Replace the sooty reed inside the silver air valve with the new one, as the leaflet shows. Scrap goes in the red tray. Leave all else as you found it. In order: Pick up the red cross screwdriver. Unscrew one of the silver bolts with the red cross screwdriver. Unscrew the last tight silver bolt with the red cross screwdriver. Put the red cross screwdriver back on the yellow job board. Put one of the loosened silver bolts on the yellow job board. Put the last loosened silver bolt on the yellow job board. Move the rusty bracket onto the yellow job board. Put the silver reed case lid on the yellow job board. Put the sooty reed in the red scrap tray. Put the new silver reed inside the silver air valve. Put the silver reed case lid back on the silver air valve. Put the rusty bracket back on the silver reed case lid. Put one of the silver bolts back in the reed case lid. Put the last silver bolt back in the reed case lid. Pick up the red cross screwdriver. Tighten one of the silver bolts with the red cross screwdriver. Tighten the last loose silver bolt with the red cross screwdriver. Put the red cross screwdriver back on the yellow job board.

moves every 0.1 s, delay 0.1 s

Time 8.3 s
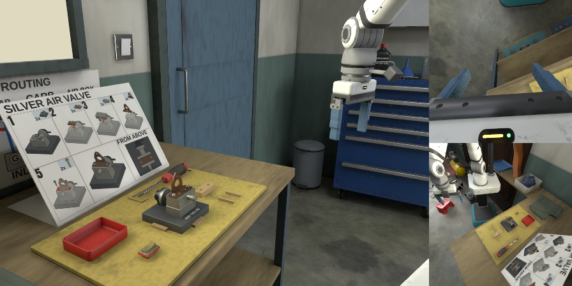C519 R582559442500600500421500439110e591450364

hold
B501500497
B504500488
B508500475
B512500459
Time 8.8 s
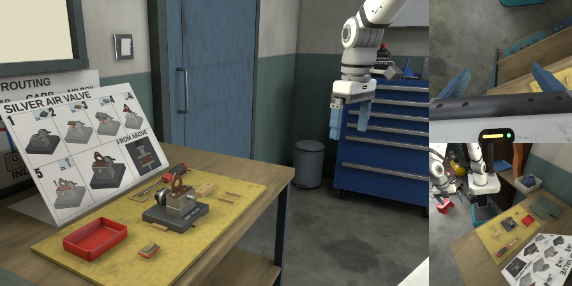C519 R582559443500600500421500439110e591450365

R501500501 B516499444
B520498428
B523497416
R501501501 B525497406
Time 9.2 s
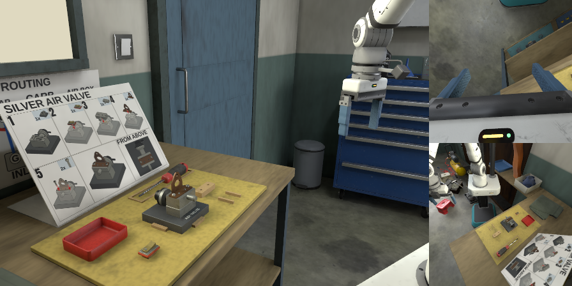C519 R592559450500600500414500449110e592450371

B527495397
B530493394
B529494393
B528493392
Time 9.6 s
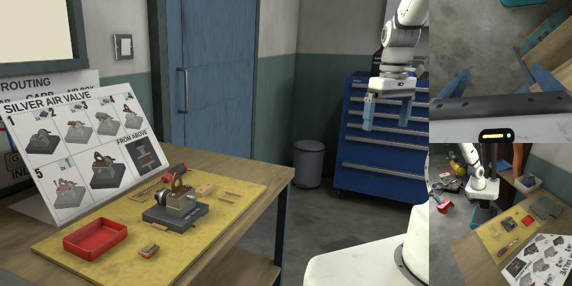C519 R615560459500600500405500469110e596450382

B529489401
B527488415
B522491425
B521486440
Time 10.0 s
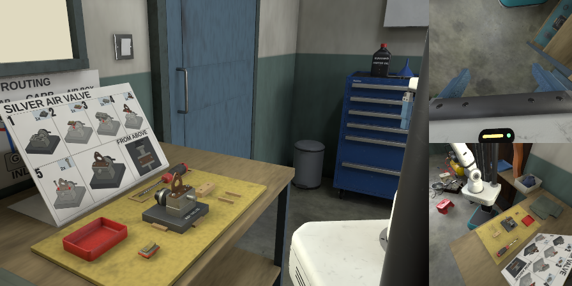C519 R643560460500600500400500496110e604450391

R501501502 B519483453
B513486461
R496497497 B509484473
B505481489
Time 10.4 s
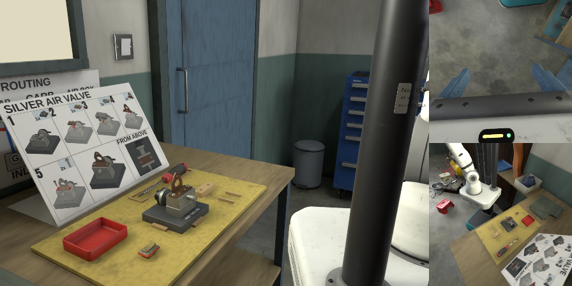C519 R657559459500600500401500511110e610450396

hold
hold
R499498499
R500500501
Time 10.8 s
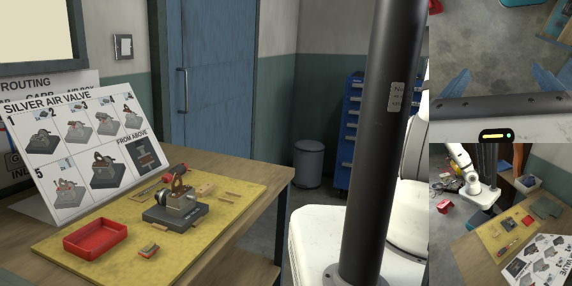C519 R658559460500600500401500512110e610450398

hold
hold
hold
hold
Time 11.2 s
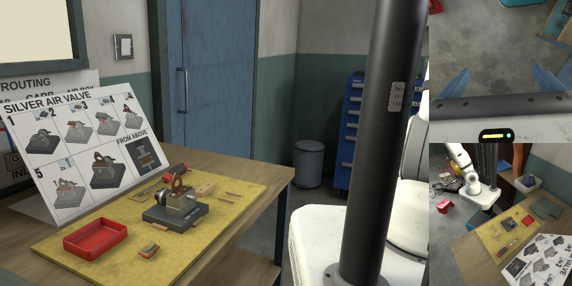C519 R658559460500600500401500512110e610450398

R474500501497501501500 B500500500
R449501502494503502500
R434504503493503502500
R434505501493503502500
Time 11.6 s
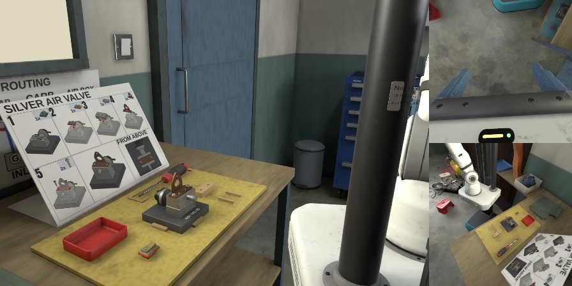C519 R645560462499600495401500514110e607449398

R435505500493503502500
R436505502492504503500
R435506501492504503500
R435506500493504503500
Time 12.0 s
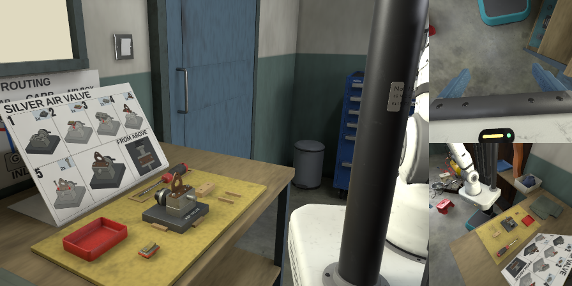C519 R619562461496599485402499519110e600448398

R434506501493503503500
R435506503493503503500
R436506503492504503500
R436507503492504503500
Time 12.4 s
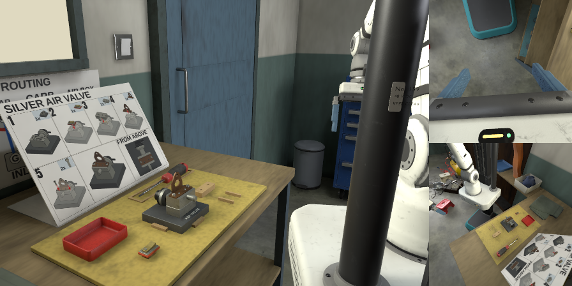C519 R593564462493597475403498523110e594449403

R435507502493504503500
R435506501493504504500
R434505501493504504500
R434504503492503503500
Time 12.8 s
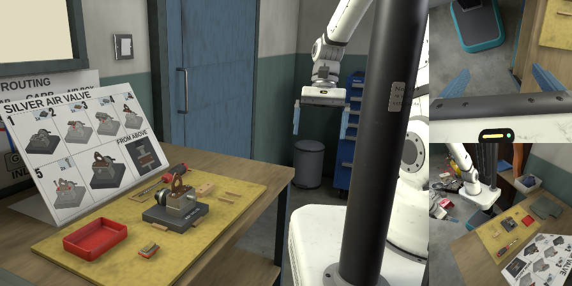C519 R567567462488593466404498529110e586452410

R434504503492503503500
R434504503493504503500
R434504503493504503500
R434504504493504503500
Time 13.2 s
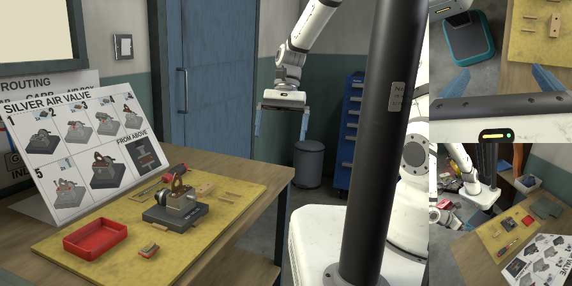C519 R540568463483589457406499533110e576457419

R434505505492504503500
R434505505493504503500
R434505505493504503500
R434506505493504504500
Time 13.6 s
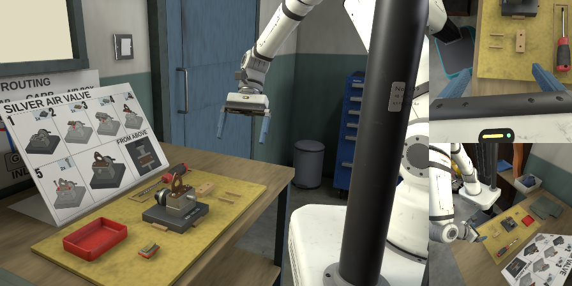C519 R514570465479583449408500538110e563465427

R435506504492504504500
R439505503493504503500
R460503502
R483501501
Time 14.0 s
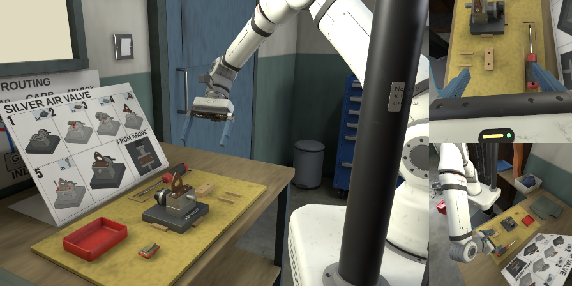C519 R489573466474577442409501542110e550477434

hold
hold
R485510507484502509460
R471519515468505517460
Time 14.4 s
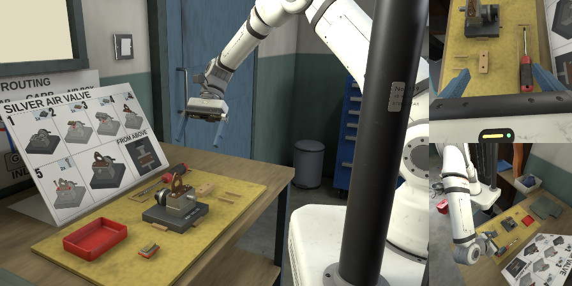C519 R487573466472576441410500543110e548479435

R463528523460506521460
R465523522463506521460
R478513512475504515466
R491506506
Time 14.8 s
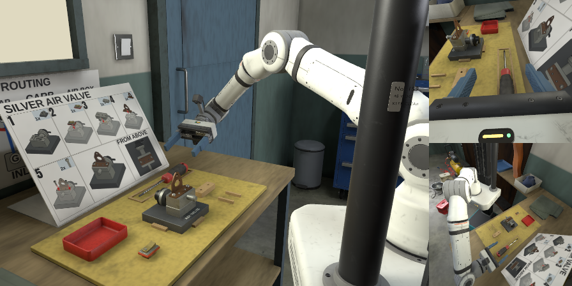C519 R473582474453529417413500550082e542511454

hold
hold
hold
hold
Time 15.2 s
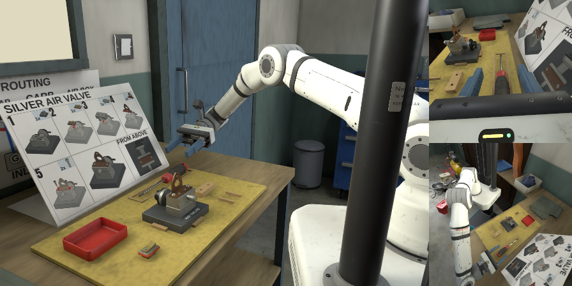C519 R472583475451524416414499550062e541519456

hold
hold
R499511496
R497521494500500499500
R497518494
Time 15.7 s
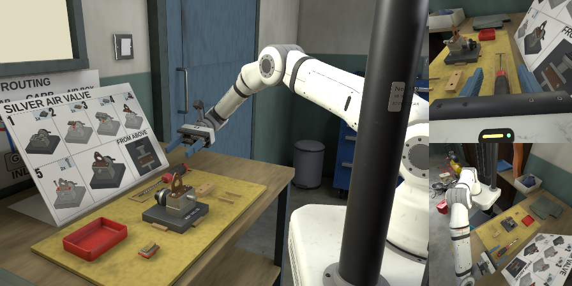C519 R472584474451524416414499550062e541519456

hold
hold
hold
R498511498
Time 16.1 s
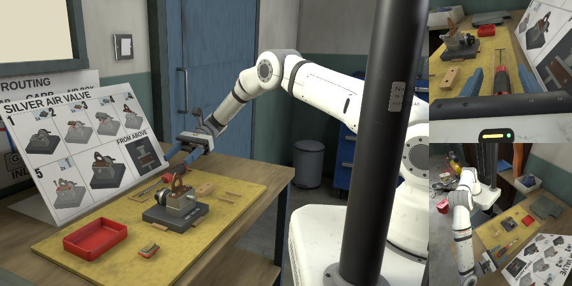C519 R471588473451524416414500550062e540522456

R497521495
R497524494
R498516496
R500508497
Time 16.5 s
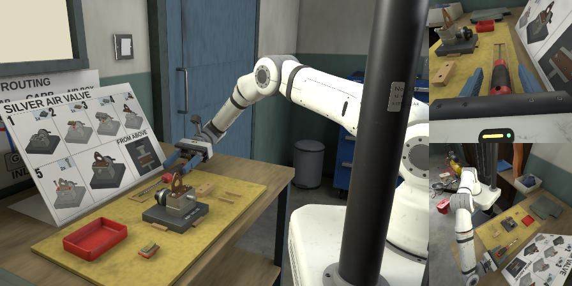C519 R470595471451524416414500550062e539526457

R500503499
hold
hold
R500500500501500500460
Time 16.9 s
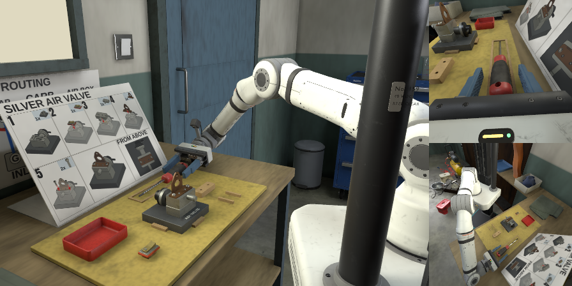C519 R470597471451524416414500550062e538527457

R500500500500500500460
R500499500500500500460
R500500500500500500460
R500499500500500500460
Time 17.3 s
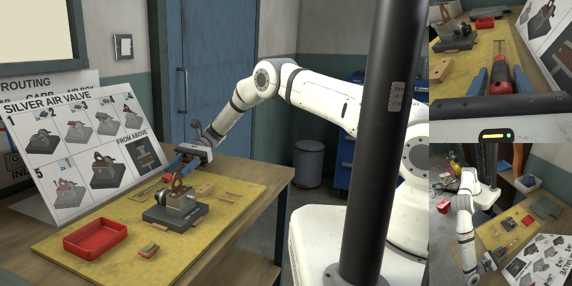C519 R470597471451524416414500550041e538527457

R500500500500500500463
hold
hold
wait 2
R500485499
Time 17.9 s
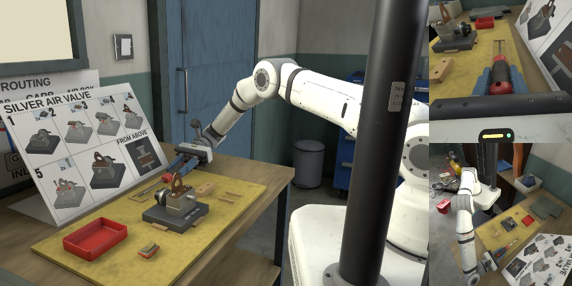C519 R470597471451524416414500550033e538527457

R501468498502500499500
R504450495511500494500
R508442491519500489500
R510437488525500486500
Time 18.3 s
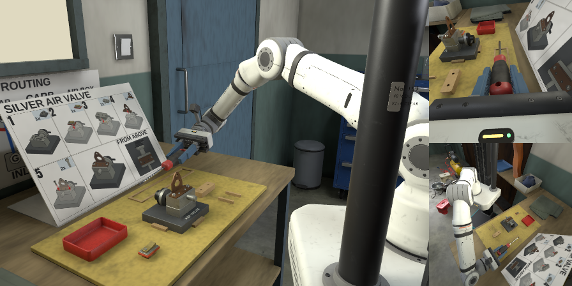C519 R471583470452534419414500551033e540515454

R511439486526500484500
R512442482525502482500
R514446476525505480500
R516449467526509476500
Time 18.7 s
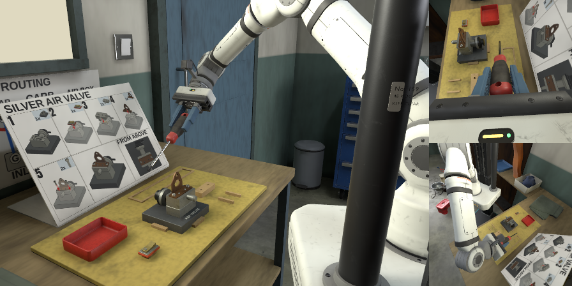C519 R476559463463570439415501553033e546480435

R516452459527514473500
R513461453527517471500
R511471450526519471500
R508485453523517476500
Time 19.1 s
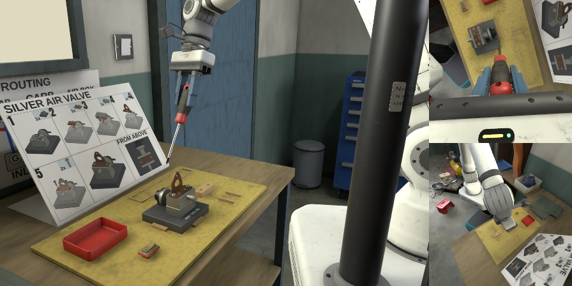C519 R482542446487596477430508571033e556457406

R505496457518514481500
R504505463513511487500
R502510467510508491500
R502513468508507493500
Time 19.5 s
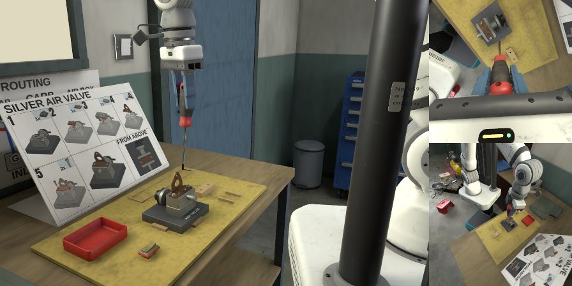C519 R484540430509600501446504584033e558452390

R501514469507506494500
R500510480
R500504492502501499500
hold
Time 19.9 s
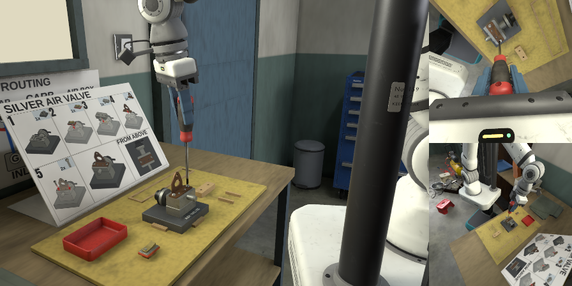C519 R484545420516598509452500587033e556452385

hold
R499500501499500500500
R499501503
R499505503
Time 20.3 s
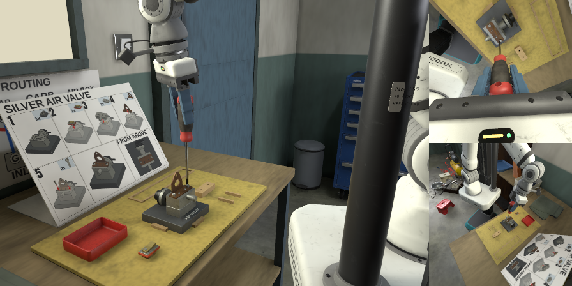C519 R484545420516598509452500588033e556452385

R499508501500496500500
R500507500500477500500
R500505499500455500500
R501505499500443500500
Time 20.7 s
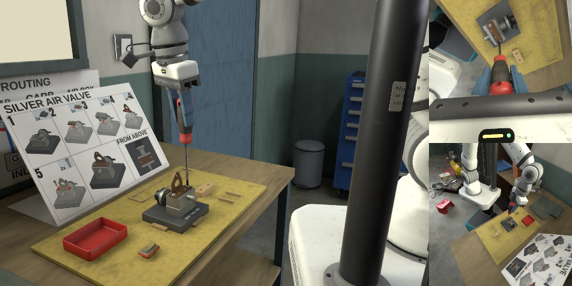C519 R484546420514598512435500576033e556452385

R501504499500440500500
R501504500499440500500
R501504501499439499500
R501504501500440500500
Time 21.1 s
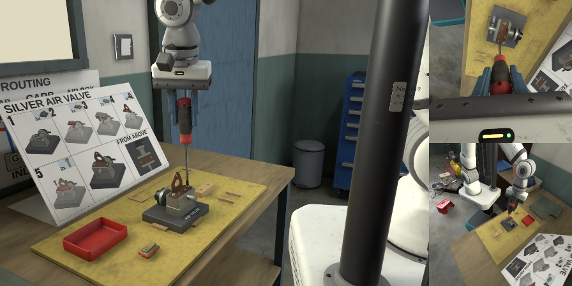C519 R484547420500598518400500503033e563449383

R502504501500440500500
R501504501500441500500
R501504502500442500500
R500504501501442500500
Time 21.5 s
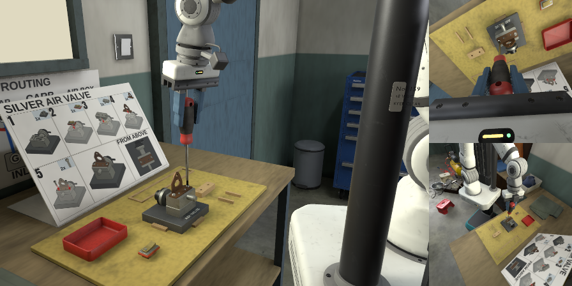C519 R485547420486598512431499428033e569448382

R500504500501442500500
R499504501501443500500
R499504502500443500500
R499504502500442500500
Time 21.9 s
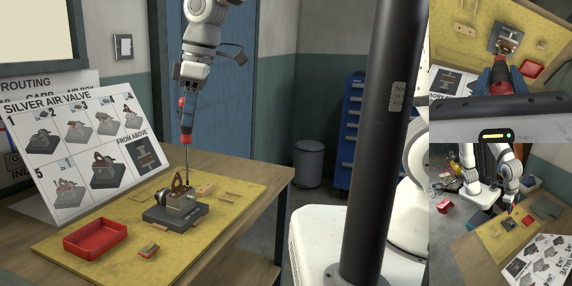C519 R485547420482598499504499400033e570448383

R499504501500441500500
R499504501500440501500
R498504501500440501500
R498503501500440501500
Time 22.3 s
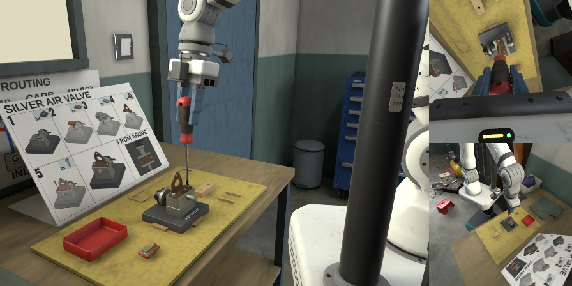C519 R485547421489598485576499435033e565449388

R498503500500439501500
R498503499500439501500
R498503499500440501500
R498503499500440501500
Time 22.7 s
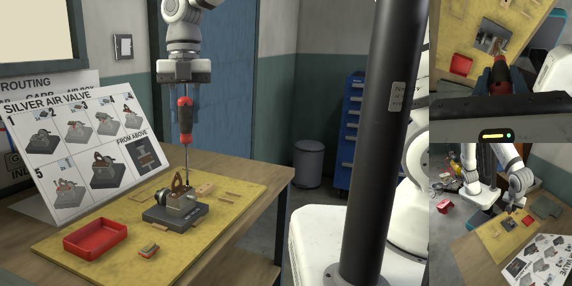C519 R485546421504598482599499514033e558452391

R499503499499440501500
R499503499499456501500
R499503499499479501500
R500503500
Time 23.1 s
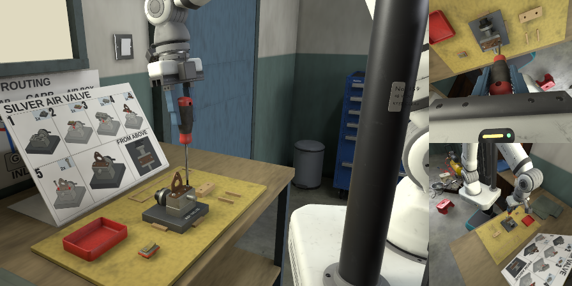C519 R484546421515598488567499574033e553454391

hold
hold
R500499499500507501500
R500494499500517500500
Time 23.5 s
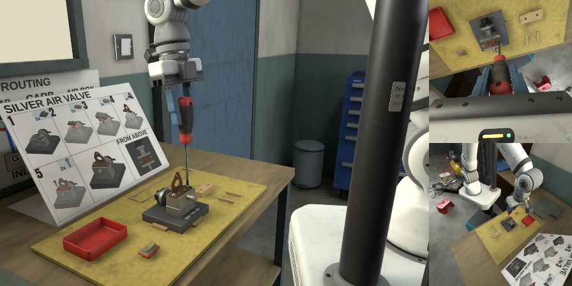C519 R484546421514598488566499575033e553454391

R501491499500533500500
R501494500500548500500
R502498501500557500500
R501500501500560500500
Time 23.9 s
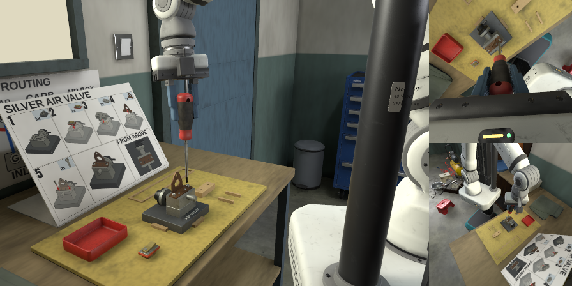C519 R485544421506598483595499532033e556453391

R501500500500560500500
R501499499500560499500
R501499499500560499500
R501500499500560499500
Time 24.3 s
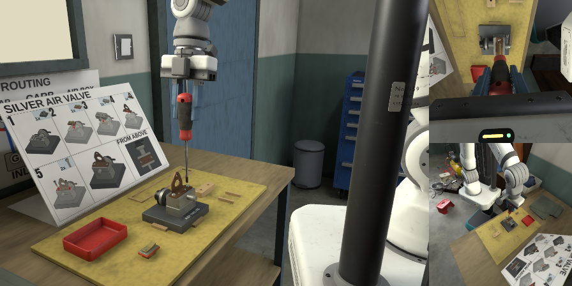C519 R485544421492598484586499450033e563450389

R501500498500560500500
R501499499500560500500
R500499499500560500500
R500500499500559500500
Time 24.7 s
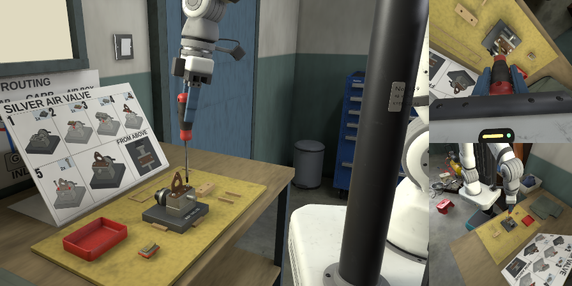C519 R485544420482598496520499402033e569448385

R500500499500558500500
R500499499499558500500
R499499499499558500500
R499500499500558499500
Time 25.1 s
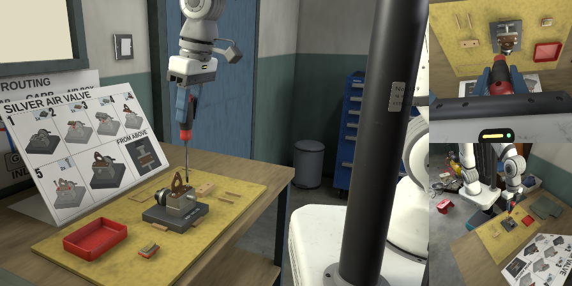C519 R485544420485598509442499419033e571447382

R499500499500558499500
R499500500500559500500
R499500500500560500500
R498500500500561500500
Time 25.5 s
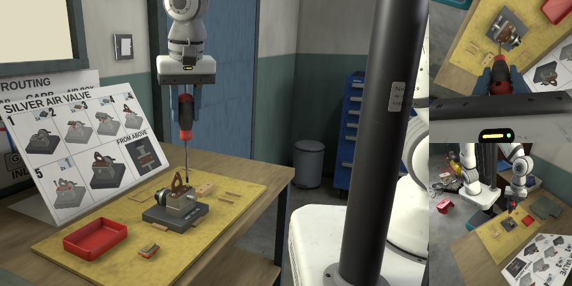C519 R484544420497598517401499487033e567448382

R499500499500550500500
R500499500500528500500
hold
hold
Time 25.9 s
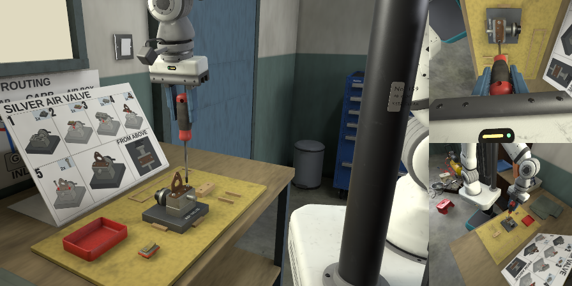C519 R484544420507598516409500542033e561450383

hold
R500502501501520500500
R501504501501537500500
R500507501501531500500
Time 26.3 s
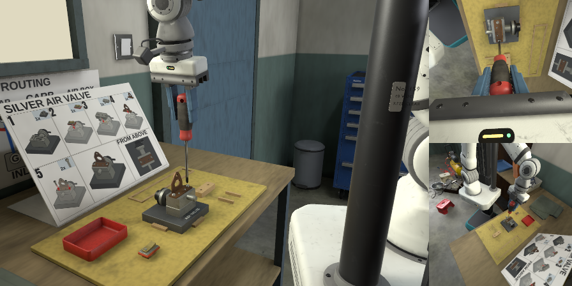C519 R484545420510598515418499558033e560450383

R500509500500509500500
R500506499500478500500
R500504499500453500500
R501504499500440500500
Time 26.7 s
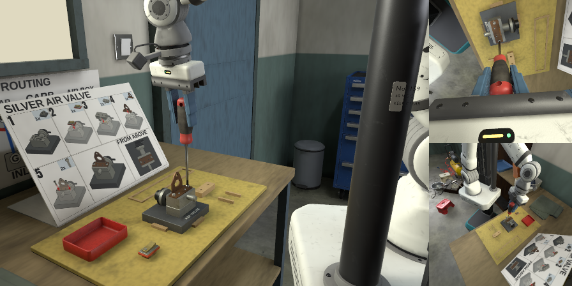C519 R484546420510598516417499556033e558451384

R502505499499438500500
R501505500499437500500
R501505500499437499500
R500505501500439499500
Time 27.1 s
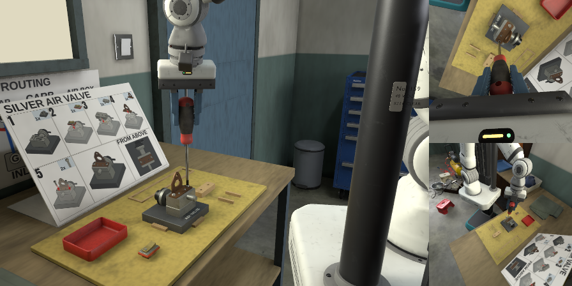C519 R485546420494598518404499474033e566448382

R500505501500441499500
R500505501500443499500
R500505501500443499500
R501505501500442500500
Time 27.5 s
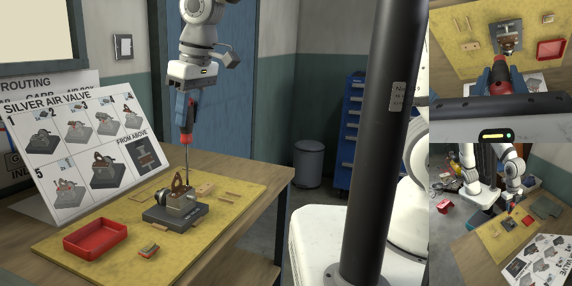C519 R485546420483598508453499412033e571447382

R501505502500441500500
R500505502501440500500
R499505502501438499500
R499505502501437500500
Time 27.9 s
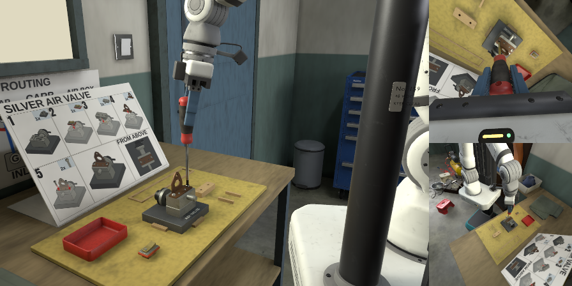C519 R485546421483598493532499405033e569448385

R499505502501437500500
R499505501502437500500
R498505501502437500500
R498505501501437501500
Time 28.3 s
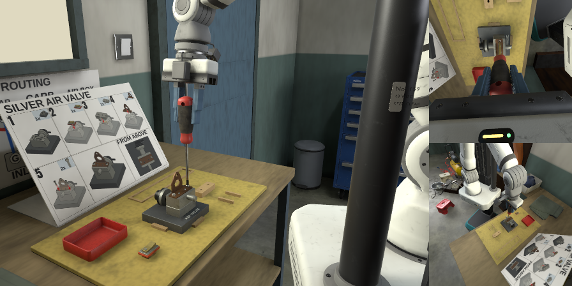C519 R485546421494598482593499464033e563450389

R498505501501437501500
R498505500501437501500
R498505499501437501500
R499502499500452501500
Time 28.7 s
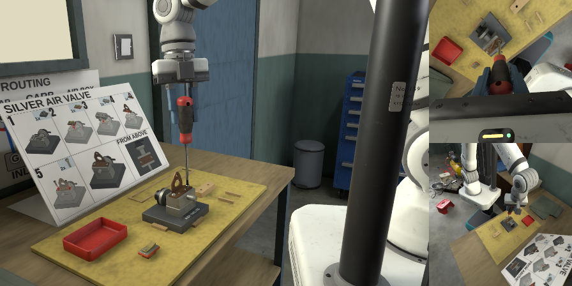C519 R484546421510598484588499548033e555453392

R500496500
R501494500500509501500
R501494500500538501500
R501498500500556500500
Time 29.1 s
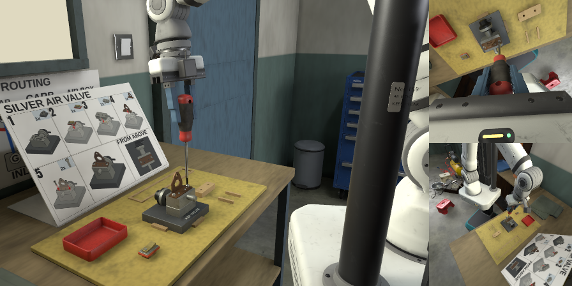C519 R484545421512598486578499562033e554454391

R501499501500562500500
R501500500500563500500
R502500499500563500500
R501500499500563500500
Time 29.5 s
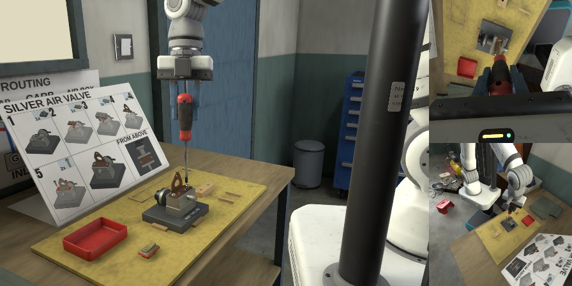C519 R485545421497598482598500481033e560451390

R501499500500562500500
R501500500500562500500
R501500499500563500500
R500499499500562500500
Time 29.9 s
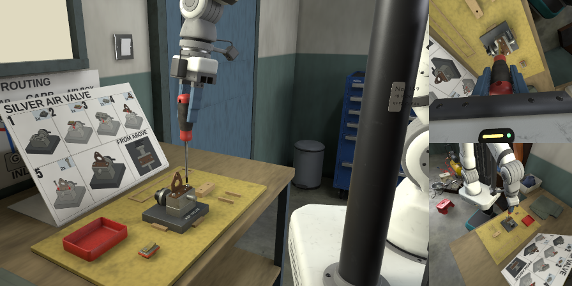C519 R485545421484598491547500412033e567449386

R500499498500560500500
R500499499499558500500
R500500499499557500500
R500500499500557500500
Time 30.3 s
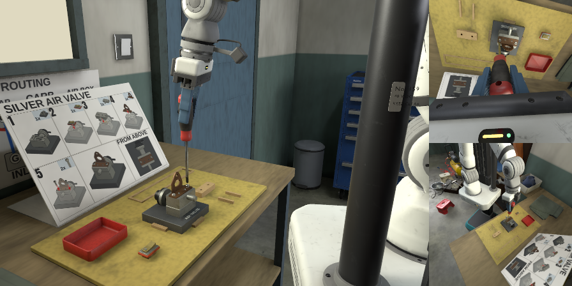C519 R485545421483598506466500406033e571447382

R499500499500559500500
R498499499500560501500
R499499500500561501500
R499500500500562500500
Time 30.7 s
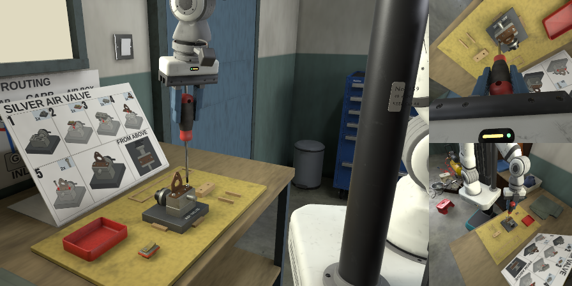C519 R484545420492598517408499461033e569448381

R499500500500563500500
R499500500500559500500
R500500500500539500500
R500500500
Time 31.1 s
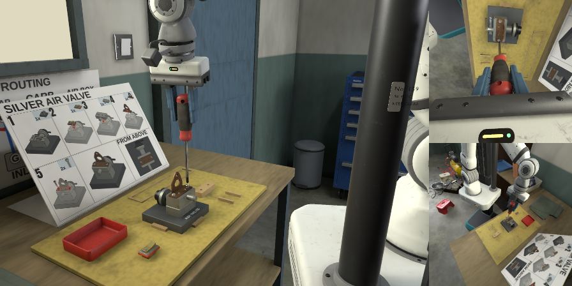C519 R484545421507598517409500542033e562450383

R500500500500503501500
hold
hold
R500499501500520500500
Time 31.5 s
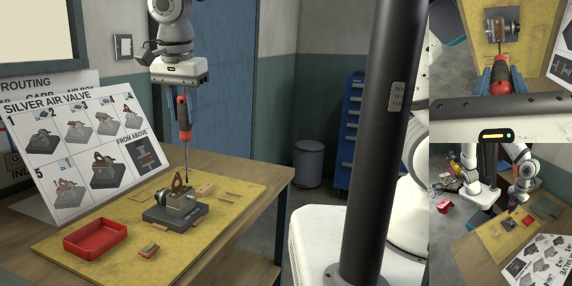C519 R484545421508598516412499548033e561450383

R500500501500537500500
R500505501500531499500
R501509500500509500500
R501507499500478500500
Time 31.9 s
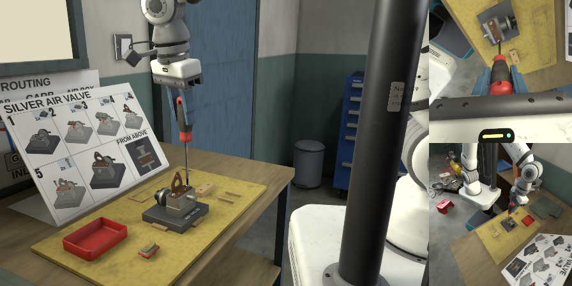C519 R484546421514598512434500576033e557451385

R501504499500453500500
R500504499500439500500
R501505499500436500500
R501505499500436500500
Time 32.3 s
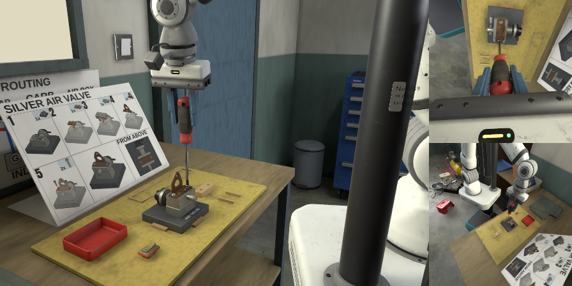C519 R484546420503598518402499522033e561450383

R501505500499437499500
R501505501499439499500
R501505501500440499500
R501505500500441499500
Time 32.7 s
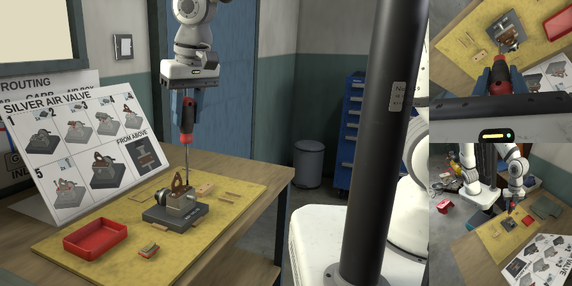C519 R485546420488598514420499440033e569448382

R501505501500442499500
R501505501500442499500
R501505501501442499500
R500505501501441499500
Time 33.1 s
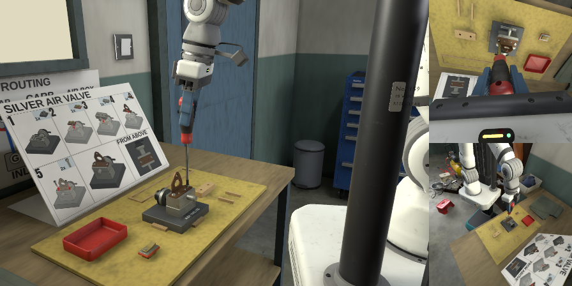C519 R485546420481598501488499401033e571447383

R500505501501439499500
R500504502501437499500
R500504501501437499500
R500504501501437500500
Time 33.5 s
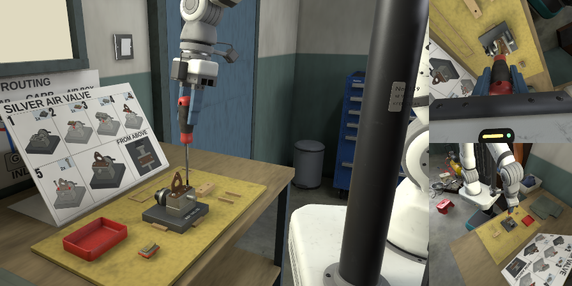C519 R485546421487598487566499425033e567449387

R500504501501436500500
R499505501501436500500
R498505501501436500500
R499505500501436500500
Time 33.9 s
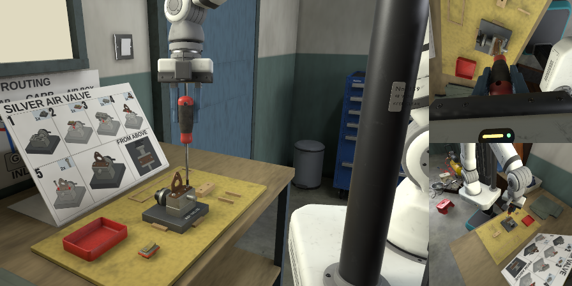C519 R485546421502598482600499503033e559452391

R499505500500436500500
R499502500500449500500
R500497500
R502494499500506501500
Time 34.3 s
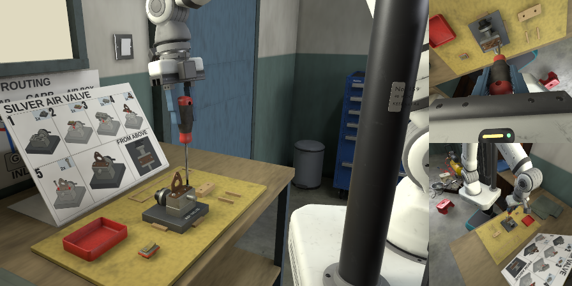C519 R484546421514598488570499571033e554454391

R502494499500536501500
R501497500500554500500
R500500500500561500500
R501500500500563500500
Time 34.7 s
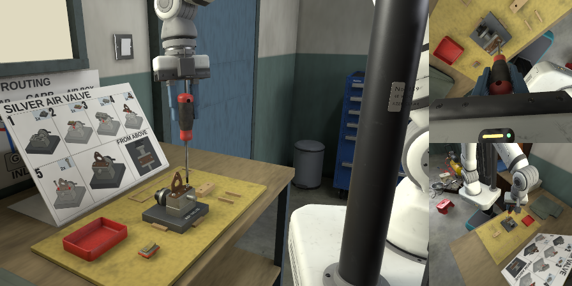C519 R485545421506598483596499527033e557453391

R502499499500563500500
R501499500500563500500
R500499499500562499500
R501500499500562499500
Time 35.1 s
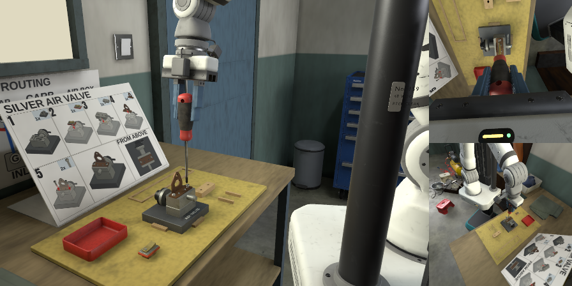C519 R485545421490598485581500442033e564450388

R501500499500563500500
R501499499500562500500
R500499499500560500500
R499500499500558500500
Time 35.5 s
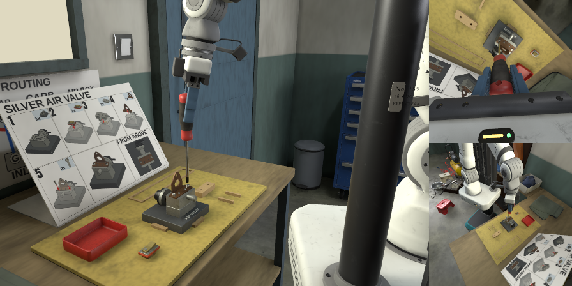C519 R485545420483598498508499400033e570448384

R499500499500557500500
R500499499500558500500
R500499499500559500500
R499499500500560500500
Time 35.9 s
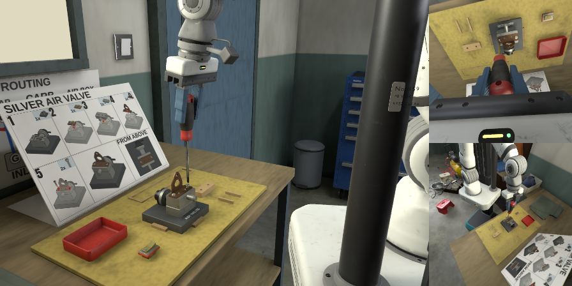C519 R485544420487598512433500425033e571447382

R499500500500561500500
R498500500500562500500
R498500501500563500500
R498500501500561501500
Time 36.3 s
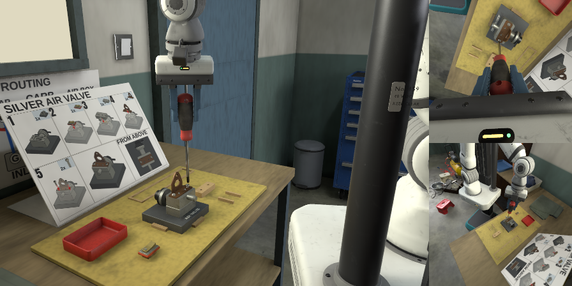C519 R484544420500598518400500502033e566449382

R499500500501541501500
R500500500501517500500
R501499500500503500500
hold
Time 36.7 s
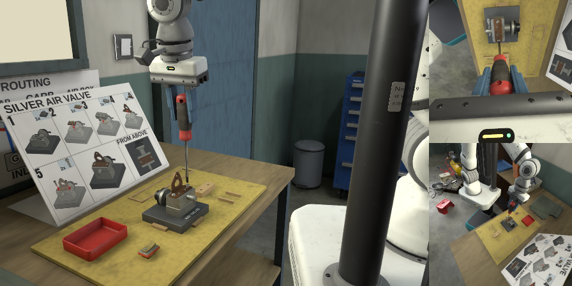C519 R484545421508598517412499547033e560450383

hold
R501500500500520500500
R501501500500537500500
R499506500500531500500
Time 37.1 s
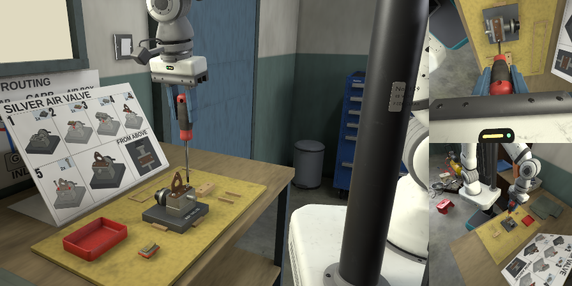C519 R484544421510598514422499562033e560450384

R499509500500508500500
R501506499500477501500
R501504499500453501500
R501504499500440500500
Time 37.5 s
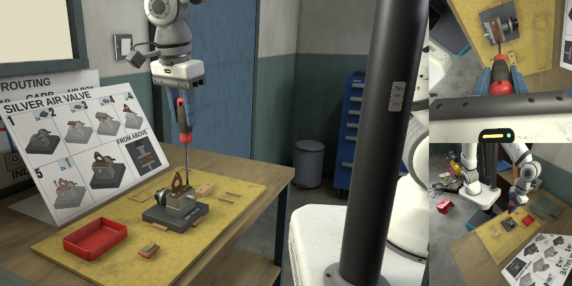C519 R484546421510598515420499560033e558451384

R500504500500437499500
R500504500499436499500
R501505501499436499500
R501505500499438500500
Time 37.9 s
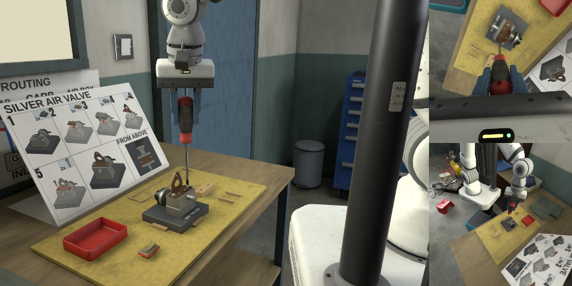C519 R484546420495598517403499478033e565449382

R501505500500439500500
R501505500500440499500
R501504501500441499500
R501504501500441499500
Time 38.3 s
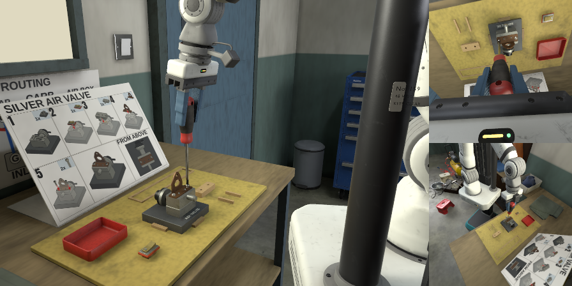C519 R485546420484598508452499412033e570447382

R500504501500440499500
R500504500501439499500
R500504501501438499500
R501505501501437500500
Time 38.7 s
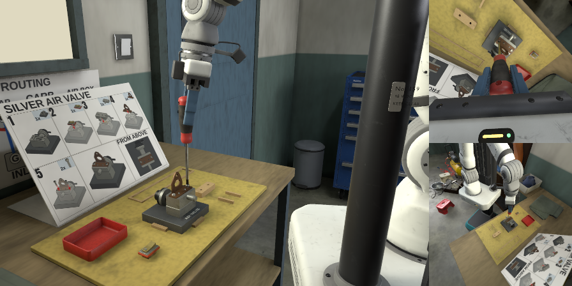C519 R485546420484598493532499405033e569448385

R500505501500436500500
R500505500501436500500
R499505500501436500500
R499505500501436500500
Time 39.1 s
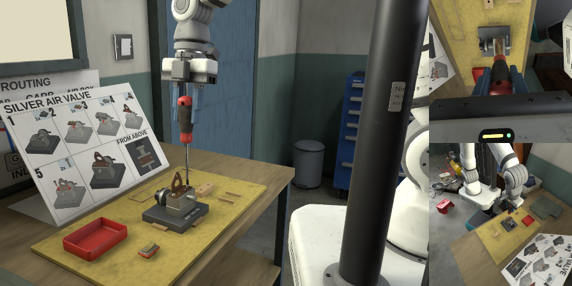C519 R485546421495598483594499465033e563450389

R499505500500437500500
R499505500500437500500
R500505500500436500500
R500501500500453500500
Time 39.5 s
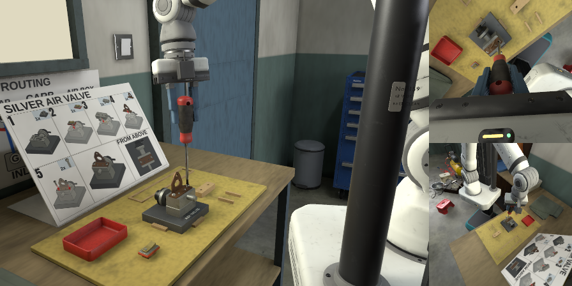C519 R485546421510598485587499549033e556453391

R501496500500480500500
R501494500500513501500
R501494500500540501500
R501497500500557500500
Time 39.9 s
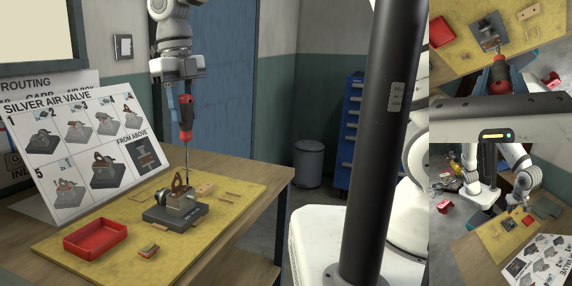C519 R485545421511599487580499561033e555453390

R501499500500562500500
R501500500500563500500
R501499500500563500500
R501500499500563500500
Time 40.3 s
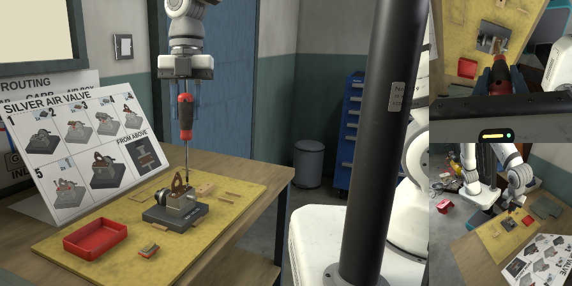C519 R485544421497598483598499478033e561451390

R501500499500562500500
R500499499500562500500
R500499499500563500500
R500499499500563500500
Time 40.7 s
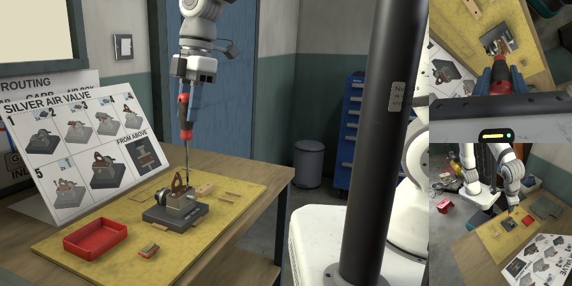C519 R485544421485598492545499411033e568449386

R500499499500561500500
R500499499499559500500
R500500500500558500500
R500500500500558500500
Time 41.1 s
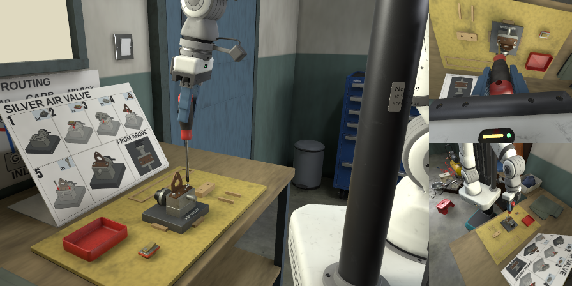C519 R485544420484599506463499407033e571447382

R499500500500559500500
R499499500500560500500
R499500500500562500500
R499500500500563501500
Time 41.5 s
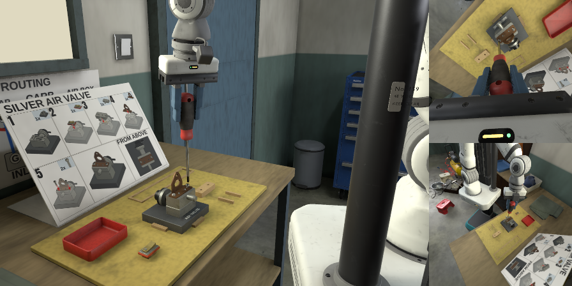C519 R485544420494598516406500465033e569448382

R499500501500563501500
R500500500500556500500
R500500500500534500500
hold
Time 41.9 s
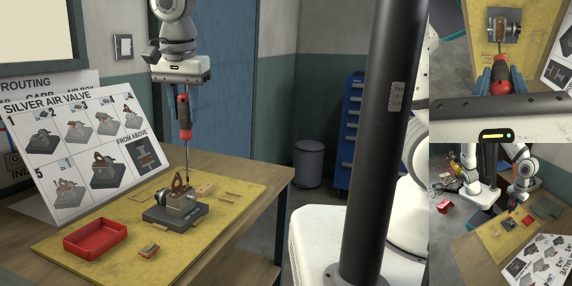C519 R484544421507598516410499544033e562450383

R501499500500502500500
hold
hold
R500501500500520500500
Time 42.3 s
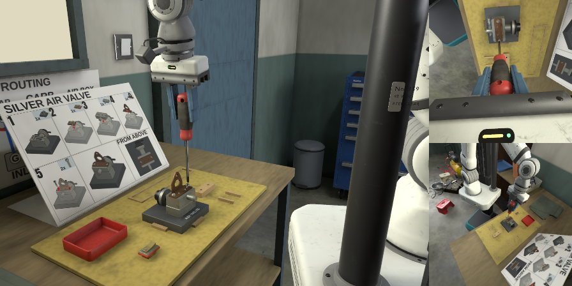C519 R484544421508598516412499548033e561450383

R499502500500537500500
R498506500500530500500
R500509500500508500500
R502506499501477500500
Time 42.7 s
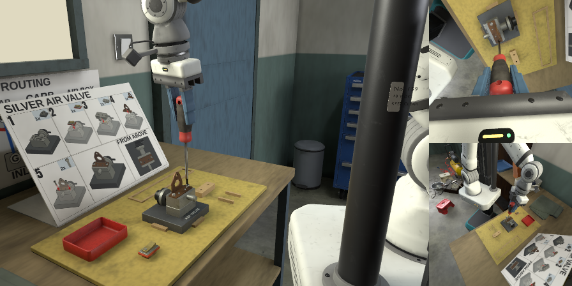C519 R484546421513598512434500575033e558451385

R501505499500453500500
R500504499500440499500
R500504500499437500500
R501504500499436500500
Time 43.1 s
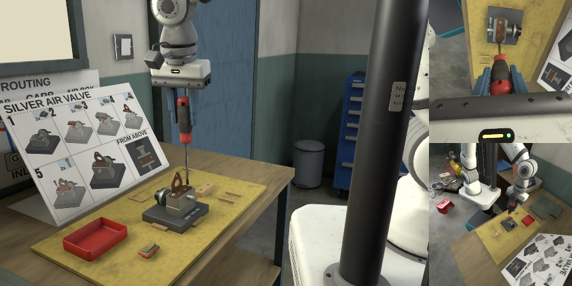C519 R484546420503598518402499522033e562450383

R501504500499436500500
R501504500500439499500
R501505500500441499500
R501505501500442499500
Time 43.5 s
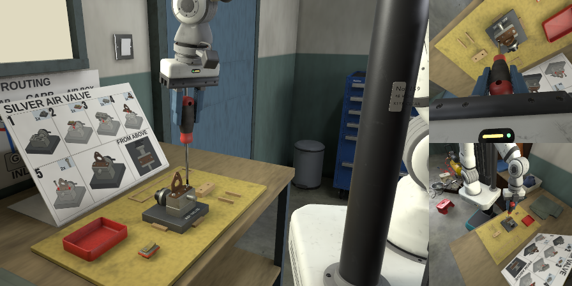C519 R485546420488598513420499440033e569448382

R501505501500442500500
R500505501500441499500
R500505501501440499500
R500505501501439499500
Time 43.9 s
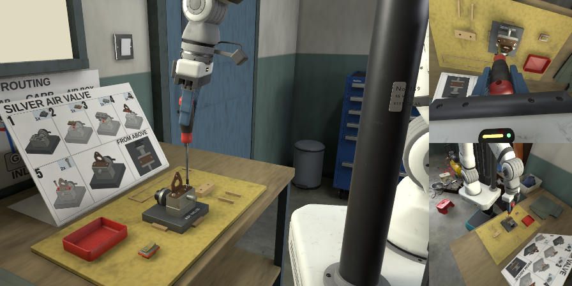C519 R485546420482598501488499401033e571447383

R500505501500438500500
R500505501500437500500
R499505501501436500500
R499505501501436500500
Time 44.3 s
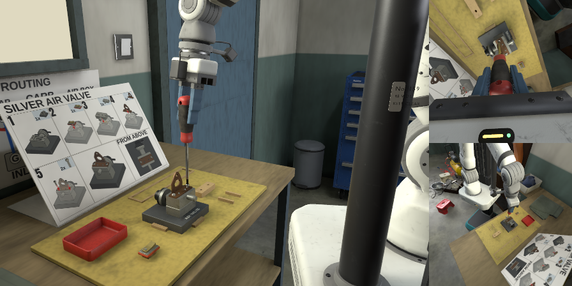C519 R485546421488598487568498426033e566449387

R499505501500436500500
R499505501500436500500
R499504500501436501500
R499504499501437501500
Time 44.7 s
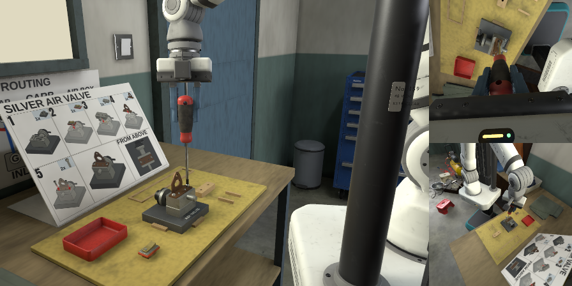C519 R485546421503598482600498506033e559452391

R499504499500437501500
R500501500500451500500
R500496499500477500500
R501494499500509501500
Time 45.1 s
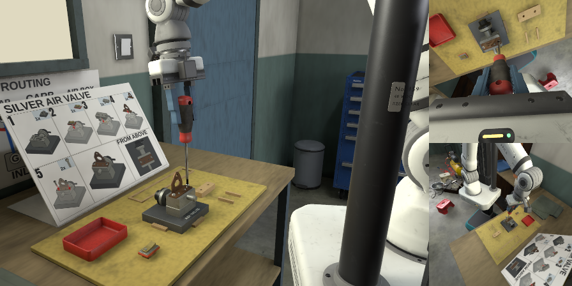C519 R484546421514598489570498572033e554454391

R501494500500538501500
R501498501500556500500
R501500500499562500500
R501499499500562500500
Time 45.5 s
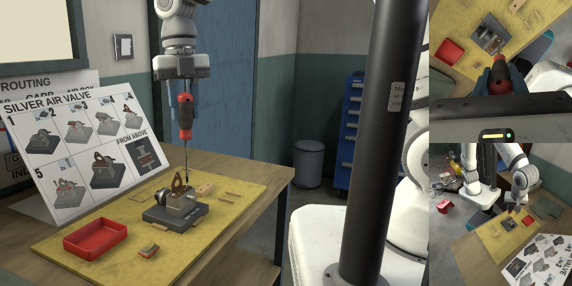C519 R485544421505598484597499524033e557452390

R502498499500562500500
R501499499500563500500
R500500500500563500500
R500500500500563500500
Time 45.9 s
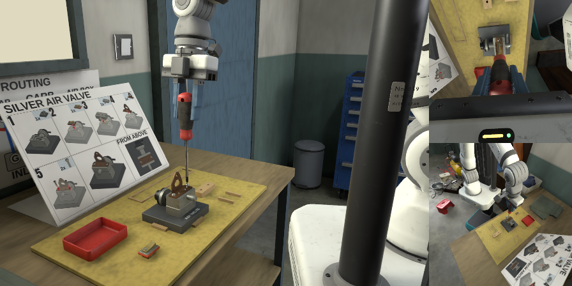C519 R485544420490598485580499440033e564450388

R500500500500563500500
R500499499500562500500
R500499499500561500500
R500500499500560500500
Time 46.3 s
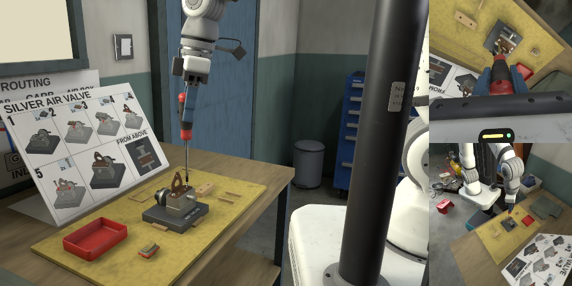C519 R485544420483598498506499400033e570448384

R499500500500559500500
R499499500499558500500
R499499500499559500500
R500500500500560500500
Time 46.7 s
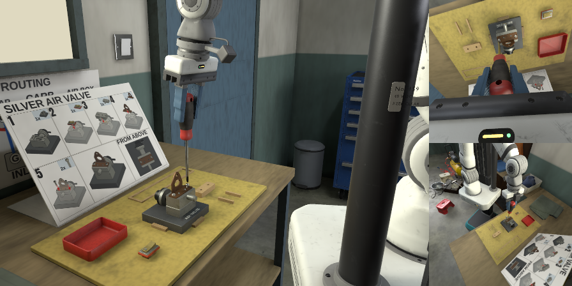C519 R484544420487599511431499428033e571447382

R500500500500561500500
R500500500500562500500
R500500500500563500500
R500500500501558500500
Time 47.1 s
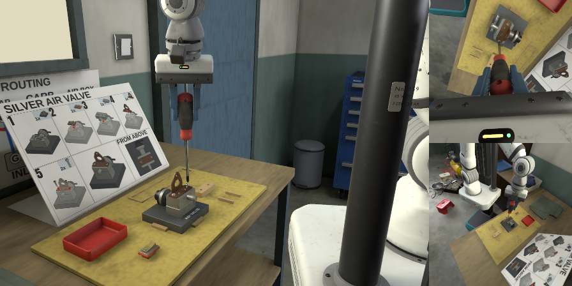C519 R484544421500599517400499506033e566449382

R499500500501537500500
hold
R501499500
hold
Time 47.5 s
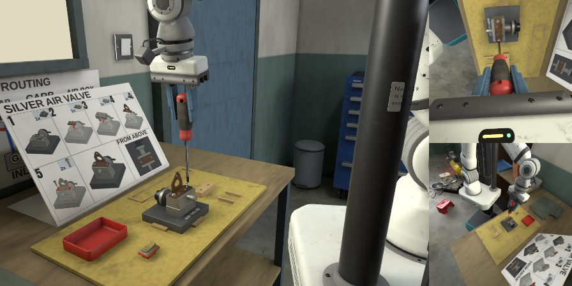C519 R484544421508598516412499548033e561450383

hold
R500500500500504500500
R500500500499520501500
R500502500499535501500
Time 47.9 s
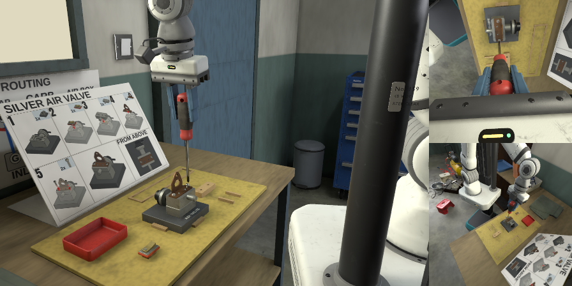C519 R484544421508598516414499551033e561450383

R500506501500529501500
R500509500500509500500
R500506499500479500500
R500504499500456500500
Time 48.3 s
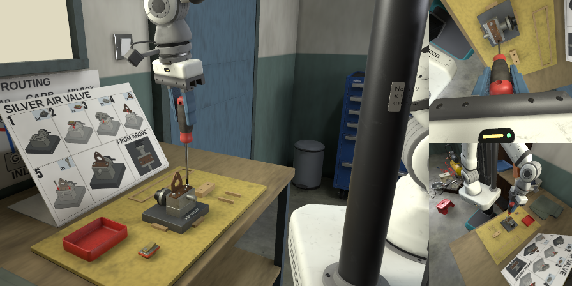C519 R484546421511599513432499573033e558451385

R500505499500443500500
R501505499499440500500
R500505500499440500500
R500505500499440499500
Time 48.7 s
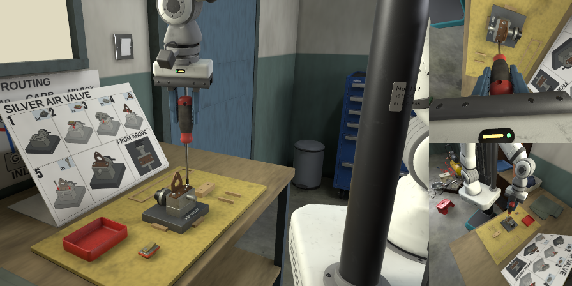C519 R485546420499598518400498505033e564449382

R500505500500440499500
R501506500500440499500
R501505500500441500500
R501505500500441499500
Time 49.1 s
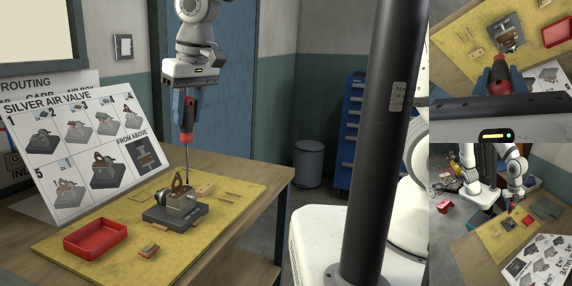C519 R485546420486598511429498430033e569448382

R500505500500440499500
R500505500500440499500
R500504501500440499500
R500504501500440499500
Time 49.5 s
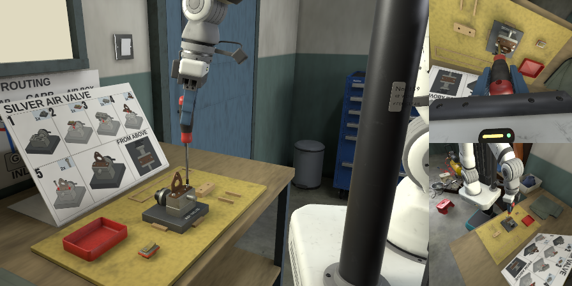C519 R485546420483598498503498400033e570448383

R500504501501440500500
R500504500501440500500
R500504500501440500500
R499504501500444500500
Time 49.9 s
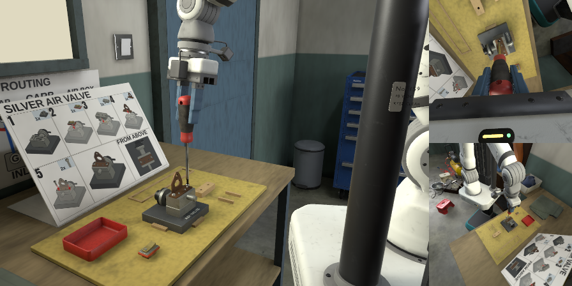C519 R485546420490598486576499435033e565449387

R500504501500463500500
hold
hold
hold
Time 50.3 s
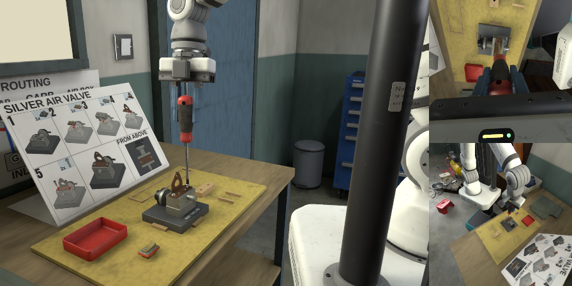C519 R485546421496598483596499471033e561451390

R499497499500496500500
R499490498500497500500
R498490496500518500500
R498495494500543500500
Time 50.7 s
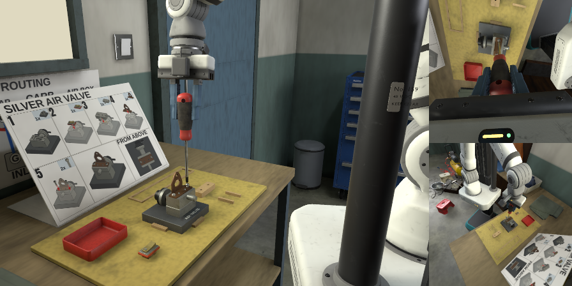C519 R485544420497598483596498472033e561451389

R497499494500556500500
R496500494500559500500
R497500494500559500500
R498500493500559500500
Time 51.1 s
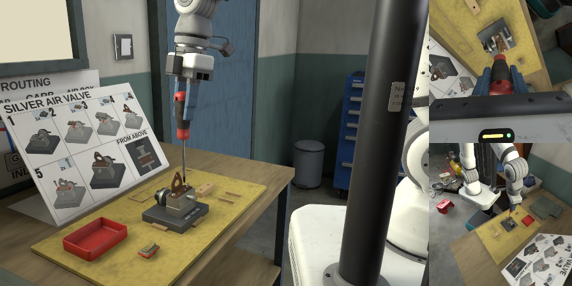C519 R483543418486598490549499413033e567449386

R498500493500558500500
R497500493500557500500
R496501494499557500500
R496500494499557500500
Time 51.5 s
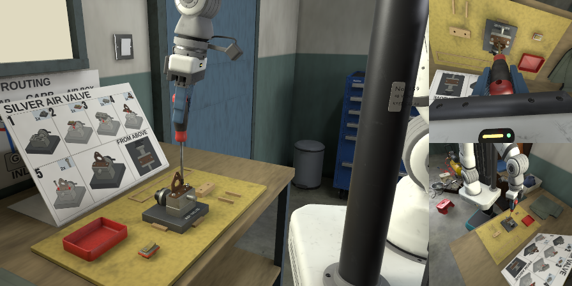C519 R482543415483599504471499404033e570447382

R496500494500558500500
R496500494500558500500
R496501494500559500500
R496501494499560500500
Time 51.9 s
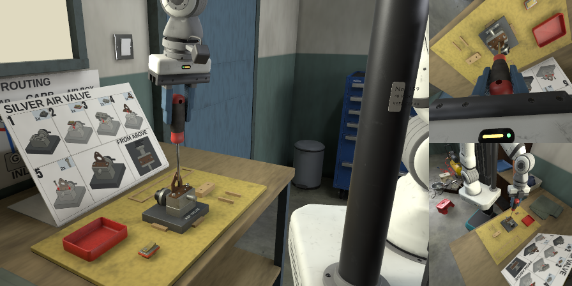C519 R480544413491599515411499455033e568448380

R496500494500560500500
R496500494500560500500
R496500493500559500500
R497500493500558500500
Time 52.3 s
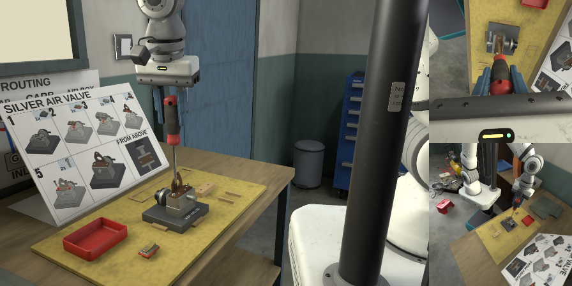C519 R479544411505599516407499537033e560450381

R498501496500549500500
R499502499500535500500
R500502500500519500500
R500501500500508500500
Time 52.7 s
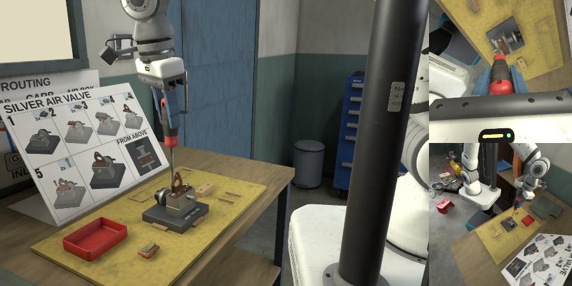C519 R478544409514599510445499584033e554452382

hold
hold
R500501501
R500502502500499501500
R500506502
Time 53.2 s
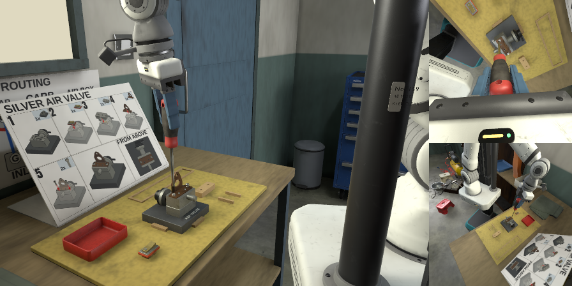C519 R478545409514599510448499586033e554453382

R500508502500496500500
R500507500501476500500
R500505500501454500500
R500505500501442501500
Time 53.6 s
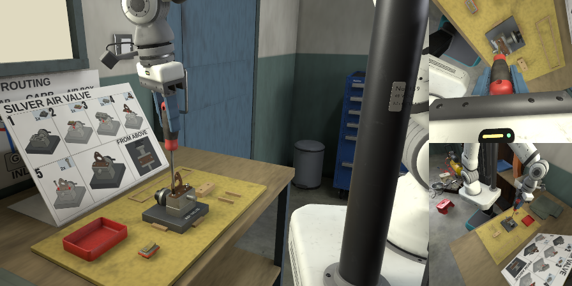C519 R478546410513599511438499578033e554452382

R500504501500439500500
R500504501500439500500
R500504501500439500500
R500504501500439500500
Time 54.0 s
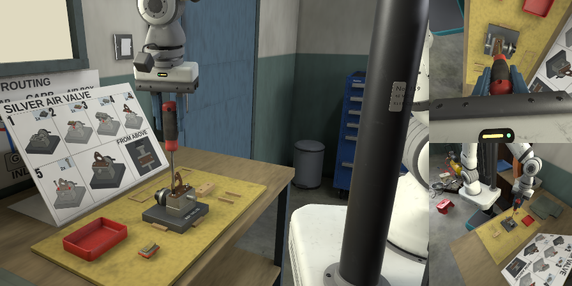C519 R478546409499599517400498507033e561450380

R499504501501439500500
R500504501501440500500
R500504501501441500500
R500504501501441500500
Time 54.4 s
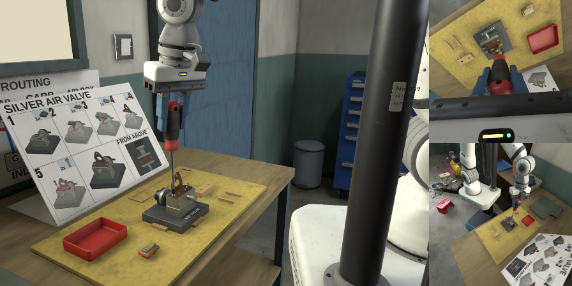C519 R478546409487599511429498430033e566448380

R500504501501441500500
R500504501501441499500
R500504501501440500500
R500504501501439500500
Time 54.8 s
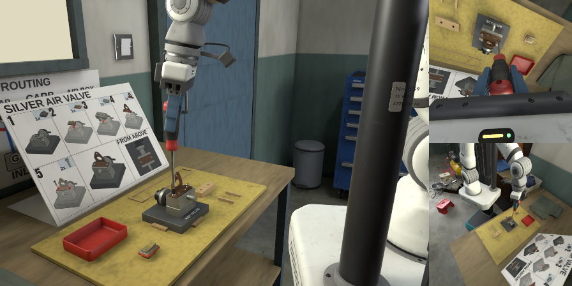C519 R478546409482598497503498400033e567448382

R500504501502439500500
R500504501502439500500
R500504501502439500500
R499503501501438500500
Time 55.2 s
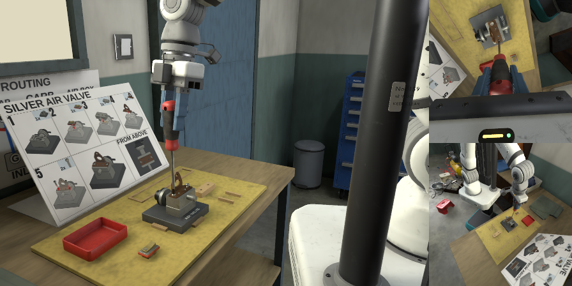C519 R478546409490598485577499436032e562450385

R499503501501438500500
R499504500501439501500
R500504500501439501500
R500504501501439501500
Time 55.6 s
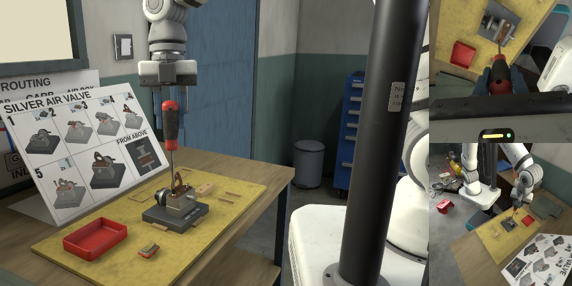C519 R478546410504598483599499516032e555453388

R500504501501440500500
R500504501501458500500
R500504501501480500500
hold
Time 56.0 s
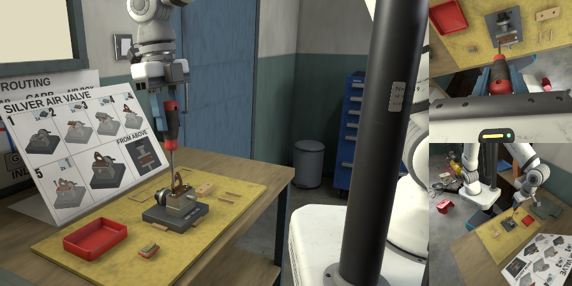C519 R478546410514599491560499580032e551454387

hold
R500498500501510500500
R500493500501522501500
R501492500501538501500
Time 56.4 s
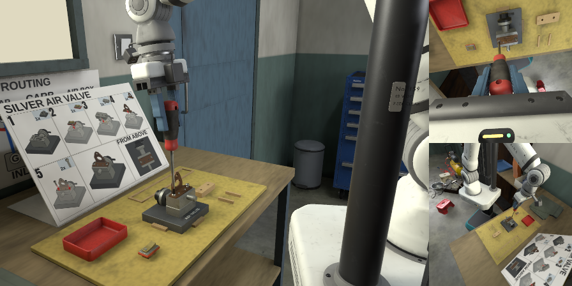C519 R478546410514599491560499580032e551454387

R501495500500551500500
R500499500500559500500
R500500500500560500500
R501500499500560500500
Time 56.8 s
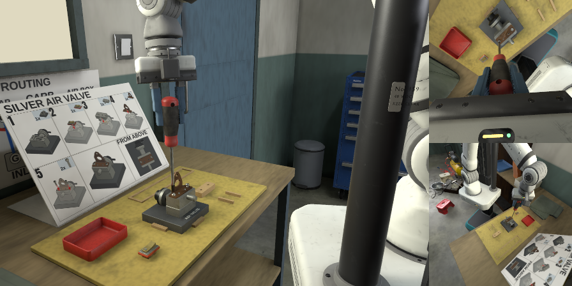C519 R478545410505599485596499527032e555453387

R500500500499560500500
R500501500499561500500
R500500500500561500500
R500499499500560500500
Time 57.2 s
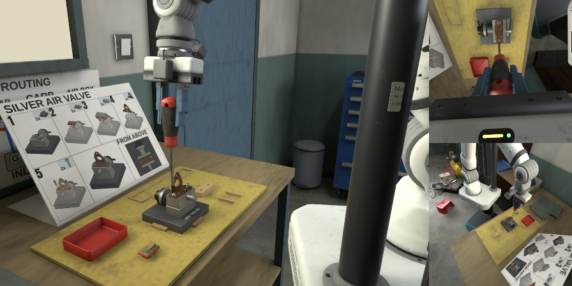C519 R478545410492599485584499445032e561450385

R500499500500560500500
R500500501500560500500
R500499500500561500500
R500499499499561500500
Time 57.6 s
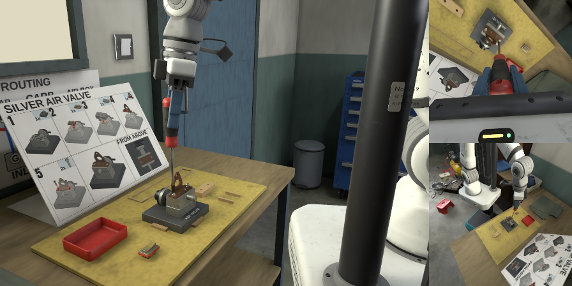C519 R478545410484599497514499401032e567448382

R500499499499560500500
R500500500499560500500
R500500500500561500500
R500500500500561500500
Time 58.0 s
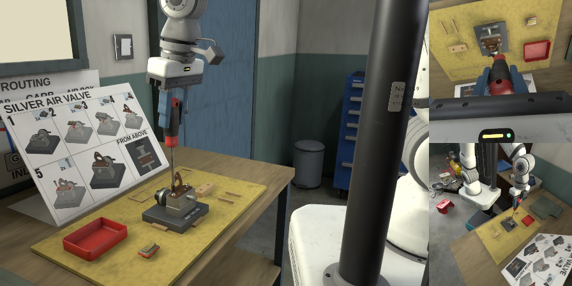C519 R478545410487599509436498424032e567448380

R500499500500561500500
R500500501500561500500
R500499500500557500500
R500500500500537500500
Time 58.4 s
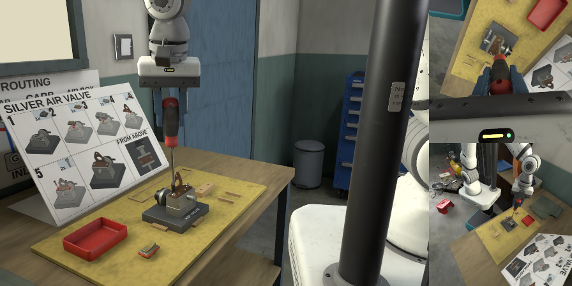C519 R478544410498599516400499499032e562449380

R500500500500515501500
hold
hold
R500500499500521500500
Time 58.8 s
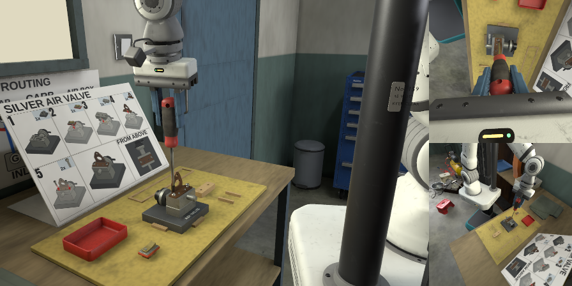C519 R478545410503599516405498531032e559450381

R500502498500538499500
R499506498500531499500
R500509500500509500500
R501507500500478500500
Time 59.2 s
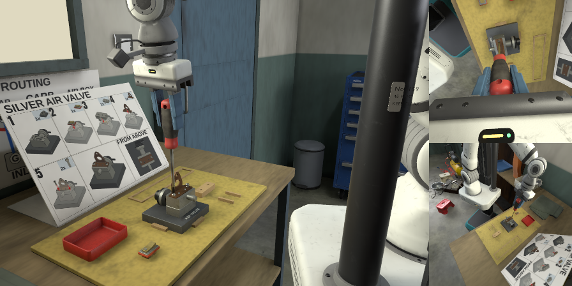C519 R478546409509599514422499562032e556452381

R501504500500453500500
R500504500500440500500
R500504500499438500500
R500504500499437500500
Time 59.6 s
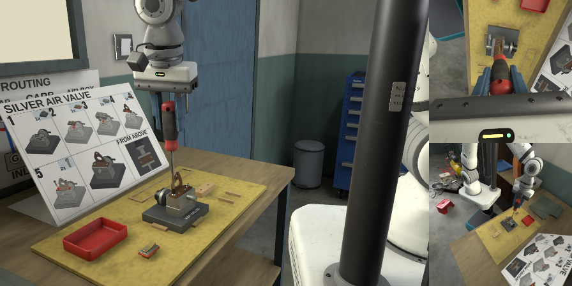C519 R478546409501599517401498516032e560450380

R499504500500437499500
R499504500500438500500
R499504500500439500500
R499504500500440500500
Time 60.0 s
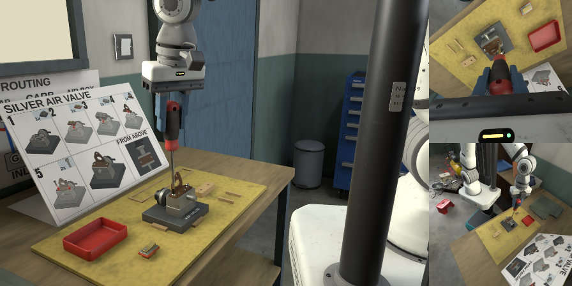C519 R478546409489599511424499435032e565448380

R499504499500440500500
R500504499500440500500
R500504500500440501500
R500504500500439501500
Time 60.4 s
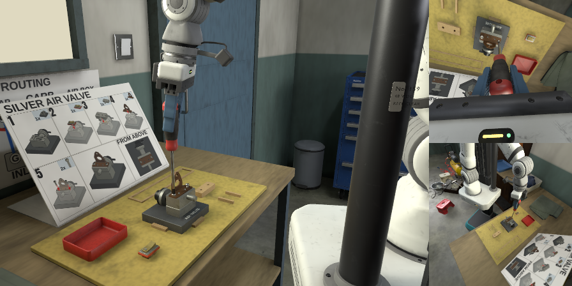C519 R478546409484599499496499400032e566448382

R499504500500438500500
R499504500500437500500
R499504500500437500500
R500504500500437501500
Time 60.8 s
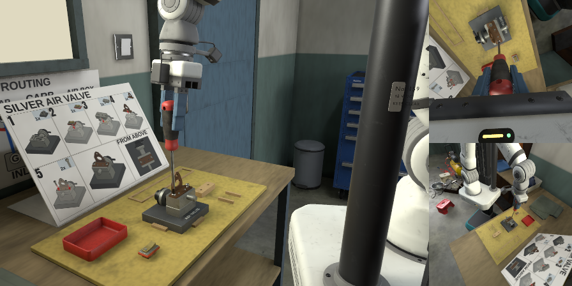C519 R478546409491599487573498431032e562450385

R500504500500437501500
R500504499500436501500
R499504500500436500500
R499504500500437500500
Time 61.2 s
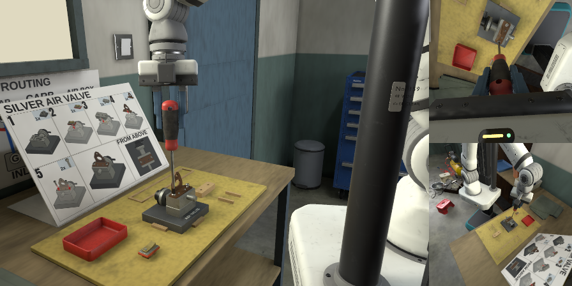C519 R478546409504599484599498512032e555452387

R500504500499438500500
R500504500499454501500
R500504500499477501500
hold
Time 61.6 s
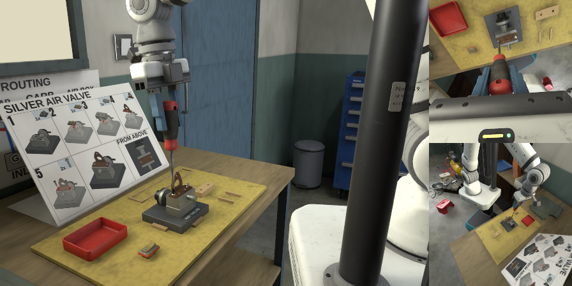C519 R478546409514599492561498579032e551454387

hold
R500498499500509500500
R500494498500521500500
R500493499500538501500
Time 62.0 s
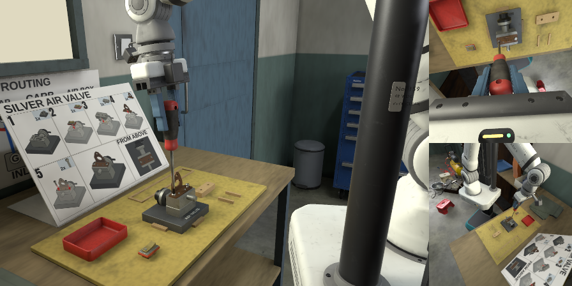C519 R478546409514599492560498580032e551454387

R501496500500551501500
R501499500500559500500
R500499500500560500500
R500499500500560500500
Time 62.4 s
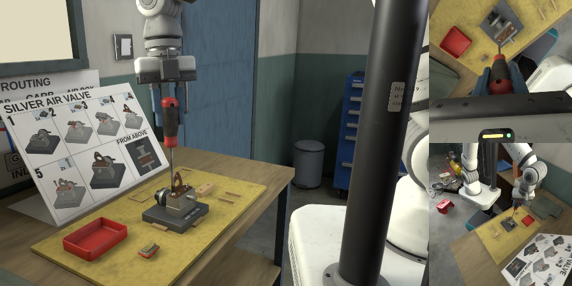C519 R478545409506599485596499527032e555452387

R500500500500560500500
R500500500500561499500
R500499500500561500500
R500499500500560500500
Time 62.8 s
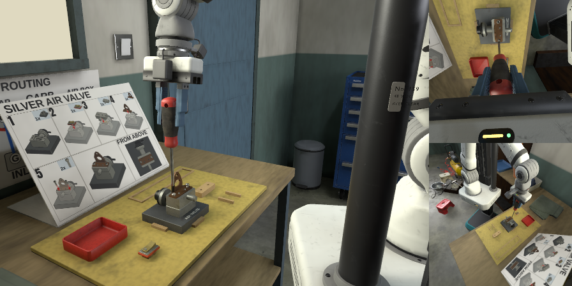C519 R478545409493599486584498445032e561450385

R501499500500560500500
R500500500500560500500
R500499500500561500500
R500500500500561500500
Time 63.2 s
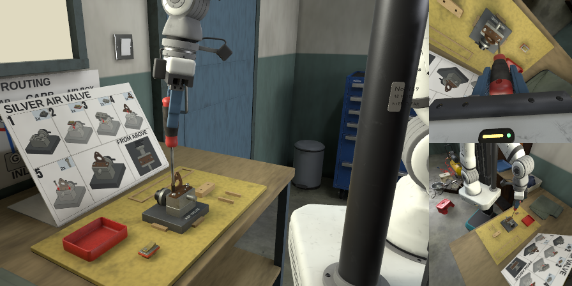C519 R478544409484599497514499401032e567448382

R500500500500561500500
R500500499500560500500
R500500499500560500500
R499500500500561500500
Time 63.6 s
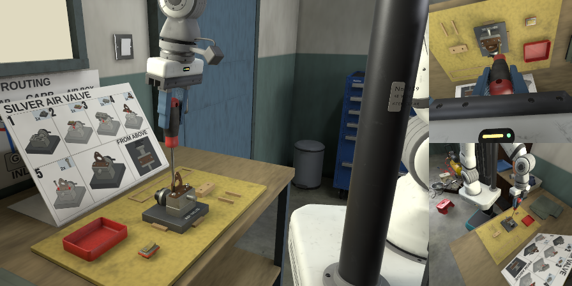C519 R478544409487599510435499424032e567448380

R499500501500561500500
R500499501500561500500
R500499500500557501500
R500500499500537501500
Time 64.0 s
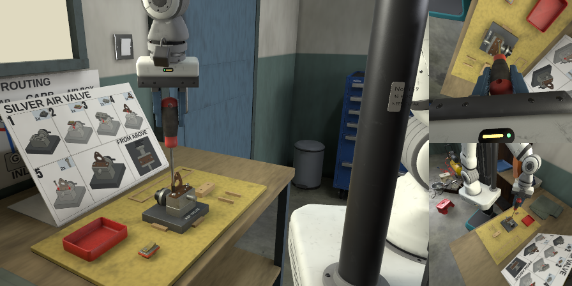C519 R478544409499599516400499499032e562450380

R500500499500515500500
hold
hold
R501501501500520500500
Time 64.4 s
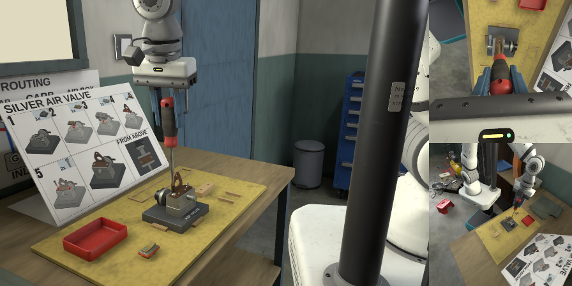C519 R478544409504599516405499532032e559450380

R501502502500537500500
R501506502500530500500
R500508501500508500500
R501507500500478500500
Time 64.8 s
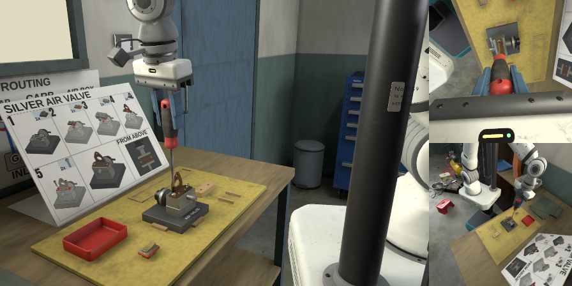C519 R478545410509599513421499562032e556451381

R500504500500454500500
R500504500500440500500
R500504499500437500500
R500504499500437500500
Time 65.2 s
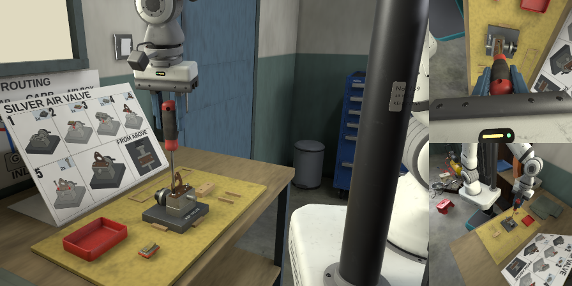C519 R478546410501599516401498516032e560450380

R500504500500437500500
R500504500500438500500
R499504500500439499500
R499504500500440499500
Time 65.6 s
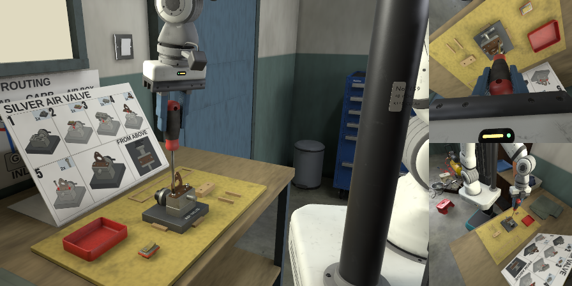C519 R478546409487599511424498435032e566448380

R500504500500440500500
R501504500500439500500
R500504500501438500500
R500504500501437500500
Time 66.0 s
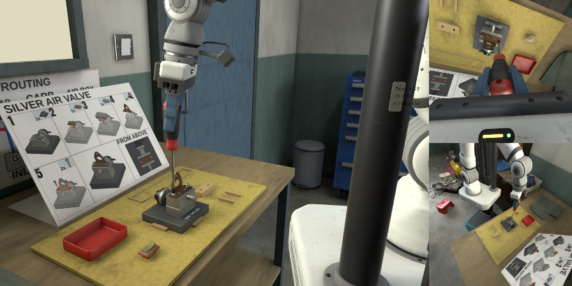C519 R478546409483599498497498400032e567448382

R500504500500437500500
R500504500501437500500
R500504500501437500500
R500504500500437500500
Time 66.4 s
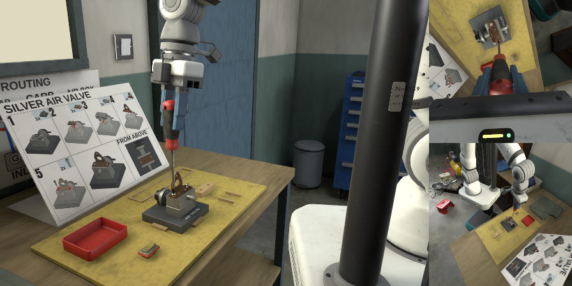C519 R478546409490599486575498434032e562450385

R500504500500437500500
R500504500500437500500
R500504500500437501500
R500504500500437501500
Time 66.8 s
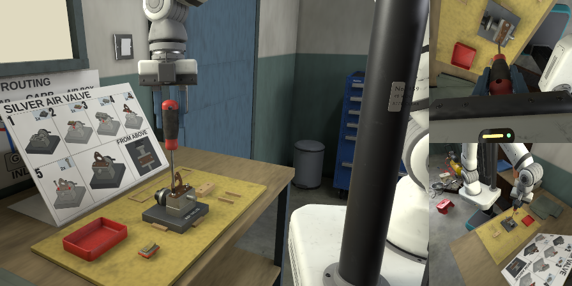C519 R478546409504599484599498514032e555453387

R500504500500439501500
R500499500500459500500
R500494499500486500500
R500493499500519500500
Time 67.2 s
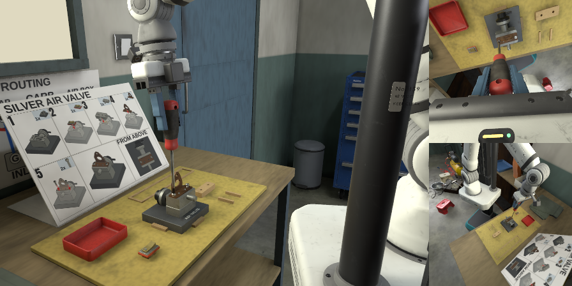C519 R478546410514599491561499579032e552454387

R501495500500545501500
R501499501500559500500
R501500500500562500500
R500500499500563500500
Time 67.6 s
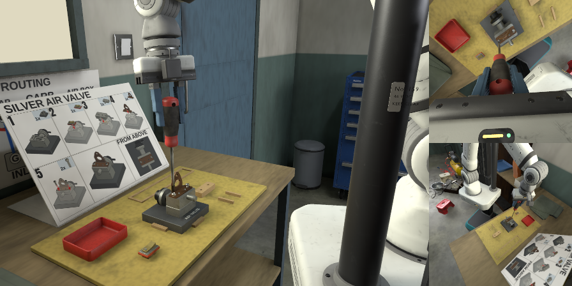C519 R478544410507599485592499540032e555453387

R500500500500563500500
R500499500500563500500
R500499500500562500500
R500499499500562500500
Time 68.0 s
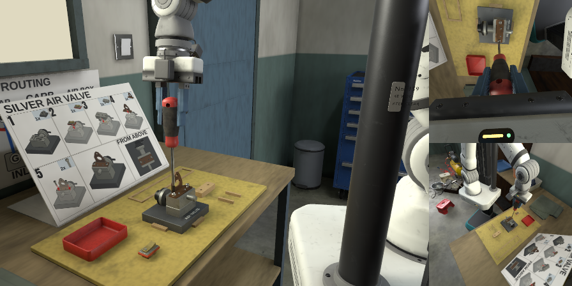C519 R478545409493599485589499454032e561450386

R500500499499563500500
R500500500499562500500
R500499500500561500500
R500499500500560499500
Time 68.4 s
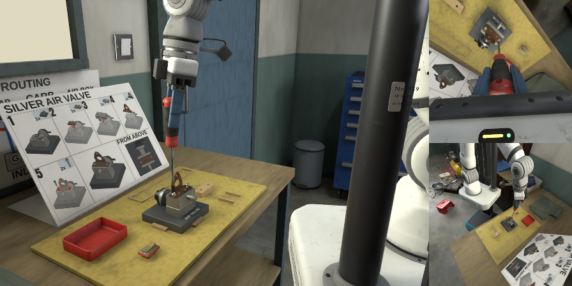C519 R478544409484599495522499402032e567448382

R499499500500560500500
R499500500499560500500
R500500500499560500500
R500500500500561500500
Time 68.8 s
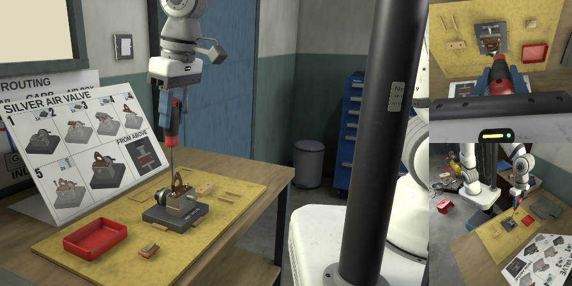C519 R478544409486599508442499419032e567448380

R500499500500562500500
R500500500500563500500
R500500501500563500500
R500500501500550500500
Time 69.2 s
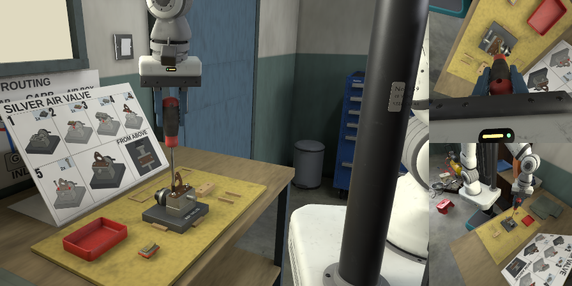C519 R478544409497599516400499492032e563449380

R500500500500527500500
hold
hold
hold
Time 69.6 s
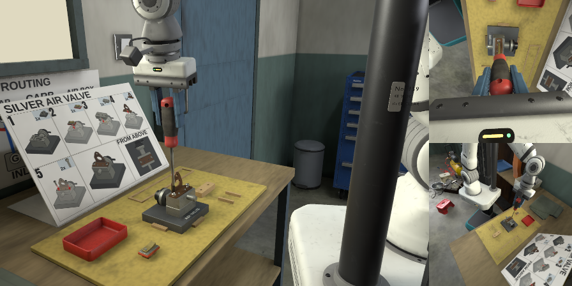C519 R478544410505599515407499537032e559451381

R501500500500520500500
R501500500500537501500
R500505501500531500500
R500508501500508500500
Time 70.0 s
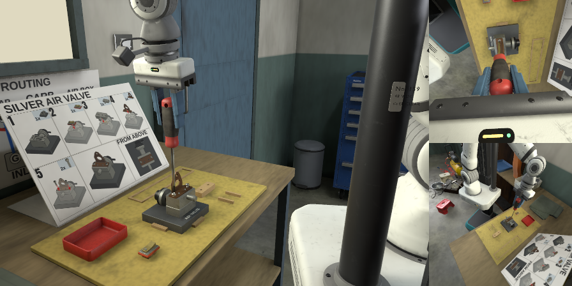C519 R478545410508599514419498559032e557451381

R500507500500477500500
R500503499500453500500
R500503500500440500500
R500503500500437500500
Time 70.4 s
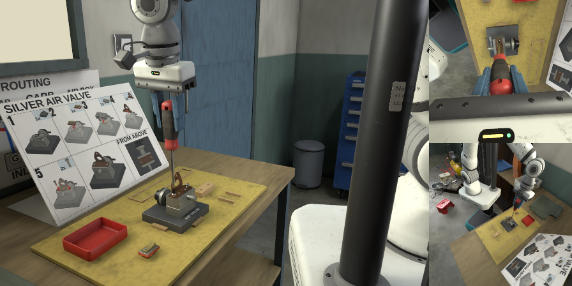C519 R478546410505599515409498541032e558451381

R500503500499436500500
R499503500500437499500
R499503500500438499500
R499503500500438500500
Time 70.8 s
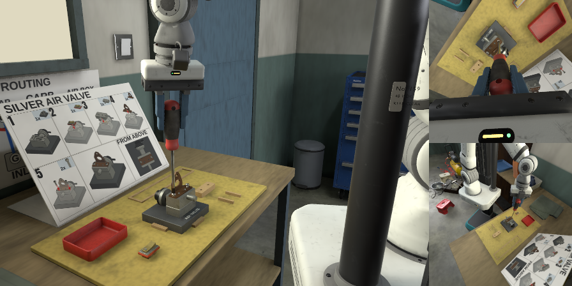C519 R478546410491599514410498456032e565449380

R500503500500439500500
R500503499501439500500
R500504499501439500500
R500504500501439500500
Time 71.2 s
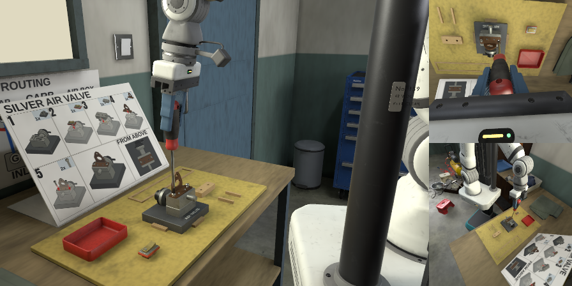C519 R478546409484599502474498404032e567448381

R500504500500439500500
R500504500501438500500
R500504499501437500500
R500504500501436500500
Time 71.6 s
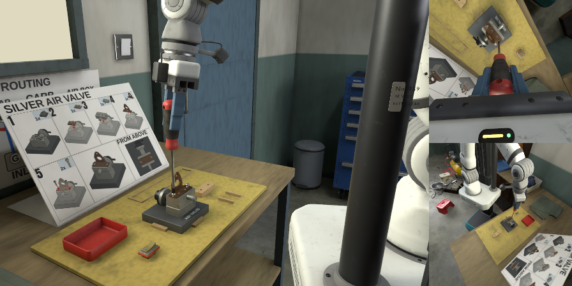C519 R478546409487599489555498416032e564449384

R500504500500436500500
R500504500500436500500
R501504500501436501500
R501504500500436501500
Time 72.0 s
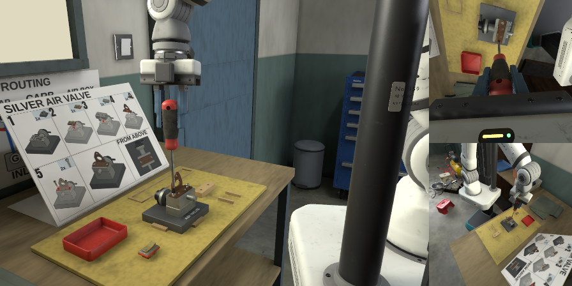C519 R478546409500599484599498489032e557452387

R500504501500437500500
R500504500500437500500
R500500500500456500500
R501495499500483501500
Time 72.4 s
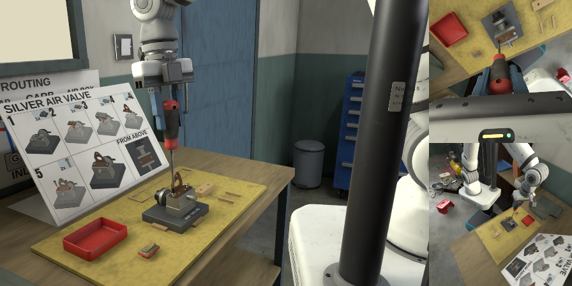C519 R478546409513599489572498570032e552454387

R501493500500516501500
R500495500500543500500
R500498500500558500500
R499500500500562500500
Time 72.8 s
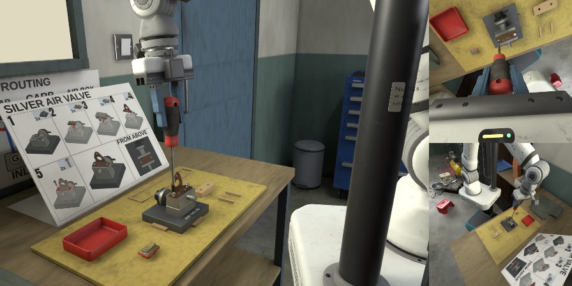C519 R479544409511599488579499561032e554453387

R500499499500563500500
R500499499500563500500
R500499500500563500500
R500499500500562500500
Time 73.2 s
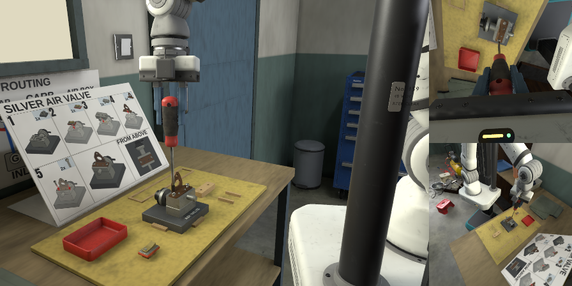C519 R478544409498599484597499477032e559451386

R500499500499562500500
R500500500500563500500
R500500500500562500500
R500500500500561500500
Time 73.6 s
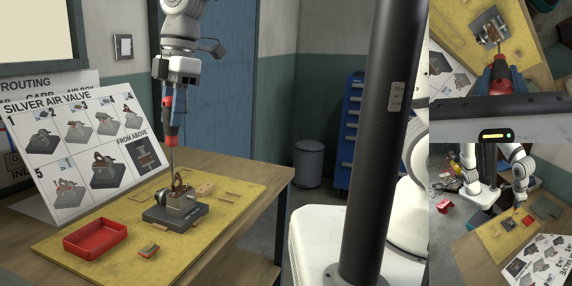C519 R478544409486599492544499410032e565449383

R500500501499560500500
R500500501499560500500
R500499500500560500500
R501499499500560500500
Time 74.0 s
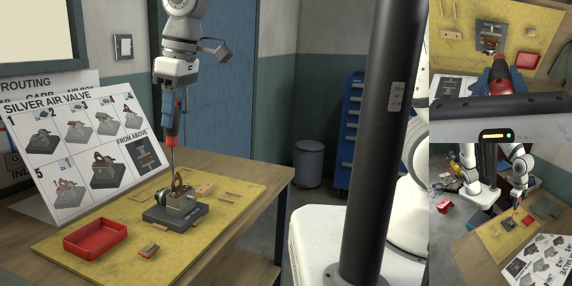C519 R478544409485599504462498407032e568448381

R500499500500561500500
R500499501500562500500
R500500501500563500500
R500500500500563500500
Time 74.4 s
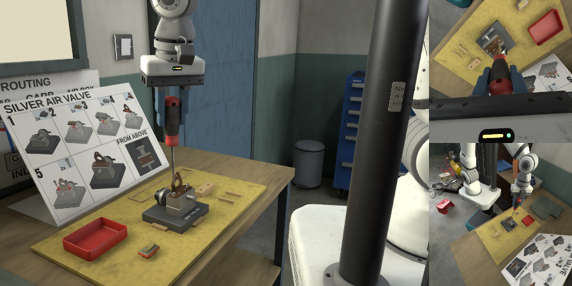C519 R478544410494599515405499468032e565449380

R500500499500552500500
R500500500500529500500
hold
hold
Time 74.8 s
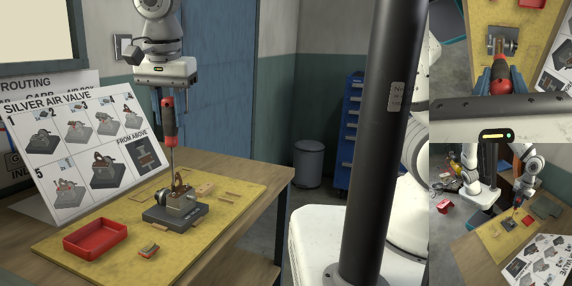C519 R478544410505599515406499535032e559450381

R500500500500500500500
hold
hold
R501500500500520501500
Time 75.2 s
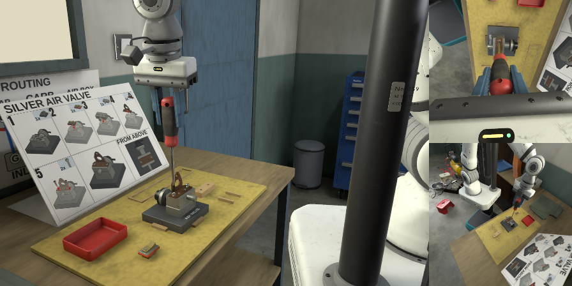C519 R478544410505599515407499536032e559450381

R501501500500537501500
R500505500500531500500
R499508501500509500500
R500506500500478500500
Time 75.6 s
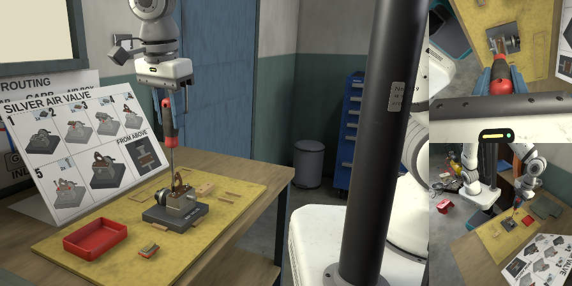C519 R478545410509599513425498566032e557451381

R500503500500453500500
R499503500500439500500
R499504501500436500500
R499504501500436500500
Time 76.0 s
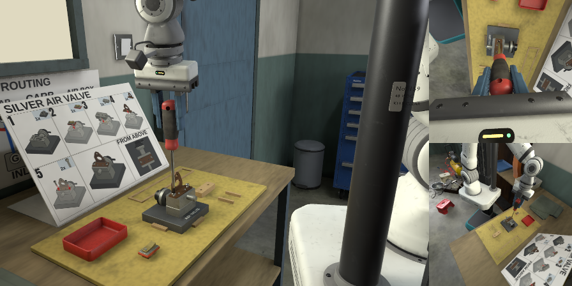C519 R478546410501599516402498520032e560450380

R499504500500437500500
R499504500501438500500
R499504499501439500500
R500504500500439500500
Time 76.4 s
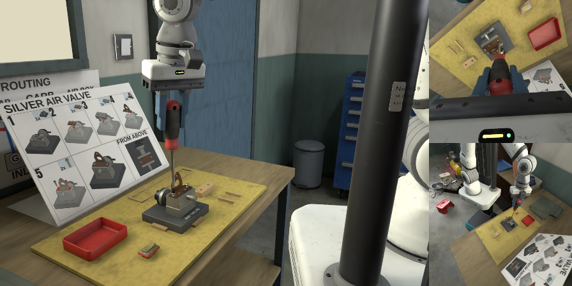C519 R478546410489599511422498438032e566448380

R500504500500439500500
R500504500500439500500
R500504499501439500500
R500504499501439500500
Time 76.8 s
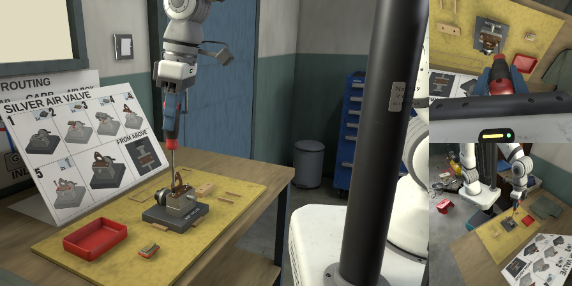C519 R478546409483599499494498400032e567448382

R500504499501438500500
R500504500501437500500
R500504500501436500500
R501504500500436500500
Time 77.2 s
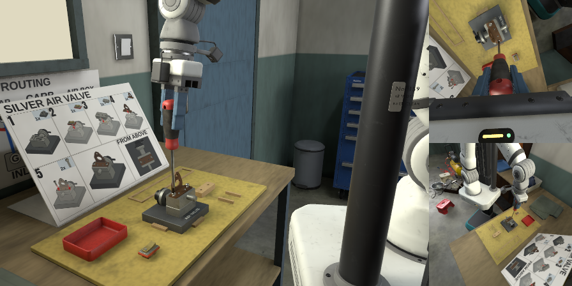C519 R478546409490599487572498430032e562450385

R501504500500436500500
R501504500500436500500
R501504500501436500500
R501504500500437501500
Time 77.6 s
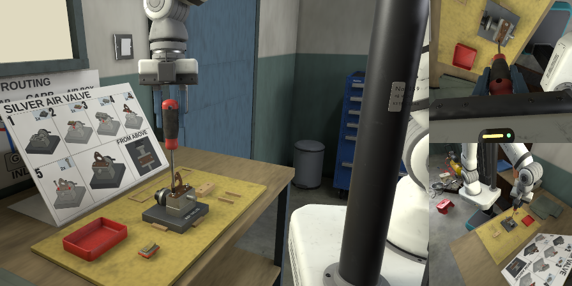C519 R478546409503599484599498511032e556452387

R501504500500438500500
R500501501500456500500
R500495500500482500500
R501494500500516500500
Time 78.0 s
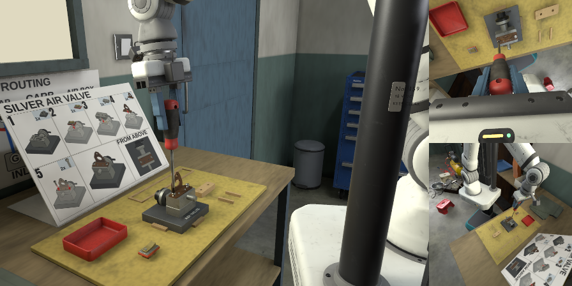C519 R478546409514599491562498578032e552454386

R500495500500543500500
R500498500500558500500
R499499499500562500500
R500499499500563500500
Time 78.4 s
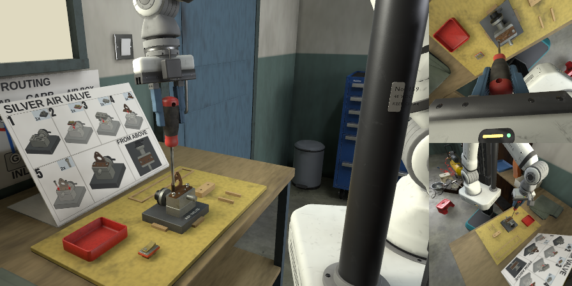C519 R478544409508599486591498542032e555453387

R499499499500563500500
R499499500500563500500
R499500500500562500500
R500500500500562500500
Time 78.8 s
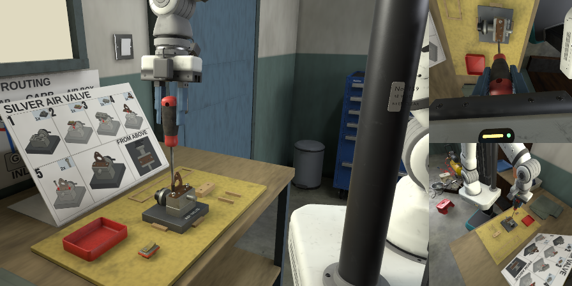C519 R478544409494599485590499456032e561450385

R500500501500563500500
R500499501500562500500
R500499500499561500500
R500500500499560500500
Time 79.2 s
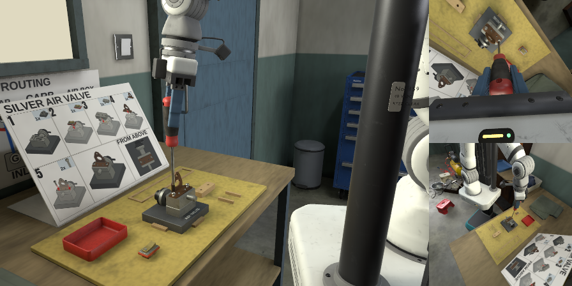C519 R478544409485599495524499403032e566448382

R500500500500560500500
R500499500500560500500
R500499501500560500500
R500500501500561500500
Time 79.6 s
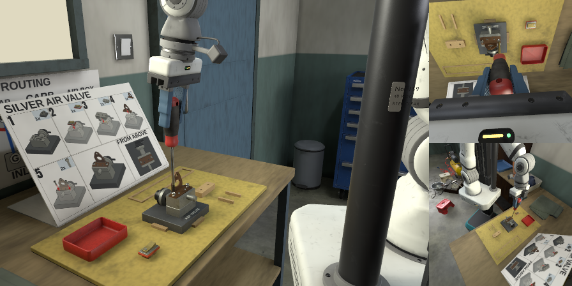C519 R478544409486599508444498417032e567448380

R500500501500562500500
R501500500500563500500
R501499501500563500500
R500500500500552500500
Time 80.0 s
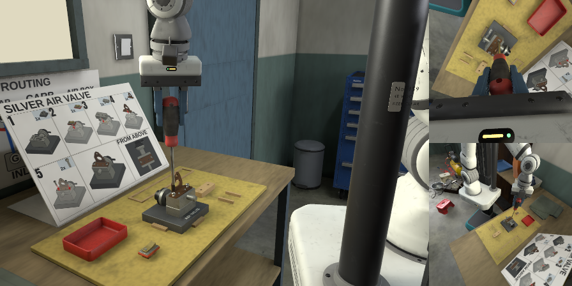C519 R478544410497599516401499490032e563449380

R500500500500529501500
R500500500500510501500
hold
R500500500
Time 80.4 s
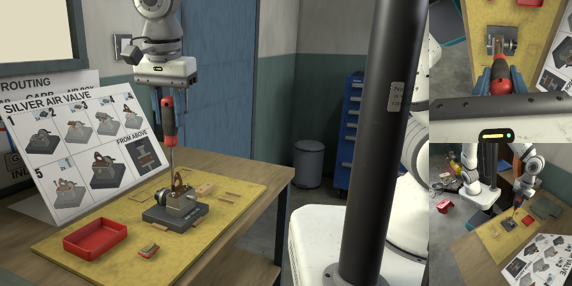C519 R478544410504599516407498537032e559450381

R500500500500509500500
R501500500499528500500
R501503500499534500500
R500508500500522499500
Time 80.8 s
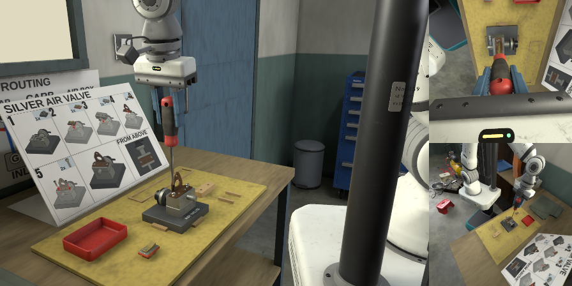C519 R478544410506599514414498552032e558451381

R501509500500497500500
R500506500500469500500
R500505500500450500500
R499505500500443500500
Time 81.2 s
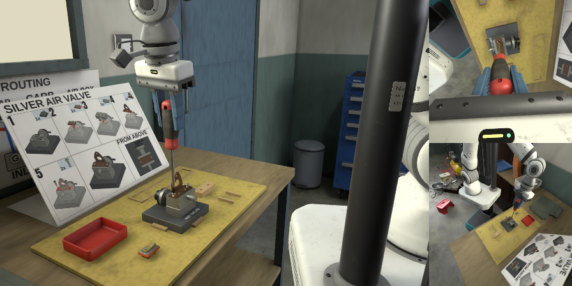C519 R478546410507599514415498553032e557451381

R499505500500442500500
R499505500500441500500
R499505499500441500500
R500505499500441500500
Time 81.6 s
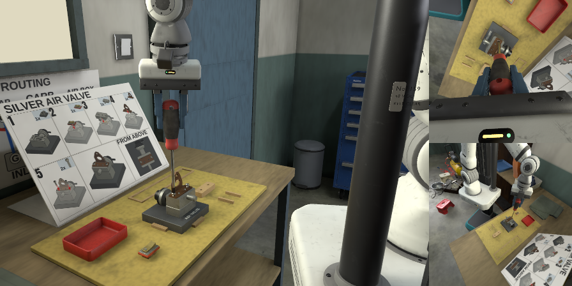C519 R478546410494599515403498477032e563449380

R500505499500442499500
R499505500500442499500
R499505499500441499500
R500504500500441500500
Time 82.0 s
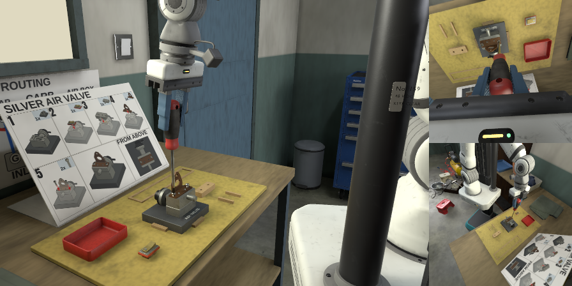C519 R478546409485599506449498414032e567448381

R500504499500441500500
R500505499500442500500
R500504499500442500500
R500504499500441500500
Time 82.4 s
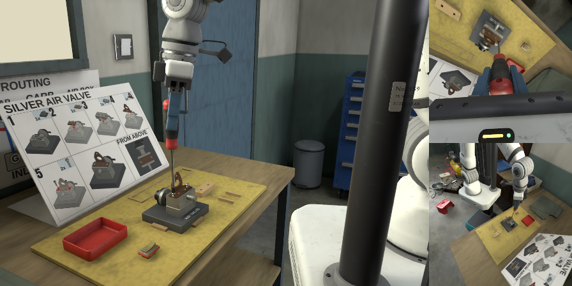C519 R478546409485599494528498404032e565449383

R500504499500441500500
R501504499500441500500
R501504500500452501500
R501504500500473501500
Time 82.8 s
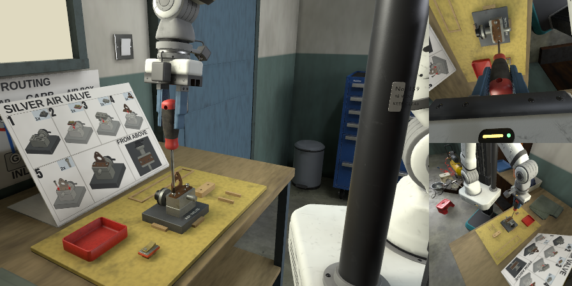C519 R478546409495599485589498454032e560451386

R500504500500490500500
hold
hold
R500495500500497500500
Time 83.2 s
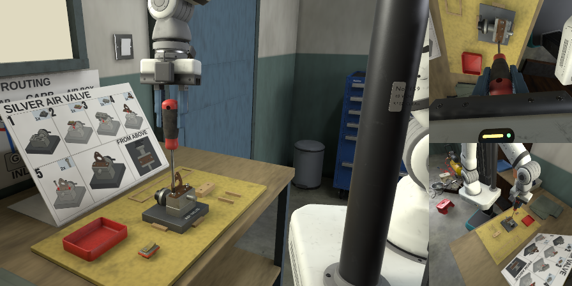C519 R478546409498599484597498476032e558451386

R500488500500498500500
R499484498500519500500
R499487497500544500500
R499489498500559500500
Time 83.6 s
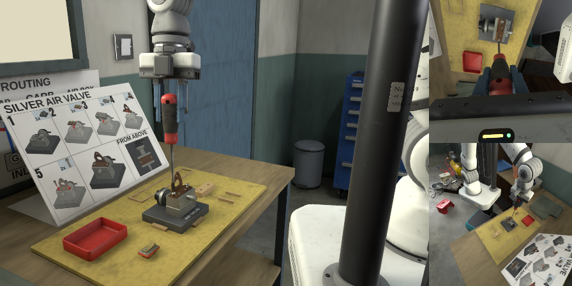C519 R478542409497599484595498469032e560451386

R499490499500562500500
R499491499500562500500
R499490499500562500500
R500490500500562499500
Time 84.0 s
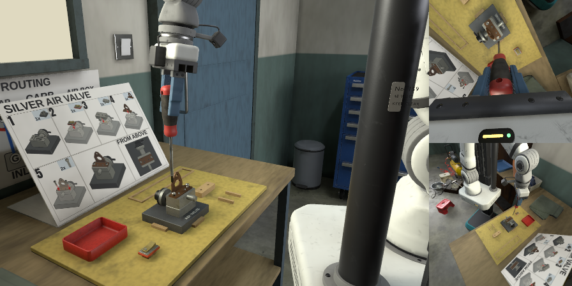C519 R477538408486599492540498408032e567448382

R500490501500562500500
R499492503500562500500
R499492506500562500500
R499492508499562500500
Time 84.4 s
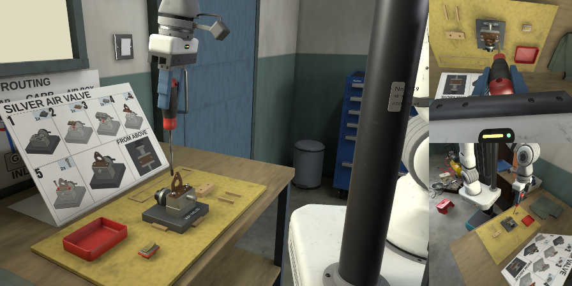C519 R477534408486599505456499410032e570447379

R500492509500563500500
R500492509500563500500
R500493511499560500500
R498495523493550501500
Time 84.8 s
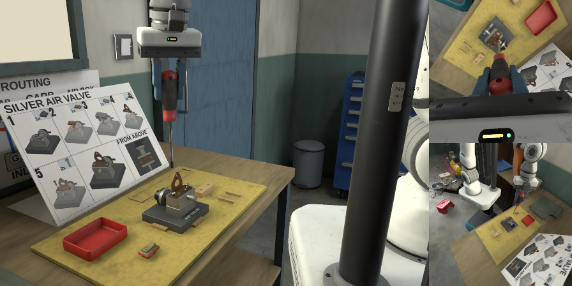C519 R477531412495599514403498477032e566448380

R496500539486539504500
R495507554479528507500
R496513562475519509500
R498521562473513512500
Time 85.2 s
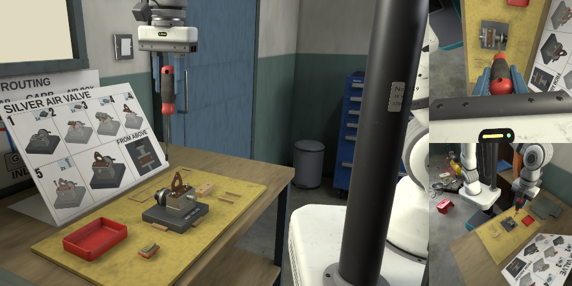C519 R475531426496600498406497535032e560451388

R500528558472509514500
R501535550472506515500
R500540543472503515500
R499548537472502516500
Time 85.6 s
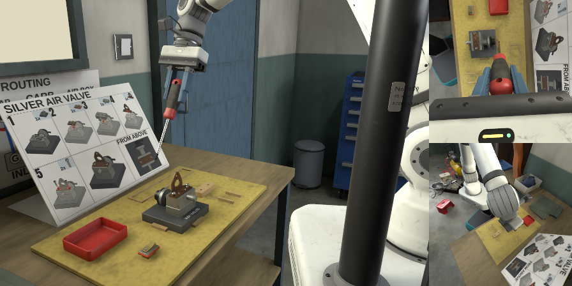C519 R475542450476589462413498549032e553460410

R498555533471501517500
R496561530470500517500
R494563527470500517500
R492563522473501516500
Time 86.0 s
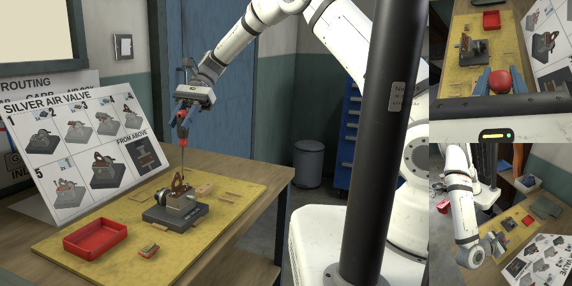C519 R474563464459559431414499551031e546483438

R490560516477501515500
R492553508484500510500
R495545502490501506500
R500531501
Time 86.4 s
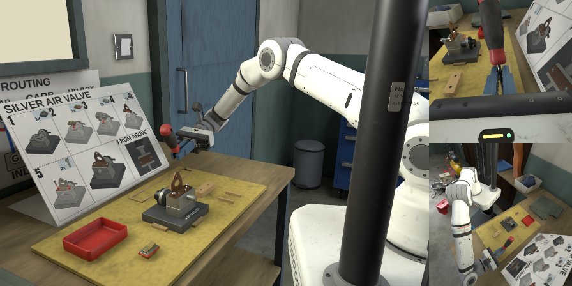C519 R471587471450525417414499551005e540518455

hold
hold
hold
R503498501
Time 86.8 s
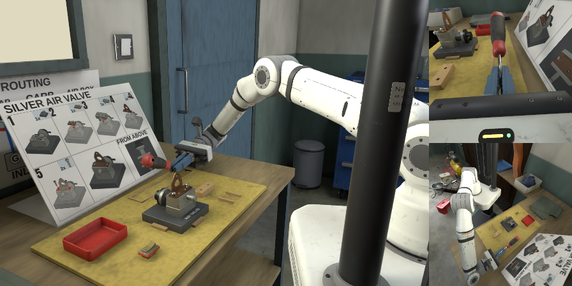C519 R469594470449520416414499552005e539525457

R501493498
R500484496
R500475495503498498500
R506470493513489494500
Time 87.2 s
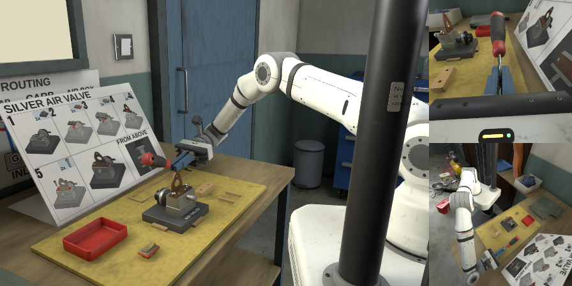C519 R470592469449520417415500552005e539522456

R514467493523480491500
R516469493527473492500
R515475495526470494500
R512482497524468497500
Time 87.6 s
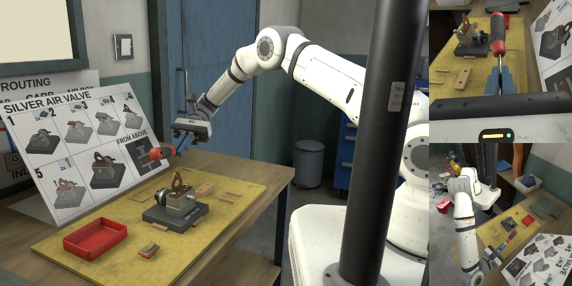C519 R474579467471546416405497531005e538507449

R511483497523466499500
R510485497521464501500
R508486497519463502500
R506490497516462503500
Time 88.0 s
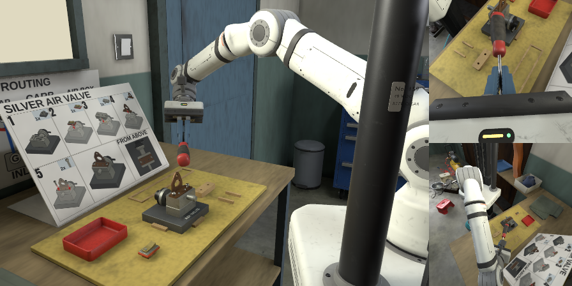C519 R479573465508572431401495484005e532499440

R503492495513461504500
R500496494510459505500
R498498493507458505500
R496500493505458505500
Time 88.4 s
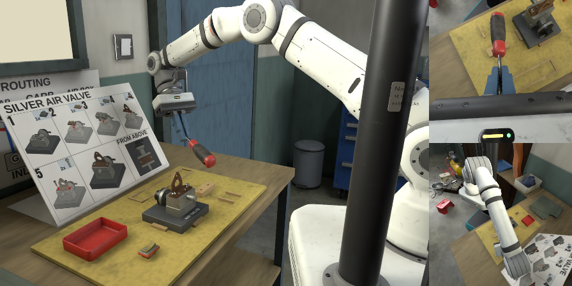C519 R480570464534584458425497434005e527493430

R494501494504459504500
R493503494504459501500
R492504493503459498500
R490507493503459494500
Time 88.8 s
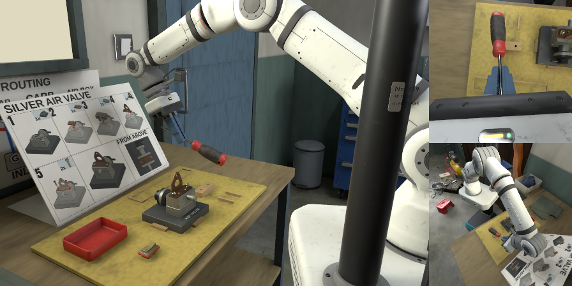C519 R478570461546588487474500404005e523487419

R488509493503460492500
R485511493504461490500
R484512493504462489500
R481515493505462488500
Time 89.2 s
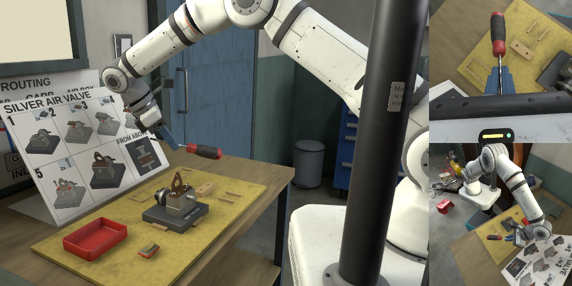C519 R473574458553582520530503405005e518487409

R479519494506462488500
R477527494507464489500
R478533495508468491500
R485537497506479495500
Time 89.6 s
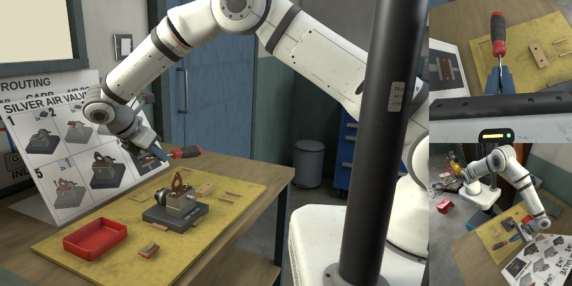C519 R465582456546571553575501434005e512490400

R493536498503490498500
R499523500
R500509500
hold
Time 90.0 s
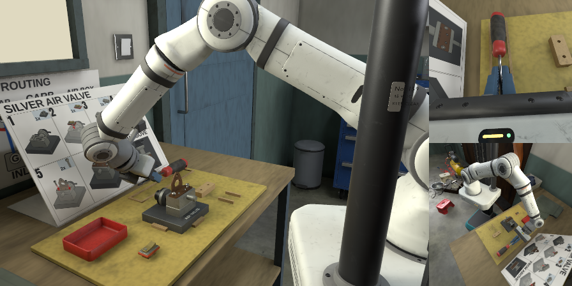C519 R461595455538565565587499450005e507496397

R501499500501500500500
hold
hold
hold
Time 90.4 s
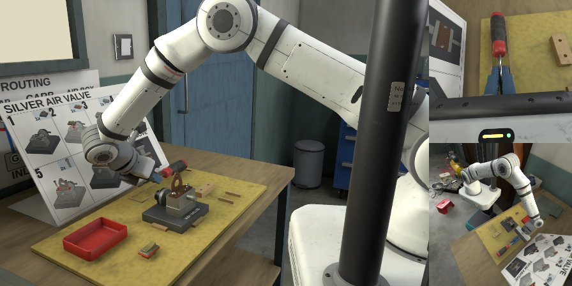C519 R461595455538565566587500450005e507496397

R500500500
R500501500
R500504500
R500506501
R500506501
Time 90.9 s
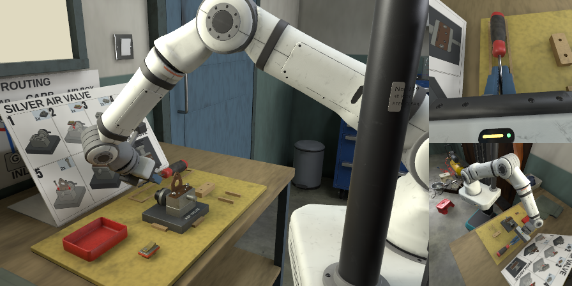C519 R461596455538565566587500450005e506497397

R501504501
hold
hold
hold
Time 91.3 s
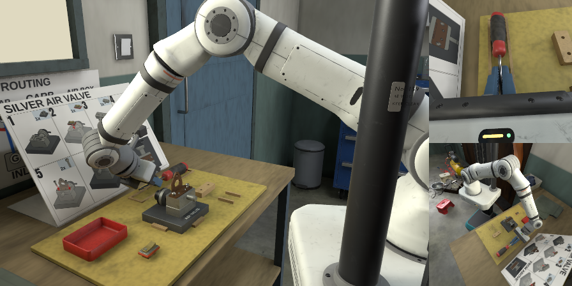C519 R461598455538565566587500450005e506498398

R500500500500500500514
R500500500500500500512
hold
hold
hold
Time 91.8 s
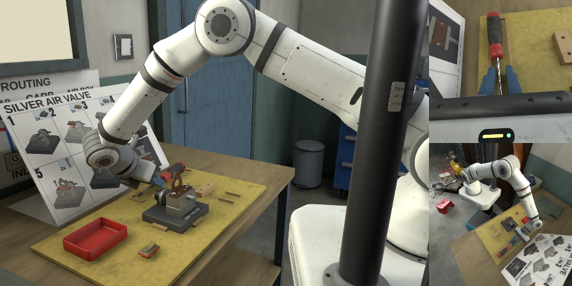C519 R461598455538565566587500450017e506498398

hold
hold
hold
R500485500
R502470499499503502503
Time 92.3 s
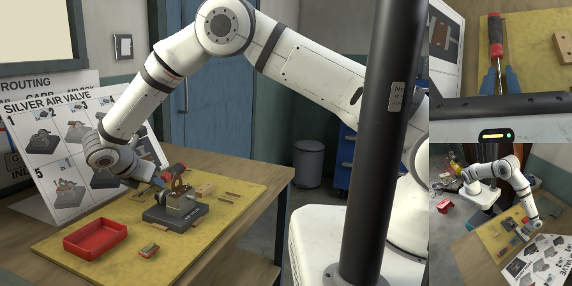C519 R461598455538565566587500450017e506498398

R508464494492516509500
R514469488484531517500
R516472485482541522500
R516474483484544523500
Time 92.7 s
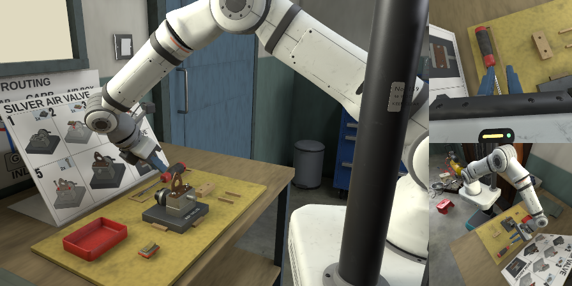C519 R465585452542579544569504428020e512489399

R516479482489546521500
R515485483494548518500
R515491484499549515500
R514495485501550513500
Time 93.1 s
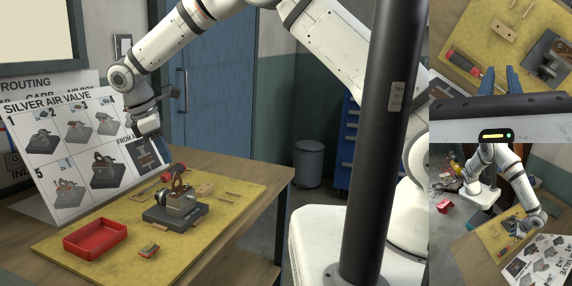C519 R471577445534594508510505401020e524478405

R514496486502551512500
R514495487503551512500
R514495488503551511500
R513496487503551509500
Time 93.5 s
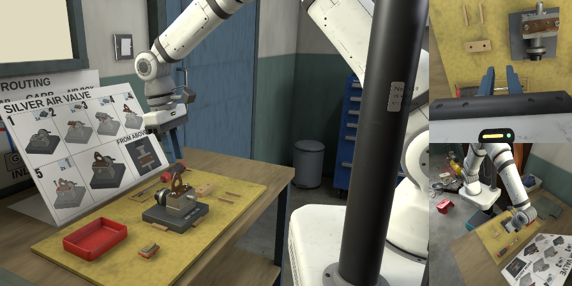C519 R477575440517598494442505419020e534469405

R512499488503551506500
R512501487503551504500
R512503486503552502500
R512504486503552500500
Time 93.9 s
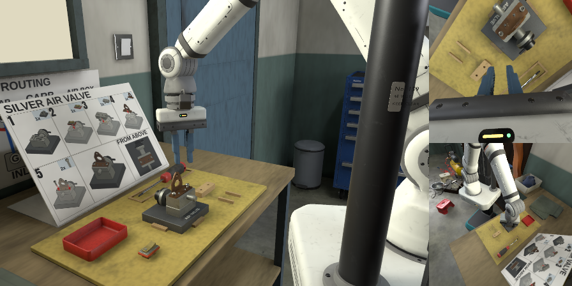C519 R482575435502600492402500478020e544462402

R511504486502552500500
R511505485502549500500
R507508481504532499500
R501512477505513497500
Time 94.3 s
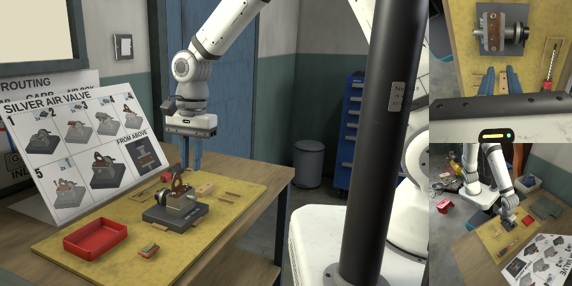C519 R486577429498600495411500546020e549458397

R498510483504502498500
hold
hold
hold
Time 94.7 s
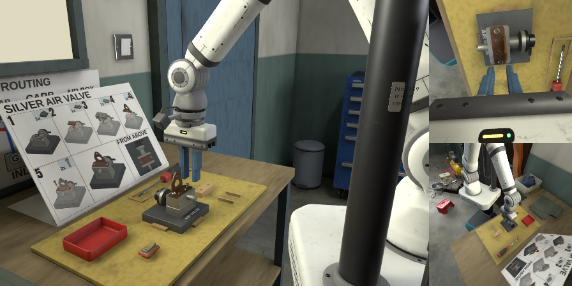C519 R486580424500600500414500550020e547457394

R497504496
R496508494500499499500
R497509495
R498506498
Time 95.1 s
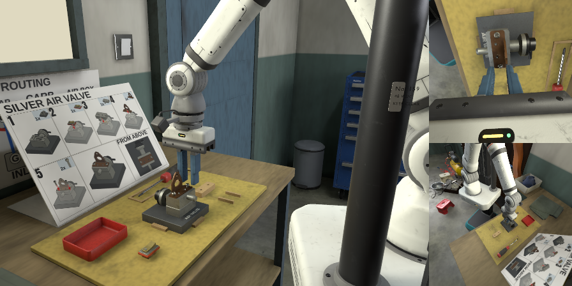C519 R485582422500600500413500550020e546458394

R500503499
hold
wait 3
R501500501500501500500
hold
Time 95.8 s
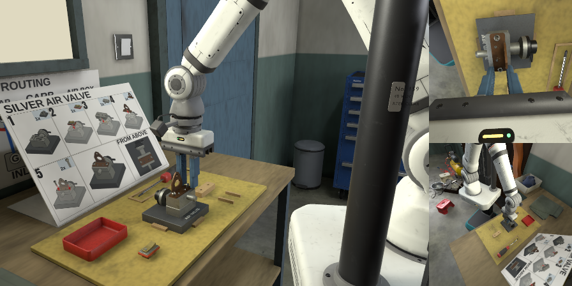C519 R485583422500600500413500550020e545459394

hold
hold
R500500500500500500480
hold
hold
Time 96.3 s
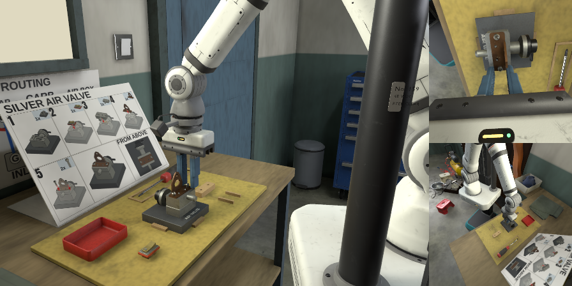C519 R485584422500600500414500550020e545459394

hold
hold
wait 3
R500496500
R500492500
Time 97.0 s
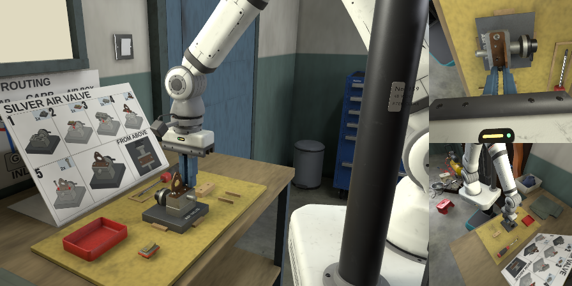C519 R485584422501600500414501550008e545459394

R500484500
R500479500
R500484500
hold
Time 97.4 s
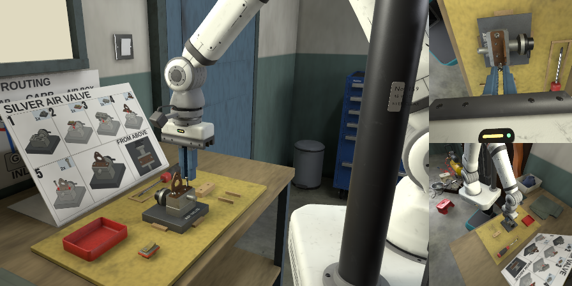C519 R485578422500600500414500550008e548457393

hold
hold
R510505524
R520511549
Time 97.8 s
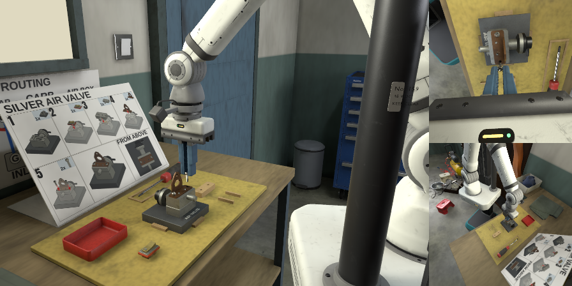C519 R485576422501600500414501550008e549456393

R523520562500500501500
R518525558502500504500
R515528547508499513500
R515527537513499522500
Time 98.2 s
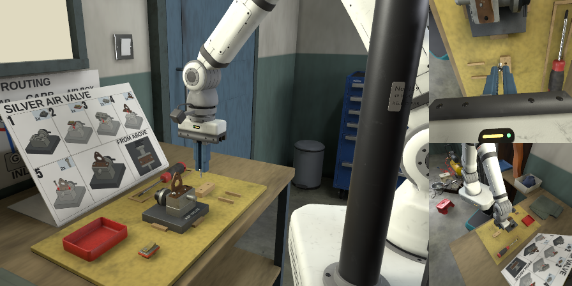C519 R493583443498600500414499550008e548460404

R512518522511500518500
R506509509
R499504502502500501500
hold
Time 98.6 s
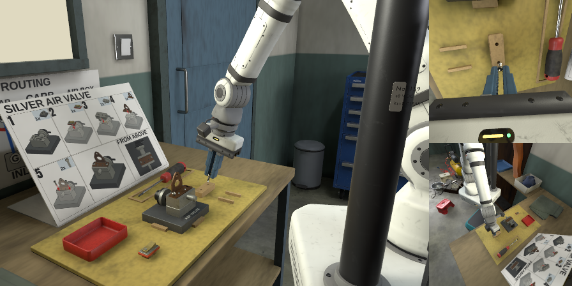C519 R497591453477597512416475548008e551460409

hold
R502503499
R502505499
R503504499500501500500
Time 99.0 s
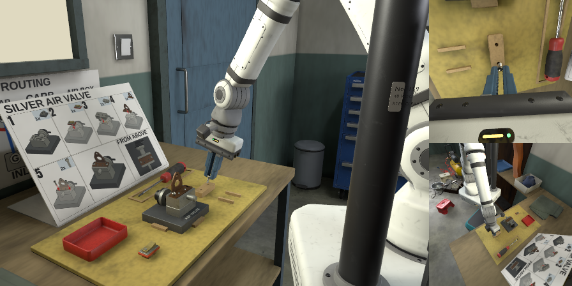C519 R497592453477597513416474548008e551460409

R501502499499501498500
R499501499495500491500
R497501500490499483500
R497502502490500483500
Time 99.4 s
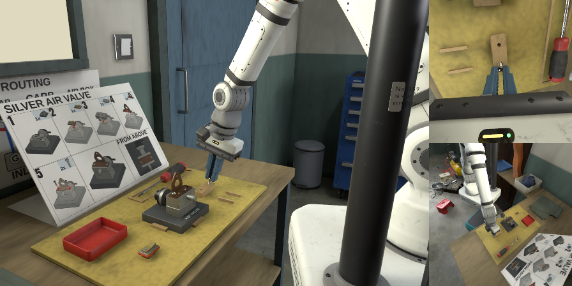C519 R497593453482598510415479549008e550462410

R498503502493500488500
R499501501497500494500
hold
hold
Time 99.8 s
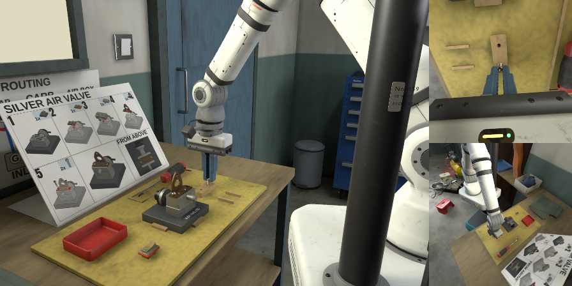C519 R496594454500600500413500550008e544466413

hold
R500503500
R500505500500500501500
R500506500
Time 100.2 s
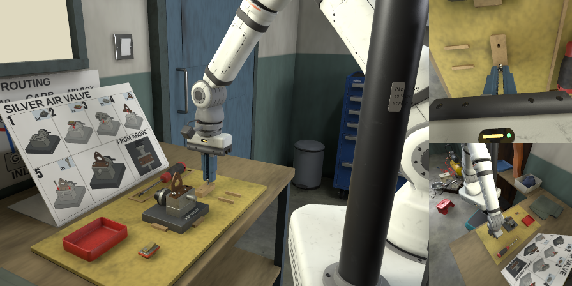C519 R496595454500600500413500550008e544466413

R500505501
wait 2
R500501500
hold
R500501500500500500514
R500501500500500500512
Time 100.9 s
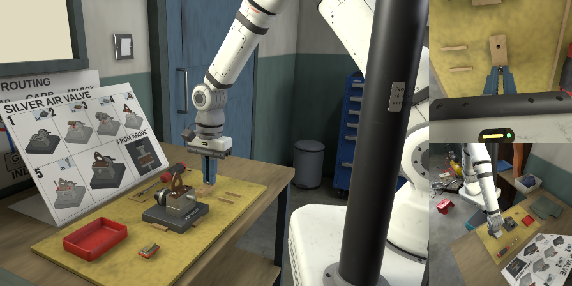C519 R496596454500600500413500550008e543467414

hold
hold
hold
hold
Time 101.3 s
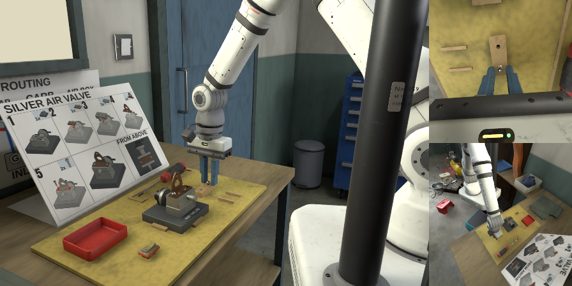C519 R496597454500600500413500550020e543468414

hold
hold
hold
hold
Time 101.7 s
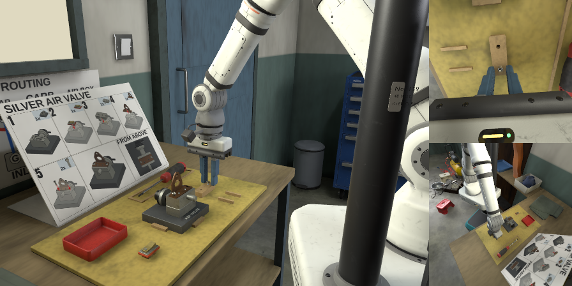C519 R496597454500600500413500550020e543467414

R499489500
R499479496
R500472476
R500473454
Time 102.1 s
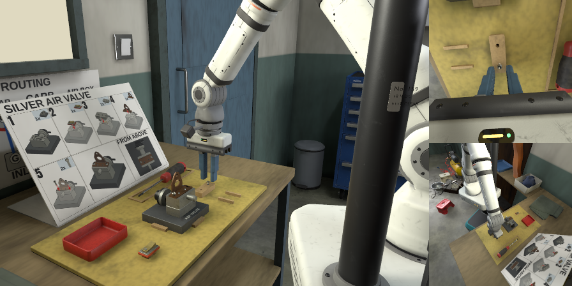C519 R496593453499600500413500550020e544466413

R498474442
R495476441
R489481441
R482487441
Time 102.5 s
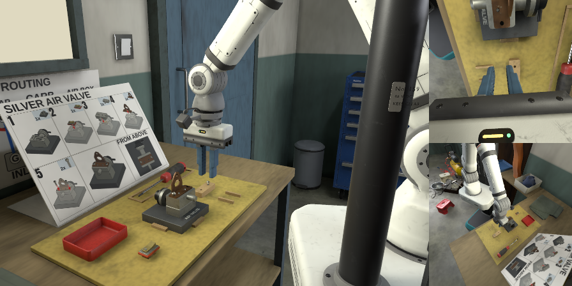C519 R495582433499600500413499550020e551457398

R474493442
R470498447
R470500462
R472502480
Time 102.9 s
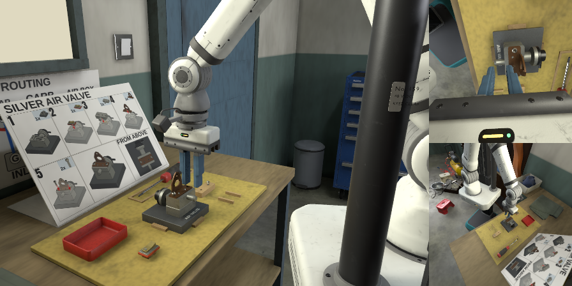C519 R486579410500600500413499550020e549455388

R477505498
R483507508
R491505508
R497502504
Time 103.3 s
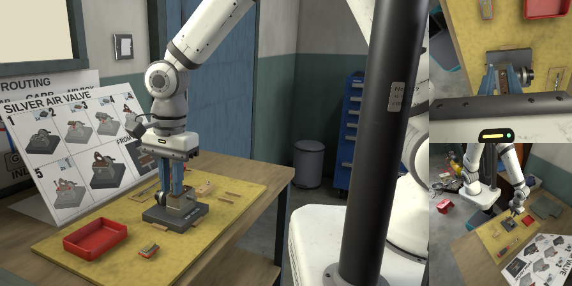C519 R477580407500600500413500550020e543458387

hold
hold
R503503502
R506506503
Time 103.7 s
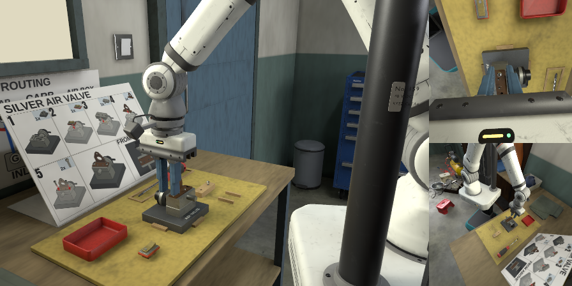C519 R476581407500600500413500550020e542459388

R505507502
R502506501501500500500
hold
hold
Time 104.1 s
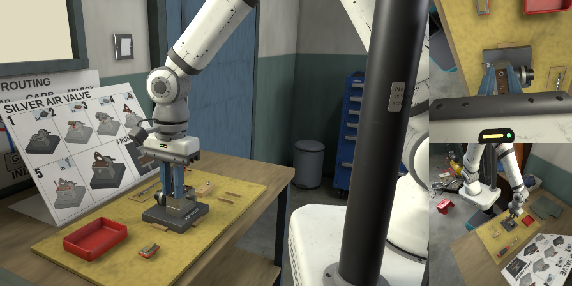C519 R478583408500600500413500550020e541459388

hold
R500500500499500499500
hold
hold
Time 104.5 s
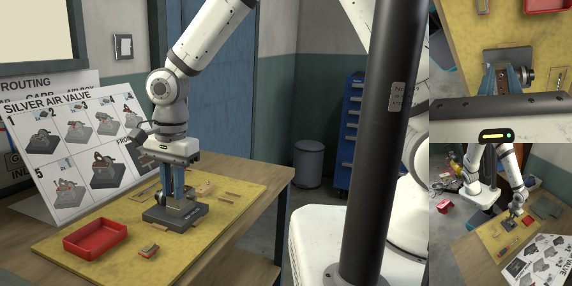C519 R478583408500600500413500550020e541459388

hold
R500500500500501500480
hold
hold
hold
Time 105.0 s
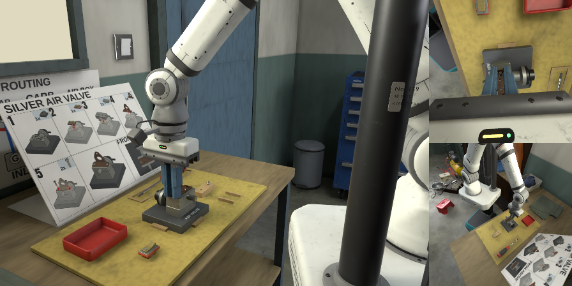C519 R477584408500600500414500551009e541460389

hold
hold
R501496500
R501492499
R501483499
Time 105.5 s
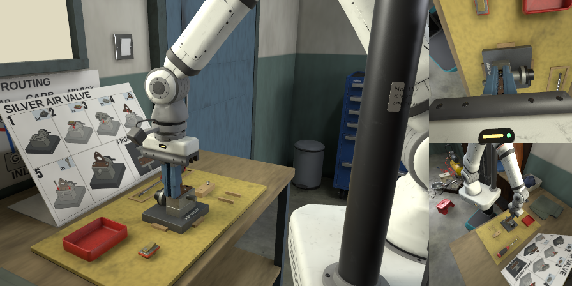C519 R478583408501600500414501551008e541460389

R500478499
R500483499
hold
hold
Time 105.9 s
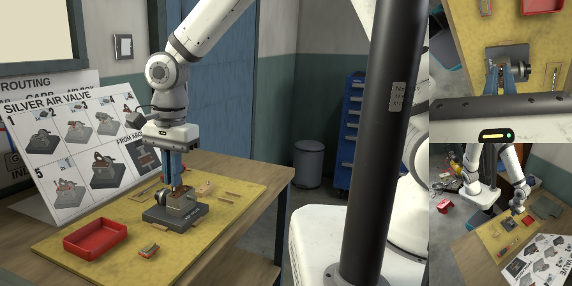C519 R478576408500600500414501551008e545457387

hold
R508498494
R516497491
R526497510
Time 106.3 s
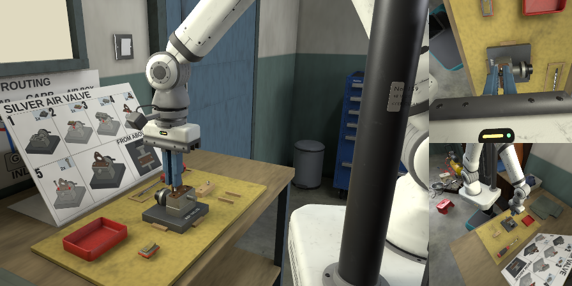C519 R479576407501600500414501550008e546457387

R529499537
R527505555
R520511558
R510519556
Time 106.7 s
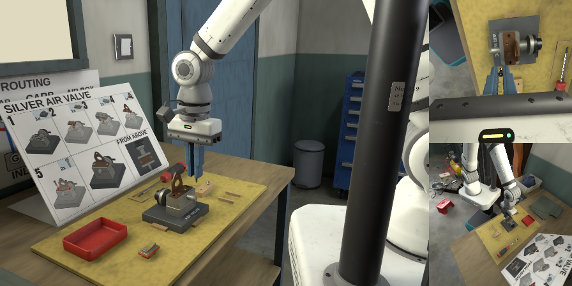C519 R490577421500600499414501551008e552455391

R502527554502499502500
R498531543508499512500
R498529530514499522500
R501519514512500519500
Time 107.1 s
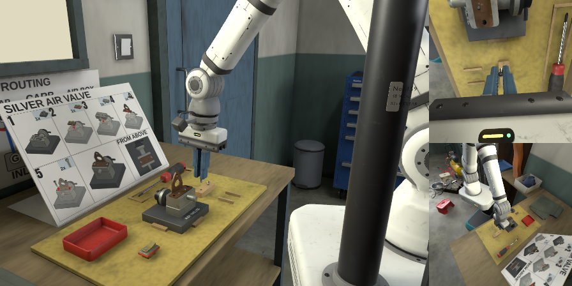C519 R491588441490599505414489550008e548459402

R501511506
R499506501
hold
hold
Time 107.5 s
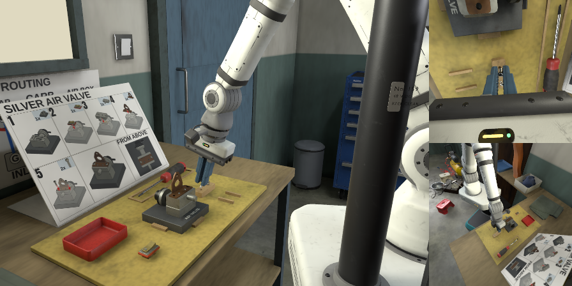C519 R491592443478597513416475548008e549460404

hold
R499503500
R499505500
R500504500
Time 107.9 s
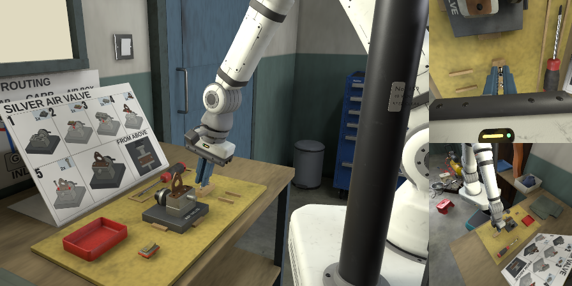C519 R491593443478597512416475548008e548460404

R501501499500500499500
R500500500495500492500
R498500501490500484500
R497502503490500483500
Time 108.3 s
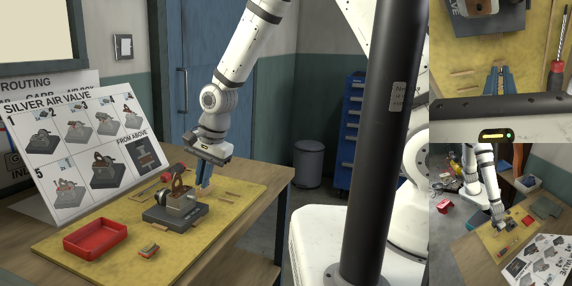C519 R491593443485598508415483549008e547461405

R498502502493500487500
hold
hold
R500500500
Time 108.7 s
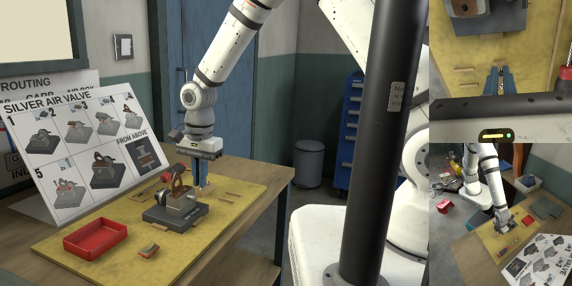C519 R490594444500600500413500550008e541466408

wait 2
R500502500
R499505500
R499507500
R499506500
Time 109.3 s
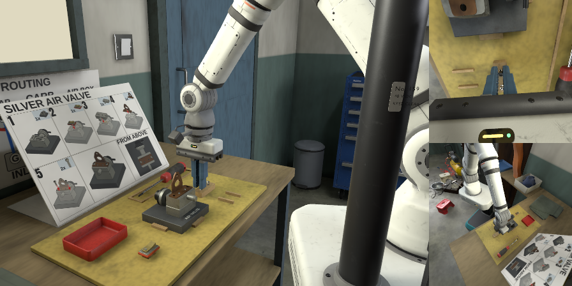C519 R490595444500600500413500550008e540466408

R499503500
hold
hold
R499500500500500500514
R499500500500500500512
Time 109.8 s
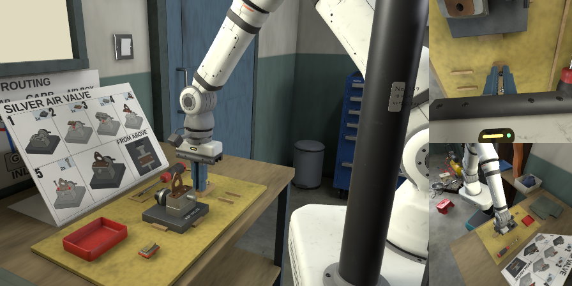C519 R490596444500600500413500550008e540467409

hold
hold
hold
hold
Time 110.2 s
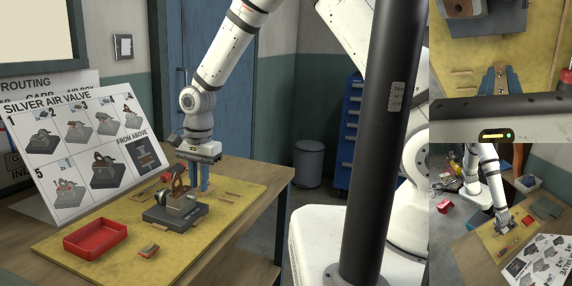C519 R490596444500600500413500550020e539467409

hold
hold
R501488500
R502477498500496500534
R504474490500480500500
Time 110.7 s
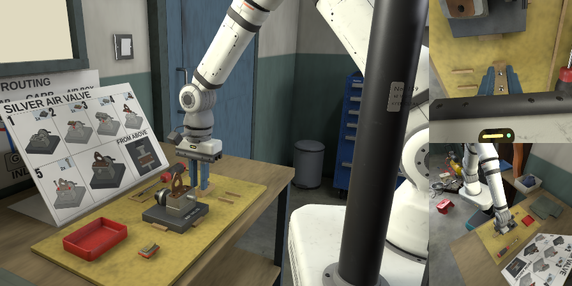C519 R490594444500600500413500550020e540466409

R507480482500463500500
R508484477500453500500
R509484475500451500500
R507484475500452499500
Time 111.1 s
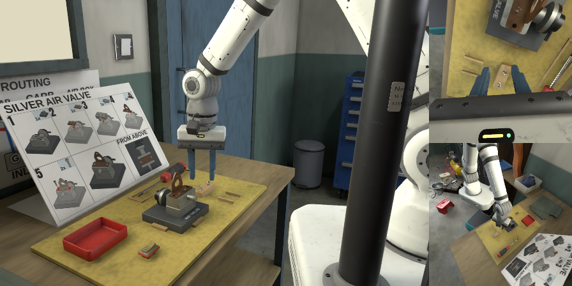C519 R493585436500600500400500500042e546460402

R505484475500453499500
R499484472500455499500
R492484467499457500500
R481484461499460500500
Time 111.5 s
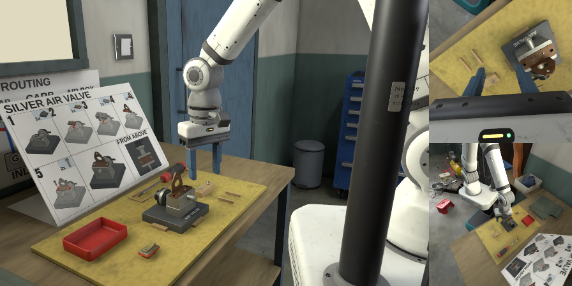C519 R494579425500600501420501440054e552455395

R472485462500466500500
R467492481500479500500
R468500504
R479504513499499500500
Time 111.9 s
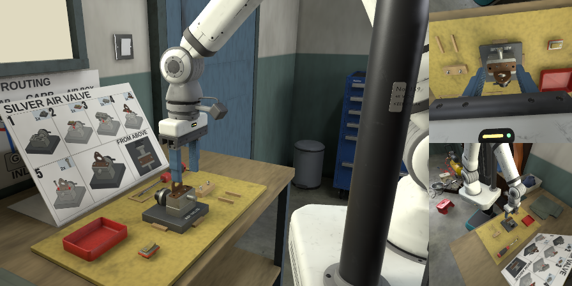C519 R483574414500600501450501413054e550455388

hold
hold
hold
R499508499
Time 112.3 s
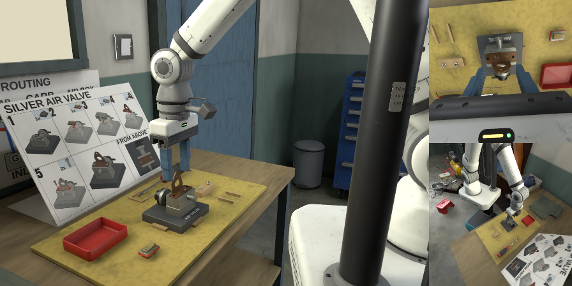C519 R479575416500600500451500413054e546457391

R499515498
R499518498
R500514500
R500509500
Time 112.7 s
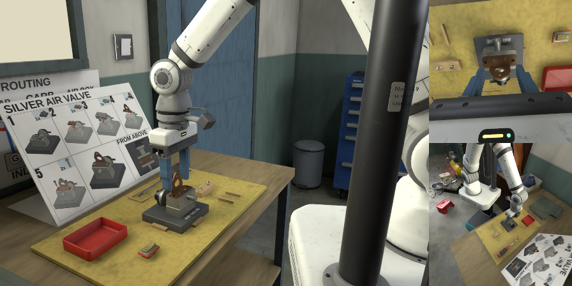C519 R478581416500600500450500413054e543459391

R500506500
hold
hold
hold
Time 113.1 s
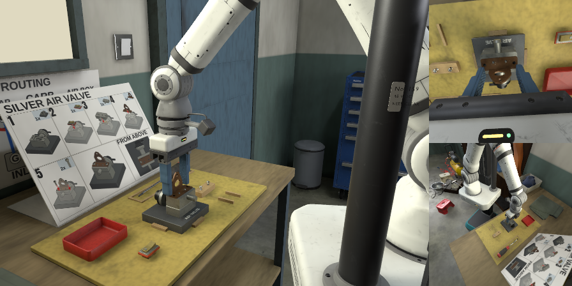C519 R478583416500600500450500413054e542460392

R500500500500501500460
R500500500500501500460
R500500500500500500460
R500499500500499500460
R500499500500500500460
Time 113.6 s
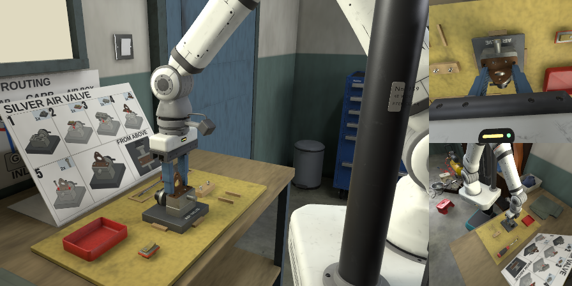C519 R478583416500600500450500413038e542460392

hold
R500500500
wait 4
R500493500
R500487503
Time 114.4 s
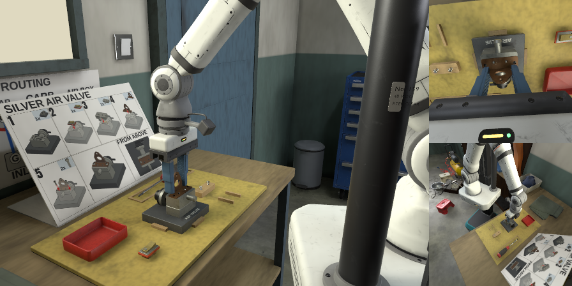C519 R478583416500600500450500414037e542460392

R500489522
R499496544
R498503556
R497509555
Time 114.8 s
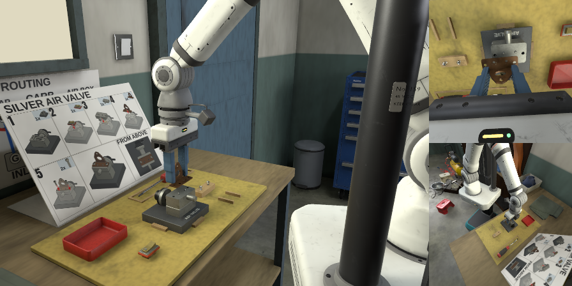C519 R478579424500600500450500414037e543460395

R497523546
R497536538
R498539528
R499533519
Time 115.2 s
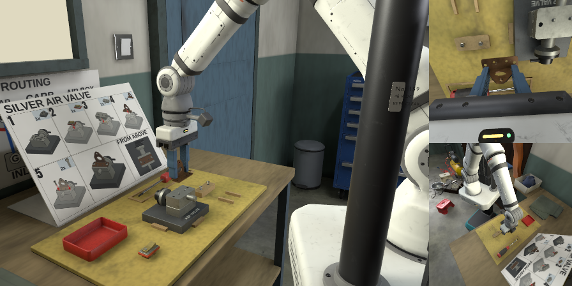C519 R477588444500600500450500414037e537468407

R499523509
R499516502
R499508499
R500503499500501500500
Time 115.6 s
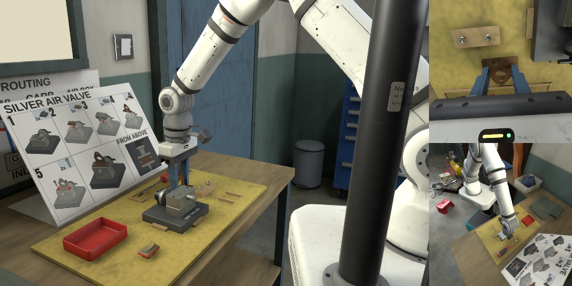C519 R476598449500600500450500414037e532474412

hold
hold
R500499500500500500515
hold
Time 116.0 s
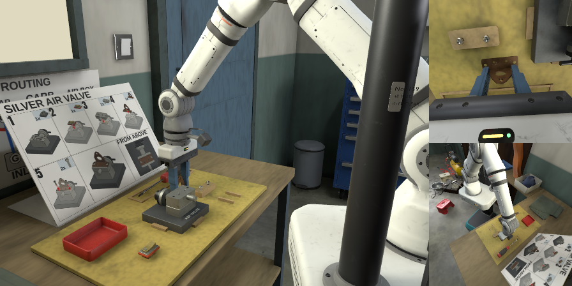C519 R476599449500600500449500414037e531475413

hold
hold
hold
hold
R500486500
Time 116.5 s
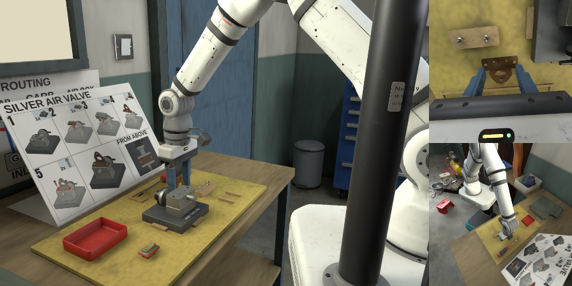C519 R476599449500600500449500414052e531475413

R500471498500500500525
R503461487
R507463473
R510470459
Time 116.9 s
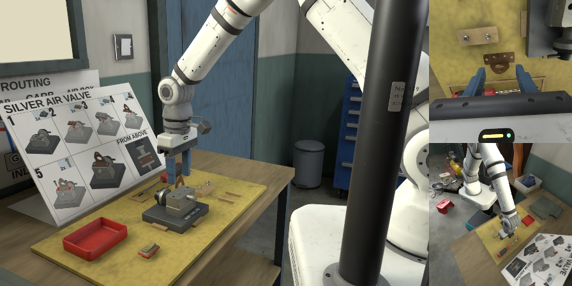C519 R477590447500600500449500414057e536470409

R511478450
R509487449
R506494452500499500500
R503503458
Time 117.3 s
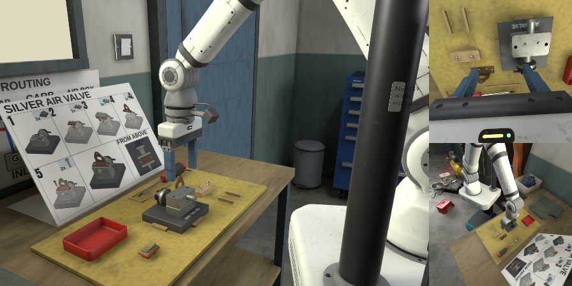C519 R481580429500600501449501414077e543460397

R501508464499499500500
R500507478
hold
hold
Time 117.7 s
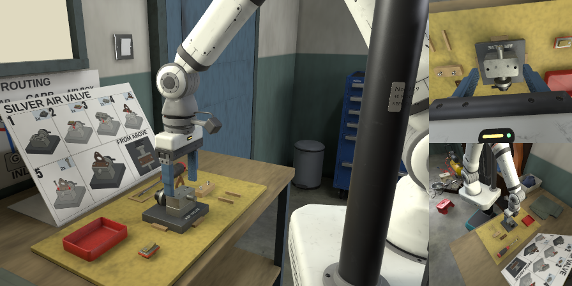C519 R481582414500600500450500413077e544458391

hold
R500508501
R500514502
R500514502
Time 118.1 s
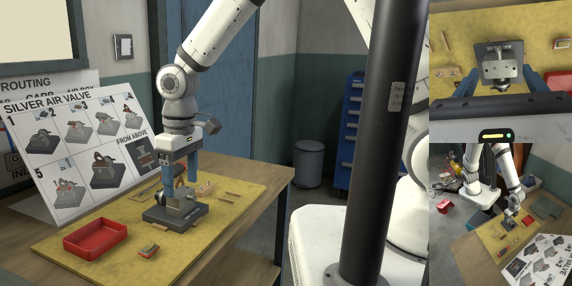C519 R481583414500600500450500413077e543459391

R499507501
R500503499
hold
R500500500
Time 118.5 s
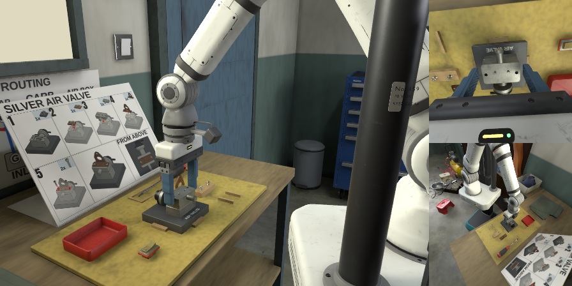C519 R481587415500600500450500413077e541460392

R500499500500500500460
R500499500500500500460
R500500500500500500460
R500500500500500500460
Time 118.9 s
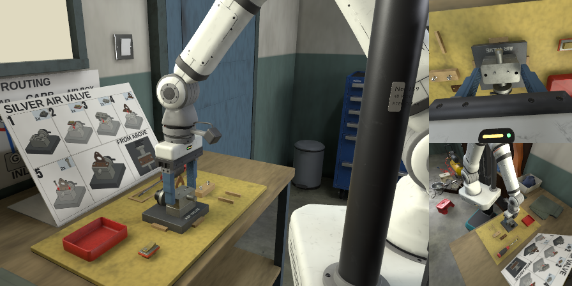C519 R481587415500600500450500413066e541460392

R500500500500500500490
R500500500500500500490
R500500500500500500490
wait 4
R500493500
R503487503
R518487515
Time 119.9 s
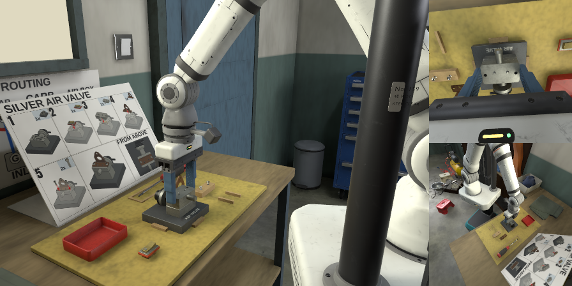C519 R481586415500600500450500413063e541460392

R534494529
R542499537
R543504537
R540514533
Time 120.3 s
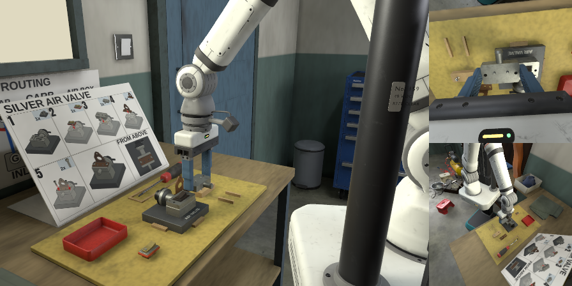C519 R492583424499600499450499413063e549457395

R536524531
R528528525
R519526517
R511521508
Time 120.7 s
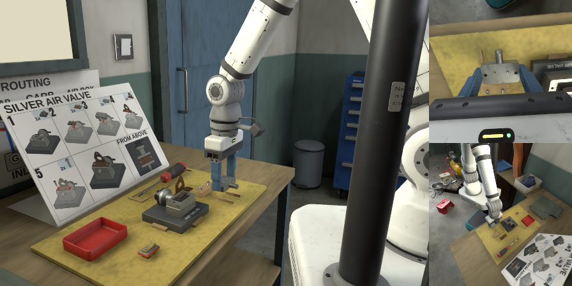C519 R507591437500600499450499413063e552458403

R505515503
R501508500
hold
hold
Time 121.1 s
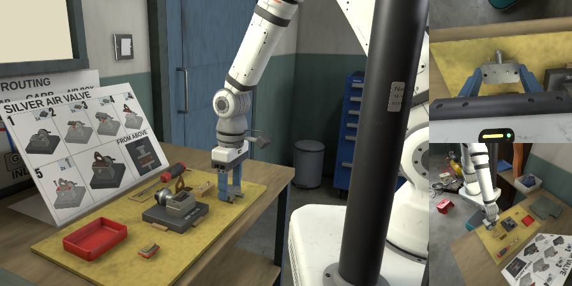C519 R510598439500600500450500413063e549461407

hold
R500500500500500500514
hold
hold
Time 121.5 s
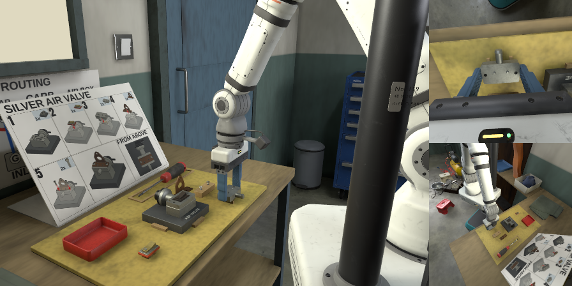C519 R509598439500600500450500413069e549461407

hold
hold
hold
R500485500
R498472498500503500473
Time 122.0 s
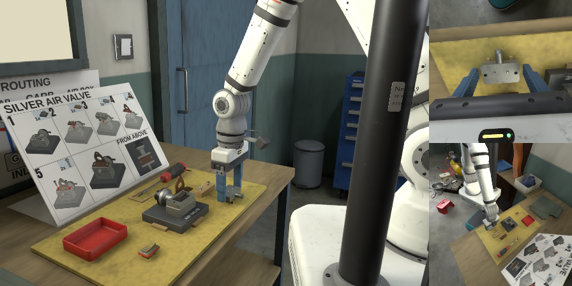C519 R509598439500600500450500413077e549461407

R489468490501518500500
R480475481500536499460
R473480476500547499460
R472483476500550500465
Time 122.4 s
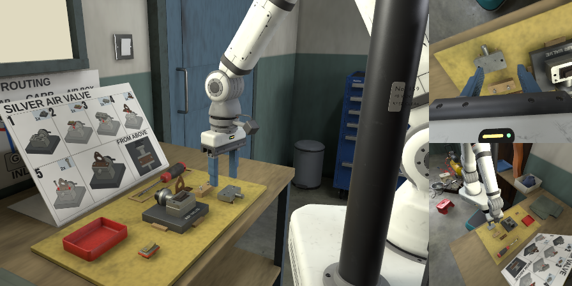C519 R504586434501600500425501434054e553456400

R471488477500549501500
R471493478500547501500
R471496479500547500500
R470497479500547500500
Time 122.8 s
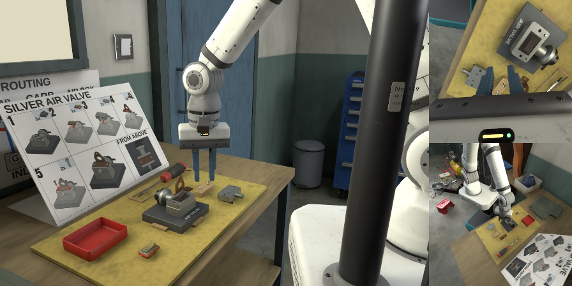C519 R492582425501600501400501496024e551456395

R471503478500542500500
R475508479500533501500
R485507487500519501500
hold
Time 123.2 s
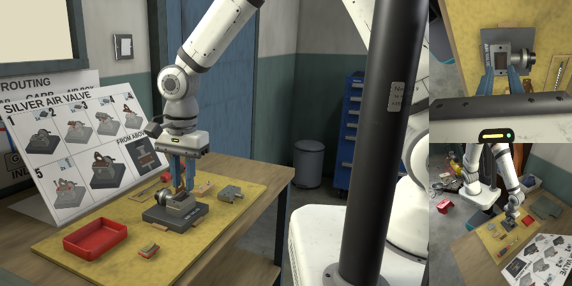C519 R482583416501600501412500548024e544459392

R500500500
hold
R500501500
R501505500
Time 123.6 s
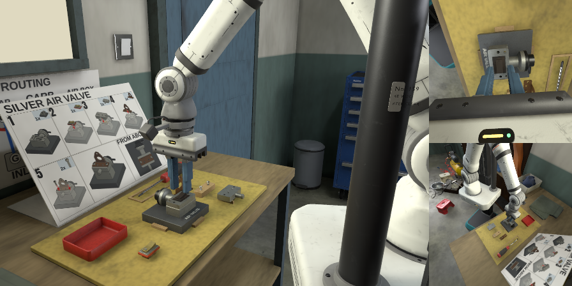C519 R481583416501600500413500550024e543459392

R502509500499500500500
R502510500
R501507500
hold
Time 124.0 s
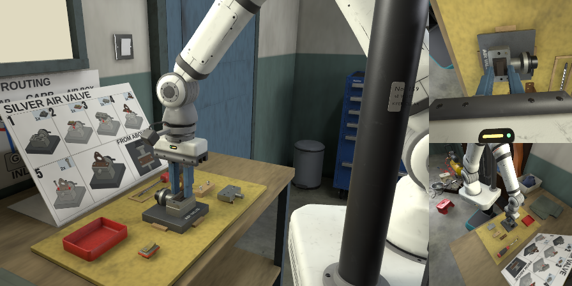C519 R482587416501600500413501550024e541460393

hold
R500500500500500501476
hold
R500499500500500500500
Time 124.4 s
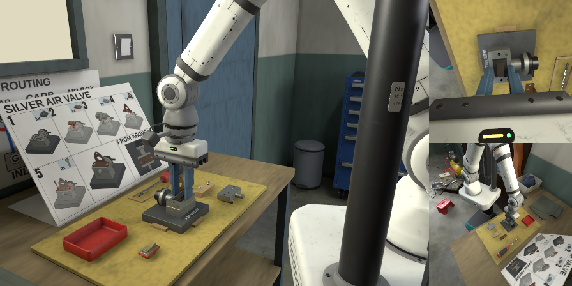C519 R482587416500600500413500550021e541460393

R500499500
hold
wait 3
R500492500
R496485497
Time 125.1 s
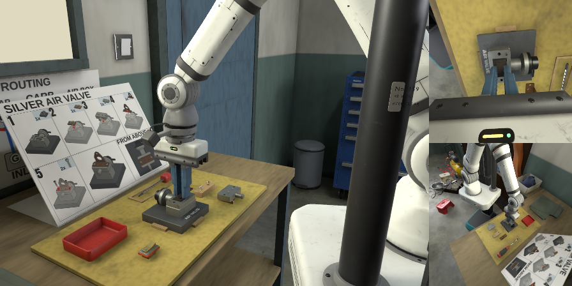C519 R482587416500600500413500550011e541460393

R479484485
R459491471
R447498465
R447503465
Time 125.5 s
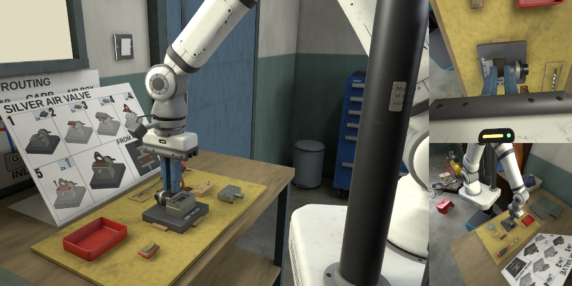C519 R474582410500600500413500550011e539461389

R451508469
R453514473
R454519476
R458519479
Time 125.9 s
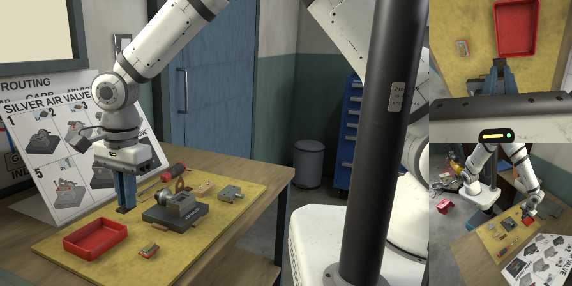C519 R453585397501600500413501550011e526470384

R473513487
R490505495
hold
hold
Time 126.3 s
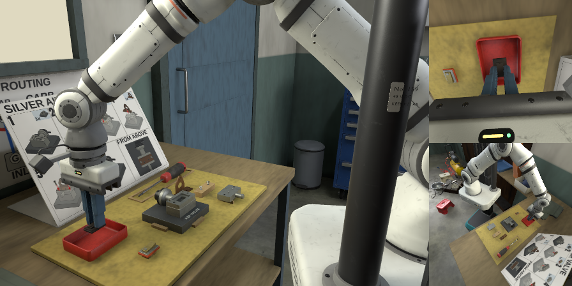C519 R442590392500600500413501550011e517478382

R499510500
R499520501
R500522501
R500515501
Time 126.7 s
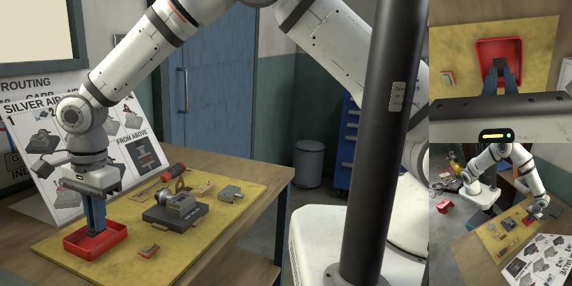C519 R442594392500600500413500550011e516480382

hold
R500502500
hold
hold
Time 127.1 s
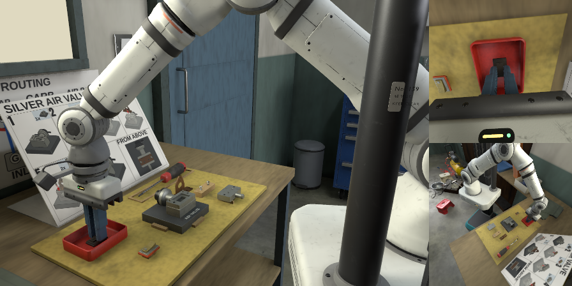C519 R442598392500600500413500550011e514481383

R500499500500500500514
R500499500500500500513
hold
hold
hold
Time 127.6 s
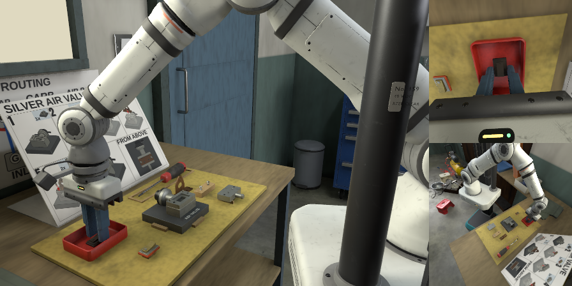C519 R442598392500600500413500550025e514481383

hold
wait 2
R500487500
R503475499
R518472493
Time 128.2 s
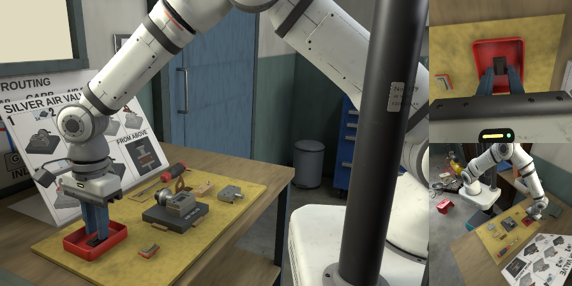C519 R441595392500600500413500550024e515481383

R536480487
R545490484
R545497485500501500500
R545503486
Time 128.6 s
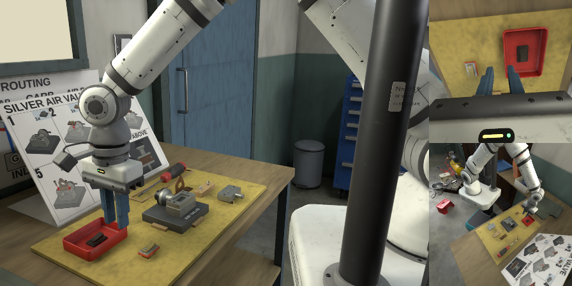C519 R456588387500600500413500550024e525470380

R543503486
R529502491
R511501496
R501501500
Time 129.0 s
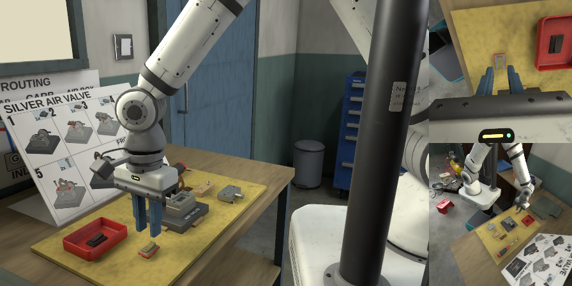C519 R470589382499600500414499550024e534463377

hold
R500501501
R499507502500499499500
R499514502
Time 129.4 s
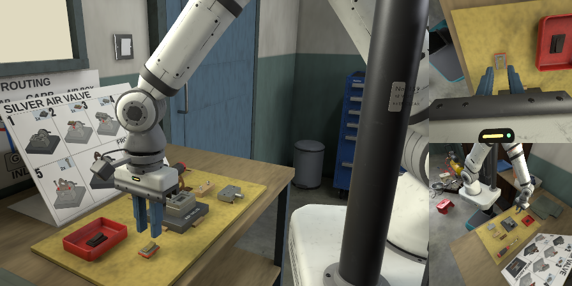C519 R470589382500600500414500550024e534463377

R500511502
R500505501
R500500500
hold
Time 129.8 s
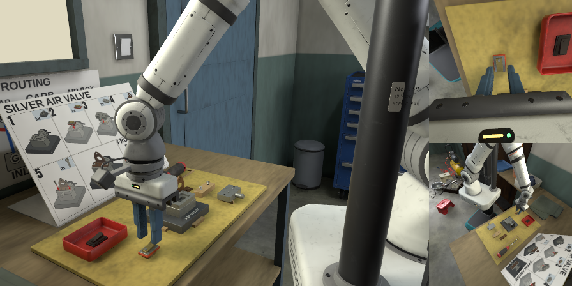C519 R469593383501600500413501550024e531465378

hold
hold
R501505500
R501510499500501500500
R501511499
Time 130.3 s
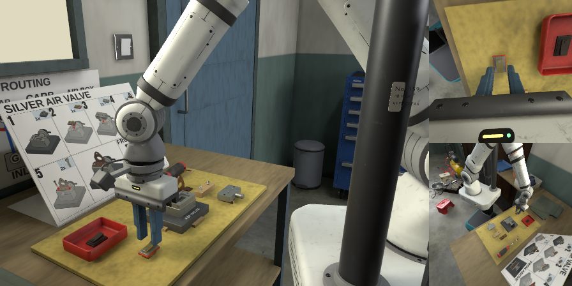C519 R470594383501600500413501550024e531465378

R500507500
R500503500
hold
hold
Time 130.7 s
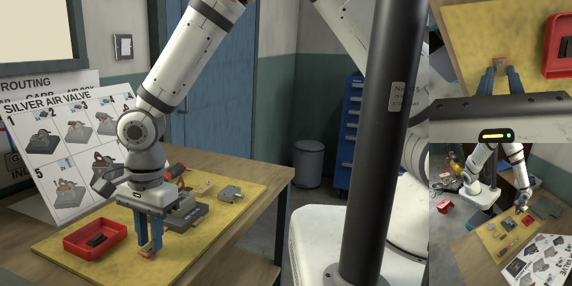C519 R470597383501600500414501550024e529467378

R500500500500500500476
hold
hold
hold
hold
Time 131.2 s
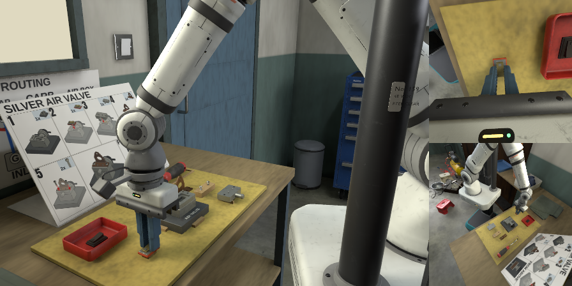C519 R469597383501600500414501550011e529467378

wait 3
R500492500
R501483503
R505476517
R510474532500499501500
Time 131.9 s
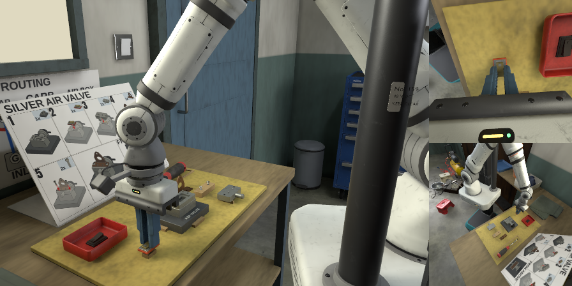C519 R470594383501600500414501550011e531465378

R513475542500499502500
R515478545500499503500
R517484546500500507500
R519490546500500510500
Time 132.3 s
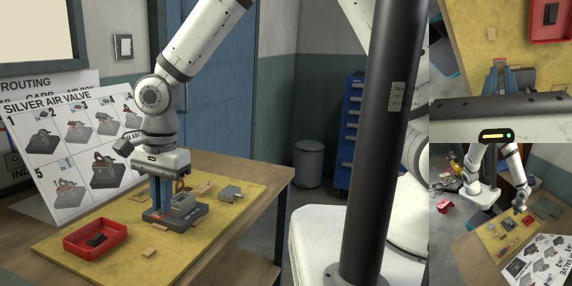C519 R474584398498600499413498549011e540460384

R518496540500500510500
R513502531500500507500
R506506518
R502507507
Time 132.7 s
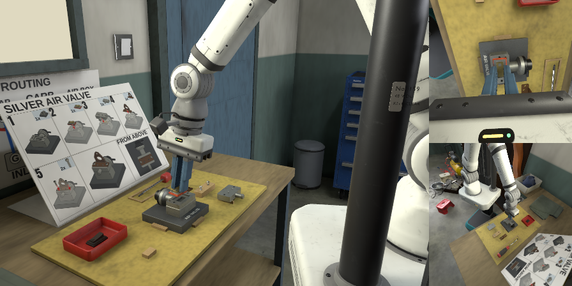C519 R481582414485599498414488550011e549456391

hold
hold
hold
R499502500
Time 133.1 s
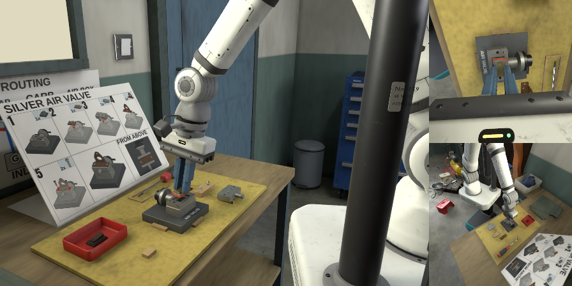C519 R481584416485599499414487550011e548457392

R499505500
R499506500500499500500
R500504500
R501501500
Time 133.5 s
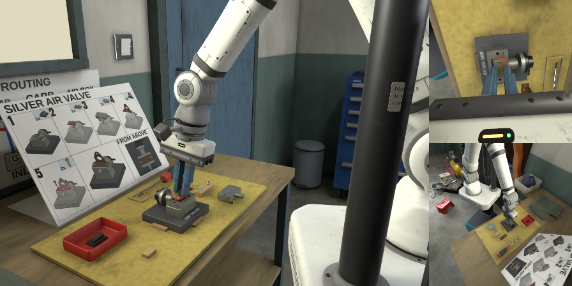C519 R481586416485599499414487549011e547457392

R503500500
R503500500
R503500501500500499500
R502501501500500495500
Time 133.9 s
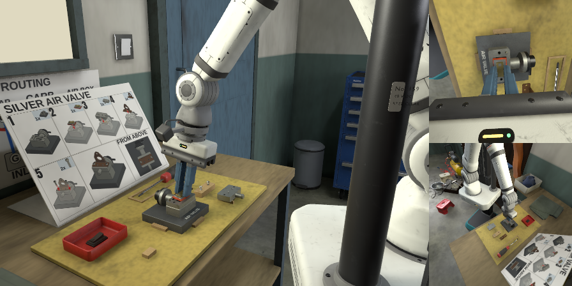C519 R482586416484599499414487549011e547457392

R501502501501500491500
R501502501501500489500
R501503500501500489500
R501503500501500493500
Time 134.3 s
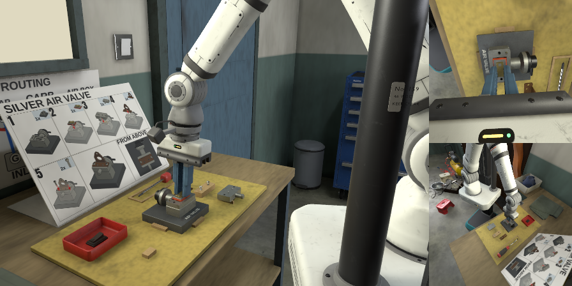C519 R482586416496600499413497549011e544459393

R501503500
R501503500
R500503500
hold
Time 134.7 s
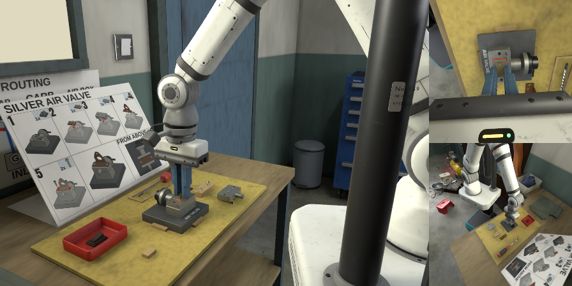C519 R482587416500600500413500549011e541460393

hold
R500502500500500500514
R500502500500500500513
hold
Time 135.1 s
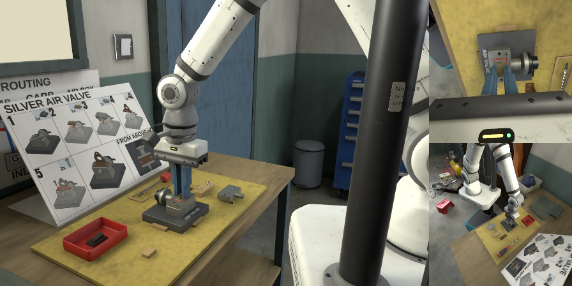C519 R482587416500600500413500549015e541460393

hold
hold
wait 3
R500490500
R502481502500496500540
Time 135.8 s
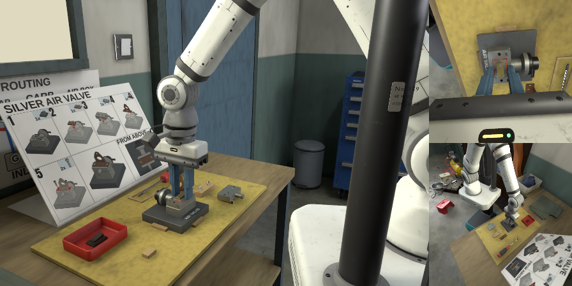C519 R482588416500600500413500549024e541461393

R513483511500478500540
R526492522500458500540
R533498528500448500540
R534500527500446500534
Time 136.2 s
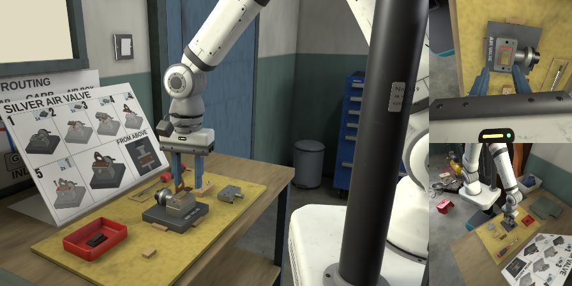C519 R487582420500600500403500522043e547457393

R534504527500445500500
R534508528500444499500
R534514529501443499500
R531518527501447500500
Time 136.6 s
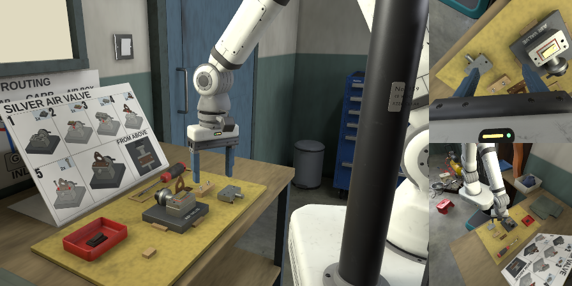C519 R500583431500600500414500448077e553456398

R520513518500466500500
R508505508500486499500
hold
R499500499
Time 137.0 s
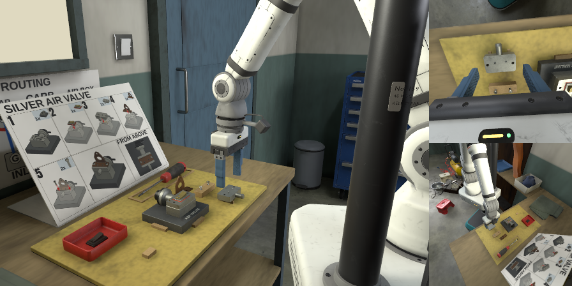C519 R509588439500600500450500413077e554457403

hold
hold
R501508500
R502515500500501501500
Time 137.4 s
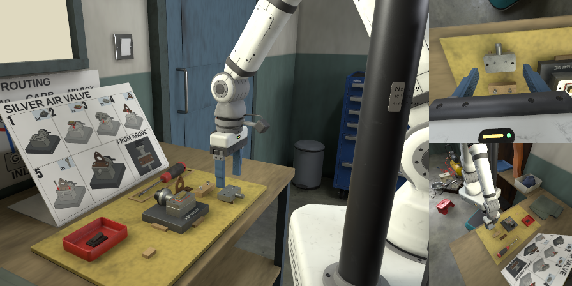C519 R509588439500600500450500413077e554457403

R502514500
hold
hold
hold
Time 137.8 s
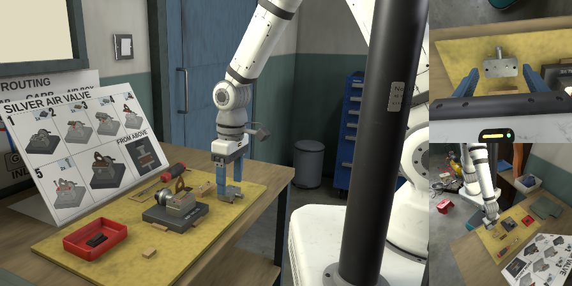C519 R509593439500600500450500414077e552459405

R499508500
R499515499
R500514499500500499500
R501508500
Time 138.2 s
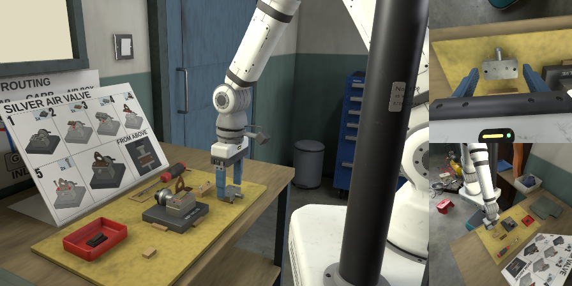C519 R509596439500600500450500414077e550460406

hold
hold
hold
R500500500500500500460
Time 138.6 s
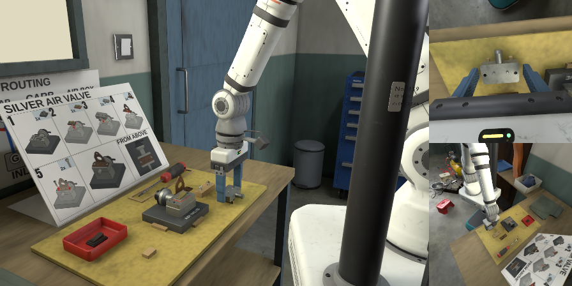C519 R509598439500600500450500414077e549461407

R500500500500500500460
R500500500500500500460
R500500500500500500460
R500500500500500500490
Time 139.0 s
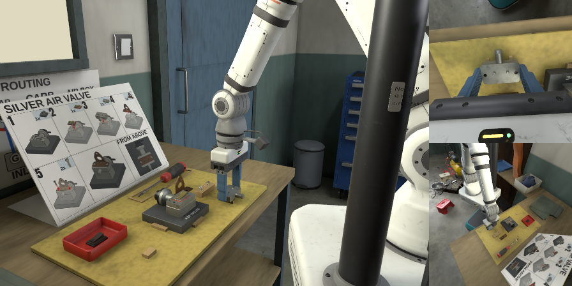C519 R509598439500600500450500414064e549461407

R500500500500500500490
R500500500500500500490
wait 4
R501492500
R499483498
R488471488
R475466476
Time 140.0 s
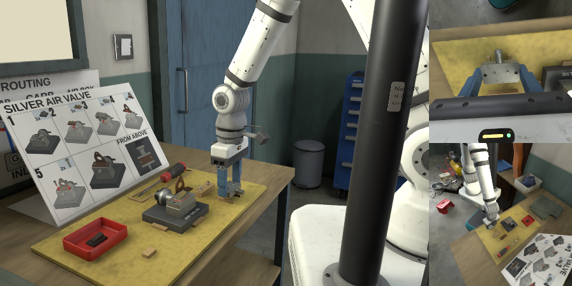C519 R509594438500600500450500414063e550459406

R466469468
R463478466
R458489465
R456497465
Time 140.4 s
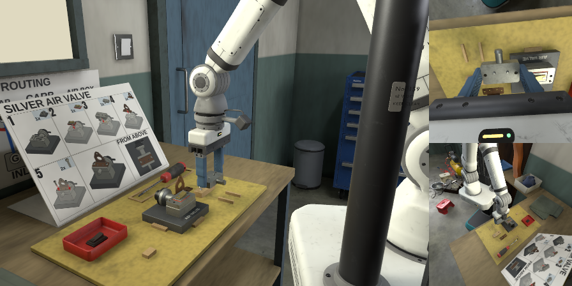C519 R495582426501600501450501414063e552456396

R463502470
R473504479
R486505490
R495505497
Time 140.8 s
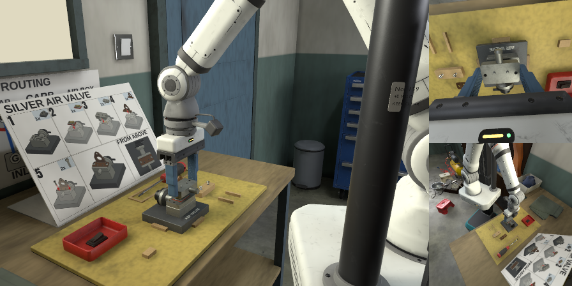C519 R482583415501600500450501414063e544459391

R500503500
hold
hold
R500504501500499500500
R500507501
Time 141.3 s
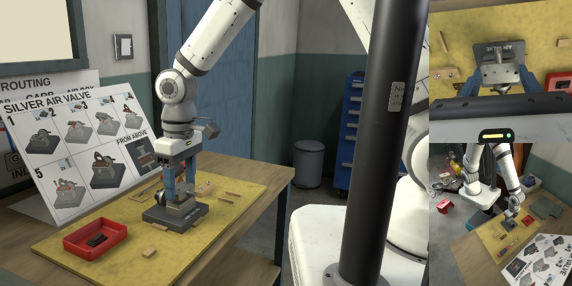C519 R481584415500600500450500414063e542459392

R500508500
R500505500
hold
R500501500
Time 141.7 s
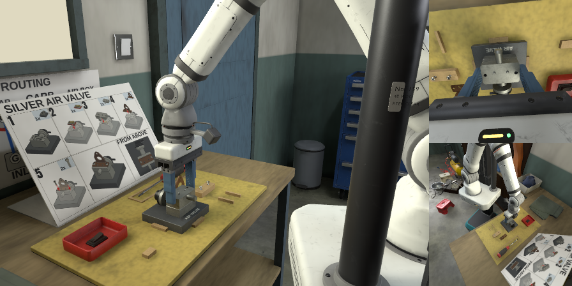C519 R481587415500600500450500413063e541460392

hold
hold
R500501500500500499514
R500501500500500499513
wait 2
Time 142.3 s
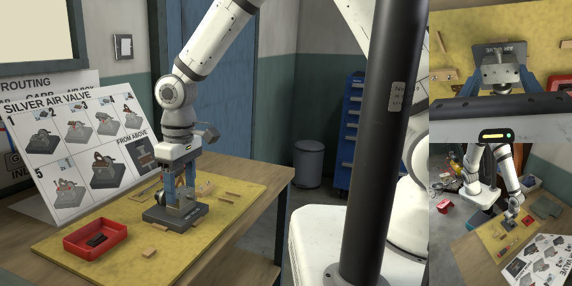C519 R481587415501600500450501413068e540461392

hold
hold
R500500500
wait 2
R500488500
R500478504500500500478
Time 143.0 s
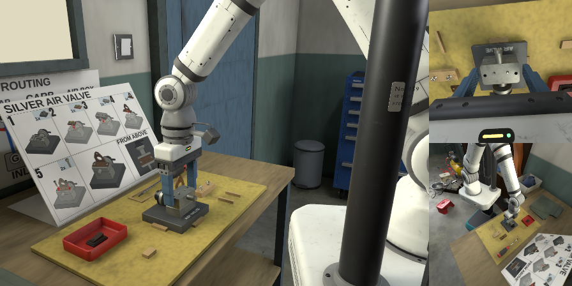C519 R481587415501600500450501413076e540461392

R497478524
R494488547
R492498560
R493505559500500501500
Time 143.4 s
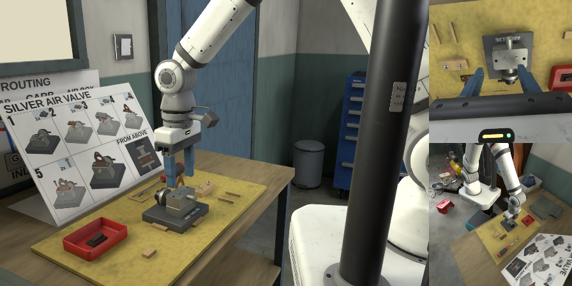C519 R480580424501600500450501413055e543460395

R493511554
R492516548
R495512531
R498505512
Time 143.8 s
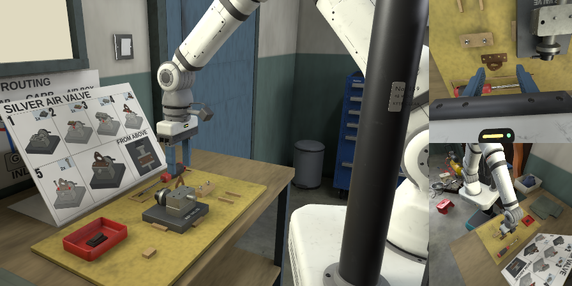C519 R477584446500600500450500413054e538467407

hold
hold
hold
hold
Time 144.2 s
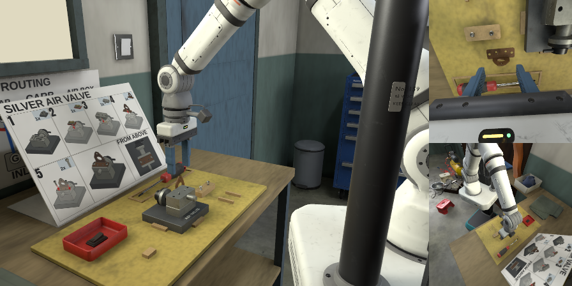C519 R476585449500600500450500413054e537469409

R500506498
R500511498
R500510499
hold
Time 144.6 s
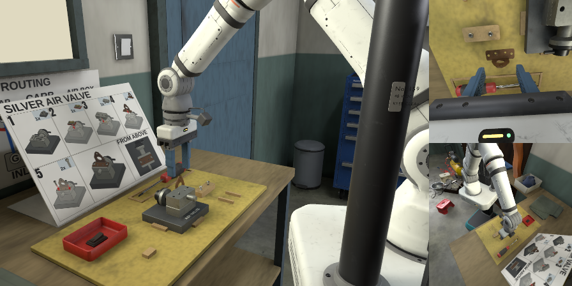C519 R476587449500600500450500413054e536469409

hold
hold
R500510500
R500521499501501500500
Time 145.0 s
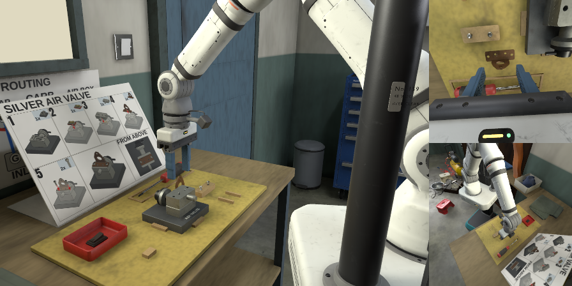C519 R476589449500600500450500413054e536470410

R501525499
R501520500
R501512500
R501507500
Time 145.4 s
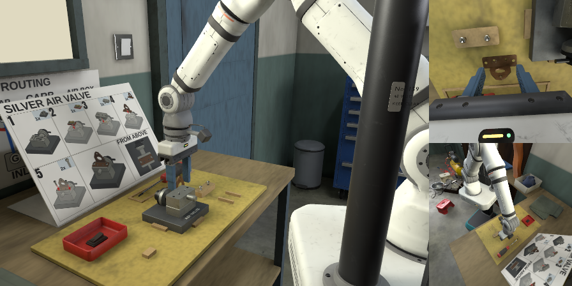C519 R477597449500600501450501414054e533473412

hold
hold
R500500500500500500460
R500500500500500500460
R500500500500500500460
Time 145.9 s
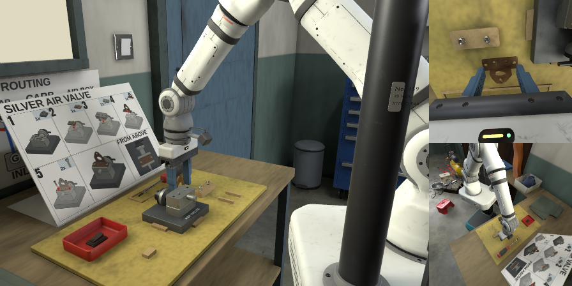C519 R477599449500600501450501414054e532474412

R500500500500500500460
R500500500500500500460
R500500500500500500490
R500500500500500500490
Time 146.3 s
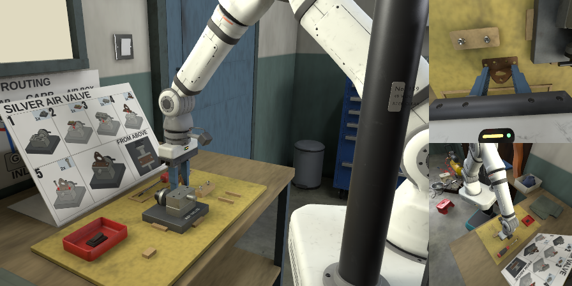C519 R477599449500600501450501414037e532474412

R500500500500500500490
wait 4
R501488500
R501474498
R501460491
R501456480
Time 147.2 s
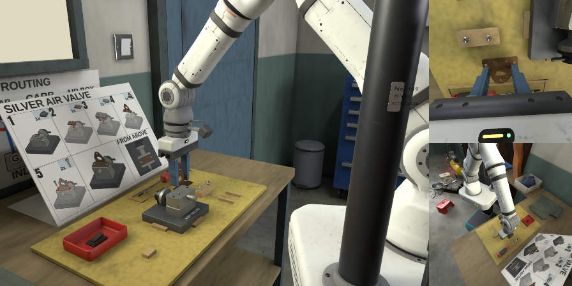C519 R477592448500600501450501414037e534472411

R501463468
R502476458
R503489450
R503495447
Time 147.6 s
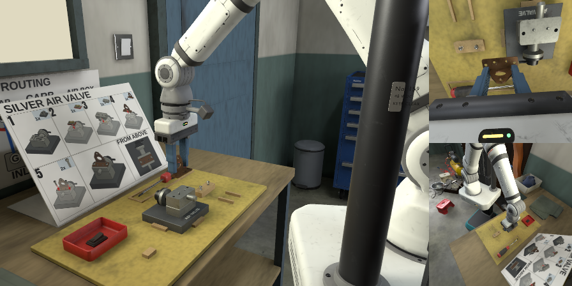C519 R478579434500600502449501414037e541463401

R504498452
R504500462
R502502478
R501504492
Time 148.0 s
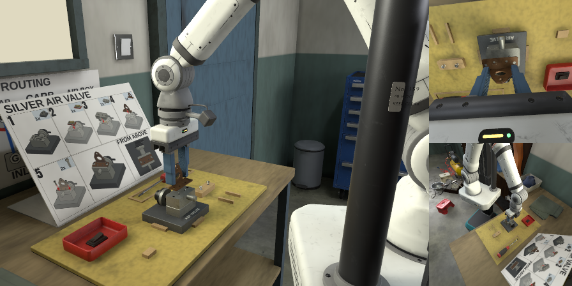C519 R479579416500600501450501414037e544458392

hold
R500502501
hold
hold
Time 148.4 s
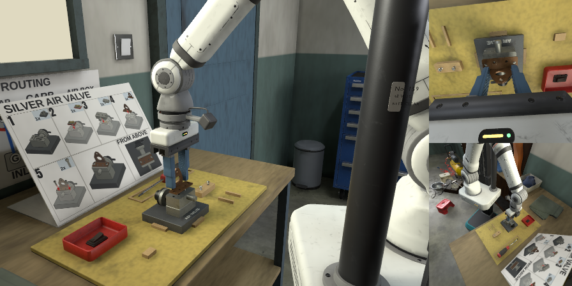C519 R479580416500600501450501414037e544458391

R499502501
R499504501
R499505501
R500504500
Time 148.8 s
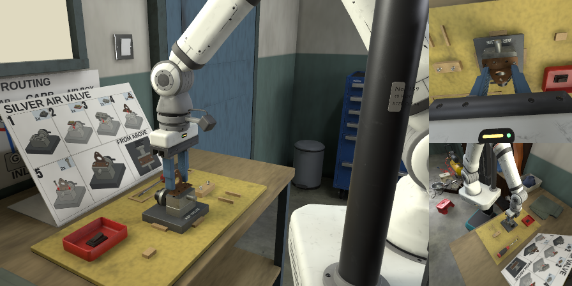C519 R479581416500600501450501414037e543459391

R500504500
R500503501
hold
hold
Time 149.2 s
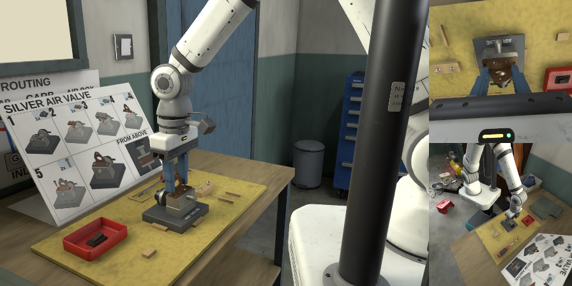C519 R479582416500600501450501414037e542460392

hold
R500500500500500500515
hold
hold
hold
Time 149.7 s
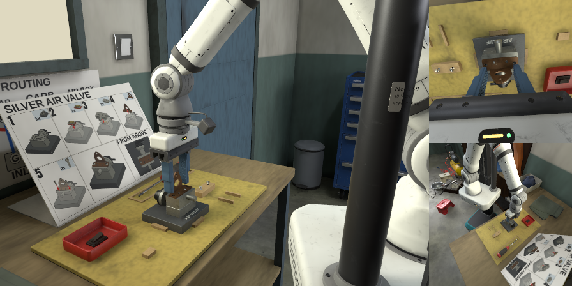C519 R479582416500600501450501414049e542460392

hold
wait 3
R501494500
R503489499
R515488493
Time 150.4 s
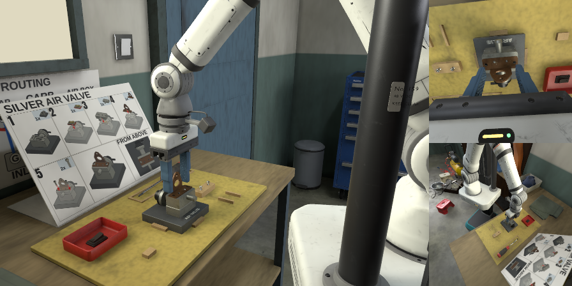C519 R479581416500600501450501414052e542459392

R527492490500503500468
R528498503499519500500
R520503523499537500500
R513507535499547500500
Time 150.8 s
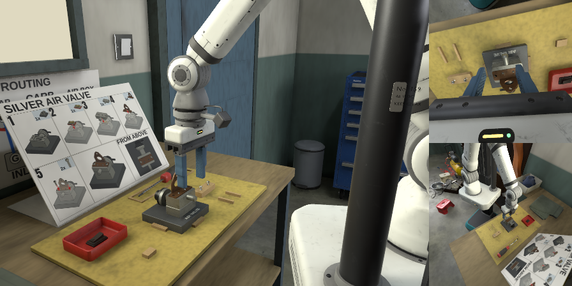C519 R488578416500600500436500423052e550455390

R511507536500548500500
R508508533501548500500
R504512532500549500500
R500518531500550500500
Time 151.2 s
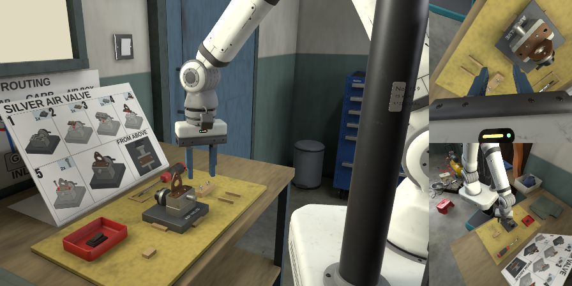C519 R492582430500600500402500481038e550457396

R497521529500548500500
R495524525501540500500
R494525521501529500500
R497517512500516500500
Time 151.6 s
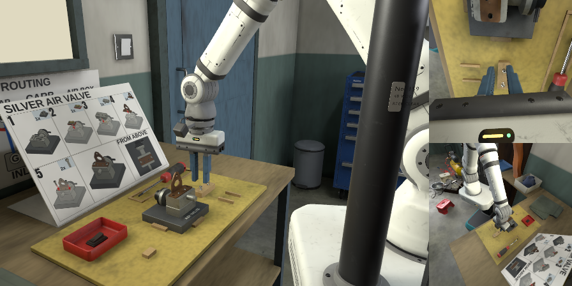C519 R491591442500600500409500542020e544463405

R499507505
R500500500
hold
hold
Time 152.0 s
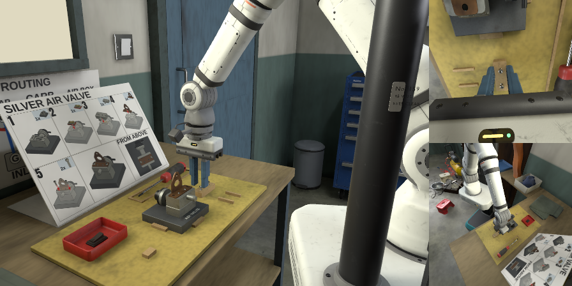C519 R490594444500600499413500550020e541466408

hold
R500503499501500500500
R500506499
R500507499
R500505500
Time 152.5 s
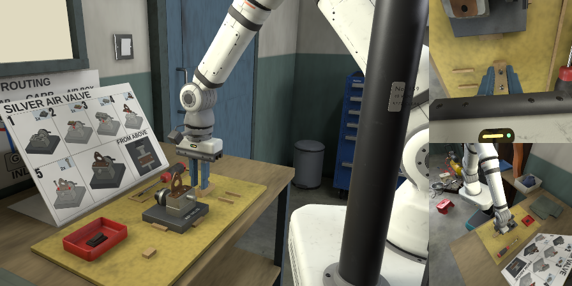C519 R490595444500600500413500550020e540466408

hold
hold
hold
R500500500500500500480
hold
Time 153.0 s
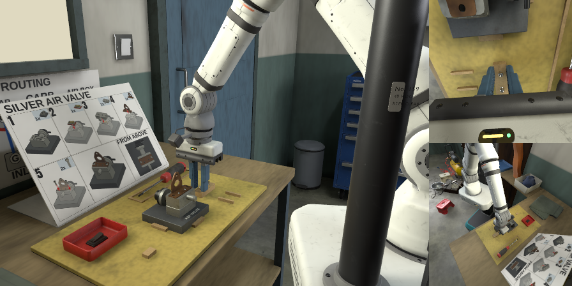C519 R490596444500600500413500550020e540467409

hold
hold
hold
hold
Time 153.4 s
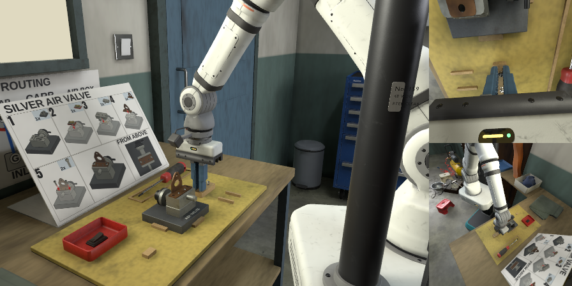C519 R490596444500600500413500550008e540467409

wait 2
R501497500
R501492500
R500483500
R499478500
R499483500
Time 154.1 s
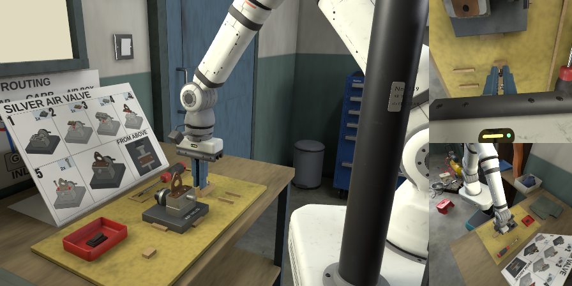C519 R490593444500600500413500550008e541465408

hold
hold
hold
R503488483
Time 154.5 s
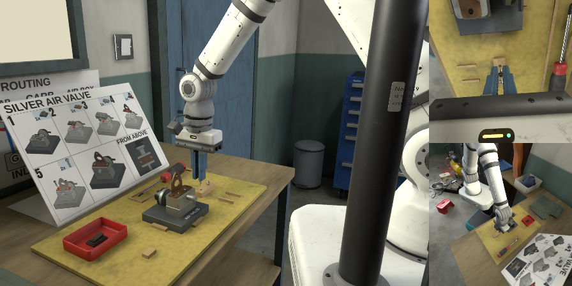C519 R490589444500600500413500550008e543463406

R506476467
R507470456
R505473455
R496480455
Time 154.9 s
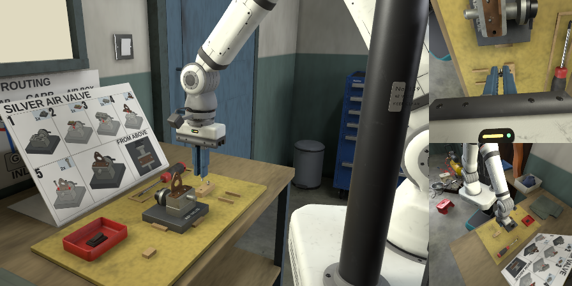C519 R492581433500600501413499550008e549458398

R487486454
R481492453
R478495456
R477499468
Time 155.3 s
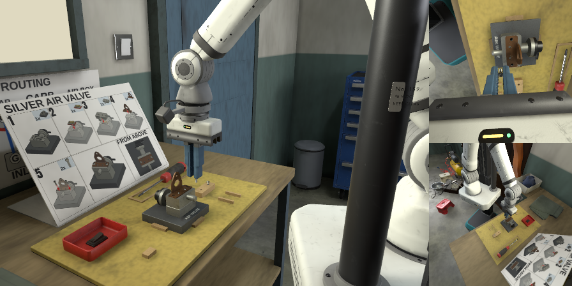C519 R488575414500600501413500550008e552454388

R477504482501500502500
R482506499507500512500
R489505508512500522500
R496504507510499519500
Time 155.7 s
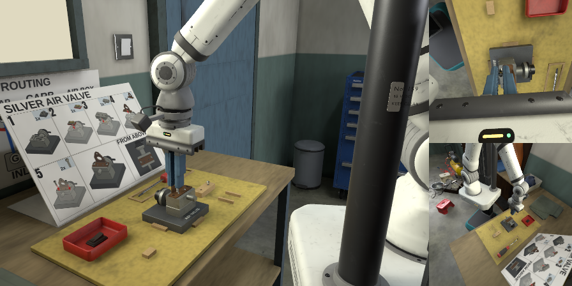C519 R479576406495600504414493550008e549455385

R499506504
R499505503501500502500
hold
R501499500
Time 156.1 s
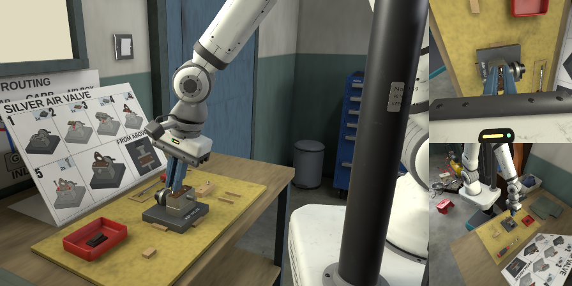C519 R478578408478597513416475548008e552453384

hold
R499501500
R500503500
R500506500
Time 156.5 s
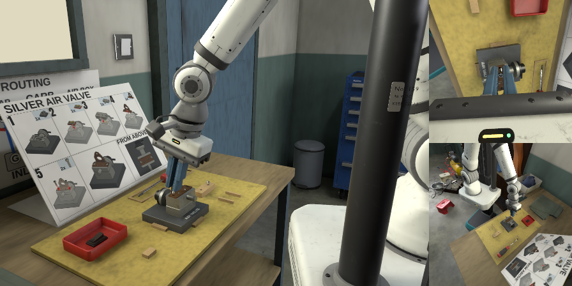C519 R478578408478597513416474548008e552453384

R501505500
R501503500499500499500
R500501501495500491500
R498501501490500483500
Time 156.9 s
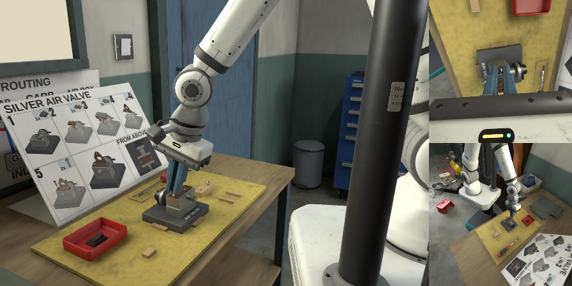C519 R478580408478597513416475548008e551454384

R496502501490500483500
R497502501493500488500
R499501500497500494500
hold
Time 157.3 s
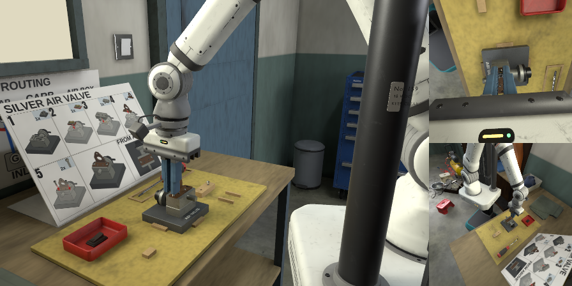C519 R477581408498600501413498550008e543458388

R500500500
hold
hold
R500502501
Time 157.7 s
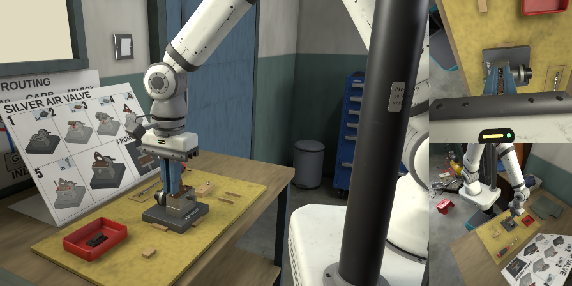C519 R477581408500600500413500550008e542459388

R500505501499500500500
R500507501
R500506501
R500504501
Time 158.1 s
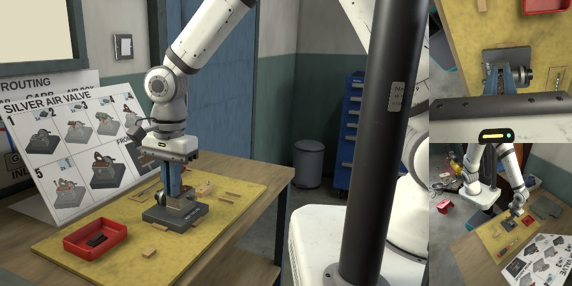C519 R477583409500600499413501550008e541460389

hold
hold
hold
R500500501501500500514
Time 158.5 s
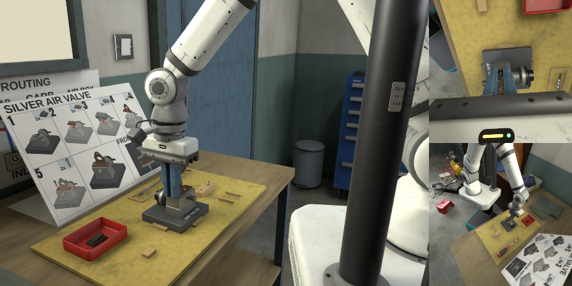C519 R477584408500600499413501550008e541460389

R500500501501500500512
hold
hold
hold
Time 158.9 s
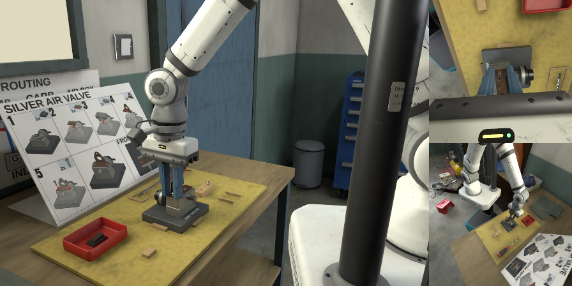C519 R477584409501600500413501550020e541460389

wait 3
R499492498
R500485495
R511485488
R524491487
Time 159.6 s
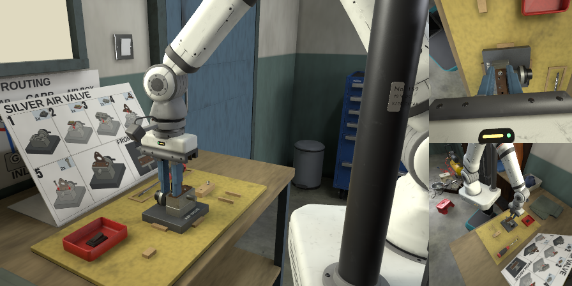C519 R477581408500600500413500550020e542459388

R530496507
R529499533
R526503551
R522506555
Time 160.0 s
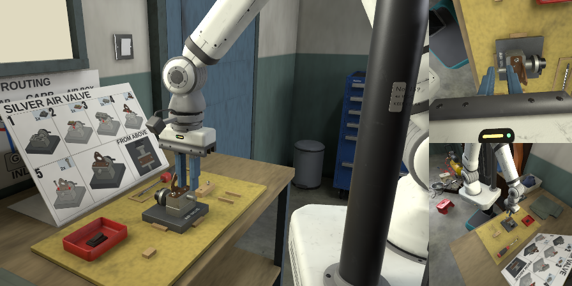C519 R487578411500600500413500550020e550455388

R517511555500500500500
R511516556
R506520556
R503522554
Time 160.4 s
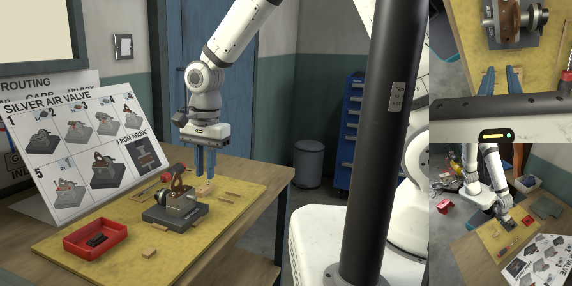C519 R495583433500600499413500550020e550457399

R502524546
R502523536
R501515521
hold
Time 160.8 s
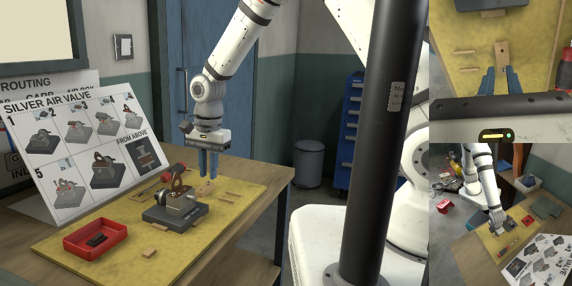C519 R496592452500600499413501550020e545465411

hold
hold
R500505500
R500509500501501500500
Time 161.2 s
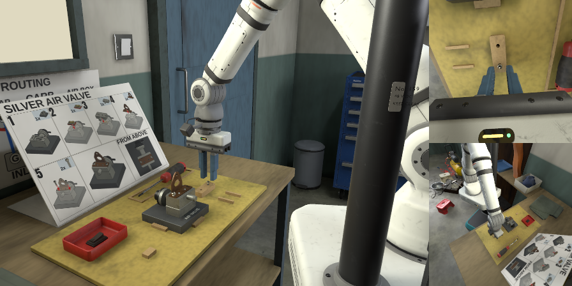C519 R496593454500600500413500550020e544466413

R501509500
R501506500
R501503500
hold
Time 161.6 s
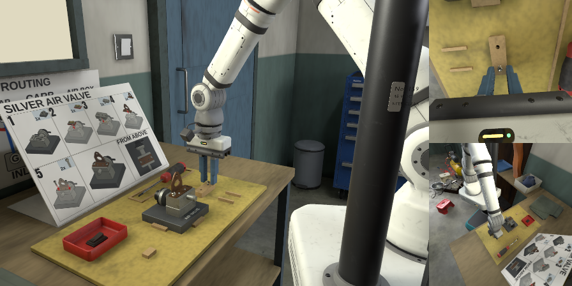C519 R496596454500600500414500551020e543467414

hold
R500500500500500500480
hold
hold
hold
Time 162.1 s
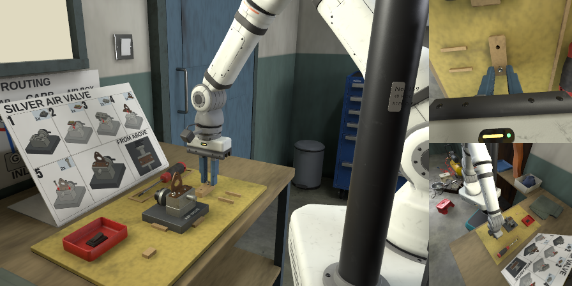C519 R496597454500600500414500551016e542468414

hold
hold
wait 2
R500496500
R500491500
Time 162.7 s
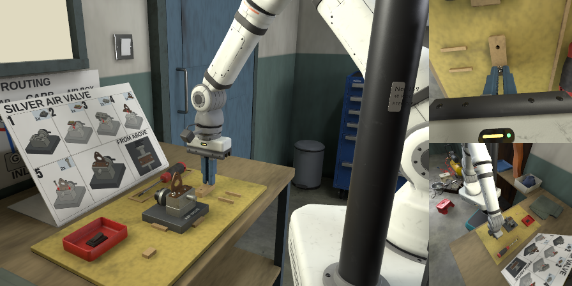C519 R496597454500600500414500551008e542468414

R500483499
R501479499
R501484499
hold
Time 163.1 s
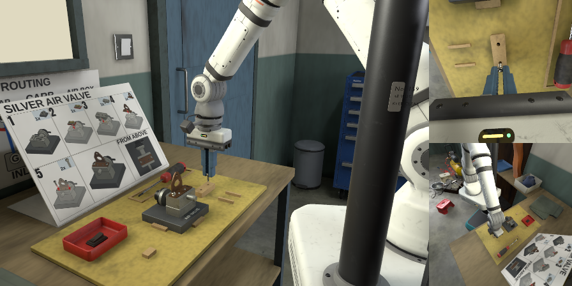C519 R496590454500600501414500551008e545465412

hold
hold
R495489483
R491479465
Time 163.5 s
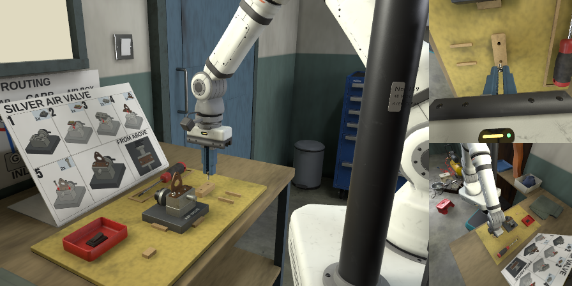C519 R496589453500600500414500551008e546464411

R488473454
R486475454
R483479454
R481484454500500502500
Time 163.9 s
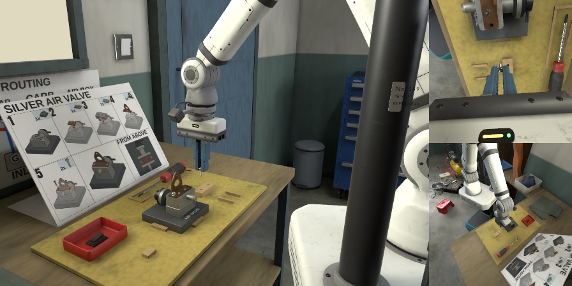C519 R491579436500600501414500551008e549458400

R486493464506499513500
R492501478512499523500
R498504490510500519500
R499506496
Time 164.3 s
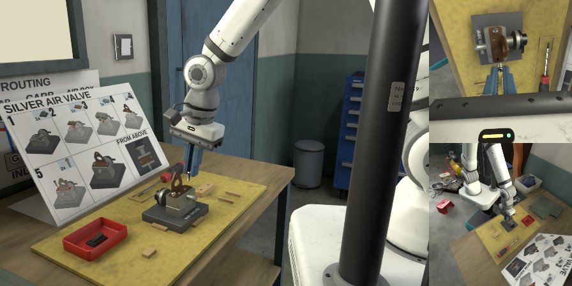C519 R486577423481597511416478549008e555453390

hold
R500503500500499500500
hold
R501500500
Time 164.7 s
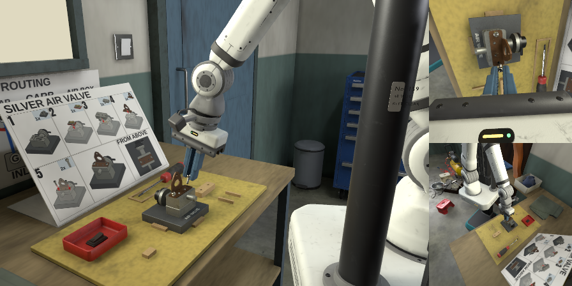C519 R486578422477597513416474548008e556453389

hold
R500503500500501500500
R500506499
R501505499
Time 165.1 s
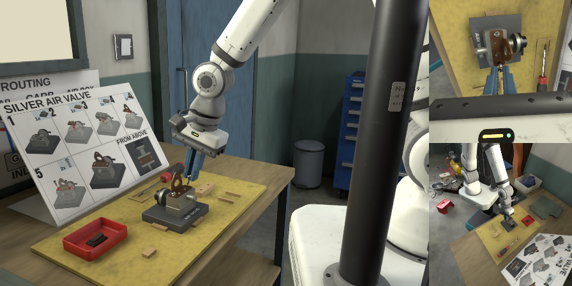C519 R486579422478597513416474549008e556453389

R502502499499500498500
R501500500495500491500
R498501502491500483500
R498502502490500483500
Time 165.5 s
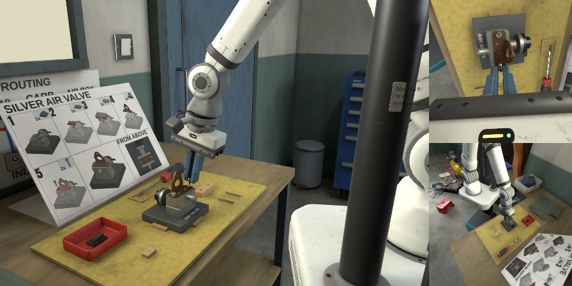C519 R486580422485599509415483549008e554454390

R498502501493500488500
hold
R499502499499500498500
hold
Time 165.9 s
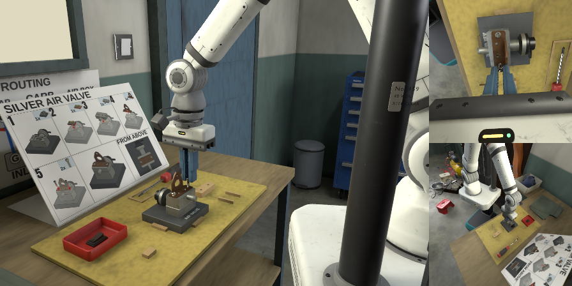C519 R486580422500600500414500550008e547457394

hold
R500498500501500503500
R501495500504500507500
R502494500509500514500
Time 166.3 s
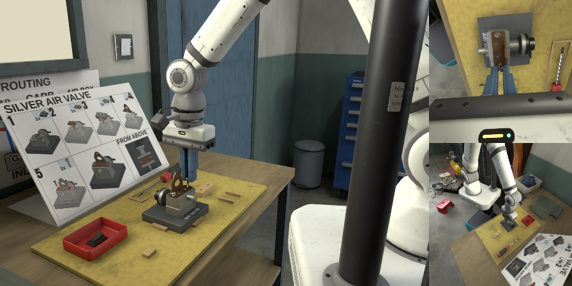C519 R485580422498600501414498550008e547457393

R502496498512500519500
R501498498509500515500
R501499499503500507500
hold
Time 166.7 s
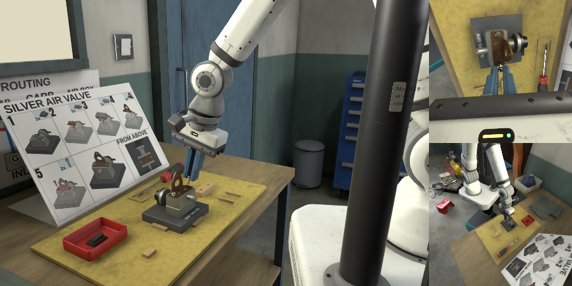C519 R486578422478597513416474549008e555453389

hold
R499503500
R499506500
R500506500
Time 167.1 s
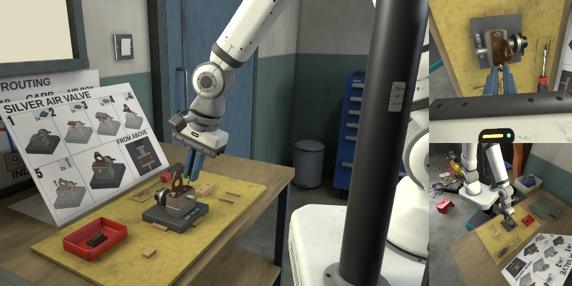C519 R486579422478597513416474549008e556453389

R502502499500500499500
R500500500495500491500
R498500501490500483500
R497502501490500483500
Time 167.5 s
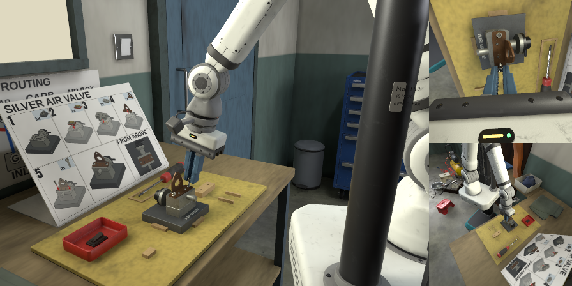C519 R486580422485599509415483550008e553454390

R498502501493500488500
R499501500
hold
hold
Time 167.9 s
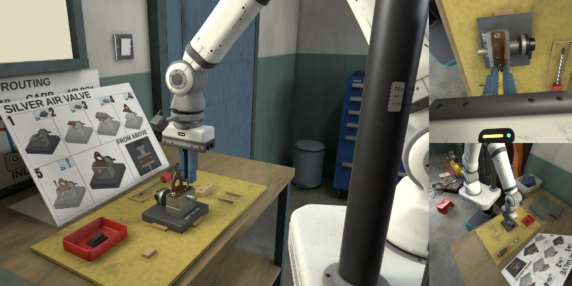C519 R485581422500600500414500550008e546458394

hold
R500503500
R500506500499499499500
R500508500
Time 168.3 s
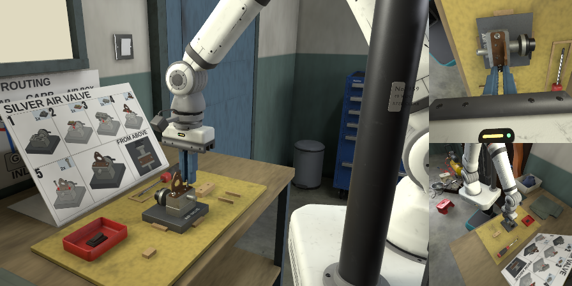C519 R485582422500600500414500550008e546458394

R499508500
hold
hold
hold
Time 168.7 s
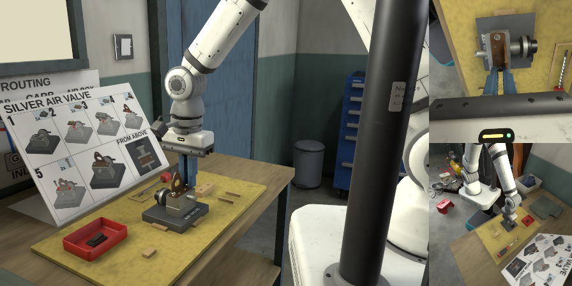C519 R485584422500600500413501550008e544459395

R500501500500500500515
R500501500500500500512
hold
hold
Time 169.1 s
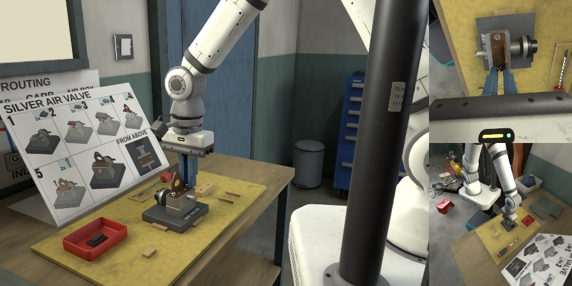C519 R485584422500600500413501549014e544459395

hold
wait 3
R500491500
R501481502499500501540
R507476514490500506540
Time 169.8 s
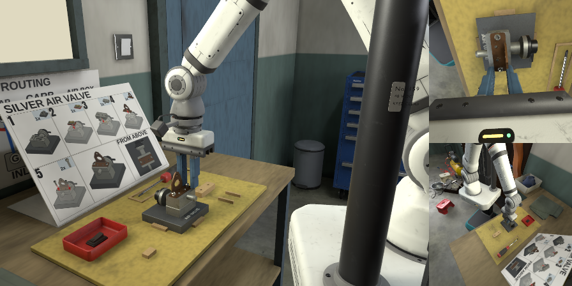C519 R485583422501600499413501549020e545459394

R512480529481500511540
R505487544476501514534
R493494548476500514500
R486498550477500513500
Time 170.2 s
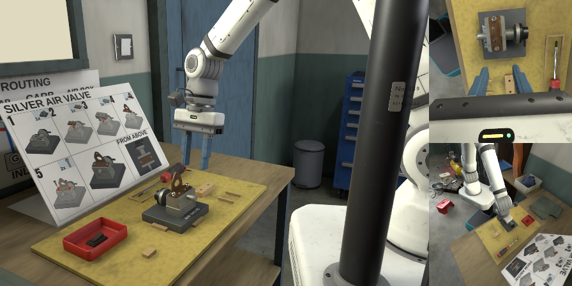C519 R488575432488597478413500550046e552458402

R485499552476500513500
R484501550475500515500
R481505546473500516500
R479511541471500516500
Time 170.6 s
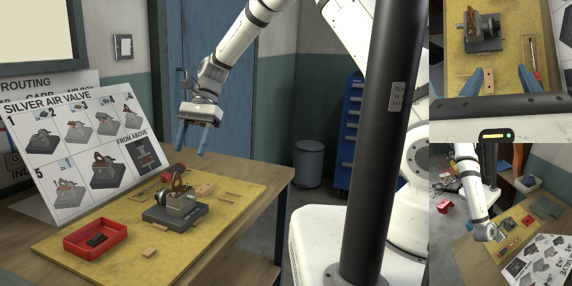C519 R482574453471580448413501549062e547472426

R479517537470499517500
R480521534470499517500
R482521532471500517500
R489515522479500512500
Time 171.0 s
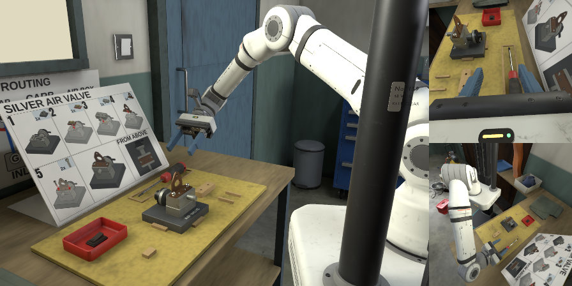C519 R474580469457544421412501548062e541503449

hold
R499500499
hold
hold
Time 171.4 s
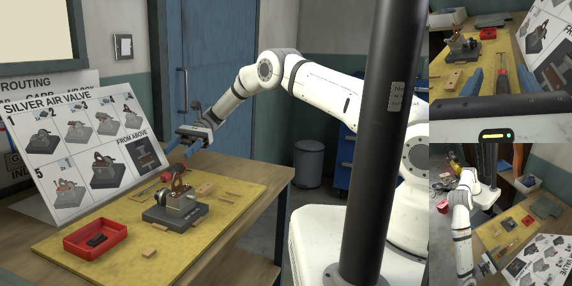C519 R471583474453524415412500548062e540521456

hold
R498508498
R497516498
R497515499
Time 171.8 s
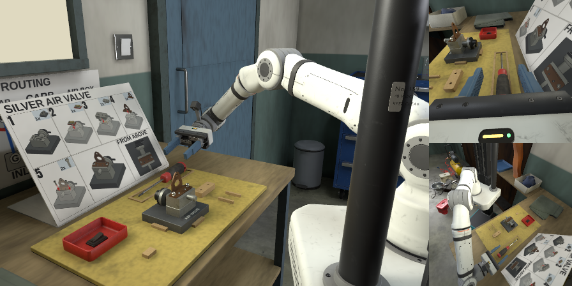C519 R471584474453525415412500548062e540522456

hold
hold
R500500499
R500502499
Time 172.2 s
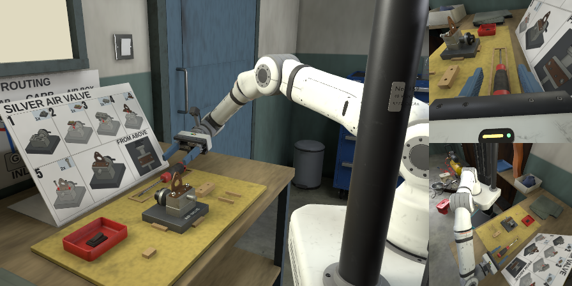C519 R470588474453524415412500548062e539524457

R499510497
R498519495
R497521494499500500500
R498516495
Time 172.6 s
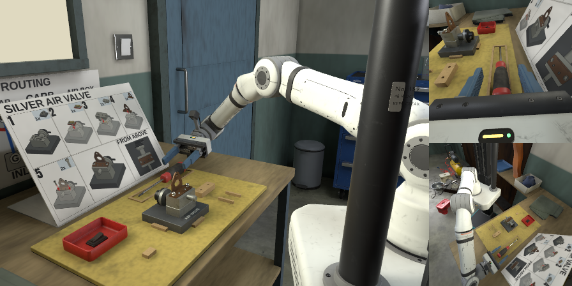C519 R470592473453525415412500548062e538527457

R499508497
R500503499
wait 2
R500500500500500500460
R500500500500500500460
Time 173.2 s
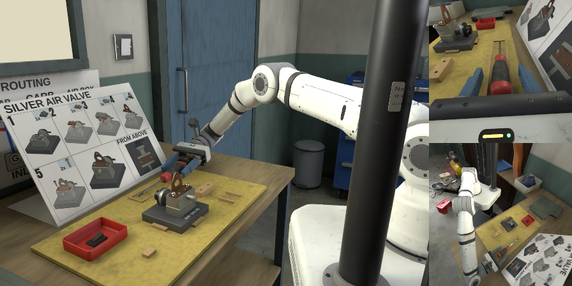C519 R469597472453524415412500548062e538530457

R500500500500500500460
R500500500500500500460
R500500500500500500460
R500500500500500500460
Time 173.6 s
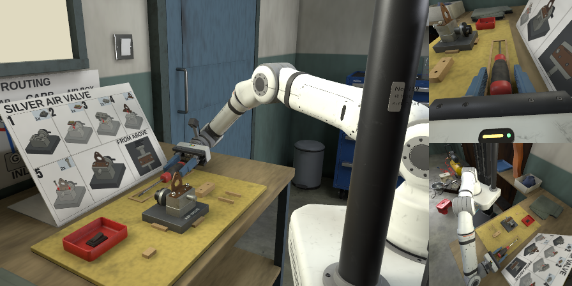C519 R469597472453524415412500548042e538530457

R500499500500500500467
hold
hold
hold
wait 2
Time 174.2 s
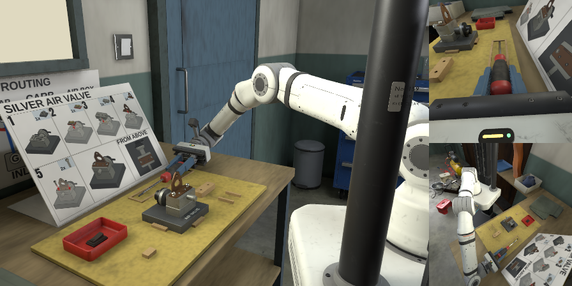C519 R469597472453524415412501548029e538530457

R500485500
R501469499502500500500
R505452496511500495500
R510444492520500489500
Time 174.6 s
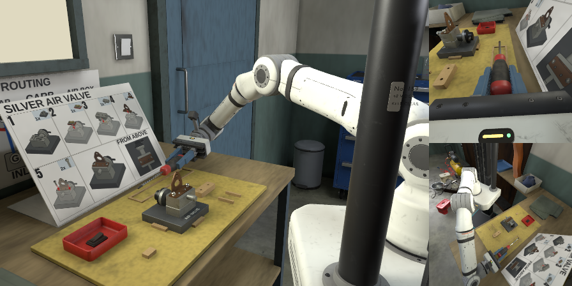C519 R469589472453526416412500548029e538525456

R510437489526500486500
R509436486528499486500
R508439481530496488500
R509442475532492490500
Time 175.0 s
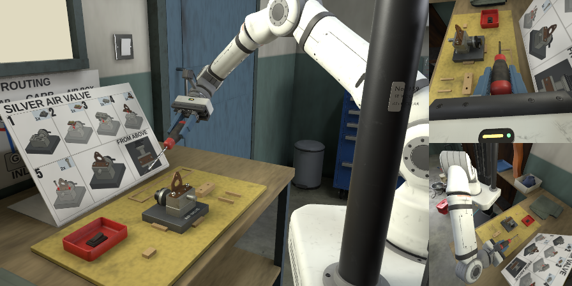C519 R473564467462562432412498548029e543490442

R511448466536486492500
R513453459540479494500
R515462451541473495500
R517469448539469497500
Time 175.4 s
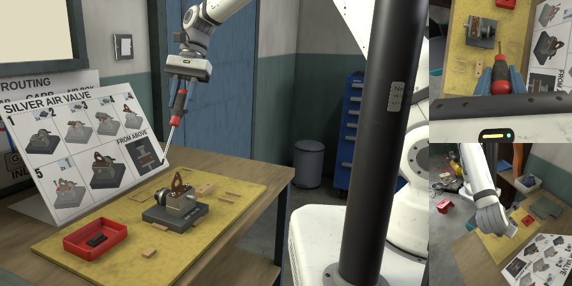C519 R478544453481593468403488523029e551463414

R515480454532462500500
R511488464524454502500
R505497477515447503500
R501500484509442503500
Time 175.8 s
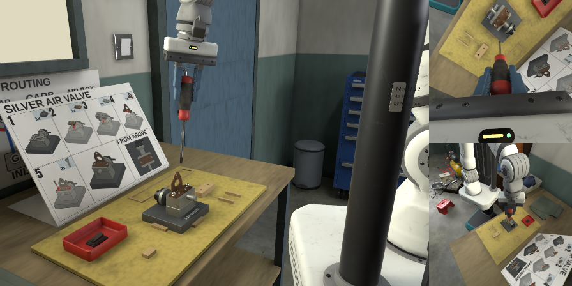C519 R483537435487599501408488462029e565450390

R500501487507439503500
R501501486507438502500
R502501485506439502500
R503501485506439502500
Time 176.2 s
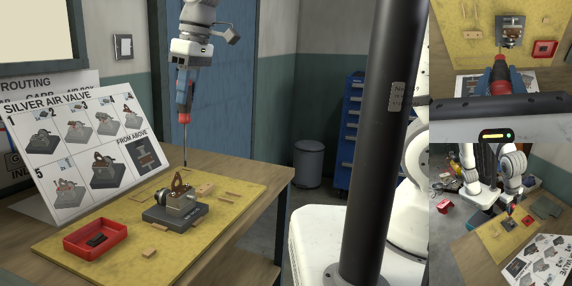C519 R483537429483599499470494405029e569448386

R504502487505438502500
R504504489504438502500
R502506492502438501500
R500508494501438501500
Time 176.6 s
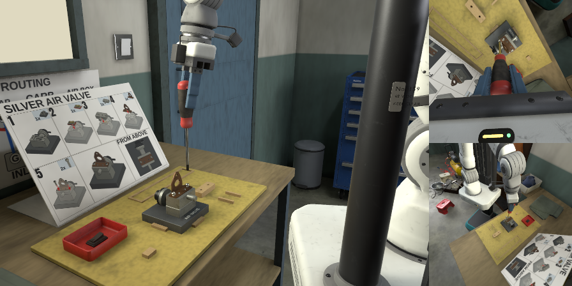C519 R485538424485598491553500415029e569448386

R499509495500438500500
R499509495500438500500
R499509494500438500500
R500508494500440501500
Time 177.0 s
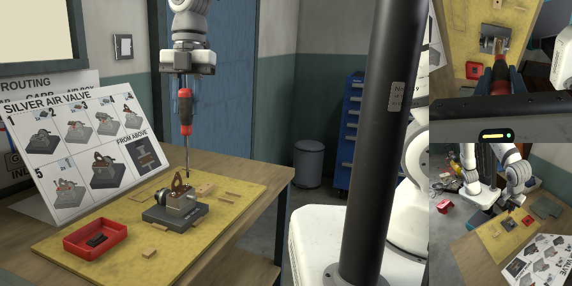C519 R485542422497598483599500486029e563450389

R500506496500459500500
hold
R500500500500497500500
hold
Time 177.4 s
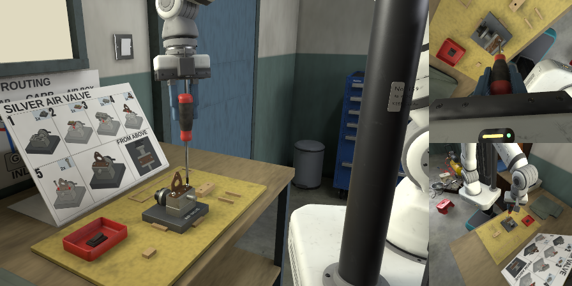C519 R485544421506598483595500533029e558452390

hold
R500500501
R499501501
R499505501
R500508500500504500500
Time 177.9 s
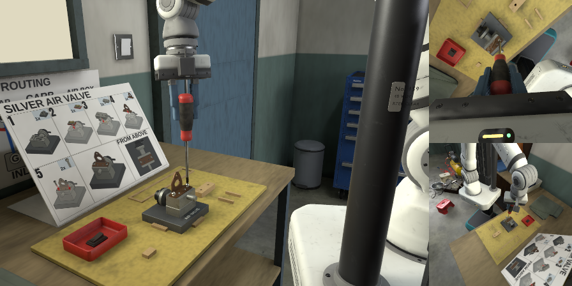C519 R485544421505598483595500533029e558452391

R501507500500524500500
R501506500500546500500
R500506501500558500500
R500505500500561500500
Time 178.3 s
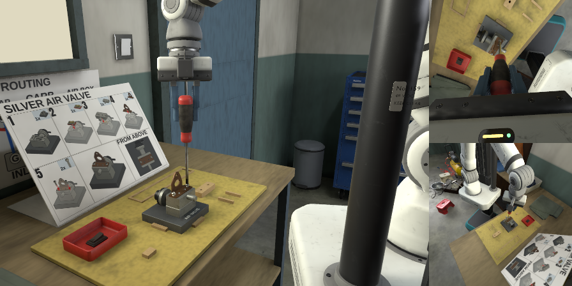C519 R485545421500598483600501502029e559451390

R500505500500561500500
R500505500500561500500
R499505500500562500500
R499504500500562500500
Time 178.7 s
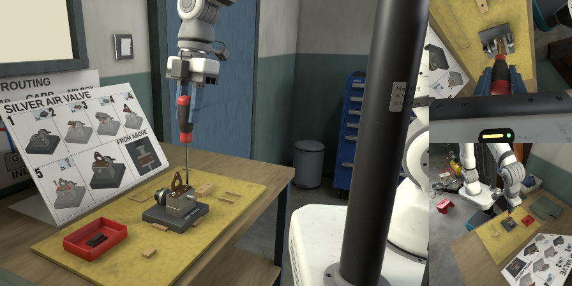C519 R485545421486598488568501426029e566449387

R499504500500560500500
R499504500500559500500
R499505500500559500500
R499505499500559501500
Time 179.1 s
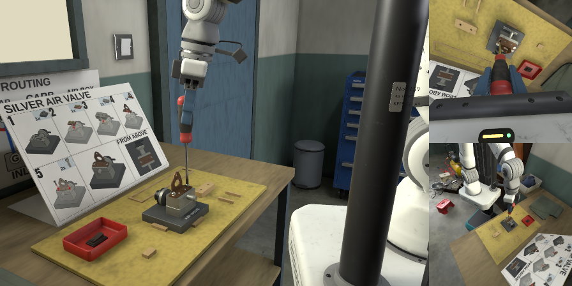C519 R485545420482598502490500401029e570448383

R500505499500558501500
R499505500499558501500
R499505500499559501500
R498505500499561501500
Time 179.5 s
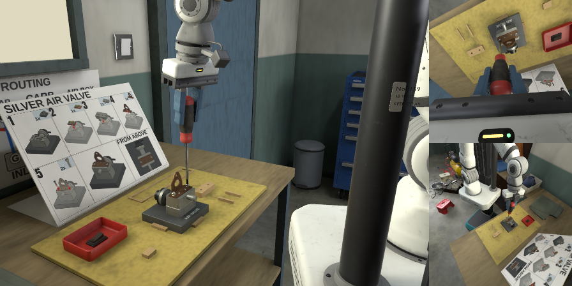C519 R485546420489598515420500439029e569448382

R499505500500561501500
R498505500499561501500
R499505501500561501500
R499505501500562501500
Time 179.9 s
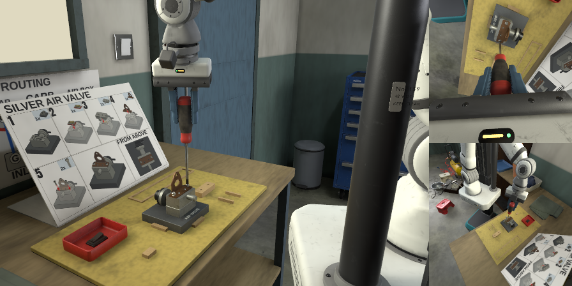C519 R484546420504598518402500519029e563449383

R499505501500562501500
R499505501500562501500
R499505501500562501500
R499505501501561501500
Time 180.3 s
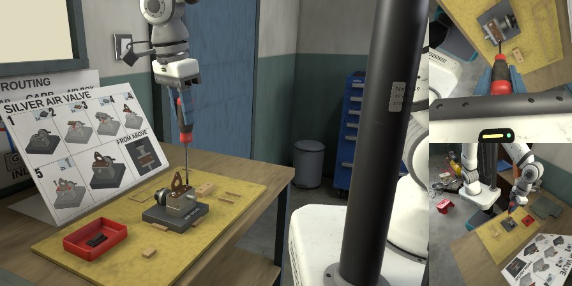C519 R484546421516598508451500587029e556452386

R499505501501544501500
R499505501501521501500
hold
hold
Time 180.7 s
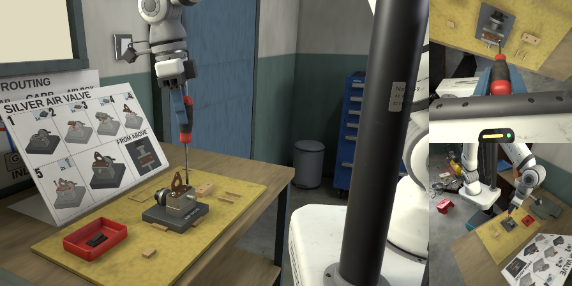C519 R484546421518598498509500600029e553454389

hold
R500500501500491500500
R500495500500479500500
R500494500500462500500
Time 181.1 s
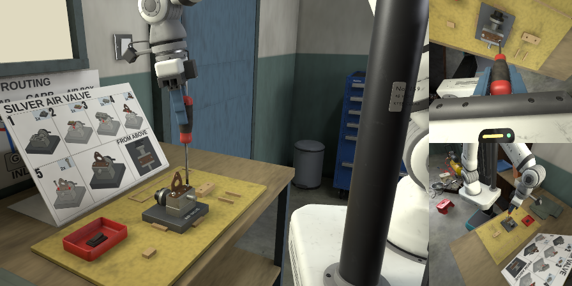C519 R484546421518598499506500600029e553453388

R500495499500448500500
R500498499500441500500
R500499499500440500500
R501499499500440500500
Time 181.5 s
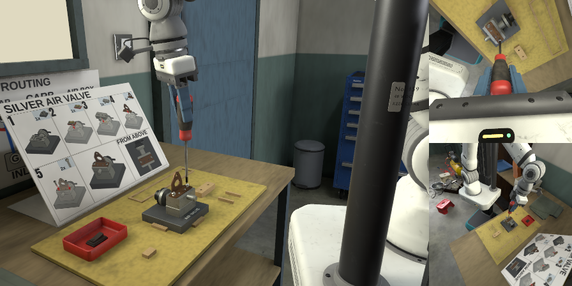C519 R484544421515598510444500583029e557452385

R501500500500440500500
R501500500500440500500
R501499500500440500500
R502499500500440500500
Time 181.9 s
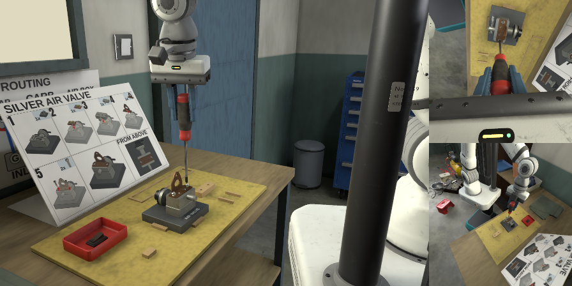C519 R484544420502598518401500513029e564449382

R501499501501440500500
R501500501501440500500
R501500501500441499500
R501500501500442499500
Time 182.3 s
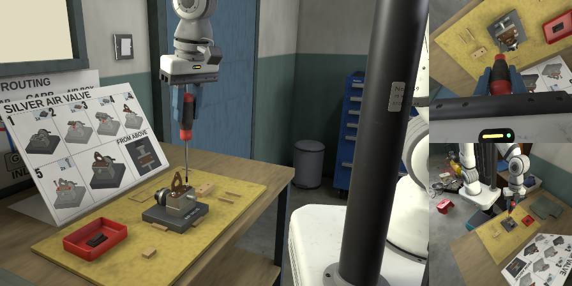C519 R485544420488598514425500434029e571447381

R500500501500443500500
R500500501501442500500
R500500501501440500500
R499500501501439500500
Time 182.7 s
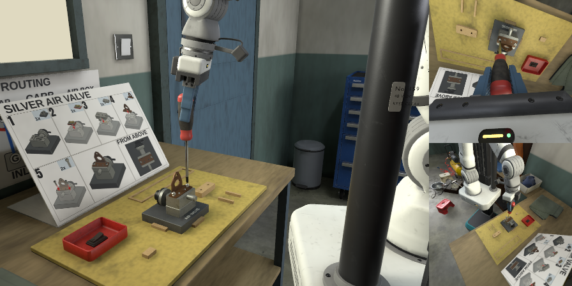C519 R485544420482598501496501400029e571447383

R499500501500439500500
R499500501500439499500
R499499500500441500500
R500499500500459500500
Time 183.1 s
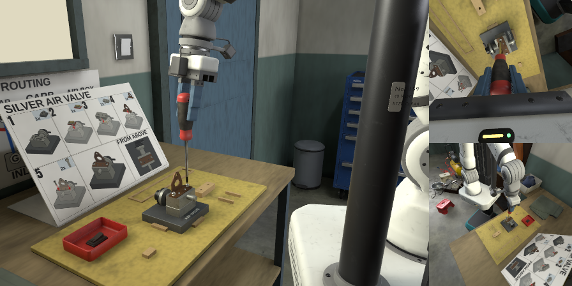C519 R485544421487598487572501431029e566449387

R501500500500481500500
hold
hold
R499500500500480500500
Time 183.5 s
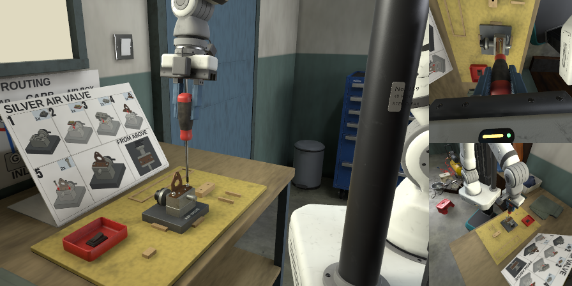C519 R485544421493598484593500463029e563450389

R499501500500462500500
R499505500500469500500
R500508499500492500500
R501506499500522501500
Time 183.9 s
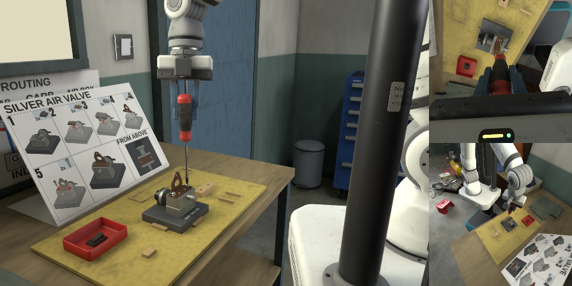C519 R484545421499598482600500497029e560451390

R500504500500546500500
R500505500500560500500
R500505500500563500500
R500505500500563500500
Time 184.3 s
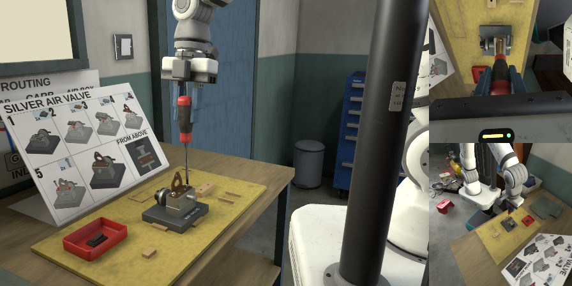C519 R485546421490598485586501448029e564450388

R500505500500563500500
R500504500500562500500
R500504499500561500500
R499504500499559500500
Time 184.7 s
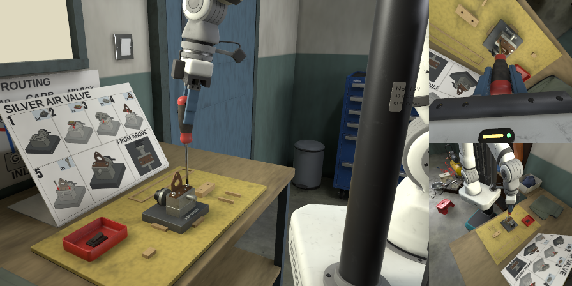C519 R485546420482598498516501401029e570448384

R500504500499558500500
R500504500499558500500
R500504500500559500500
R499504500500561500500
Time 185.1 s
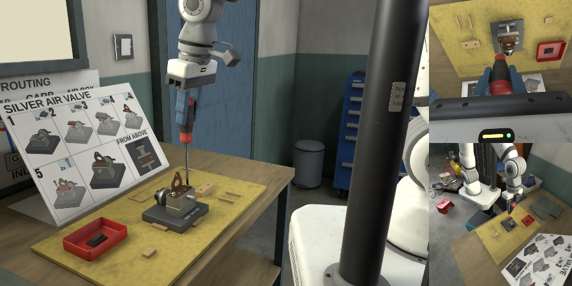C519 R485546420486598512439501421029e570447382

R500504500500562501500
R500504500500563501500
R499504500500563501500
R499504500499563500500
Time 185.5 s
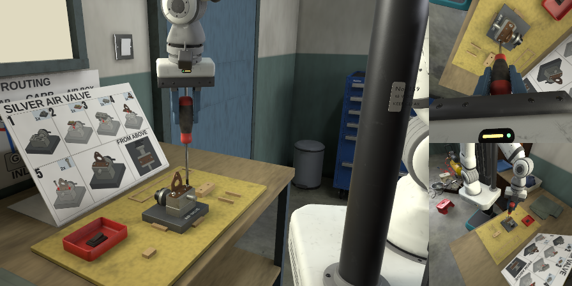C519 R484546420499598519400500493029e565449382

R499504501500563501500
R499504501500563501500
R499505501500563501500
R499505501500563501500
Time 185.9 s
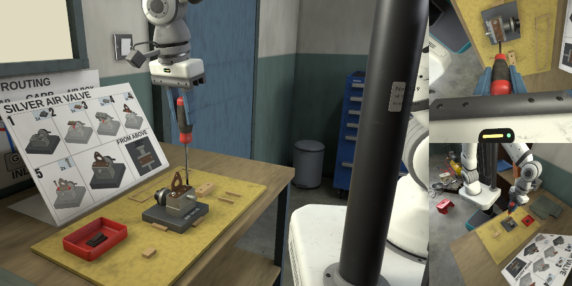C519 R484546421514598512431501572029e557452385

R500505501501563501500
R500501500501546501500
R500496500501520501500
R500494500501488501500
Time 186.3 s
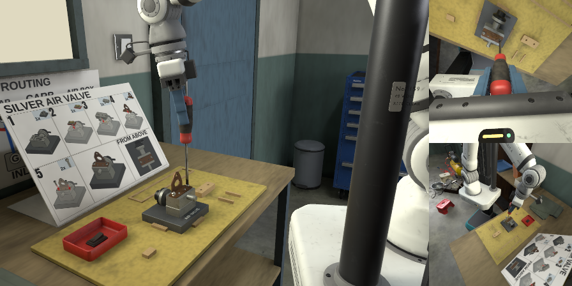C519 R484546421518598499503501600029e553454389

R500495499500460501500
R500498499500443500500
R500499499500438500500
R500499500500437500500
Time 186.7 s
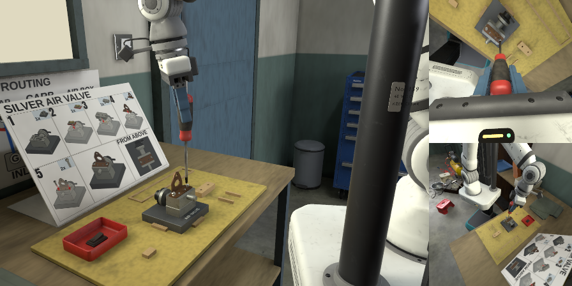C519 R484544421516598507461500592029e556452386

R501499500500437500500
R501500500501437500500
R501499500501437500500
R501499500500437499500
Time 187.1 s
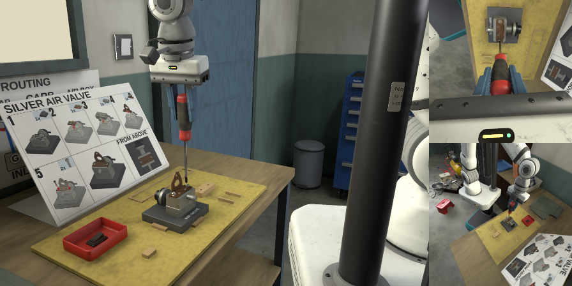C519 R484544421505598517404500528029e562450383

R501499500500438499500
R501500501500439499500
R501499501500441500500
R501500501500442500500
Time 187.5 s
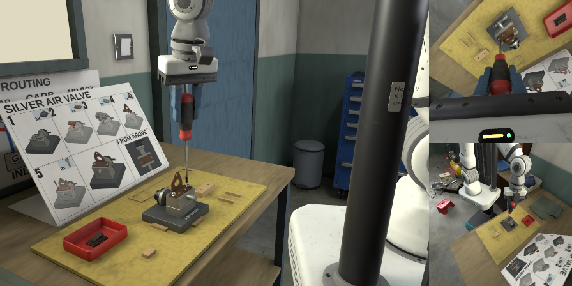C519 R484544420490598515417501444029e569448381

R500500501500442500500
R500500501501442500500
R500500501501441500500
R500500500500440500500
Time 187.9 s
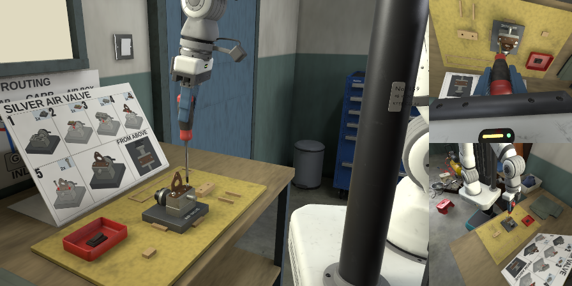C519 R484544421482598503484501401029e571447383

R500500500500439499500
R499500501500438500500
R499500501500437500500
R500500501500442500500
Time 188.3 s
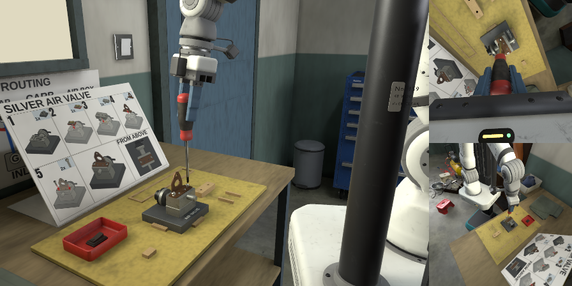C519 R485544421486598489564501423029e567449386

R500500500501464500500
R500499500501486500500
hold
hold
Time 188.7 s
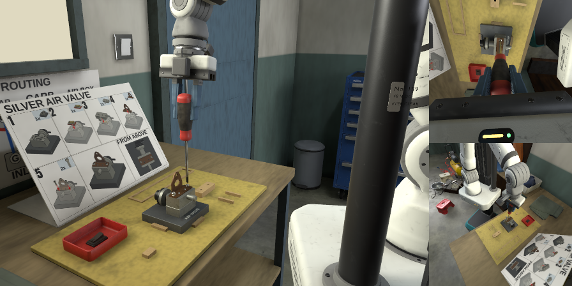C519 R485544421494598484594501467029e563450389

R499501500499479501500
R500502499499462501500
R499506500499469500500
R499509500500492500500
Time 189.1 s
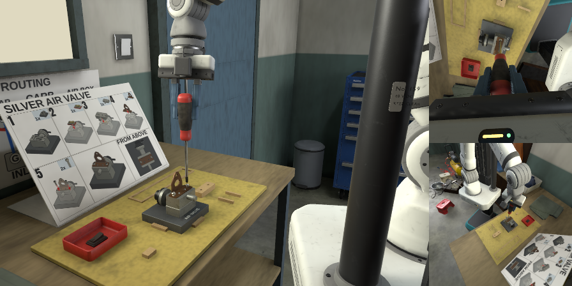C519 R485545421497598482600501493029e561451390

R501508500500522500500
R501508500500547500500
R501508500499561500500
R501508499499564500500
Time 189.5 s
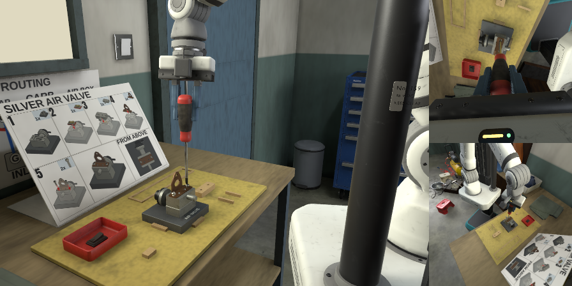C519 R485545421494598483596501473029e562450390

R500508499499564499500
R500508499499563499500
R500508499499562499500
R500508499499560500500
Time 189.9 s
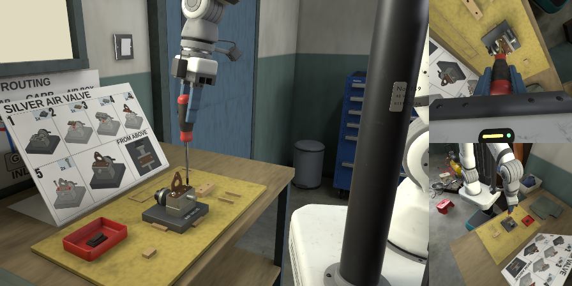C519 R485545421483598494540501409029e569448385

R499508499499558500500
R499508499499558500500
R499508500499558500500
R499508500499558501500
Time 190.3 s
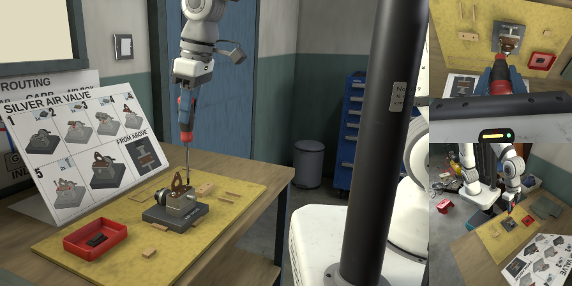C519 R485545421484598509461502408029e571447382

R499508500499559501500
R499508500499561501500
R498508500499563501500
R498508500499564501500
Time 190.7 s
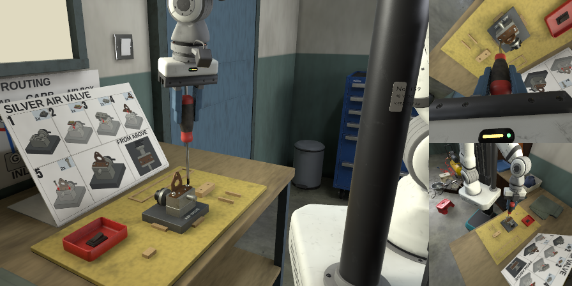C519 R485545421495598518406501465029e567448382

R499508500500564501500
R499508501500564501500
R499508501500564501500
R499508501500564501500
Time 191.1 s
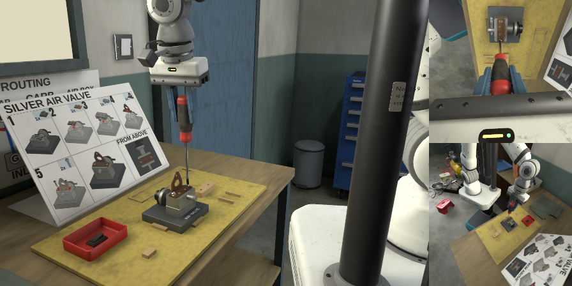C519 R484545421510598515414502550029e559451384

R499508500501564501500
R499508500501564501500
R499506501500552501500
R500500501500526500500
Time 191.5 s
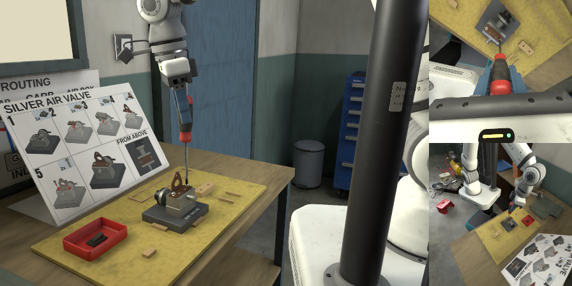C519 R484545421518598502484501599029e554453388

R500497501501494501500
R501497500501464501500
R501497500500446501500
R501499500500439500500
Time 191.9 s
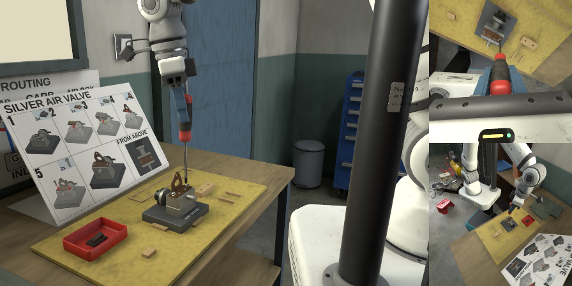C519 R484544421518598502485501599029e554453388

R500499500500437500500
R501499499501437500500
R501500499500437500500
R501500500500437500500
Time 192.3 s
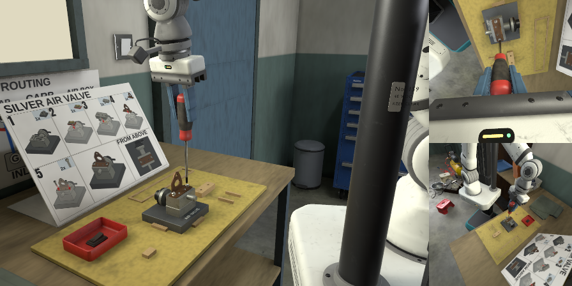C519 R484544421510598515414501552029e560450384

R500500501500437500500
R500500500500438500500
R500499499500438500500
R500500500500440500500
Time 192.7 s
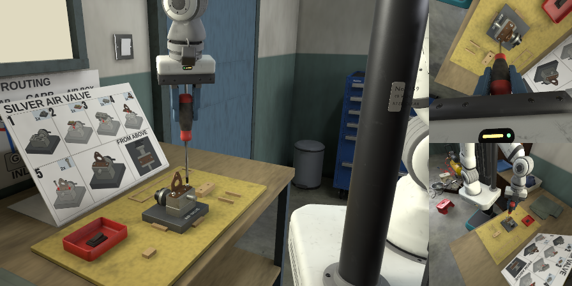C519 R484544421495598517406501467029e567448382

R500500501500442500500
R500500501500443500500
R500499501500443501500
R501499500500441501500
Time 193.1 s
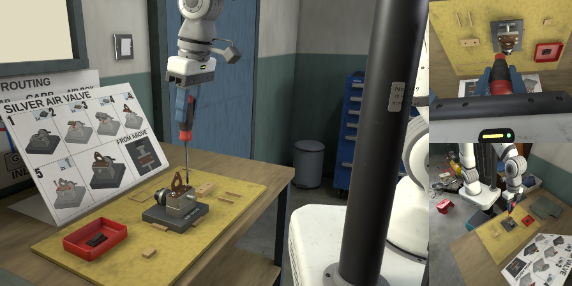C519 R484544421484598507460500408029e571447382

R500500500501440500500
R499500500501439500500
R499500500501438500500
R500500501500437500500
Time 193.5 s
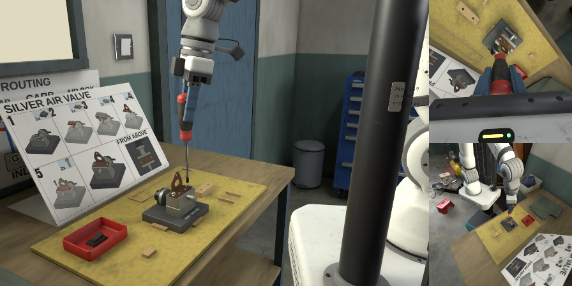C519 R484544420483598493541501409029e569448385

R500500501500439500500
R499500501500459501500
R500500500500482501500
hold
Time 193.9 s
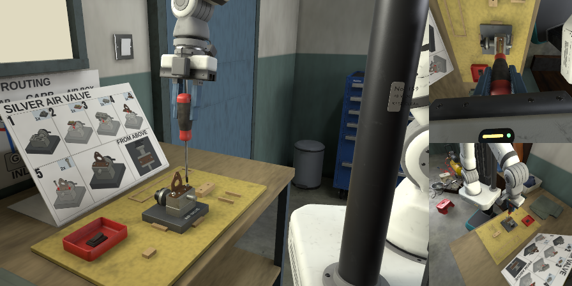C519 R484544421493598483593501464029e563450389

hold
R500500500500480499500
R500501499500463499500
R500506500500469499500
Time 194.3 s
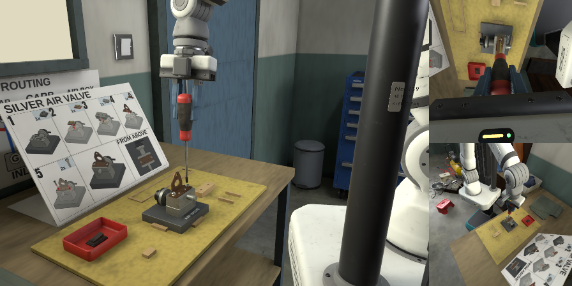C519 R485544421495598482597501476029e562451389

R500509500500491500500
R501507500500522500500
R501505500501547500500
R501505500501561500500
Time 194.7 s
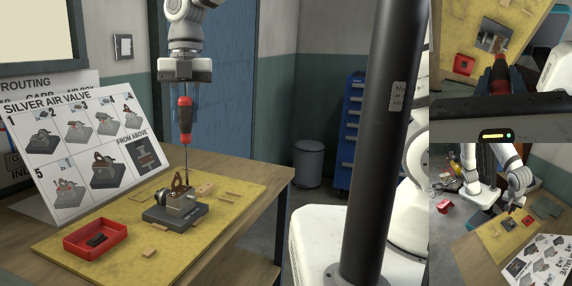C519 R485546421498598481600501492029e560451390

R501505501500564500500
R500505501500564499500
R500505500500563499500
R500505500500562499500
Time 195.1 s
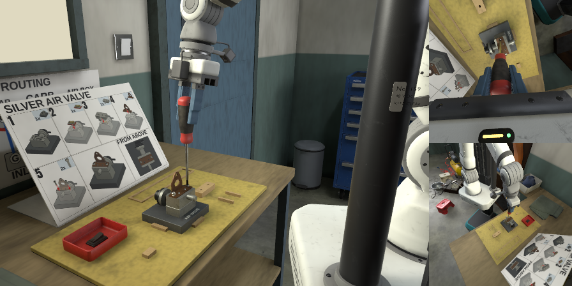C519 R485546421484598489559501419029e567449386

R500505500500560499500
R500505501499558499500
R500505500500558500500
R501505500500558500500
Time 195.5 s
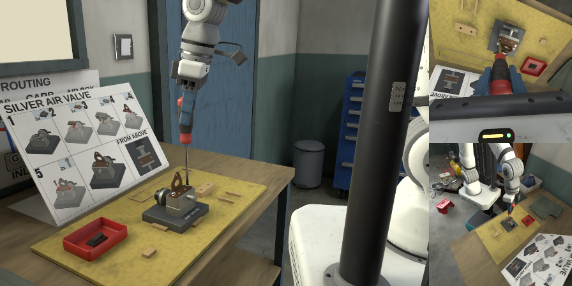C519 R484546421482598504480501402029e571447383

R500505500500558500500
R500505500499559500500
R500505500499561500500
R500505500500563500500
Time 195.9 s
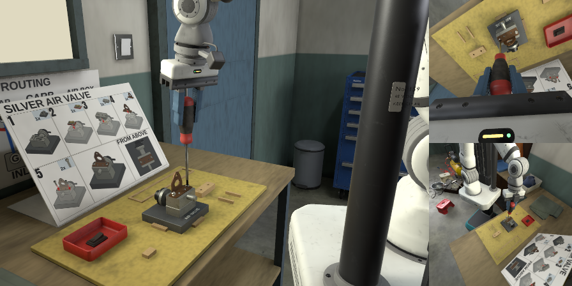C519 R484546421490598517415501447029e569448382

R500505500500564500500
R500505501500564500500
R500505501500564501500
R500505501500564501500
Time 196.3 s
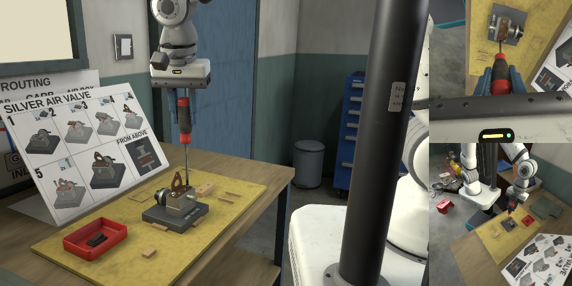C519 R484546421507598518405501531029e561450383

R500505500500564501500
R500505501500564501500
R500505501501564500500
R500502501501551500500
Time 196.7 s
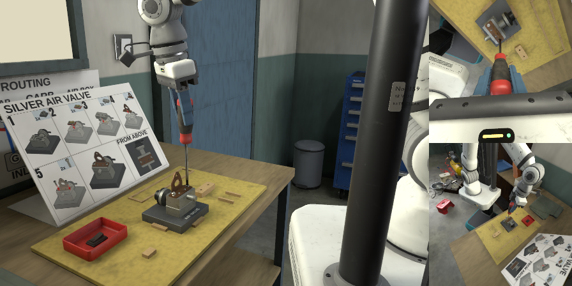C519 R484546421518598506463501593029e554453387

R500497500
R501494500501494501500
R501494500501464501500
R500497499500446500500
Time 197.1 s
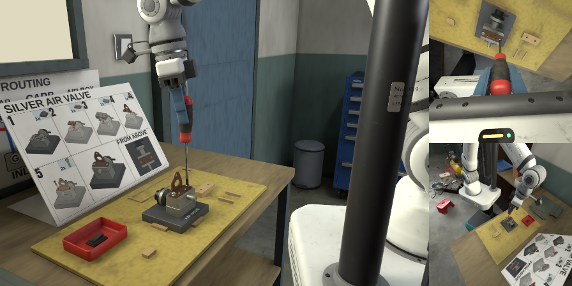C519 R485545421519598499501501600029e554453388

R499500500500439499500
R500500500500437500500
R501499500500437500500
R501499500500437500500
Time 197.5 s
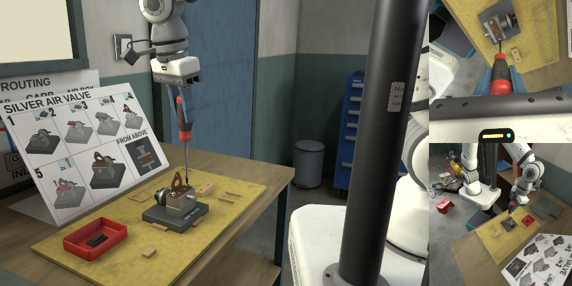C519 R484545421514598513428501569029e558451385

R500499500500438500500
R500500500500438500500
R501499500500437500500
R500500500500438499500
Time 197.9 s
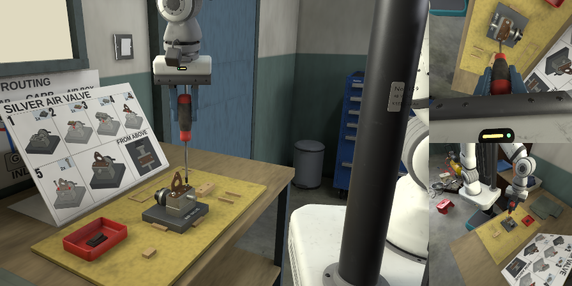C519 R484544421498598519401500489029e566449382

R500500500500440499500
R500500500500442500500
R500499500500442500500
R500499500500442500500
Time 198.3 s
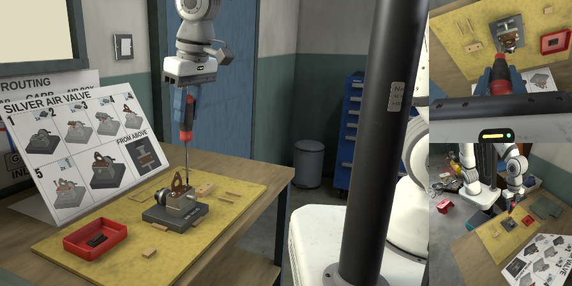C519 R484545421485598511443501418029e571447382

R499500500500442500500
R500500500500441500500
R500500501500439500500
R500500501500437500500
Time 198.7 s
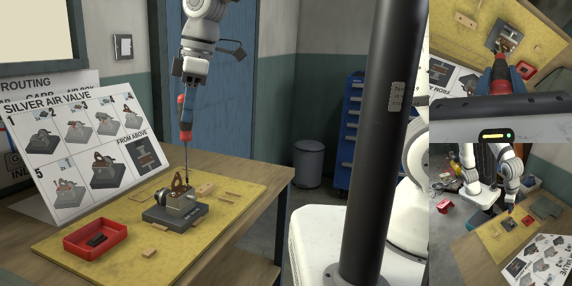C519 R484544420481598496521500402029e570448384

R500500500500437500500
R500500499501439500500
R500500500500459500500
R500500500500482500500
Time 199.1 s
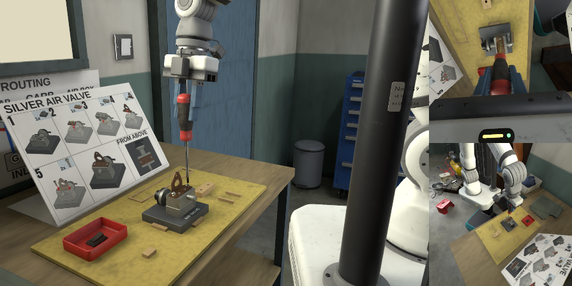C519 R485544421491598484588500453029e564450388

hold
hold
R500500500500480500500
R500501500500463501500
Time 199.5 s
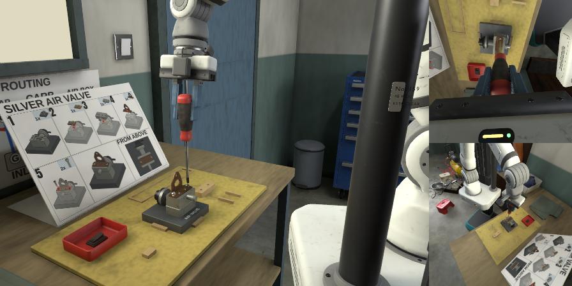C519 R485544420494598483595500467029e563450389

R499505500500469501500
R500508499500491500500
R501507499500522500500
R501507500499547500500
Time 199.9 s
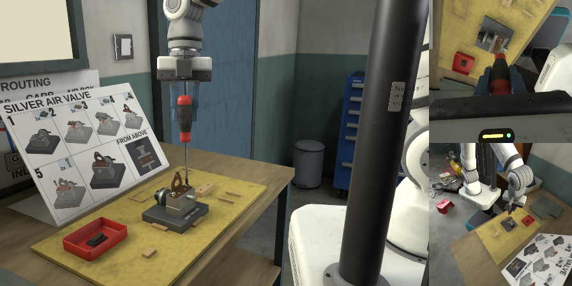C519 R484545421499598482600501502029e560451390

R500507501499561500500
R500507500499564499500
R500507500500564499500
R500507500500563500500
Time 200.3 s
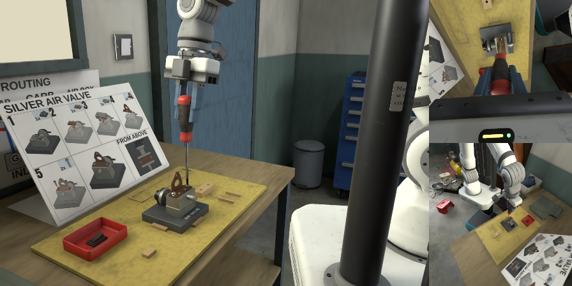C519 R485545421486598487575502434029e566449387

R500507500499562500500
R500507500499560500500
R499507500499559500500
R499508500500558500500
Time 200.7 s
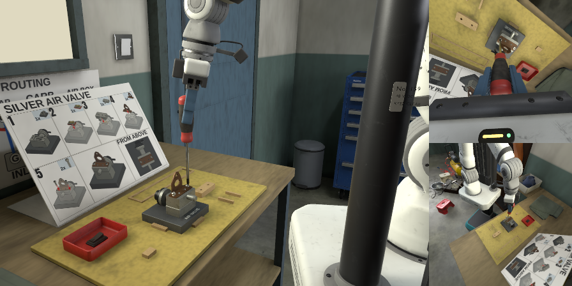C519 R485545421481598501500501400029e571447383

R499508500499558500500
R499507500499558501500
R500507500500559501500
R499507500500561501500
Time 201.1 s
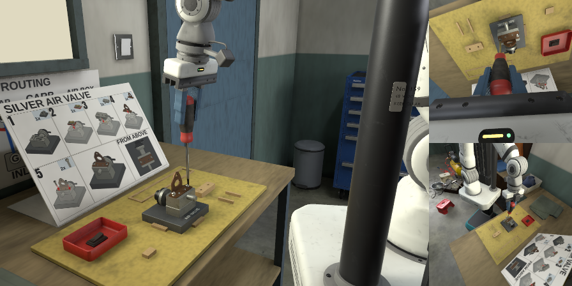C519 R484545421488598515428502431029e570448381

R499508501500563501500
R499508501500564501500
R500508501500564501500
R500508502500564501500
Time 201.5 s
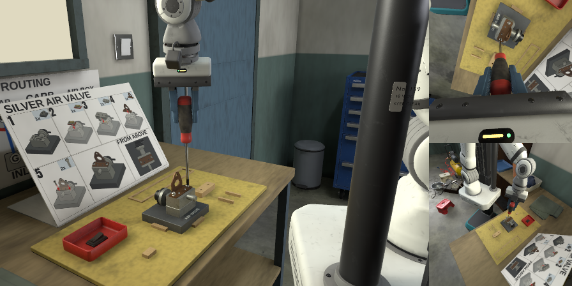C519 R484545421503598519400502509029e563449383

R500508502500564501500
R500508502501564501500
R500508501501564500500
R500508501501564500500
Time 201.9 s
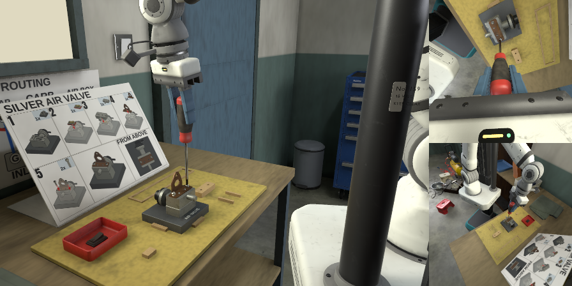C519 R484545421517598509444502583029e555452386

R500505501501552500500
R501500501501526500500
R501496500501495500500
R501496500501467500500
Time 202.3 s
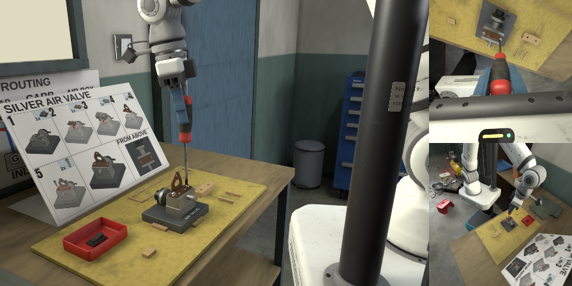C519 R484545421519598497507502600029e553454389

R500498499501450500500
R500500500500443500500
R500499500500442500500
R501499501500443500500
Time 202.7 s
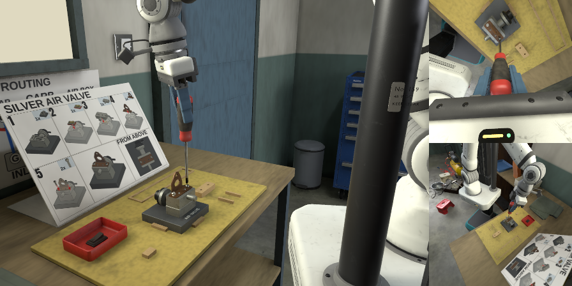C519 R484545421517598509449501586029e556452386

R500499500500443500500
R500500500500442500500
R500500500500442500500
R501500500500442500500
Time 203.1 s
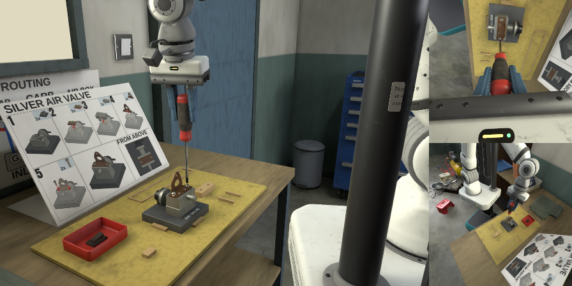C519 R484545421505598519402501522029e562450383

R500500500500442500500
R500500500500442499500
R500499500500442499500
R500499500500442500500
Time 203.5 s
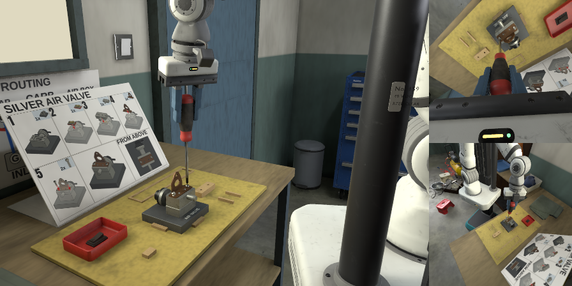C519 R484545421490598517417501444029e569448381

R500500500500452500500
R500500500500473500500
hold
hold
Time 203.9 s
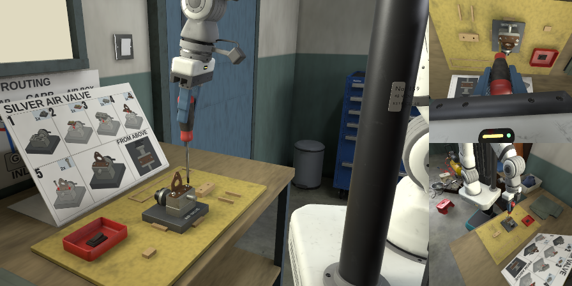C519 R484545421482598507466501406029e571447382

hold
R500500500500480500500
R500501500500462500500
R501505501500469501500
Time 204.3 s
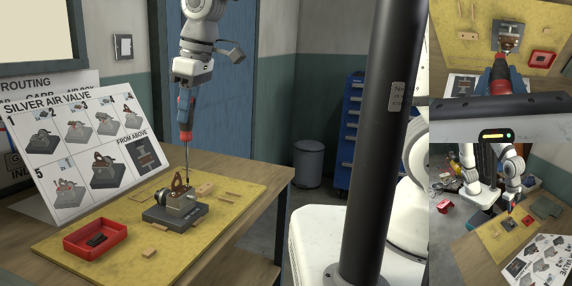C519 R484545421482598506476501403029e571447382

R501509501500491500500
R501508500500520500500
R501507500500543499500
R501505501500555499500
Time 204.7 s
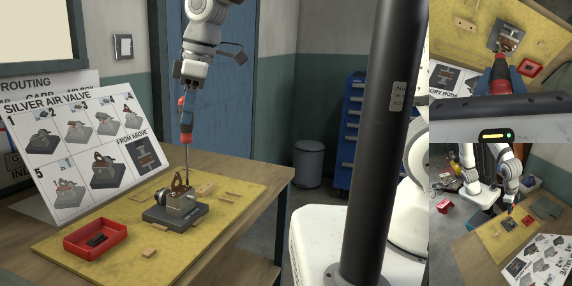C519 R484546421480598502492500400029e571447383

R501505500500557499500
R500505500500558499500
R500505500500560499500
R500505500500561500500
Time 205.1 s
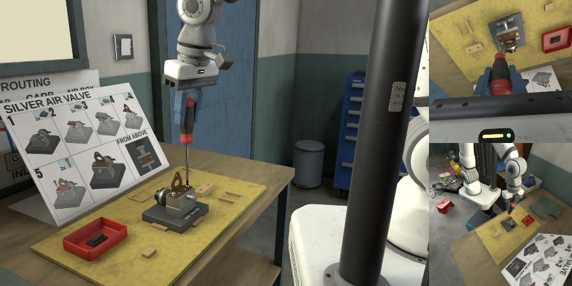C519 R484546421487598515425501434029e570448381

R501505500500562500500
R501505500500563500500
R500505500500564500500
R500505500500564500500
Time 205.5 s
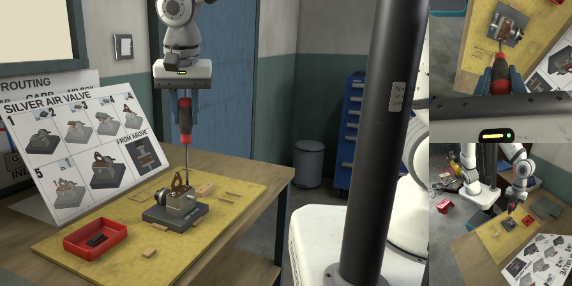C519 R484546421503598520401501514029e563449383

R500505500500564501500
R500505500500564501500
R500505501500565501500
R500505501500552500500
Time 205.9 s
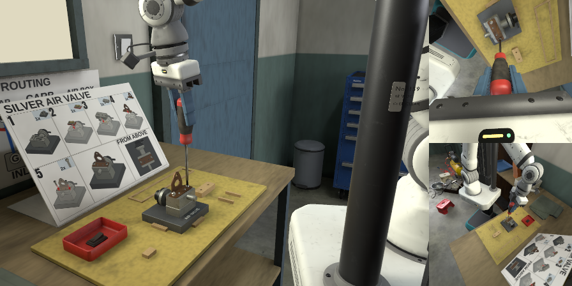C519 R485546421517598510447501585029e555452386

R500505501501529500500
hold
hold
hold
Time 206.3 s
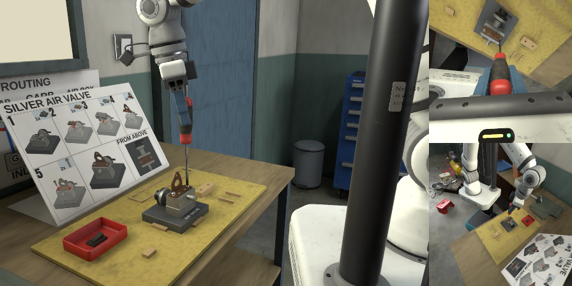C519 R485546421520598501489501599029e553454388

R501496500500495500500
R501489500501484500500
R500487498501466500500
R499493496500450500500
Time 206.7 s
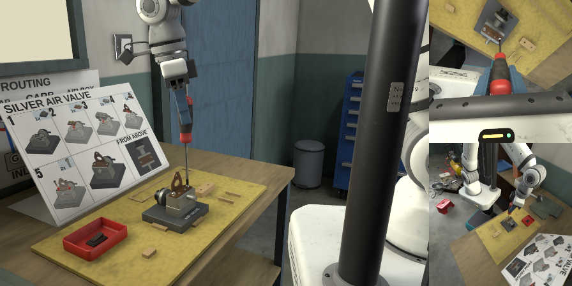C519 R485545421520598503480501598029e554453387

R497499495500442500500
R497500495500440500500
R498499495500440500500
R497499495500440500500
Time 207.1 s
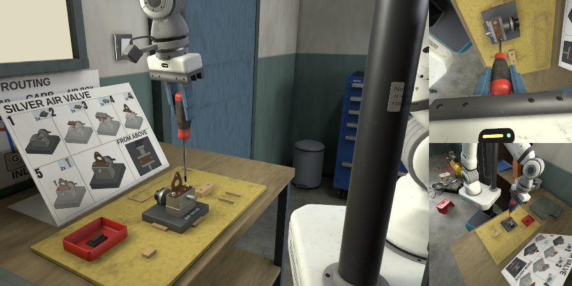C519 R484543419512598516418500557029e559451383

R497500495500441500500
R497500494500441499500
R497499495500440499500
R496499495500440500500
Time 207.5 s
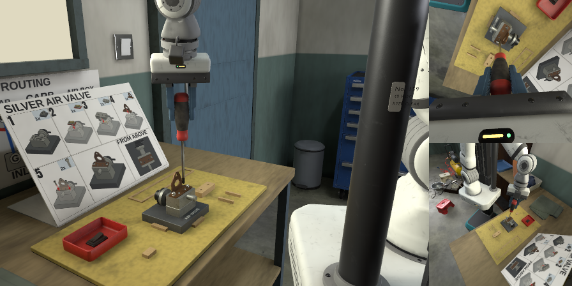C519 R482543417496598520403501477029e566448381

R496499495500441500500
R497500495500442500500
R497500495500443500500
R497500495500443500500
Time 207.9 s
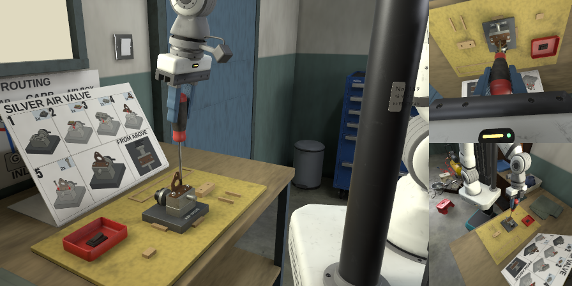C519 R481543415483598511451501413029e571447380

R498500495500442499500
R498500496500440499500
R498499496500440500500
R498500495500440500500
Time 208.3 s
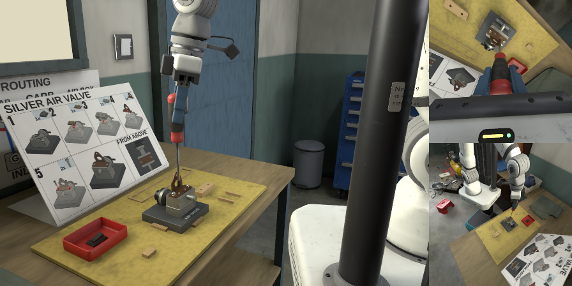C519 R480543413482598495530501405029e569448382

R497500494500440500500
R497500495500439500500
R498500495500440500500
R498500495500441500500
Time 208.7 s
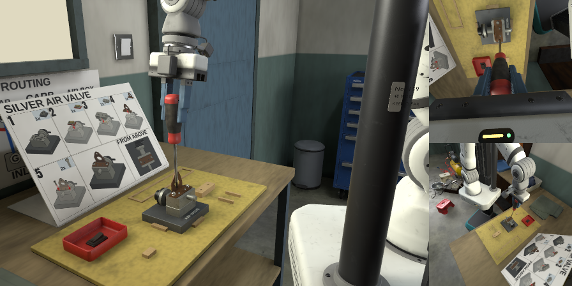C519 R479543411492598483591500459029e562450386

R498501496500451500500
R498502499499465500500
R499501500499481500500
R500500501500492500500
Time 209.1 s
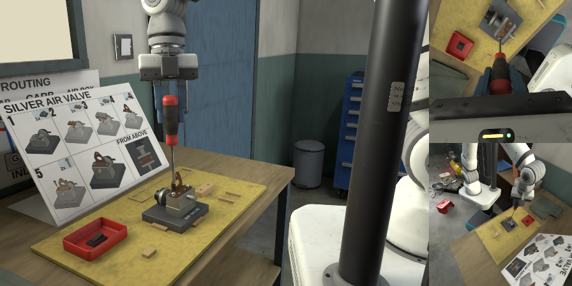C519 R478543409505598481596500526029e556452388

hold
hold
R500501499
R500502499500501501500
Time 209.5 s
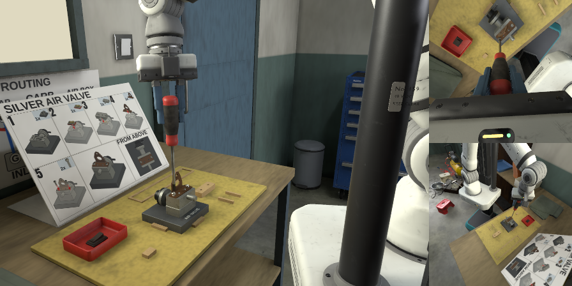C519 R478543409506598481594500533029e555453388

R500506499
R500508500500504501500
R499507500500523500500
R499506500500545500500
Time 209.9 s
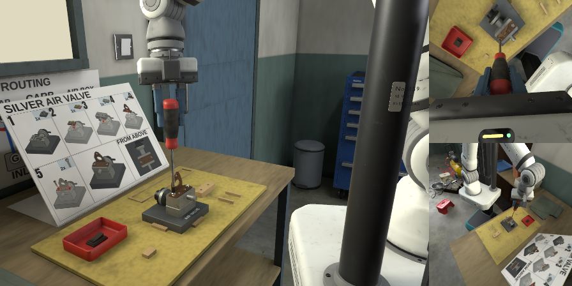C519 R478545409505598481595501531029e555453388

R500506501500557500500
R500505501500560500500
R500505501500560500500
R500505500500561499500
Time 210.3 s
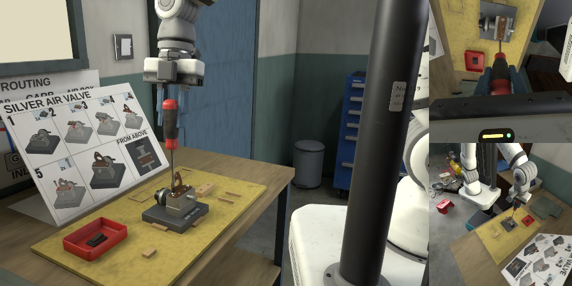C519 R478545409491598482593502462029e561450386

R500505500500561499500
R500505500500560499500
R500505501499559499500
R500505501499558499500
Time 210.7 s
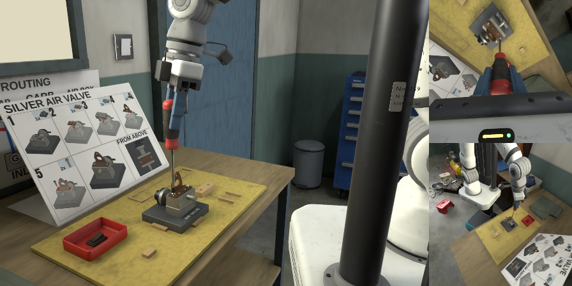C519 R478545409480598495533502406029e568448382

R500505501499558499500
R500505500499557499500
R501505500499557500500
R501505499499558500500
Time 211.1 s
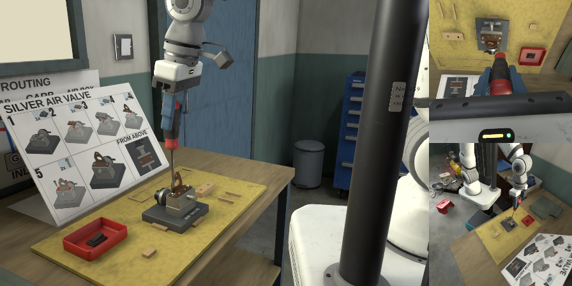C519 R478545409482598510455501411029e569448380

R501505499499559500500
R500505500499559500500
R500504500498560500500
R500504500498561500500
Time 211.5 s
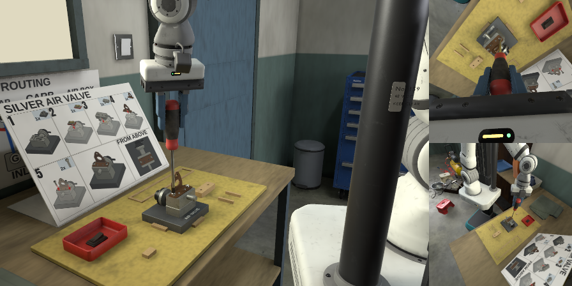C519 R478545409494598520404500471029e564449379

R500505500499561500500
R499505499499560500500
R499505500499560501500
R499505500499560501500
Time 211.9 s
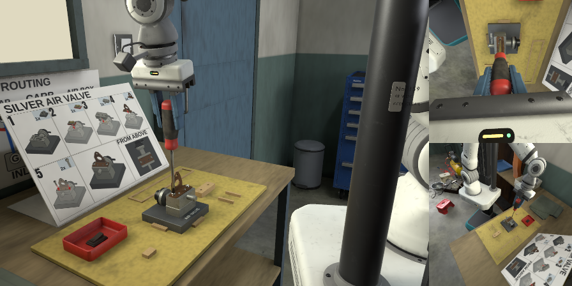C519 R478545410511598517415501553029e555452381

R500504499500561501500
R500504499500560501500
R500504499500544501500
R499504500500521501500
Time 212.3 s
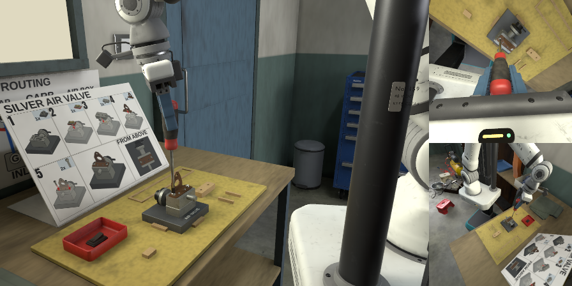C519 R478545409520598503482500598029e550454384

hold
hold
R500498500500491501500
R501494500500479500500
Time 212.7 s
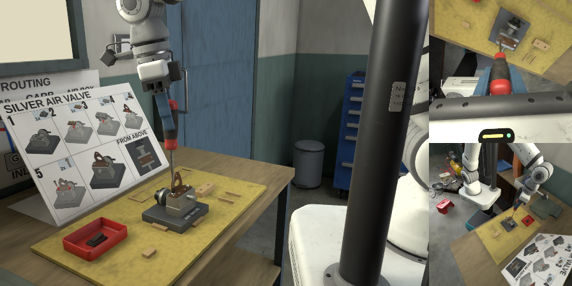C519 R478545409520598500501500600029e550455385

R501493500500462500500
R500496500500448500500
R500499500500441500500
R499500500500440500500
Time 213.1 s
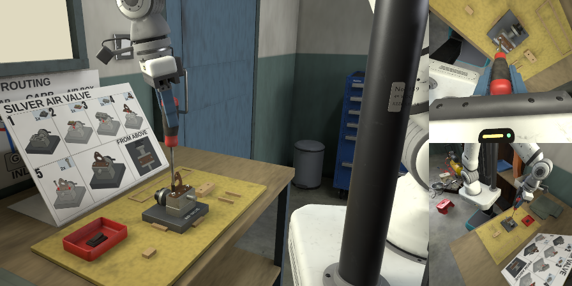C519 R478544410518598509454501589029e552453383

R500500501500440500500
R500500501500440500500
R500499500500440500500
R500499499500440500500
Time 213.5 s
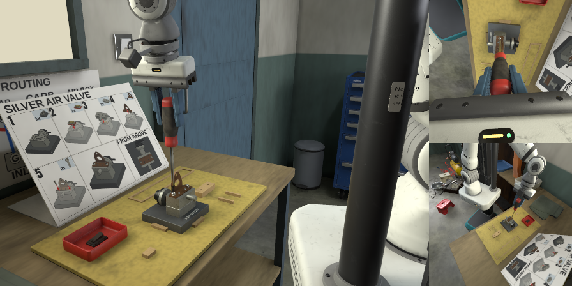C519 R478544410505598519403500524029e559450380

R500499500501440500500
R500500501501440500500
R500499501500440500500
R499499500500441500500
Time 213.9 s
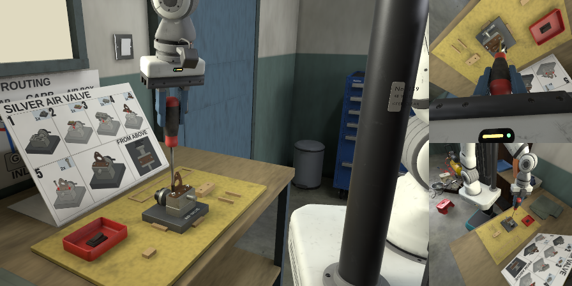C519 R478544409489598517418500443029e567448379

R500499500501442500500
R500500499501443500500
R500500499501443500500
R499500499500442499500
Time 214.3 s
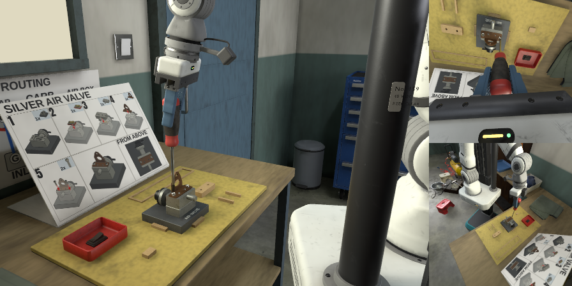C519 R478544409479598504485501401029e570447380

R500499500500441499500
R500499500500440500500
R500499500501439501500
R500500500501440501500
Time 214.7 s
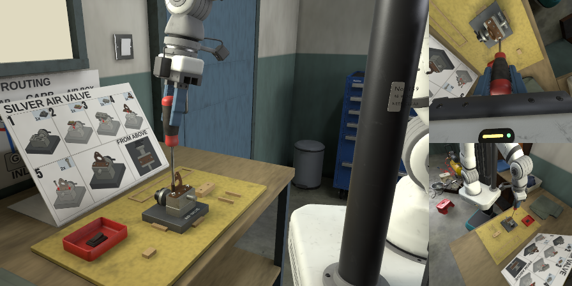C519 R478544409484598488562501422029e566449384

R500501500500456500500
R501501500500479500500
hold
hold
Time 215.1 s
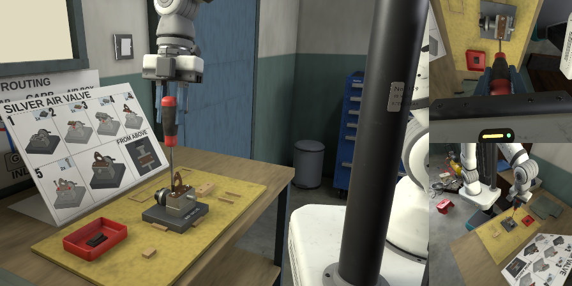C519 R478544409493598481596501471029e561450386

R500500500500480499500
R500501500500463499500
R499505500500469499500
R500509500500491500500
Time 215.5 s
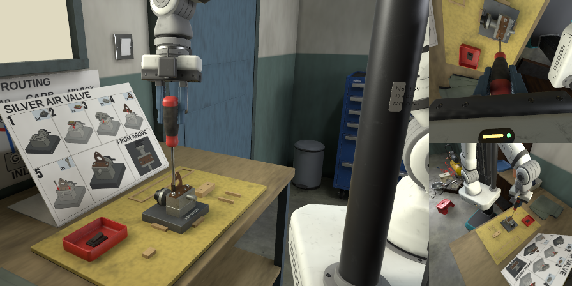C519 R478544409498598480600501496029e558451387

R500507500500522500500
R500504501500547500500
R500504501500560500500
R500504501501563499500
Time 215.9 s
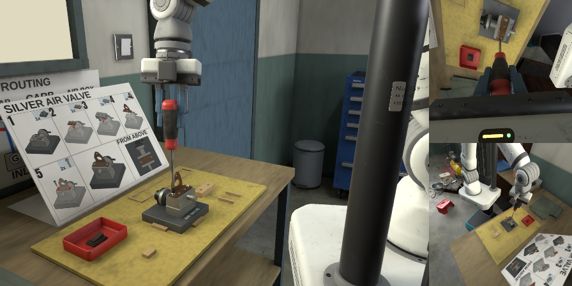C519 R478545409494598480597501477029e559451387

R500504501501563499500
R500504501500562499500
R501504501500561499500
R501504500500559499500
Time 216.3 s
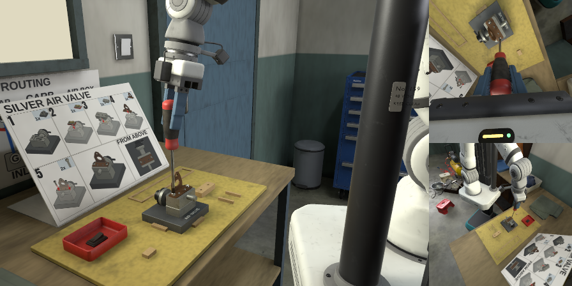C519 R478545409481598492545501411029e567448383

R501504500500558499500
R501504500499557499500
R501504501499557499500
R501504500499557499500
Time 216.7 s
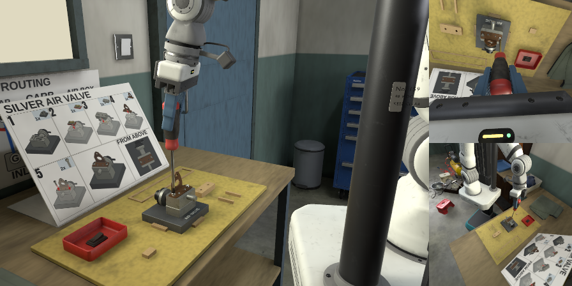C519 R478545409481598508467501406029e569448380

R501504500499559500500
R501504500499561500500
R501504500499562500500
R500504500499563500500
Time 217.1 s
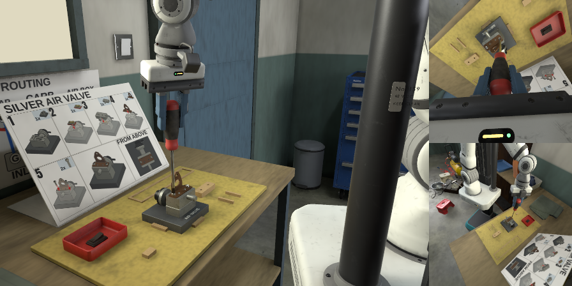C519 R478546410492598520409501459029e564449379

R500504500499563500500
R500505500499563500500
R501505500500563501500
R501505500500563501500
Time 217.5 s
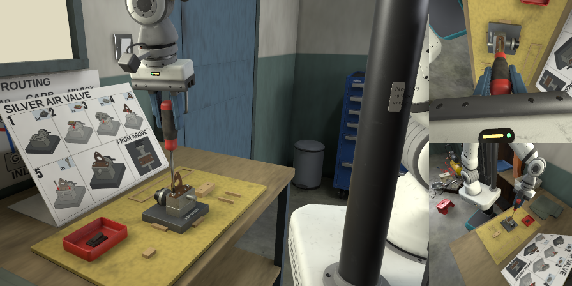C519 R478546410510598518410502543029e555452381

R500505500500563501500
R500505500500564501500
R500502499501551501500
R500497500
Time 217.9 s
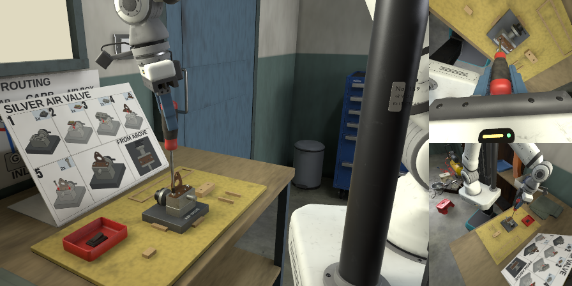C519 R478546410520598504475501597029e550454384

R500493500500494500500
R500493500500465500500
R501497500500446500500
R500500501500438500500
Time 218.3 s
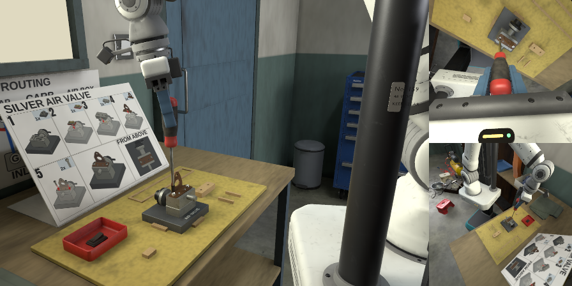C519 R478544410520598504476501597029e550454384

R500500501500437500500
R500499501500437500500
R500499500500437500500
R500500500499437500500
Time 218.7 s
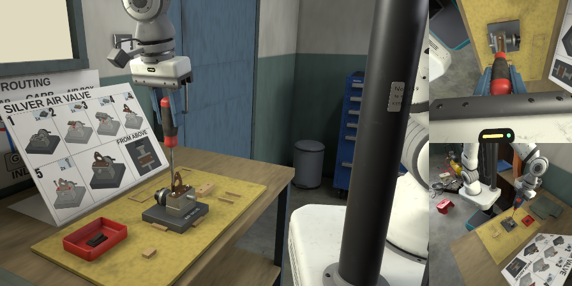C519 R478544410510598518410501544029e557451381

R499500500499437500500
R499499500500438500500
R500499500500439500500
R500499500500440500500
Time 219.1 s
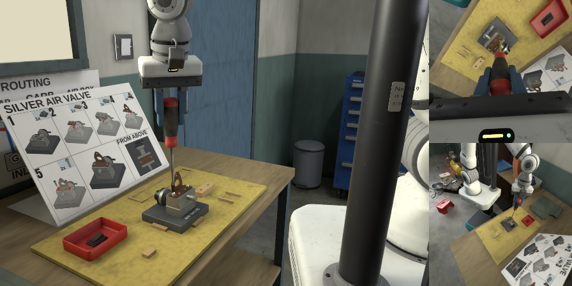C519 R477544410492598518409501458029e565449379

R500500500500441500500
R500500499500443500500
R500499499500443500500
R500499499501443500500
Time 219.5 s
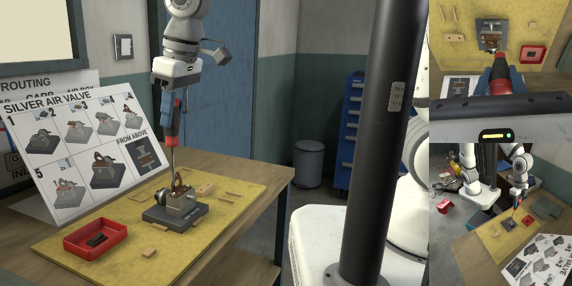C519 R478544409481598507469500405029e569448380

R500500499501442500500
R500500499500440500500
R500500500500438499500
R500500500500437500500
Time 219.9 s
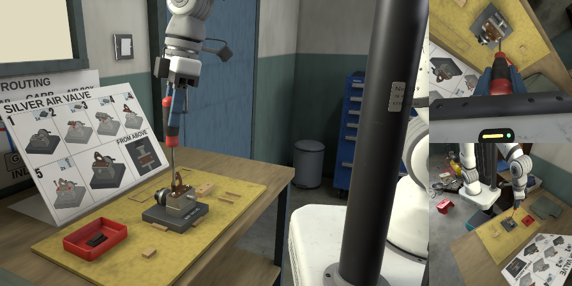C519 R478544409482598491548501412029e567448383

R501500500500439500500
R501500500500457500500
R500500500500480500500
hold
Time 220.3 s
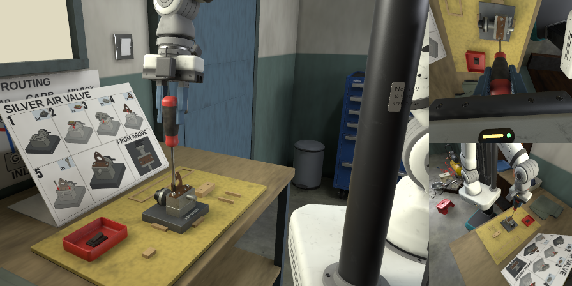C519 R478544409494598481596500472029e560451386

R500499500
R500499500500499500500
R501499500500484500500
R501500499500465501500
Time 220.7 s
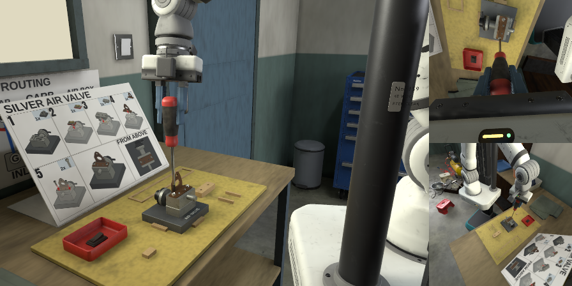C519 R478544409495598481598500479029e560451387

R500504499500468500500
R500509500500486500500
R500508501500517500500
R500504501500543501500
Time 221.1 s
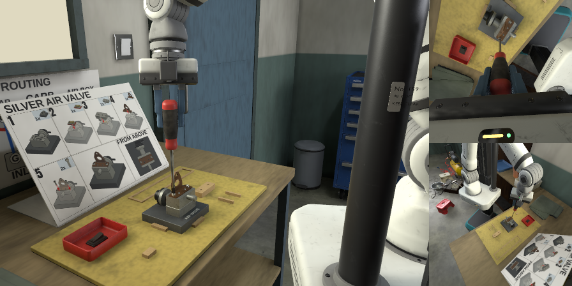C519 R478546409501598480599501511029e556452388

R500504501500559500500
R500504501500563499500
R500504501500564499500
R500504501500564499500
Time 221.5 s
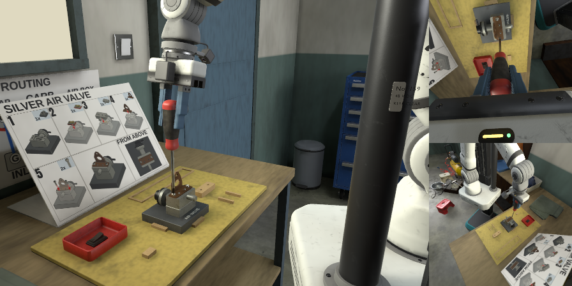C519 R478546409486598485577501436029e563450385

R500504501500562499500
R500504501500559499500
R500504501500557499500
R501504501499557500500
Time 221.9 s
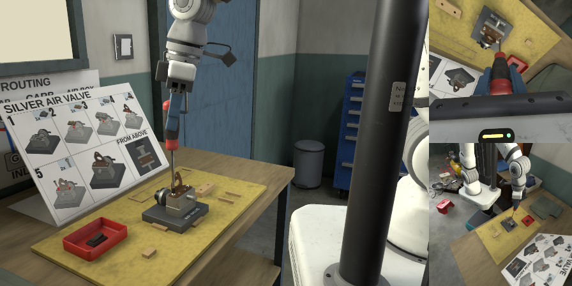C519 R478546409479598501504501400029e568448381

R501504501499556500500
R501504501499557500500
R500504500499558499500
R500504500499560500500
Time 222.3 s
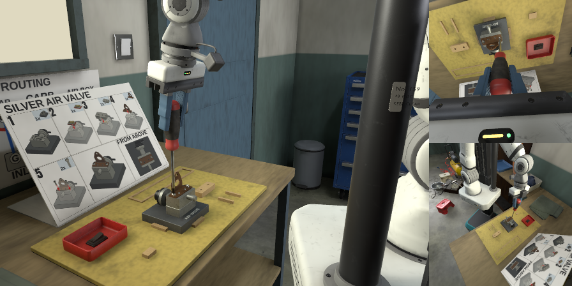C519 R478546410485598515432501427029e568448379

R501504500499562500500
R501504500499564500500
R501504500499564500500
R501504500499564501500
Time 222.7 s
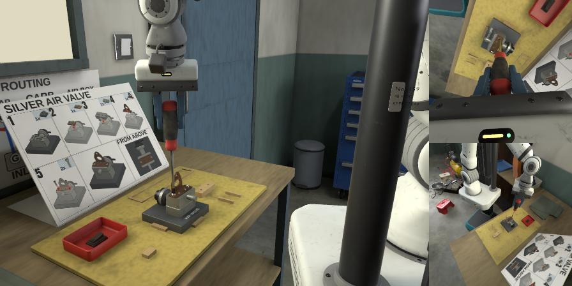C519 R478546410502598521400501504029e561450380

R501505500500564501500
R500505499500564501500
R500505499500564501500
R500505499500564501500
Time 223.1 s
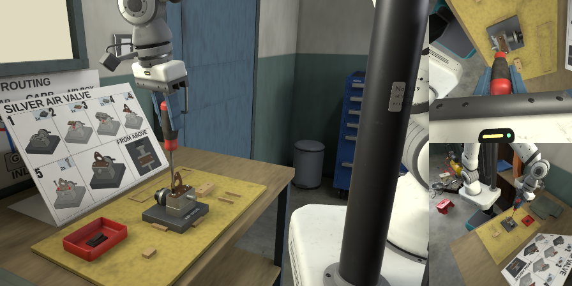C519 R478546410517598512440501580029e553453382

R500503500500557501500
R500499500500534500500
R501494500500504501500
R501493500500472501500
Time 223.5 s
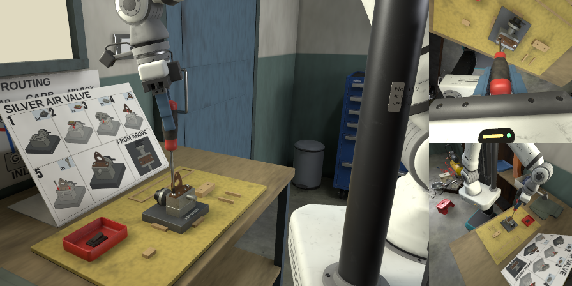C519 R478546410521598499497501600029e549455385

R501495500501450500500
R500499501501440500500
R499500501500438500500
R499499501500437500500
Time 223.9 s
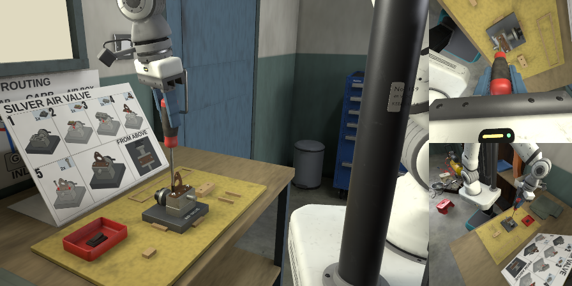C519 R478544410515598513434500575029e553453382

R499499501500437500500
R499499501500437500500
R499499500500437500500
R499500500500437499500
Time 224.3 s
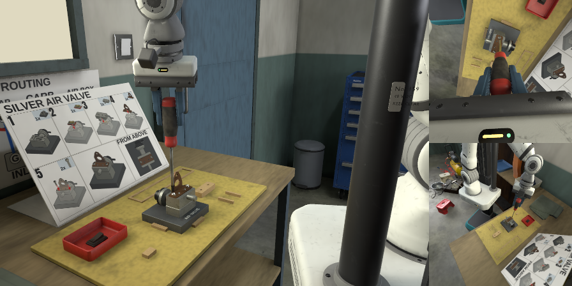C519 R478544410499598520400500496029e561450380

R499500499500438499500
R500499500500440500500
R501499499500441500500
R500499499500442500500
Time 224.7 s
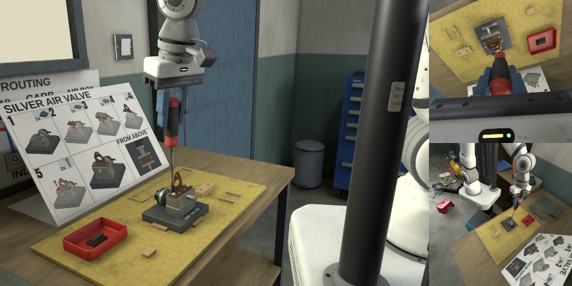C519 R477544410484598513438501422029e568448379

R499500499500443500500
R500500500500443500500
R501500499501443500500
R500499499501441500500
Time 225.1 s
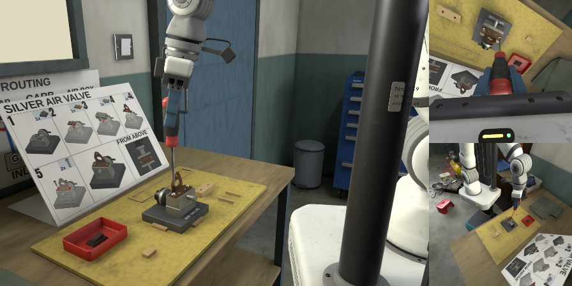C519 R478544409480598498513500401029e569448381

R500500499500439500500
R500500499500437500500
R501500499500437500500
R501500499500450500500
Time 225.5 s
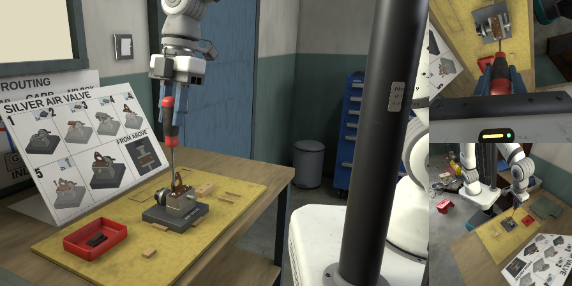C519 R478544409488598484583501445029e564449385

R500500500500474500500
R501500500500492500500
hold
R500499500
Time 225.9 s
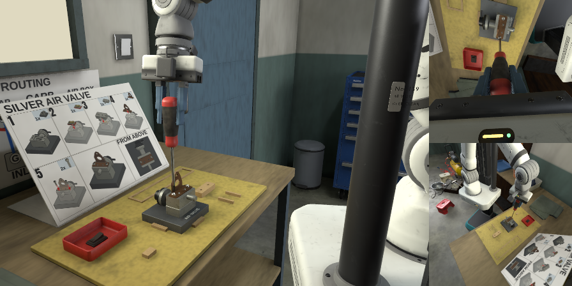C519 R478544409495598480597501477029e560451386

R500500500500489500500
R500501500500469500500
R500504500500465500500
R500509500500479500500
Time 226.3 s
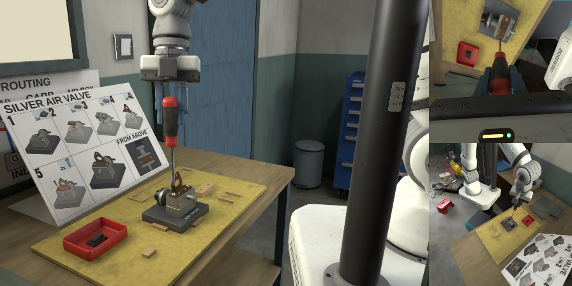C519 R478544409500598480600501503029e558451387

R500509500500507500500
R500505501500537500500
R500505501500556500500
R500505501500563500500
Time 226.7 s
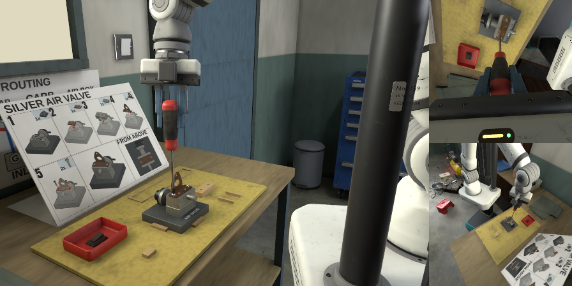C519 R478546409495598480598501482029e558452387

R500505501500564500500
R499505501500564499500
R499505501500562499500
R500505501500560499500
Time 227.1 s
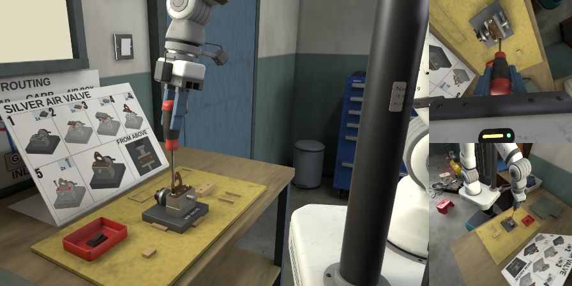C519 R478546409481598491549502413029e566449384

R501505502499558500500
R501505502499557500500
R501505501499556499500
R500505501499557499500
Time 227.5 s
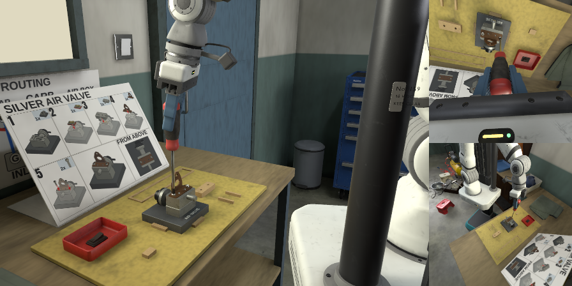C519 R478546409480598507471501404029e569448380

R501505501499558499500
R501504501499560500500
R502504500499562500500
R501504500499563500500
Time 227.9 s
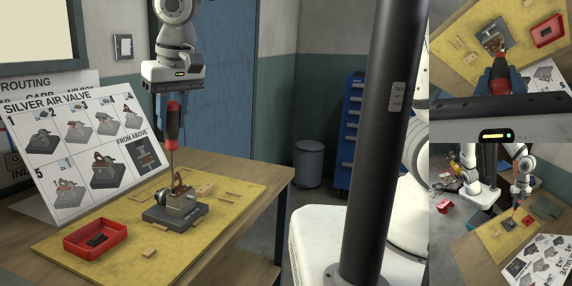C519 R478546410491598519411501455029e566448379

R501504499499564500500
R501504499499564500500
R501504499500564501500
R500504499500564501500
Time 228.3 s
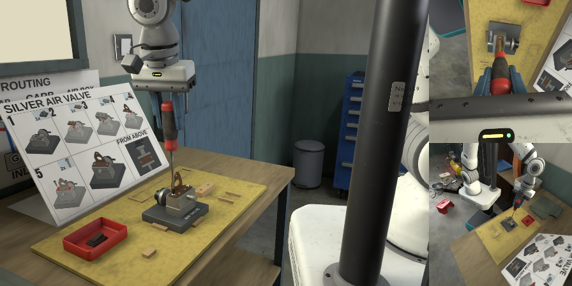C519 R478546410510598519408501540029e557451380

R500504500500564501500
R500504500500564501500
R500504500500562501500
R500500500500542501500
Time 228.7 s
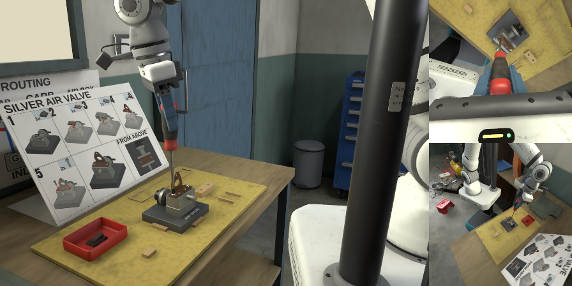C519 R478546410521598505473501596029e550454384

R501495500500514501500
R502493500501481501500
R501494500501455501500
R500498501501441500500
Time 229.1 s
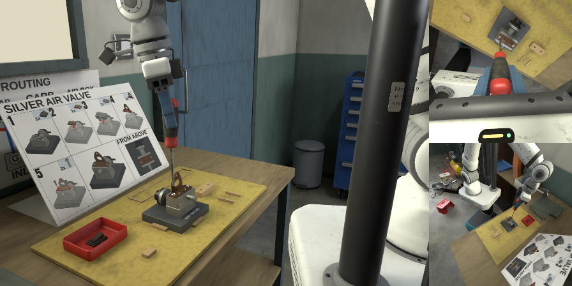C519 R479544410520598504478501598029e550454385

R499500502500438499500
R499499501500437500500
R499499500500437500500
R499499500500437500500
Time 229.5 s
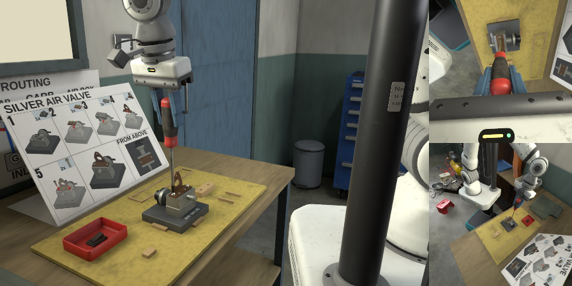C519 R478544410510598518411500545029e556452381

R498500500500437499500
R498500501500437500500
R499500500500438500500
R500499499500439500500
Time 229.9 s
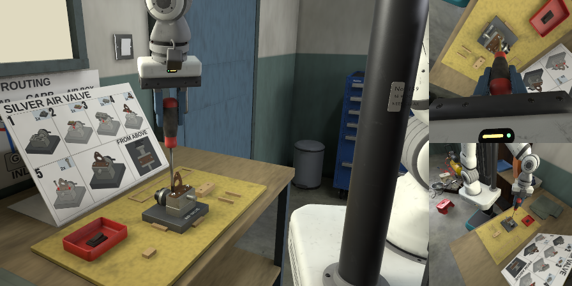C519 R477544410492598519409501460029e564449379

R499500499500441500500
R499500499500442500500
R500500500501443500500
R500499500501443500500
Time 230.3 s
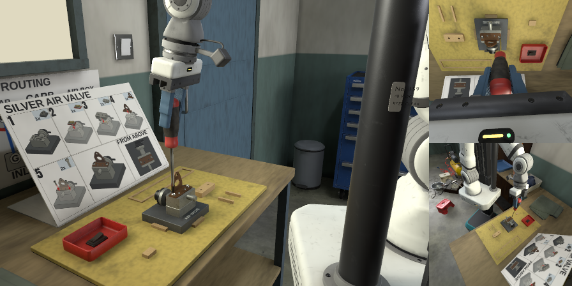C519 R477544409480598507468500405029e569448380

R500499499500443499500
R500500499500442499500
R500501499500439500500
R501500499500437501500
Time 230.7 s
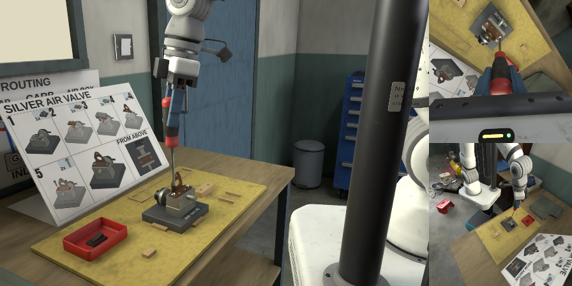C519 R477544409482598491546501411029e567448382

R501500499500437500500
R501499499500444500500
R500500499500466500500
hold
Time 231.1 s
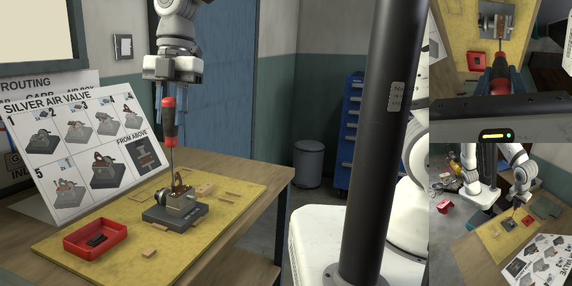C519 R478544409494598480596501473029e561451386

R501499500
hold
hold
R500500500500479500500
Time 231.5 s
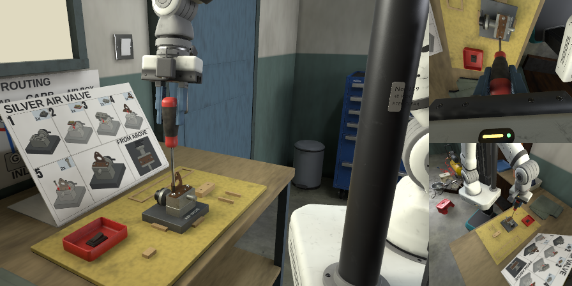C519 R478544409494598480597501476029e560451387

R501502500500462500500
R500506500500469500500
R500509499500492500500
R500507500500522501500
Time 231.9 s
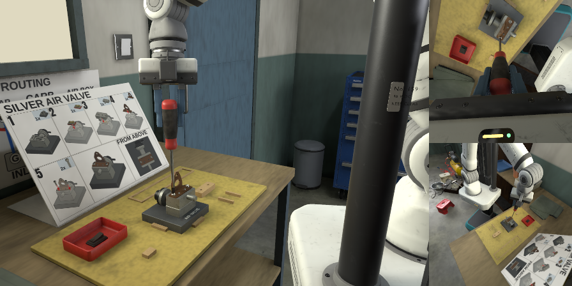C519 R478546409502598479599501512029e556452388

R499505501500547500500
R499505502500560500500
R499505502500564500500
R500504501500564500500
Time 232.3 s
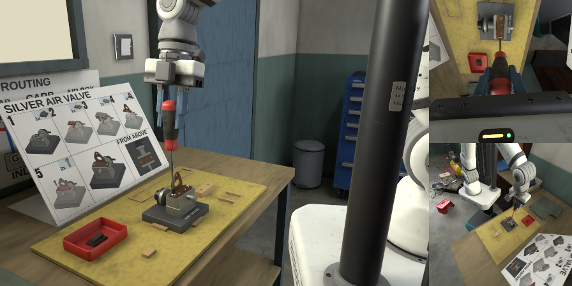C519 R478546409489598482587501451029e561450386

R500504501500563499500
R500504501500561499500
R500504501500560499500
R501504501500558499500
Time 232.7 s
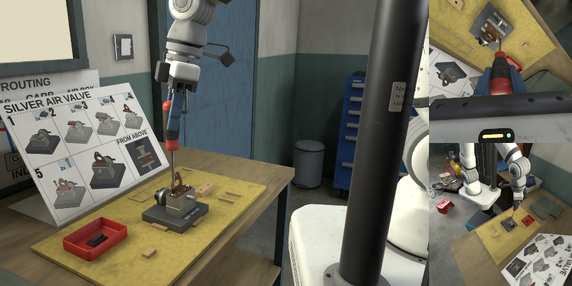C519 R477546409479598497520502402029e568448382

R501504501499556500500
R501504501499556500500
R501504501499557500500
R500505501499559499500
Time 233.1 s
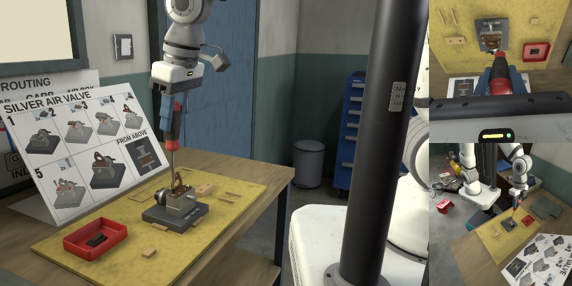C519 R477546410483598513445501417029e569448380

R501505501499561500500
R501505501499562500500
R502505500499563500500
R502505500500564500500
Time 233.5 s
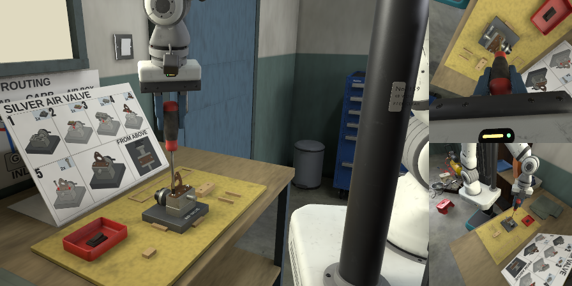C519 R478546410498598521401501486029e562449379

R502505499500564501500
R501505499500564501500
R500505500500564501500
R500505499500564501500
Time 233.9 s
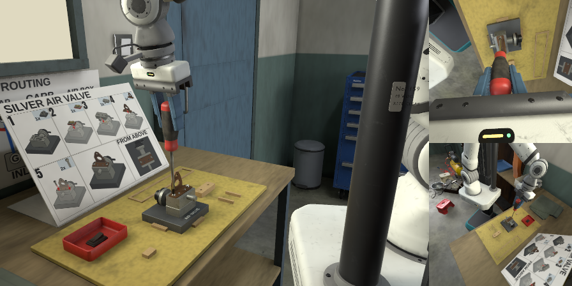C519 R478546410515598515426501568029e554452381

R500505499500564501500
R500502499500554501500
R501497500
R501493500500498501500
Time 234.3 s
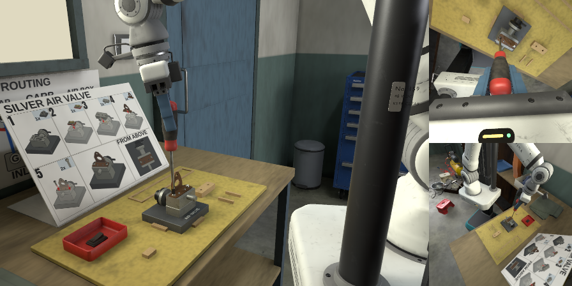C519 R479546410521598500496501600029e549455385

R501493501500469501500
R500497501500451500500
R499500501501444499500
R500500501501443500500
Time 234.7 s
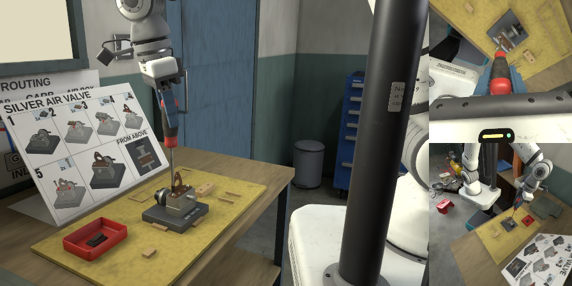C519 R479544410519598509451501587029e551454383

R500499501500442500500
R499499501500442500500
R498499500500442500500
R499499500500442499500
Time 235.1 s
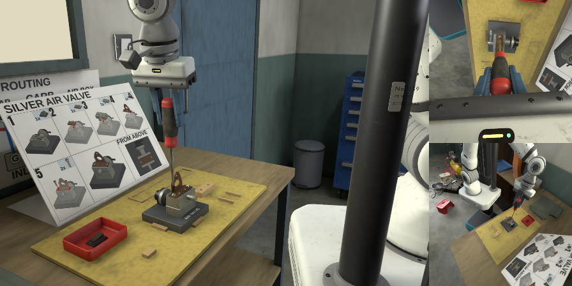C519 R478544410506598521403501525029e558451380

R499499500500442499500
R499500500500442500500
R499500499500442500500
R500500499500443500500
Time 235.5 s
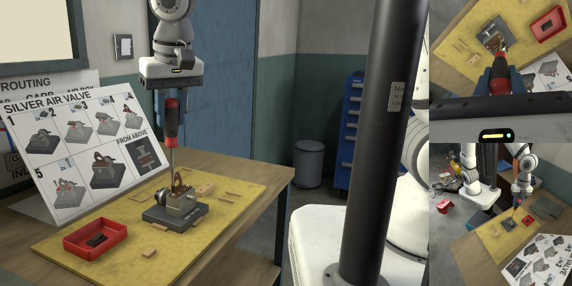C519 R477544410489598518416501446029e565448379

R499500499500443500500
R499500500500450500500
R499499500500470500500
R500500500
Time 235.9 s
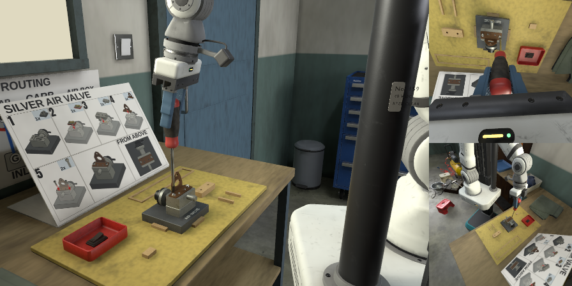C519 R477544410480598507473501404029e569447380

hold
hold
R500500500501479499500
R499501499501462499500
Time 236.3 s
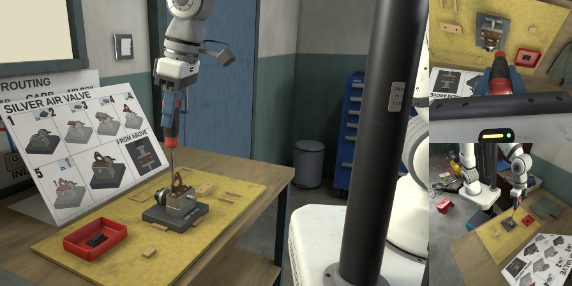C519 R477544409479598506478501402029e569447380

R499505500500469500500
R500508500500491500500
R501507500500520500500
R501504501501542500500
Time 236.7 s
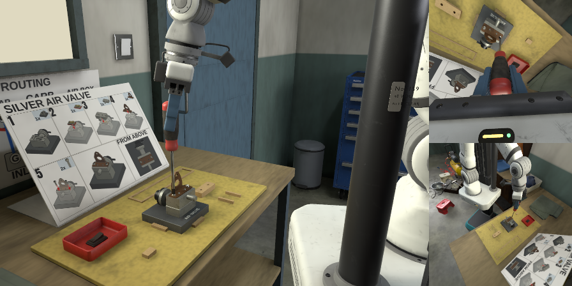C519 R477546409479598499509501400029e568448382

R501504501500554499500
R502504502500557499500
R502504501500557500500
R502504501500557500500
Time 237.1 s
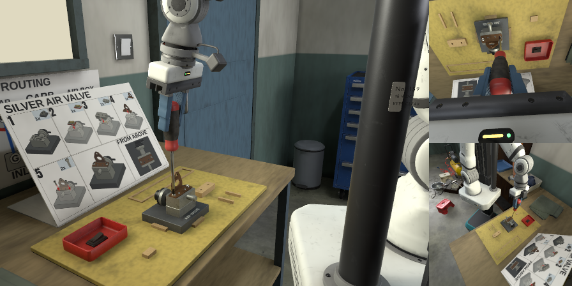C519 R477546410484598514440502420029e568448380

R501504500500558499500
R501505500499558499500
R502505500499557500500
R502505499500557501500
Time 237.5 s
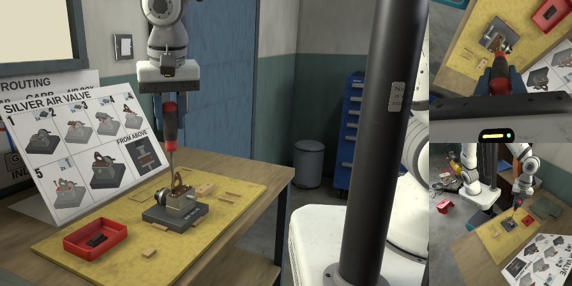C519 R477546410499598522401502487029e562449379

R501505499500558500500
R501505499500558500500
R501505500499558501500
R502504500500558501500
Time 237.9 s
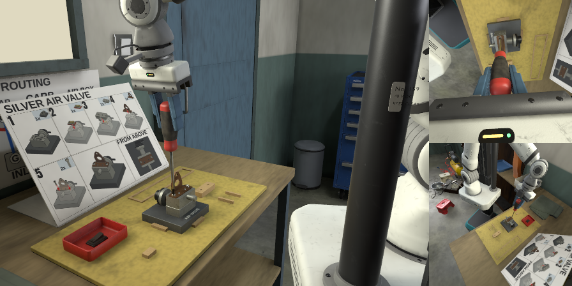C519 R478546410515598516421502561029e554452381

R501505499500558501500
R500505499500554500500
R500505499500536500500
R500505500500517500500
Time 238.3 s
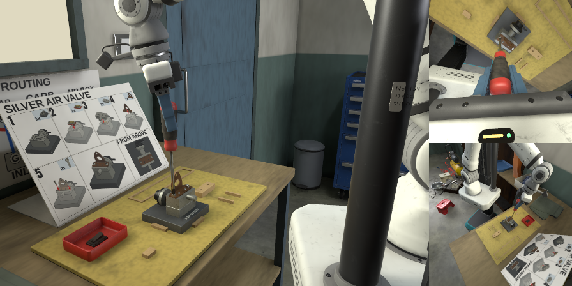C519 R478546410521598502483502599029e549455384

hold
hold
R501496500500493500500
R501485501500482501500
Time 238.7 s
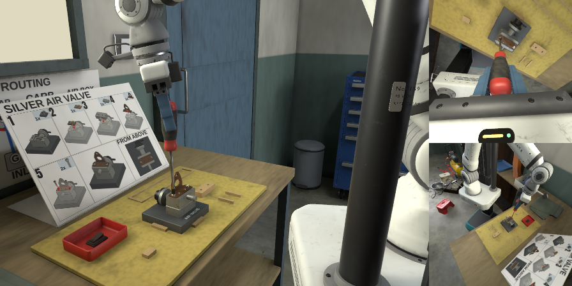C519 R478546410521598501488501599029e549455385

R501465503499469502500
R500454509497462504500
R498465527492464509500
R496485547487470514500
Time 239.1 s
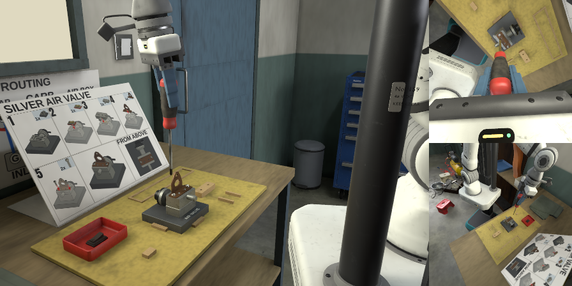C519 R478533412514599506447503585029e555452383

R494502563482474517500
R493511567480477519500
R493521564479481520500
R494530559478486520500
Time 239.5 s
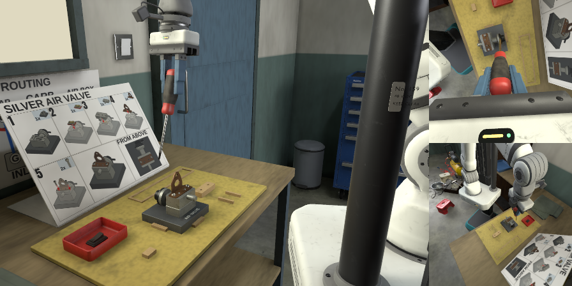C519 R476534437492598481420505560029e556453394

R496539550476491518500
R497544543475495517500
R498549538474498517500
R497554536473500517500
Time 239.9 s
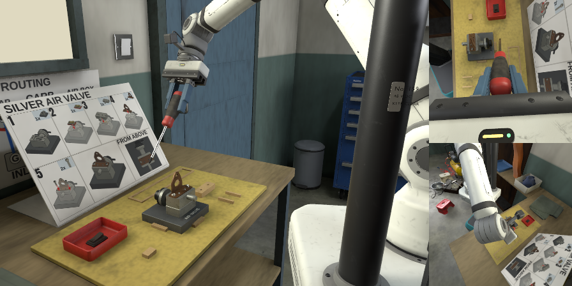C519 R474550457473581448413502549029e549466418

R496559532472500516500
R495562526473500516500
R494561519475500515500
R493559514477501513500
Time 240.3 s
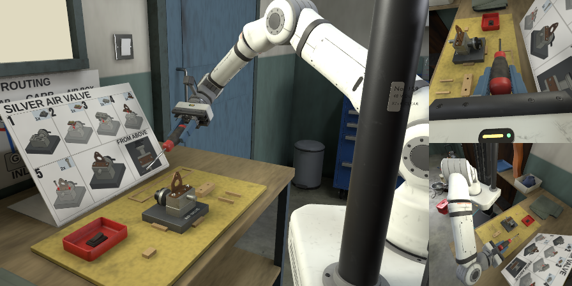C519 R472574469458548423412501548029e542494444

R494553508484501509500
R496543503491501505500
R498524500497500503500
hold
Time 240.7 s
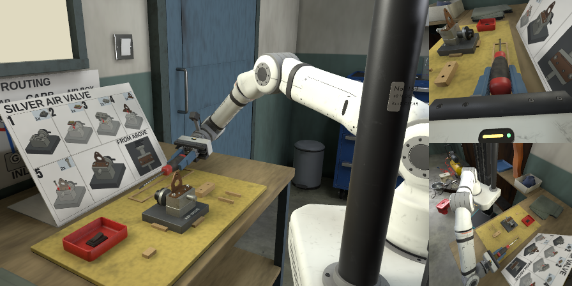C519 R470594472453526416413501549029e539524456

R500500499500500500500
hold
hold
R500503500
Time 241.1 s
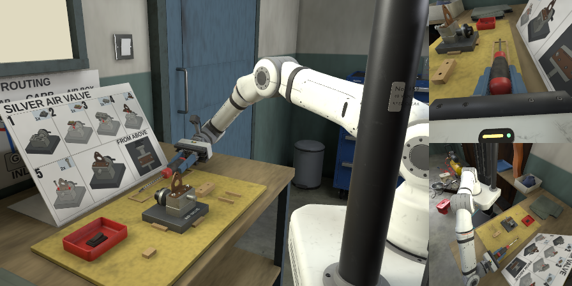C519 R470595472453526416413500549029e539526457

R500505500
R500507499499500501500
R500506499
hold
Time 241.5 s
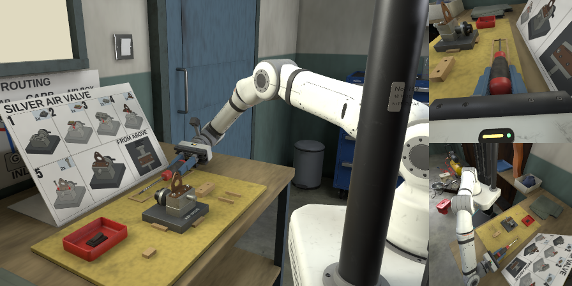C519 R470597472453525415413500549029e538528457

R500502500
hold
hold
R500500500500500500517
hold
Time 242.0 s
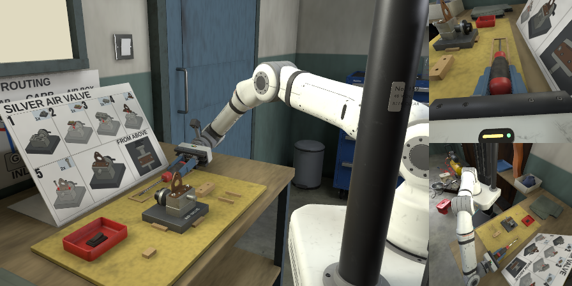C519 R470598472453525415413500549029e538529457

hold
hold
R501500499
hold
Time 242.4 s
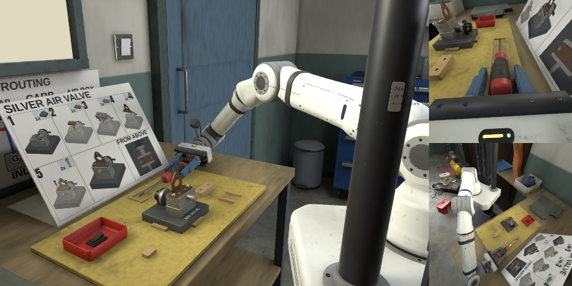C519 R470598472453525415413500549046e538529457

hold
hold
R501481502
R504463503502500499534
R514454501510500495500
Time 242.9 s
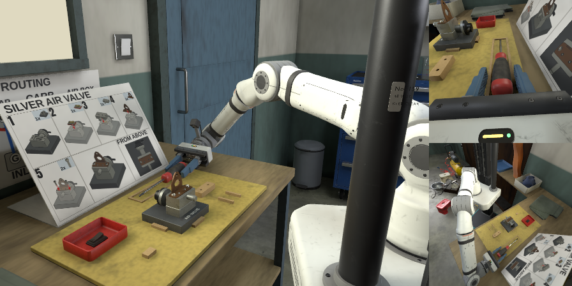C519 R470596472453525415413500549046e539527457

R523459498519501489500
R528460497525501486500
R530460497526500485500
R530460498526500485500
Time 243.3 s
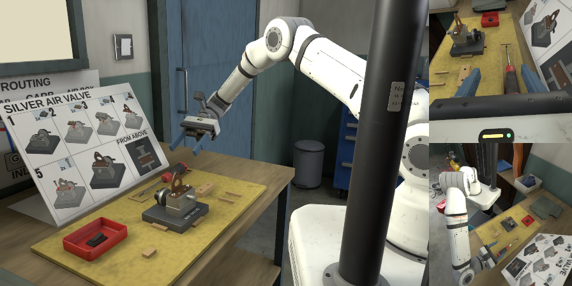C519 R478578472456548424413500550076e545499449

R528463499524500486500
R519475499516500490500
hold
hold
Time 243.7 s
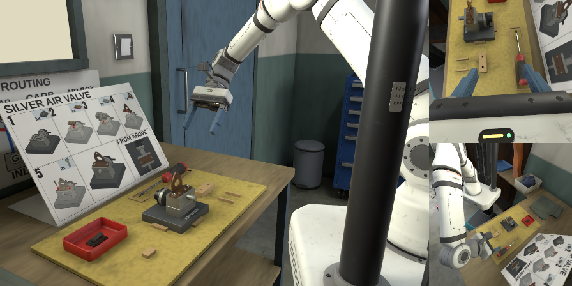C519 R489564471467576444414499550080e552476435

R499501501500499500500
hold
hold
hold
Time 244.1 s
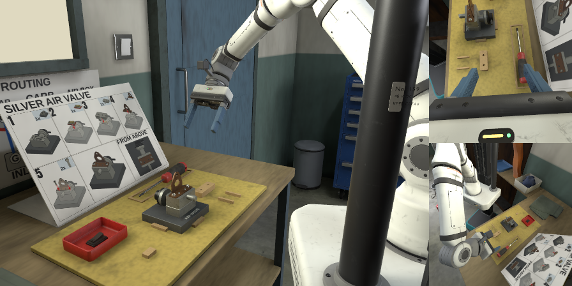C519 R489564471468577444413500550080e552476434

hold
hold
hold
hold
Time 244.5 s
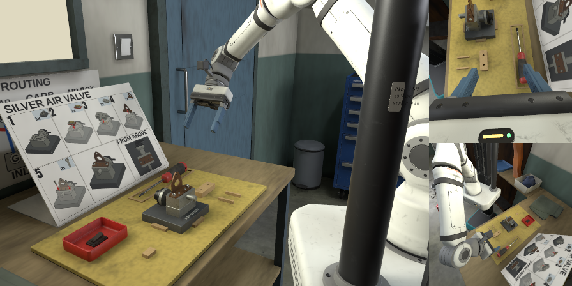C519 R489564471468577444413500550080e552476434

hold
hold
hold
hold
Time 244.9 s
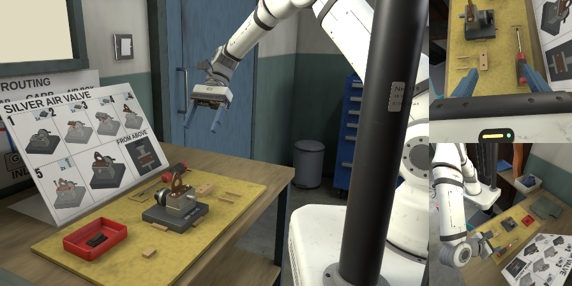C519 R489564471468577444413500550080e552476434

done
